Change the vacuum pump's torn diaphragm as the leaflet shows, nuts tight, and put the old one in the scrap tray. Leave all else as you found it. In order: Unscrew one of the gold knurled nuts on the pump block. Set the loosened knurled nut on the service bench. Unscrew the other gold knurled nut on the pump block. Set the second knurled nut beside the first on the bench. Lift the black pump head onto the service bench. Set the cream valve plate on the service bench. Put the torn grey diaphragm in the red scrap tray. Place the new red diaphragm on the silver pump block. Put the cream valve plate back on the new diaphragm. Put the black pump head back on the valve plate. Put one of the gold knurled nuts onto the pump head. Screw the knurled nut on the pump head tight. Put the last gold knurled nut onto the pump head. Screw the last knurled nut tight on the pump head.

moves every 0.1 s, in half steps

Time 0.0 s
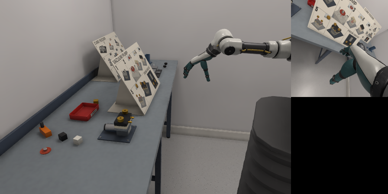C526 R561595506500600500412500547096t515488623i521606624m504606625r487607622l472604602e661555476

R499498498
hold
Ri501500500r500489501l500498501
Ri502500500m501500500r500458494l502476507
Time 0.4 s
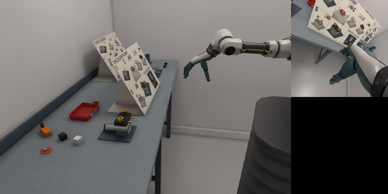C526 R561595506500600500412500547096t515488623i522605624m504606625r487600622l472602603e661554476

Rm502500500r502437467l506446496
Rm502500500r503449447l507439468
Ri501500500r502476456l505461455
Rr501496479l501489465
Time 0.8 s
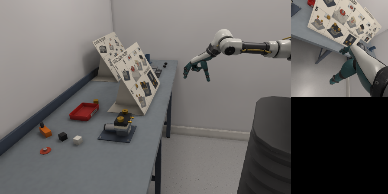C526 R561595506500600500412500547096t515488623i523605624m506606625r490540572l479538570e661554476

Rl500501483
Rt500501500i500499500m500499500r500501495
R500500500502510499500t500512501i500485501m500488500r500501496l501500497
R503506505502526499500i500485501
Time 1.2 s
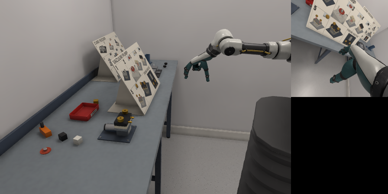C526 R561595507500600500414500551088t515494624i524596626m506600625r490540567l479539560e660556476

R507514510502544499500t500514501i500487500m500488500
R510518515504556498500t500512500i500489500m500488500
R510518515503556496500t500513500i500488500m500488500
R507514510503544496500t500513500i500488500m500488500
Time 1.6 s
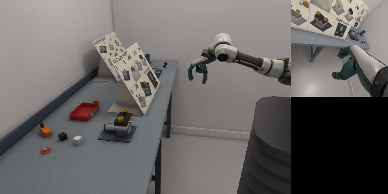C526 R563599510501600501437500578058t515510624i524581625m506585625r490540566l479539560e651576466

R504508504503528496500t500512500i500490500m500488500
R503502501t500509500i500495500m500493500
Rt500502500i500497500m500495500
R502496499500500500500t500502500m500497500
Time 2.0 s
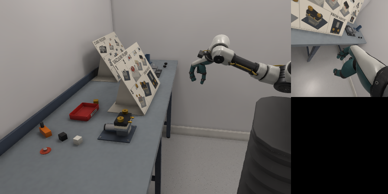C526 R564600510503600502444500583040t515519624i524574625m506575625r490540566l479539560e646582462

R499496498t501508499i500494499m500495499r500500499l500500499
Rt500501500i500499500m500499500
R498496496t500510498i500495499m500495498r500500498l500500499
R499486498t499497500i500503500m500501500r500500501l500500501e503488501
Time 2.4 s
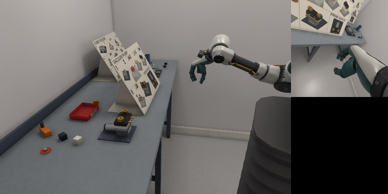C526 R563600510502600502444500583029t515526624i524569625m506571624r490540565l479539559e646582462

R499468498r500500501l500500501e501472497
R499450498r500500501e498458496
R500442496e499452498
R498444496e500452500
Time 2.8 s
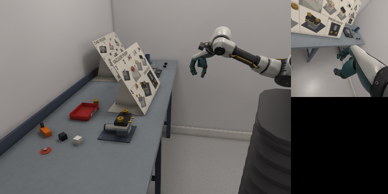C526 R564590510502600502444500583037t515521624i524573625m506573625r490540566l479539560e645575462

R499448498e499454498
R499454498e500456496
R499458498e500456496
R499468498e500462491
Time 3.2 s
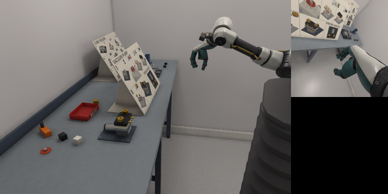C526 R563581510502600502444500583037t514521624i524573625m506573625r490540566l479539560e644566461

Re503478492
hold
hold
hold
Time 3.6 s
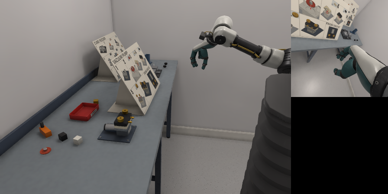C526 R564581510503600501444500583037t514521624i524573625m506573625r490540566l479539560e644564459

hold
hold
B500501503
B500503511
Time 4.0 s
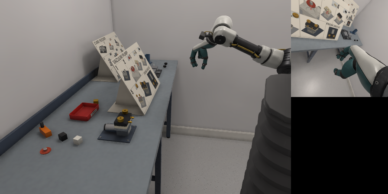C526 R563581510502600502444500583037t514521624i524573625m506573625r490540566l479539560e644564459

B501507523
B501511536
B501515548
B501518558
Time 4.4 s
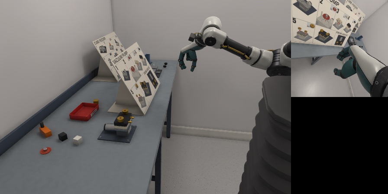C526 R544581500502600502435500576037t514521624i524573625m506573625r490540566l479539560e632564458

B501521566
B501523573
B501524577
B501524580
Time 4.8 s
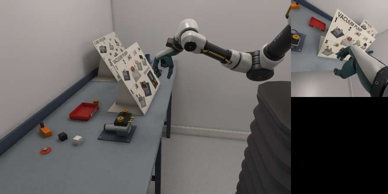C526 R513580474502600502420500560037t514521624i524573625m506573625r490540566l479539560e608564453

B501525581
B501524580
B501523575
B501522571
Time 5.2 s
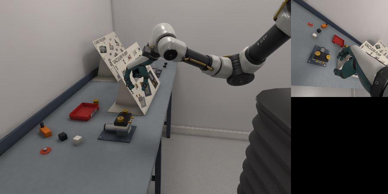C526 R486581440501600503409500541037t515521624i524573625m506573625r490540566l479539560e584564441

B501519562
B501516553
B501513543
B501510531
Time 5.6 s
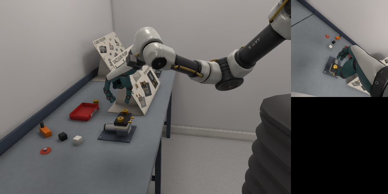C526 R473580416501600503404500527037t515521624i524573625m506573625r490540566l479539560e568564430

B501505517
hold
hold
hold
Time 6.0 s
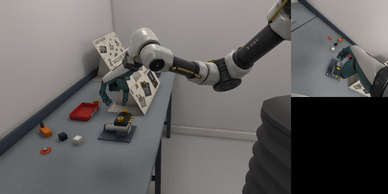C526 R471581413501600503403500525037t515521624i524573625m506573625r490540566l479539560e566564428

hold
hold
hold
hold
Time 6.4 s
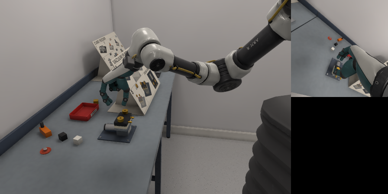C526 R472580413501600503403500525037t515521624i524573625m506573625r490540566l479539560e566564428

hold
hold
R500504506502520501500
R500512515502542499500
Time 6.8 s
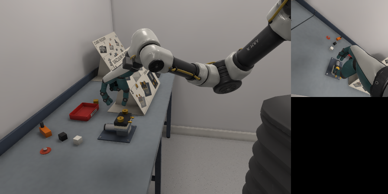C526 R472581414501600503406500534037t515521624i524573625m506573625r490540566l479539560e565565426

R499520520503562497500
R497522526505574497500
R499526529505582497500
R500526531505584495500
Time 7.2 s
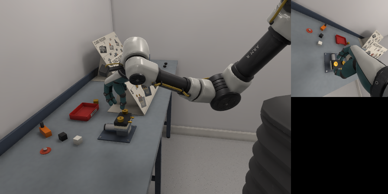C526 R471586420505600503434501576037t515521624i524573625m506573625r490540566l479539560e559572410

R500526533505584495500
R500526533503584495500
R500526533503582495500
R500524531503578495500
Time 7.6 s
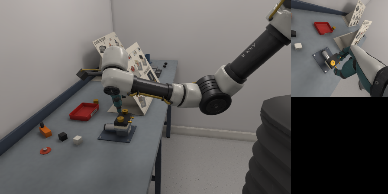C526 R471592427510600501486501599037t515521624i524573625m506573625r490540566l479539560e548570400

R502518525502564494500
R502512517501548496500
R502504509501526498500
hold
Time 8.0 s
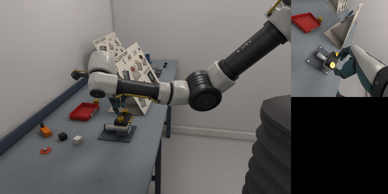C526 R471595430512599498515500599037t515521624i524573625m506573625r490540566l479539560e540565398

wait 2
R502496499
hold
R502494499
hold
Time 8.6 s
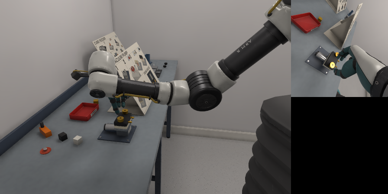C526 R471595430512599498515500599037t515521624i524573625m506573625r490540566l479539560e540565398

hold
hold
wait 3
R505520497
R507544498
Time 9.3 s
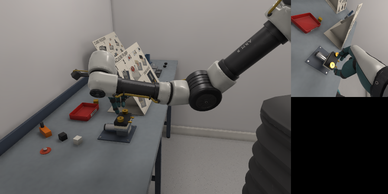C526 R471596430512599498515500599037t515521624i524573625m506573625r490540566l479539560e540565398

R507554498500502500500
R504546499
R502526499
R502508499
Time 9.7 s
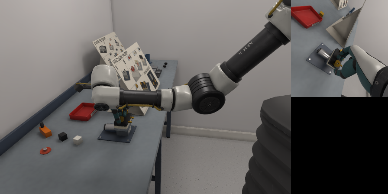C526 R472606430512599498516500599037t515521624i524573625m506573625r490540566l479539560e542567396

hold
Rt500506500i500495500m500495500
Rt500511500i500489500m500489500
hold
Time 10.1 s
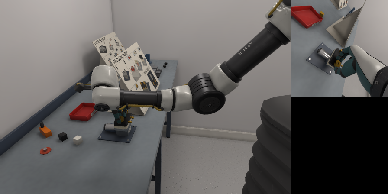C526 R471606430512599498516500599023t515528624i524566625m506566625r490540566l479539560e542567396

Rt501504500i500499500m500499500r500500499l500500499
Rt502511497i499497499m500498498r500500497l500500497
Rt502519494i499493498m500494497l501500497
Rt502519494i499492498m500492497r500500497
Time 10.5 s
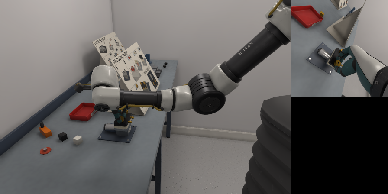C526 R471606430512599498516500599018t515531624i524565625m506564624r490540563l479539557e542567396

Rt502519493i499490497m500491497r500500497l501501497
Rr500500497
Rt503519493r500500497
Rr500500497l500500498
Rt503520494l500500498
R502496501500474500500r500501497l500500498
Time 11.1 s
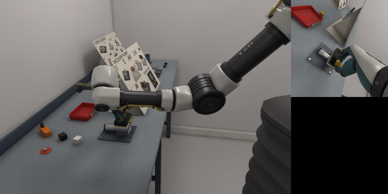C526 R472606430512599498516500599018t515531624i524565625m506563624r490540559l479540553e542567396

R502496499500432500500
R502496499500398500500
R502496499499384502500r499501499l500501499
R503496497499382502500
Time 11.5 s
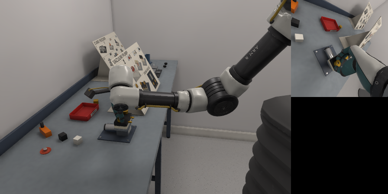C526 R472606430512599505457501590018t515531624i524564625m506563624r490541557l479540552e556573405

R503496497499382502500
R503496497499382502500t501520493r500502499l500501499
R503496497499384502500
R503496495499386502500
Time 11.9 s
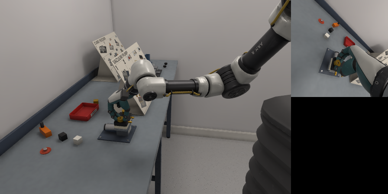C526 R472606430504599512405500531018t516531624i524565625m506563624r490543556l478542551e573567427

R503496495500394500500
R503496495498400499500
R503496495498414501500
R503496497498422501500
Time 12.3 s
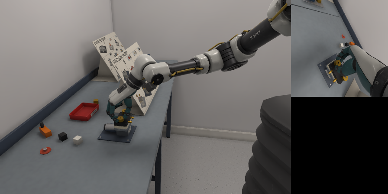C526 R472606430496599512407501463018t515532624i524565625m506564624r490543556l478542551e575549445

R503496497498426499500
R503496497499426498500
R503496497498426499500
R503496497498424499500
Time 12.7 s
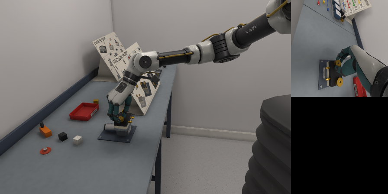C526 R472606430491599508438501422018t515532624i524565625m506564625r490543556l478542551e568545446

R505496497500416500500
R504496499500406500500
R504496499501400498500t501509498i499495499m500495499
R502496499501402498500t500499500i500501500m500499500
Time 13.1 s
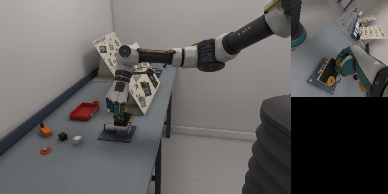C526 R471606430487599501495500400018t515532624i524565625m506564625r490543556l478542551e552549435

R505496497501418498500t500498500i500502500m500502500
R505496497501484498500t500497500i500504500m500505500
R505498497502552499500t499497500i500504500m500505500
R508496502502592499500i500502500
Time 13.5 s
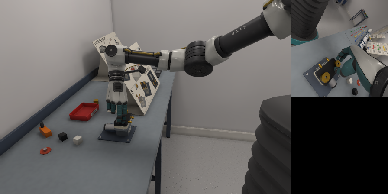C526 R471606430488599499512500401027t515527624i524569625m506568625r490543556l478542551e546550430

R508496500502602501500
R503494497499598502500t500498500r500499502l500499501
R500496494499590502500t500498500i500501500m500501500r500498504l500498504
R498496493499580502500t500498500r500497505l501497504
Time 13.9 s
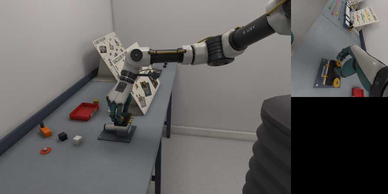C526 R472606430491599507449501414029t514525624i524569625m506569625r490542558l478541552e565546444

R498498493499578502500r500499506l501499505
R499496496499574502500
R499496496499572502500t501499500r500500504l500500503
R499496496501574502500
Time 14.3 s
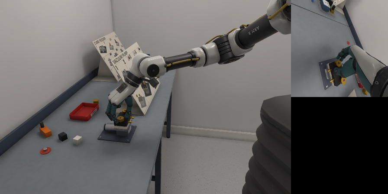C526 R472606430495599510412501452031t515524624i524570625m506570625r490541564l478540557e574546446

R499496496501584502500m500501500r500500502l500500502
R497496495502592501500
R497496497502602501500r500500501l501500501
R496498499502610501500
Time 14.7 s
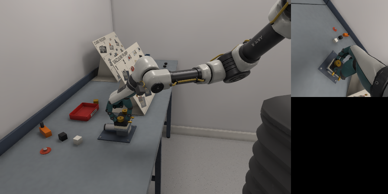C526 R472606430502599511401500513032t515523624i524570625m506571625r490541566l478539559e575562434

R498498499502616501500
R497498497502616499500t500502500i500499500m500498500
R499498498502618499500t500504500m500499500
R499496498501618498500t500501500i500500501
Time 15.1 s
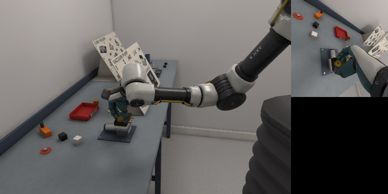C526 R472606430509599506441500581030t515525624i524569625m506570625r490540566l479539559e561573409

R500496500501616498500t500504500i500496500m500496500
R500496500501614496500t500504500
R502496499503550497500i500494500m500496500
R503494497502464499500t500499500i500495500m500496500
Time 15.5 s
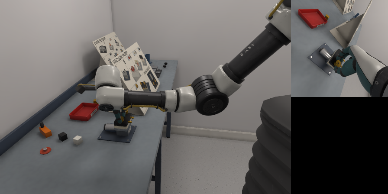C526 R471606430512599499504500600022t515528624i524566625m506566625r490540566l479539559e545569398

R507498498500404500500t500501500i499500500m500499500
R507496498500386500500t500510498i499497499m500497499r500500498l500500499
R505496497500382500500t501518494i499493497m500494497r500500497l500500497
R501496496500382500500t501521493i499490497m500492497
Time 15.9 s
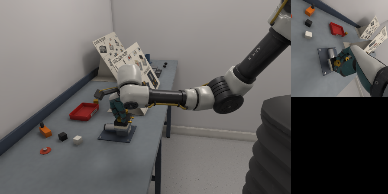C526 R472606430510599508437500578019t516531624i524565625m506563624r490540564l479539558e562574410

R501494496500380500500t501518494r500500497l501500497
R501494496499382502500t502519494i498488496m500492497r500500497l501501498
R502494494498386501500l501501498
R502494494498396501500r500500497l500500498
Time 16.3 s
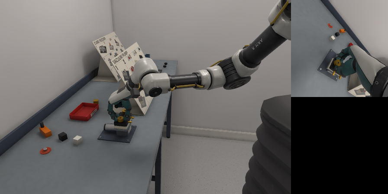C526 R472606430501599513400500508017t515532624i524565625m506563624r490540561l479540555e575561434

R503494495498404499500
R503494495498416499500r500501497l500500498
R503496495498422499500
R503494495496426499500
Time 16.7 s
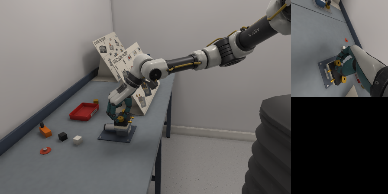C526 R472606430494599512414501449017t514532624i524565625m506563624r490541558l479540553e574546446

R505494497496426499500t504519494r500501498l500501499
R505494497498426499500
R505494497498422499500
R505496497498414499500t505519494r499501499l500501499
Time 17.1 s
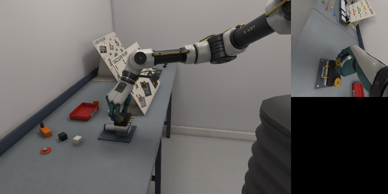C526 R471606431489599507450501413017t514532624i524565625m506563624r490542556l478541552e565546444

R505496497498404499500t504517494i499489497m499493497
R507496498501400498500t502508498i499495499m500497499
R507496498501400498500t499500500i500501500m500501500r501499500l500499501
R507494496499430498500t499497500i500502500m501503500
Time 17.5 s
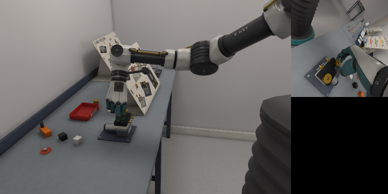C526 R471606430487599499515501401019t514531624i524566625m506564624r490542556l478542551e545550430

R507494496499498498500t500496500i500504500m500504500
R507496498501564498500t501494500i500505500m500506500r500500503l500500502
R506494500501594498500t501494500i500503500m500505501r499499503l500499503
R503492497500600500500t501496500r499499507
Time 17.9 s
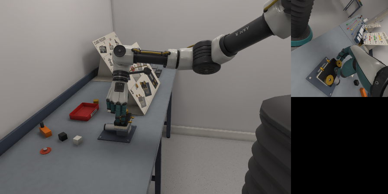C526 R472606431488599502491501400031t514524624i524570625m506569625r491541558l478541553e553549436

R500494494499596502500t501499500l501498503
R499496489498588501500r500499504l501498503
R498496491498580501500r500500502l501499503
R498496493499576502500r500500502
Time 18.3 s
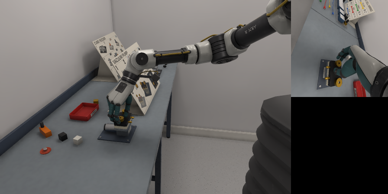C526 R472606430492599508435501424033t515523624i524570625m506571625r490540564l479538557e569545446

R499496496499574502500l501500502
R500496494499572504500r500500502
R499496496499576502500r500500501l500501501
R497496495499586502500l500501501
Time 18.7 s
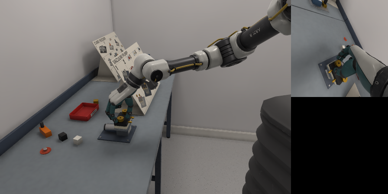C526 R472606430497599511406501467033t515523624i524570625m506571625r490540566l479538559e575549445

R497496497502594501500
R497496497502604501500
R497496497502610501500
R497498497502616501500
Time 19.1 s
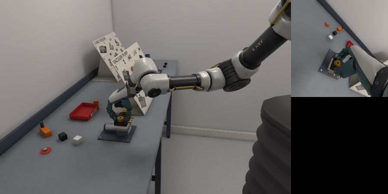C526 R472606430504599511407500536033t515523624i524570625m506571625r490540566l479539560e573567427

R497498497501618498500t500502500i500498500m500498500
R499498498501618498500t500505499m500497499r500500499
R499498498501616498500t500503500i500497500m500496500r500501500
R501498498501618496500t500504500i500496500m500495500r500501500
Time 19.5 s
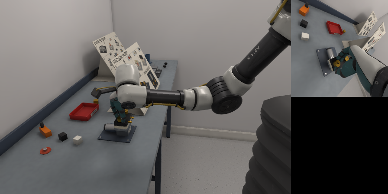C526 R472606430510599504462500592027t515526624i524568625m506568625r490540566l479539560e556573404

R500496500501612496500i500496500r500500501
R501496498501578498500t500503500i500496500m500495500
R503496497501532498500t499500500i500501500m500499500
Rt501506499i499498500m500498499r500500499l500500499
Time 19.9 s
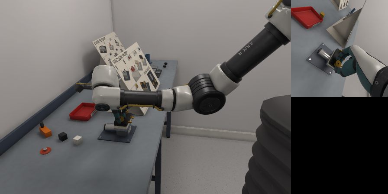C526 R471606430512599498516500599022t515528624i524565625m506564626r490540567l479539560e542567397

Rt502514496i499494498m500494497r500500497l500500497
Rt502521493i499490497m499491496
R501496498500480500500t502519494r500500497l501500497
R501496498500438500500t502519494i498490497m500491497r500500497l501501498
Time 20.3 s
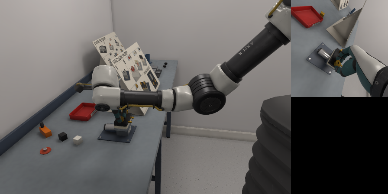C526 R472606430512599498511500599018t515531624i524564625m505562624r490540563l479539557e543568397

R502496499500400500500r500500497l501501498
R502496499499386502500r500500497l500500498
R503496497499382502500t501519494i499490497r500500497l500500498
R503496497499382502500
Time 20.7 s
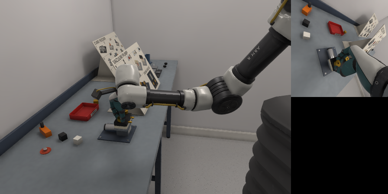C526 R472606430510599507441500581018t517530624i523564625m506562625r490540560l479540554e561573409

R503496497500384500500r500501497l500501498
R503496495500384500500
R503496495498386501500
R503496495498394501500t499518494r500501499l500501499
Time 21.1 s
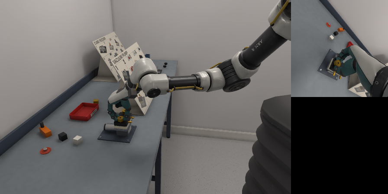C526 R472606430502599513401500512017t516531624i524564625m506562625r490541557l479541552e575563433

R505496495498404499500
R505496495498414499500
R505496497496422499500m499490495r499501499
R504496499496426499500
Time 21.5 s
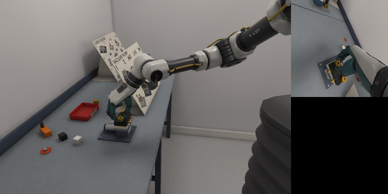C526 R472606430494599512412501452017t514531624i524564625m506563625r490542557l478542551e574547446

R504496499498428499500
R504496499499428498500
R504496499499424498500
R504496499499418498500
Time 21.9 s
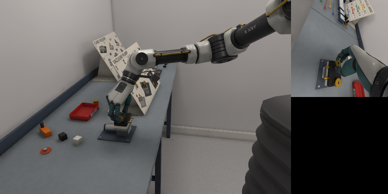C526 R472606430490599507447501415017t514531624i524564625m505563625r490542556l478542551e566545445

R504496499498408499500
R504496499500402500500t502510497i499495498m500494498
R504496501500400500500t500501500i500499500m500499500
R504496499501412498500t500498500i500502500m500502500
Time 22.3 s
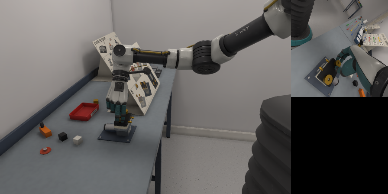C526 R471606430487599499510500401018t514530624i524565625m505563625r490542556l478542551e547550431

R505496497501476498500t499496500i500504500m500504500
R505496497502548499500t500495500i500506500m500506500r500499502l500499501
R508496502502590499500t500496500i500504500m501505500r500500504
R506494500500600500500r500499503l501498505
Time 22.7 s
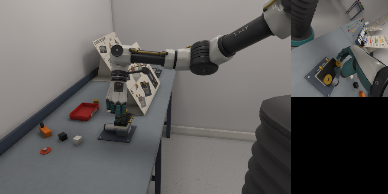C526 R472606430488599501497501400029t514525624i524570625m505569625r490541558l478541552e551550434

R503494495499600502500r500499506l501499504
R500494492499592502500i500501500m500501500
R500496492499582502500t501500500r500499505l500500502
R500496494499578502500r500500502l500500502
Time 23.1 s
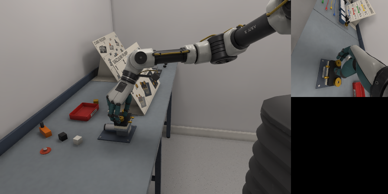C526 R472606430491599508438501422032t514523624i524570625m506570625r490540564l479540556e568545446

R500496494499574502500r500500502
R500496492499572502500l500500502
R500496494499572502500
R499496496499582502500
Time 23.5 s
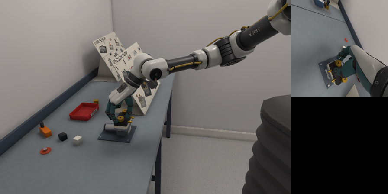C526 R472606430496599511407501462032t515523624i524571625m506570625r490540566l478540559e575548445

R497496495501592502500
R497496495502600501500
R497498497502610501500
R497498497502616501500
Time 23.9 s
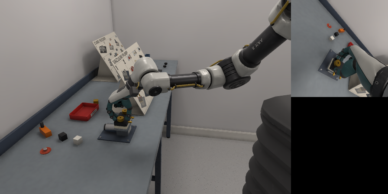C526 R472606430503599511405500530032t515523624i524571625m506571625r490540566l478540559e573566428

R497498497502616499500
R499496498501616498500t500502500
R498498499501618498500t501509498i499497499m500496499r500500498l501500499
R500498500502616499500t500504500i500491500m500496500r501500500l501499501
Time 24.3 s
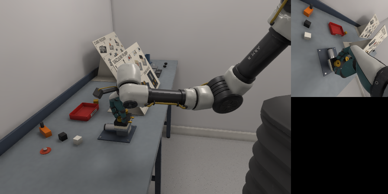C526 R472606430510599504457501590029t515526624i524570625m506570625r490540566l478540559e557573405

R501496498501616498500t500503501r500500501
R502494499501558498500t500496501i500498501m500497501r500500501
R502496499501472498500i500502500m500496500
R507498498501408498500m500496500
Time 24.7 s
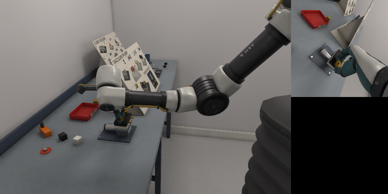C526 R471606430512599500494501600025t515525624i524565625m506565625r490540566l479539560e547570399

R507496498502384501500t500507499i499496499m500499499l500500499
R505494497502382501500t501516496i499492498m500497498r500500497l500500498
R502496494500382500500t502523494i498488497m500493497l501500497
R502496494498382499500r500500497
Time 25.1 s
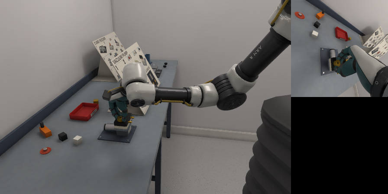C526 R472606430509599510424500565018t515530623i524565625m506562624r490540564l479539558e566573415

R502496494498382501500i498487497r500500497l501501497
R503496495498388501500i499487496r500500497
R503496495498394501500r500500497l500500498
R503496495498404499500m500493497r500500497l500500498
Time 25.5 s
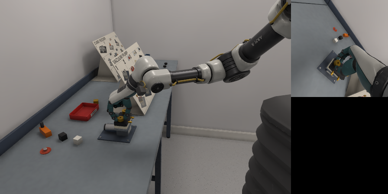C526 R472606430499599513400500492017t514531624i524565626m506562624r490540561l479539555e576557439

R503496495498414499500
R503496495498422499500t504517494r500501497l500501498
R505496495498426499500
R505496495498426499500
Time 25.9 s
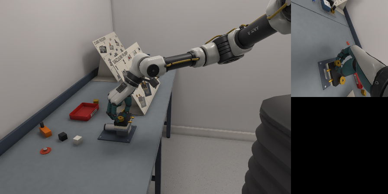C526 R471606430492599511420500440017t513531624i524564625m506562624r490541558l479540553e572545447

R505496497499424498500t506518494r499501499l500501499
R507496498499422498500
R507496498499414498500
R507496498499406498500t505517494m500494497r500501499l500501499
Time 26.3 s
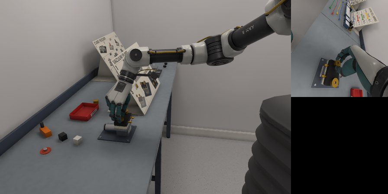C526 R471606430488599506463501407017t514531624i524564625m506562624r490541557l478541552e562547442

R506496500499400498500t503508498i499494499m500497499
R506496500499400498500t499500500i500501500m500501500r500499500l500499500
R509496498499422498500t500497500i500502500m500502500r500499501l500499501
R509496496501492498500t500495500i500504500m500504500
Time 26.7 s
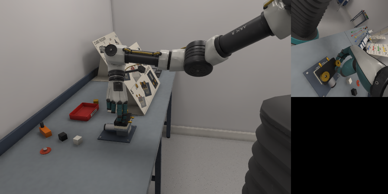C526 R471606430488599496526500403021t513529624i524566625m506564624r490541557l478541552e541549426

R507496498502558499500t501495500i500505500m500506500r500500502l501500502
R506494500502594499500t501495500m500505501r500501504l501500503
R503494497499602502500t501497501m500503501r500500504l501499503
R500494492498596501500l500499502
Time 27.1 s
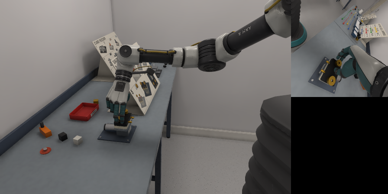C526 R472606431489599505475502403032t514523624i524570625m506570625r490541560l478541555e558548439

R499494489498586501500t501500500i499500500r500500502l501498503
R498494491499580502500r500500502l501498503
R498496491499578504500r500500502
R498496493499574504500r500500502l500500502
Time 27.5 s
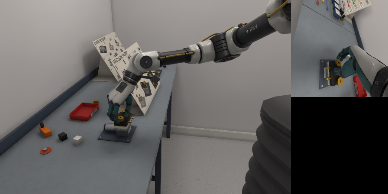C526 R472606430493599510426502432032t515523624i523570625m506570625r490541563l479538558e571544447

R498496493497572503500r500500502
R498496493499576502500r500500502
R499496496500584500500l500501501
R497496495500594500500
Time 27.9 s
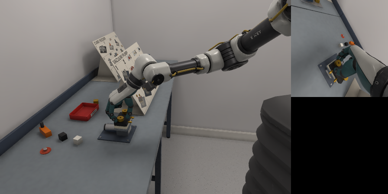C526 R472606430498599512402501480032t515523624i523570625m506570625r490541565l479539559e576553442

R497496497502604501500
R497498497502612501500
R497498497502614501500m500501500
R497498497502616501500t500502500i500498500m500498500
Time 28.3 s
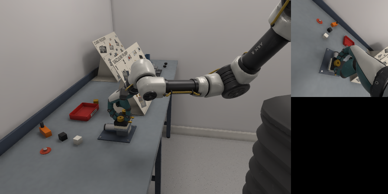C526 R472606430506599510415500552032t515523624i523570625m506570625r490541565l479539560e570570421

R497498497501618498500t500504500
R499498498501618498500t500501500i500498500
R499496498501616498500t500504500i500495500m500495500
R501496498501614498500i500495500
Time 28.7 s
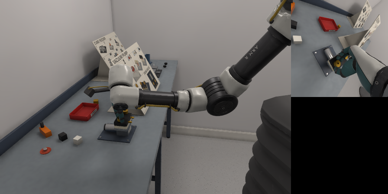C526 R472606430511599502480500598027t515526624i523568625m506567625r490541565l479539560e551572401

R502494499501578496500i500495500m500495500
R503496497501534496500t499500500i500499500m500499500
R502496499501508498500t501507499i500496499m500497499r500500499l500500499
Rt502514496i499493498m500494497r500500497l501500497
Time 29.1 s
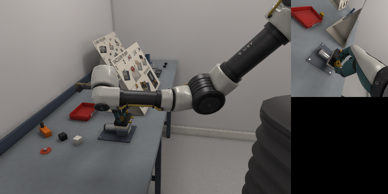C526 R471606430512599498515500599021t515528624i524564626m506564625r490541565l478539560e542567396

Rt502518495i499491497m500492497
R503496497500482500500r500500497
R503496497500442500500i498491497m499492497r500500497l501500498
R503496497499404502500t501513497i498492498m499493498l500500498
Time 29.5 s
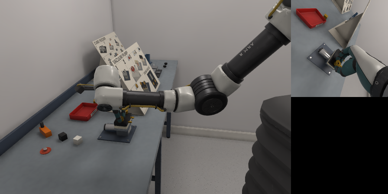C526 R471606430513599500499500600018t515530624i524563625m506563625r490541562l479539556e546569398

R503496497499386502500r500500497l500500498
R505496497500384500500t500516495i499491497l500500498
R503496497500384500500t500518494i499489497m500492497r500501497l500501498
R503496497500384500500t500519493i499488496m500492496l500501498
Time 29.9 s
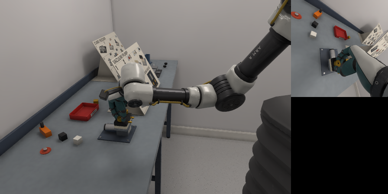C526 R472606430509599509427500569018t516530624i524564625m506562625r490541559l479540554e565573413

R505496497498384501500r500501498l500501498
R505496497498386501500
R505496495498392499500r499501499l500501499
R505496497498400499500
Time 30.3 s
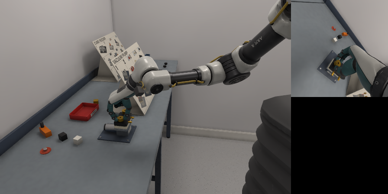C526 R472606430500599513400500497017t515531624i525564625m506563625r490542557l478541552e576558437

R503496497498412499500
R504496499498420499500m500489496r500501499l500501499
R504496499498426499500
R504496499498428499500
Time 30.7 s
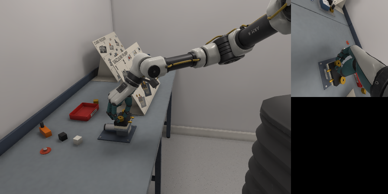C526 R472606430493599511419501442017t514531624i525563625m506563625r490543556l478542551e573545447

R504496499498428499500
R504496499499426498500
R504496501499418498500
R504496501499408498500
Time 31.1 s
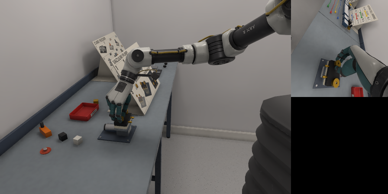C526 R472606430489599506459501409017t514531624i525563625m506563625r490543556l478542551e563546443

R504496501500402500500t501511497i498493498m500494498
R504496501500400500500t500502500i500499500m500499500
R504496499501410498500t500498500i500502500m500502500
R505496497501470498500t500496500i500503500m500504500
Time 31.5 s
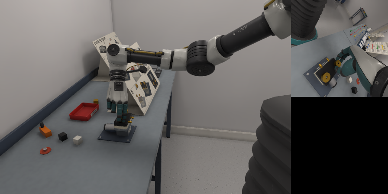C526 R472606430487599496524500403020t514529624i525564625m506564626r490543556l478542551e542549427

R505496497502542499500t500494500i500506500m500507500r500499501l500499501
R508496502502588499500t500495500i500506500r500499502l501497503
R506494500500600500500t500497500r500498506l501497504
R503494495499600502500i499501500m501501500r500499504l501499505
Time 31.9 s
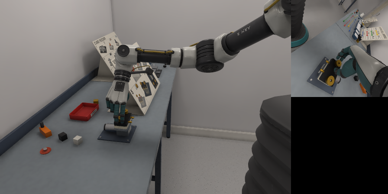C526 R472606431489599503480501402032t515523624i525570625m506570626r490541558l478540553e557549438

R501494490499590502500l500500503
R498496491499582502500r500498503l500500502
R498496493499578502500r500498503l500500502
R500496494499574502500r500499503
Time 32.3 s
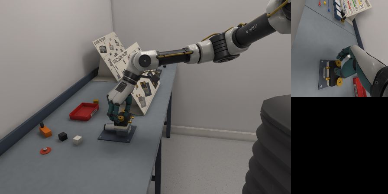C526 R472606430493599510429501430032t515523624i524570625m507571626r490539563l478539557e570544447

R500496494499572502500r500500502l501500502
R500496494499574502500
R500498494499582502500r500501501
R499498496499590502500r500501501l500500501
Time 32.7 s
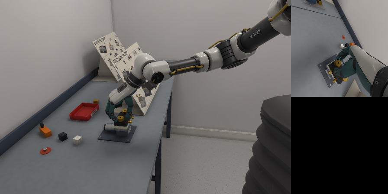C526 R472606430498599511403501475032t515523624i524570625m507571626r490539565l479539559e576551443

R497498497502600501500r500501501
R497496497502608501500
R497496497502614501500
R499498498502616499500
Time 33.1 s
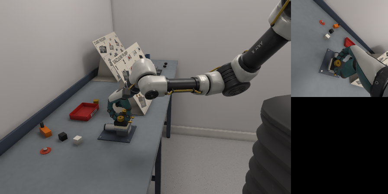C526 R472605430505599510412500547032t515523624i524570625m507571626r490540566l479539560e571569423

R499498498501616498500t501502500i500499500m500498499
R499498498501618498500t501509499i500495499m500495499r500500498l500500499
R498496499501616496500t500504500i500495500m500495500r500500501l501500500
R501496498501616496500t500503500i500496500m500496500r500500501
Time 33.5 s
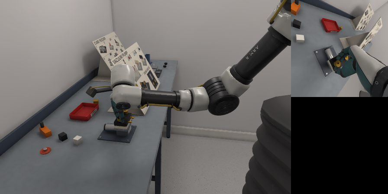C526 R472606430511599502474501597024t515528624i524566625m507567625r490540565l479539559e553572402

R501496498502568499500t500497501i500497501m500496501r500500501l500500501
R503496497502482499500t501502500i500499500m500499500
R505496497501412498500t501510497i499496498m500496498r500500498l500500498
R507496498500388500500t502517495i499493497m499493496r500500497
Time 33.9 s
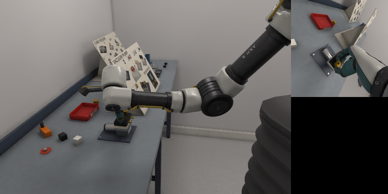C526 R471606430512599503476500597021t515528624i524564625m507564625r490540566l478539560e552572401

R505496497500384500500t501519494i499491497m499492496r500500497l501500497
R503494497500382500500t500517495r500500497l501501497
R503494497500382500500t499517495i499490498m500493498r500500497
R503494497499384502500m500492498r500500497l500500498
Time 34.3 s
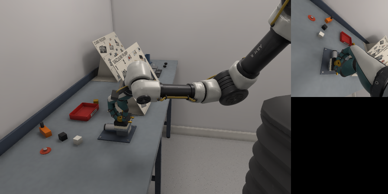C526 R472606430507599511413500549018t517531623i524564625m506563624r490540562l479540556e570570421

R503494497498388501500i498489497r500500497l500500498
R505496497498392499500m500491497l500500498
R505496497498402499500m500491496r500501497l500501498
R503496497498414499500
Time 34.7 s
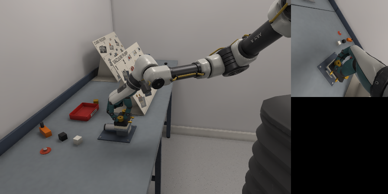C526 R472606430497599513403501477017t515531623i524564625m506563625r490540559l479540553e576553442

R504496499498422499500l500501498
R504496499498426499500r499501499
R504496499498426499500
R504496499498428499500
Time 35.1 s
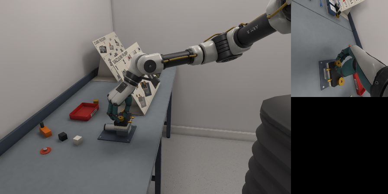C526 R472606430491599510428501431018t515531624i523563625m506563625r490541557l478541551e571544447

R504496499498424499500t501517494r500501499
R504496501499416498500
R504496501501406498500
R502496501500400500500t501509498i499495499m500495499
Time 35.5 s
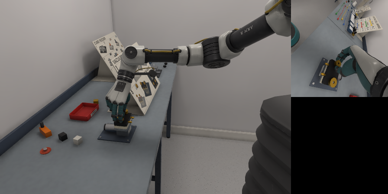C526 R472606430488599503477500403017t514531623i523563625m506563625r490542556l478541551e558548439

R502496501500400500500t501500500i500499500m500499500
R504494499501418498500t500498500i500502500m500502500
R505496497502484499500t499496500i500504500m500504500
R504496499502554499500t499495500i500506500m500507500r500499502l500499502
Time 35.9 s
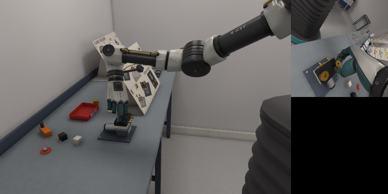C526 R471606430488599497525500403023t515527624i523565625m506565625r490542556l478541551e542549427

R508496502502592499500t499495500r500497503l501497503
R506494500500602500500t500497500r500499506l500498505
R503494495499598502500r500499504l500499503
R500494492499586502500r500500503l500500502
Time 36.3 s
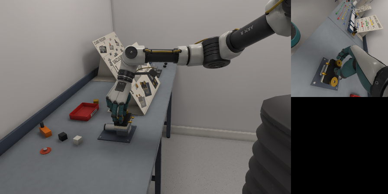C526 R472606431490599506461501408032t514523624i524570625m506571625r490540562l478539556e562547442

R498496491499578502500r500500502l501500502
R498496493499574502500r500500502
R499496496499572502500r500500502
R499496496499572502500r500500502l500500502
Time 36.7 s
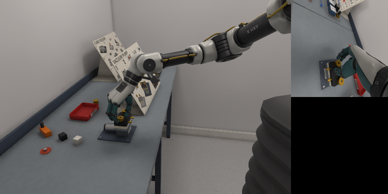C526 R472605430494599510420501440033t514523624i524570625m506571625r490540564l479539558e572544448

R500496494499574502500r500500502
R498498493499582502500
R497498495501592502500
R497498497502602501500
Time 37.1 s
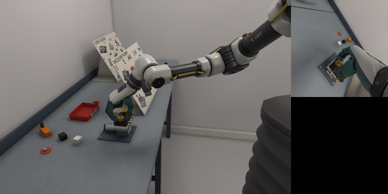C526 R472606430499599511400500492033t514523624i524570625m506571625r490540566l479539559e576556440

R497496497502610501500
R496496499501614498500
R498498499501618498500i500498500m500499500
R499498498502616499500t501502500
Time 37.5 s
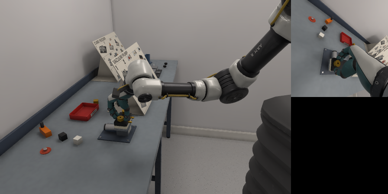C526 R472605430507599508424500565032t514523624i524570625m506571625r490540566l479539559e566572416

R501498498502618499500t501509499i500495499m500496499r500500499l500500499
R501498498501618496500t501509501i500495500m500495500r500500501l501500500
R501498498501616496500t500503501i500495500
R501496498501588498500t500496500i500496500m500496500r500500501l500500501
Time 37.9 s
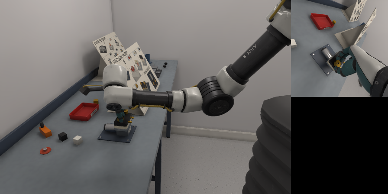C526 R472606430512599500495501600022t514528625i524565625m506566625r490540566l479539559e547570399

R502494499501546498500t501502499i500499500m501500500
R504496499501512498500t501511498i499496499m500497499r500500498l500500499
Rt502520495i499493497m500494497r500500497l501500497
Rt501516496i499493498r500500497
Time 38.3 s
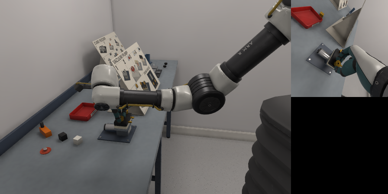C526 R471606430512599498516500599019t515530624i524564625m506564625r490540565l479539558e542567396

R502496499500490500500t501517494i499491497m500494497r500500497l501501497
R502496499500450500500t501519494i498490497m500493498r500500497
R502496499500408500500t501520493i498489496m500493497r500500497l500500498
R504496499500386500500r500500497l500500498
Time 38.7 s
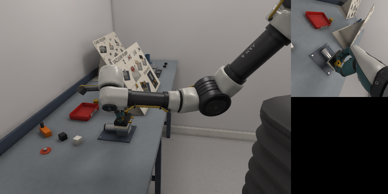C526 R471606430512599502484500599018t515530624i524564625m506563624r490540561l479540555e550571400

R505496497500382500500r500500497l500500498
R505496497500382500500
R503496497499382502500r500501498l500501498
R505494497499382502500
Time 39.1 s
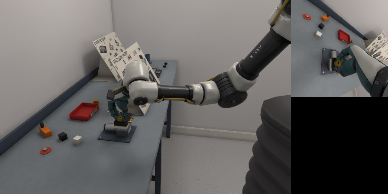C526 R472606430507599510418500557018t515531624i524564625m506563624r490540558l479540553e568571418

R505494497499384502500
R505496497498392499500t501519494i498489497r499501499l500501499
R503496497498398499500
R503494497498406499500
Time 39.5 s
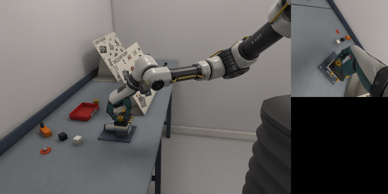C526 R472606430499599513401501483018t514531624i524564625m506564624r490541557l478541551e576554441

R502496499498420501500t502518494m499491497r500501499
R502496499498426499500
R502496499498428499500
R502496499498428499500
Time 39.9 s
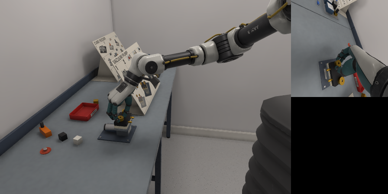C526 R472606430493599510424501435018t514531624i523564625m505564624r490542556l478541551e571544447

R502496499500426500500
R502496499500422500500
R502496501500412500500
R502496501500404500500t503514496i499492498m500494498r500501499
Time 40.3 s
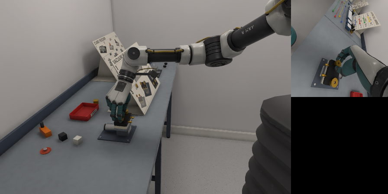C526 R472606430488599504470500405018t514531624i523564625m505564624r490542556l478541551e560548441

R502496499500402500500t501505499i500497499m500498499r500501500
R502496499500402500500t500499500i500501500m500501500r500499500
R503496497501448498500t499497500i500503500m500503500r500499500
R505496497502522499500t499496500i500505500m500505500
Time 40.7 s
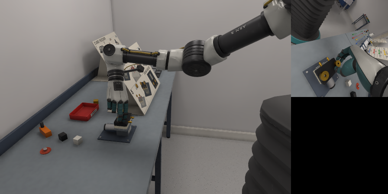C526 R471605430488599495528499404023t515527625i524565625m505565624r490542556l478541551e540548426

R508498502504578499500t500496499i500505500r500500503l500500503
R508496500502596501500t501496500m501503501r500499504l500499503
R505494497500602500500m501502501r500499508l501498506
R502494494499592502500
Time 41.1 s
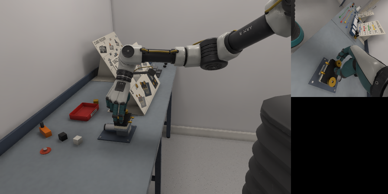C526 R472606430489599505469501405032t515523624i524570625m506570625r490541561l478540555e560548441

R500496494499584502500l500500503
R498498493499576502500r500500502l500500502
R497496495499574502500
R499496496499572502500r500500501
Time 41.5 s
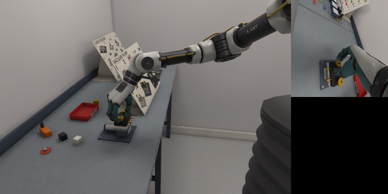C526 R472605430493599510424501436033t515522624i524570625m506570625r490540565l479539559e571544447

R499496496499572502500l500500501
R499498496499578502500
R497496495501588502500
R497496495502596501500
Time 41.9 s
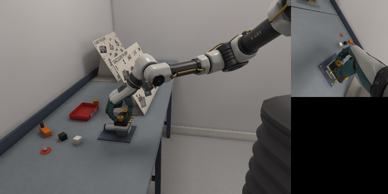C526 R472605430498599511401500485033t515523624i524570625m506570625r490540566l478539559e576554442

R497496497502604501500
R496498499502610501500
R498498499502618499500
R499498498501618498500t500501500m500499500
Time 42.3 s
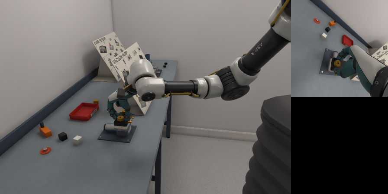C526 R472605430506599509418500557033t515523624i524570625m506570625r490540566l478539559e568571419

R499498498501616498500t501507499i500497500m500497499r500500499l501500499
R498498499502618499500t500505500i500495500m500495500r500500501l501500500
R500496500503618497500t500504500m500495500
R501496498501594496500t500498500i500495500m500496500r500500501
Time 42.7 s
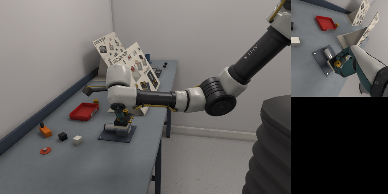C526 R472606430511599501486500599024t515527624i524566625m506566625r490540566l479539559e550571400

R501494498501518498500t500501500i500499500m500499500
R503496497501436498500t501508498i499496499m500497499r500500498l500500499
R507496498500392500500t501517496i499493498m500493497r500500497l500500497
R507494496500384500500t502521494i499491497m499491496
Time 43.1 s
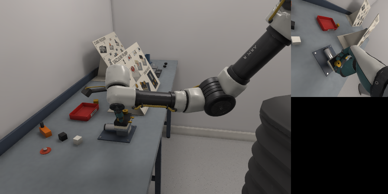C526 R471606430512599504465501594019t516530624i523564625m506564625r490540565l479540558e555573403

R505494497502384501500t500519494i499491497r500500497
R503496497502382501500i498489497m500490497r500500497l501500498
R504496499500382500500t499518494l501501498
R504494499498384499500r500500497l500501498
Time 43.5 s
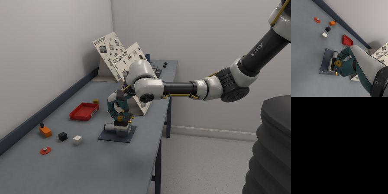C526 R472605430505599512408500539018t517531624i523564625m506563625r490540561l479540555e571569424

R505496497498390499500l500500498
R505496497498398501500m499490496r500500497l500500498
R505496497498408501500
R504496499498420499500r500501498l500501498
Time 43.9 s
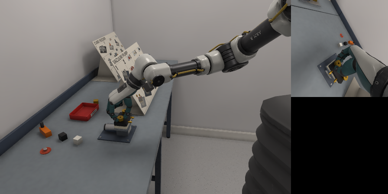C526 R472605430496599512405500468017t515531624i523564625m506564625r491540558l479540553e576550444

R504496499498426499500
R502496501498426499500
R502496501498426499500r499501499l500501499
R502496501498428499500
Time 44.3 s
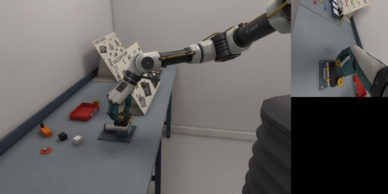C526 R472605430491599509434500425017t515531624i523563625m506563625r490541557l479541552e569544447

R502496501500424500500
R502496501500414500500r500501499
R502496501500404500500t501514496i499492498m500492497
R502496501502400499500t500505499i500497499m500497499
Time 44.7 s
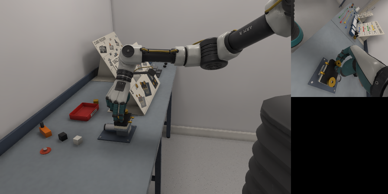C526 R472605430487599501486500401018t515531624i523563625m506563625r490542556l478542551e555549437

R502496501502400499500t500499500i500501500m500501500r500499501
R503496497501454498500t500497500i500503500m500503500
R503496497501530498500t500495500i499505500m500505500
R506498502504584499500t500495500i500506500m500506500r500500503l500498504
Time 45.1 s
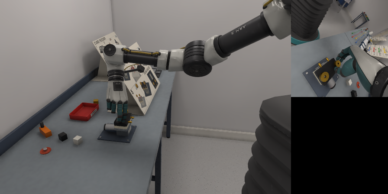C526 R471606430488599498517500401025t514527624i523566625m506566625r490541557l478542551e544549429

R508494500502602501500r500499503l500499503
R505494497499602502500r500501505l501498506
R502494494498590501500r500499505l500500503
R498496493499580502500m501500500l500500503
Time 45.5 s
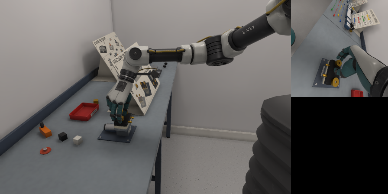C526 R473605430490599506452501412033t514523624i523571625m506571625r490541562l479540557e565545444

R496496493499576502500r500499503l500500502
R498496493499574502500r500500502
R499496496499572502500r500500502
R499496496501574502500l500500501
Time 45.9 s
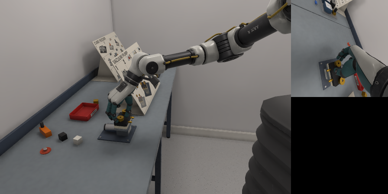C526 R472605430494599510415501447033t514523624i523571625m507571625r490540565l478540558e573545447

R499498496501580502500
R499498496500588500500
R497498497500598500500l501499501
R496496499502608501500
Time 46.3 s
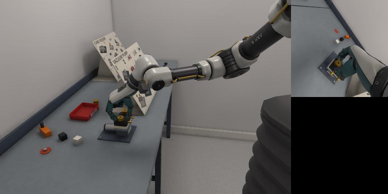C526 R472605430501599511400500505033t515523624i523571625m507571625r490540566l478540559e575559437

R496498499502614501500
R497498497502616499500
R499498498502616499500t501502500i500499500m500499500
R499498498501616498500t501508499i500496499m500496499r500500499l500500499
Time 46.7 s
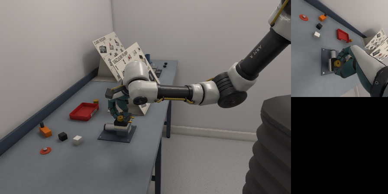C526 R472605430508599507434500575033t515523624i524571625m507570625r490540566l479539560e563573412

R500498500501618498500t500505500i500495500m500495500r500501500
R500496500501618496500t500504500m500495500
R501496498501600496500t500498500i500497500m500496500
R501494496501556498500t500498500i500495500m500496500l500500501
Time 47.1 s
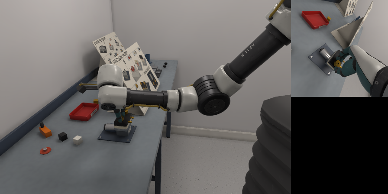C526 R471605430511599499507500600023t515527624i524566625m507565625r490541566l479539559e544568398

R503494497501520498500t501506499i500497499m500498499r500500499l500501500
Rt501515497i499495499m499495498r500500497l500501498
Rt502522494i499492497m499492496
R502496499500496500500i499491497m499491496r500500497l501500497
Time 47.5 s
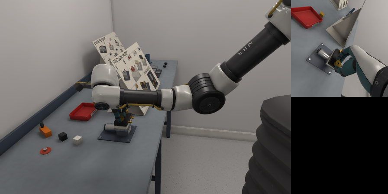C526 R471605430512599498516500599018t516530624i524564625m506563625r490541564l479540558e542567396

R502496499500464500500t501519494i498489497m500490496r500500497l501501498
R502496499500420500500i498489497l501501498
R505494497500390500500r500500497l500500498
R505490497500384500500l500500498
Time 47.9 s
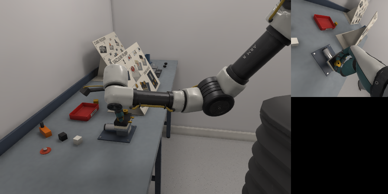C526 R471605430512599503470501595018t515530624i524563625m506563624r490541561l479541555e553572402

R505490497499384502500r500500497l500500498
R503492497499384502500
R503494497499382502500r499501497l500501498
R505496497500384500500
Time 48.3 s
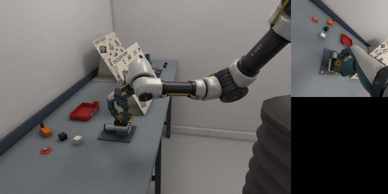C526 R472604430506599512410500543018t515530624i524563625m506563625r490541558l479541553e570569423

R505496495498390499500
R505496497498396501500
R503496497498406501500r500502499l500500499
R502496499498416499500
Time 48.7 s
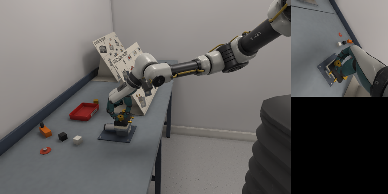C526 R472604430497599513404500472017t515531624i524563625m506563625r490542556l478542552e576550444

R502496499498424499500
R504494501498428499500
R502494501498428499500
R502494501498428499500
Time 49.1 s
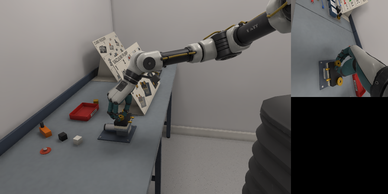C526 R472604430491599509431501428017t515531624i524563625m506563625r490543556l478542551e570543448

R502496499498426499500
R502496501500416500500
R502496501500404500500
R502496501500400500500
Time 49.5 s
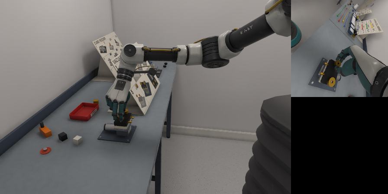C526 R472604430488599502482500402017t515531624i524563625m506563625r490543556l478542551e557548439

R502496501501400498500
R503494497501416498500
R503490495501452498500
hold
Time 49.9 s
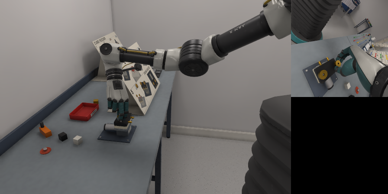C526 R471604430489599494536499407018t515530624i524563625m506562625r490543556l478542551e538547424

hold
hold
hold
hold
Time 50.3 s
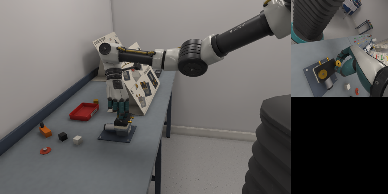C526 R472604430489599495537499407017t515530624i524563625m506562625r490543556l478542551e537547424

R505476497502504501500t502520493m499492497
R508462494502510501500
R515466489502528501500
R522484481500546500500
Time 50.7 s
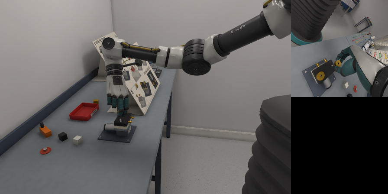C526 R472599429488599497529501404017t515531624i524563625m505563625r490543556l478542551e543548429

R527500474500562500500
R529512468499570502500
R529524466498572501500
R529532466498572501500
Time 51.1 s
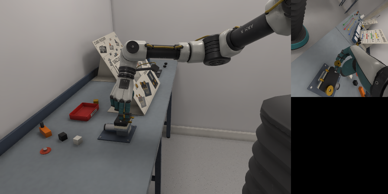C526 R478602424488599503484501401017t515531624i524563625m505563625r490543556l478542551e563545444

R527536468498570501500
R525538467499568502500
R525540467499568502500
R525538467499566502500
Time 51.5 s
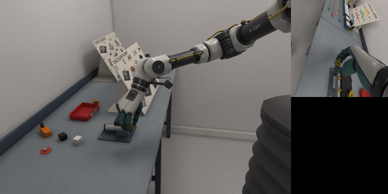C526 R483610418491599508440501420017t515531624i524563625m505563625r490543556l478542551e576543449

R525538467499566502500
R523536469499564502500
R517538475500554500500
R513536483502538501500
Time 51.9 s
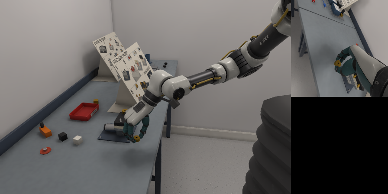C526 R488618412495599510412500452017t515531624i524563625m505563625r490543556l478542551e588558439

R504538491502520501500
R502536494t501516495i499491497m500493498
R501524498t500506498i499497499m500497499
R501508498t500499500i500501500m500501500
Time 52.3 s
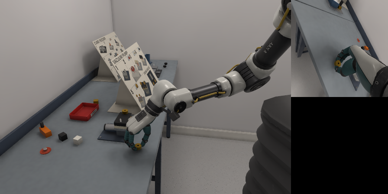C526 R489625411495599511408500460018t514530624i524563625m505563625r490543556l478542551e591566431

Rt500497500i500503500m500503500
Rt500496500i500505500m500505500
Rt501494500i500507500m500507500r500499502l500499501
Ri500505500r500498506l501498505
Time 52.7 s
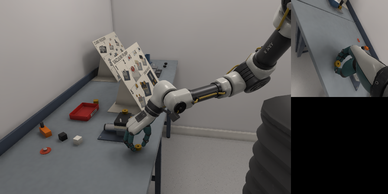C526 R489625411495599511408500460028t514526624i524569625m505568625r490543556l478541551e591566431

Ri500502500m501503500r500498504l500499504
Rm501500500r500497504l500499503
Rr500498504l501498503
hold
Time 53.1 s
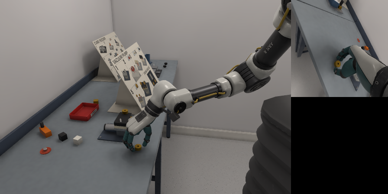C526 R489625411495599511408500460033t515523624i524571625m506571625r490539562l478539556e591566431

Rl501499502
Rr500501502l500500501
Rl500501501
hold
Rl500501501
R498498499r500500501
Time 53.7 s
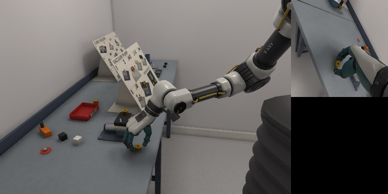C526 R489625411495599511408500460033t515523624i524571625m506571625r490540566l478539559e591566431

hold
R499498498
hold
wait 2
R498470499500504500500
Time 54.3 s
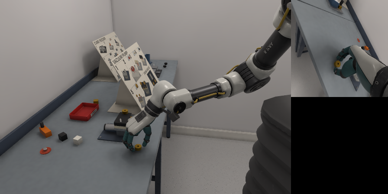C526 R489625411495599511408500461033t515523624i524571625m506571625r490540566l478539559e590566430

R498442501502508501500t500498500i500502500m500502500
R493428511502526501500
R490432522502546501500m500502500
R486436529504560501500
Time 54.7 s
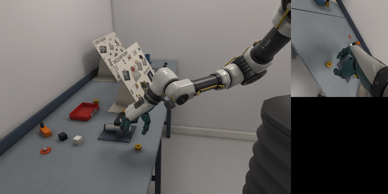C526 R487612415497599513402500482037t515521624i524573625m506573625r490540566l478539559e589561436

R483440533504566499500
R481448534504572499500
R480458536504574499500
R480470536505578497500
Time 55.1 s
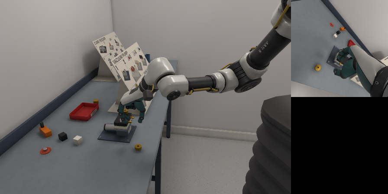C526 R484602422504599514405500531037t515521624i524573625m506573625r490540566l478539559e583566430

R482478539505580497500
R482482539505580495500
R481486541505578495500
R480486538505578495500
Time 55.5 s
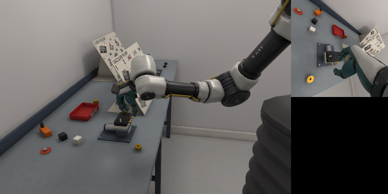C526 R480599431514598511436500577037t515521624i524573625m506573625r490540566l478539559e569572417

R481488541503578495500
R481486541503580495500
R483486541502580494500
R484484539502578494500
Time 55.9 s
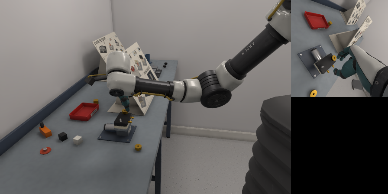C526 R477597439521598502486501599037t515521624i524573625m506573625r490540566l478539559e551569408

R484486539502574494500
R488488530501560496500
R494488521501542496500
R499490512501524498500
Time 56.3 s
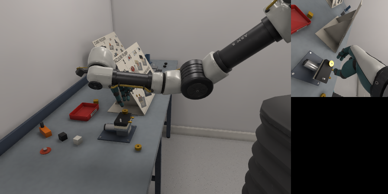C526 R474595445524597494525500597037t515521624i524573625m506573625r490540566l478539559e536559405

hold
hold
hold
hold
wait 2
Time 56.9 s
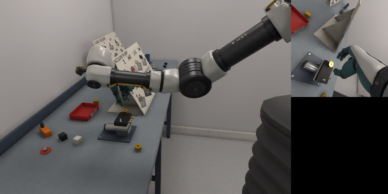C526 R474595445524597493526500596037t515521624i524573625m506573625r490540566l478539559e534558405

hold
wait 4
R506520500
R506544500
R506556500
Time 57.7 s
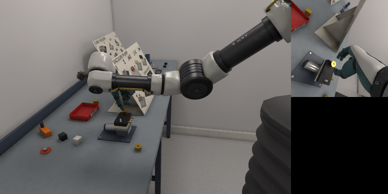C526 R474601445524597493526500596037t515521624i524573625m506573625r490540566l478539559e535559405

R502544499
R503526497
R503508497
hold
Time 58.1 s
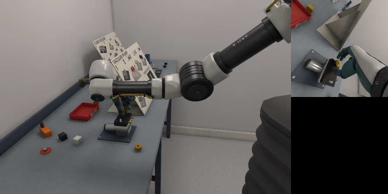C526 R474606445524597493526500596037t515521624i524573625m506573625r490540566l478539559e535559403

Rt500506500i500494500m500494500
Rt500502500i500499500m500499500
Rt500508499i499496499m500496499r500500498l501500499
Rt500503500i500495500m500495500r500501500l501500500
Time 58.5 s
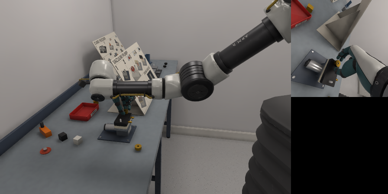C526 R475606445524597493526500596028t515526624i523569625m506569625r490540565l479539559e535559403

Ri500496500m500495500r500501500
Rt500502501i500497501m500496501r500500501l500500501
Rt500503500i500496500m500496500
Rt500504500
Rt500505499i500497499m500497499r500500499
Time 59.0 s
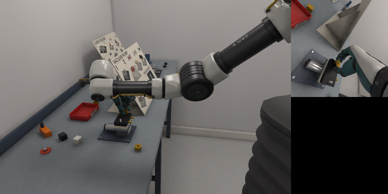C526 R475606445524597493526500596021t515528625i524564626m506563626r490540566l479539560e535559403

Rt501513496i499494498m500494497r500500497l500500498
R502496499t502520493i498490496m499491495
Rt502520493m499491496r500500497l501500497
Rt502517495i499490497m499492497r500500497
Rt502514496i499492498m500494498r500500497l501501497
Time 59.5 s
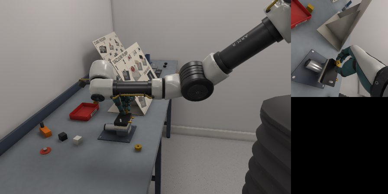C526 R475606445524597493526500596018t515530624i523564625m506562625r490540562l479539557e535559403

Rr500500497
Rr500500497l500500498
Rl500500498
Rr500501497l500500498
R502494499500478500500
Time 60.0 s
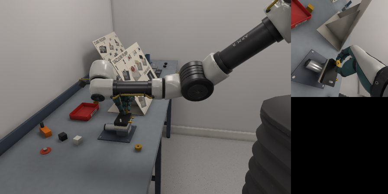C526 R475606445524597493526500596018t515529624i524564625m506562625r490540558l479540553e535559403

R501496496500438500500l500501498
R503496497499404502500t501515496i499491498r499501499
R503494495499388502500t502518494i499490497m500493497
R503496495500384500500t502520494i499489497m500492497r499501499l500501499
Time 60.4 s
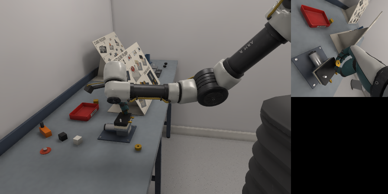C526 R475606445523597507471500596018t516530624i524564625m506561625r490541557l478541551e551568410

R503496495500380500500t502521493r500502499
R505496495499380502500
R505496495499382502500i498489496
R506496493500382500500t500512497i499493498m500495498
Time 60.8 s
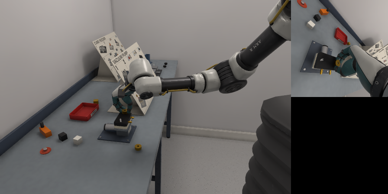C526 R475606445511597523410500543017t516530624i524564626m506561625r490543556l478542551e572564431

R508496494498380499500t500502500i500498500m500499500r500499500
R506496493496416501500t500498500i500501500m500501500
R502496494496500501500t500495500i500503500m500503500
R497498495498578501500t500493500i499505499m500507499r500499502l500499501
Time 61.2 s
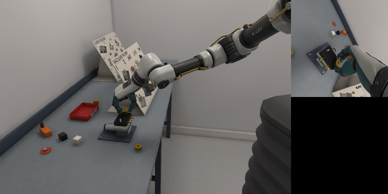C526 R475606445498597525400500494022t516528624i525567626m506564626r490542556l478542551e579547447

R495498497498614499500i499505499m500507499r500497503l500499503
R496498499500620500500t499497500i499503499r500499506l501498506
R496500501501620498500m500502500r500499504l500500504
R496500501501620498500t499502500m500499500r500500507l501499506
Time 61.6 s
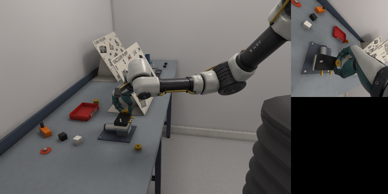C526 R475606445516597517426500567033t515523624i524571625m506571625r490540561l478540555e566568423

R498498501501622498500t500509499i500497500m500496499r500500504l501499503
R500498500502620499500t500505500i500494500m500496500r500500504l501499503
R500498500502616499500i500491501m500496501
R501496498502592499500t501497501i500497501m500497501l500500501
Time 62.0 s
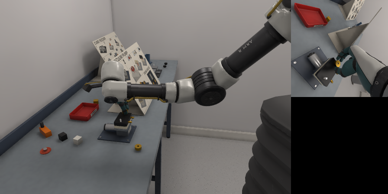C526 R475606445524597500498501600024t514527624i524566625m506567625r490540566l479539559e543565406

R502494499500518500500t501498500i500496500m500496500
R503496495500442500500t501504499m500498499
R508496494500398500500t501513497i499494498m500495498r500500497l500500498
R506496491502386501500t502521494i499491497m500493497
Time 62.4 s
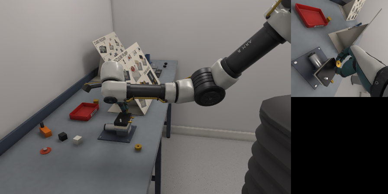C526 R474606445524597505478501598021t516528624i524564626m506564625r490540566l479539559e549567409

R506496493502382501500t501520494i498489496m500492496r500500497l501500497
R505496495500382500500i498487496m499492497r500500497l501501497
R505496497498382499500i498486496r500500497
R505496495498382499500t500514496i499489497m500493498l500500498
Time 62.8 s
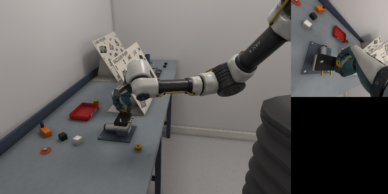C526 R475606445513597522414500551018t516530624i524564626m506562624r490540562l479540556e570565428

R507496496498380501500t500506499i499496499m501498499r500500501l500499501
R507496496498394501500t500499500i500501500m501501500r500500502
R505496497498466501500t501497500i500503500m500503500
R499496498498552501500t500495500i500504500m500504500
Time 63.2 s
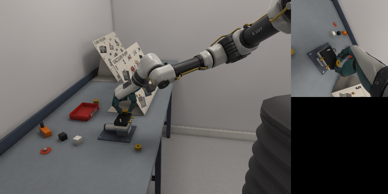C526 R475606445497597525401500489023t516529624i524567626m507566625r490540563l479539556e579546448

R494498498498606499500t500496500m500502499
R494496500498620499500t500498500
R494498500500622500500t500499500i500502500m500501500r500500501l500500501
R495498503500622500500t500501500i500499499m500500501r500500502l500500502
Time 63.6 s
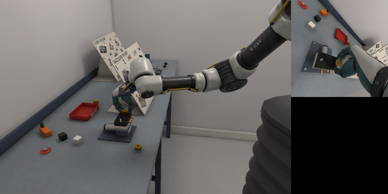C526 R475606445514597519420500561029t516526624i524570626m507568624r490540563l479539557e568567425

R496500501501622498500t499500500
R498498501501620498500t499503501i500494500m500496501r500500502l500500502
R500496500502616499500i500496500m500495500
R501494502502610499500t500504500i500495500m500494499
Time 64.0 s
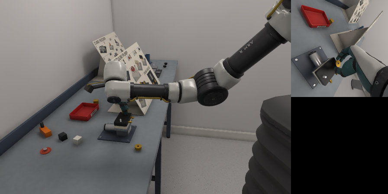C526 R475606445524597501490501600024t515527625i524566626m507565626r490540565l479539559e546566407

R502494499502550499500t500502499i500499499m500499499
R501494496502470501500t501508498i499497499m500497499r500501499l500500499
R505498495500412500500t502516495i499493498m499493497r500500497l501500497
R505494495500390500500t502520494i499490498m499490496
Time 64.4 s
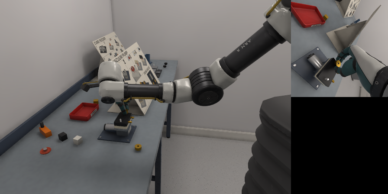C526 R474606445524597503486500599019t516529624i523564625m506563625r491540565l479539558e547567408

R505494495500382500500i499490497r500500497l501501497
R505496495500382500500t500519494m500491496r500500497l501500497
R505496497500384500500t499519494i498489497l500500498
R507496498499382502500m500491496r499500497l500500498
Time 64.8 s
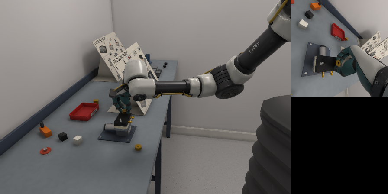C526 R475606445515597520418500558018t516530624i524564625m506562625r491540561l479539555e568567425

R507496496498380501500t499510497i499495498m500495498r500500499
R507496496498382499500t501500500i500500499m499500500r500500501l500500501
R505496497498432499500t501497500i500502500m500501500
R501496498498522501500t501495500i500503500m500503499
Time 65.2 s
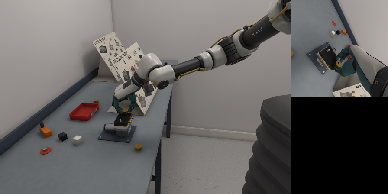C526 R475606445497597525401500488021t517530624i524566625m506565625r491540561l479539555e579546448

R496496499498590501500t500494500i500504500m500505499r500500502l500500502
R494496498498618501500t499495500i499504500m500505500r500500503
R493496502500622500500m500504500r500501503
R493498502501622498500i500501500r500500502l500500502
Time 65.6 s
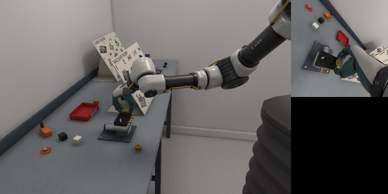C526 R475606445513597520416500554032t516524624i524571625m506570625r491540564l479539557e570565428

R495500503501622498500t499503500i500498500m500499500r499500502l500500503
R496498501501620498500t500510498i500495499m500495499r499500500l500500501
R498496501502620499500t499504500i500495500m500491500r500500501l500500501
R499494502502616499500t500502501m500496501
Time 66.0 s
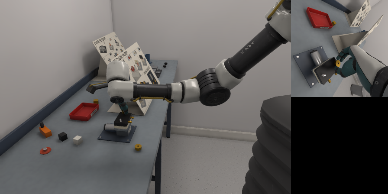C526 R475606445524597503483501598024t514528623i524567625m506566624r490540565l478539559e548567408

R502494501502580501500t501496501i500497501m500497501r500500501
R502494499502502501500i500496500m500498500
R503496495500430500500t501506499i499497499m500497499
R506496493500394500500t501516496i499494498m500493497r500501498l501500498
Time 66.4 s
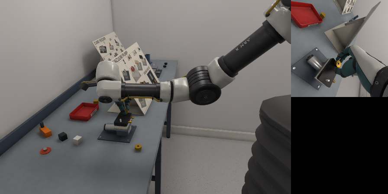C526 R474606445524597501494500600022t515526624i524564625m506563625r490540566l478539559e545565407

R506494493500384500500t502523493i499491497m500491496r500500497
R505496495502384501500i499490497m500491496l501501497
R503496495500382500500t500519494i498489496m500491496r500500497
R503494495499382502500r500500497l501500498
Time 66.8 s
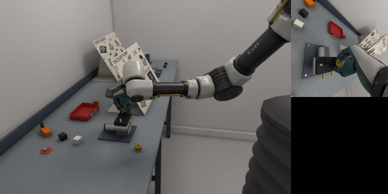C526 R475606445516597519423500564018t516530624i524564625m506562624r490540563l479540556e567568423

R505494495498382501500t500513497i499492498m500494498r500500498l500500499
R507494496498382499500t500504499i500498500m500498500r500500501l500500501
R505494495498402499500t501498500i500501500m500501500
R502496494498484501500t500496500i500503500m500502499r500500502
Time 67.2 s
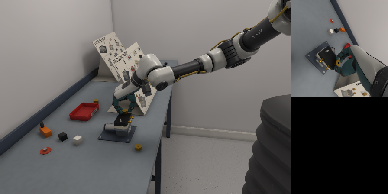C526 R475606445498597526400501490020t516530624i524566626m506564626r490540562l479540556e579546447

R497496497498566501500t500495500i500504500m500503499
R494496498498610501500i500503500
R493496502498622499500
R495498503500622500500
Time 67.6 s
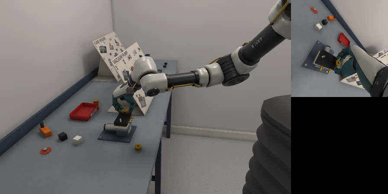C526 R475606445511597521411500546028t516525624i524570626m506567625r490540563l479540557e572564431

R495500503500624500500t499501500i499498499r500500503l500499503
R496498501502622499500t499500501i500498500m500501501r500500502
R498496501501620498500t499503500i500495500m500496500r500500502
R500496500502616499500t500504500
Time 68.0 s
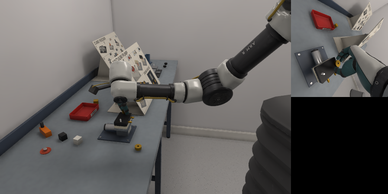C526 R475606445523597505475501597027t515526624i524568625m506567625r490540565l479539559e550568410

R501494502502608499500t500505500i500495500m500495500
R502494501502574499500t500501500i500499500m500501500
Rt501508498i499497499m500498499r500500499l500500499
Rt502516495i499493498m500494497r500500497l501500497
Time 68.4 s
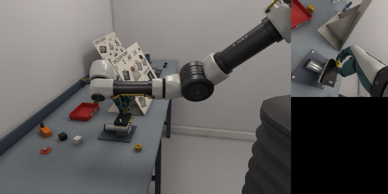C526 R474606445524597494526500597021t514528624i524565625m506564625r490540566l479539559e536560403

R502494499500502500500t503520493i498491497m500491496
R502494499r500500497l501501497
Rt503518494i498490497m499492497r500500497l501501497
R502494499500480500500t502513497i499492498m499494499
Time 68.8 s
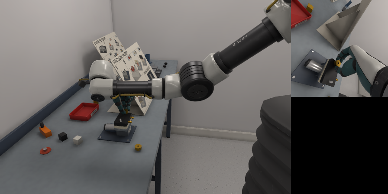C526 R475606445524597493526500596018t514530624i523564625m506563624r490540562l479540556e535559403

R501494496500442500500r500500497l500500498
R503494497499408502500m500495498r500500497l500500498
R503494495499390502500t501515496l500500498
R505496495500386500500t501517494i499491497m500494497r500501498l500501498
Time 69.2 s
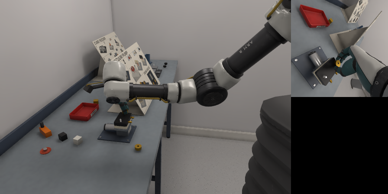C526 R475606445523597506472500596018t516530624i524564625m506562625r491540558l479540553e551568410

R505496495500382500500t500519494i499490497m500493497
R505496495499382502500t500520493i498489496
R505494495499382502500m500492497r499501499l500501499
R507494496500382500500t500513496i499493498m500495498
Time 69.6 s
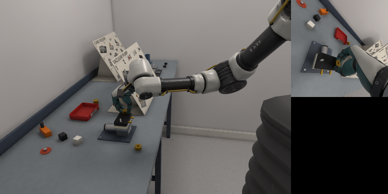C526 R475606445511597522410500544018t516531624i524564625m506562625r490541557l479541552e572564431

R507496496498384499500t500503500i500498500m500499500r500500501l500499500
R505494495498408501500t500498500i500501500m500501500r501499501l500499501
R501496496496494501500t500495500i500503499m500503499
R499496498498572501500t500493500i500505499m500505499r500500501
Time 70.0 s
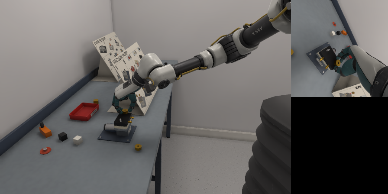C526 R475606445498597525400500493022t516529624i524567625m506565625r491540558l478540552e579547447

R494498498498612499500t499494500m500506499r500499502l500500502
R494498500500620500500r499501505l501499505
R494500500500620500500r499500504
R496500501501620498500t499501500i499501500r499500506l501499506
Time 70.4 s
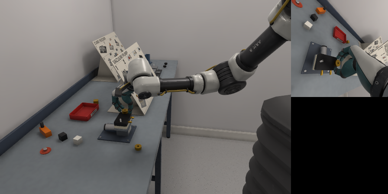C526 R475606445515597518425500566033t515523624i524571625m506571625r490541562l479539556e567568423

R498498501501620498500t500507499i499498500m500498500r500500503l500500503
R499496502501620498500t500504501i500494501m501494501r500500503l500500502
R501496502502616499500t500503501i500490501m501491501
R502496501502598499500t501500500i500501500m500501500
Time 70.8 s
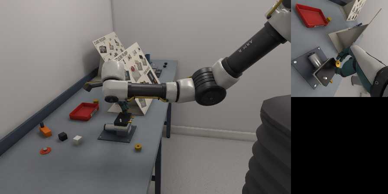C526 R474606445524597500497501600024t515527625i524566626m507566625r490540566l479539559e544565407

R503496497502524499500t501508498i499501499m500501499r500500498l500500499
R503496495500448500500t502516495i499498498m499498497r500500497l500500497
R507498496500402500500t502522493i499490497m499490496r500500497l501500497
R507496498500388500500r500500497
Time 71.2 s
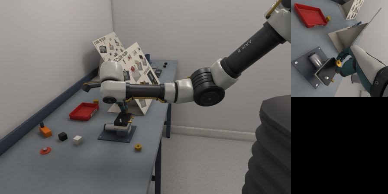C526 R474606444524597504480501598019t517532623i523566625m506565624r490540563l479539557e548567408

R507494498502382501500t500518494m500492498r500500497l501501498
R506496500502380501500t498518494i499492498l501500498
R506496500500382500500r500500497l500500498
R506496500500382500500t498515495i499493498m500494498l500500498
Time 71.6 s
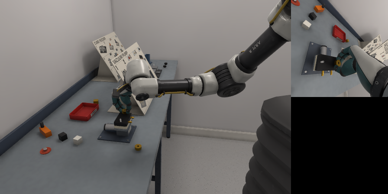C526 R475606445513597521415500552018t518532623i524565625m506564624r490540560l479539555e570566427

R506496500498380499500t499507498i500497499m500498499r500500499l500501500
R507496498498386501500t500499500i500501500m500501500r500500502l500500501
R502496499498456501500t500497500i500503500m500503500r500500502
R499496498498544501500t500496500i500503500m500503500
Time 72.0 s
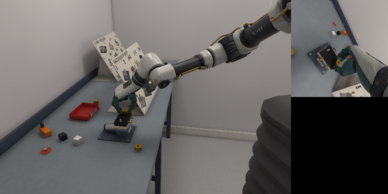C526 R475606445498597525401500489021t518531623i524568625m506567625r490540561l479540555e579545448

R494496498498602499500
R492496498500618500500m500501500
R494498498502620501500t499497500i500499500r500500501l501500502
R496498499502620499500t497497501i500499501m501500501r500500505l500499505
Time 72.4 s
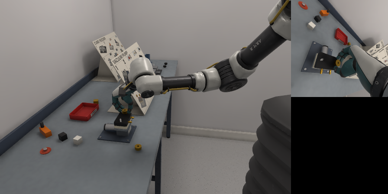C526 R475606445514597519420500560026t518528623i524569625m506568625r490540561l479539555e568567426

R497498503501618498500t497501500i499500500m501500500l500500504
R497496503501618498500t498500501i500499501m500499501l500500503
R499496504502614499500t499503500i500495500m500495500
R501496502502610499500t500503500
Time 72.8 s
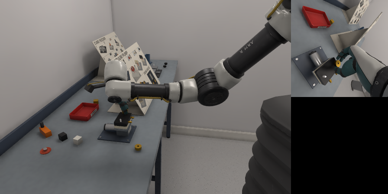C526 R474606445523597502489501599025t515527624i524568626m506567625r490540566l479539560e546566408

R502496501502558499500t500504500i500494500m500495500
R503494497501476498500t501500500i500499500m500499500
R505496495500414500500t501508498i499495498m500496498r500501499l500500499
R507496496500388500500t502516495i498492497m500492496r500500497l500500497
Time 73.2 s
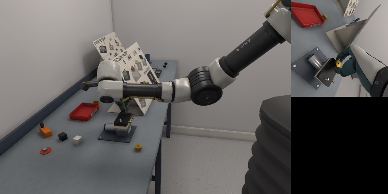C526 R474606445524597502488501599020t516529624i524564626m506564625r490540566l479539560e546566408

R505496495502384501500t501520493i498489496m499491495l501500497
R505496495500382500500t500519494m499492497r500500497
R505494497500382500500i499488497m499491497r500500497l501501497
R505494497499382502500r500500497
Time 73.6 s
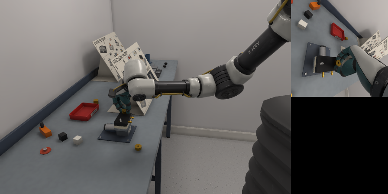C526 R475606445515597520419500559017t516531624i524564625m506562625r490540562l479539556e568567425

R507494498498382501500t500510497i499494498m500495498r500500499l500500499
R507496496498382499500t500501500i499500500m500500499r500500502l500499502
R505494497498424499500t500498500i499502500m500502500r500500502l500500502
R501494498498510501500t500496500i500503500m500503500l500500501
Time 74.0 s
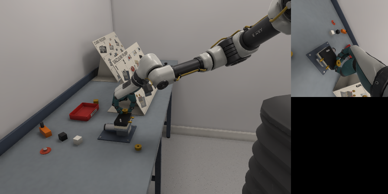C526 R475606445498597525401501489020t516530624i524567626m505565625r491540562l479539556e579546448

R496496499498582501500t500495500i500503499m500503499
R494498498499614502500
R494498500500622500500t500498500
R494498500501622498500t500499500i500501500m500502500r500500501l500500501
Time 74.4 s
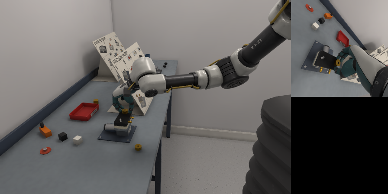C526 R475606445512597520415500553028t516526624i524569625m505568624r491540563l479539556e571565428

R496498501501620498500t499501500i499500500m501501501r500500503l500500503
R497498503502620499500t499508499i499497500m501498500r499500502l500500502
R499496504502618499500t499503501i500496501m501497501r499500502l500500502
R499494502502616499500t499502501m500496501r500500501
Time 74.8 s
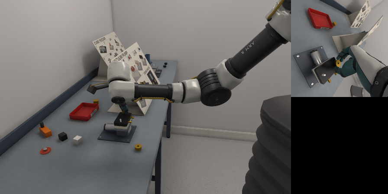C526 R475606445523597504480501598024t514528624i523567625m506567625r490540565l479539559e549567409

R500494500502588499500t501497500i501495500m500496500
R501494498502510499500t501502499i500498499m500499499
R503496497500436500500t501510497i499495498m500497498r500501499l501500499
R507496496500396500500t502519495i498492497m500493497r500500497l501500497
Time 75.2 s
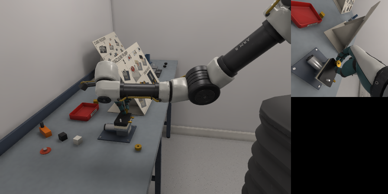C526 R474606445524597501496500600021t515529624i524564625m506565625r490540566l479539559e544565406

R507494496500384500500t502521494i499490497m500491497
R507494496500382500500t501519494i499490497r500500497
R505494497500382500500t499519494r500500497l500500498
R505494497499382502500t499518494i498489497l500500498
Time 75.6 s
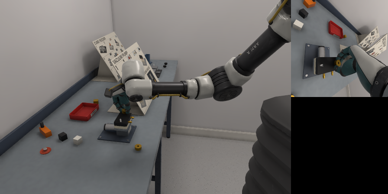C526 R475606445517597519424500565018t517531624i524564625m507564625r490540562l479539556e566568423

R507494498499382502500t499514496i498492498m499494498
R507496498498382499500t500505498i500498499m500498499r500500501l500500501
R507494498498396499500t500499500i500501500m500501500
R502494499498474501500t500496500i500503500m501503500
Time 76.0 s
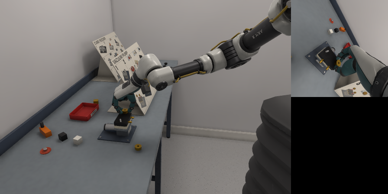C526 R475606445499597525400501491020t517531624i524566625m506566625r491540562l479539556e579546447

R496496499498560501500t500495501i500504500m500504500
R494498498498608501500t500495500
R494496500500620500500
R494496500500622500500t500498500r500500502l500500502
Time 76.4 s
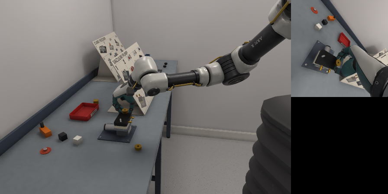C526 R475606445511597521411500546029t516526624i524570625m506570625r490540562l479539556e572563431

R494498500502620499500t499500500i499500500m500499500r500500504l500500503
R495498503502620499500t499505499i499497499m500497499r500500503
R497496503501620498500t499503500i499495500m500495500r500500502
R499496504501616498500t499503500i500496500m500495500
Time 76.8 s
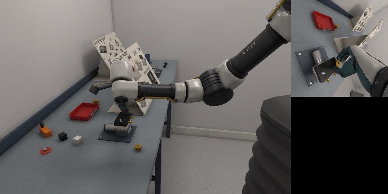C526 R475606445523597505473501596024t515528624i523568625m506567625r491540565l478539559e551568410

R501494502502610499500t500497501i500497501m500496501
R504494501502574499500i500496500m500497500
R504494499502534499500t501505499i500497499m500497499
Rt501515497i499494498m499494497r500500498l500500498
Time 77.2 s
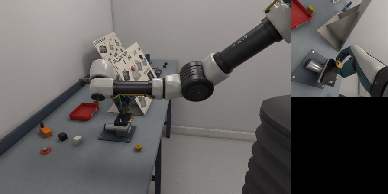C526 R474606445523597494526500597022t515527624i524564625m507564626r491540566l478539559e536560403

Rt502521494i499492497m499491496r500500497l501500497
R502494499500500500500i498491497
Ri498489497m500491497r500500497l501501498
Rt501512497i499491498m500494498r500500497l500500498
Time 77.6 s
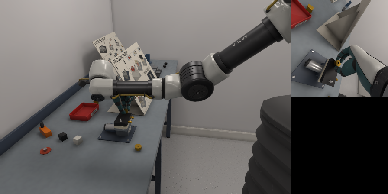C526 R475606445524597494526500596018t515530624i524564625m506562625r491540563l479540556e535560403

Rl500500498
Rr500500497l500500498
R502494501t501514496i498492498l500501498
hold
Rr499501498l500501498
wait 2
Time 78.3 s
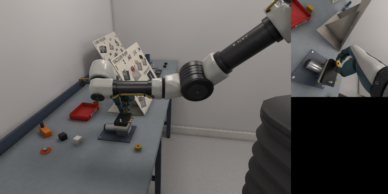C526 R474606445524597494526500596018t515529624i524564625m506562625r490540558l479541552e535559403

R502494499500458500500r500501499l500501499
R503494497500416500500t501516495i499491497
R503494495499390502500t502519494i499490497m500493497r500502499
R503494495499384502500t502521493i498489496m500492497
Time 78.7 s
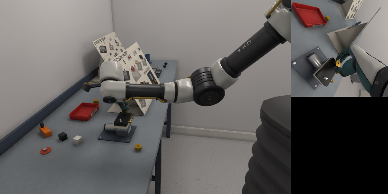C526 R475606445524597504481500598018t515529624i524563625m506561625r490541557l478542551e548567408

R505494495500380500500
R505494495500380500500m500493497r500501499
R505494495499382502500
R505494495499380502500t500517495i499490497m500494498
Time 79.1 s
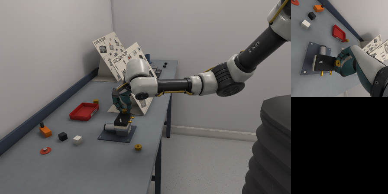C526 R475606445513597521415500553017t516530624i523564625m506561625r490543556l478542551e570565428

R508494494500380500500t500507498i500496499m500498499
R508494494498386499500t500499500i500501500m500501500r500499500
R505494495498456501500t500496500i499502500m500502500
R499496496498544501500t500494500i499503499m500503499
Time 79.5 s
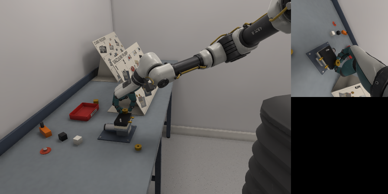C526 R475605446498597525401500490021t517529624i524567626m506563626r490542556l478542551e579545449

R497498495498600501500t499494500i500504499m500508499r500499502l500498503
R495498497498618499500i500504500r500499506l500499503
R496498499500620500500i500502500r500499505l501498506
R496500499501622498500t499501500i500498500m501499500r500499508l501498507
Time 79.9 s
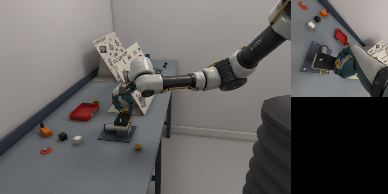C526 R475605446514597519420500560033t516524624i523571625m506571625r490541561l478540555e568566426

R498500499501620498500t500505500i500498500l501499505
R498498499501618498500t499502500m500499500
R500498500502614499500t500504500i500496500m500496500
R500496500502610499500t500499500
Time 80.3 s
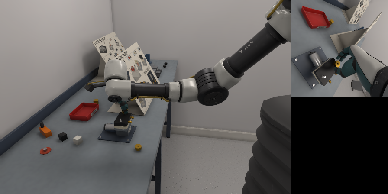C526 R475606446523597502489501599028t515526624i523569625m506569625r490540566l479539560e546566408

R502496499502556499500i500496500
R503496497501476498500i500496500m500496500
R506498493501414498500t500501500i501500500m500501500
R508494494500390500500t501509498i500497499m500497499r500500499l500500499
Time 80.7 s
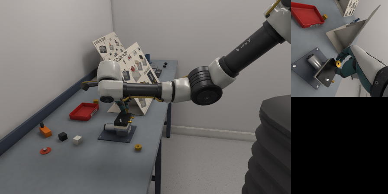C526 R474606445524597503488500599024t515525624i524564625m506564625r490540566l479539560e546566408

R506496493500384500500t501517496i499494498m500494498r500500497l500500497
R505498495500382500500t502520494i498491497m499491497
R503496497499382502500t501518495i498490497r500500497
R505496497498382501500t500518495i499489497r500500497l501501498
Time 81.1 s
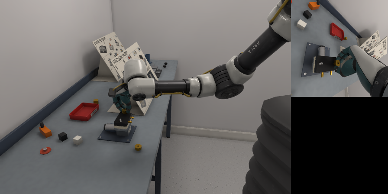C526 R475605445515597520420500559018t516530623i523565625m506562624r490540563l479539557e568567425

R505496495498380499500t500510498i500494499m500496499r500500499l500500499
R507498496498380499500t500501500i500499500m501500500r500500501l500500501
R505498495498424501500t500497500i499502500m501502500
R501498496498510501500t500495500i499504500m500503500
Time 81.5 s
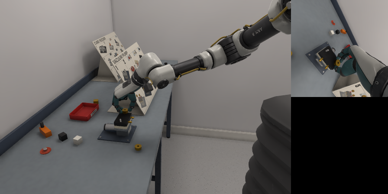C526 R475605445497597525401500489021t516530624i524567626m506564625r490540563l479540557e579545449

R497498497498584501500m500502499
R494498498498616501500t500498500
R494498500500622500500
R494498500501620498500m500502500r500500501
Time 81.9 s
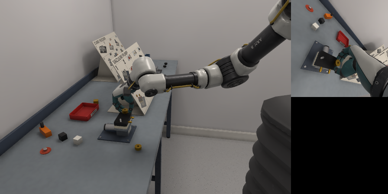C526 R475605445512597520415500552027t516526624i523570626m506566624r490540563l479540557e571565429

R496498501501622498500t499499501i501499500m500502502r500500502l500500502
R498498501500622500500
R499496502502618499500t499504501i500495500m500497501r500500502l500499502
R499496502502616499500t500506500i500494500m500494500
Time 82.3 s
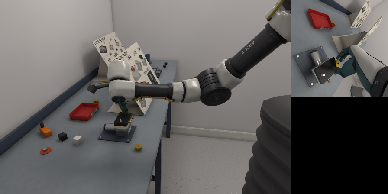C526 R475606445523597504480501598027t515526625i524568626m506568626r490540565l479539559e549567409

R500494500502588499500i500494500
R501494498502508501500t501505498i500499499m500499499
R503496495500432500500t501512497i499497499m500497498r500501498l500501498
R508496494500392500500t502519494i499493497m500493496r500500497l501500497
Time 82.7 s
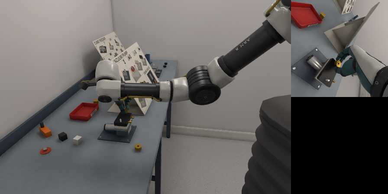C526 R474606445524597501494500600020t515529624i524564625m506564625r491540565l479539559e545565407

R507494496500384500500t501520493i499491497m500491496l501501497
R507494498500384500500t500520493i499489497m500490496r500500497l501501497
R504494499500382500500i498489497r500500497
R505494497500382500500l500500498
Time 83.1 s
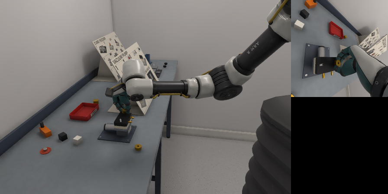C526 R475606445516597519423501564017t517531624i524564625m507563625r491540561l479540555e567567424

R507494498499382502500t499514496i498493498m499494498l500500499
R509496498499384502500t500504499i500498499m500498499r500500501l500500501
R507494498498404501500t500499500i501501500m500501500
R502494499498484499500t500496500i501503500m501503500
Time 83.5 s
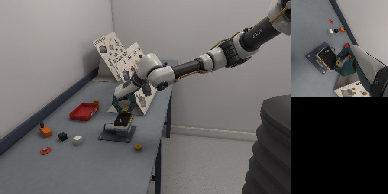C526 R475606445498597525400500491020t517531624i525566625m506565625r491540561l479540555e579546448

R496496499498564499500t500494500i500504500m500504499r500500501
R494498498498610501500t499494500i499504499m500505499r500500502l500500502
R494496500499620502500i498503500m500504500l500499502
R494498500500622500500t498497500i499501500m500502501r499500502l500499503
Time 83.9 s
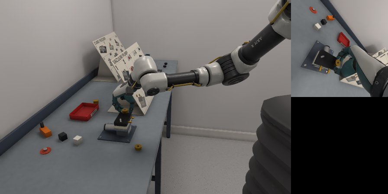C526 R475605445511597521412500547031t516525624i524571625m507570625r491540563l479540557e572563431

R494498500501620498500t499500500i499501500r499500503
R496498501501620498500t500507499i500497499m500498499r500500501l500500501
R498496501502618499500t500504500i500496500m500495500r500500501l500500501
R499496502502614499500i500491500
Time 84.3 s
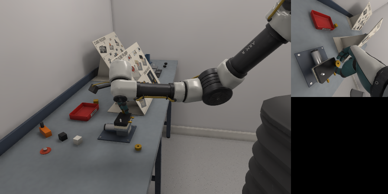C526 R475606445523597505475501597027t515527624i524569625m507569625r490540565l479539559e550568410

R501494502502602499500t500497501i500497501m500496501
R502494499501534498500i500496500m500495500
R503496495501452498500t500503499i500500499m500498499
R507498496500400500500t501514497i499494499m499495498r500501498l500500498
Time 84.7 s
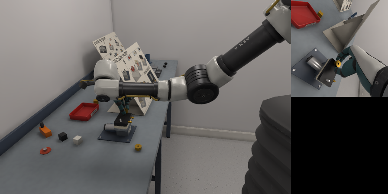C526 R474606445525597500499500600024t515525624i524564625m507564625r490540566l478539560e543564406

R506494493499386502500t502521494i499491497m499492496r500500497l501500497
R505494495501380502500t502520494i499490497m499492497
R505494497502380501500t500519494i499488496m500492497r500500497l501501497
R505494497500382500500r500500497
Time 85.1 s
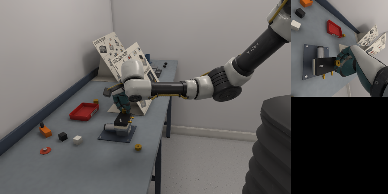C526 R475606445517597518427500568018t516530624i524564625m506562624r490540562l479539556e566568422

R505494497498384499500t500516495i498490497m500494498l500500498
R505494495498384499500t500507498i499496499m500497499r500500501l500499500
R507494496498388501500t500499500i500501500m500501500l500500501
R505494495498456501500t500497500i500503500m500502500r500500502l500500502
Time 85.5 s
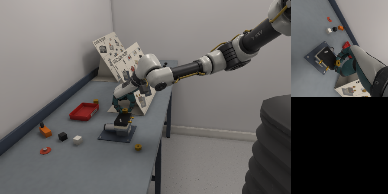C526 R475605445499597526400501494019t516530624i524566625m506564625r490540562l479539555e579547447

R499496498498544501500t500495500i500504500m500503499
R494498498498604501500
R494496500498620499500m500501499
R494496500500622500500
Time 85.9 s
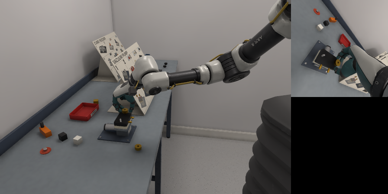C526 R475605445510597522409500541027t516526624i524570625m506567624r490540563l478539557e573562433

R494498500500622500500t499499501i499499500m500502501r500500503l500500503
R496498501501620498500t499503500i499497500m500500501l500500502
R497498503501622498500t499501501l500500502
R498496501502618499500t500505500i500495500m500496500
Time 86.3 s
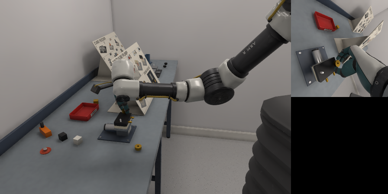C526 R475606445523597506470501595026t515527624i524567625m506567625r490540565l478539559e552568411

R499496502502610499500t500504500i500495500m500496500
R502494501502584499500t501500500i500495500m500496500
R504492499502544499500t501506498i500498499m500499499
Rt502515496i499495498m500497498r500501498l501500498
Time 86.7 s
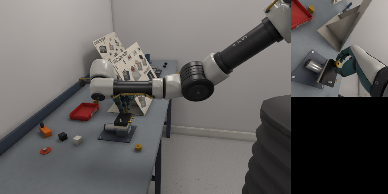C526 R474606445523597494526500597021t515527624i524564626m506563625r490540566l478539559e536560404

Rt502522493i498492497m500493497r500500497
Rt502518495m500495498l501501497
R502494501500490500500t502519494i499490497m500494498r500500497
R502494499500452500500i499490497r500500497l500500498
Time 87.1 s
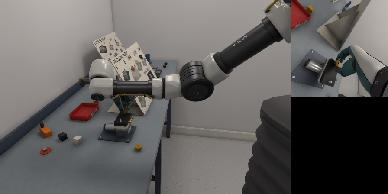C526 R474606445524597494524500597018t515530624i524564625m506563624r490540562l479540556e536560403

R503494497499412502500t502516495i499491497r500500497l500500498
R503494495499390502500r500500497l500500498
R503494495500382500500t502519494i498490497m500494498l500501498
R503496495500380500500t501521493i498489496m500493497r500501497l500501498
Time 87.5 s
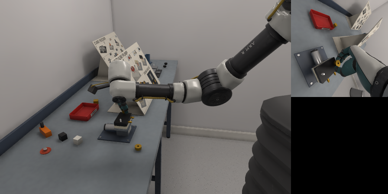C526 R475606445522597510457500590018t516530624i524564625m506562624r490540559l479540554e555569413

R505496497500382500500l500501498
R505494495499382502500l500501498
R507494496499380502500t500515496i499491498m500495498
R507494496498378499500t500505499i499497500m500498500l500500501
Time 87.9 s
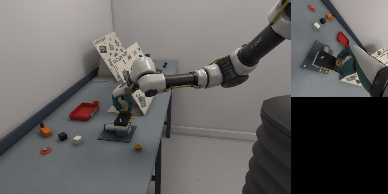C526 R475606445507597524405500530018t516531624i524565625m506562624r491541557l478542551e575559436

R508494494498396499500t500498500i500501500m500501500r500500501
R503496495498474501500t500496500i499502500m500502500
R499498496498558501500t499494500i500503499m500504499
R495498497498606501500t499494500i499503499m500505499r500499503l501498503
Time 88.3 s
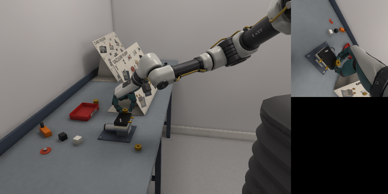C526 R475605446502597524400500506025t516527624i524568626m506566625r491541558l478541553e578551444

R495496497500618500500m500505500r500498503l500499503
R494498498500620500500i500501500m500503501r500500505l500500503
R494498498501620498500t500500501i500501500m500502501r499500506l500499505
R496498501501620498500t500506499i500498500m500498500r499501504l501499503
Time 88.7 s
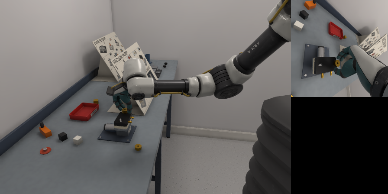C526 R475605446518597514437500578032t515523624i524571625m506571625r490540563l478540557e562568419

R498498499502618499500t500504500i500496500m500496500r500500503l501499503
R500496500502614499500t500505500i500491500m500495500
R502494501502604499500t500498500i500496500m500496500
R502494499501540498500t500498500i500496500m500496500
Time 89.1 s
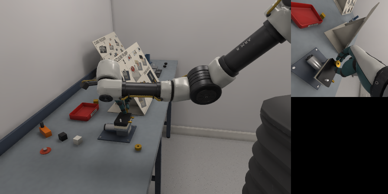C526 R474605445524597497510500599024t514526624i524564625m506566625r490540566l479539560e540563405

R503496497500460500500t501503500i500499500m500499500
R505498495500402500500t501512498i499496499m500497499r500501498l500500498
R508496494502384501500t502520495i499492498m500494497r500500497
R506494493502382501500t501521494i499490497m500492497l501500497
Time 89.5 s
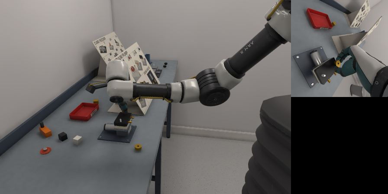C526 R475605445523597509462500593019t516529624i523564625m506563624r490540565l479539558e553569412

R505496495500382500500t500520493i499488496m500492497r500500497
R505496497500380500500i498487496r500500497l501500497
R507496498498382501500t499517494i498489496l500500498
R507496496498382501500t499508498i499495499m500497499r499500500l500500499
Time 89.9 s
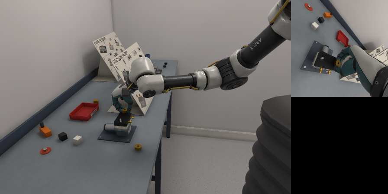C526 R475605445509597524406500535018t517531624i524564625m507563624r491540561l479539555e574561434

R507496496498386499500t500499500i500501500m500501500r500500502l500500502
R505496497498448499500t500497500i500502500m500502500
R501496498498538501500t500495501i500504500m500504500
R496498499498598501500t500494501i499504500m500505500r500500501l500500501
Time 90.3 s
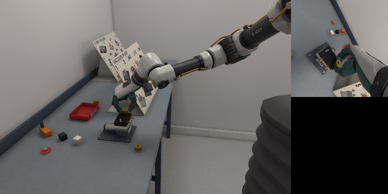C526 R475605445500597525400500501024t517528624i525568626m507566625r491540563l479539557e579549446

R494496498500618500500t499495500m500505500r500500502l500500502
R494496500500620500500t499497500m500503500
R494498500500620500500t499501500i500498500m500498501
R496498501501620498500m500497500r499500501l500500501
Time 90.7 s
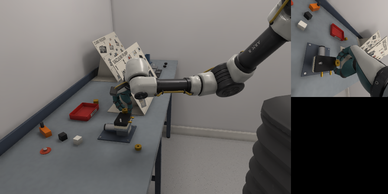C526 R475605446517597515432500574032t516524624i524570626m507571625r491540565l479539559e564568421

R496498501501618498500t499503500i500497500m500498500
R498496501502618499500t499506500i500494500m500494500
R501496502502616499500i500494500m500495500
R502494499502560499500t501500500i500495500m500495500
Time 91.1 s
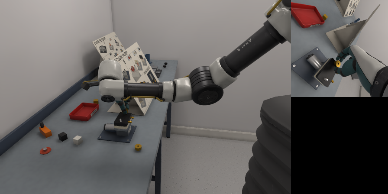C526 R474606445524597498506501600022t514527625i524565626m507565625r490540566l479539560e541563406

R503494497501476498500t502506498i500498499m499499499
R503496495500412500500t503514496i499494498m499496498r500501498l500500498
R506494493500388500500t502521493i498491496m499493496r500500497l501500497
R505494495502384501500t500520494i498490497m500493497
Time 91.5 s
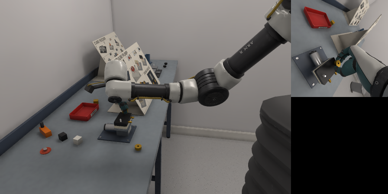C526 R475605445523597508467501594018t517530624i524564625m506563624r490540564l479539558e552568411

R505494497499382502500t499520494i498488497m500492497r500500497l501501497
R505494497499380502500i499488496r500500497
R507494498500382500500l500500498
R507494498500382500500t499510497i499494498m500496498r500500499
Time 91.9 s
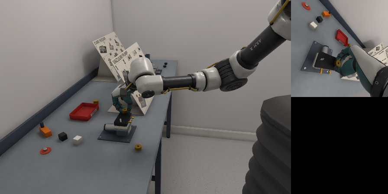C526 R475605445510597523408500539017t516531624i525564625m506563625r490540561l479540555e573562433

R507496498498382499500t500499500i499500500m500499500r500500502l500500501
R505494497498430501500t500497500i499502500m500502500r500500502
R501494498498522501500t500495500i499503500m500503499
R496496499498590501500t500493500i499505499m500505499r500500501l500500501
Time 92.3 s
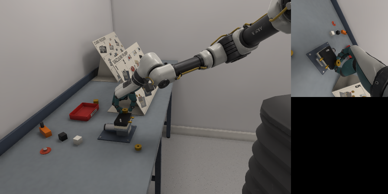C526 R475605445499597525400500497023t516529624i524568626m506566625r490540562l479540556e579547447

R494496500498618501500t499495500m500505499r500500502l500499502
R493498502500620500500m500504501l501499503
R494498500501622498500i501500500m500501501r500500502
R494498500501620498500t500502500i501500500m500501500r500501502l500500502
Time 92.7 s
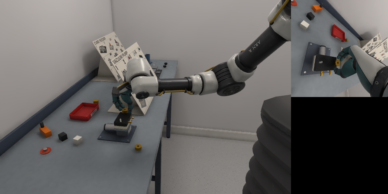C526 R475605445517597516429500571033t515524624i523572625m506571625r490540564l479539559e565568422

R496496501502620499500t500509499i500497500m500497499r500501500l500501500
R499496502502618499500t500504500i500491500m500495500r500500501l500500501
R501496502502618499500t499503501m500491501r500500501
R501494502502576501500t501503499i500501500m501500500r500500501l500499500
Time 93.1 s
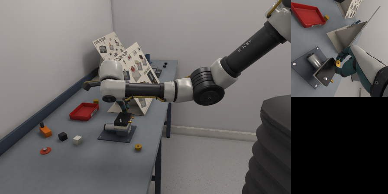C526 R475605445524597499503501600023t514527624i524565625m506566625r490540566l479539560e542564406

R501494498500492500500t502512497i499500499m500499498r500500497l500500498
R503496495500422500500t503520494i499496498m500497497l501500497
R507496496502388501500t502518494r500500497
R507494498502382501500t501519494i499492498m500493498r500500497l501501497
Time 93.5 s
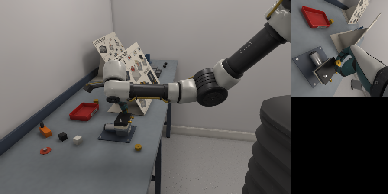C526 R474605445523597507470500595019t517532623i524566624m506565624r490540563l479539557e551568410

R506494500500382500500m500493498r500500497
R504494501500382500500t499517494l500500498
R504494499500382500500r500500497l500500498
R506494500499382502500t499511497i499495499m500496499r500500499
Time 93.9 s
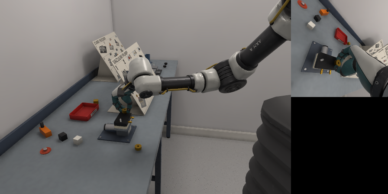C526 R475605445511597522410501544018t517532623i523565625m506564624r490540560l479540554e572563431

R506494500499380502500t500502500i500499500m500499500r500500501l500500501
R505494497499416502500t500498500i500502500m500502500
R501496498498500501500t500496500i500503500m500503500
R494498498498576499500i500503500
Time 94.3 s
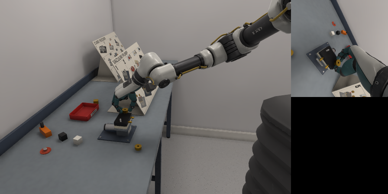C526 R475605445499597525400500495023t517530624i524568625m506567624r490540561l479540555e579546448

R492496498500612500500
R493496496500620500500t500497500i500500499r500500501
R494496498500622500500t499496500i500499500m500501500r500500502l500500502
R496498501501620498500t498499500i500501500r500500505l500500504
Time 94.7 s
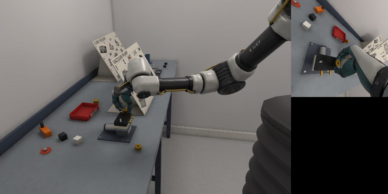C526 R475605445516597517427500568028t517526624i524569624m506568625r491540562l479539556e566567423

R498498501502618499500t499506499i500498500m500498500r500500503l500500503
R499498502502620499500t499503501i500497501m500496501r500500503l500500503
R499496502502616499500t499502501
R501494502502602499500t500496501i500496501m500496501
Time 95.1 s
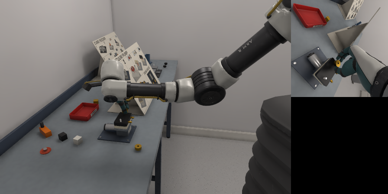C526 R475605445524597499500501600024t515528624i524567626m506566625r491540566l478539560e543564406

R502494501501560498500t500501500i500499500m500499500
R504494499t501508498i499496499m500497499r500501499l501500499
Rt501519495i499492497m500493496r500500497l501500497
Rt501520494i499490497m499491496
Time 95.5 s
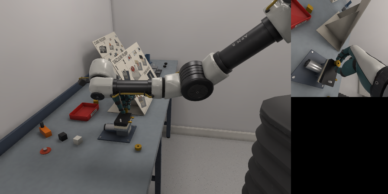C526 R475605445523597493526501596020t515529624i523564625m506563625r491540565l479539559e536559404

R502496499502498501500t501520494m499491497r500500497l501500497
R502496499502468501500t502520493i498490497m499491497r500500497l500500498
R503496497500426500500l500500498
R505496497500398500500r499500497l500500498
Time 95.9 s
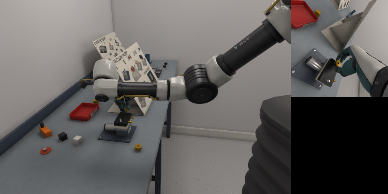C526 R474605445524597499504500600018t515530624i523564625m505562625r491540561l479539556e542564406

R505496495500384500500i499490497r499500497l500501498
R505496495500384500500
R505496497500382500500r500501498l500501498
R505496497499380502500
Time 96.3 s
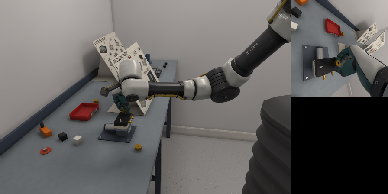C526 R475605445518597517431500572017t515530624i524564625m505562625r490540558l478541553e564568420

R507494498499380502500t501519494m500492497
R507494496499380502500t500509498i499495499m500496499
R507496496498384499500t500499500i499500500m500501500r500499501l500500501
R505496495498440499500t500497500i500502500m500502500
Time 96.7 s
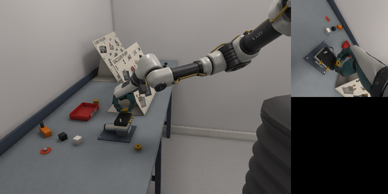C526 R475605445500597525400500497019t516530624i524565626m505563625r490540558l478541553e579548446

R501496498498528501500t500495500i500503500m500504500
R495498497498592501500t500494500i500504499m500506499r500500502l500500502
R494496498500614500500i500504499m500506499l501498503
R494496498500618500500t500497500i500502500m501504500r500501504
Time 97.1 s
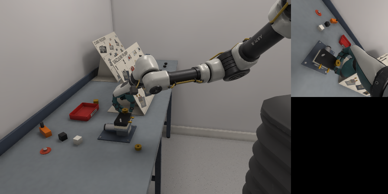C526 R475605446509597522407500538030t516524624i524570625m505569625r490540560l478540555e574561434

R494498498500620500500t499501501m501500501r500500504l501499504
R496498501501618498500t500503500i499500500m501500500r500500505
R498496501501620498500t500511498i499496499m500496499r500500502l500500501
R499496502502618499500t500505500i500495500m500495500r500500502l500500501
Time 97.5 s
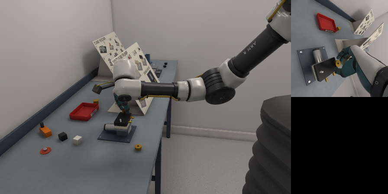C526 R475605445522597507465501594028t515527624i523570625m506569625r490540565l479539559e553568412

R499496502502618499500t500498501i500497501m500496501l500500501
R502494501502568499500t500497501i500497501m500496501
R502494499502484499500i500495500m500496500
R505498495501414498500t501508498i500496499m500497499r500501500
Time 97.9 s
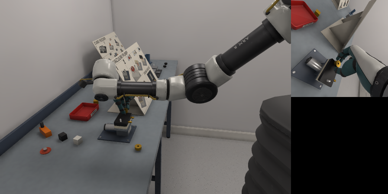C526 R474605445524597498506500600024t515526625i524565626m506564626r490540566l479539559e541563405

R507494496500388500500t501517496i499494498m500494497r500500497l500500498
R508494494500382500500t502524493i498491497m499491496l501500497
R505496495500382500500t501521494i498490497r500500497
R505496497500382500500i498488496m499490496r500500497l501501497
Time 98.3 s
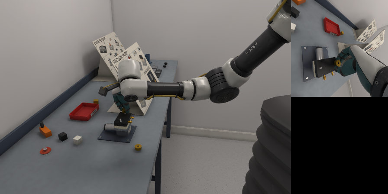C526 R475605445519597516433500574018t516531624i523564625m506563625r490540563l479539557e563569419

R505496497499382502500r500500497
R507496498499382502500t500511497i499493498m500495498r500500499l500500499
R509496498498382499500t500501500i500499500m501500500r500500502l500499501
R505494497498422499500t500498500i500502500m500502500r500500502
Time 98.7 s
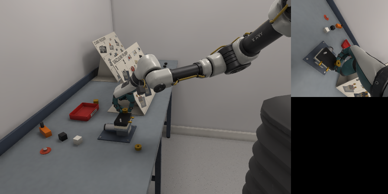C526 R475605445500597525400500500019t516531624i523565626m506563625r491540561l479539555e578549445

R501496498498510501500t500496500i500504500m500504500
R496498499498582501500t500493500i500505500m500506500r500500501l500500501
R494496498498616501500t499494500i500505500r500500502l500500502
R492496498500622500500i500502500
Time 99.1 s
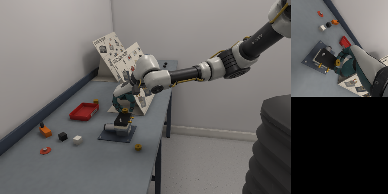C526 R475605445508597522406500534031t516524624i524571626m506569625r491540563l479539557e575560436

R494498498501620498500t499499500r500500502l500500502
R496498501501620498500t500504500i500498500m500499500
R497496503502622499500t500511498i500495499m500496499r499501500l500501500
R498496501502620499500t500506500i500494500m500495500r499501501l500500501
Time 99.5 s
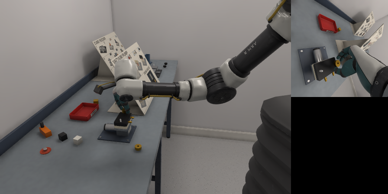C526 R475605445522597508462501593027t515527624i524570625m506569625r490540565l479539559e554568413

R499496502502616499500t500501500i500495500m500495500
R501494502502582499500t500498500i500496500m500496500r500500501
R502494499502502499500t501502500i500499500m500499500
R503496495500426500500t501511498i499496499m500497499r500500498l500500498
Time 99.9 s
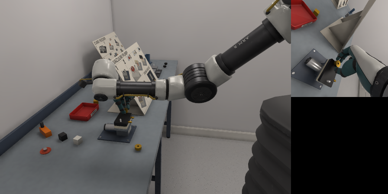C526 R474605445524597498509500600022t515527624i524564625m506564625r490540566l478539560e540563405

R508496494500392500500t502519495i499493498m500494497r500500497l501500497
R507494496500384500500t502521493i499491497m500492496
R505496497500382500500t499521493i499488496m500491496r500500497l501501497
R503494497499382502500t498519494m500492497r500500497
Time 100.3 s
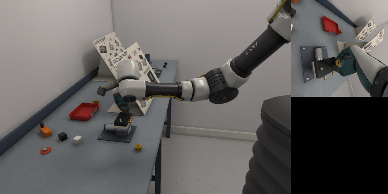C526 R475605445520597515437500578017t520531624i524565625m506561624r490540563l479539557e562569418

R503494497499380502500t495518494i498487496m500494498l501501498
R503494495498378501500t495512497i499491498m500497499l500500499
R503494490498380501500t500503499i500497499m500502500r500500501l500500501
R502494486498410501500t504497500i501500499m500506501
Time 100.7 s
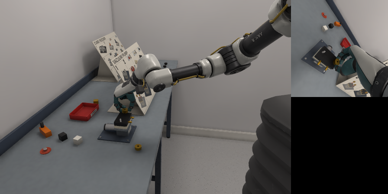C526 R476605446502597525400500505015t518533624i524568626m506558623r490540561l479540555e578550445

R499496487498492501500t503494500i500501499m500507501
R494496490496570501500t502494500i500502499m501508501
R493498494498612501500m501506501
R492500498500620500500i500501500m501504501
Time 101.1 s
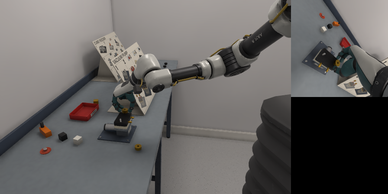C526 R475604445507597523405499530027t521527624i524571625m506566624r490540562l479540556e575558437

R494500500501620498500t499499500m500502500r500500501l500499501
R496500501499622498500t494499500i500501500m500503501r500500504l500499504
R497498503501622498500t495505500i499498500m500499501r500500503l500499503
R499496502502622499500t496502500i500496500r500500503
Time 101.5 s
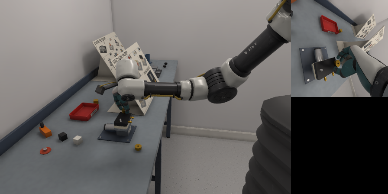C526 R475605445521597509458501591029t516526624i524571625m506568625r490540565l478539559e555568414

R502494501502616499500t499499501i500491501m500497501r500500501
R502494501502596499500t500497500i500496500m500496500
R502494499502522499500i500495500m500496500
R503494495501444498500t500507499i500498499m500498499
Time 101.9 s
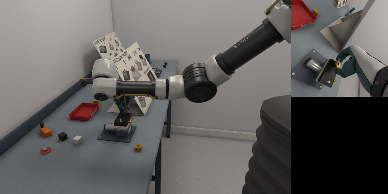C526 R474605445524597497513500599025t515524624i524564625m506564625r490540566l478539559e539562405

R508492494500398500500t500503500i500498500m500498500
R506488493500386500500t500504500
R506490493502382501500t500504499i499496499m500498499
R503494495500380500500t501512497i499491497m500495498r500500497l501501498
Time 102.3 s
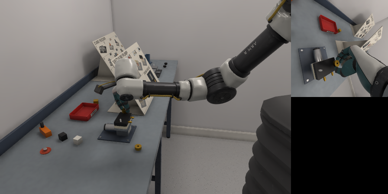C526 R475604445520597515441500581020t515528624i524565626m506562625r490540566l478539559e560569417

R503496495499382502500t502519494i498487495m500492496
R506494493498382501500t501517495i498486496r500500497l501501497
R506496493498384501500t499518494i498485495m500495498r500500497
R504496491496390499500t498515495i498482494m500495498r500500497l500500498
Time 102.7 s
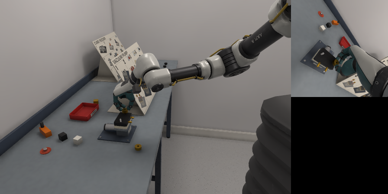C526 R475604446503597526401500512008t516538621i524566626m506557623r490540562l479540556e577552444

R505496489496422499500t501511496i498484495m500495498r500500497l500500498
R504494486496466501500t502508498m500497499r500500497l500500498
Rt501506499i497484496m500500499l500501498
Rt500504499i498485496m500501500r500501497l500501498
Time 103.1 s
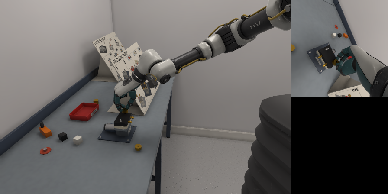C526 R475604446495597525403501478005t516540621i524567626m505553623r490540559l479540554e578536453

Rt500500501i498487497m501502500l500501498
Rt500496501i498488497m501504500l500501498
Rt500494502i499489498m501505501r499501499
R502496486498514501500t500497501i499493499m500503501r500501500
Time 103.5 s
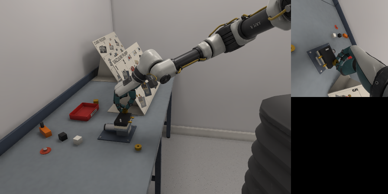C526 R475603445494597524403500477008t514537622i524565626m506556623r490541557l478542551e578536453

R501504498500554500500t501502499i500502500m500498500r500500501l500500501
R497510505500590500500t501502499i500508501m499498500l500499501
R494512507500612500500t500499499i500509500m499501499r500499500
R494510507501618498500t501493501i500509500m499511501r500499501l500499501
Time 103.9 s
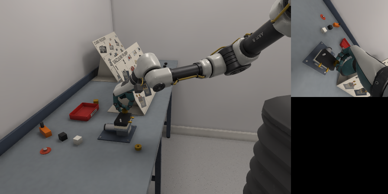C526 R475603445506597523404499528009t515538621i524569627m505555623r490541558l478541552e575558438

R495508503499620498500t501486502i500504499m500517502r500500503l500500503
R496508501501620498500t502485504i500498500m501516503r500500504l500500503
R498508499501622498500t503483504m502507502r500500503l501500502
R501508498501620498500t502494504i500493500m501497501r500500506l501498505
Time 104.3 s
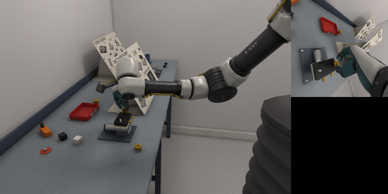C526 R474604446521597510456500590024t513532622i524571626m506572625r490540561l478541555e555568414

R503508497501618498500t502497503i500492499m501490500
R503508497501600498500t503499502i500493499m500494500
R503508495501528498500t504499502m500495500l500500501
R503506495502450499500t505500500i499496499m500498499
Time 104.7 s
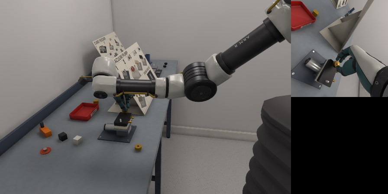C526 R474604445524597496513501599014t511535623i524563625m506564626r490541566l479539559e539562405

R506504493502402501500t505508498i499493498m500494497r500500497l500501498
R508504494500388500500t505514495i498490497m499492496l501500497
R510502494500384500500t504511497i499491498m499495498l501501497
R509502496501380498500t503511496i498492497r500500497l501501497
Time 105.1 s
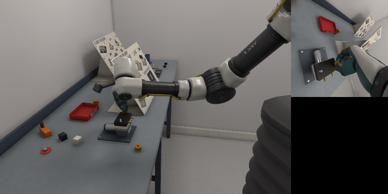C526 R474603445519597513443500582010t514536623i524562625m506561624r490540563l479539557e559568417

R509502496500382500500t502512496i498491497
R509502498500382500500t502509497i498492497m500497498r500500497l500500498
R509502498500384500500t501507498i499493498m501498499r500500497l500500498
R511502499500386500500t501506498i499494498l500500498
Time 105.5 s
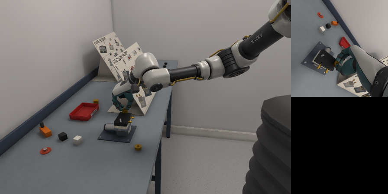C526 R475603445503597525401500513009t515537622i524563625m506559623r491541560l479540554e577552443

R507500498498420499500t501502500i499495499m500501501r499501497l500501498
R504498499498462499500t502498501i499495499m500503501r499501499
Ri499494499l500501500
R502498501t502500500i500493498m500500501r500501501l500500501
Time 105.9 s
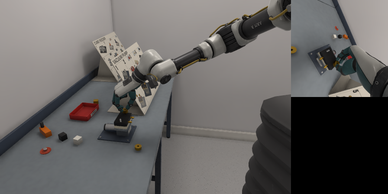C526 R475603444494597524403500477010t514537623i523563626m506560624r490541558l479541552e578536453

Rt501502500i500494499
Rm500499500
Rt501501500
R501500502500514500500i499498499
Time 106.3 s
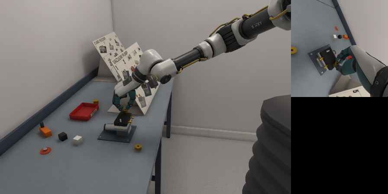C526 R475603444494597523403500477008t514537623i524561626m506560624r490542559l478541553e578536453

R499506504501550498500t501500500i500499500
R497512503501586498500t500498500i500501500m500502501
R497512503501610498500t500495500i500503500m500505501
R498512506501620498500t500491501i500507500m500509501r500500501l500500501
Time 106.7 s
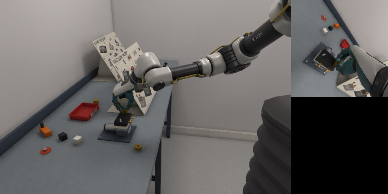C526 R475603444506597523403499526009t514537622i525563626m506560624r490542559l478541553e575557439

R498512506501622498500t500486501i499510499m500513501r500500502
R499510504501620498500t500485502i499505499m500511502l500500503
R499510502501618498500t502484503i499501500m500502501r500500502l500500502
R502508499501620498500t503493504i500495501m500495501r500498506l501498505
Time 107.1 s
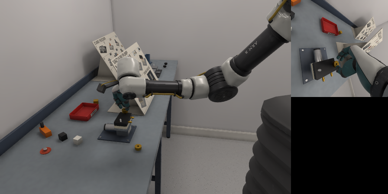C526 R474604446520597510454500589024t512532622i524570625m506571625r490542561l478541556e556568415

R503508497501618496500t503497503i500491500m500493500
R503508497501608498500t503499502i500495500
R502508494501536498500t504495502i500499500m500499500r500500501
R503506495502456499500t504501500i500498499m500497499r500500499l500500499
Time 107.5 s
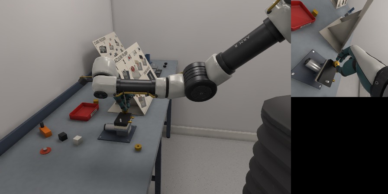C526 R474604446523597496514501599015t511534623i524564625m506565625r490540566l479539560e539561405

R506504493502402499500t505508498i499493498m500493498r500500497l500500498
R508504494500388500500t505516495i499489497m500490496l501500497
R509502496500384500500t504513496i499492497m500493497r500500497
R507502496500384500500t503513496i499492498r500500497l501501497
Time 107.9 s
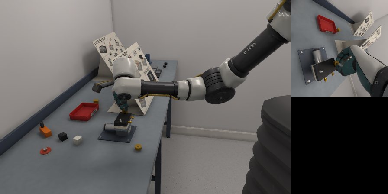C526 R474603445520597513445500583010t514536622i524562625m506561624r490540563l479539557e558568417

R507502496502380501500t503514495i498491497r500500497
R509502496500382500500m500494497r500500497l500500498
R509502496500384500500t502513496r500500497l500500498
R509502498498386499500t502511496i499492498m500495498l500500498
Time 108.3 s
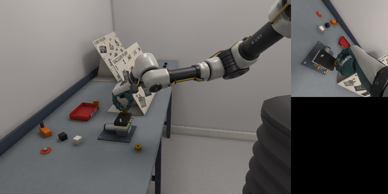C526 R475603445504597525401500516010t515537622i524562625m506561624r490540560l479539554e577554442

R507500498498412499500r500501498l500501498
R505498497498458499500t502509497i499492498m500495498r500501498
Rt502507498i498493498l500501499
Rt502506498m500496498r500501499l500501499
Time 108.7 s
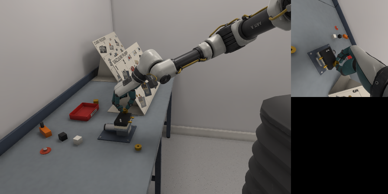C526 R475603445494597524403500477010t514537622i524563625m506561624r490541557l479540552e578536453

Rt502505498i499494498m500497499
R504498499m500498499r499501499l500501499
Rt502504499i499495499r499501499
Rt502506499m500497499r499501499
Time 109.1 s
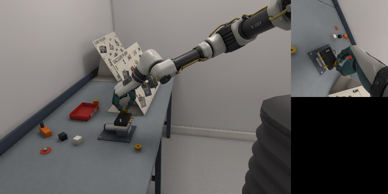C526 R475603445494597524403500477010t514537622i524563625m506562624r490542556l478542551e578536453

R502500499500510500500t502506498i499494498r500501500
R502506501500546500500t502501500i500498499m500500499r500500502l500499501
R499512502500584500500t502492501i500504500m500505500r500499504l501498506
R498512501499608498500t502486502i500507500m500508501r500498508l500499506
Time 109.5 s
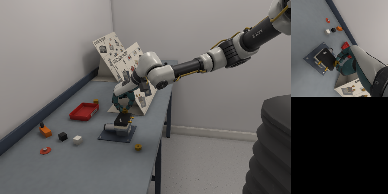C526 R475604445503597524401499515013t513537622i524565625m506564624r490541559l478540554e578549446

R496510501499618498500t502484502i500507500m500508501l500499504
R494506500501620498500t502485502i500505500l500500502
R494500500502622499500t501496501i500499500m500499500r500500502l500500502
R496496501502622499500t500502500m500498500r500500502
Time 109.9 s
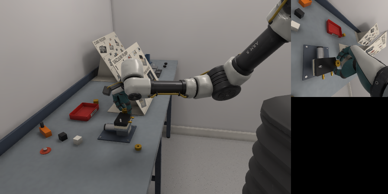C526 R475605445520597512443501582033t515521625i524570625m506569625r490540565l478540558e563568420

R498494501502620499500t500507500i500496500m500496500l501499502
R499494502502618499500t499507500i500496500m500496500
R501494502502610499500i500496500m500496500
R502494499502544499500t500500499i500496500m500496500
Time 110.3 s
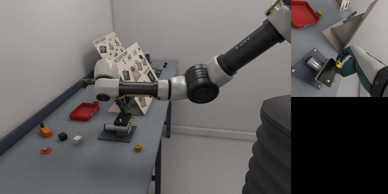C526 R474605445524597495516501599023t514527625i524565625m506565625r490540566l479539559e540563405

R503492497502464501500t501503499i499500500m500500499
R505494495502408501500t501510497i499497499m500497498r500500498l500500499
R505490495500388500500t501517496i499494498m500494498r500500497l501500497
R505490495500384500500t501521494i499490497m500492497
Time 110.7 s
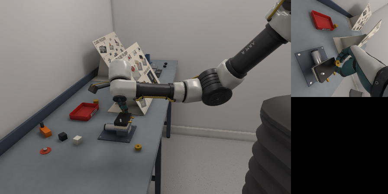C526 R475605445522597511455501589018t518530624i523565625m506563624r490540564l479539558e553568411

R505490497500382500500t499519494r500500497l501501497
R505492497499382502500t495519494i499488497m500493498r500500497
R505494497499380502500t491518494i499487496m500495498l500500498
R503494495498382501500m500497499r500500497l500500498
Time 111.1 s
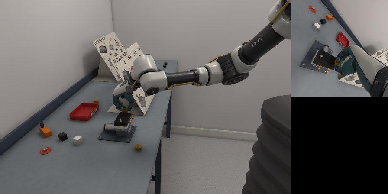C526 R476604446507597524404500528013t514534623i524567626m506558623r490540561l479540555e574561435

R502496492498384499500t497517494i498483495m500497499l500500498
R503494490498410499500t505514495i498486496m500496499r500501497l500501498
R503494490496452501500t504510497l500501498
R501492488t504506498i498487496m500499499r500501498
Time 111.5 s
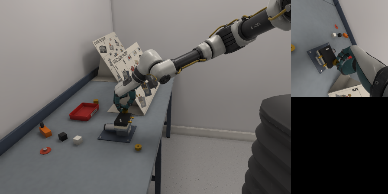C526 R475604446495597525403501477005t513542621i524568626m506555623r490541558l478541552e578537453

Rt503503499i499488497m500502500r500501498l500501498
Rt502500501i499490498m501504501
Rt502497501i499492498m501505501r500501499
Rt502495502m501506502r499502500l500500501
R501496488498508501500t501496501i500494499m501505501r500501501
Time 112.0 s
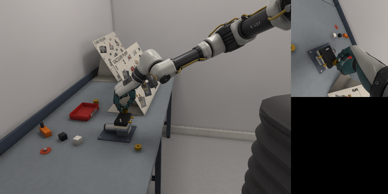C526 R475604446495597525403501477006t513541621i524568626m505555623r490542556l478542551e578536453

R499500487498542501500t500499501i500498500m500501501r500499500l500500501
R499506489498580501500t500499500i500501500m500501500l500500499
R496508491498606501500t500497500i500504500m500503500
R495508495498616499500t502495500i500506499m500504499
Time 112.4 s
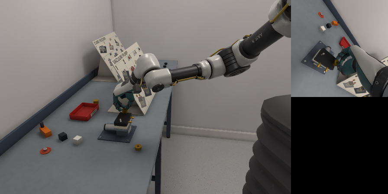C526 R475604446507597524405499532009t510541621i524570626m505559623r490541556l478541551e577555440

R495506497498622499500t504485502i500506499m501512500r500499504l501498502
R494504498498620499500t506484504i500498500m501510502l501498505
R496504501501622498500t507481504i500496500m501508502r500500507l501499504
R498506499501622498500t506491504m501500502r500500507l501499507
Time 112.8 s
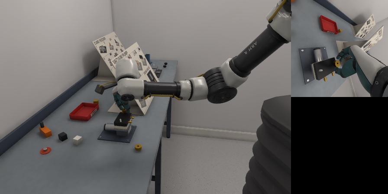C526 R475605445522597509459501591031t516524624i524570626m506569625r490540562l479540555e558569416

R500498500501622498500t501498501i500492500m500496501
R502494501502614499500i500493500m500495500
R502492499502554499500m500494500l500500501
R503492495502472499500t499508499i499498499m500498499r500500499
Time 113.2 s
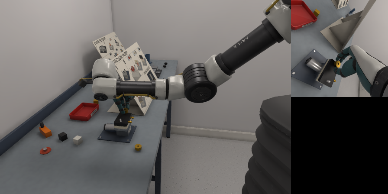C526 R474605445524597497511500599024t516524625i524563626m506564626r490540566l479539560e539562405

R506494493500412500500t500516497i499495498m500495498r500500497l500500498
R506492493500388500500t501522494i498492497m499493496l501500497
R505490495502384501500t501521493i498489496m499491496r500500497
R505490497501384502500t501521493i498487496m499490496r500500497l501500497
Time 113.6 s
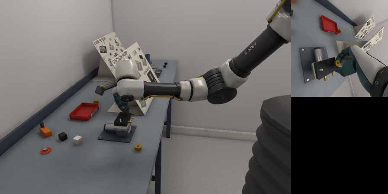C526 R475605445520597515439500580018t516531624i523565626m505562624r490540563l480539557e558569415

R505490497499382502500m500492497r500500497
R505492497498382499500r500500497l500500497
R505494495498382499500r500500497
R507496496498386501500
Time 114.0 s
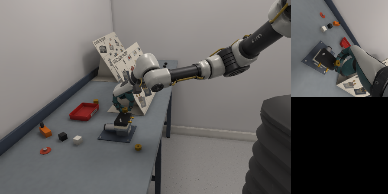C526 R475604445503597525400500509017t516531624i524565626m506562624r491540559l479539554e576555440

R505494495498408501500t501519494r499501498l500501498
R503492497498450501500
R501490498i498485495m500491497
Rr500501499l500501499
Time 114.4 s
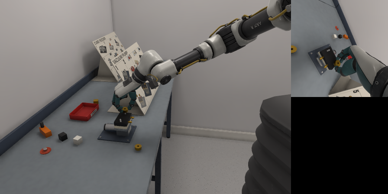C526 R475604445494597524403500476017t514531624i524564626m506562625r490541558l479540552e578536453

hold
Rt502517495i498487496m500492497r500501499l500501499
Rt503516495i498488496r500501499l500501499
R502492501t503515495i498489496m500493497
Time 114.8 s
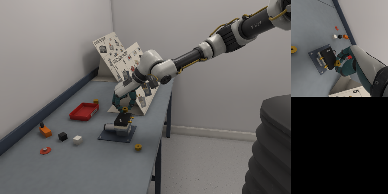C526 R475603445494597524403500476018t514530624i525564626m506563625r490542556l478541551e578536453

R501478496r500502499
R501464488500504500500t503514496m500494498
R503468464500506500500t503515496i498490497
R504484437501508498500t503514496i498491497m500496499
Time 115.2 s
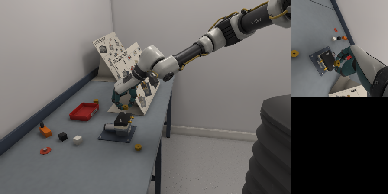C526 R476599440494597524402500479018t514529624i524563625m506562625r490543556l478541551e577530455

R502498412498510499500t503515496
R501504395500510500500t503516495i498490497m500495498
R501514395500510500500t502515496
R502526395500510500500t502517495
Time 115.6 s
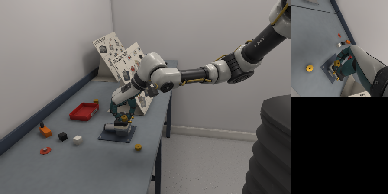C526 R476601420496597523401500486018t515530624i524564625m506562625r490543556l478541551e579560436

R502542403500510500500t502515496
R504554404501508498500
R503562410501508498500
R503562416502508501500
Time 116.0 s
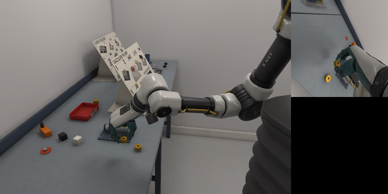C526 R477612401499597524400500492018t515530624i524564625m506562625r490543556l478541551e579579406

R503556433
R504548453500504500500
R502540478
R500538492t502512497i498491498m500496499
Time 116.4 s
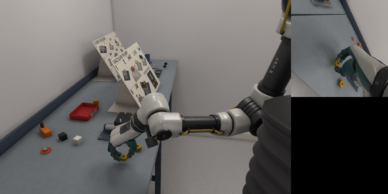C526 R477622393499597524400501494018t515530624i524564625m506562625r490543556l478541551e580583390

R501526498t501505499i499496499m500498500
Rt500499500i500501500m500501500
Rt500497500i500503500m500503500
Rt500496500i500505500m500505500
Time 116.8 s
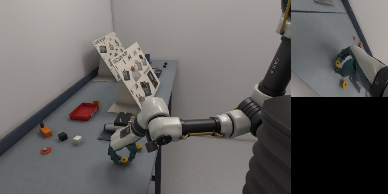C526 R477625393499597524400500494023t515527625i524566626m506564625r490543556l478541551e581584390

Rt500494500i500507500m500507500r500498504l500499503
Rt500496500i500504500r500499503
Rr500498507l501498506
Rr500500504l500499504
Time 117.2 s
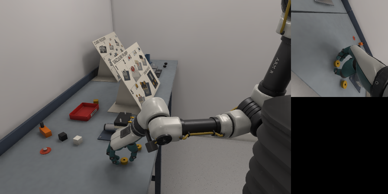C526 R477625393499597524400500494033t515523624i524571626m506570625r490541561l478540555e581584390

Rr500500504l500500502
Rr500500502l500500502
Rr500500502l501499503
hold
Rr500499501
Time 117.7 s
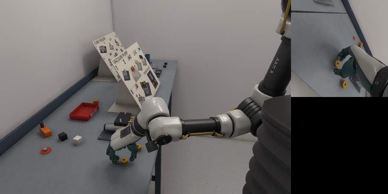C526 R477625393499597524400500494033t515522624i524571626m506571625r490541565l479538560e581584390

Rr500499501
hold
R499498498r500500501
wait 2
R501498496
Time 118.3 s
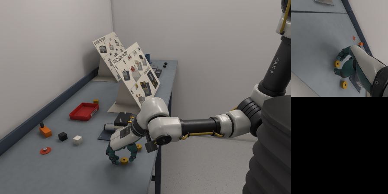C526 R477625393499597524400500494033t515522624i524571626m506571625r490541566l479538560e580583390

hold
R501498498
R500488500
R501464502
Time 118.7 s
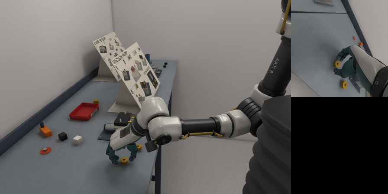C526 R477624393499597524400500494033t515522624i524571626m506571625r490541566l479539560e580584390

R498442516498504501500t500491500i500509500m501509500
R497438545494508500500t500485500i500515500m501516500
R494442571490512499500
R493448589486514498500m500508500
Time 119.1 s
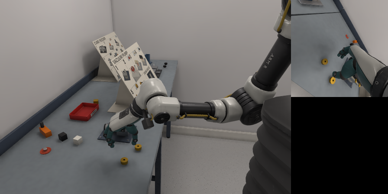C526 R476613403500598519400500500061t515509625i524585626m507585625r490541566l479539560e578581402

R493450597484516500500
R492452601483518502500
R493454599485518502500
R493460599485516502500
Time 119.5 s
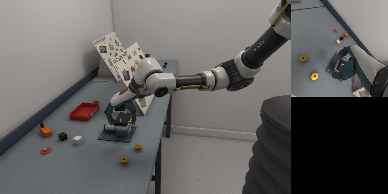C526 R474604424501600508401500512063t515508625i524586626m507586625r490541566l479538560e577565431

R493464591485514500500
R495470575489512501500
R496478547493508502500
R499490520
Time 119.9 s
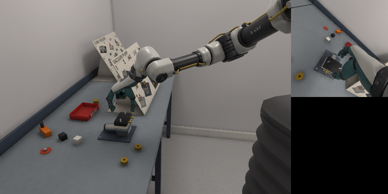C526 R473599437500600500402500520063t515508625i524586626m506586625r490541566l479538560e576544449

R499494504
hold
hold
R501522498500502500500
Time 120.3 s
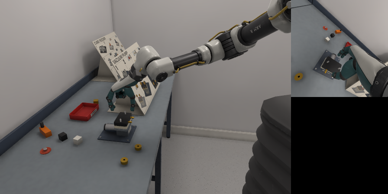C526 R473599437500600500402500520063t515508625i524586626m506586625r490541566l479538560e576542450

R502546501
R502558499
R501546498
R501528496
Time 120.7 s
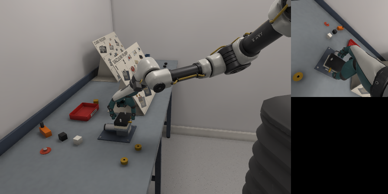C526 R473610437500600500402500521063t515508625i524586626m506586625r490541566l479538560e578553442

R501508498
hold
Rt500506500i500496500m500494500
Ri500490500m500489500
Rm500493500
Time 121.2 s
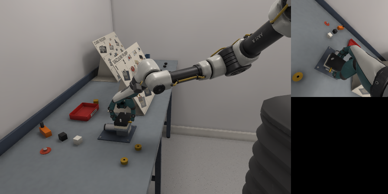C526 R473611438500600500402500520055t515512625i524582626m506581625r490541566l479538560e578555441

Rt500504500i500495500m500495500
Rt500504500i500500499m500501500
hold
Ri499496499m500497499
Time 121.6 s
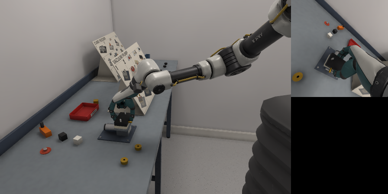C526 R473611438500600500402500521050t515515625i524580625m507580626r490541566l479538560e578555441

Rt501509499i499491499m500492498r500500498l500501498
Rt501515498i499488499m499489498r500500497l501500497
Rl501500497
Rt501517497i499489499m500490498r500500497l501501497
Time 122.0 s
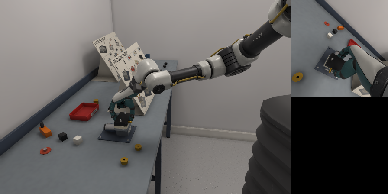C526 R473611438500600500402500520047t515515625i524577625m506578625r490541563l479539557e578555441

Rr500500497l501500497
Rl500500498
Rr499500497l500500498
hold
hold
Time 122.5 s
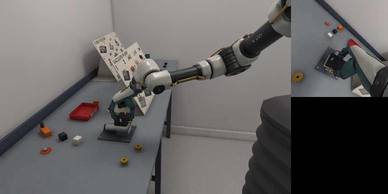C526 R473611438500600500402500521047t515516624i524578626m507578625r490540559l479539553e578555441

R503480497r500501498l500501498
R503460497
R502446499
R502446499t501516497r500501498l500501499
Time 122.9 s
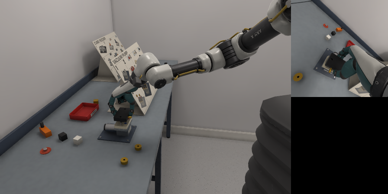C526 R473604438500600500402500521047t515516624i524578626m507578625r490541557l479540552e577549445

R502462499
hold
hold
R499496498
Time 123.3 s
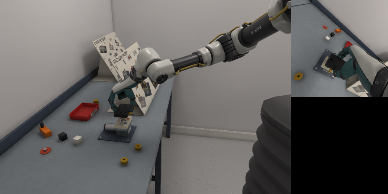C526 R474601438500600500402500521047t515515624i524577626m507577625r490542556l478541551e577544449

hold
hold
R483496479
R461498459
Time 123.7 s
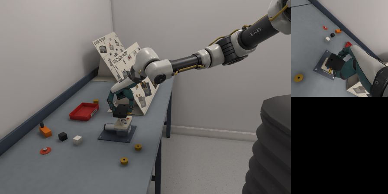C526 R471601436500600500402500521047t515515624i524577626m507577625r490542556l478541551e576546447

R438500436
R427504425
R420514417
R424526418
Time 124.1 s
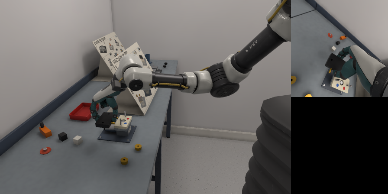C526 R456603421500600499402501520047t515515624i524577626m507577625r490542556l478541551e562567422

R427540423
R434548429
R437556434
R441558439
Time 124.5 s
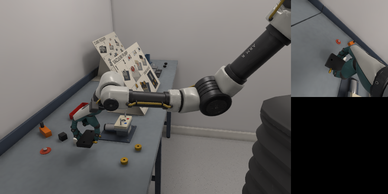C526 R442614407501600500402501520047t515515624i524577626m507577625r490542556l478541551e548570399

R456554453
R473548470
R489542487
R499536496t501513498i499493499m499494498r500501500
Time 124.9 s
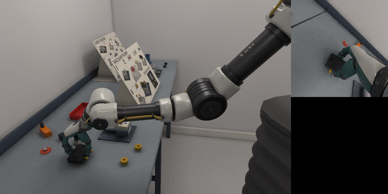C526 R437624401501600500402501520047t515515624i524577626m507577625r490542556l478541551e540568389

R504520501t500505500i500498500m500498500
Rt500499500i500501500m500501500r500499500
Rt500497500i500503500m500503500r500499500
R502496499t500495500i500505500m500505500
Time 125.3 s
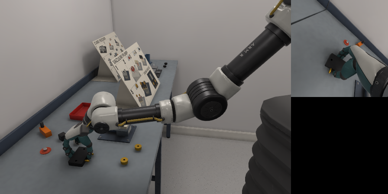C526 R437626401500600500402500520052t514512624i524579626m507579625r490542556l478541551e540568388

Rt500494500i500507500m500507500r500500503l500500503
Rt500497500i500505500m500505500r500499504l500499503
Rm500502500r500499507l501498506
Rt501501500l500499503
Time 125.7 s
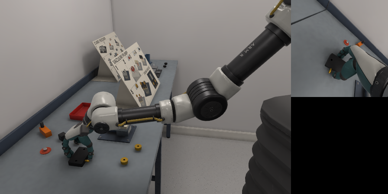C526 R437626401500600500402500520061t514508624i524585626m507585625r490540562l479540556e540568388

Rr500500504l500500503
Rl500500502
Rr500500502
hold
Rl501500501
hold
Rl500500501
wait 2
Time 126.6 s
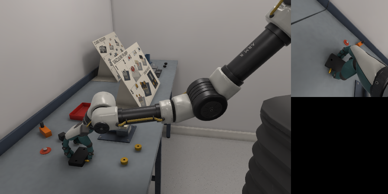C526 R437626401500600500402500520061t515509624i524585626m507584625r490540566l478539559e540568388

R506466502
R512440509t500498500i500502500m500502500
R533426531
R557436552
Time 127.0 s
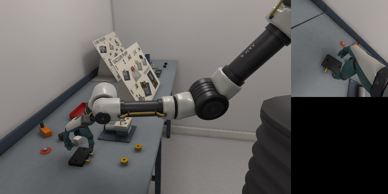C526 R439617404500600500402500521063t515508624i524586626m507586625r490540566l478539559e544569393

R573436569
R577440576
R581442579
R581446579
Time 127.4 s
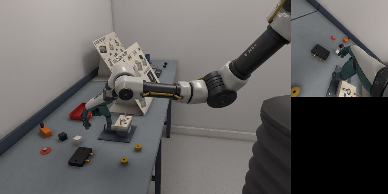C526 R454606419499600500402499521064t515507624i524586626m507586625r490540566l478539559e558570414

R583460579
R583478579
R568496565
R548504546
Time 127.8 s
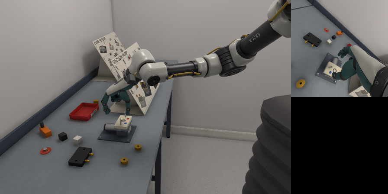C526 R470601434500600500402500520064t515507624i524586626m507586625r490540566l478539559e574553442

R525504521
R511500507
hold
hold
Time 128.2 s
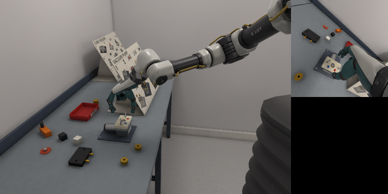C526 R473602437500600500402500520064t515507624i524586626m507586625r490540566l478539559e577545448

hold
hold
R501498498
R499498498
hold
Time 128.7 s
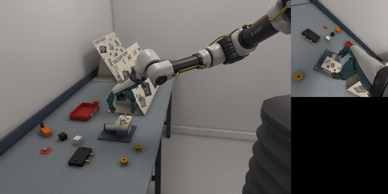C526 R473602438500600500402500521064t515507624i524586626m507586625r490540566l478539559e577546447

hold
hold
R502522499
R502546499
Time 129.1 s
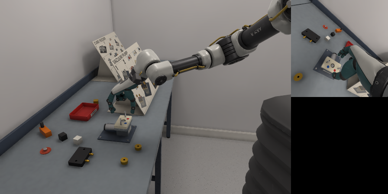C526 R473603438500600500402500520064t515507624i524586626m507586625r490540566l478539559e577548446

R502556499
R501548498
R501530496
R501510496
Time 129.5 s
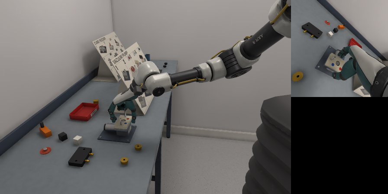C526 R473614437500600500402500521064t515507624i524586626m507586625r490540566l478539559e578557439

hold
Rt500506500i500495500m500494500
Rt500511500i500489500m500489500
Rt500501500i500498500m500497500
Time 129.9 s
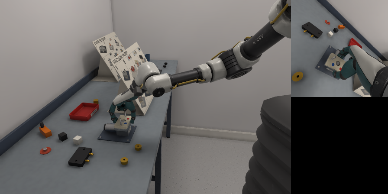C526 R473613438500600500402500520051t515514624i524580626m507580626r490540566l478539559e578557439

Rt500505500i499500500m500498500
Rt500509499i499498499m500497499r500500497l501500498
Rt501519497i499491499m499491498
Rl501500497
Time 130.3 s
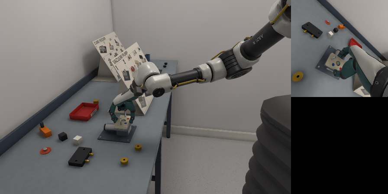C526 R473613438500600500402500521047t515517624i523580625m506580625r490540563l479539558e578557439

Rt501516497i500491499m500489498r500500497
Rm500489498l500500498
Rr500500497l500500498
Rt501516497r500500497l500501498
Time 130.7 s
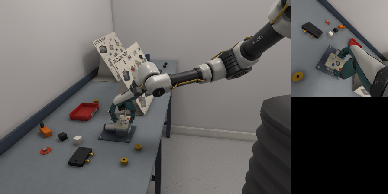C526 R473614438500600500402500520047t515517624i524579625m507579625r490540560l479540555e578557439

hold
Rt501517497r500501497l500501498
hold
R501490498
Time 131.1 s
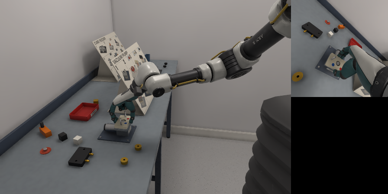C526 R473613437500600500402500520047t515517624i524579625m507579625r491541557l479541553e578557439

R501478498r499501499l500501498
R500462500
R500450500
R501448498r500502499
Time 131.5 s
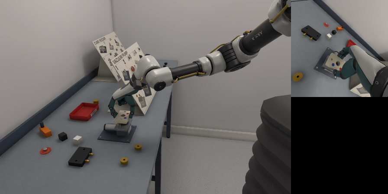C526 R473606438500600500402500521047t515517624i524579625m507579625r490542556l478542551e578552443

R501452496
R501466496
hold
hold
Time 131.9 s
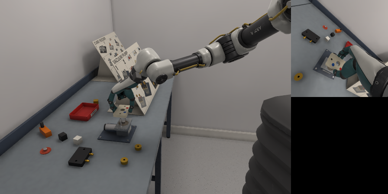C526 R473601437500600500402500521047t515517624i524579625m507579625r490543556l478542551e577545448

hold
hold
R495492472
R490488444
R483486413
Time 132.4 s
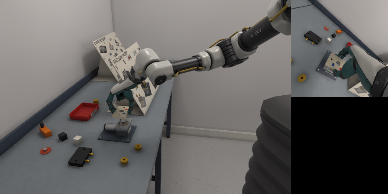C526 R472600433500600500402500521047t515517624i524579625m507579625r490543556l478542551e576550444

R479492397
R479518397
R481548406
R487576431
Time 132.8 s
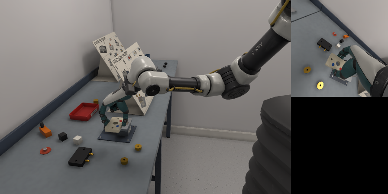C526 R468604413500600500402500521047t515517624i524579625m507579625r490543556l478542551e571571420

R491588448
R495580470
R498562483
R500548492
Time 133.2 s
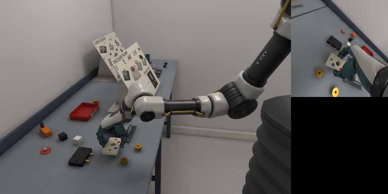C526 R467620406500600500402500520047t515517624i524579625m507579625r490543556l478542551e571578405

R501538496t501513498i499494499m500493498
R502522499t500504500i500498500m500497500
Rt500499500i500501500m500501500
Rt500497500i500503500m500503500
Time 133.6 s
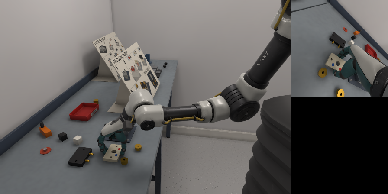C526 R467626405500600500402500520049t515515624i524580625m507580626r490543556l478542551e571579403

Rt500496500i500505500m500505500
Rt500494500i500506500m500505500r500498504l500498504
Ri500502500m500503500r500499503l500499503
R501498498t500497500r500498507l501498506
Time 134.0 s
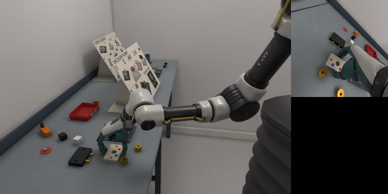C526 R467626406500600500402500520060t515510624i524585625m507585626r490542559l478540553e571579403

Rr500499504
Rr500500504l500500503
Rr500500502l500500502
Rr500500502l500500502
hold
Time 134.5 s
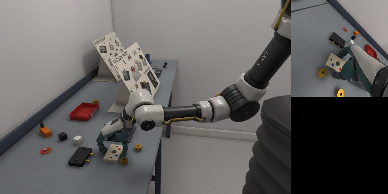C526 R467626405500600500402500520061t515509624i524584625m507585626r490541565l478539559e571579403

Rr500499501
R501488498r500499501
R501470498r500499501
R502458499
R502458499
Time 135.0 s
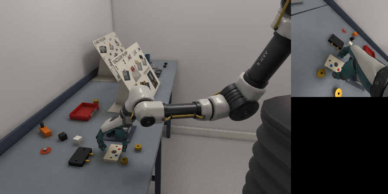C526 R467622405500600500402500521061t515509624i524584625m507585626r490540566l478539559e571578405

R502470499
R501482498
hold
hold
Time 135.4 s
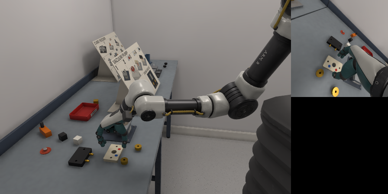C526 R467618405500600500402500521061t515509624i524584625m507585626r490540566l478539559e571578406

hold
Ri500501500m500499500
Rt500495501i498507501m499488496
Rt500488501i495514501m498467479
Rt500482499i494518499m499462461
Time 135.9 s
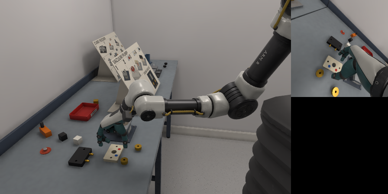C526 R467618405500600500402500521063t515500625i520596626m505561613r490540566l478539559e571578406

Rt500484498i494514498m501474457
Rm501490471
Ri498502499m501499488
Rm500500495
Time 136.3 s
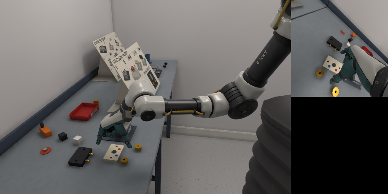C526 R467618405500600500402500521071t515488623i516604624m506544576r490540566l478539559e571578406

Rm500500498
hold
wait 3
R504488518500492500500t500513502i499492501
R506478539500484500500t500517500i499488501
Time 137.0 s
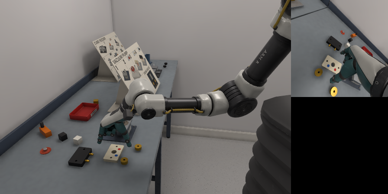C526 R467617408500600500401500517061t515494624i515598626m506544574r490540566l478539559e571577408

R511466561500476500500t500515498i500489500
R514458572500472500500t500510493
R517454579500470500500t500511486i500493489
R517454579500468500500t501510485i501488482
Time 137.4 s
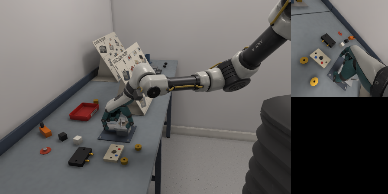C526 R470610423500600500400500498037t515512614i515585620m506544574r490540566l478539559e574565430

R517454577500468500500t501511489i501489484
R514456572498472499500t501511495i501491491
R512464557498478499500t501507498i501490498
R508472541500484500500i501495500
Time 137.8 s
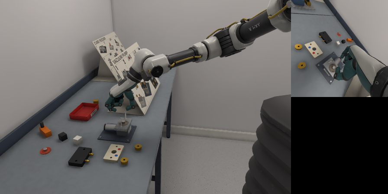C526 R473602436500600500402500479019t517523606i517571608m506544574r490540566l478539559e575540451

R505486520500492500500i500495500
Ri500497500
hold
Rt500503500
R501496498t500501500i501497499
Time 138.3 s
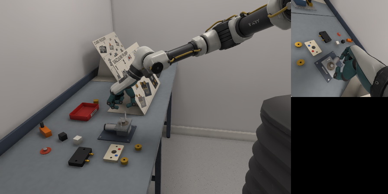C526 R473601438500600500403500477016t517524606i517568608m506544574r490540566l478539559e574534453

Rt500503500i500499500
Rt500502499i501496499m500500499
Rt500501500i500499500
Ri500501500m500500501
Rm500500501
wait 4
R501496496
hold
hold
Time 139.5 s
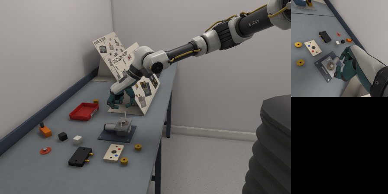C526 R473601438500600500403500477014t517527606i518567607m506543575r490540566l478539559e574534453

hold
R502518499
R501540498
R501554498
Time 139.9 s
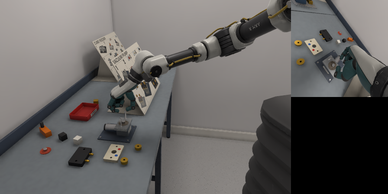C526 R473607438500600500403500477014t517527606i518567607m506543575r490540566l478539559e575539451

R499552498
R501544498
R501534498
R501528498
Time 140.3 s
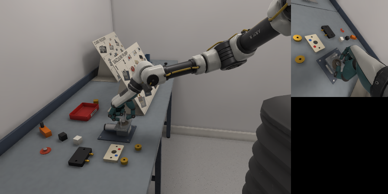C526 R472616438500600500403500477014t517527606i518567607m506543575r490540566l478539559e575550444

R501524498
R502514499
hold
hold
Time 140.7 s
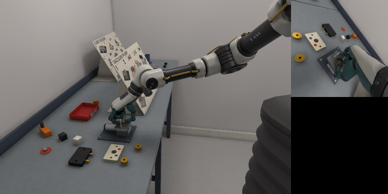C526 R473619438500600500403500477014t517527606i518567607m506543575r490540566l478539559e574553442

R501498498500498500500t500505500i500496500
hold
Ri500496500
Ri500496501
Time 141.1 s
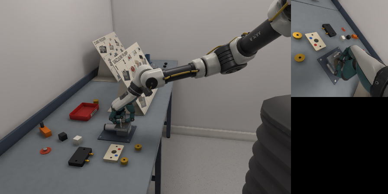C526 R472619438500600500403500476007t517531606i518563607m506543574r490540566l478539559e574553442

Rt500501500i500496501
Rt500502500i500495500
Rt501503500i501495500
Rt501498500i501495500
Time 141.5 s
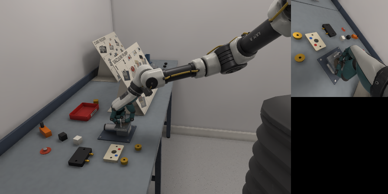C526 R472618438500600500403500476003t517533607i518559608m506543574r490540566l478539559e574553442

Rt500500499i500499500
Rt500503498i500498498m500500498r500500498l500500499
Rt500505498m500500497r500500497l501500497
Ri500497499m500500497
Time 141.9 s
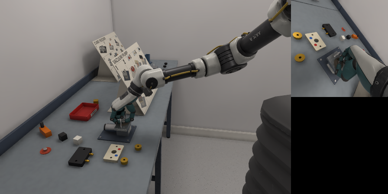C526 R473619438500600500403500476003t518533606i518558607m506543572r490540564l479539557e574553442

Rm500500497r500500497
Rm500500497r500500497l500500498
Rm500500497l500500498
Rm500500497r500500497l500500498
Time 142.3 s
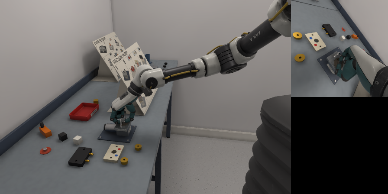C526 R472619438500600500403500476002t518534606i518558607m506544569r490540561l479539555e574553442

R502492499
R502482499m500500497r500500497l500501498
R502468499
R502454499
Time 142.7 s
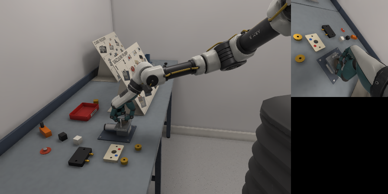C526 R473615438500600500403500476002t518534606i518558608m506544565r490541558l479540553e575551444

R501446498t500502499i501496498m500501499r500501499l500501499
R501444498
R501456498
hold
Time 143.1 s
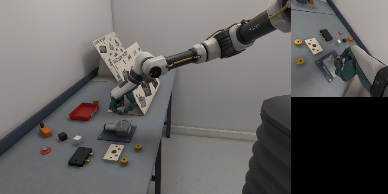C526 R473606438500600500403500476003t518534606i519558608m506544565r490541558l478541552e575541450

hold
hold
R501496498
R498494499500504500500
R494488507500518500500
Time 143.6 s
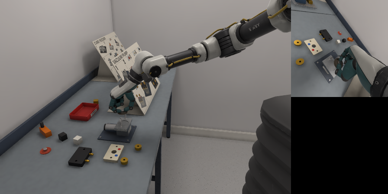C526 R472605438500600500402500478003t518534606i519558608m506544565r490541558l478541552e574540450

R487484517500538500500
R478488529502556501500
R471496538502570501500
R471508540500576500500
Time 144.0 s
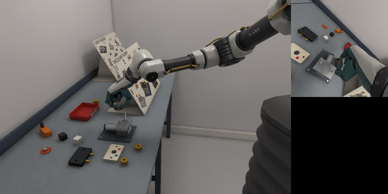C526 R468604445500600500402500519003t518534606i519558608m506544565r490541558l478541552e573547446

R471518540500576500500
R471526538502576501500
R472526536502572499500
R476522527502560499500
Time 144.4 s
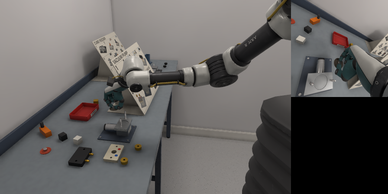C526 R462609453500600499424501565003t518534606i519558608m506544565r490541558l478541552e563561430

R482514520502544499500
R493506511502524501500
hold
R504498499
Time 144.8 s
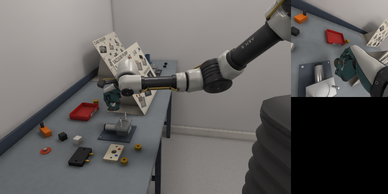C526 R460611455500600500435500576003t518534606i519558608m506544565r490541558l478541552e557563424

hold
hold
B503498500
B510493500
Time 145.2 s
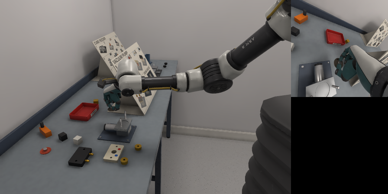C526 R460611455500600500434500575003t518534606i519558608m506544565r490541558l478541552e557563424

B520485499
B530477499
B539470499
B544467500
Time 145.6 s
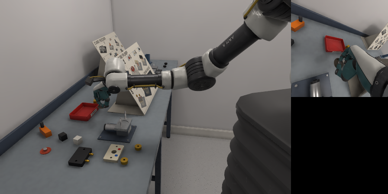C526 R445611463500600500435500576003t518534606i519558608m506544565r490541558l478541552e543563429

B545466499
B543467499
B538471499
B530477500
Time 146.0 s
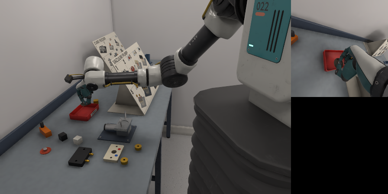C526 R425612472500600500435500576003t518534606i519558608m506544565r490541558l478541552e524563439

B522484500
B511492500
hold
Rt500501500i501495497r499501499
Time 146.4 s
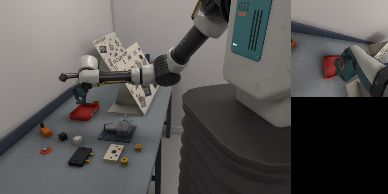C526 R420611474500600500435500576003t518534606i519558608m506544565r490542558l478541552e518563442

hold
hold
hold
hold
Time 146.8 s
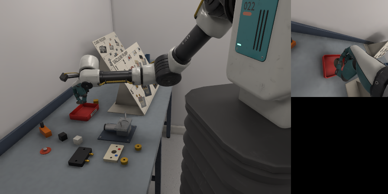C526 R421611474500600500435500576003t517533607i519558607m506544565r490542557l478541552e517563442

hold
hold
hold
R502502507500514500500
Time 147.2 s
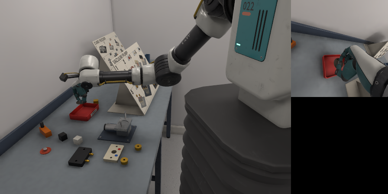C526 R421611474500600500435500576003t517533607i519558607m506544565r490542557l478541552e517563442

R502508515500530500500
R502514523500544500500
R504516526502550500500
R504514524502546500500
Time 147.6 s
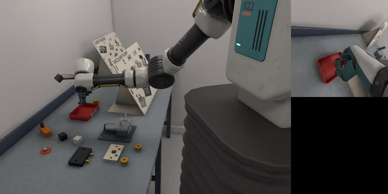C526 R421615479500600500461500592003t517533607i519558607m506544565r490542557l478541552e511563436

R504510516500534500500
R504502507500518500500
R504498501
hold
hold
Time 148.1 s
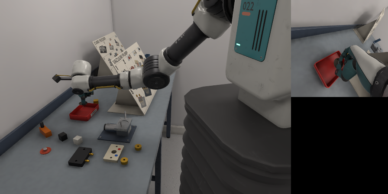C526 R421616481500600500472500596003t517533607i519558607m506544565r490542557l478541552e507562433

R502496499
hold
Rt500503499i500496498
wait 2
R502496500
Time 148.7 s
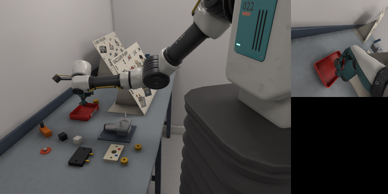C526 R421616481500600500472500596003t517533607i518558607m506544565r490542557l478541552e507562433

hold
hold
R502494499
hold
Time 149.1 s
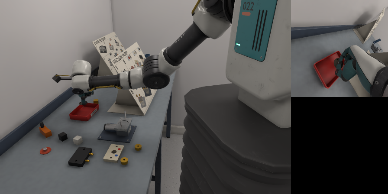C526 R421616481500600500472500596003t517533607i518558607m506544565r490542557l478541552e507562433

hold
R503516497
R503534497
R503542497
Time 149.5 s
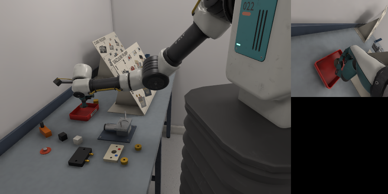C526 R421621481500600500472500596003t517533607i518558607m506544565r490542557l478541552e506562432

R502538499
R503536497
R503532497t501502499i501497499
R502518499t500501500i500499500
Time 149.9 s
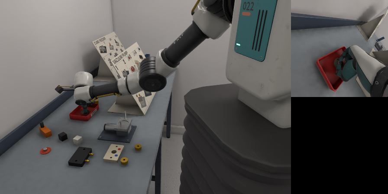C526 R421629481500600500472500596003t517533607i519558608m506544565r490542557l478541552e503562429

Rt500499500i500501500
Rt500497500i500503500
Rt500495499i500505499
Rt500494500i499507499m500499504r500499504l500500502
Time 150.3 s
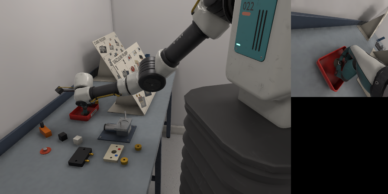C526 R421629481500600500472500596009t517529606i518562607m506544565r490542557l478541552e503562428

Rt500498500i499505500m500500506l500500503
Rm500500506l500499504
Rm500500505r500500502l501498505
Rm500499504r500500502
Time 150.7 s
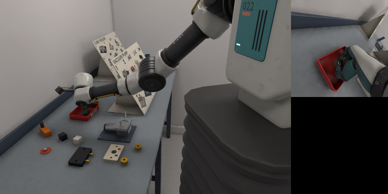C526 R421629481500600500472500596012t517528607i517566608m506544572r490541562l478540557e503562428

Rr500500502l501499503
Rr500500502
Rr500500502
Rr500500502
R502480499
R501454496r500499501
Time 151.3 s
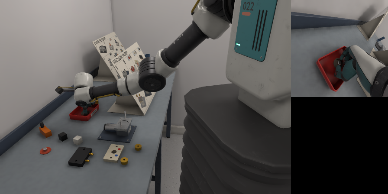C526 R421628481500600500472500596011t517528607i517566608m506543574r490541565l479539559e503562429

R498436483t500499500i500501500r500499501
R492438459500498500500
R483454430500494500500
R473472402500492500500
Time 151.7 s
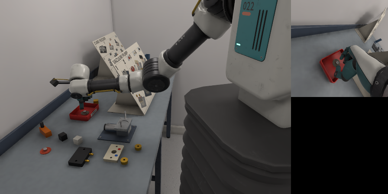C526 R419617474499600500470500596013t517527607i517567608m506543574r490540566l479539559e506564429

R469482389500490500500
R468488384500490498500
R469490387500490498500
R470496385500490500500
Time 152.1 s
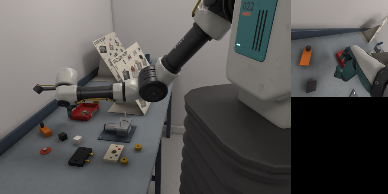C526 R413615451500600500464500593013t517527607i517567608m506543574r490540566l479539559e502567416

R470500385500490500500
R470506385500490500500
R469508387500490500500
R469510387500490502500
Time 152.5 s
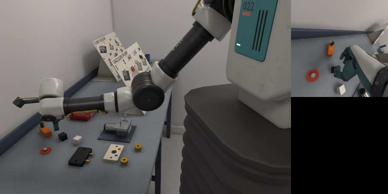C526 R406617428500600501458500591013t517527607i517567608m506543574r490540566l479539559e498566400

R473508402500492502500
R481508423500494500500
R490504452500496500500
R498500477
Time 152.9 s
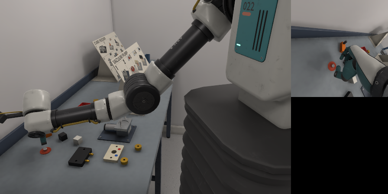C526 R401619412500600501453500588013t517527607i517567608m506543574r490540566l479539559e494563390

hold
hold
hold
hold
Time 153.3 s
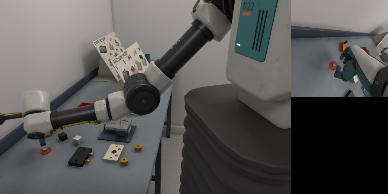C526 R401619411500600500453500588013t517527607i517567608m506543574r490540566l479539559e494563390

R504516501
R507536504
R507542504
R504534501
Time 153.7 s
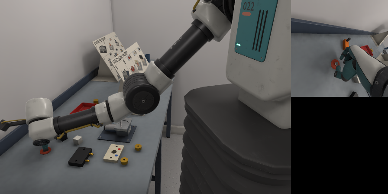C526 R402626412500600500453500588013t517527607i517567608m506543574r490540566l479539559e494562390

R502528499
R502524499
R502514499
hold
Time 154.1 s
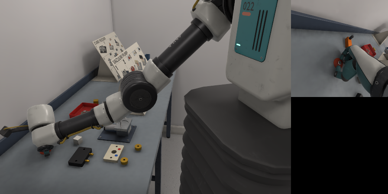C526 R402631412500600501453500588013t517527607i518567607m506543574r490540566l479539559e492561389

hold
Rt500505500i500495500
hold
hold
Ri500495500
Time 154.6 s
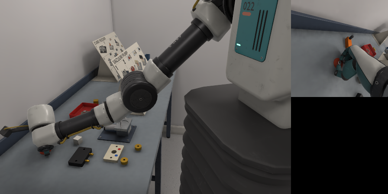C526 R402631412500600500453500588007t517531607i518563607m506543574r490540566l479539559e492561389

hold
Ri500495500
Rt500497500i500495500
Ri501495500
Rt500501499i500500499
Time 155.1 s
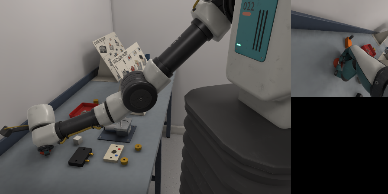C526 R402631412500600501453499588005t517530607i518557608m506543574r490540566l479539559e492561389

Rt500505498i500498498m500501498r500500498l500500498
Rm500500497r500500497
Rm500500497l501500497
Rm500500497r500500497
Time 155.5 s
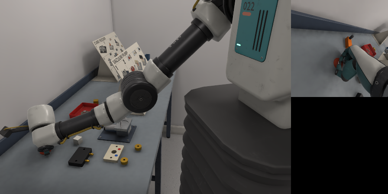C526 R402631412500600500453500588002t517533606i518558607m506543571r490540563l479539557e492561389

Rt500501500i500498500m500500497r500500497l501501498
Rm500500497l500501498
Rr500501498
R502490499
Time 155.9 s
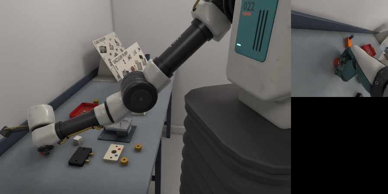C526 R402631412500600500453500588003t517533606i518558608m507543568r490541560l479540555e492561389

R502480499r500501499
R504468501500498500500
R505460505500494500500
R512458518500480500500
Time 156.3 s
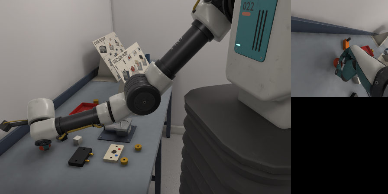C526 R402625413500600500451500587003t517533607i518558608m507543568r490541560l479540554e494563390

R523458533500462502500
R532460545501448502500
R535458550501440502500
R536456553502436500500
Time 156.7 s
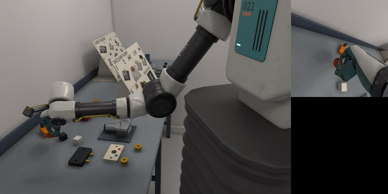C526 R408617422499600501423499563003t517533607i518558608m507543568r490541560l479540554e507573402

R534456552502436500500
R530460545501444502500
R524468535500456502500i501497498
R517478521500472500500
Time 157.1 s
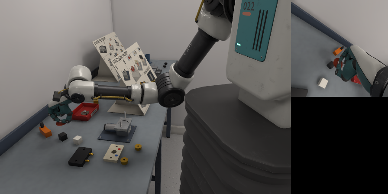C526 R414611431497600501405497532003t517533607i519558608m506543568r490541560l479540554e518574421

R508488508500488500500
hold
R500496498498500500500
hold
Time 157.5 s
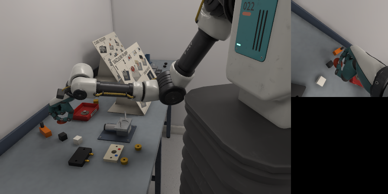C526 R414610431498600500404498529003t517533607i519558608m506543568r490541560l479540554e519573424

R500496500500500500500
hold
B493503500
B480508500
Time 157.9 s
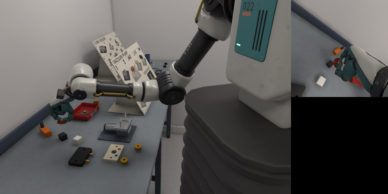C526 R415611431498600500404498529003t517533607i519558608m506543568r490541560l479540554e519573424

B466513500
B455517500
B447521500
B443522500
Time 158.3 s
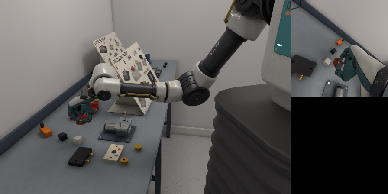C526 R437610428497600501404497529003t517533607i519558608m506543568r490541560l479540554e539574422

B444522500
B448520500
B457517500
R496500499 B470512500
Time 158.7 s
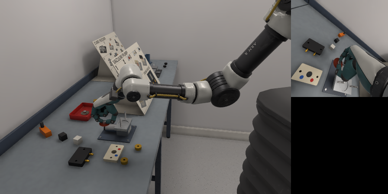C526 R459609425497600501404497529003t517533607i519558608m506543568r490541560l479540554e560573418

B485507500
hold
hold
hold
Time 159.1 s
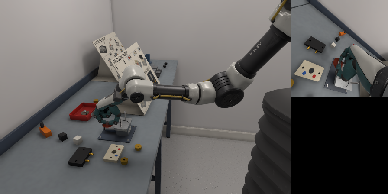C526 R459611424498600500404498529003t517533607i519558608m506543568r490541560l479540554e564573417

hold
hold
hold
hold
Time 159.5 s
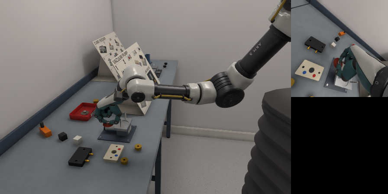C526 R460610424498600501404497529003t517533607i519558608m506543568r490541560l479540554e565573417

hold
R502494500500498500500
R510478509500490500500
R519462521500476498500
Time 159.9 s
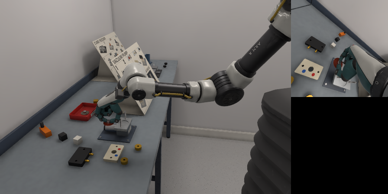C526 R461608426498600500403498525003t517533607i519558608m506543568r490541560l479540554e565573419

R532458535500460498500
R542464546500448498500
R547478549499444498500
R542490544499448498500
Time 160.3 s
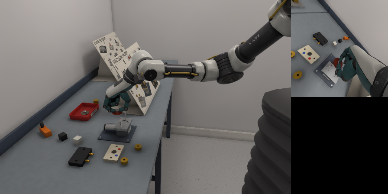C526 R469603435499600501401499490003t517533607i519558607m506543568r490541560l479540554e573562441

R530504528499464498500
R515512514499480498500t500502499i500496499m500501499l500501499
R505510503i500497499r500501499
R502502500500498500500t500501499i500498499
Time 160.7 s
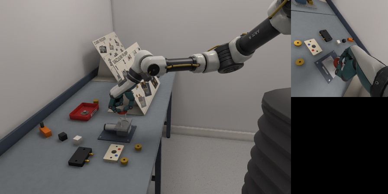C526 R472605438500600500403500477003t517533607i518558608m506544567r490542559l478541554e575555449

Rl501500500
Rm500500501r500500501l501499501
hold
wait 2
R499498496
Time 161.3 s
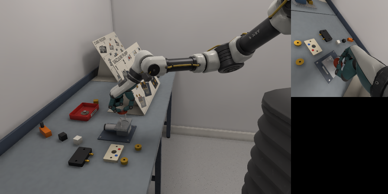C526 R472605438500600500403500477003t517533606i518558608m507544567r490542560l479540555e576555450

hold
hold
hold
R502518499
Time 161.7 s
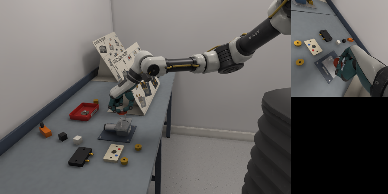C526 R472605438500600500403500477003t517533606i518558608m507544567r490542560l479540555e575555449

R502540499
R502552499
R502548499
R502530499
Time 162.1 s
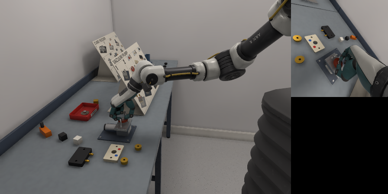C526 R472616438500600500403500477003t517533606i518558608m507544567r490542560l479540555e575560444

hold
R500498498
hold
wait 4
R502494500
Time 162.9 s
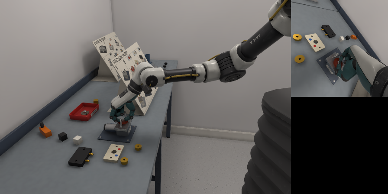C526 R472616438500600500403500477003t517533606i518558608m507544567r490542560l479540555e575561443

hold
hold
hold
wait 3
R500502498
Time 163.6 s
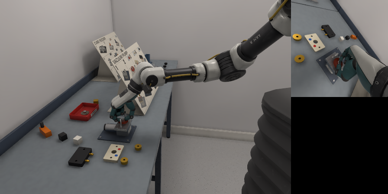C526 R472616438500600500403500477003t517533606i518558608m507544567r490542560l479540555e576561444

R500508500
R502512500
R500508498
R499504498
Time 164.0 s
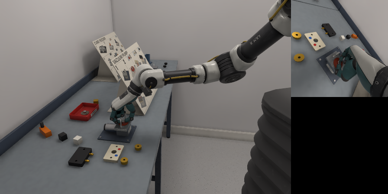C526 R472618438500600500403500477003t517533606i518558608m507544567r490542560l479540555e575562442

R496500499
R499498498
R500498494
R502498492
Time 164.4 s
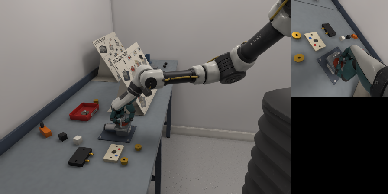C526 R472619438500600500403500477003t517533606i518558607m507544567r490542560l479540555e575562442

R505498495
R507498498
R506498501i501496498
R503498503t500502499i501495498m500500499r500500499l500501499
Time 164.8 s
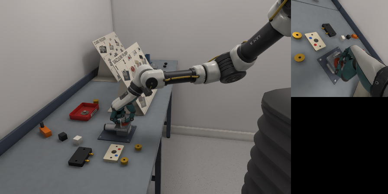C526 R472619438500600500403500477003t517533606i519558607m507544568r490542560l479540555e576562443

R501498504m500500498r500500498
R498498501l500501498
R496498499m500500498r500500498
R499498498t500503499
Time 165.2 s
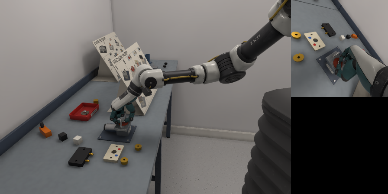C526 R472619439500600500403500477003t517533607i519557607m507544565r490542558l479541553e575562442

R503498497t499502499i500497499
Rt500501500i500499500m500500501
R503498497t500499500i500501500r500500501
Rt500496500i500503500
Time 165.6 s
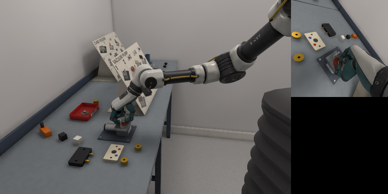C526 R472618439500600500403500476004t517532607i518558608m507544566r490542559l479541553e575562442

Rt500494500i500505500
Rt500494500i499508500m500499504r500498503l500500502
Ri499508500m500500505r500498504l500500503
Ri499506500m500500506r500498506l501498505
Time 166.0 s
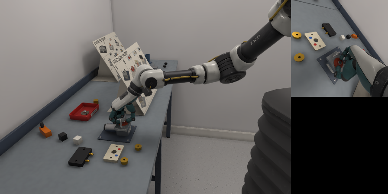C526 R472619438500600500403500477013t517526606i518566607m507544570r490541562l478541555e575562442

Ri499505501m500500505r500498505l500498504
Rt500501499i500499500r500500503l500498504
Rt500504499i500496499m500500499r500501499l500500501
Ri500495499m500500497r500500497l501500497
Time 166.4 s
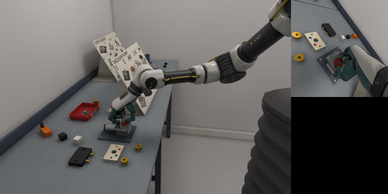C526 R472619439500600500403500477011t517528606i518565607m507544573r490540565l479539559e575562442

Rm500500497r500500497l501501497
Rt500502500i500498500m500500497r500500497
R500486498t500498501i499502502m500500502r500500502l500500502
R500468498t500498501m500500504r500500502l500500502
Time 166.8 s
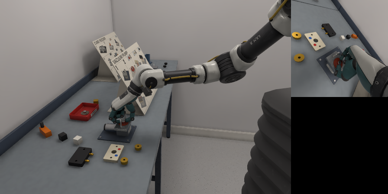C526 R472617439500600500403500477009t517530606i518564608m507543571r490540564l479539557e575562442

R502446499
R502432499i500501500r500500502l500500502
R502432499
R500444498
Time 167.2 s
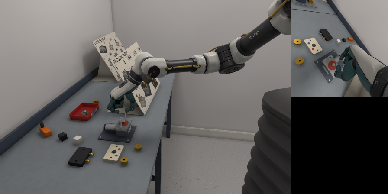C526 R472605439500600500403500477011t517528607i517566608m507544574r491540566l479539559e576556449

R501466496
R501484496
hold
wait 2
Rt500499501i500501502m500500501
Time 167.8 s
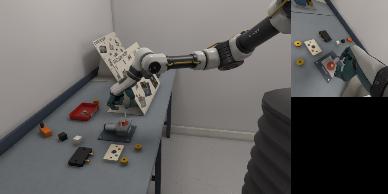C526 R472602438500600500403500477011t517528607i517566608m507544574r490540566l479539560e576553451

R500496498t501494508i499509511m499501510
Rt501480517i500524517m498513534
Rt500469516i504533513m499541547
Rt499471509i506526505m500554539
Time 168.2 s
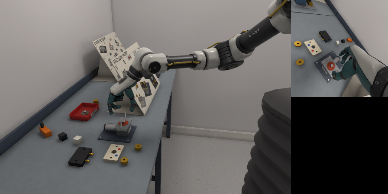C526 R472602438500600500403500477063t518504624i519596626m505567618r490540566l479539560e576553451

Rt498479501m502544517
Rt498489498i503503500
Ri502503499m501513499
hold
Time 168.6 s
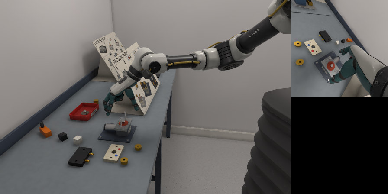C526 R472602438500600500403500477096t516488623i523603625m507603626r490540566l479539560e576553451

hold
hold
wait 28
R495508472500510500500t499517501i500490500m500488500
R489518446500520500500
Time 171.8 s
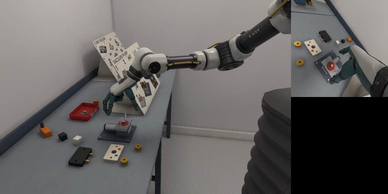C526 R472603437500600500402500479096t515491624i523601626m507604625r490540566l479539560e576555450

R484530416500530500500t500514501m500488500
R481534404502536500500t500505500i500493499m500489500
R480540394500540500500t500503500i500497500m500495500
R481538398500540500500i500496500m500495500
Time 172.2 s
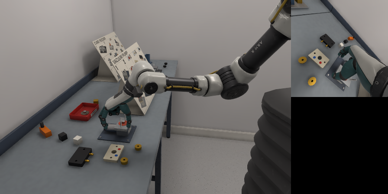C526 R468610419500600499400500503068t515506624i523588625m507589625r491540566l479539560e572573424

R484530416502532500500t500505500i500499500m500499500r500500499
R489522437502524500500t500508500i500498500m500497500r500500497l500500497
R496510468t500502500i500499500m500499500r499500500l500499500
R501502490500504500500t500497500l500500501
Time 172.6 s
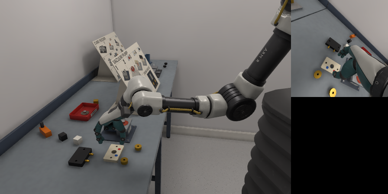C526 R466615406500600500402500520060t515512624i523587626m507586625r490540565l479539558e569579405

hold
R502496499t500497500
hold
R501496496
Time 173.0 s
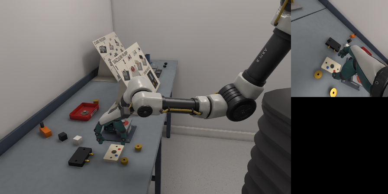C526 R466616406500600500402500520064t515507624i523587626m507586625r490540566l478539560e569579404

hold
hold
hold
R505520497
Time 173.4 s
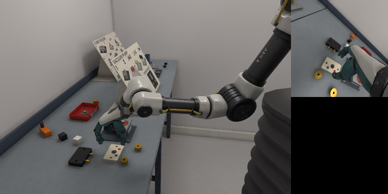C526 R466616406500600500402500520064t515507624i523587626m507586625r490540566l478539560e569579404

R507544498
R507554496
R503546497
R502526499
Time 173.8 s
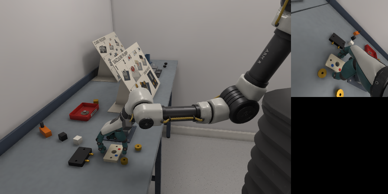C526 R466626405500600500402501520064t515507624i523587626m507586625r490540566l478539560e570580403

hold
hold
Rt500506500i500495500m500494500
Rt500502500i501500500m500499500
Rt500508500i500497500m500497500r500500499l500500499
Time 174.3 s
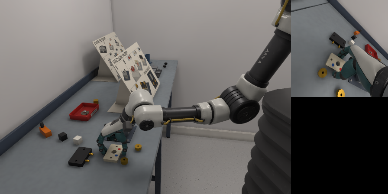C526 R467627406500600500402500520058t515511624i523584626m507583625r490540566l478539560e571580402

Rt500504500i500496500m500495500r501500500
Rt500504500m500495500
Rt500504500i500495500m500495500l501500500
Ri500495500m500499500
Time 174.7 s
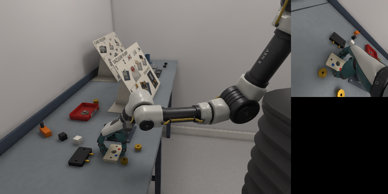C526 R467627406500600500402500520050t515514625i523580626m507580625r491540566l478539559e571580402

Rt500501500i500499500m500499500
Rt501507499i500497499m500496499r499501498l500500499
Rt501514498i500494499m500493498r500500497l500500497
Rt501517497i499492499m499491498
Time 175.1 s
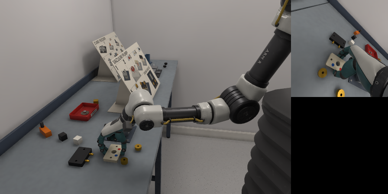C526 R467627406500600500402500520048t515516624i524579625m507579625r490540565l479539558e571580402

Rr500500497
Rt501517497i499490499m500490498r500500497l501501498
Rm500490498l501501498
Rr500500497l500501498
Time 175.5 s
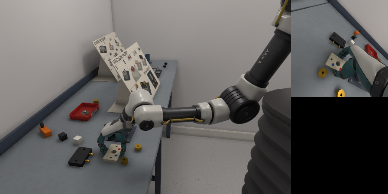C526 R467627406500600500402500520047t515516624i523578625m506578625r491540561l479540555e571580402

hold
R500482500t501518497r500500497l500500498
R501454502
R504424517i499491499r500501498l500501498
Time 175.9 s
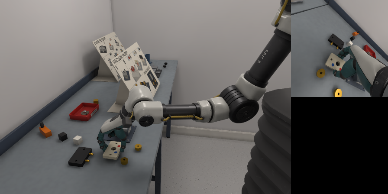C526 R467621406500600500402500520047t515516624i523578625m506578625r491540558l479540553e571580403

R509404539
R513396555
R513394563t500518497r499501499l500501499
R515412570
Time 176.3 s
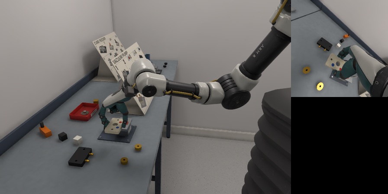C526 R469601418500600500402500520047t515516624i523578625m506578625r490541557l478542551e570575418

R517438585
R518470589r500502499
R517496581
R512512559
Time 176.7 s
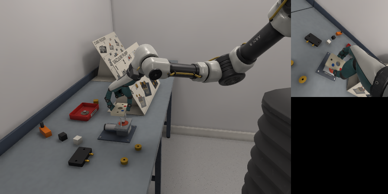C526 R472597435500600500402500520047t515516624i523578625m506578625r490543556l478542551e574563440

R506520533
R503520511
R502520500
R500516498
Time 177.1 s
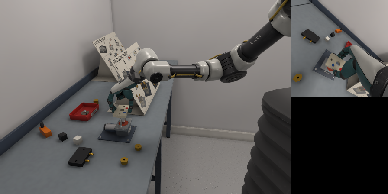C526 R472602438500600500402500520047t514516624i523578625m506578625r490543556l478542551e576562443

hold
hold
hold
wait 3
R502502499
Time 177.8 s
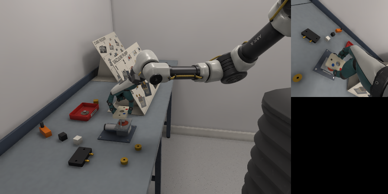C526 R472603438500600500402500520047t514516624i523578625m506578625r490543556l478542551e576563442

R504510499
R504514499
R502512499500498500500
hold
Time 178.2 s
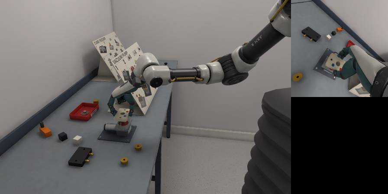C526 R473606438500600500402500519047t514516624i523578625m506578625r490543556l478542551e577563441

hold
hold
R500516498
R500536498
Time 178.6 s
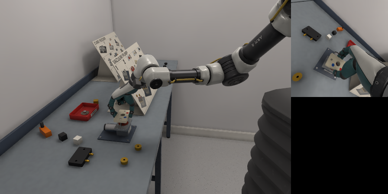C526 R473608438500600500402501520047t515516624i523578625m506578625r490543556l478542551e577564441

R500540498
R500528498t501514498i500494499m500493499
R502514499t500505500i500498500m500498500
R502502499502500500500t500499500i500501500m500501500
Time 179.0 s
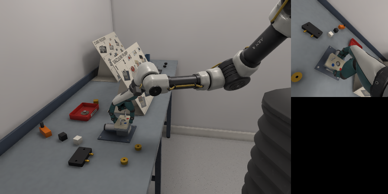C526 R473614438500600500402500519048t515515624i523578625m506578626r490543556l478542551e577567437

Rt500497500i500503500m500503500
Rt500495500i500505500m500505500
Rt500494500i500506500m500506500r500498504l501498503
Rt500496500i500503500m500504500r500499504l501497504
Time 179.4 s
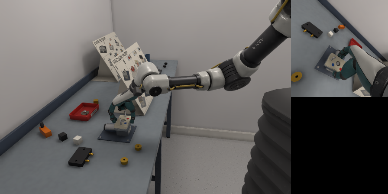C526 R473614438500600500402500519059t515510624i523584625m506584625r490542558l479541553e577567437

Rm500501500r500498507l500499503
Rr500500504l501498503
Rr500500504l501498503
Rr500500502l501498503
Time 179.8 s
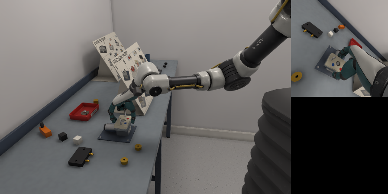C526 R473614438500600500402500519061t515509624i523584625m506584625r490541563l479538557e578567437

R500498498r500500502l500500502
hold
Rr500499501l500501501
R499480496r500499501
R497452495l500500501
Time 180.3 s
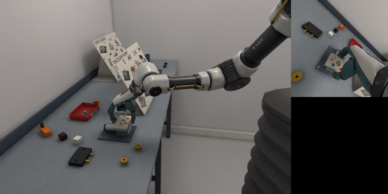C526 R473613438500600500402500519061t515509624i523584625m506584625r490540565l479539559e577567437

R482432481t500499500i500502500m500502500l500500501
R460426457
R436450434
R421486420
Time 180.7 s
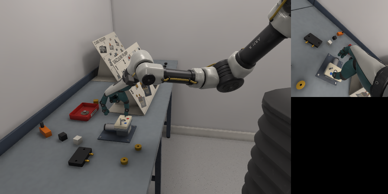C526 R465601431500600500402500520063t515508624i523586625m506586625r490540566l479539559e568568431

R419520415
R419538413
R422546418
R423550421
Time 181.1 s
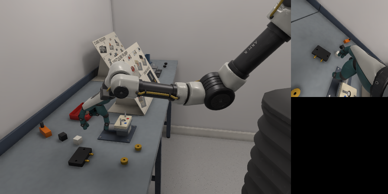C526 R449608414501600500402501519063t515508624i523586625m506586625r490540566l479539560e552570406

R433544431
R446536443
R468522463
R489508485
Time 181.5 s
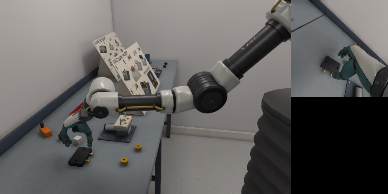C526 R437615402501600500402501519063t515508624i523586625m506586625r490540566l479539560e541564393

hold
hold
hold
hold
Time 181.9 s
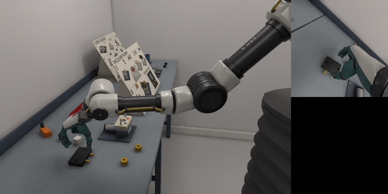C526 R437616402500600500402500519063t515508624i523586625m506586625r490540566l479539560e541564392

R503520497
R505542497
R507554498
R504544499
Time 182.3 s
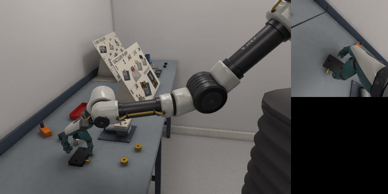C526 R437623401501600500402501519063t515508624i523586625m506586625r490540566l479539560e540563392

R504526499
R502506499
hold
Rt500506500i500494500m500494500
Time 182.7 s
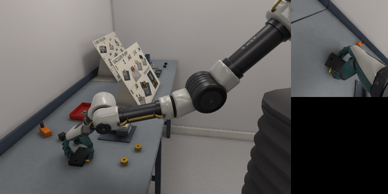C526 R437627401500600500402500519063t515508624i523586625m506586625r490540566l479539560e540563391

Rt500502500i500499500m500499500
Rt501508500i500497500m500496500r500500499l500500499
Rt501514499i500494500m500493499r500500497l501500497
Rt501518497i500491499m500491498
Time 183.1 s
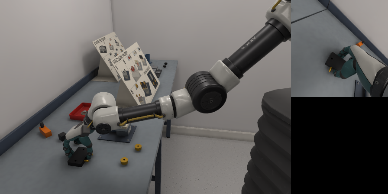C526 R437627401500600500402500519049t515517624i524581626m506581625r490540564l479539558e540563391

Rt501516497i500490499m500491498r500500497l501501497
Rt501515497i499490499m500490498r500500497l501500497
hold
Rt501516497r500500497l500500498
Rr500500497l500500498
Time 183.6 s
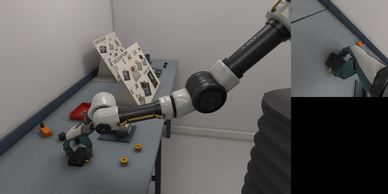C526 R437627401500600500402500519047t515517624i523579625m507579625r491540560l480539554e540563391

hold
Rr499501498l500501498
R504482501
R507458504
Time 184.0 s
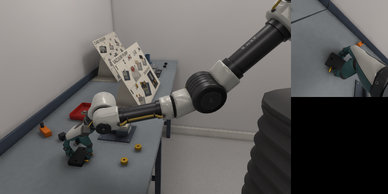C526 R437626401500600500402500519047t515517624i523579625m507579625r490541557l479540552e540563391

R522440520r500501499l500501499
R543434542
R561436561
R569436569r500502499l500501500
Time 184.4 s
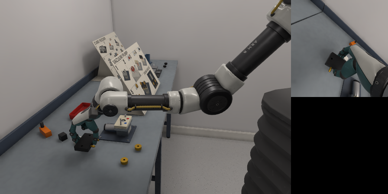C526 R444614409500600500402500520047t516517624i523579625m507579625r490541557l478541551e549569400

R572436572
R572434572
R572440572
R574448575
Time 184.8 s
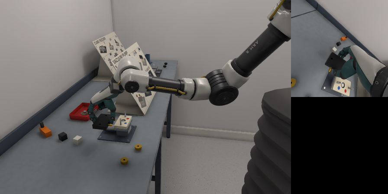C526 R459602424500600501402499519047t516517624i523579625m507579625r490543556l478542551e561571420

R572462572
R563480561
R546498545
R525510523
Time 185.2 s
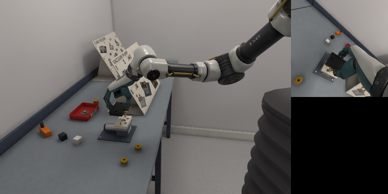C526 R471598437500600500402500519047t516517624i523579625m507579625r490543556l478542551e574562442

R511516507
R504520501
R500516500
hold
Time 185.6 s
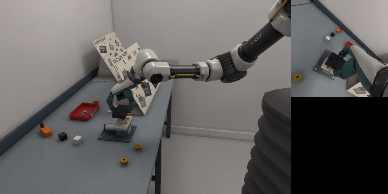C526 R472602438500600500402500519047t516517624i523579625m507579625r490543556l478542551e576562443

R500500498
hold
hold
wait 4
R506502500
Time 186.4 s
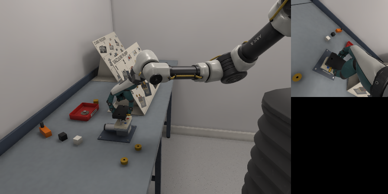C526 R472603438500600500402500519047t516517624i523579625m507579625r490543556l478542551e576562442

R509506498
R507510498
R503512497
hold
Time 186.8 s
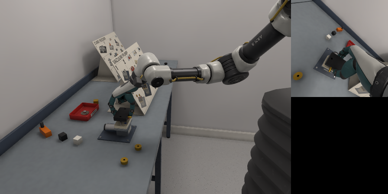C526 R473606438500600500402500519047t515517624i523579625m507579625r490543556l478542551e578563442

hold
hold
R500508500
R500520500
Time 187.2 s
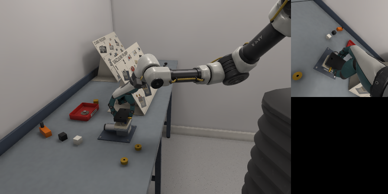C526 R473607438500600500402500519047t516517624i523579625m507579625r490543556l478542551e578564441

R500524498
R501518496t500512498i500494499m499494499
R500510498t500504500i500498500m500498500
Rt500499500i500501500m500501500
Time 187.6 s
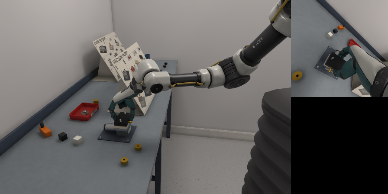C526 R473611438500600500402500519048t515516624i524580625m506580625r490543556l478542551e578566439

Rt500497500i500503500m500503500
Rt500495500i500505500m500505500
Rt500494500i500505500m500505500r500498504l501498502
Ri500502500m500502500r500499503l500499503
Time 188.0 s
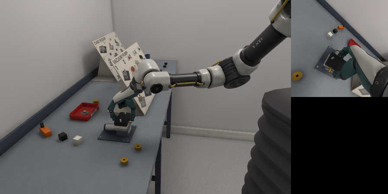C526 R473611438500600500402500519059t515511624i524585625m506585625r490542558l478541552e578566439

Rr500498507l501498506
hold
Rr500500504l500499502
Rr500500502l500500502
Rr500500502
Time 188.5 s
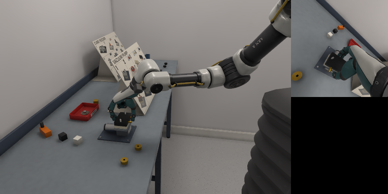C526 R473611438500600500402500519060t515509624i524584625m506584625r490541564l478539558e578566439

hold
Rr500500502l500500501
R501482496
R501458494
R502444484500492500500t500512500i500488500m500488500
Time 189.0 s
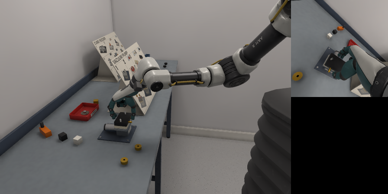C526 R473608438500600500402500520060t515509624i524584625m506584625r490541566l478539559e578565440

R504444462500480500500t500505500i500498500m500498500r500500499
R505462439500468500500t500504500i500497500m500497500r500499500
R506482421500460500500t500503500i500495500m500495500
R506506413500456500500i500495500m500495500
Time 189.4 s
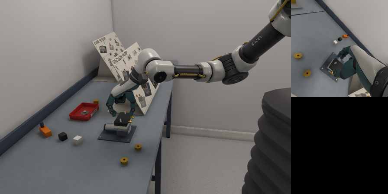C526 R474600427500600500400500500048t515516624i524578625m506578625r490540566l478539559e577564441

R504524410500454500500t500504500i500495500m500495500
R505534415500456500500m500499500
R505538417498456500500t500508499i500495499m500496499r500501498l501500499
R507538417498456500500t500502500i500498500m500498500r500501500l501500500
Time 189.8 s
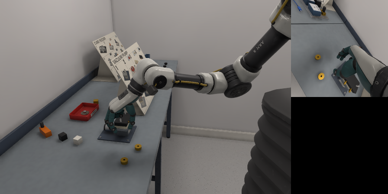C526 R475607410500600500405500469037t515521624i524573625m506573625r490540566l479539559e576572429

R507536417500458500500t500508499i500495499m500495499r500501498l500500499
R504532427500462500500t500498500i500502500m500501500r500500501l500500501
R504524445500472500500
R503514466500482500500m500503501
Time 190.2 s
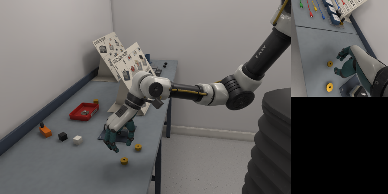C526 R476614396500600500416500445034t515523624i524572625m506572625r490540566l479539559e573577417

R503504482
hold
hold
hold
hold
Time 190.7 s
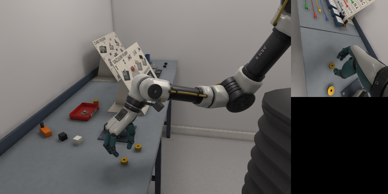C526 R476615394500600500418500442036t515521624i524573625m506573625r490540566l479539559e573577416

R504520499
R506544500
R507554498
R502544499
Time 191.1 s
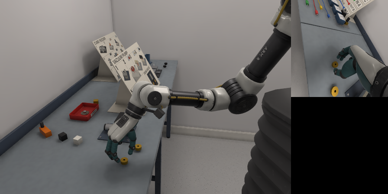C526 R477622394500600500418500442037t515521624i524573625m506573625r490540566l479539559e574578414

R502526499
R502510499
hold
Rt500505501i500496501m500494500
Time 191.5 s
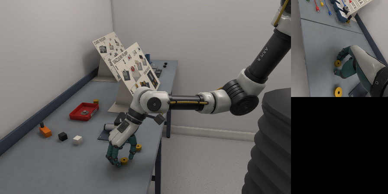C526 R477626394500600500418500442037t515521624i524573625m506573625r490540566l479539559e575579413

Rt500510501i500489501m500489500
Rt500505500i500494500m500495500
Rt500507499i500496499m500496499r500500499l500500499
Rt501515496i499494498m500493497r500500497l500500497
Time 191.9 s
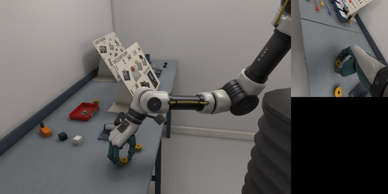C526 R477626394500600500418500442023t515528624i524566625m506566625r490540566l479539559e575579413

Rt502522493i499490497m499489496
Ri498489497m499489496r500500497
Rr500500497l501501498
Ri498488497l501501498
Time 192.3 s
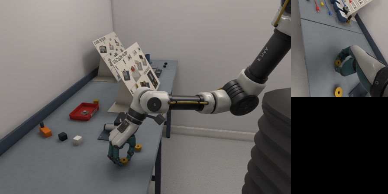C526 R477626394500600500418500442018t515532624i524565625m506563625r491540562l479540556e575579413

Rt501512496i499491498m500494498r500500497l501501498
Rr500500497l500500498
Rt501513496l500500498
R500482500500498500500r499501497l500500498
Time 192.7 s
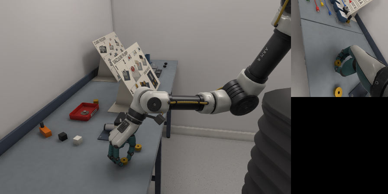C526 R477626394500600500418500442018t515531624i524565626m506563625r491540559l479540553e575579413

R501460504500496500500
R498442522500488500500
R498444547500478500500r500501499l500501499
R497446569500468500500t501515496
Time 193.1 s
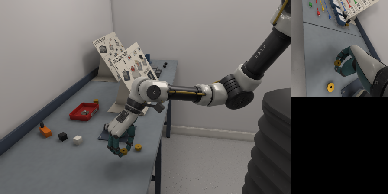C526 R477617398500600500423500436018t515531624i524565626m506563625r490541557l479541552e573575421

R496446581500460500500t501517495i498491497m500493497r500501499
R497444586500458500500t501518495i498490497m500492497r500501499
R497446586500458500500t502520493i498489496m500491496
R497446586500458500500r500501499
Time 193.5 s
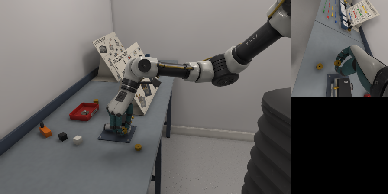C526 R476607416500600501445500417018t515531624i523565625m506563625r490542556l478542551e567561439

R495446585498458500500
R495452585500458498500
R495462592500456498500t501517494i499490497m500493497
R497478584500460500500t502519494i499489497m500492497
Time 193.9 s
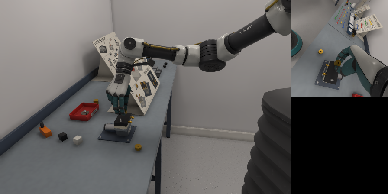C526 R474598434500600500472500404017t515531624i523565625m506563625r490543556l478542551e556550444

R498490572500466500500
R500502548502474500500
R500510523502484499500
R502518507
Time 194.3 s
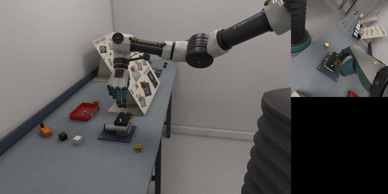C526 R474599445500600500490500400017t515531624i524565625m506563625r490543556l478542551e546545439

R504518499t501513496i498492498m500494498
R504514499500500500500
R504506499
hold
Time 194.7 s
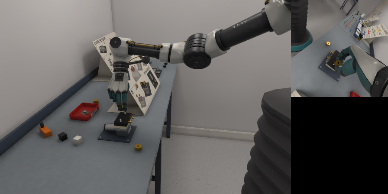C526 R474602446500600500491500400018t515531624i523565625m506563625r490543556l478542551e544545437

R505496497502500500500
hold
hold
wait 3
R505494497
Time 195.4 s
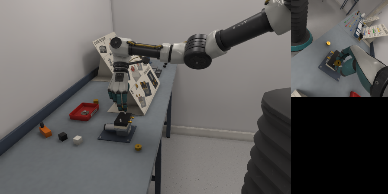C526 R474602445500600500491500400018t515531624i523565625m506563625r490543556l478542551e544545438

hold
hold
hold
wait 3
R504502499
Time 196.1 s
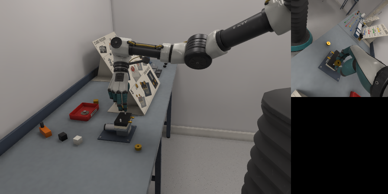C526 R474602445500600500491500400018t515531624i523565625m506563625r490543556l478542551e545545438

R504510499
R504514499
R504512499
hold
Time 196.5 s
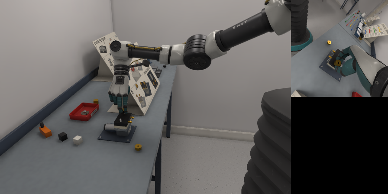C526 R474606446500600500491500400018t515531624i523565626m506563625r490543556l478542551e544546437

hold
R504496499
hold
Rt502514496i499491497m500493497
R504496501500518500500t502513496
R504496501502546500500
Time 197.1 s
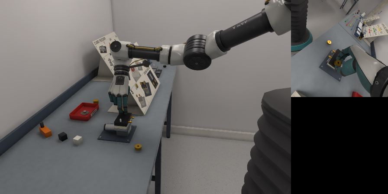C526 R474606446500600500488500401018t515531624i524565625m506563625r490543556l478542551e545546437

R506496501502570500500t502515495i498490497m500493497
R506496501500580502500t501516495i498489497m500492497
R506496500500582502500t502518494i498488496m500490496
R506496500500584500500
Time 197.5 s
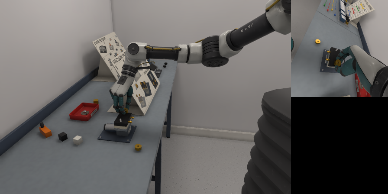C526 R474606446500600501440501420017t515532624i524565625m506563625r490543556l478542551e564548450

R505496497500582500500
R505496497500578502500
R505496497500574502500
R505496497500574502500
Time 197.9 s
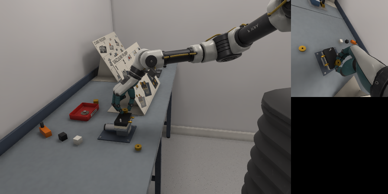C526 R475606446501600500407501462017t515532624i524565625m506563625r490543556l478542551e576547456

R505496495500578500500
R505496495500578500500
R503496495500588500500
R503496495502602500500
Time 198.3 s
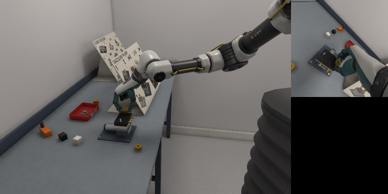C526 R475606446501600499402501517017t515532624i524565625m506563625r490543556l478542551e580556450

R503496495502614500500
R503496497502616500500
R501496496500618500500
R501496496500616498500t502516495i498490497m499492497
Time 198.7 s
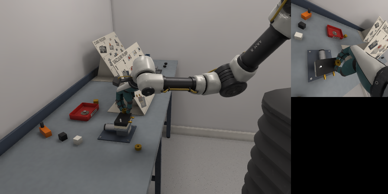C526 R475606445500600499444501583017t516531624i524565625m507562625r490543556l478542551e570571427

R499496496500614498500t500507498i499496499m500497499
R499496496502608499500t500500499i500501500m500501500
R501496496502542499500t500498500i500503500m501504500
R502496499502458499500t501497500i500506500m500505500
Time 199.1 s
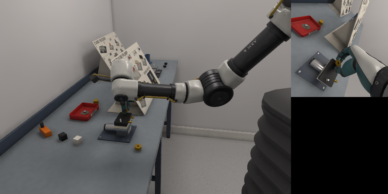C526 R475606445500600500504500600021t515529624i524566625m506564625r490543556l478542551e554570413

R506496501500402500500t501494500i500507500m500506500r500499504l500499501
R506494501500388500500t500494500i500503500m500506500l500498505
R502496500500382500500t500496500m500503500r500498507l500499504
R499496498500384502500l500499503
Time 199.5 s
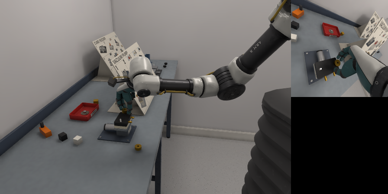C526 R475606446501600501436500577033t515523624i524571625m507571625r490541560l478540555e571570429

R499496498498384501500r500500503l500500502
R499496498498384500500r500500502
R499494498498396501500r500500502l501500502
R499494496498410501500
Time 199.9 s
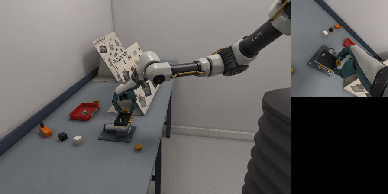C526 R475606446501600501401501510033t515523624i524571625m506571625r490541564l478540557e579555450

R499494496498422501500r500500502l500500502
R499496498498424501500l500500502
R498494500498426501500
R498494500498426500500t500501500i500499500m500498500l501499501
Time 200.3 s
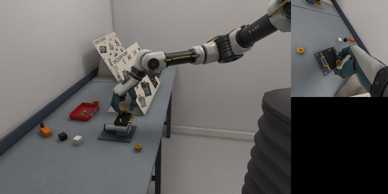C526 R475606446501600501409501458033t515522624i524571625m506571625r490541566l478540559e575547456

R499494498500422500500t500503500m500499500
R499496496500418500500t499500500i500500501
R499496496500416500500t500502500i500499500m500499500
R499496496498416500500t500503500i500496500m500496500
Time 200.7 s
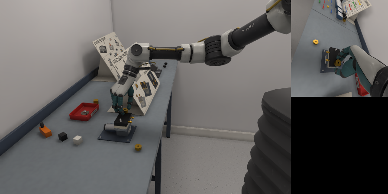C526 R474606446500600501445501416031t515524624i524570626m506569625r490541566l479539560e562548449

R501496494500416500500i500494500
R503496495500436500500t500503500m500496500
R503496497500494500500t500503500i500495500m500496500
R504496501502550499500
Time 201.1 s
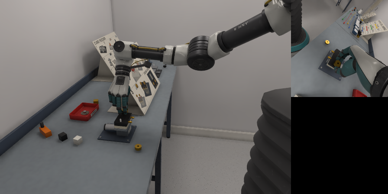C526 R474606445500600500480499402023t516527624i524565626m506564625r490541566l479539560e549548440

R508496502502578499500t500503499m500499499
R506496500500584500500t501510497i498493498m500497498r500500497l500500498
R504496499500586500500t502518494i498489496m499492496
R502496499500584502500t502518495i498489496m499490496l501500497
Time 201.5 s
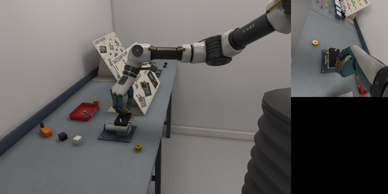C526 R475606445501600500431501428019t515530623i524564625m506564625r490541564l479539558e567548452

R500496498500578502500i498488496m499489496r500500497l501501497
R500496498500576502500
R500494500501574502500t503517495r500500497l500500498
R500494498501576502500t502511497i498492498m500494498r500500497l500500498
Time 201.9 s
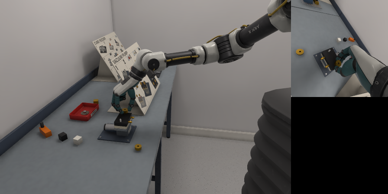C526 R475606445501600500404501473017t515530624i524563625m506563624r490541561l479540555e577548456

R500496498500578500500l500500498
R500496498500586500500t502512497r500501497l500501498
R502496500502600500500t502511497l500501498
R502496500502610500500t501511497r499501498
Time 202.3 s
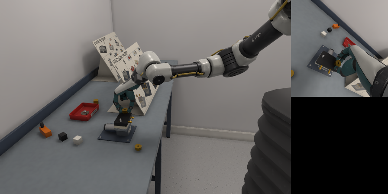C526 R475606445500600499405501532018t516530624i524564626m506563625r491541558l479540553e579560446

R502496500502616500500r499501498l500501499
R502496500502616499500l500501499
R502496499502614499500m500495498
R502496499502614499500t500506499i499496499m500498499
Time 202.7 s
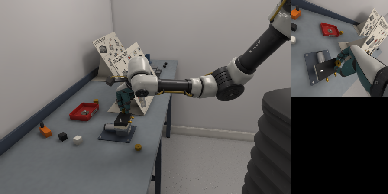C526 R475606445500600499458501591018t516529624i524563626m506562624r490542556l478541551e566571423

R504496499502614499500t501500500i500501500m500501500r500500501l500499501
R504496499502558499500t500498500i500503500m500503500
R504496499500472500500t501496500i500505500m500505500
R504496501500408500500t500495500i500507500m500506500r500500502l501500502
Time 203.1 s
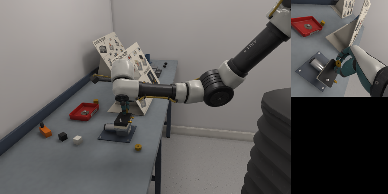C526 R475606445500600499494501600024t516527624i524566626m506565624r490542557l478540552e557570415

R504494501500388500500t500495500i500505500r500500504l501499504
R502496500500382500500t499498500r500499503l500499503
R499496498500382502500m500501501r500497504l501498503
R499496496500382502500r500498504l501499503
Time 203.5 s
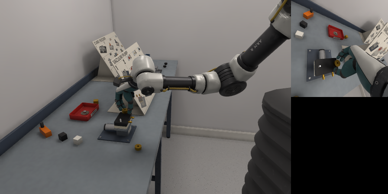C526 R475606446501600500425501566032t515523624i524571626m506570625r490541561l478539556e573568434

R500494494498382501500
R500494494498392501500
R499492496498408501500r500500502l500500501
R499494496498420501500m501501500r500501502l500500501
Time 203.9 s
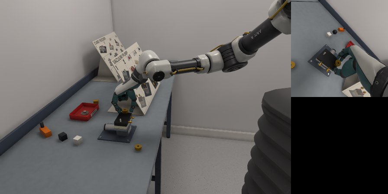C526 R475606446501600501400501499032t515523624i524571626m506570626r490539565l479538558e579553452

R499496496498424501500
R499496496500424502500l500501501
R499494496500424502500
R500494498498424500500t500503500i500498500m500498500
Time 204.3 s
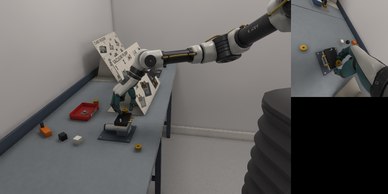C526 R475606446501600501414501448033t515523624i524571626m507571626r490540566l479539560e573547455

R499494498498420500500t500509498i500494499m499495498r500500498l500500499
R499496496500416502500t500503499i500498499m500498499r500500499l501500500
R499496496500416502500t500500501i500498500m500498500r500499500
R501496496500416500500t500500501i500501500m500497501r500500501l500500501
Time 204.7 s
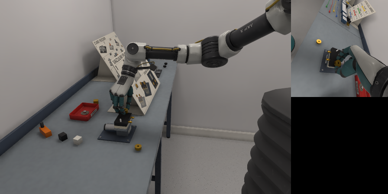C526 R474606446499600500455500411025t515527623i524567625m506568625r490540565l479539559e559549447

R503496495500428498500i500502501
R503496495500482498500t500504500m500495500
R504496499502540499500t500504499i500498499m500499499
R507496504502574500500t501513497i499493498m500496498r500500497l501500498
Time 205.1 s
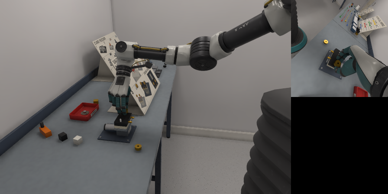C526 R474606445500600501470501404023t515528624i524569625m506563625r490540566l478539560e552548442

R506496500500584500500t502519494i499489498m500493497
R503496497500584500500t503519494i499491498m499491497r500500497l501500497
R501496496500582502500i499490497m499490496r500500497l501500497
R503496497500580502500t504518494m499490496r500500497
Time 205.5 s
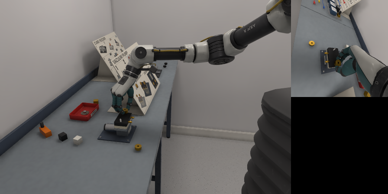C526 R475606446501600501423501436017t514531624i524565625m506563624r490540563l479539557e570547454

R503496497500576502500t504519494r500500497l500500498
R501494496500574502500r500500497l500500498
R501494494501576502500
R501494496501578502500i498490498r500501497l500501498
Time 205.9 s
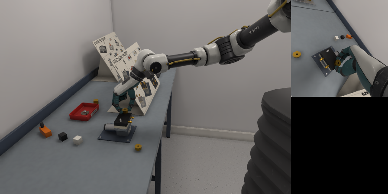C526 R475606446501600500401501483017t514532624i524565625m505562624r490540559l479539554e578549455

R499496496501582502500
R499496496500598500500
R499496496502610500500i499489497r500501499l500501498
R499496498502616500500
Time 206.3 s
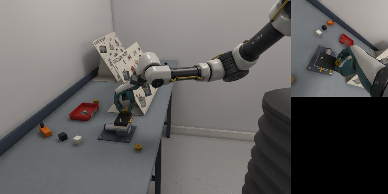C526 R475606446501600499411501546017t514532624i524565625m505561624r490541557l479541552e577564441

R499496498502616500500
R499496498502616500500m501493497r499501499l500501499
R499496498502616499500t502511497i499495498m500497499
R498496500502618499500t500501500i499500500m499500500r500499500l500500501
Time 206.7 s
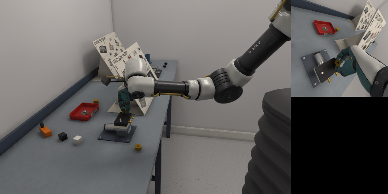C526 R475606445500600498472501596017t514531624i524564625m506561624r490542556l478542551e562572419

R499494498502596499500t500499500i500503500m499502500r501499501l500499501
R500494498504552499500t501497500i500505501m500504500
R502494499502518499500t502495499i500507500m501507500r500500502l500500501
Rt502494500i500504500m501507501r500500504l501499504
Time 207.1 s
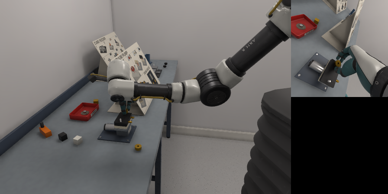C526 R475606445500600500515500599026t514527624i524569626m505565624r491541557l478541552e551568411

Rr499499503l501499503
R502496499502496500500t500498501r500499506l501497504
R500498500500460500500l501498503
R500498500500418500500t500501500r500500504
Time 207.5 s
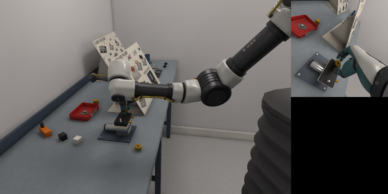C526 R475606445501600500506500600033t515522625i524571625m506570625r491540563l479538557e553569412

R504496501500392502500l500500502
R504494499500386502500r500500502
R502494499500384502500
R500496498500384502500r500500501l500501501
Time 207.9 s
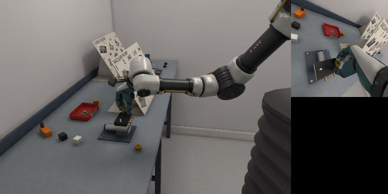C526 R475606446501600500435500576032t515523624i524571625m506571625r491540566l479538559e571570429

R500496498500384502500
R499496496498388500500
R499494496498398500500
R499494498498414501500
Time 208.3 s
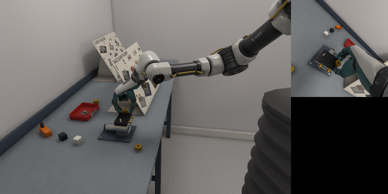C526 R475606445501600501400501508032t515523624i524571625m506571625r490540566l479539559e579555450

R499494498498422501500
R500496500498424501500
R500496500498426501500
R500496498500426500500t500502500i500497500m500498500
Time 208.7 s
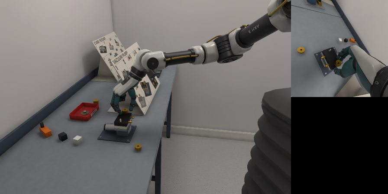C526 R475606446501600501410501456032t515523624i524571625m506571625r490540566l479539559e575547456

R499494498500424500500t500505499i499498499r500500499
R499496496500418500500t500502500i500498500r499500500
R499496498498416500500t500505499i499498500m500498499r500500499
R501496496500416500500t500503500i500497500m500495500r500500501
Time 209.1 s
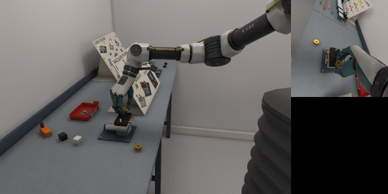C526 R474606446500600501447501415026t515527624i524568625m506568625r490540566l479539559e562549449

R501496496500418500500t500503500i500496500r500501500
R503496497500440500500t500502500i500496500r500500501
R503496497500500498500t500501500i500499500m500499500
R504496499502554499500t500510497i499497499m500497498r500500498l500500499
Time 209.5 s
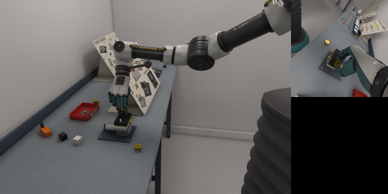C526 R474606445500600500478500402022t516528624i524565625m506564625r490540567l479539559e549548440

R508496502502578500500t501518495i499494498m500493497r500500497l501500497
R506496500500584500500t502520493i499492497m500492496
R505496497500586500500t504519494i499490497m500491497r500500497l501501497
R503496497500582500500i499489497r500500497
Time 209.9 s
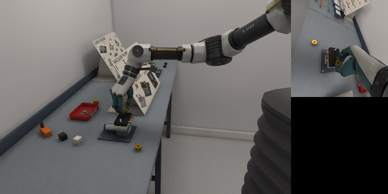C526 R474606446501600501430501429017t513532623i524565625m506563624r490540563l479539556e568548452

R503494495500576502500t505517495r500500497l500500498
R501496494500576502500t506518494r500500497l500500498
R501494494500576502500
R501494496500576502500i498490497r500501497l500501498
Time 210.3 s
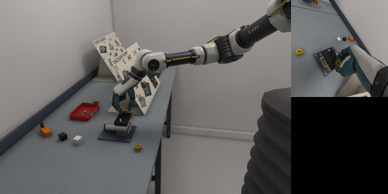C526 R475606446501600500403501474017t513532624i524565625m506562625r490540560l479540554e577548455

R501496496501578502500
R501496496502586500500
R501496496502602500500t506518494r499501498l500501498
R499496496502612500500
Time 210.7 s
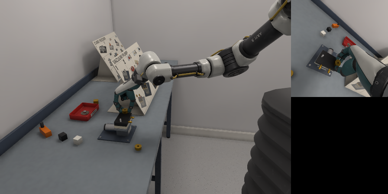C526 R475606446501600499406501534017t515531624i524565625m506562624r490541557l478541552e579561445

R499494496502616500500
R499494496502616500500t504519494r500502499
R499496498502618500500t503517494i498490497m499494497r500501500
R499496498502618499500t501508498i499496499m500497499
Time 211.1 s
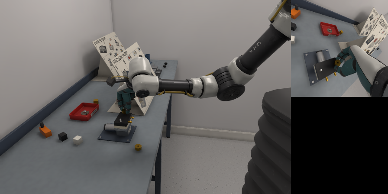C526 R475606445500600499458501591017t516531624i524565625m506561624r490543556l478542551e566572423

R499494498502614499500t500499500i500501500m500501500r500499500
R498494500502550499500t500498500i500503500m501503500r500499500
R500494500502466499500t501496500i500505500m500505500
R501496502502406500500t501495500i500506500m500507500r500499502l500500502
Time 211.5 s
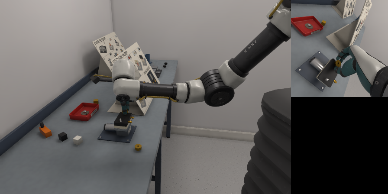C526 R475606445500600499492501600024t515527624i524567625m506564624r490542556l478542551e557570415

R504494501502388500500t501495500i500503500m500507501r500499506l500499503
R502494499500386500500t500497500r500499505l501498506
R500494498500384502500l500499504
R499496498500384502500r500500502l500500502
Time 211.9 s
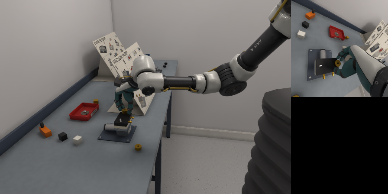C526 R475606446501600500423501564033t515523624i524571625m506571625r490540562l478540556e574568434

R499496498500384502500r500500502l500500502
R499494498498396501500r500500502
R500494498498410501500r500500502
R500494498500420502500r500500502l500500501
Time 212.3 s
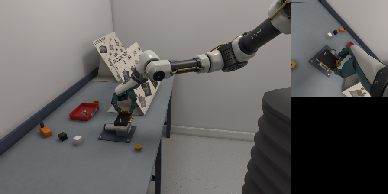C526 R475606445501600500400501497033t515523624i524571625m506571625r490540564l478540558e579553453

R498496500500424500500r500500502
R498496500500428500500l501500501
R498496500498428500500m500499500l501499501
R500494500500424500500t500503500
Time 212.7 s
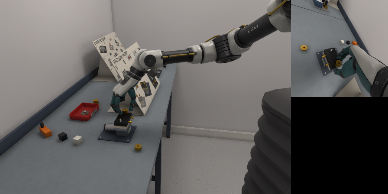C526 R475606445501600501415501448033t515523624i524571625m506571625r490540566l479540559e573547455

R500494498500418502500t500510498i499496499m500495498r500500498l500500499
R500496498500416502500t500503500i500499500m500498500r499500500l500500501
R499496496498416500500i500498501m500497501r500500501l500500501
R499496496500418498500t500500501i501498501m500497501
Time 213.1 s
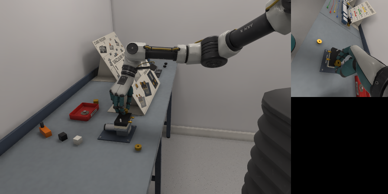C526 R474606446500600500457500410026t515528624i523569625m506568625r490540566l479539560e558549446

R501496494500432498500i500496500m500495500
R503496497502486500500t500503501i500494500m500495500
R504498499502544499500t500501500i500498500m500499500
R510498502502576499500t500510497i499496499m500497498r500500498l500500498
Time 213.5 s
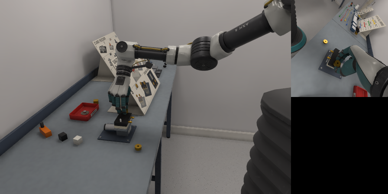C526 R474606445500600501469501405021t515527625i524565626m506563625r490540566l479539560e553549443

R508496502500582500500t502517494i499493497m500494497r500500497
R504496499500584500500t503520494i498490497m499491496l501500497
R500496498500584500500t504517495m499489496r500500497l501501497
R501496496500580502500t504518495i498488497m499489496r500500497
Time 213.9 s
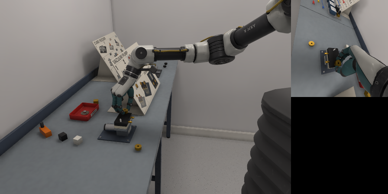C526 R475606446501600500422501437018t515531624i524565625m506563625r490540563l479539557e570547454

R503496497501576502500m500490496r500500497l501500498
R503496497501576502500t503519494r500500497l500500498
R501496496500576502500
R500496498500578502500r500501497l500500498
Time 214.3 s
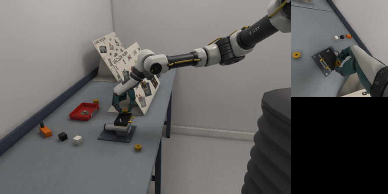C526 R475606445501600500401501485018t514531624i524564626m506562625r490540560l479540554e578550454

R500496498502584500500
R500496498502600500500t504518494i498488496r500501498l500501498
R500496498502612500500
R500496498502616500500r499501499
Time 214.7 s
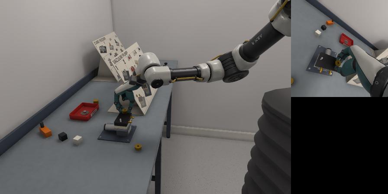C526 R475606446501600499412501548017t515531624i524564625m506561624r490541557l478541552e577564441

R500496498502618500500
R500496498502616499500m500493497r500501499l500501499
R500496498502616499500t501510497i499494498m500497498
R500496498502618499500t500501500i500501500m500501500r500499500l500499500
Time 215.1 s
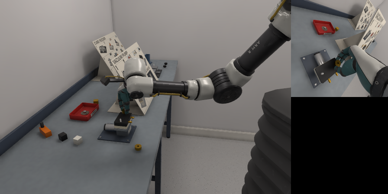C526 R475606445500600498473502596018t515530624i524564625m506561624r490542556l478542551e562571419

R500494498504570499500t500498500i500503500m500502500r500499501l500499501
R500494498504482499500t501497500i500505500m500504500
R502496500502416500500t501495500i500506500m500507500r500500502l501500502
R504494501500390500500t501494500i500504500m500507500r500499504l500500502
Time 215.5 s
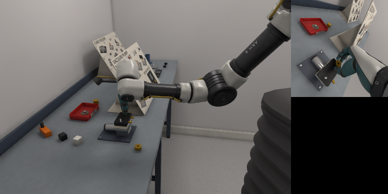C526 R475606445501600499477501597026t515526624i524569625m506566624r490541558l478541552e561571418

R504494501500386502500t500497500l501499505
R500494498500386502500m501502501r500500506
R499496498500386502500l500500503
R499494498500384502500l500500502
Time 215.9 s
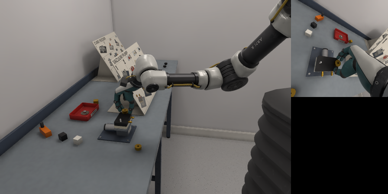C526 R475606446501600500414501551033t516523624i524570625m506571625r490540564l479540557e576565439

R499494498500392502500r500500502l500500502
R499494498500408502500
R499494498498420501500
R500496498498424501500l500499501
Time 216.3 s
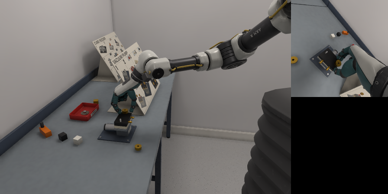C526 R475606445501600501401501486033t516523624i524570625m507571625r490540566l478540559e578551454

R498494500498428501500
R498496500500428500500
R498494500500424500500t500502500i500499500m500499500
R500496498500420500500t500509498i500496499m500495498r500500499l501500498
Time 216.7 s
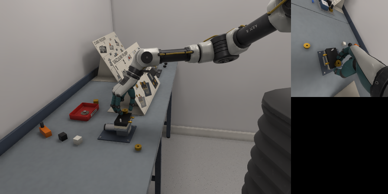C526 R475606446501600501421501439032t516523624i524570625m507571625r490540566l478539560e571547454

R500494498500418500500t500503500i500499500m500498500r499500500l501500500
R501496496500416500500t499499500
R501496496500416500500t499501501i500497501m500497501r500500501
R501496496500420500500m500495500
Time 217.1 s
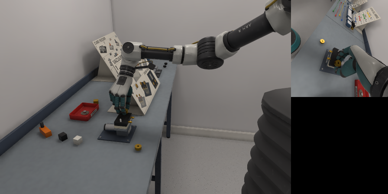C526 R474606446500600501468500405027t515526624i524568625m507568625r490540566l479539560e554549443

R501496494500446500500t500504500i500495500m500495500
R503496495500476498500t500501500i500498500m500499500
Rt501509498i499496499m499497499r500500498l500501499
Rt501518495i499492498m499494497r500500497l500500497
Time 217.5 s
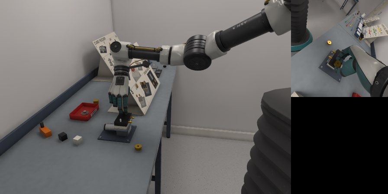C526 R474606445500600500491500400021t515528625i524564626m506564625r490540566l479539560e544546436

Rt502522493i499490497m499491496l501500497
R502496499502516500500r500500497l501500497
R502496499502546500500t503521493i498489496m500491497r500500497l501501497
R504496499500570500500m500493497
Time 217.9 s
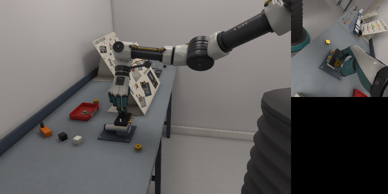C526 R474606445500600501478501402017t515530624i524564625m506561624r490540562l479539556e549548440

R506496500500580500500r500500497l500500498
R504496499500584502500l500500498
R502496499500584502500r500501497l500500498
R502496499500580502500
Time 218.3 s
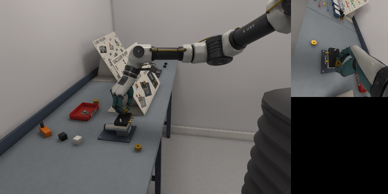C526 R474606445501600500429501430017t514530624i523563625m506562624r490540559l479540553e568548453

R502496499500576500500m500492497r500501498l500501498
R502496499500574500500
R500496498501576502500
R500496498501578502500m500491497r499501499l500501499
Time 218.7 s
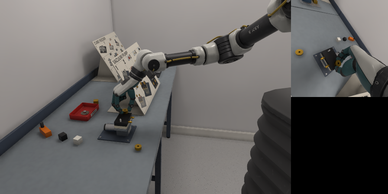C526 R475606445501600500403501475017t513530624i523563625m506562624r491541557l479541551e577549455

R502496499502580500500
R502496499502588500500
R500496500502602500500i498488496r500502499
R500496500502614500500
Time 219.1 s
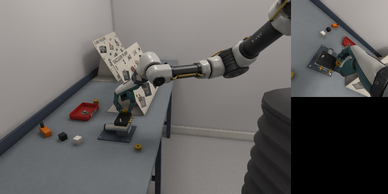C526 R475606445500600499406500535017t514531624i523564625m506562625r490542556l478542551e579561445

R502496500502616499500
R500496500502616499500
R500496500502616499500t503517495i499490497m500493497
R502496499502616499500t501508498i500496499m500497499
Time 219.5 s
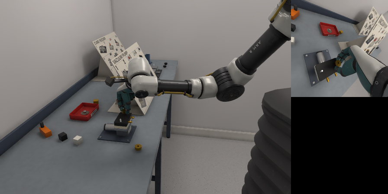C526 R475606445499600499460501592017t514530624i524563625m506561625r490543556l478542551e566572422

R502496499501612496500t500500499i500501500m500501500
R502494499501544496500t500498500i499504500m500503500
R502496500502460499500t500496500i499506500m500505500
R504496501502402500500t501494500i500507500m500507500r500498504l500499503
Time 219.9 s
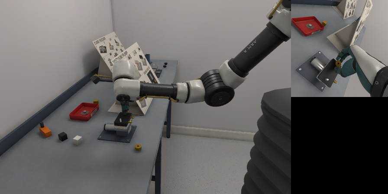C526 R474606445500600499490501599024t514527624i523567625m506565625r490543556l478542551e558571415

R506494501500388500500t501495500i500504500m500507500
R502494499500384500500t501497500m500504500r500498507l501498506
R500496498500384500500t500499500r500500504l500499503
R499496496500382500500t500501500r500500504
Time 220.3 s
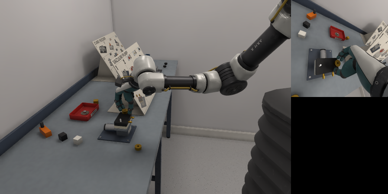C526 R475606446501600500422501563034t515522624i523571625m506571625r490541562l478540556e574568435

R499496496500386502500t500501500r500500502l500500502
R499494496500396502500r500500502
R499494498498410501500r500500502
R499494498498420501500l501500502
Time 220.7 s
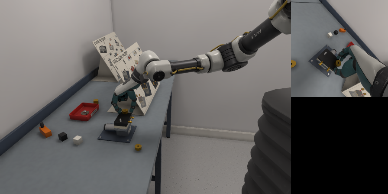C526 R475606445501600501400501495033t515523624i523571625m506571625r490541565l478539558e579553452

R500496500498424501500r500499501
R500496500500426500500r500499501
R498494500500426500500t500502500i500499500m501499500
R499494498500422500500t500503500
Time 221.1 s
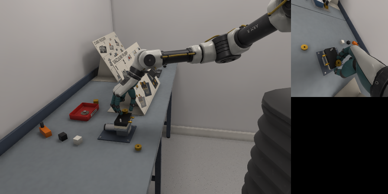C526 R475606446501600501416501446032t515523624i523571625m506571625r490540566l479539559e573547455

R499494498498420501500t500501500i501500500m500500501
R499496496500416502500t500503500i500499500m500499500
R501496496500416500500t500503500i500496500m500496500
R501496496500416500500t500504500m500495500
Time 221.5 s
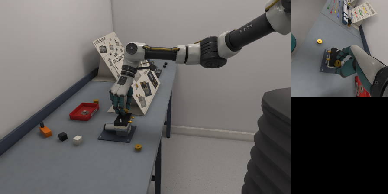C526 R474606446500600500458500409027t515527624i524569625m506569625r490540566l479539559e557549446

R501496496500436500500t500503500i500496500m500495500
R503496497500494498500t500503500i500496500m500495500
R506496500502550499500t500499500i500496500
R508496502502578499500t500505499i500499500m500499500
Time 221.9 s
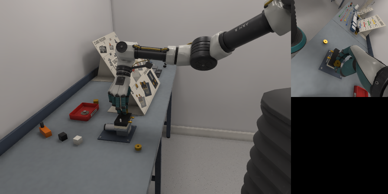C526 R474606445500600500468500405021t515528624i524565625m506563625r490540566l479539559e553549443

R508496500502584500500t501512497i499496499m500496498r500500497l500500498
R504498499500586500500t502520494i499492497m499492496
R500498498500584502500t503519494i499491497m499489495r500500497l501500497
R500498498500580502500t503519494i499489497m499488495r500500497
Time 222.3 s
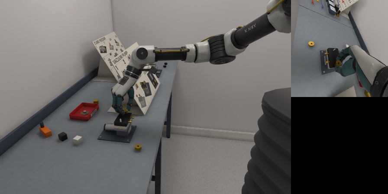C526 R475606445501600500422501438018t515531624i524564625m506564625r490540563l479539557e571547454

R500496498501576502500i498490497r500500497l501500498
R500496498500574500500r500500497l500500498
R500496498500576502500r500500497l500500498
R500496498500576502500
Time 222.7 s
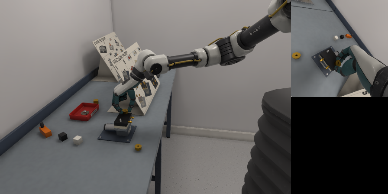C526 R475606445501600500401501486017t515531624i524564625m506563625r490540560l479540554e579550454

R500496498502586500500m500490496r500501497l500501498
R500496500502600499500
R500496500502610500500
R502496500502614500500r499501499l500501499
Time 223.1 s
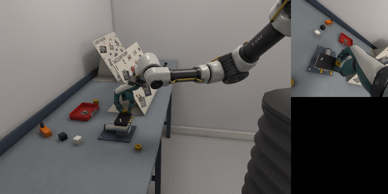C526 R475606445500600499414501550017t516531624i524564625m506563625r491541557l479541552e577565440

R502496500502616500500
R502496500502616499500t501519494
R502496500502616499500t500509498i499495499m500496499
R502496500500614498500t500500499i500501500m500501500r501500500l500499500
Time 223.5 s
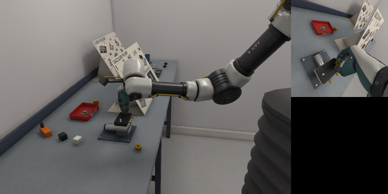C526 R475606445500600499477501597018t516530624i524563625m506562625r490541557l478541552e561571418

R502496499502558499500t500498500i500503500m500503500
R504496501502472499500t500497500i500505500m500505500
R506498501500408500500t500495500i500506500m500506500r500499502l500500502
R506496501500386500500t500495500r500497503l500500503
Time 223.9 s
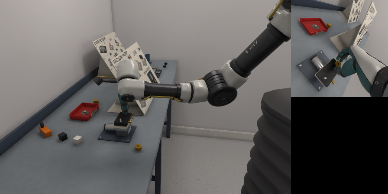C526 R475606446501600500476500597027t516525624i524568625m506567625r491541557l478540552e561571418

R502494499500384502500t499496500m500503500r499499506l500499503
R499494496500382502500t500499500l501498503
R498496493498384501500r500500503l501498503
R498496493498384501500t500501500r500500502l501499503
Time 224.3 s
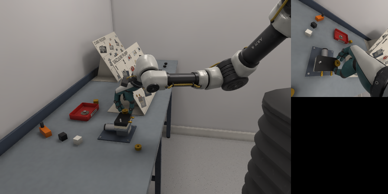C526 R475606446501600500414501550033t515523624i524571625m506570625r490540563l479539556e576565439

R500494494498392501500r500500502
R501494496500406502500
R499494496500418502500r500501502l500500501
R499496496498422501500
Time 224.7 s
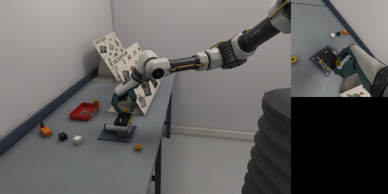C526 R475606446501600501401501486032t515523624i524571625m506570625r490540565l479538558e578551454

R499494496498422501500l500501501
R499494496498424501500
R499494496498424500500t500503500m500499500
R499494496498420500500t500510498i500496499m500496499r500500498l500500499
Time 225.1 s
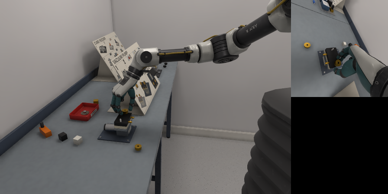C526 R475606446501600501422501437032t515524624i524571625m506570625r490541566l479539559e570547454

R501494496500418502500t500503500i500499500m500499500r500500499l501500500
R501496496500416502500m500499500r500499500l500500501
R501496496500416500500t500501501i500497501m500497501r500500501l500500501
R501496494500428500500
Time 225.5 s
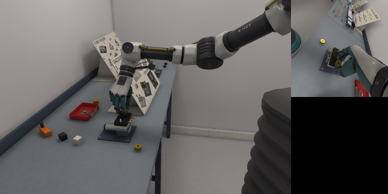C526 R474606446500600500468500405026t515528624i524569625m506568625r490540566l479539560e553549443

R501494494500480500500t500504500i500496500m500496500
R502496499502540499500t500502500i500499500m500499500
R508496502502574499500t500511497i499496499m500497498r500500499l500500499
R508496500500584500500t501518494i499492498m500493497r500500497l501500497
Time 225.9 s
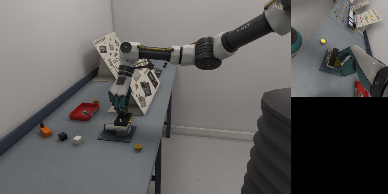C526 R474606446500600501458501409021t514529625i524565625m506564625r490540566l479539560e558549446

R504496499500586500500t503521493i499490497m500491497
R501496496500584500500i499489497m500490497r500500497
R501496496500578502500i498488496m500489496r500500497l501500497
R501496496500574502500
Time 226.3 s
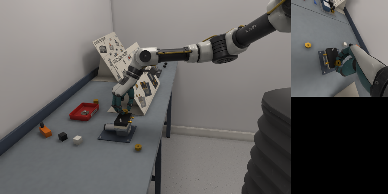C526 R475606446501600500415501447017t514532624i524564625m506564625r490540562l479539556e573547455

R501496496501576502500t504519494i498490497r500500497
R501496496501576502500r500500497l500500498
R500496498501576502500
R500496498500584500500
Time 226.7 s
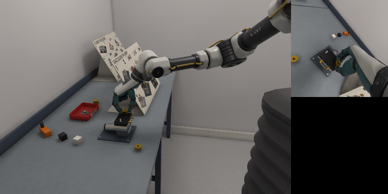C526 R475606445501600500400501496017t514531624i524564625m507563625r491540559l479539553e579552453

R500496498502598500500t505519494r499501498l500501498
R500496498502610500500
R500496498502614500500
R500496498502616500500
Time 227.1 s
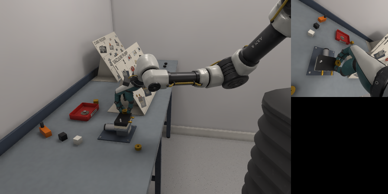C526 R475606445500600499423501563017t516531624i524564625m507562625r490541557l479540552e575567435

R500496498502616499500t502520493m499492496r500502499l500501499
R500496500502616499500t501512496i499494498m499496498r500501500l500501500
R500496500502616499500t500501500i500499500m500499500r500499500l500500501
R500494498504596499500t500498500i500502500m501502500l500499501
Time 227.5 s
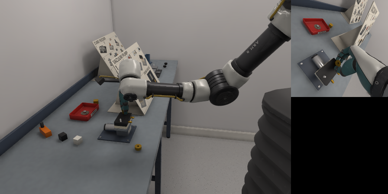C526 R475606445500600498491502600019t515529624i524564625m506562624r490541557l478541552e557571415

R502494499502554499500t501497500i500505500m501505500r500499500
R502496499502518499500t501494500i500507500m500507500r500500502l500500501
Rm500507500r500500504l501498503
Rt499497500i500502500m500504501r500499504l501499505
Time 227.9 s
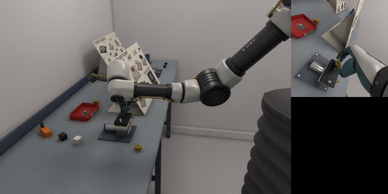C526 R475606445500600500515500599031t516524625i524571625m507569625r490540559l478540553e551568411

R502494499500494500500r500500506
R502496500500460500500l501500503
R502498500500418500500l500500502
R504498501500394502500r500500502l500500502
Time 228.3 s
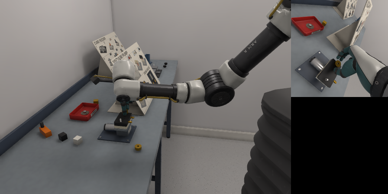C526 R475606445501600500488500599033t515523624i524571625m507571625r490540564l479539558e558571415

R502494500500386502500
R502494499500386502500
R500496498500386502500
R499496496500386500500
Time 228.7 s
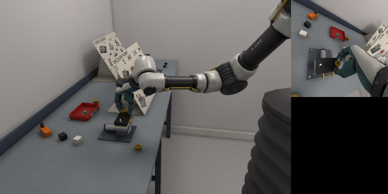C526 R475606446501600500421500561033t515523624i524571625m507571625r490540566l479539559e575568435

R499496496498386500500
R499494496498398501500
R500494498498412501500
R499494498498422501500
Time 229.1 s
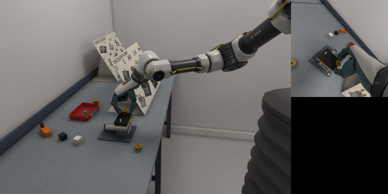C526 R475606445501600501400501494033t515523624i524571625m507571625r490540566l479539559e579553453

R500496500498426500500
R498496500498426501500
R498496500498426501500t500502500i500498500m500497500
R499494498500424500500t500505499i499498500m499497499
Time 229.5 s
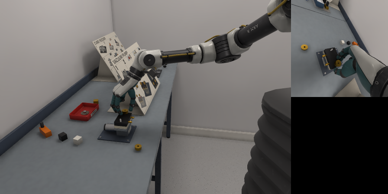C526 R475606446500600500416501446032t515523624i524570625m507570625r490540566l479539559e573547455

R500494498500418500500t500502500i500498500m500498500
R501496496500414500500t500505499i499498500m500498499
R501496496500416500500t500503500i500496500m500496500
R501496496500416500500t500503500i500496500m500495500
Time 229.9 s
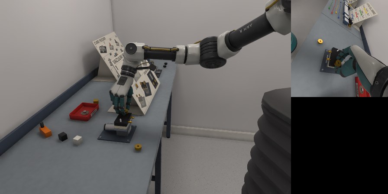C526 R474606446500600500460500409024t515528624i523567625m506567625r490540566l479539559e557549445

R501496496500442500500t500502500i500496500
R503496497500500498500i500498500m500499500
R506496501502554499500t501510497i499496498m500497498r500501498l500500499
R508496502502578499500t501519494i499492497m499494497r500500497l501500497
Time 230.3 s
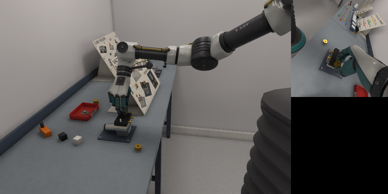C526 R474606445500600501467501406020t515529624i524565625m506563625r490540565l479539559e554549443

R506496500500584500500t503519494i499490497m499493497
R503496497500586500500i499489497m500492497r500500497l501501497
R503496497500582502500t505517495i498488497m500491497r500500497l501501498
R503496495500578502500l500500498
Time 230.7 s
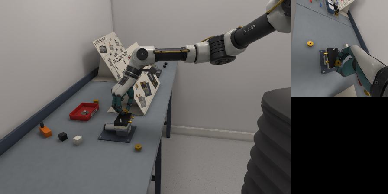C526 R474606446501600501420501440017t513531623i524564625m506563624r490540561l479540555e571547454

R503496497500574502500r500500497l500500498
R501496496500574502500
R501496496500576502500t506518494m500493497r500501497l500501498
R501496496502578500500
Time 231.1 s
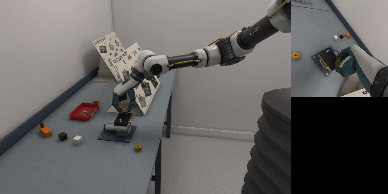C526 R475606446501600499401501487017t514531624i524564625m506562624r490540558l479540553e579551454

R501496496502588500500
R501496496502602500500i498488496r500501499l500501499
R501496496502612500500
R501496496502616500500
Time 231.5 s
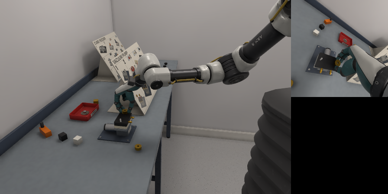C526 R475606446501600499415501552017t515531624i524564625m506561624r490542557l478541552e577565439

R499496496502614500500r499501499l500501499
R499496498502616500500t503517495i498489497m500495498
R499496498502616499500t502508498i499495499m500498499
R499496498502612499500t501500500i500501500m500501500r501499501l500499501
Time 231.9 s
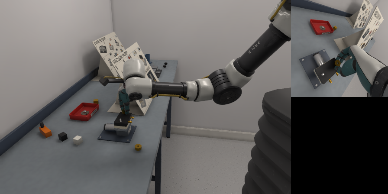C526 R475606445500600499478501598018t515530624i524564625m506561624r490542556l478542551e561571418

R499494498502550499500t500498500i500503500m500503500
R500494500502466500500t501496500i500505500m500505500
R501496502502408500500t501495500i500506500m500507500r500499502l500500501
R504496501500390500500t501495500i500504500m500506501l500500501
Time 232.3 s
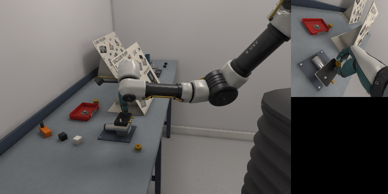C526 R475606445500600500473500596027t515526624i524569625m506567624r491541558l478541552e562572418

R502494499500384500500t500497500r499499506l501498505
R500494498500384502500r499500504l501499504
R500494498500384502500r500500503
R499496496500386502500r500500502l500500502
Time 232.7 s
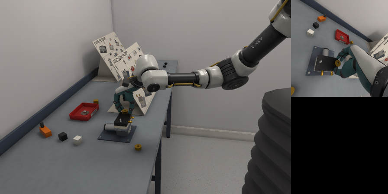C526 R475606446501600500412501547033t515523624i524571625m506570625r490540562l478540556e577564440

R499494496500398502500r500500502
R499494498498412501500r500500502l500500502
R498494500498420501500r500500502
R500496500500424502500
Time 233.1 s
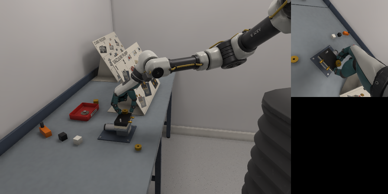C526 R475606445501600500401501483033t515523624i524571625m506570625r490540565l478540558e578551454

R500496500500426500500l501499501
R498496500500428500500i500499500m500499500
R498494500498424500500t500503500
R500494498498420500500t500510498i500495499m500496499r500500498l500500499
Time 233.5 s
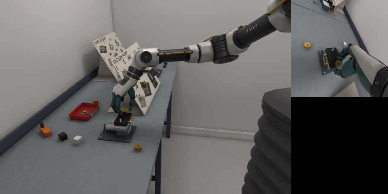C526 R475606446501600501422501437032t515523624i524570625m506570625r490540566l479539559e570547454

R500494498500416500500t500503500i500498500m500499500r500501500l500501500
R499496496500416502500i500497500m500497500r500500501l500500501
R501498496500416500500t500500501i500497500m500496500l500500501
R501496494500432500500i500496500m500496500
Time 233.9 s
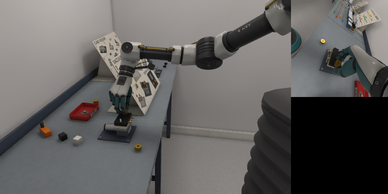C526 R474606446499600500470500405024t515527624i524567625m506566625r490540566l479539560e553549443

R503496497500486498500t500503500i500501500m500496500
R504496499502546499500t500501500i500501500m500501500
R508496502502576499500t500510498i499497499m500497499r500500498l500500499
R508496500500582500500t501517495i499491498m500494497r500500497l501500497
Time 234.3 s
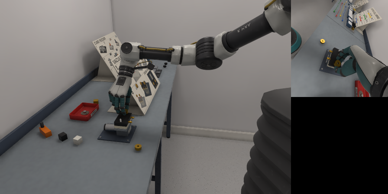C526 R474606446500600501456501410021t515529624i524566625m506564625r490540566l479539559e558549446

R502496499500584500500t502520493i499490497m500491496
R501496496500584500500t503517494i499490497m500490496r500500497l501501497
R501496496500580502500t504518494i498489497m500489496r500500497l500500497
R501496496501576502500r500500497
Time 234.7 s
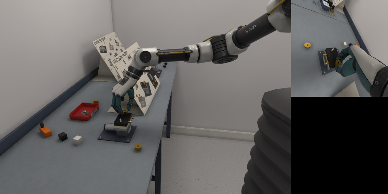C526 R475606446501600500415501448018t513531623i524564625m506563624r490540562l479540556e573547455

R501496496501574502500r500500497l500500498
R501496496500576502500
R501496496500578502500t505519494m499491496r500501497l500501498
R501496496502584500500
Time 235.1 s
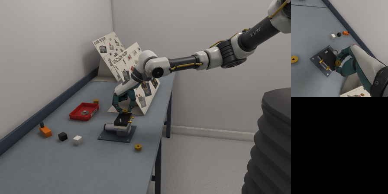C526 R475606446501600499400501497018t514531624i524564625m507563625r490540559l479540553e579553453

R500496498502600500500
R500496498502612500500r499501499l500501498
R500496498502616500500
R500496498502616500500
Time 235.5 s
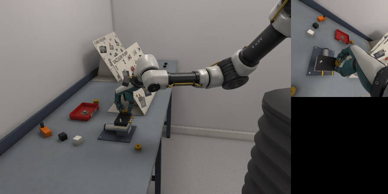C526 R475606445500600499424501565017t514531624i524564625m506562624r490541557l478541551e574568435

R500496498502616499500m500492497r500501499
R500496500502616499500
R500496500502616499500
R500494498502594499500t504510498i499495499m500496499
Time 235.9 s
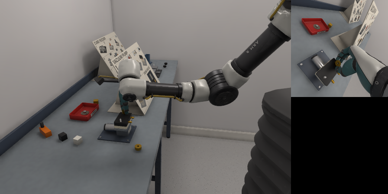C526 R475606445500600498493501600017t511530624i524563625m506562624r490542556l478541551e557570415

R502494499502550499500t502501500i500501500m500499500
Rt503498500i500503500m500502500
Rt503496500i500505500m500505500
Rt504494500i500506500m500507500r500499502l500499501
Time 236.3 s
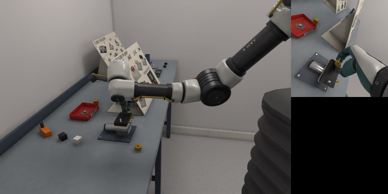C526 R475606445500600499515501599022t511528624i524566625m506564624r490542556l478541551e551568411

Rt504494500r500497503l500499503
Rt503496500m500504500r500499506l501497504
Rt501499500m500502500l501499506
Rm500501501r500500503l500500504
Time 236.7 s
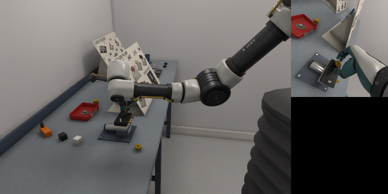C526 R475606445500600500515500599033t515522624i524570625m506570624r490540562l479539555e551568411

Rr500500502l500500502
Rr500500502l500500502
Rr500500502
Rr500500502
Rr500500502l501500501
hold
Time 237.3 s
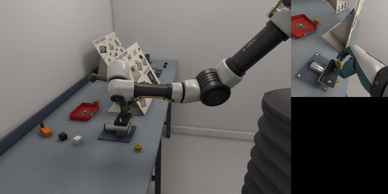C526 R475606445500600500515500599033t515523624i524570625m506570625r490540566l479539559e551568411

R502498499500476500500
R502498499500434500500
R504496501500400500500
R504494501500388502500
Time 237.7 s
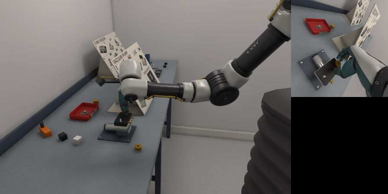C526 R475606445501600500467501594033t515523624i524571625m506570625r490540566l479539559e561571417

R502494500500386502500
R500496498500386502500
R499496496500384502500
R499496496500386502500
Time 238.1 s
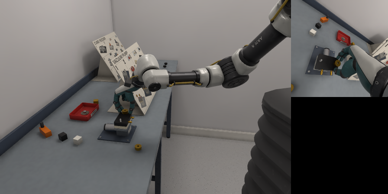C526 R475607446501600501409500542033t515523624i524571625m506570625r490540566l479539559e576565439

R499494496498394501500
R500494498498408501500
R499494498498418501500
R500496500500424500500
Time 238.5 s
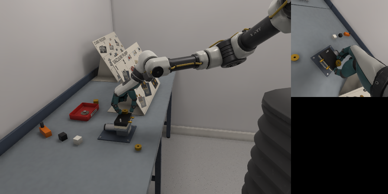C526 R475606445501600501402501480033t515523624i524571625m506570625r490540566l479539559e579551454

R498496500500426500500
R500496500498426500500
R499494498498424500500t500501500m500499500
R499494498500420500500t501508499i499497500m500496499r500500499l500500499
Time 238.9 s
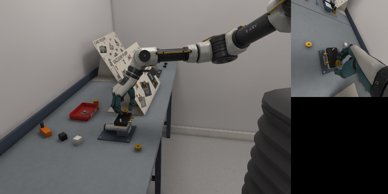C526 R475606446501600501425501433032t515523624i524570625m506570625r490540566l479539559e571547454

R499496496500416502500t500502500i500499500m500499499r499500500l499500500
R501496496500416500500t500499500m500499500r500500501l500500501
R501496496500416500500t499502501i500496501m500496501r500500501l500500501
R501496496500424500500t500502501m500496501
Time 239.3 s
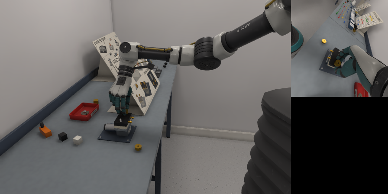C526 R474606446499600500475500403025t515526624i524567626m506566625r490540566l478539560e554549443

R503496497500476498500t500504500i500495500m500495500
R504496499502536499500m500499500
R508496502502574499500t500510497i500495498m500496498r500500498l501500499
R508496500500584500500t502517495i499491497m500493497r500500497l501500497
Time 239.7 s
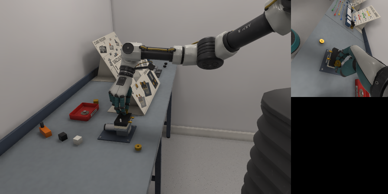C526 R474606445500600501453501412020t514529624i524564625m506564625r490540565l479539559e557549445

R504496499500586500500t503521493i498488496m499490495
R502496499500584500500t505519494r500500497l501500497
R502496499500580502500t507518495m499489496r500500497l501500497
R500496498501576502500t510517495
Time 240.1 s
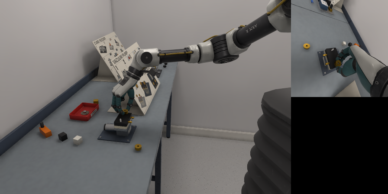C526 R475607445501600500413501451017t509531623i524563625m506563625r490540562l479539555e572547455

R500494498501576502500t512518495r500500497l500500498
R500496500501576502500l500500498
R500496500500578502500
R503496497500582500500t511518494i497489497r500501497l500501498
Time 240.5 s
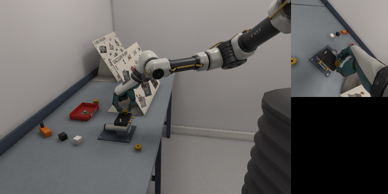C526 R475606446500600500400500502015t510532623i524564625m506561625r490540559l479539553e579552453

R503496495500596500500
R502496492500608500500t513516495i497487496m500495498
R501496490500616500500t513513496i498489497m500499500r500501499l500501499
R499496489500616500500t513511497i499490497m500503501
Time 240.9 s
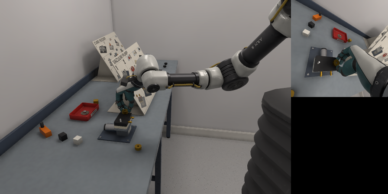C526 R476606447500600499428500570010t510535623i523564626m505555623r490541557l478541552e576567436

R497496489502616499500t512508498i499491498m500504502r499501499l500501499
R493496488500614498500t507504499i499496499m500501500r500501500
R489496487500614500500t501499500i500501500m500498499r500499500l500499500
R489494487500582500500t501496501i500505501m500499499l500499501
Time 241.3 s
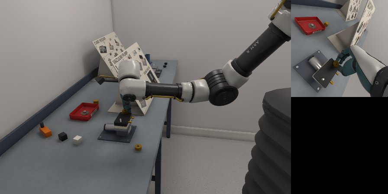C526 R476606446500600500498500600007t505537621i523562625m505556623r490541557l478541551e559571416

R488494489500500500500t504493502i500507501m500502500
R493496496500426498500t506490502i500509500m500510501r500500502l501500502
R498498500500392500500t508490501i500506499m501512501r500500504
R498496500500384500500t508490501i501502500m501513502r500499504l501499505
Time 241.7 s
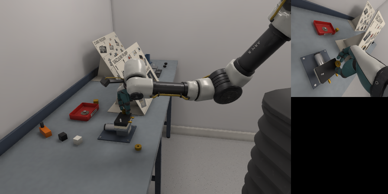C526 R475606446500600500453500588030t512525624i523571625m506568624r490540560l479540553e564572421

R500498498500384500500t505495501m501506502r500500506l500499504
R501496496498384500500t501499501m500501501l500499502
R501496494498384500500t499502500l500500502
R501496494498390500500r500500502
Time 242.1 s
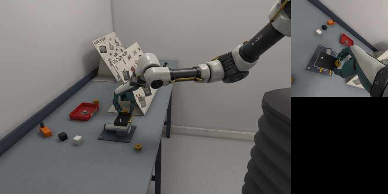C526 R475606446501600501404501528033t515522624i524570626m506571625r490540564l479539557e578562443

R501496496498404501500
R499496498498414501500l500500502
R499496498498422501500
R499496498498424500500
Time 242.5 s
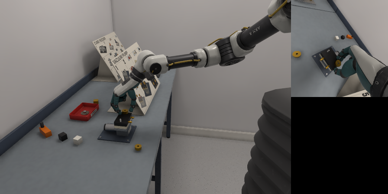C526 R475607445501600501405501470032t515523624i524570626m506571625r490540566l478539559e578550455

R500496498500426500500
R500494498500426500500t500501500i500498500m500499500
R500494498500422500500t501507499i499495499m500496499r500500499l501500499
R501496496498416500500t500501500i500498499m500499500r500500501l501500500
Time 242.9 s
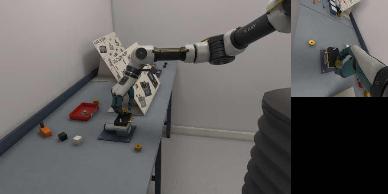C526 R475606446500600501433501426026t515526624i523567625m506569625r490540565l479539559e568548453

R501496496498414500500t500506499i500496499m500497499r500500499l500500499
R501496496498416500500t500502500i501500500m500496500r500500501l500500501
R501496496500420500500i500501500
R501496494500464500500t500502501m500496501
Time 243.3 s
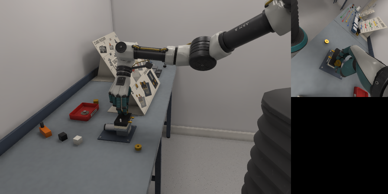C526 R474606445500600499483499401023t515528624i524568625m506565625r490540566l479539560e549548440

R503496497502526500500t499500500i500499500m501500500
R508496502502568499500t500510497i499494499m500497498r500500498l500500498
R508496500500582500500t502517495i499491498m500494497r500500497
R504496499500586500500t503519494i499491498m499492497l501500497
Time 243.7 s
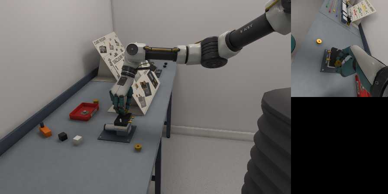C526 R475607446501600500442501418019t513531623i524565625m506564625r491540564l479539558e561549448

R502496499500586500500i499490498m499490497r500500497l501501497
R500496498500580502500t506517495m499489496r500500497
R501496496500578502500i498490497m500490496l500500498
R501494496501576502500t510517495r500500497l500500498
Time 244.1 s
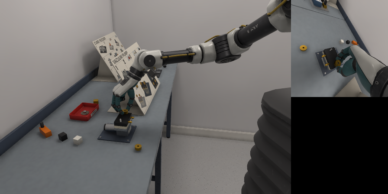C526 R475607446501600500408501460015t508533623i525564625m506562624r491540561l479540555e574547455

R501494496501578502500t512517495l500500498
R503494495500576502500
R504494493500580502500t514516495i497489497m500494498r499501498l500501498
R501496494502594500500
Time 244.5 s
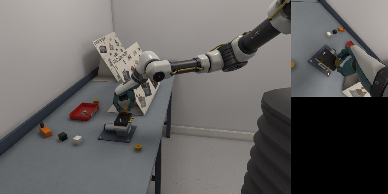C526 R475606446501600500401501514012t509535622i524565625m506559623r490540558l479541553e580554452

R502496492502608500500
R501494490500614500500t514514496i498487496m500497499r500501498l500501499
R497494489500616502500t514510497m500501501l500501499
R495494486501616502500t507509497i499489497m500499500r500501499
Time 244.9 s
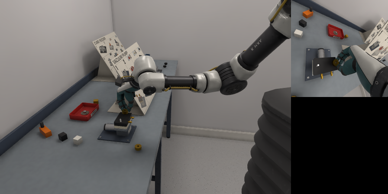C526 R476607447501600499440501580004t509540621i523562625m506556623r490541556l478542551e573569432

R494494484502618500500t507505499i500493498m500499500r500502499l500500499
R491494485502616500500t508501501i500495499m500500501
R491492487502604500500t509498502i499496499m500502501
R490492489502564500500t509492503i499500500m500505501r500499502l500499501
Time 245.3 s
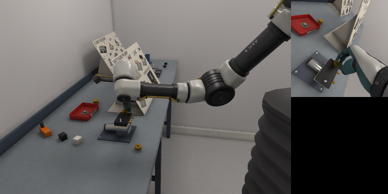C526 R477606446501600499510500599000t506546619i524561625m506558624r490543556l478542551e555570414

R490494491502526500500t509483504i500506500m500509501r500498506l501498505
R490496491t508477505i500509500m500511501r500497507l501497506
Rt509477505i500508500m500509501r500499507l501499507
Rt511479505
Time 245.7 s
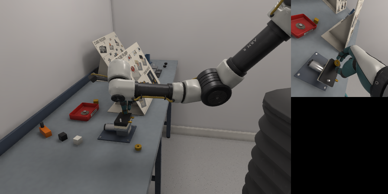C526 R475606445501600500515500599029t513525624i523570625m506569625r490540564l479539558e551568411

Rt506490502r500500502
Rt501499500r500500502l500500501
Rt498503499
hold
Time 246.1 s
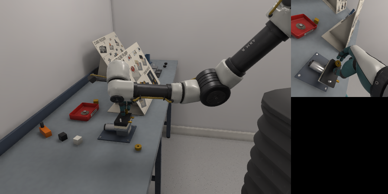C526 R475606445500600500515500599034t516521624i523571625m506570625r490540566l479539559e551568411

Rt499502500
hold
hold
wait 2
R502472499500498500500
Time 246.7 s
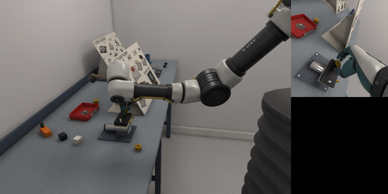C526 R475606445500600500515500599033t515523624i523571625m506570625r490540566l479539560e551568411

R503452495500494500500t500498500i500502500m500503500
R508454485500478502500
R513476472500460500500
R518494461500442500500
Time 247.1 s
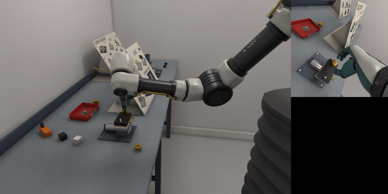C526 R476599443500600500500500600037t515521624i523572625m506573625r490540566l479539560e555570413

R518500453500432500500
R519504449500426500500
R519504451500426500500
R519504451498426500500
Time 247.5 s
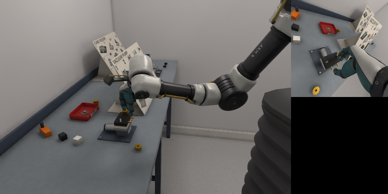C526 R479600433501600500452500588037t515521624i523573625m506573625r490540566l479539560e568576416

R519504451498426500500
R519508451500426502500
R519514451500428502500
R519522451498428500500
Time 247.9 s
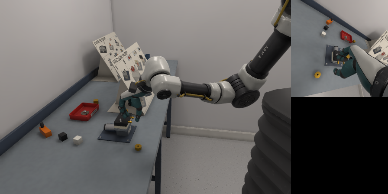C526 R483603424500600501415500553037t515521624i523573625m506573625r490540566l479539560e581576422

R519530451498428500500
R518538455498430500500
R515544458498438500500
R510538468498452501500
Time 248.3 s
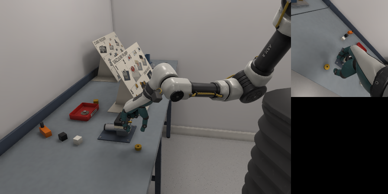C526 R487610415501600501400501507037t515521624i523573625m506573625r490540566l479539560e588575428

R508530475498464501500
R505516487500480500500
R501506494
hold
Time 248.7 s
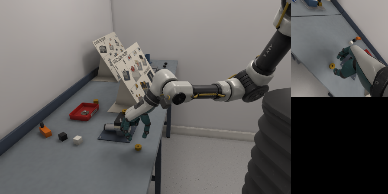C526 R488615411500600500400500490037t515521624i523573625m506573625r490540566l479539560e590575429

hold
hold
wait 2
R497498497
hold
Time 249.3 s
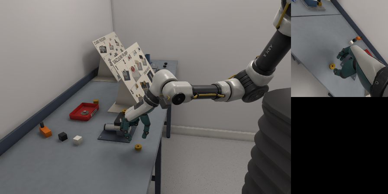C526 R487615411500600500400500491037t515521624i523573625m506573625r490540566l479539560e590575428

R499498498
hold
hold
R504522499
R507544498
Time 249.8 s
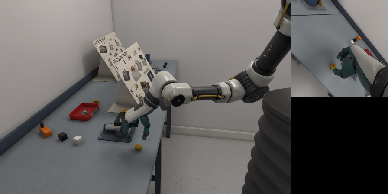C526 R488618412500600500400500491037t515521624i523573625m506573625r490540566l479539560e590575428

R505554497
R503546497
R500528498
hold
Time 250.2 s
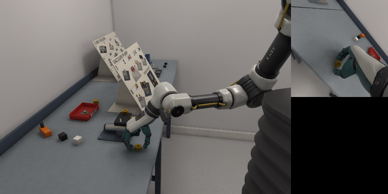C526 R488626411500600500400500491037t515521624i523573625m506573625r490540566l479539560e592577423

hold
Rt500506500i500495500m500494500
Rt500503500i500497500m500497500
Rt500507499m500497499r500500499l500500499
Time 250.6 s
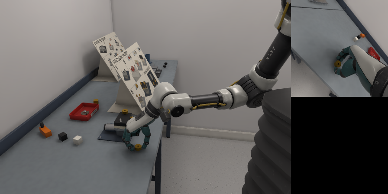C526 R488626411500600500400500491030t515524624i523569625m506569625r490540566l479539559e592577423

Rt500504500i500497500m500496500r499500500l501500500
Ri500496500
Rt500503500l500500501
Rt500504500i500496500m500495500
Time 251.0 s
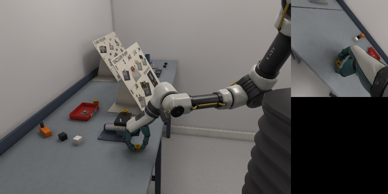C526 R488626411500600500400500491023t515528624i523566625m506566625r489540566l479539560e592577423

Rt500499500i500496500r501500500
Rt500501500i500501500m500499500
Rt501510497i500497499m500497498r500500498l501500498
Rt502520494i499494498m500494497r500500497
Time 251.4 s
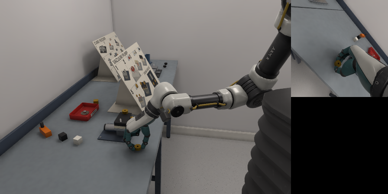C526 R488626411500600500400500491020t516530624i524565625m506564625r490540565l479539559e592577423

Rt502522493i499491497m500491496l501500497
Rt501519494r500500497l501500497
Ri498489497m500489496r500500497
Ri498490497r500500497l500500498
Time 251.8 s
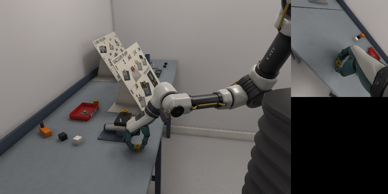C526 R488626411500600500400500491018t515531624i524564625m507564625r490540562l479539556e592577423

Rr500500497l500500498
hold
Rt502519494m499490496r500501497l500501498
R500484500500498500500
R498462501500496500500
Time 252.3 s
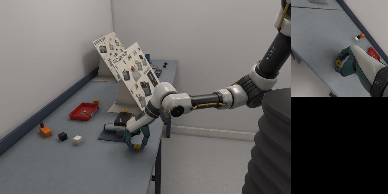C526 R488625411500600500400500490018t515531624i524564625m506564625r490541558l479540553e592577424

R492446506500482500500r499501498l500501498
R484448514500462500500
R477452525500442500500
R472456530500432500500r500502499l500501499
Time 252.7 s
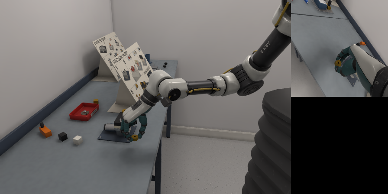C526 R485616414500600501406500467018t515531624i523564625m506564625r490542556l478541551e586569437

R470454529500430500500
R470452529500428500500
R470452529498428500500
R470454529498428500500
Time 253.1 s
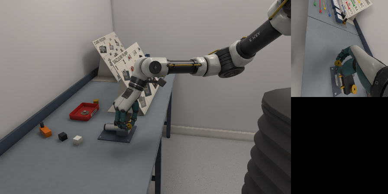C526 R479607421500600501433501426018t515531624i523564625m506564625r490543556l478542551e573557447

R469454531500426500500
R470458529500426500500
R472464528500430500500
R476474523500438500500
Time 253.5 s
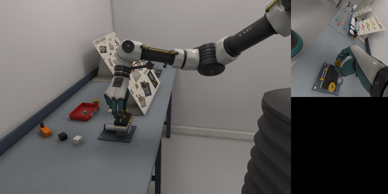C526 R473600428500600500477500403018t515531624i523564625m506564625r490543556l478542551e554553439

R484488514500456500500
R494502507500474498500
R501512502502488499500
R502518499
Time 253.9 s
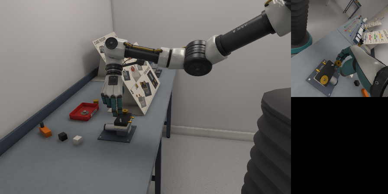C526 R470600430500600500499500400018t515531624i523564625m506564625r490543556l478542551e543550432

R502514499
R502506499
hold
hold
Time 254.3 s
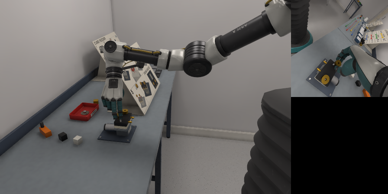C526 R470602430500600500499500400018t515531624i523564625m506564625r490543556l478542551e542550430

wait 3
R504494499
hold
hold
R505496497
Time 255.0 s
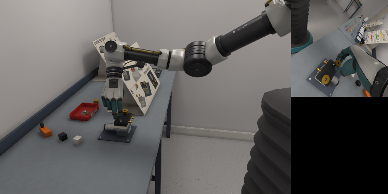C526 R470602430500600500499500400018t515531624i523564625m506564625r490543556l478542551e543550431

hold
hold
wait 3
R506500500
R508508502
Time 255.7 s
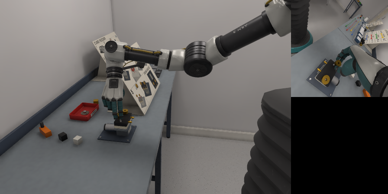C526 R471603430500600500499500400018t515531624i523564625m506564625r490543556l478542551e543550431

R508512502
R506514500
hold
hold
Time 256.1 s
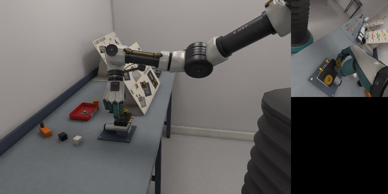C526 R471606430500600500499500400018t515531624i523564625m506564625r490543556l478542551e543551430

R502496499
hold
hold
R502498500500540500500
R504498501500578500500
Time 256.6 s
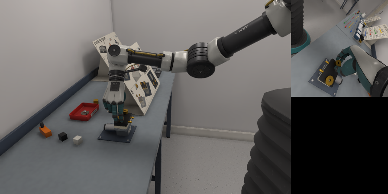C526 R471606430501600501483501401017t515531624i524564625m506563625r490543556l478542551e546552432

R506496500500596502500
R504496499500596502500
R502498499500592500500
R503496497500588500500
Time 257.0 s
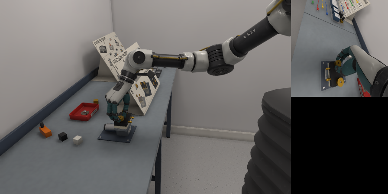C526 R472606430501600500427501432017t515532624i524564625m506564625r490543556l478542551e565555445

R503496497500586502500t504518494
R503496497501588502500
R503496497502590500500
R501498496500592500500
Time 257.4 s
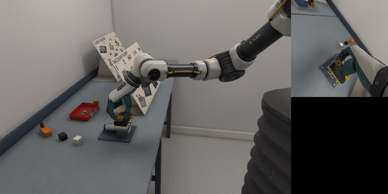C526 R472606430501600500401501487018t516531624i524564625m506564625r490543556l478542551e575561443

R501498496500600500500
R501496496502610500500
R501496496502616500500
R501496496502618500500
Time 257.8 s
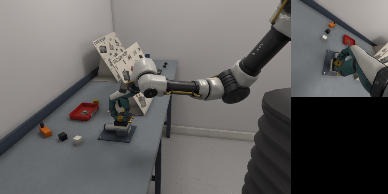C526 R472606430500600499419500559018t516531624i524564625m506563625r490543556l478542551e572573424

R499498498502614499500
R499498498502614499500t501514496i499492498m500493497
R499496498500614498500t500505498i500498499m500498499
R500496498500602498500t500499500i500502500m500502500
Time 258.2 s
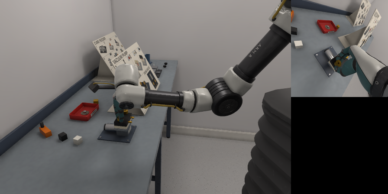C526 R472606430499600499484501599019t515530624i524564625m506563625r490543556l478542551e558574405

R500496498502530499500t501497500i500504500m500503500
R502496499502446499500t501496500i500506500m500505500
R506496500500398500500t500494500m500506500r500498504l500498504
R506494501500386500500l500499503
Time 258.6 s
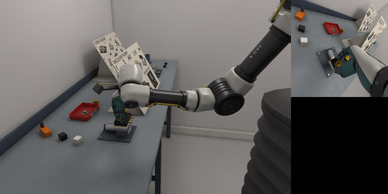C526 R472606430500600500451501587030t516525624i524570625m506570625r490542558l478541552e561575407

R504494499500384500500m500502500r500498507l501498506
R500496498500384500500i500500501r500500504l501500503
R500496498500384502500i500500501r500500504l500500503
R499496498498388501500r500500502l500500502
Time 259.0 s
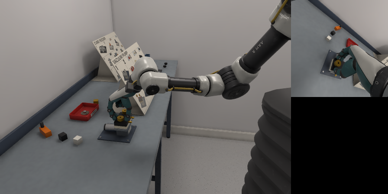C526 R472606430501600501403500525033t515523624i524570626m506571625r490541563l478540557e574571429

R500496498498394501500r500500502
R499494498498402501500r500500502
R500494498498408500500l500500501
R498494500498410500500r500499501
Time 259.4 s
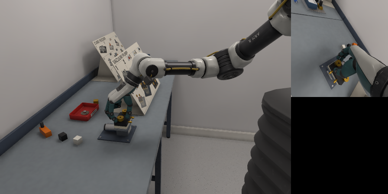C526 R472606430501600501409501458033t515523624i524570626m506571625r490541565l478540558e573560444

R498496500498414500500t500503500i500498500m500498500l501499501
R498496500498414501500t500504500i500497500
R499494498500410502500t500502500i500498500
R499494498500408500500t500503500i499497500m500498500
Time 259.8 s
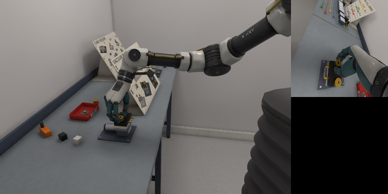C526 R471606430500600501449501414027t516526624i524568626m506569625r490540566l479539559e562555443

R499494496500406500500t499501500i500497500
R501494494498414500500t499504500i500494500m500496500
R503496497500478498500i500499499m500496500
R504496499500548498500t500504500m500496500
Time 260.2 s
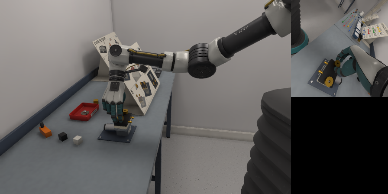C526 R471606430500600501481501402022t515528624i524565625m506565625r490540566l479539559e547552433

R508496502500588500500i500497499m500499500
R506494500500592500500t502510497i499491498m500497498r500500498l500500498
R502496499500594500500t503517494i498487497m500493496r500500497
R499496498500592502500t503518494i498487497m500490496l501500497
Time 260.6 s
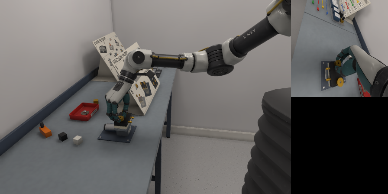C526 R472606430501600500427501432018t514531624i524564625m506564624r490540564l479539557e565556444

R499496498500590502500i498486496r500500497
R500496498500590502500i498487496r500500497l501501498
R500496498501590502500t503518494l500500498
R500496498502594500500r500500497l500500498
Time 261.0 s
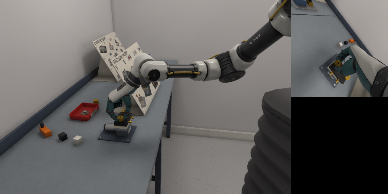C526 R472606430500600500401500489017t515531624i524563625m506563624r490540561l479539555e575561443

R500496498502600500500
R500496498502608500500r500501497l500501498
R500496500502614500500
R500496500500616498500
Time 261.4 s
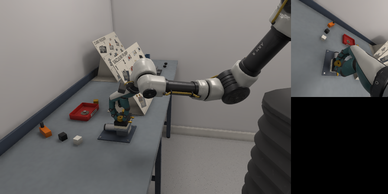C526 R472606430500600499420500560017t515530624i524562625m506562624r490541558l479540553e572573423

R502496500500614498500r500501498l500501499
R502496499502616499500t502514496i498492498m500495498r500501499
R502496499502616499500t500504499i500498499m500499499r499500500
R502496499502594499500t500499500i500502500m500502500r500499501l500499501
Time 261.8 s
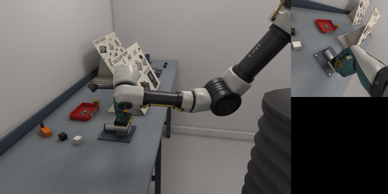C526 R472606430500600499487501599019t514529624i525563625m506563624r490541557l478541552e557574404

R502496500502518499500t500497500i500504500m500503500
R502496500500436498500t501495500i500507500m500505500
R504496501500392500500t501494500i500507500m500507500r500500502l501499502
R504494499500384502500m500505501r500501505l501498503
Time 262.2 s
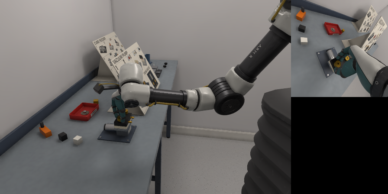C526 R472606430501600500449500586032t515523624i525570625m506569624r490540559l479539554e561575408

R502496499500384502500t500499500i499502500l501499505
R499496496500384500500i499500500r500500503l500500504
R499496496500382500500r499500502
R499496496498386501500r499500502l500500502
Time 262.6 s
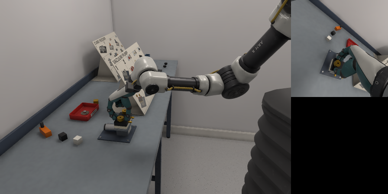C526 R472606431501600501403501523033t515523624i524571625m506571625r490541563l479539558e573571429

R501496496498394501500r500500502
R501494496498402501500r500500502
R501494496498406501500
R499494496498410501500
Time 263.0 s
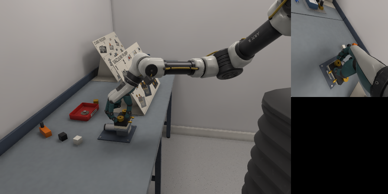C526 R472606430501600501409501458033t515523624i524571625m506571625r490541565l479539559e573559445

R499496496498410500500
R499496498498410500500t500506499i500497499m500497499l500501500
R499494498498408501500t500502500i500498500m500498500r500499501
R499494496498406501500t500505499i500498499m500497499r500499500
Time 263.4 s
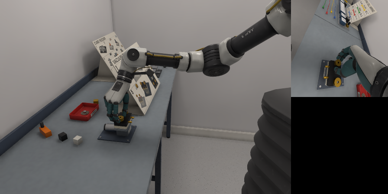C526 R471606431500600501452501412028t515526624i524569625m506569625r490540566l478539559e561555443

R500494494498404500500t500502501i500497501m500496501
R501494494500424500500m500496500
R501494494500492500500t500502501i500497501m500496501
R504496499500560498500t500501500m500499500
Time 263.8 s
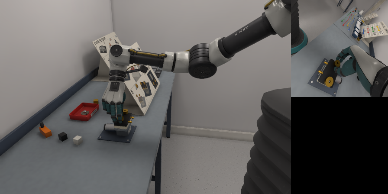C526 R471606430500600501479501402022t515527625i524566626m506564626r490540566l478539559e548553434

R508496502500590498500t501510497i500495498m500496498r500501499l501500499
R506496500500596500500t502517494i499492497m500493496r500500497l501500497
R502496499500592502500t502520493i498489496m499490496
R501494496500590502500r500500497
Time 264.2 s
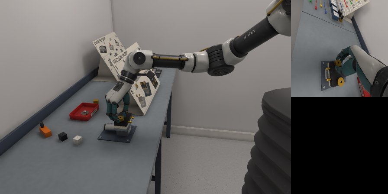C526 R472606431501600501424501434018t515531623i524565625m506563625r490540563l479540557e566556445

R501494496500590502500r500500497l500500498
R501494496500590502500l500500498
R501494496500590502500r500500497l500501498
R500496498501594502500r500501497l501501498
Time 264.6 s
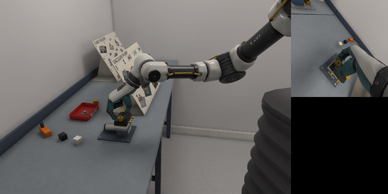C526 R472606430501600499400501491018t515531624i523565625m505563625r490540560l479540554e575562442

R500496498502602500500
R499494498502612500500r500501498l500501498
R499494498502614500500
R500494498502616499500
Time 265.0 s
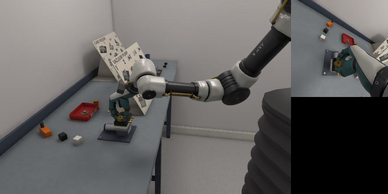C526 R472606430500600499422500563018t515531624i523564625m505562625r490541558l478541552e572574422

R500496500500616498500r500501499l500501499
R500496500500616498500t501512497i499494499m500495498l500500499
R500494498502616499500t500502500i500499500m500499500r500500501l500499500
R502494499502600499500t500499500i500502500m500502500r500499501l500499501
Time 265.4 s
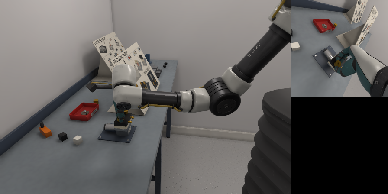C526 R472606430499600499491501600020t514528624i523564625m505562625r490541557l478541552e556573404

R502494499502556499500t501497500i500505500m500504500
R502496499500520498500t501496500i500506500m500505500
Ri500503500m500504500
hold
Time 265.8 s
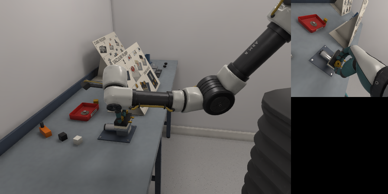C526 R472606430500600500507500600029t515525624i523569625m505568625r490541558l478541552e550570400

Rm500502500r500500502l500500502
Rt500499500i500501500m501502500r500500504
Rm501502500r500499504l501497503
R500498498r500498503l501498503
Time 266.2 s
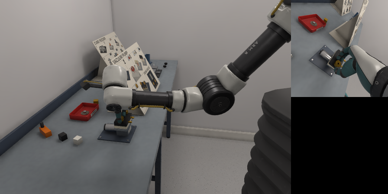C526 R472606430500600500507500600031t514524624i523570625m506570625r491540562l478539555e550570400

Rr500499503l501499503
hold
Rl500500502
Rr500501501l500500502
R502496499500498500500r500501501
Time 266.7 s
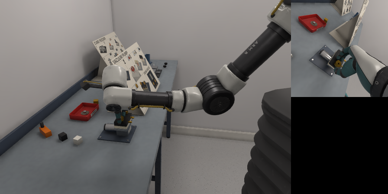C526 R471606430500600500507500600031t514524624i523570625m506570625r491540565l479539559e550570400

R502496499500464500500
R502498499500422500500r500500501
R504498501500394500500
R504494501500386502500
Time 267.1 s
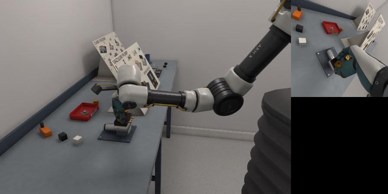C526 R471606430501600500454501589031t514524624i523570625m506570625r491540566l479539559e560574406

R502494500500384502500
R500496498500386502500
R499496498500384502500
R499496496498386501500
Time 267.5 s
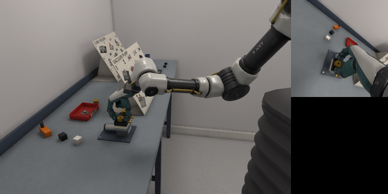C526 R471606430501600501404500529031t514524624i523570625m506570625r491540566l479539559e573572427

R501494496498392501500
R500494498498400500500
R500494498498408500500
R499494498498410501500
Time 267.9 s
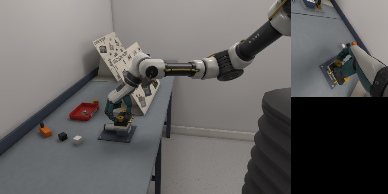C526 R472606430501600501408501461031t514524624i523570625m506570625r491540566l479539559e573560444

R498496500498412501500t501502500i500499500m500499500
R498496500498412500500t501504499
R499496498498412500500t500501500i501500500
R499494496498408500500t500503500i500499500m500499500
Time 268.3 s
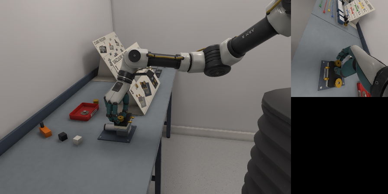C526 R471606430500600501447501415028t515526624i524569625m506569625r491540566l479539559e562555443

R500494498500404500500t500499500i500500501
R501494496500408500500t500503500i500496500m500496500
R503496497500468500500t500503500i500495500
R503496497500542498500i500494500m500496501
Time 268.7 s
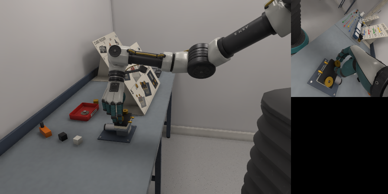C526 R470606430500600500483500401023t515527624i524565625m506565625r491540566l479539559e546552433

R508496502502586499500t500499500i500495500m500496500
R508494500500594500500t501507498i499497499m500498499r499501499
R504496499500594502500t502515496i499494497m500495497r500500497l500500498
R500496498500592502500t502520494i498491497m499492496l501500497
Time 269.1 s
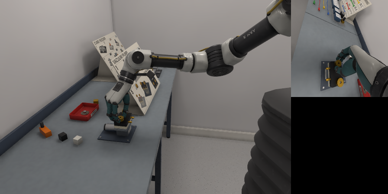C526 R472606430501600501427501431019t514530623i524565625m506564625r490540564l479539558e564556444

R499496498500590502500i499490497r500500497
R499496498500588502500t502518494i498489497m499490496r500500497l501501497
R499496498501590502500r500500497
R499496498501592502500r500500497l500500498
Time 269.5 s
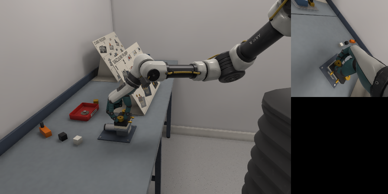C526 R472606430501600500401501487018t514530624i524564625m505563624r491540560l479540555e574562443

R500496498502600500500m500492497r500500497l500500498
R500496498500610500500
R499496498502614500500
R500496500502616499500t502519494r499501498l500501498
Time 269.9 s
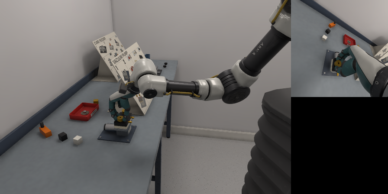C526 R472606430500600499419500558018t514530624i523564625m505563624r491540558l479540553e572573424

R500496498502616499500
R500496498502616499500t502515496i499492498m500494498r500501499
R500496498500614498500t501505499i500497500m500499500r500500501l500499501
R500496498500600498500t501499500i500501500m500502500r501499501
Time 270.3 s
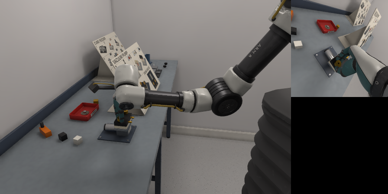C526 R471606430499600499485501599019t513529624i524564626m505563625r490540557l478540552e558574405

R500496498502528499500t501497500i500504500m500504500
R502496499502444499500t501496500i500506500m500505500
R506496501500396498500t501495500i500506500m500505500r499500503l501500503
R506494501500386498500m501504500r499500504l501499503
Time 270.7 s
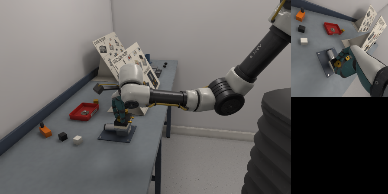C526 R471606430500600500450500587030t514524624i524570626m505569625r490540559l479539554e561575408

R502496499500386500500t501498500r499500506l501499503
R499498496500386500500r500501504l500499503
R499498496500382500500r500501503
R501496496498386500500r500500502l500500502
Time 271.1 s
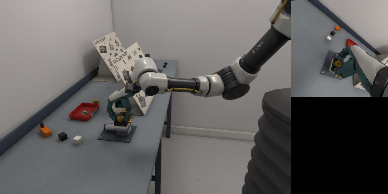C526 R471606430500600501403500525033t515523624i524571625m506570625r490540564l479538558e573572428

R500496498498394500500m500500501r500500502
R500496498498402500500l500500501
R500496498498408500500l500501501
R500496498498410501500
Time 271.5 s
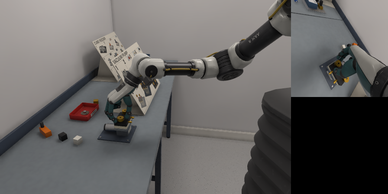C526 R471606430501600501409501458033t515523624i524571625m506570626r490540566l479539559e573560444

R498496500498412500500t500502501i500498500m500498500
R500496500498412500500t500504500i500497500m500497499r500500499
R499494498498410500500t500502500i500498500m500498500r499500500
R501496496498406500500t500505499i500497499m500496499r500500499
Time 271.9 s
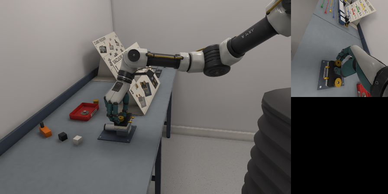C526 R471606430500600501451501413027t515526624i524568625m506568625r490540566l479539559e562555443

R499496496498402500500t500503500i500496500m500497500r500500501
R501494494498418500500t500504500i500496500m500495500
R501494494500484500500t500503500i500501500m500496500
R504496499502554499500i500499499m500499499
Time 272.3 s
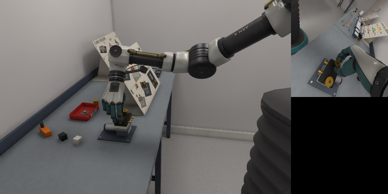C526 R470606430500600501481501402022t515528625i524566625m506563625r490540567l479539559e547553433

R508496502500590498500t500512497i499495499m500497498r500500497l500500498
R506496500498596500500t502519494i499491498m500494497
R503496497500592502500t503519494i499490498m499492497r500500497l501500497
R501496494500590502500t504519494i499489497m499490497r500500497
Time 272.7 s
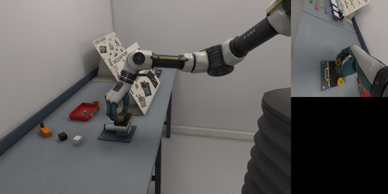C526 R471606431501600501425501433017t513531624i524565625m506562624r490540563l479539557e565556444

R501494494500588502500i498488497r500500497l501501498
R501496494500590502500t505519494i498489497m500492497r500500497l501501498
R501496494500590502500r500500497l500500498
R501496496500594500500t506520494l500500498
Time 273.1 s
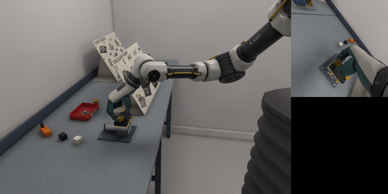C526 R472606431500600500401500489016t512531624i524564625m506561624r490540560l479540554e575562442

R501496496500604500500t506519494m500493497r500501497l500500498
R499496496500612500500
R499496496502616500500t506518494i498490497m500494497r500501498l500501498
R499496496502618500500t506517495r500501498
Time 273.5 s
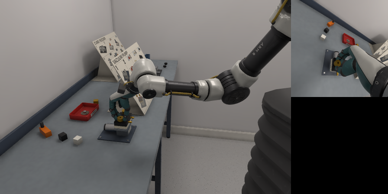C526 R472606430500600499421501561017t514531624i524564625m506561624r490541557l479541552e572574423

R499496496502616500500i498491497
R497496495502616499500t503511497i499494498m500497499r500501500
R497496495502616499500t500503499i500499500m500499500r500500501
R497494497502588499500t499499500i500502500m500502500r500499501l500500501
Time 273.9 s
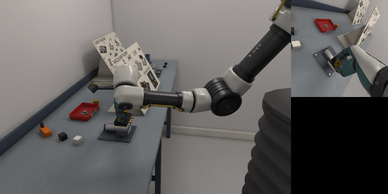C526 R472606430500600499487501599019t513529624i524564625m506561625r490541557l478541551e557573404

R499494498502512500500t500497500i500504500m500504500
R500496500500434500500t502494500i500507500m500507500r500499501l500499501
R502496500500394500500t503494500i500505500m500507500r500500502l500500503
R502494500500386500500t502496500r499501505l501498505
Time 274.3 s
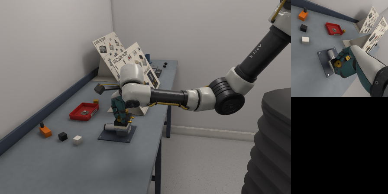C526 R471606430501600499447501585032t514523624i524571625m506569625r490540559l478541554e562575408

R502496499502384500500t501499500r500500504l500499504
R500496498500384502500l500500503
R501496496500386502500m501500501r500500502l500500502
R500494498498390501500r500500502
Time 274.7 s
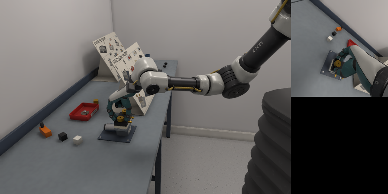C526 R471606430500600501402500521033t515523624i523571625m506571625r490541563l478540558e574571429

R500496498498396500500
R499496498498406500500r500500502l501500501
R499496498498410501500r500500502
R498496500498412501500
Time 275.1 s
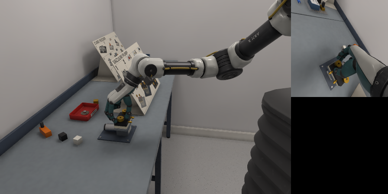C526 R471606430500600501410501455033t515523624i523571625m507571626r490540565l479539559e573560444

R500496500500412500500m500499500
R500496500500410500500t501506499i500497500m499496499
R499494498498410500500t501500500i501500500m500499500
R499494498498408500500t501506499i500497499m500497499
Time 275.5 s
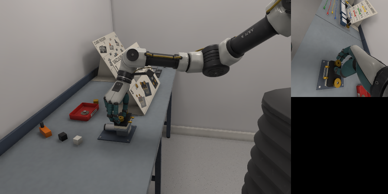C526 R471606430500600501454500411028t516526624i524569625m506568625r490540566l479540559e561555442

R499496496500404500500t500502501i500495500m500495500
R501496494500414500500i500496500m500495500
R504494493499448498500t499502501i500497501m500496501
Rt500501500i500499500m500499500
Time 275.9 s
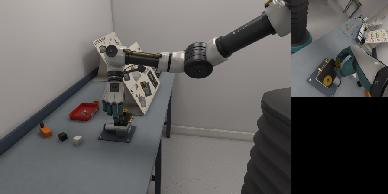C526 R471606430500600500500500400022t516527625i524565626m506563626r490540566l479540559e543551430

Rt500510497i499496499m500497498r500500499l500500499
R504496499t501518494i499493497m499494496r500500497l500500497
R502496499502504500500t502521493i499491497m499492496
R502496499502532500500r500500497
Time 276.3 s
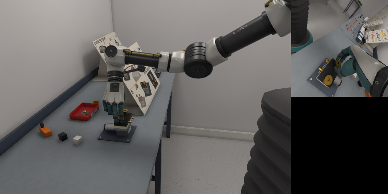C526 R471606430500600500497500400018t515530624i524564625m506561624r490540563l479540556e543551430

R502496499502568500500t502520494i499491498m500492498r500500497l501501498
R504494499500592500500l501501498
R504496499500596502500i498490497r500500497l500501498
R503496497498592501500m500492497r500500497l500500498
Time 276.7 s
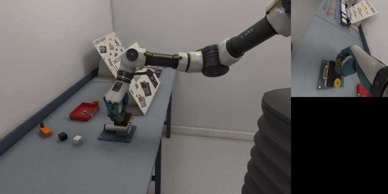C526 R471606430500600501440501420017t514530624i524563625m506562625r491540560l479541554e560555442

R501496496500590502500
R501496496500590500500r499501498l500500498
R501496496500588500500
R501496496500590500500
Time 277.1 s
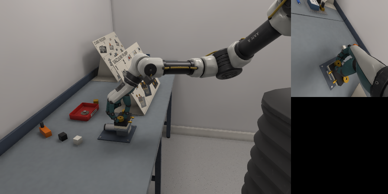C526 R471606430501600500405501469017t513530624i524563625m506562625r490541557l479541552e573559445

R500496498502592500500t505520493r500501499l500501499
R500496498502600500500
R500496498502610500500
R500496498502616500500r500501499
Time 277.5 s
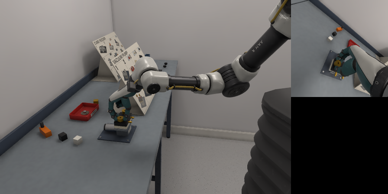C526 R472606430500600499408500539017t515530624i524563625m506562625r490542557l478542551e574570431

R499496498502616499500
R499496498502616499500
R499496498502614499500t503516495i498492498m500494497
R499496498502616499500t501506498i499497499m500498499
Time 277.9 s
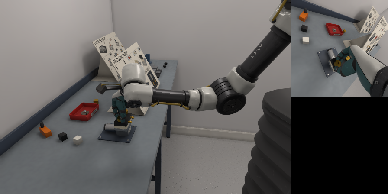C526 R472606430499600499464501593018t515529624i524563625m506561624r490543556l478542551e562575409

R499496498501604496500t500499500i500501500m500501500
R500494498501536496500t501498500i501504500m500503500
R500496498502452499500t501496500i501506500m500505500
R504496499502400499500t501495500i500506500m500507500r500499502l500500502
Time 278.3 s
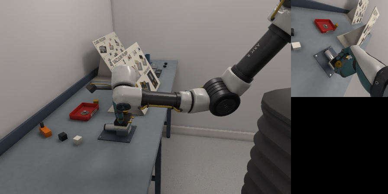C526 R471607430500600500471500596026t515526624i524568625m506566624r490542556l478542551e556573404

R506496500500386500500t501495500m500507500r500498506l500499503
R502494499500384500500t500498500m500504500r500498506l501498506
R500496498500384500500r500499503
R499496498500384500500r500500502l500500503
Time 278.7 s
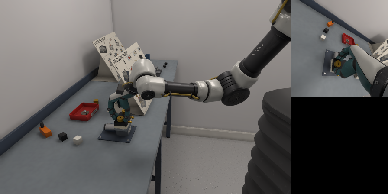C526 R471606430500600500411500545033t515523624i524570625m506571625r490540562l479540557e571574422

R500498498500384500500r500500502l500500502
R500496498500394500500m500500501
R500496500500402500500r500500502
R500496500498408500500r500500502l500500501
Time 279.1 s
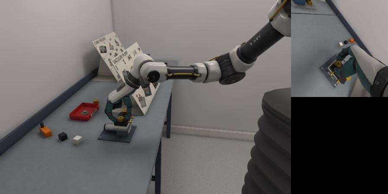C526 R471606430501600501403501474033t515523624i524570625m506571625r490540564l478540558e574563441

R500496500498412500500r500500502
R500496502498412500500t500503501i500498501m500497500l500499501
R500496502500412500500t500504499i500499500m500498499
R500496500500408500500t500502500i500499500m500498500
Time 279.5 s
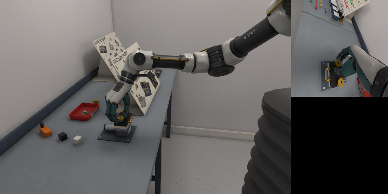C526 R471606430500600501436501423028t515526624i524569625m506569625r490540566l478539560e566556444

R500496498498408500500t500505499i500498499m500497499
R499496496498404500500t500500501i500499500m500498500
R501496496498414500500t500503500i500496500m500495500
R501496494500476500500t500503500
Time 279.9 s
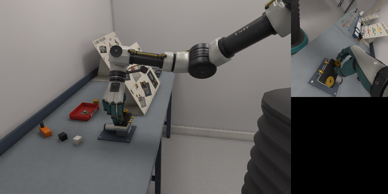C526 R471606430499600500491500400024t515527624i524567625m506565625r490540566l478539560e547553433

R504496499500548498500t500505500i500496500m500496500
R508496502502588499500t500501500i500496500
R508494500500596500500t501507498i499498499m500498499r500500499l501500499
R505496497500592502500t503514496i499494498m500495498r500500497l501500497
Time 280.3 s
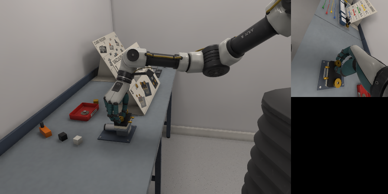C526 R471606430501600501438501421020t514530624i524565625m506564625r490540565l479539559e561555442

R500496498500592502500t503521493i498491497m500490496
R499496496500590502500t503518494m500489495r500500497l501500497
R499496496500590502500t503519494i498489497m500489495r500500497l501501497
R501496496500590502500
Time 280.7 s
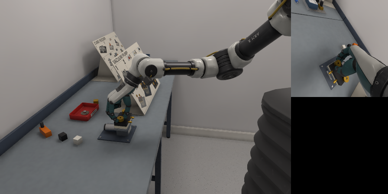C526 R471606430501600500404501472018t513530624i523564625m507563625r490540561l479539555e573560444

R501496496500594500500i499490497m499490496r500500497l500500498
R500496498500602500500t505520493r500500497l500500498
R499496498502612500500
R499496498502616500500
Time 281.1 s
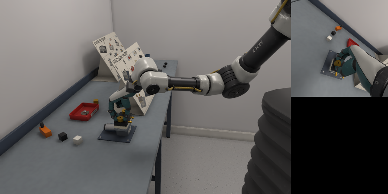C526 R472606430501600499410501543017t514531624i524564625m506561624r491540558l479540553e574571429

R499496496502616500500r500501498l500501499
R499496498502616500500
R499496498502616499500t503514496i498493498m500494498r500501499
R499494498502616499500t501504499i500498499m500498499r500499501l500499500
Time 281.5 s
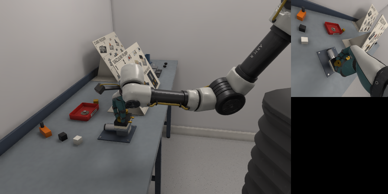C526 R472606430500600499467501594017t514530624i524564625m505561625r491541557l479541552e562575408

R499494498502596499500t500499500i500502500m500502500r500499501l500499501
R499494498502520499500t500497500i500504500m500504500
R500496500502440499500t501495500i500506500m500506500r500500501
R504496501502394500500t502495500m500506500r500500502l501500503
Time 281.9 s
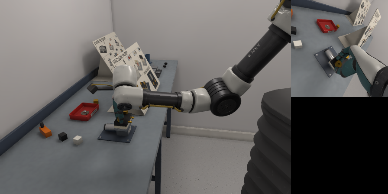C526 R471607430501600500467501594027t514526624i524569625m505567625r491540558l478540553e557574404

R504494499500388502500m501505500r499501505l500500504
R502494499500384502500l501499503
R499496498500384500500r500499503l500499503
R499496498500386500500i499500501r500500502l500500502
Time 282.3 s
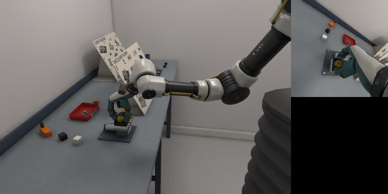C526 R471606430501600500409501541032t515523624i524570625m506571625r490540563l479539557e572574423

R499496498500388502500m500500501r500500502l500500502
R500496498498396501500r500500502
R500496498498402501500r500500502l500500501
R500494500498410500500
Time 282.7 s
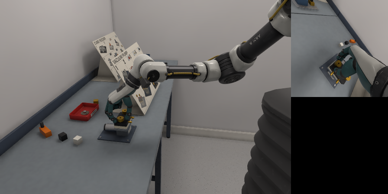C526 R471607430500600501404501471032t515523624i523570626m506571626r490540566l478539559e574562442

R500494500498412500500
R500496500498412500500i500499500m500499500
R498496500500410502500t501505499i500496499m500496499r500500499
R498496500500408502500t500502501i500498500m500498500r500501500
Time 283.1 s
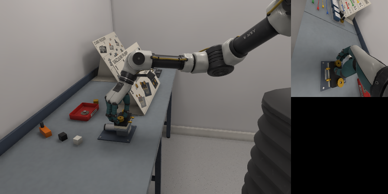C526 R471607430500600501439501421028t515525624i523568625m506568625r490540566l478539559e565556444

R499496498498406500500t501505499i500497499m500497499
R501496496499404498500t500502501i500496500m500496500r500500501
R501494494500424500500t500504500i500495500m500495500
R503494497500492500500i500501500m500496500
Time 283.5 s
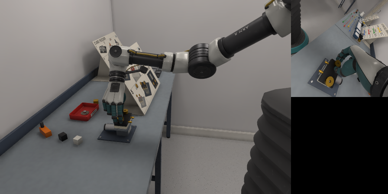C526 R471606430499600500490500400022t516527625i524565625m506564625r490540566l478539559e547553433

R504496501500560498500t500503499i500499499m500499499
R508496502500592498500t500512496i499496498m500497498r500500497l501501498
R506494500500594500500t502518494i499490498m500494497
R503496497500594500500t503519494i499490498m499492497r500500497l501501497
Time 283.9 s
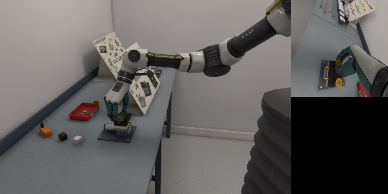C526 R471607431501600501436501424018t513531623i524565625m506563624r490540564l479540557e562555443

R501494494500590502500t504517495i499489497m499491496r500500497
R501494494500588502500i498489497m499490497r500500497l500500498
R501496496500590502500t505518495m500492497r500500497l500500498
R499496496500592502500r500500497l500500498
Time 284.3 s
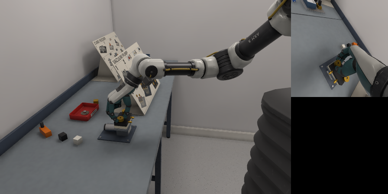C526 R471607430501600500403501475017t513530624i523564625m506561624r490540561l479540555e573560444

R501494496502596500500
R501496496502604500500t506519494r500501497l500501498
R499496496502612500500
R499496496502618500500
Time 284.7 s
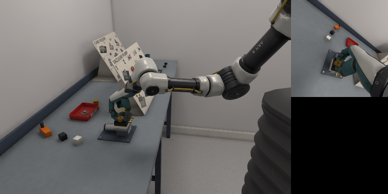C526 R472606430501600499411501546017t514531624i523564625m506561624r490541558l479541552e574572428

R499496496502616500500r499501498l500501498
R499496498502616500500
R499496498502616499500t503512497i499493498m500496499r500501500l500500499
R499496498502616499500t500502500i500499500m500499500r501500501l500499501
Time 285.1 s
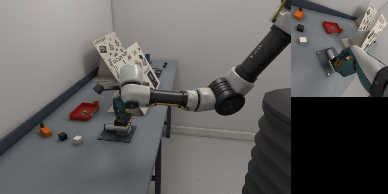C526 R472607430500600499471501596018t514530624i523564625m506561624r490542557l478542551e561575407

R499494498502602499500t500498500i500502500m500502500r501499501
R499494498502558499500t501497500i500504500m500504500
Rt502495500i500507500m500507500r500499502l501500502
R502494499502504500500t502495500i500505500m500507500r499500504l501498503
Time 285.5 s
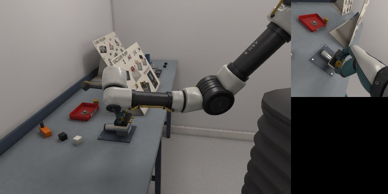C526 R471606430500600500507500600028t515525624i524569625m506567625r491541558l478541553e550570400

Rr499499503l501499505
R503496497t500499500m500502501r499501504
R501496496500496500500r500500504l500500503
R500498498500464500500r500500504
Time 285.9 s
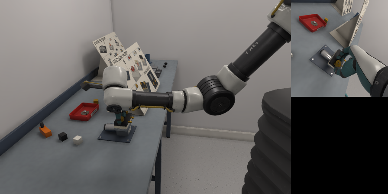C526 R471606430500600500504500600032t515523624i523571625m506570625r490541564l479539558e550570400

R502498500500422500500r500500502l500500502
R504496501500394500500r500500502
R504494501500386502500l500500501
R502494500500386502500
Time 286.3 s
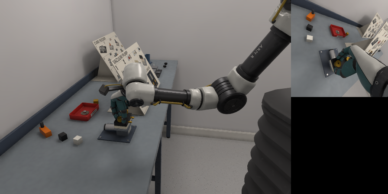C526 R472606430501600500438500578032t515523624i523571625m506570626r490540566l478539559e564575411

R500496498500384502500
R499496498500384502500
R500496498498384500500
R500494498498394500500
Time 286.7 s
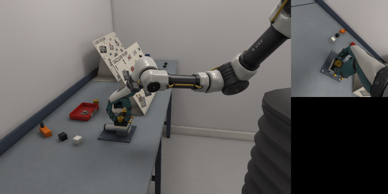C526 R472607430501600501400501509032t515523624i523571625m506570626r490540566l478539559e574569433

R500494498498400501500
R499496498498408501500
R499496498498412501500
R499494498498410500500t500502500i500498500m500498500
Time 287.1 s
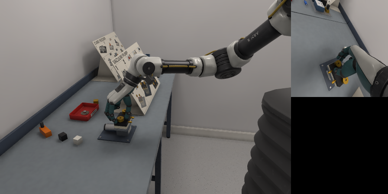C526 R471607430500600501415501448032t515523624i523571625m506570626r490540566l478539559e572559445

R500494500498410500500t500504499m500498499
R499494498498410500500t500501500i500499500m500498500
R499496498498408500500t500504499i500498499m500498499
R499496496500404500500t500499500i500499500m500499500
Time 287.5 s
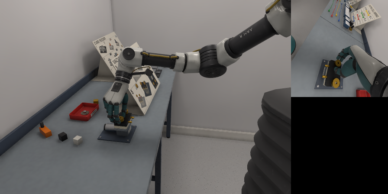C526 R471607430500600501462501407026t515527624i523568625m506568625r490540566l478539559e558555440

R501494496500410500500t500503500i500496500m500495500
R503494495498470500500
R505494497500542498500i500496500m500496500
R508496502502586499500t500501500i501500500m501500500
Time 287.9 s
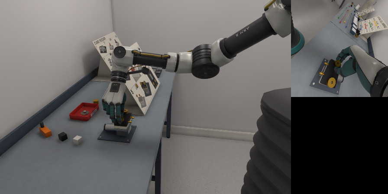C526 R471607430501600501468501405022t515527624i524565625m506563625r490540566l478539559e551554436

R506496500500594500500t501508498i500497499m500497499r500500499l501500499
R502496499500592502500t502516496i499493498m500493497r500500497l501500497
R500496498500590502500t502520494i498491497m499490496
R499496496500590502500t502517495r500500497
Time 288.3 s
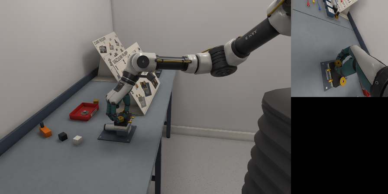C526 R472607430501600501418501443018t515531624i524564625m506563625r490540563l479539557e568557445

R499496496500588502500t502518494i498490497m500489496r500500497l500500498
R499496498500590502500l501500498
R500496498500594502500t502519494m500490496r500500497l501501498
R500496498502602500500r500500497l500501498
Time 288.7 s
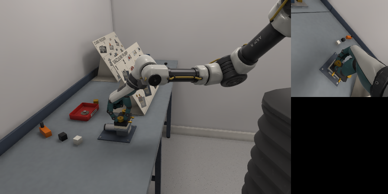C526 R472607430500600499400500503018t514530624i523563625m506562625r490540560l479540554e575564440

R500496498502610500500
R500496498502614499500r500501497l500500498
R500496500502616499500
R500496498502616499500l500501498
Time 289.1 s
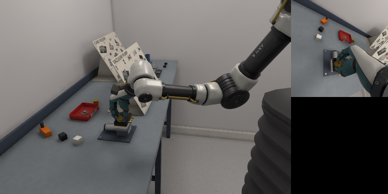C526 R472607430500600499432501573018t514530624i523563625m506562625r490541557l479540552e569575418

R500496498502616499500t502515495i499493498m500493497l500501499
R500496498500616498500t501505499i500498500m500498499l500500501
R502496499500602498500t500499500i500501500m500501500r500500501
R502496499502528499500t500497500i500504500m500503500
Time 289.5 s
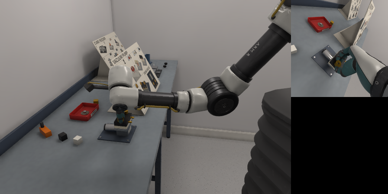C526 R471606430499600499497501600021t514528624i524564625m506564625r490541557l478541552e554572402

R502496499502444499500t501496500i500506500m500505500
R504496501500396498500t501495500i500506500m500507500r500500503l501499502
R504494501500386500500t501496500m500506500r500500504l500499504
R502496499500384500500m500503500r500499503l500499503
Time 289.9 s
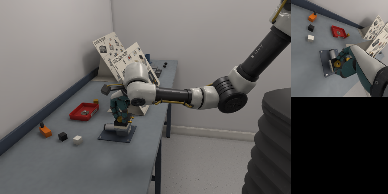C526 R472606430500600500434500575032t515523624i524570625m506571625r490541561l479540555e565575412

R501498496500386500500r500500502
R499496496500384500500r500500502l500500502
R499496498498384500500r500500502l500500503
R500496498498394500500r500500502l500500502
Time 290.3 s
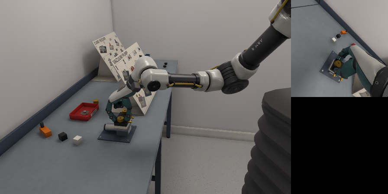C526 R471607430501600501400501506033t515523624i523570625m506571625r491540563l478539558e575569434

R500496498498402501500r500500502l501500502
R500496498498408501500r500500502
R499496498498412500500
R499496498498412500500t500503500i500498500m500497500
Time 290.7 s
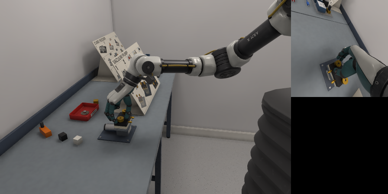C526 R471607430501600501416501445033t515523624i523570625m506571625r491540565l479539560e571558445

R499494498498410500500t500504499i500499500m500498499
R500494500498410500500t500502500i500498500m500498500
R500496498498408500500t500503500m500498500
R501496496500404500500t500501501i500498501
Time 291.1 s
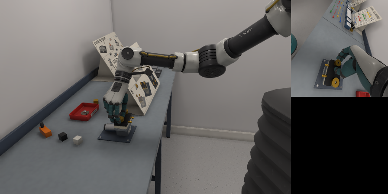C526 R471607430500600501465500406027t515526624i523568625m506568625r491540565l479539560e557555440

R501494494498418500500t500503500i500497500m500496500
R501494494498484500500t500503500i500496500m500496500
R504496499500554498500t500504500i500495500m500496500
R508496502502590499500t500503500i500499500m500499500
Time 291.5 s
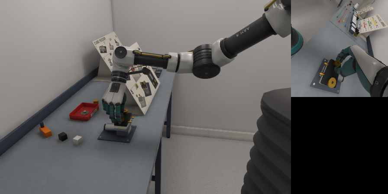C526 R471607430500600501466501406021t514528624i524565626m506564625r491540565l479539560e552554436

R506494500500594500500t502510497i499496498m500497498r499500498l500500498
R503496497500594502500t503517494i499491497m500494497r500500497
R501496496500592502500t503518494i498490497m500491496l501500497
R499494496500590502500t502518495i498489497m499490497r500500497
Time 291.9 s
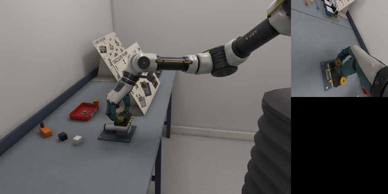C526 R471607430501600501416501445018t515531623i524565625m506563624r490540563l479539557e569557445

R499494496500590502500r500500497l501500498
R501494496500592502500t502518494l500500498
R501496496500594502500t503519494m500493497r500500497l500500498
R500496498502604500500
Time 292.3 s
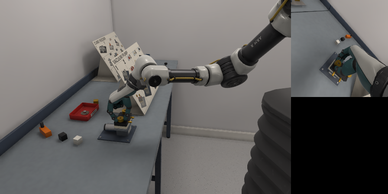C526 R472607430500600499400500507018t515531624i523564625m506562625r491540559l479539554e575565439

R499496498502612500500i499490497m500492496r500501497l500501498
R499496498502614500500
R500496498502614500500
R500496498502614499500t502519494m500493497r499501499l500501498
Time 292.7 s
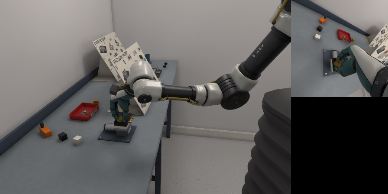C526 R472607430500600499435501576017t515530624i524564625m505562624r491541557l479540553e569575417

R499496498502616499500
R499496498502616499500
R500494498502604499500t502513496i499494498m500495498
R500494498502562499500t501503500i500499500m500499500l500500501
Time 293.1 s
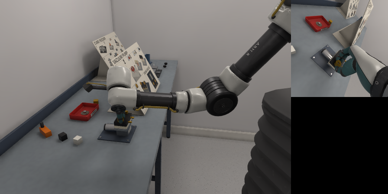C526 R472607430500600500503500600018t513530624i524564625m506563625r490542557l478541551e553572401

Rt501498500i500502500m500501500
R502494499500504500500t502497500i500504500m500503500
Rt502495500i500506500m500506500r500499501
R502496499t502495500i500505500m500506500r500500502l501498503
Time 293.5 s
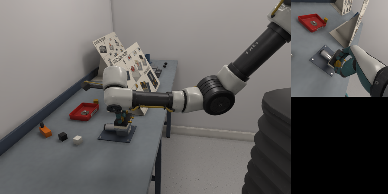C526 R471606430500600500507500600027t515526624i524568625m506567625r490541557l478541552e550570400

Rr500499506l500499503
Rt500498500m501502500
Rr500500503l501498503
Rr500500502l501498503
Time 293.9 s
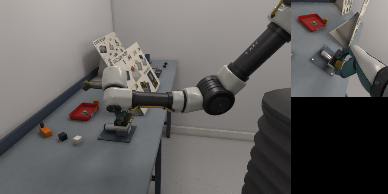C526 R471607430500600500507500600033t515523624i524570625m506570625r490541563l478539556e550570400

Rr500500502l501499503
Rr500500502
Rr500500502
Rl500501501
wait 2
R502496500
hold
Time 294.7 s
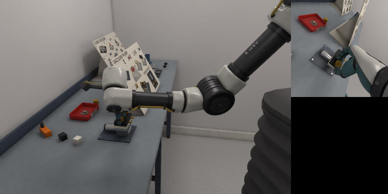C526 R471607430500600500507500600033t515523624i524570625m507570625r490541566l479539559e550570400

hold
hold
R502496499500456500500
R502496499500412500500
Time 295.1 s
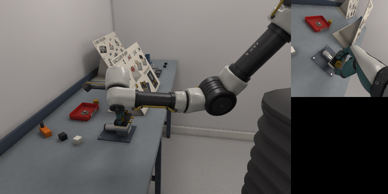C526 R471607430501600500488501599033t515523624i524570625m507570625r490541566l479539559e552571401

R504496501500388500500
R504494501500386502500
R502494500500384502500
R500496498500384502500
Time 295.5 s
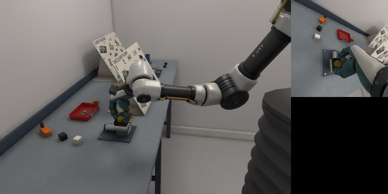C526 R472606431501600500420501561033t515523624i524570625m507570625r490541566l479539559e568575417

R499496496500384502500
R501496496500386502500
R501494496498394501500
R500494498498404501500
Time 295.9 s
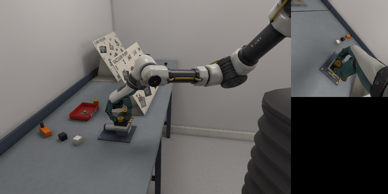C526 R471606430501600501401501489033t515523624i524570625m507570625r490541566l479539559e575565439

R499496498498408500500
R499496498500410500500
R499496498498412500500t500503500i500498500m500498500
R500496500498410500500t500505499i500499500
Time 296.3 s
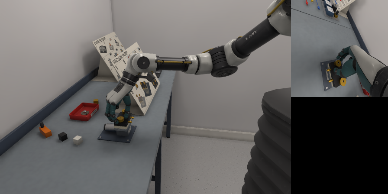C526 R471607430501600501426501433030t515524624i524569625m507569625r490541566l479539559e568557445

R500494498498410501500t500502500i500498500
R501494496498406501500t500504499m500498500
R501494496500404500500t500501500i500498500m500497500
R500494494500418500500t500503500i500496500m500496500
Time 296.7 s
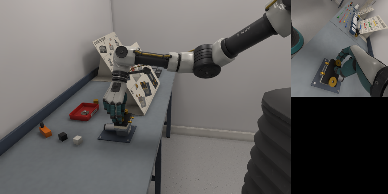C526 R471607430499600500481500402025t515527624i524567625m507567625r490541566l479539559e551554436

R501496496500486500500t500502501m500496501
R504496499500554498500i500496500m500496500
R510496502500590498500t500501500i499500500m500499500
R506494500500594500500t501509497i499496499m500497498r500500499l500500499
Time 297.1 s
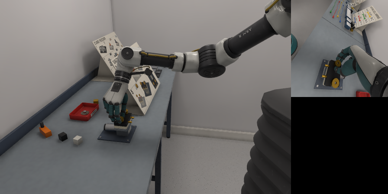C526 R471606430501600501451501413022t515528624i524565625m507564626r490541566l479539559e557555440

R502496499500594502500t502517495i499493498m499493497r500500497l501500497
R500496498500592502500t502519494i499490497m499490496
R499496498500588502500m499490496r500500497
R499496498500588502500t503518494i498489497m500489496r500500497l501500498
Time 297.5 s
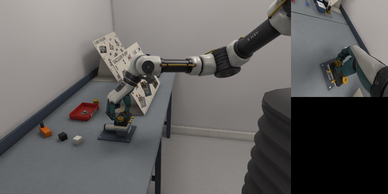C526 R471607430501600500409501459017t514531624i524564625m506562625r490540562l479539556e571558445

R500496498500590502500l500500498
R500496498502594500500t505519494r500500497l500500498
R500496498502602500500l500500498
R500496498502612500500t507519494r500501497l500501498
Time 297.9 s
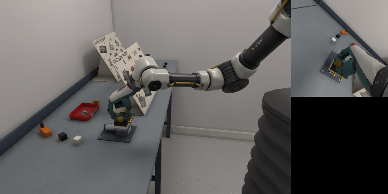C526 R472606430500600499403500525017t511531624i524563625m507562625r490540559l479539554e575568435

R500496498500616500500
R500496498500616498500t509520493r500501498l500501498
R499496496500614498500t510519494m499494497r500501498
R500496494502618499500t508512497i499494498m499497499r500501499
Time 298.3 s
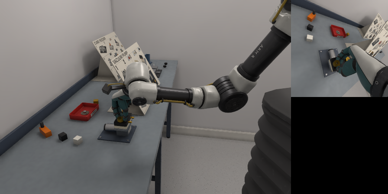C526 R472607431500600499451501587011t508533623i524563625m506557623r490542557l478541551e566575413

R496496493502616499500t503501500i500499500m500502501r500500501l500500501
R494494492500588498500t502496501i500502500m501505502
R491494494500508498500t504493501i500505500m501507501
R495496497500432498500t505491501i500508500m501510501r500499501l500499501
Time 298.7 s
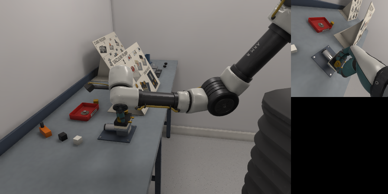C526 R471606430500600500483500599022t508528623i524566625m507564625r490541558l478541552e554572402

R502498500500394498500t507493501m500509500r500500502l500500503
R506496500500386500500t507494501m500507501r500500502l500500503
R504496499500386500500t505498501m499503501r500499506l501500502
R501498496500384500500t502500500l500500502
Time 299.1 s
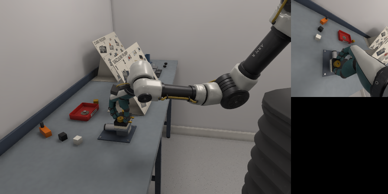C526 R471606431500600501418500558034t515522624i524571625m506571625r490540562l478540555e569575418

R499498496498382500500r500499504
R501498496498386500500r500500502l500500502
R501496496498396500500
R501496496498404500500l501499503
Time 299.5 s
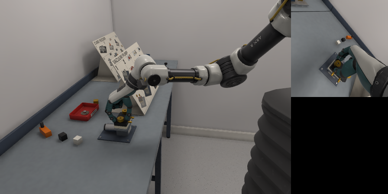C526 R471606430501600501401501486033t515523624i524571625m506571626r490540565l478540558e575565439

R500496498498408501500
R500496500498410501500l500500501
R500496500498412500500m500499499
R500496498499410498500t500506499i499498500m500496499
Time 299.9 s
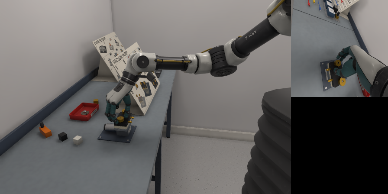C526 R471607431500600501428501430033t515523624i524571625m506570625r490540566l478540559e568557445

R501494496498410500500t500500501i499500500m500499500l501499501
R501496496498408500500t500505500i500498500m500498500l501499500
R501496496500404500500i500496500m500496500
R501494494498428500500t500505500
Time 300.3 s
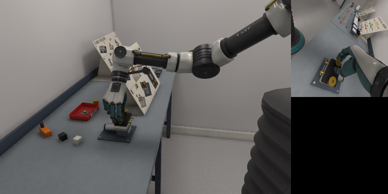C526 R471607430499600501484500401024t515528624i523568625m506566625r490540566l479539559e550554435

R501494494500498500500t500504500i500496500m500496500
R504496499500564498500t500499500i500496500m500496500
R508496502500592498500i500496500
R506496500500594500500t501508498i500498499m500498499
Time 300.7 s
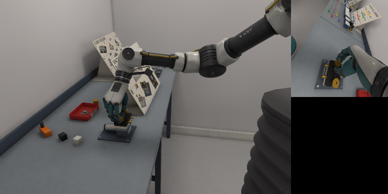C526 R471606430501600501448501415022t515527624i524565626m506563625r490540566l479539559e557555440

R502496499500594502500t501516496i499494498m500495498r500500498l500501498
R500496498500592502500t502522493i498491497m500492496r500500497l500500497
R501496496500590502500t503516495i499492498l501500497
R501496496500590502500t504513497i499493498m500493497r500500497l501500497
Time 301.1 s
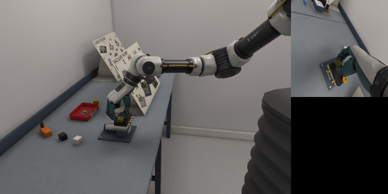C526 R471607431501600500408501462017t511532623i524564625m506562624r491540563l479539556e572558445

R501496496500590502500t506514496i499492498m500493498r500500497
R501496496500598500500t509517495i498491497m499492497l500500498
R501496494500606500500t511519494i498490497r499500497l500500498
R502496492502610500500t512518494i498489496l500500498
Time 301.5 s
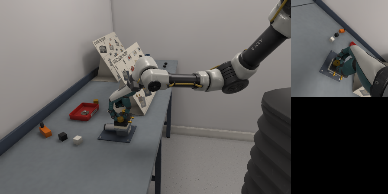C526 R472607431500600499404500529011t509534623i524564625m505557623r490540559l479539554e575569434

R500496492502616500500t513517494m500498499r500501498l500501498
R499496489500618500500t514515495r500501498
R497494489500614498500t515511496i497490497l500501499
R493494488500614498500t508512497i498492499m500498500r500501499l500501499
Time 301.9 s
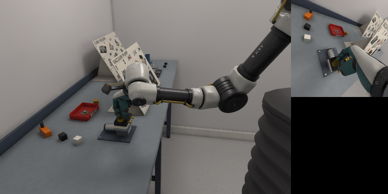C526 R473607432500600499455501589003t508540621i523561624m506556622r490540557l479540552e565575412

R491494487500616500500t508509498
R489492487502596500500t509506499i500496499m500500501
R491494487502552499500t510495502i500501499m501505501r500500503l500500502
R490494489t509483504i500508500m501511502r499501505l500499503
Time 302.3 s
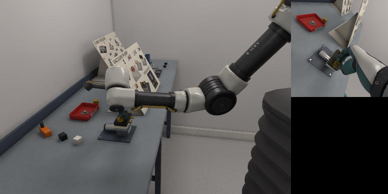C526 R473607431500600501507499600000t505546619i523561624m506559624r490541558l478541552e551571401

Rt508478505i500510501m501512502r500499507l501498507
Rt509475506r500499505l500499505
R492500492498500500500t514479505r500500503
Rt509491501m500502500r500500502l500500502
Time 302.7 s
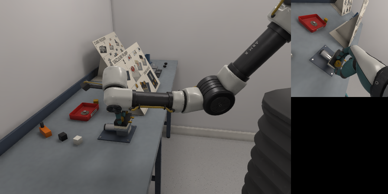C526 R471606430500600500507500600036t515519625i523570625m507570625r490540564l478540558e550570400

Rt502500500r500500502
Rt498504500
Rt498504500
Rt499503500
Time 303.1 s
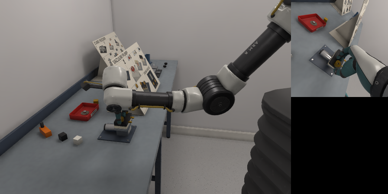C526 R472606430500600500507500600034t515522625i523571625m507571625r490540566l479539559e550570400

hold
hold
R500470498500498500500
R502442499500494500500t500494500i500506500m500506500
R502420500500480500500t500486500i500514500m500514500
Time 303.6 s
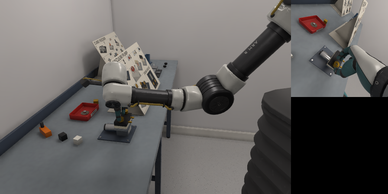C526 R471601430500600500505500600035t515522625i523572625m507572625r490540566l479539559e549569401

R504420499500466500500
R502434499500464500500
R502452499500472500500
R502472499500484500500
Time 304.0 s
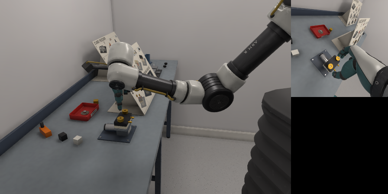C526 R472589430500600500483500599060t515510625i523584625m507584625r490540566l479539559e551570405

hold
hold
hold
hold
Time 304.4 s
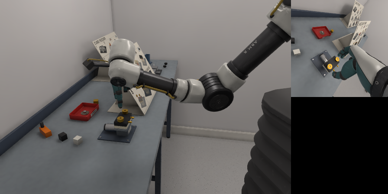C526 R472587430500600500481500598060t515509625i523584625m507585625r490540566l479539559e551570405

hold
hold
hold
hold
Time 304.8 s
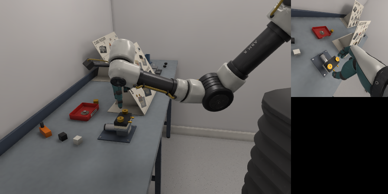C526 R472587430500600500481500598060t515509625i523584625m507585625r490540566l479539559e551570405

hold
hold
hold
hold
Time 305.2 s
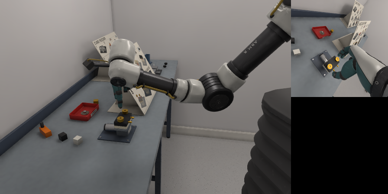C526 R472587430500600500481501598060t515509625i523584625m507585625r490540566l479539559e551570405

done
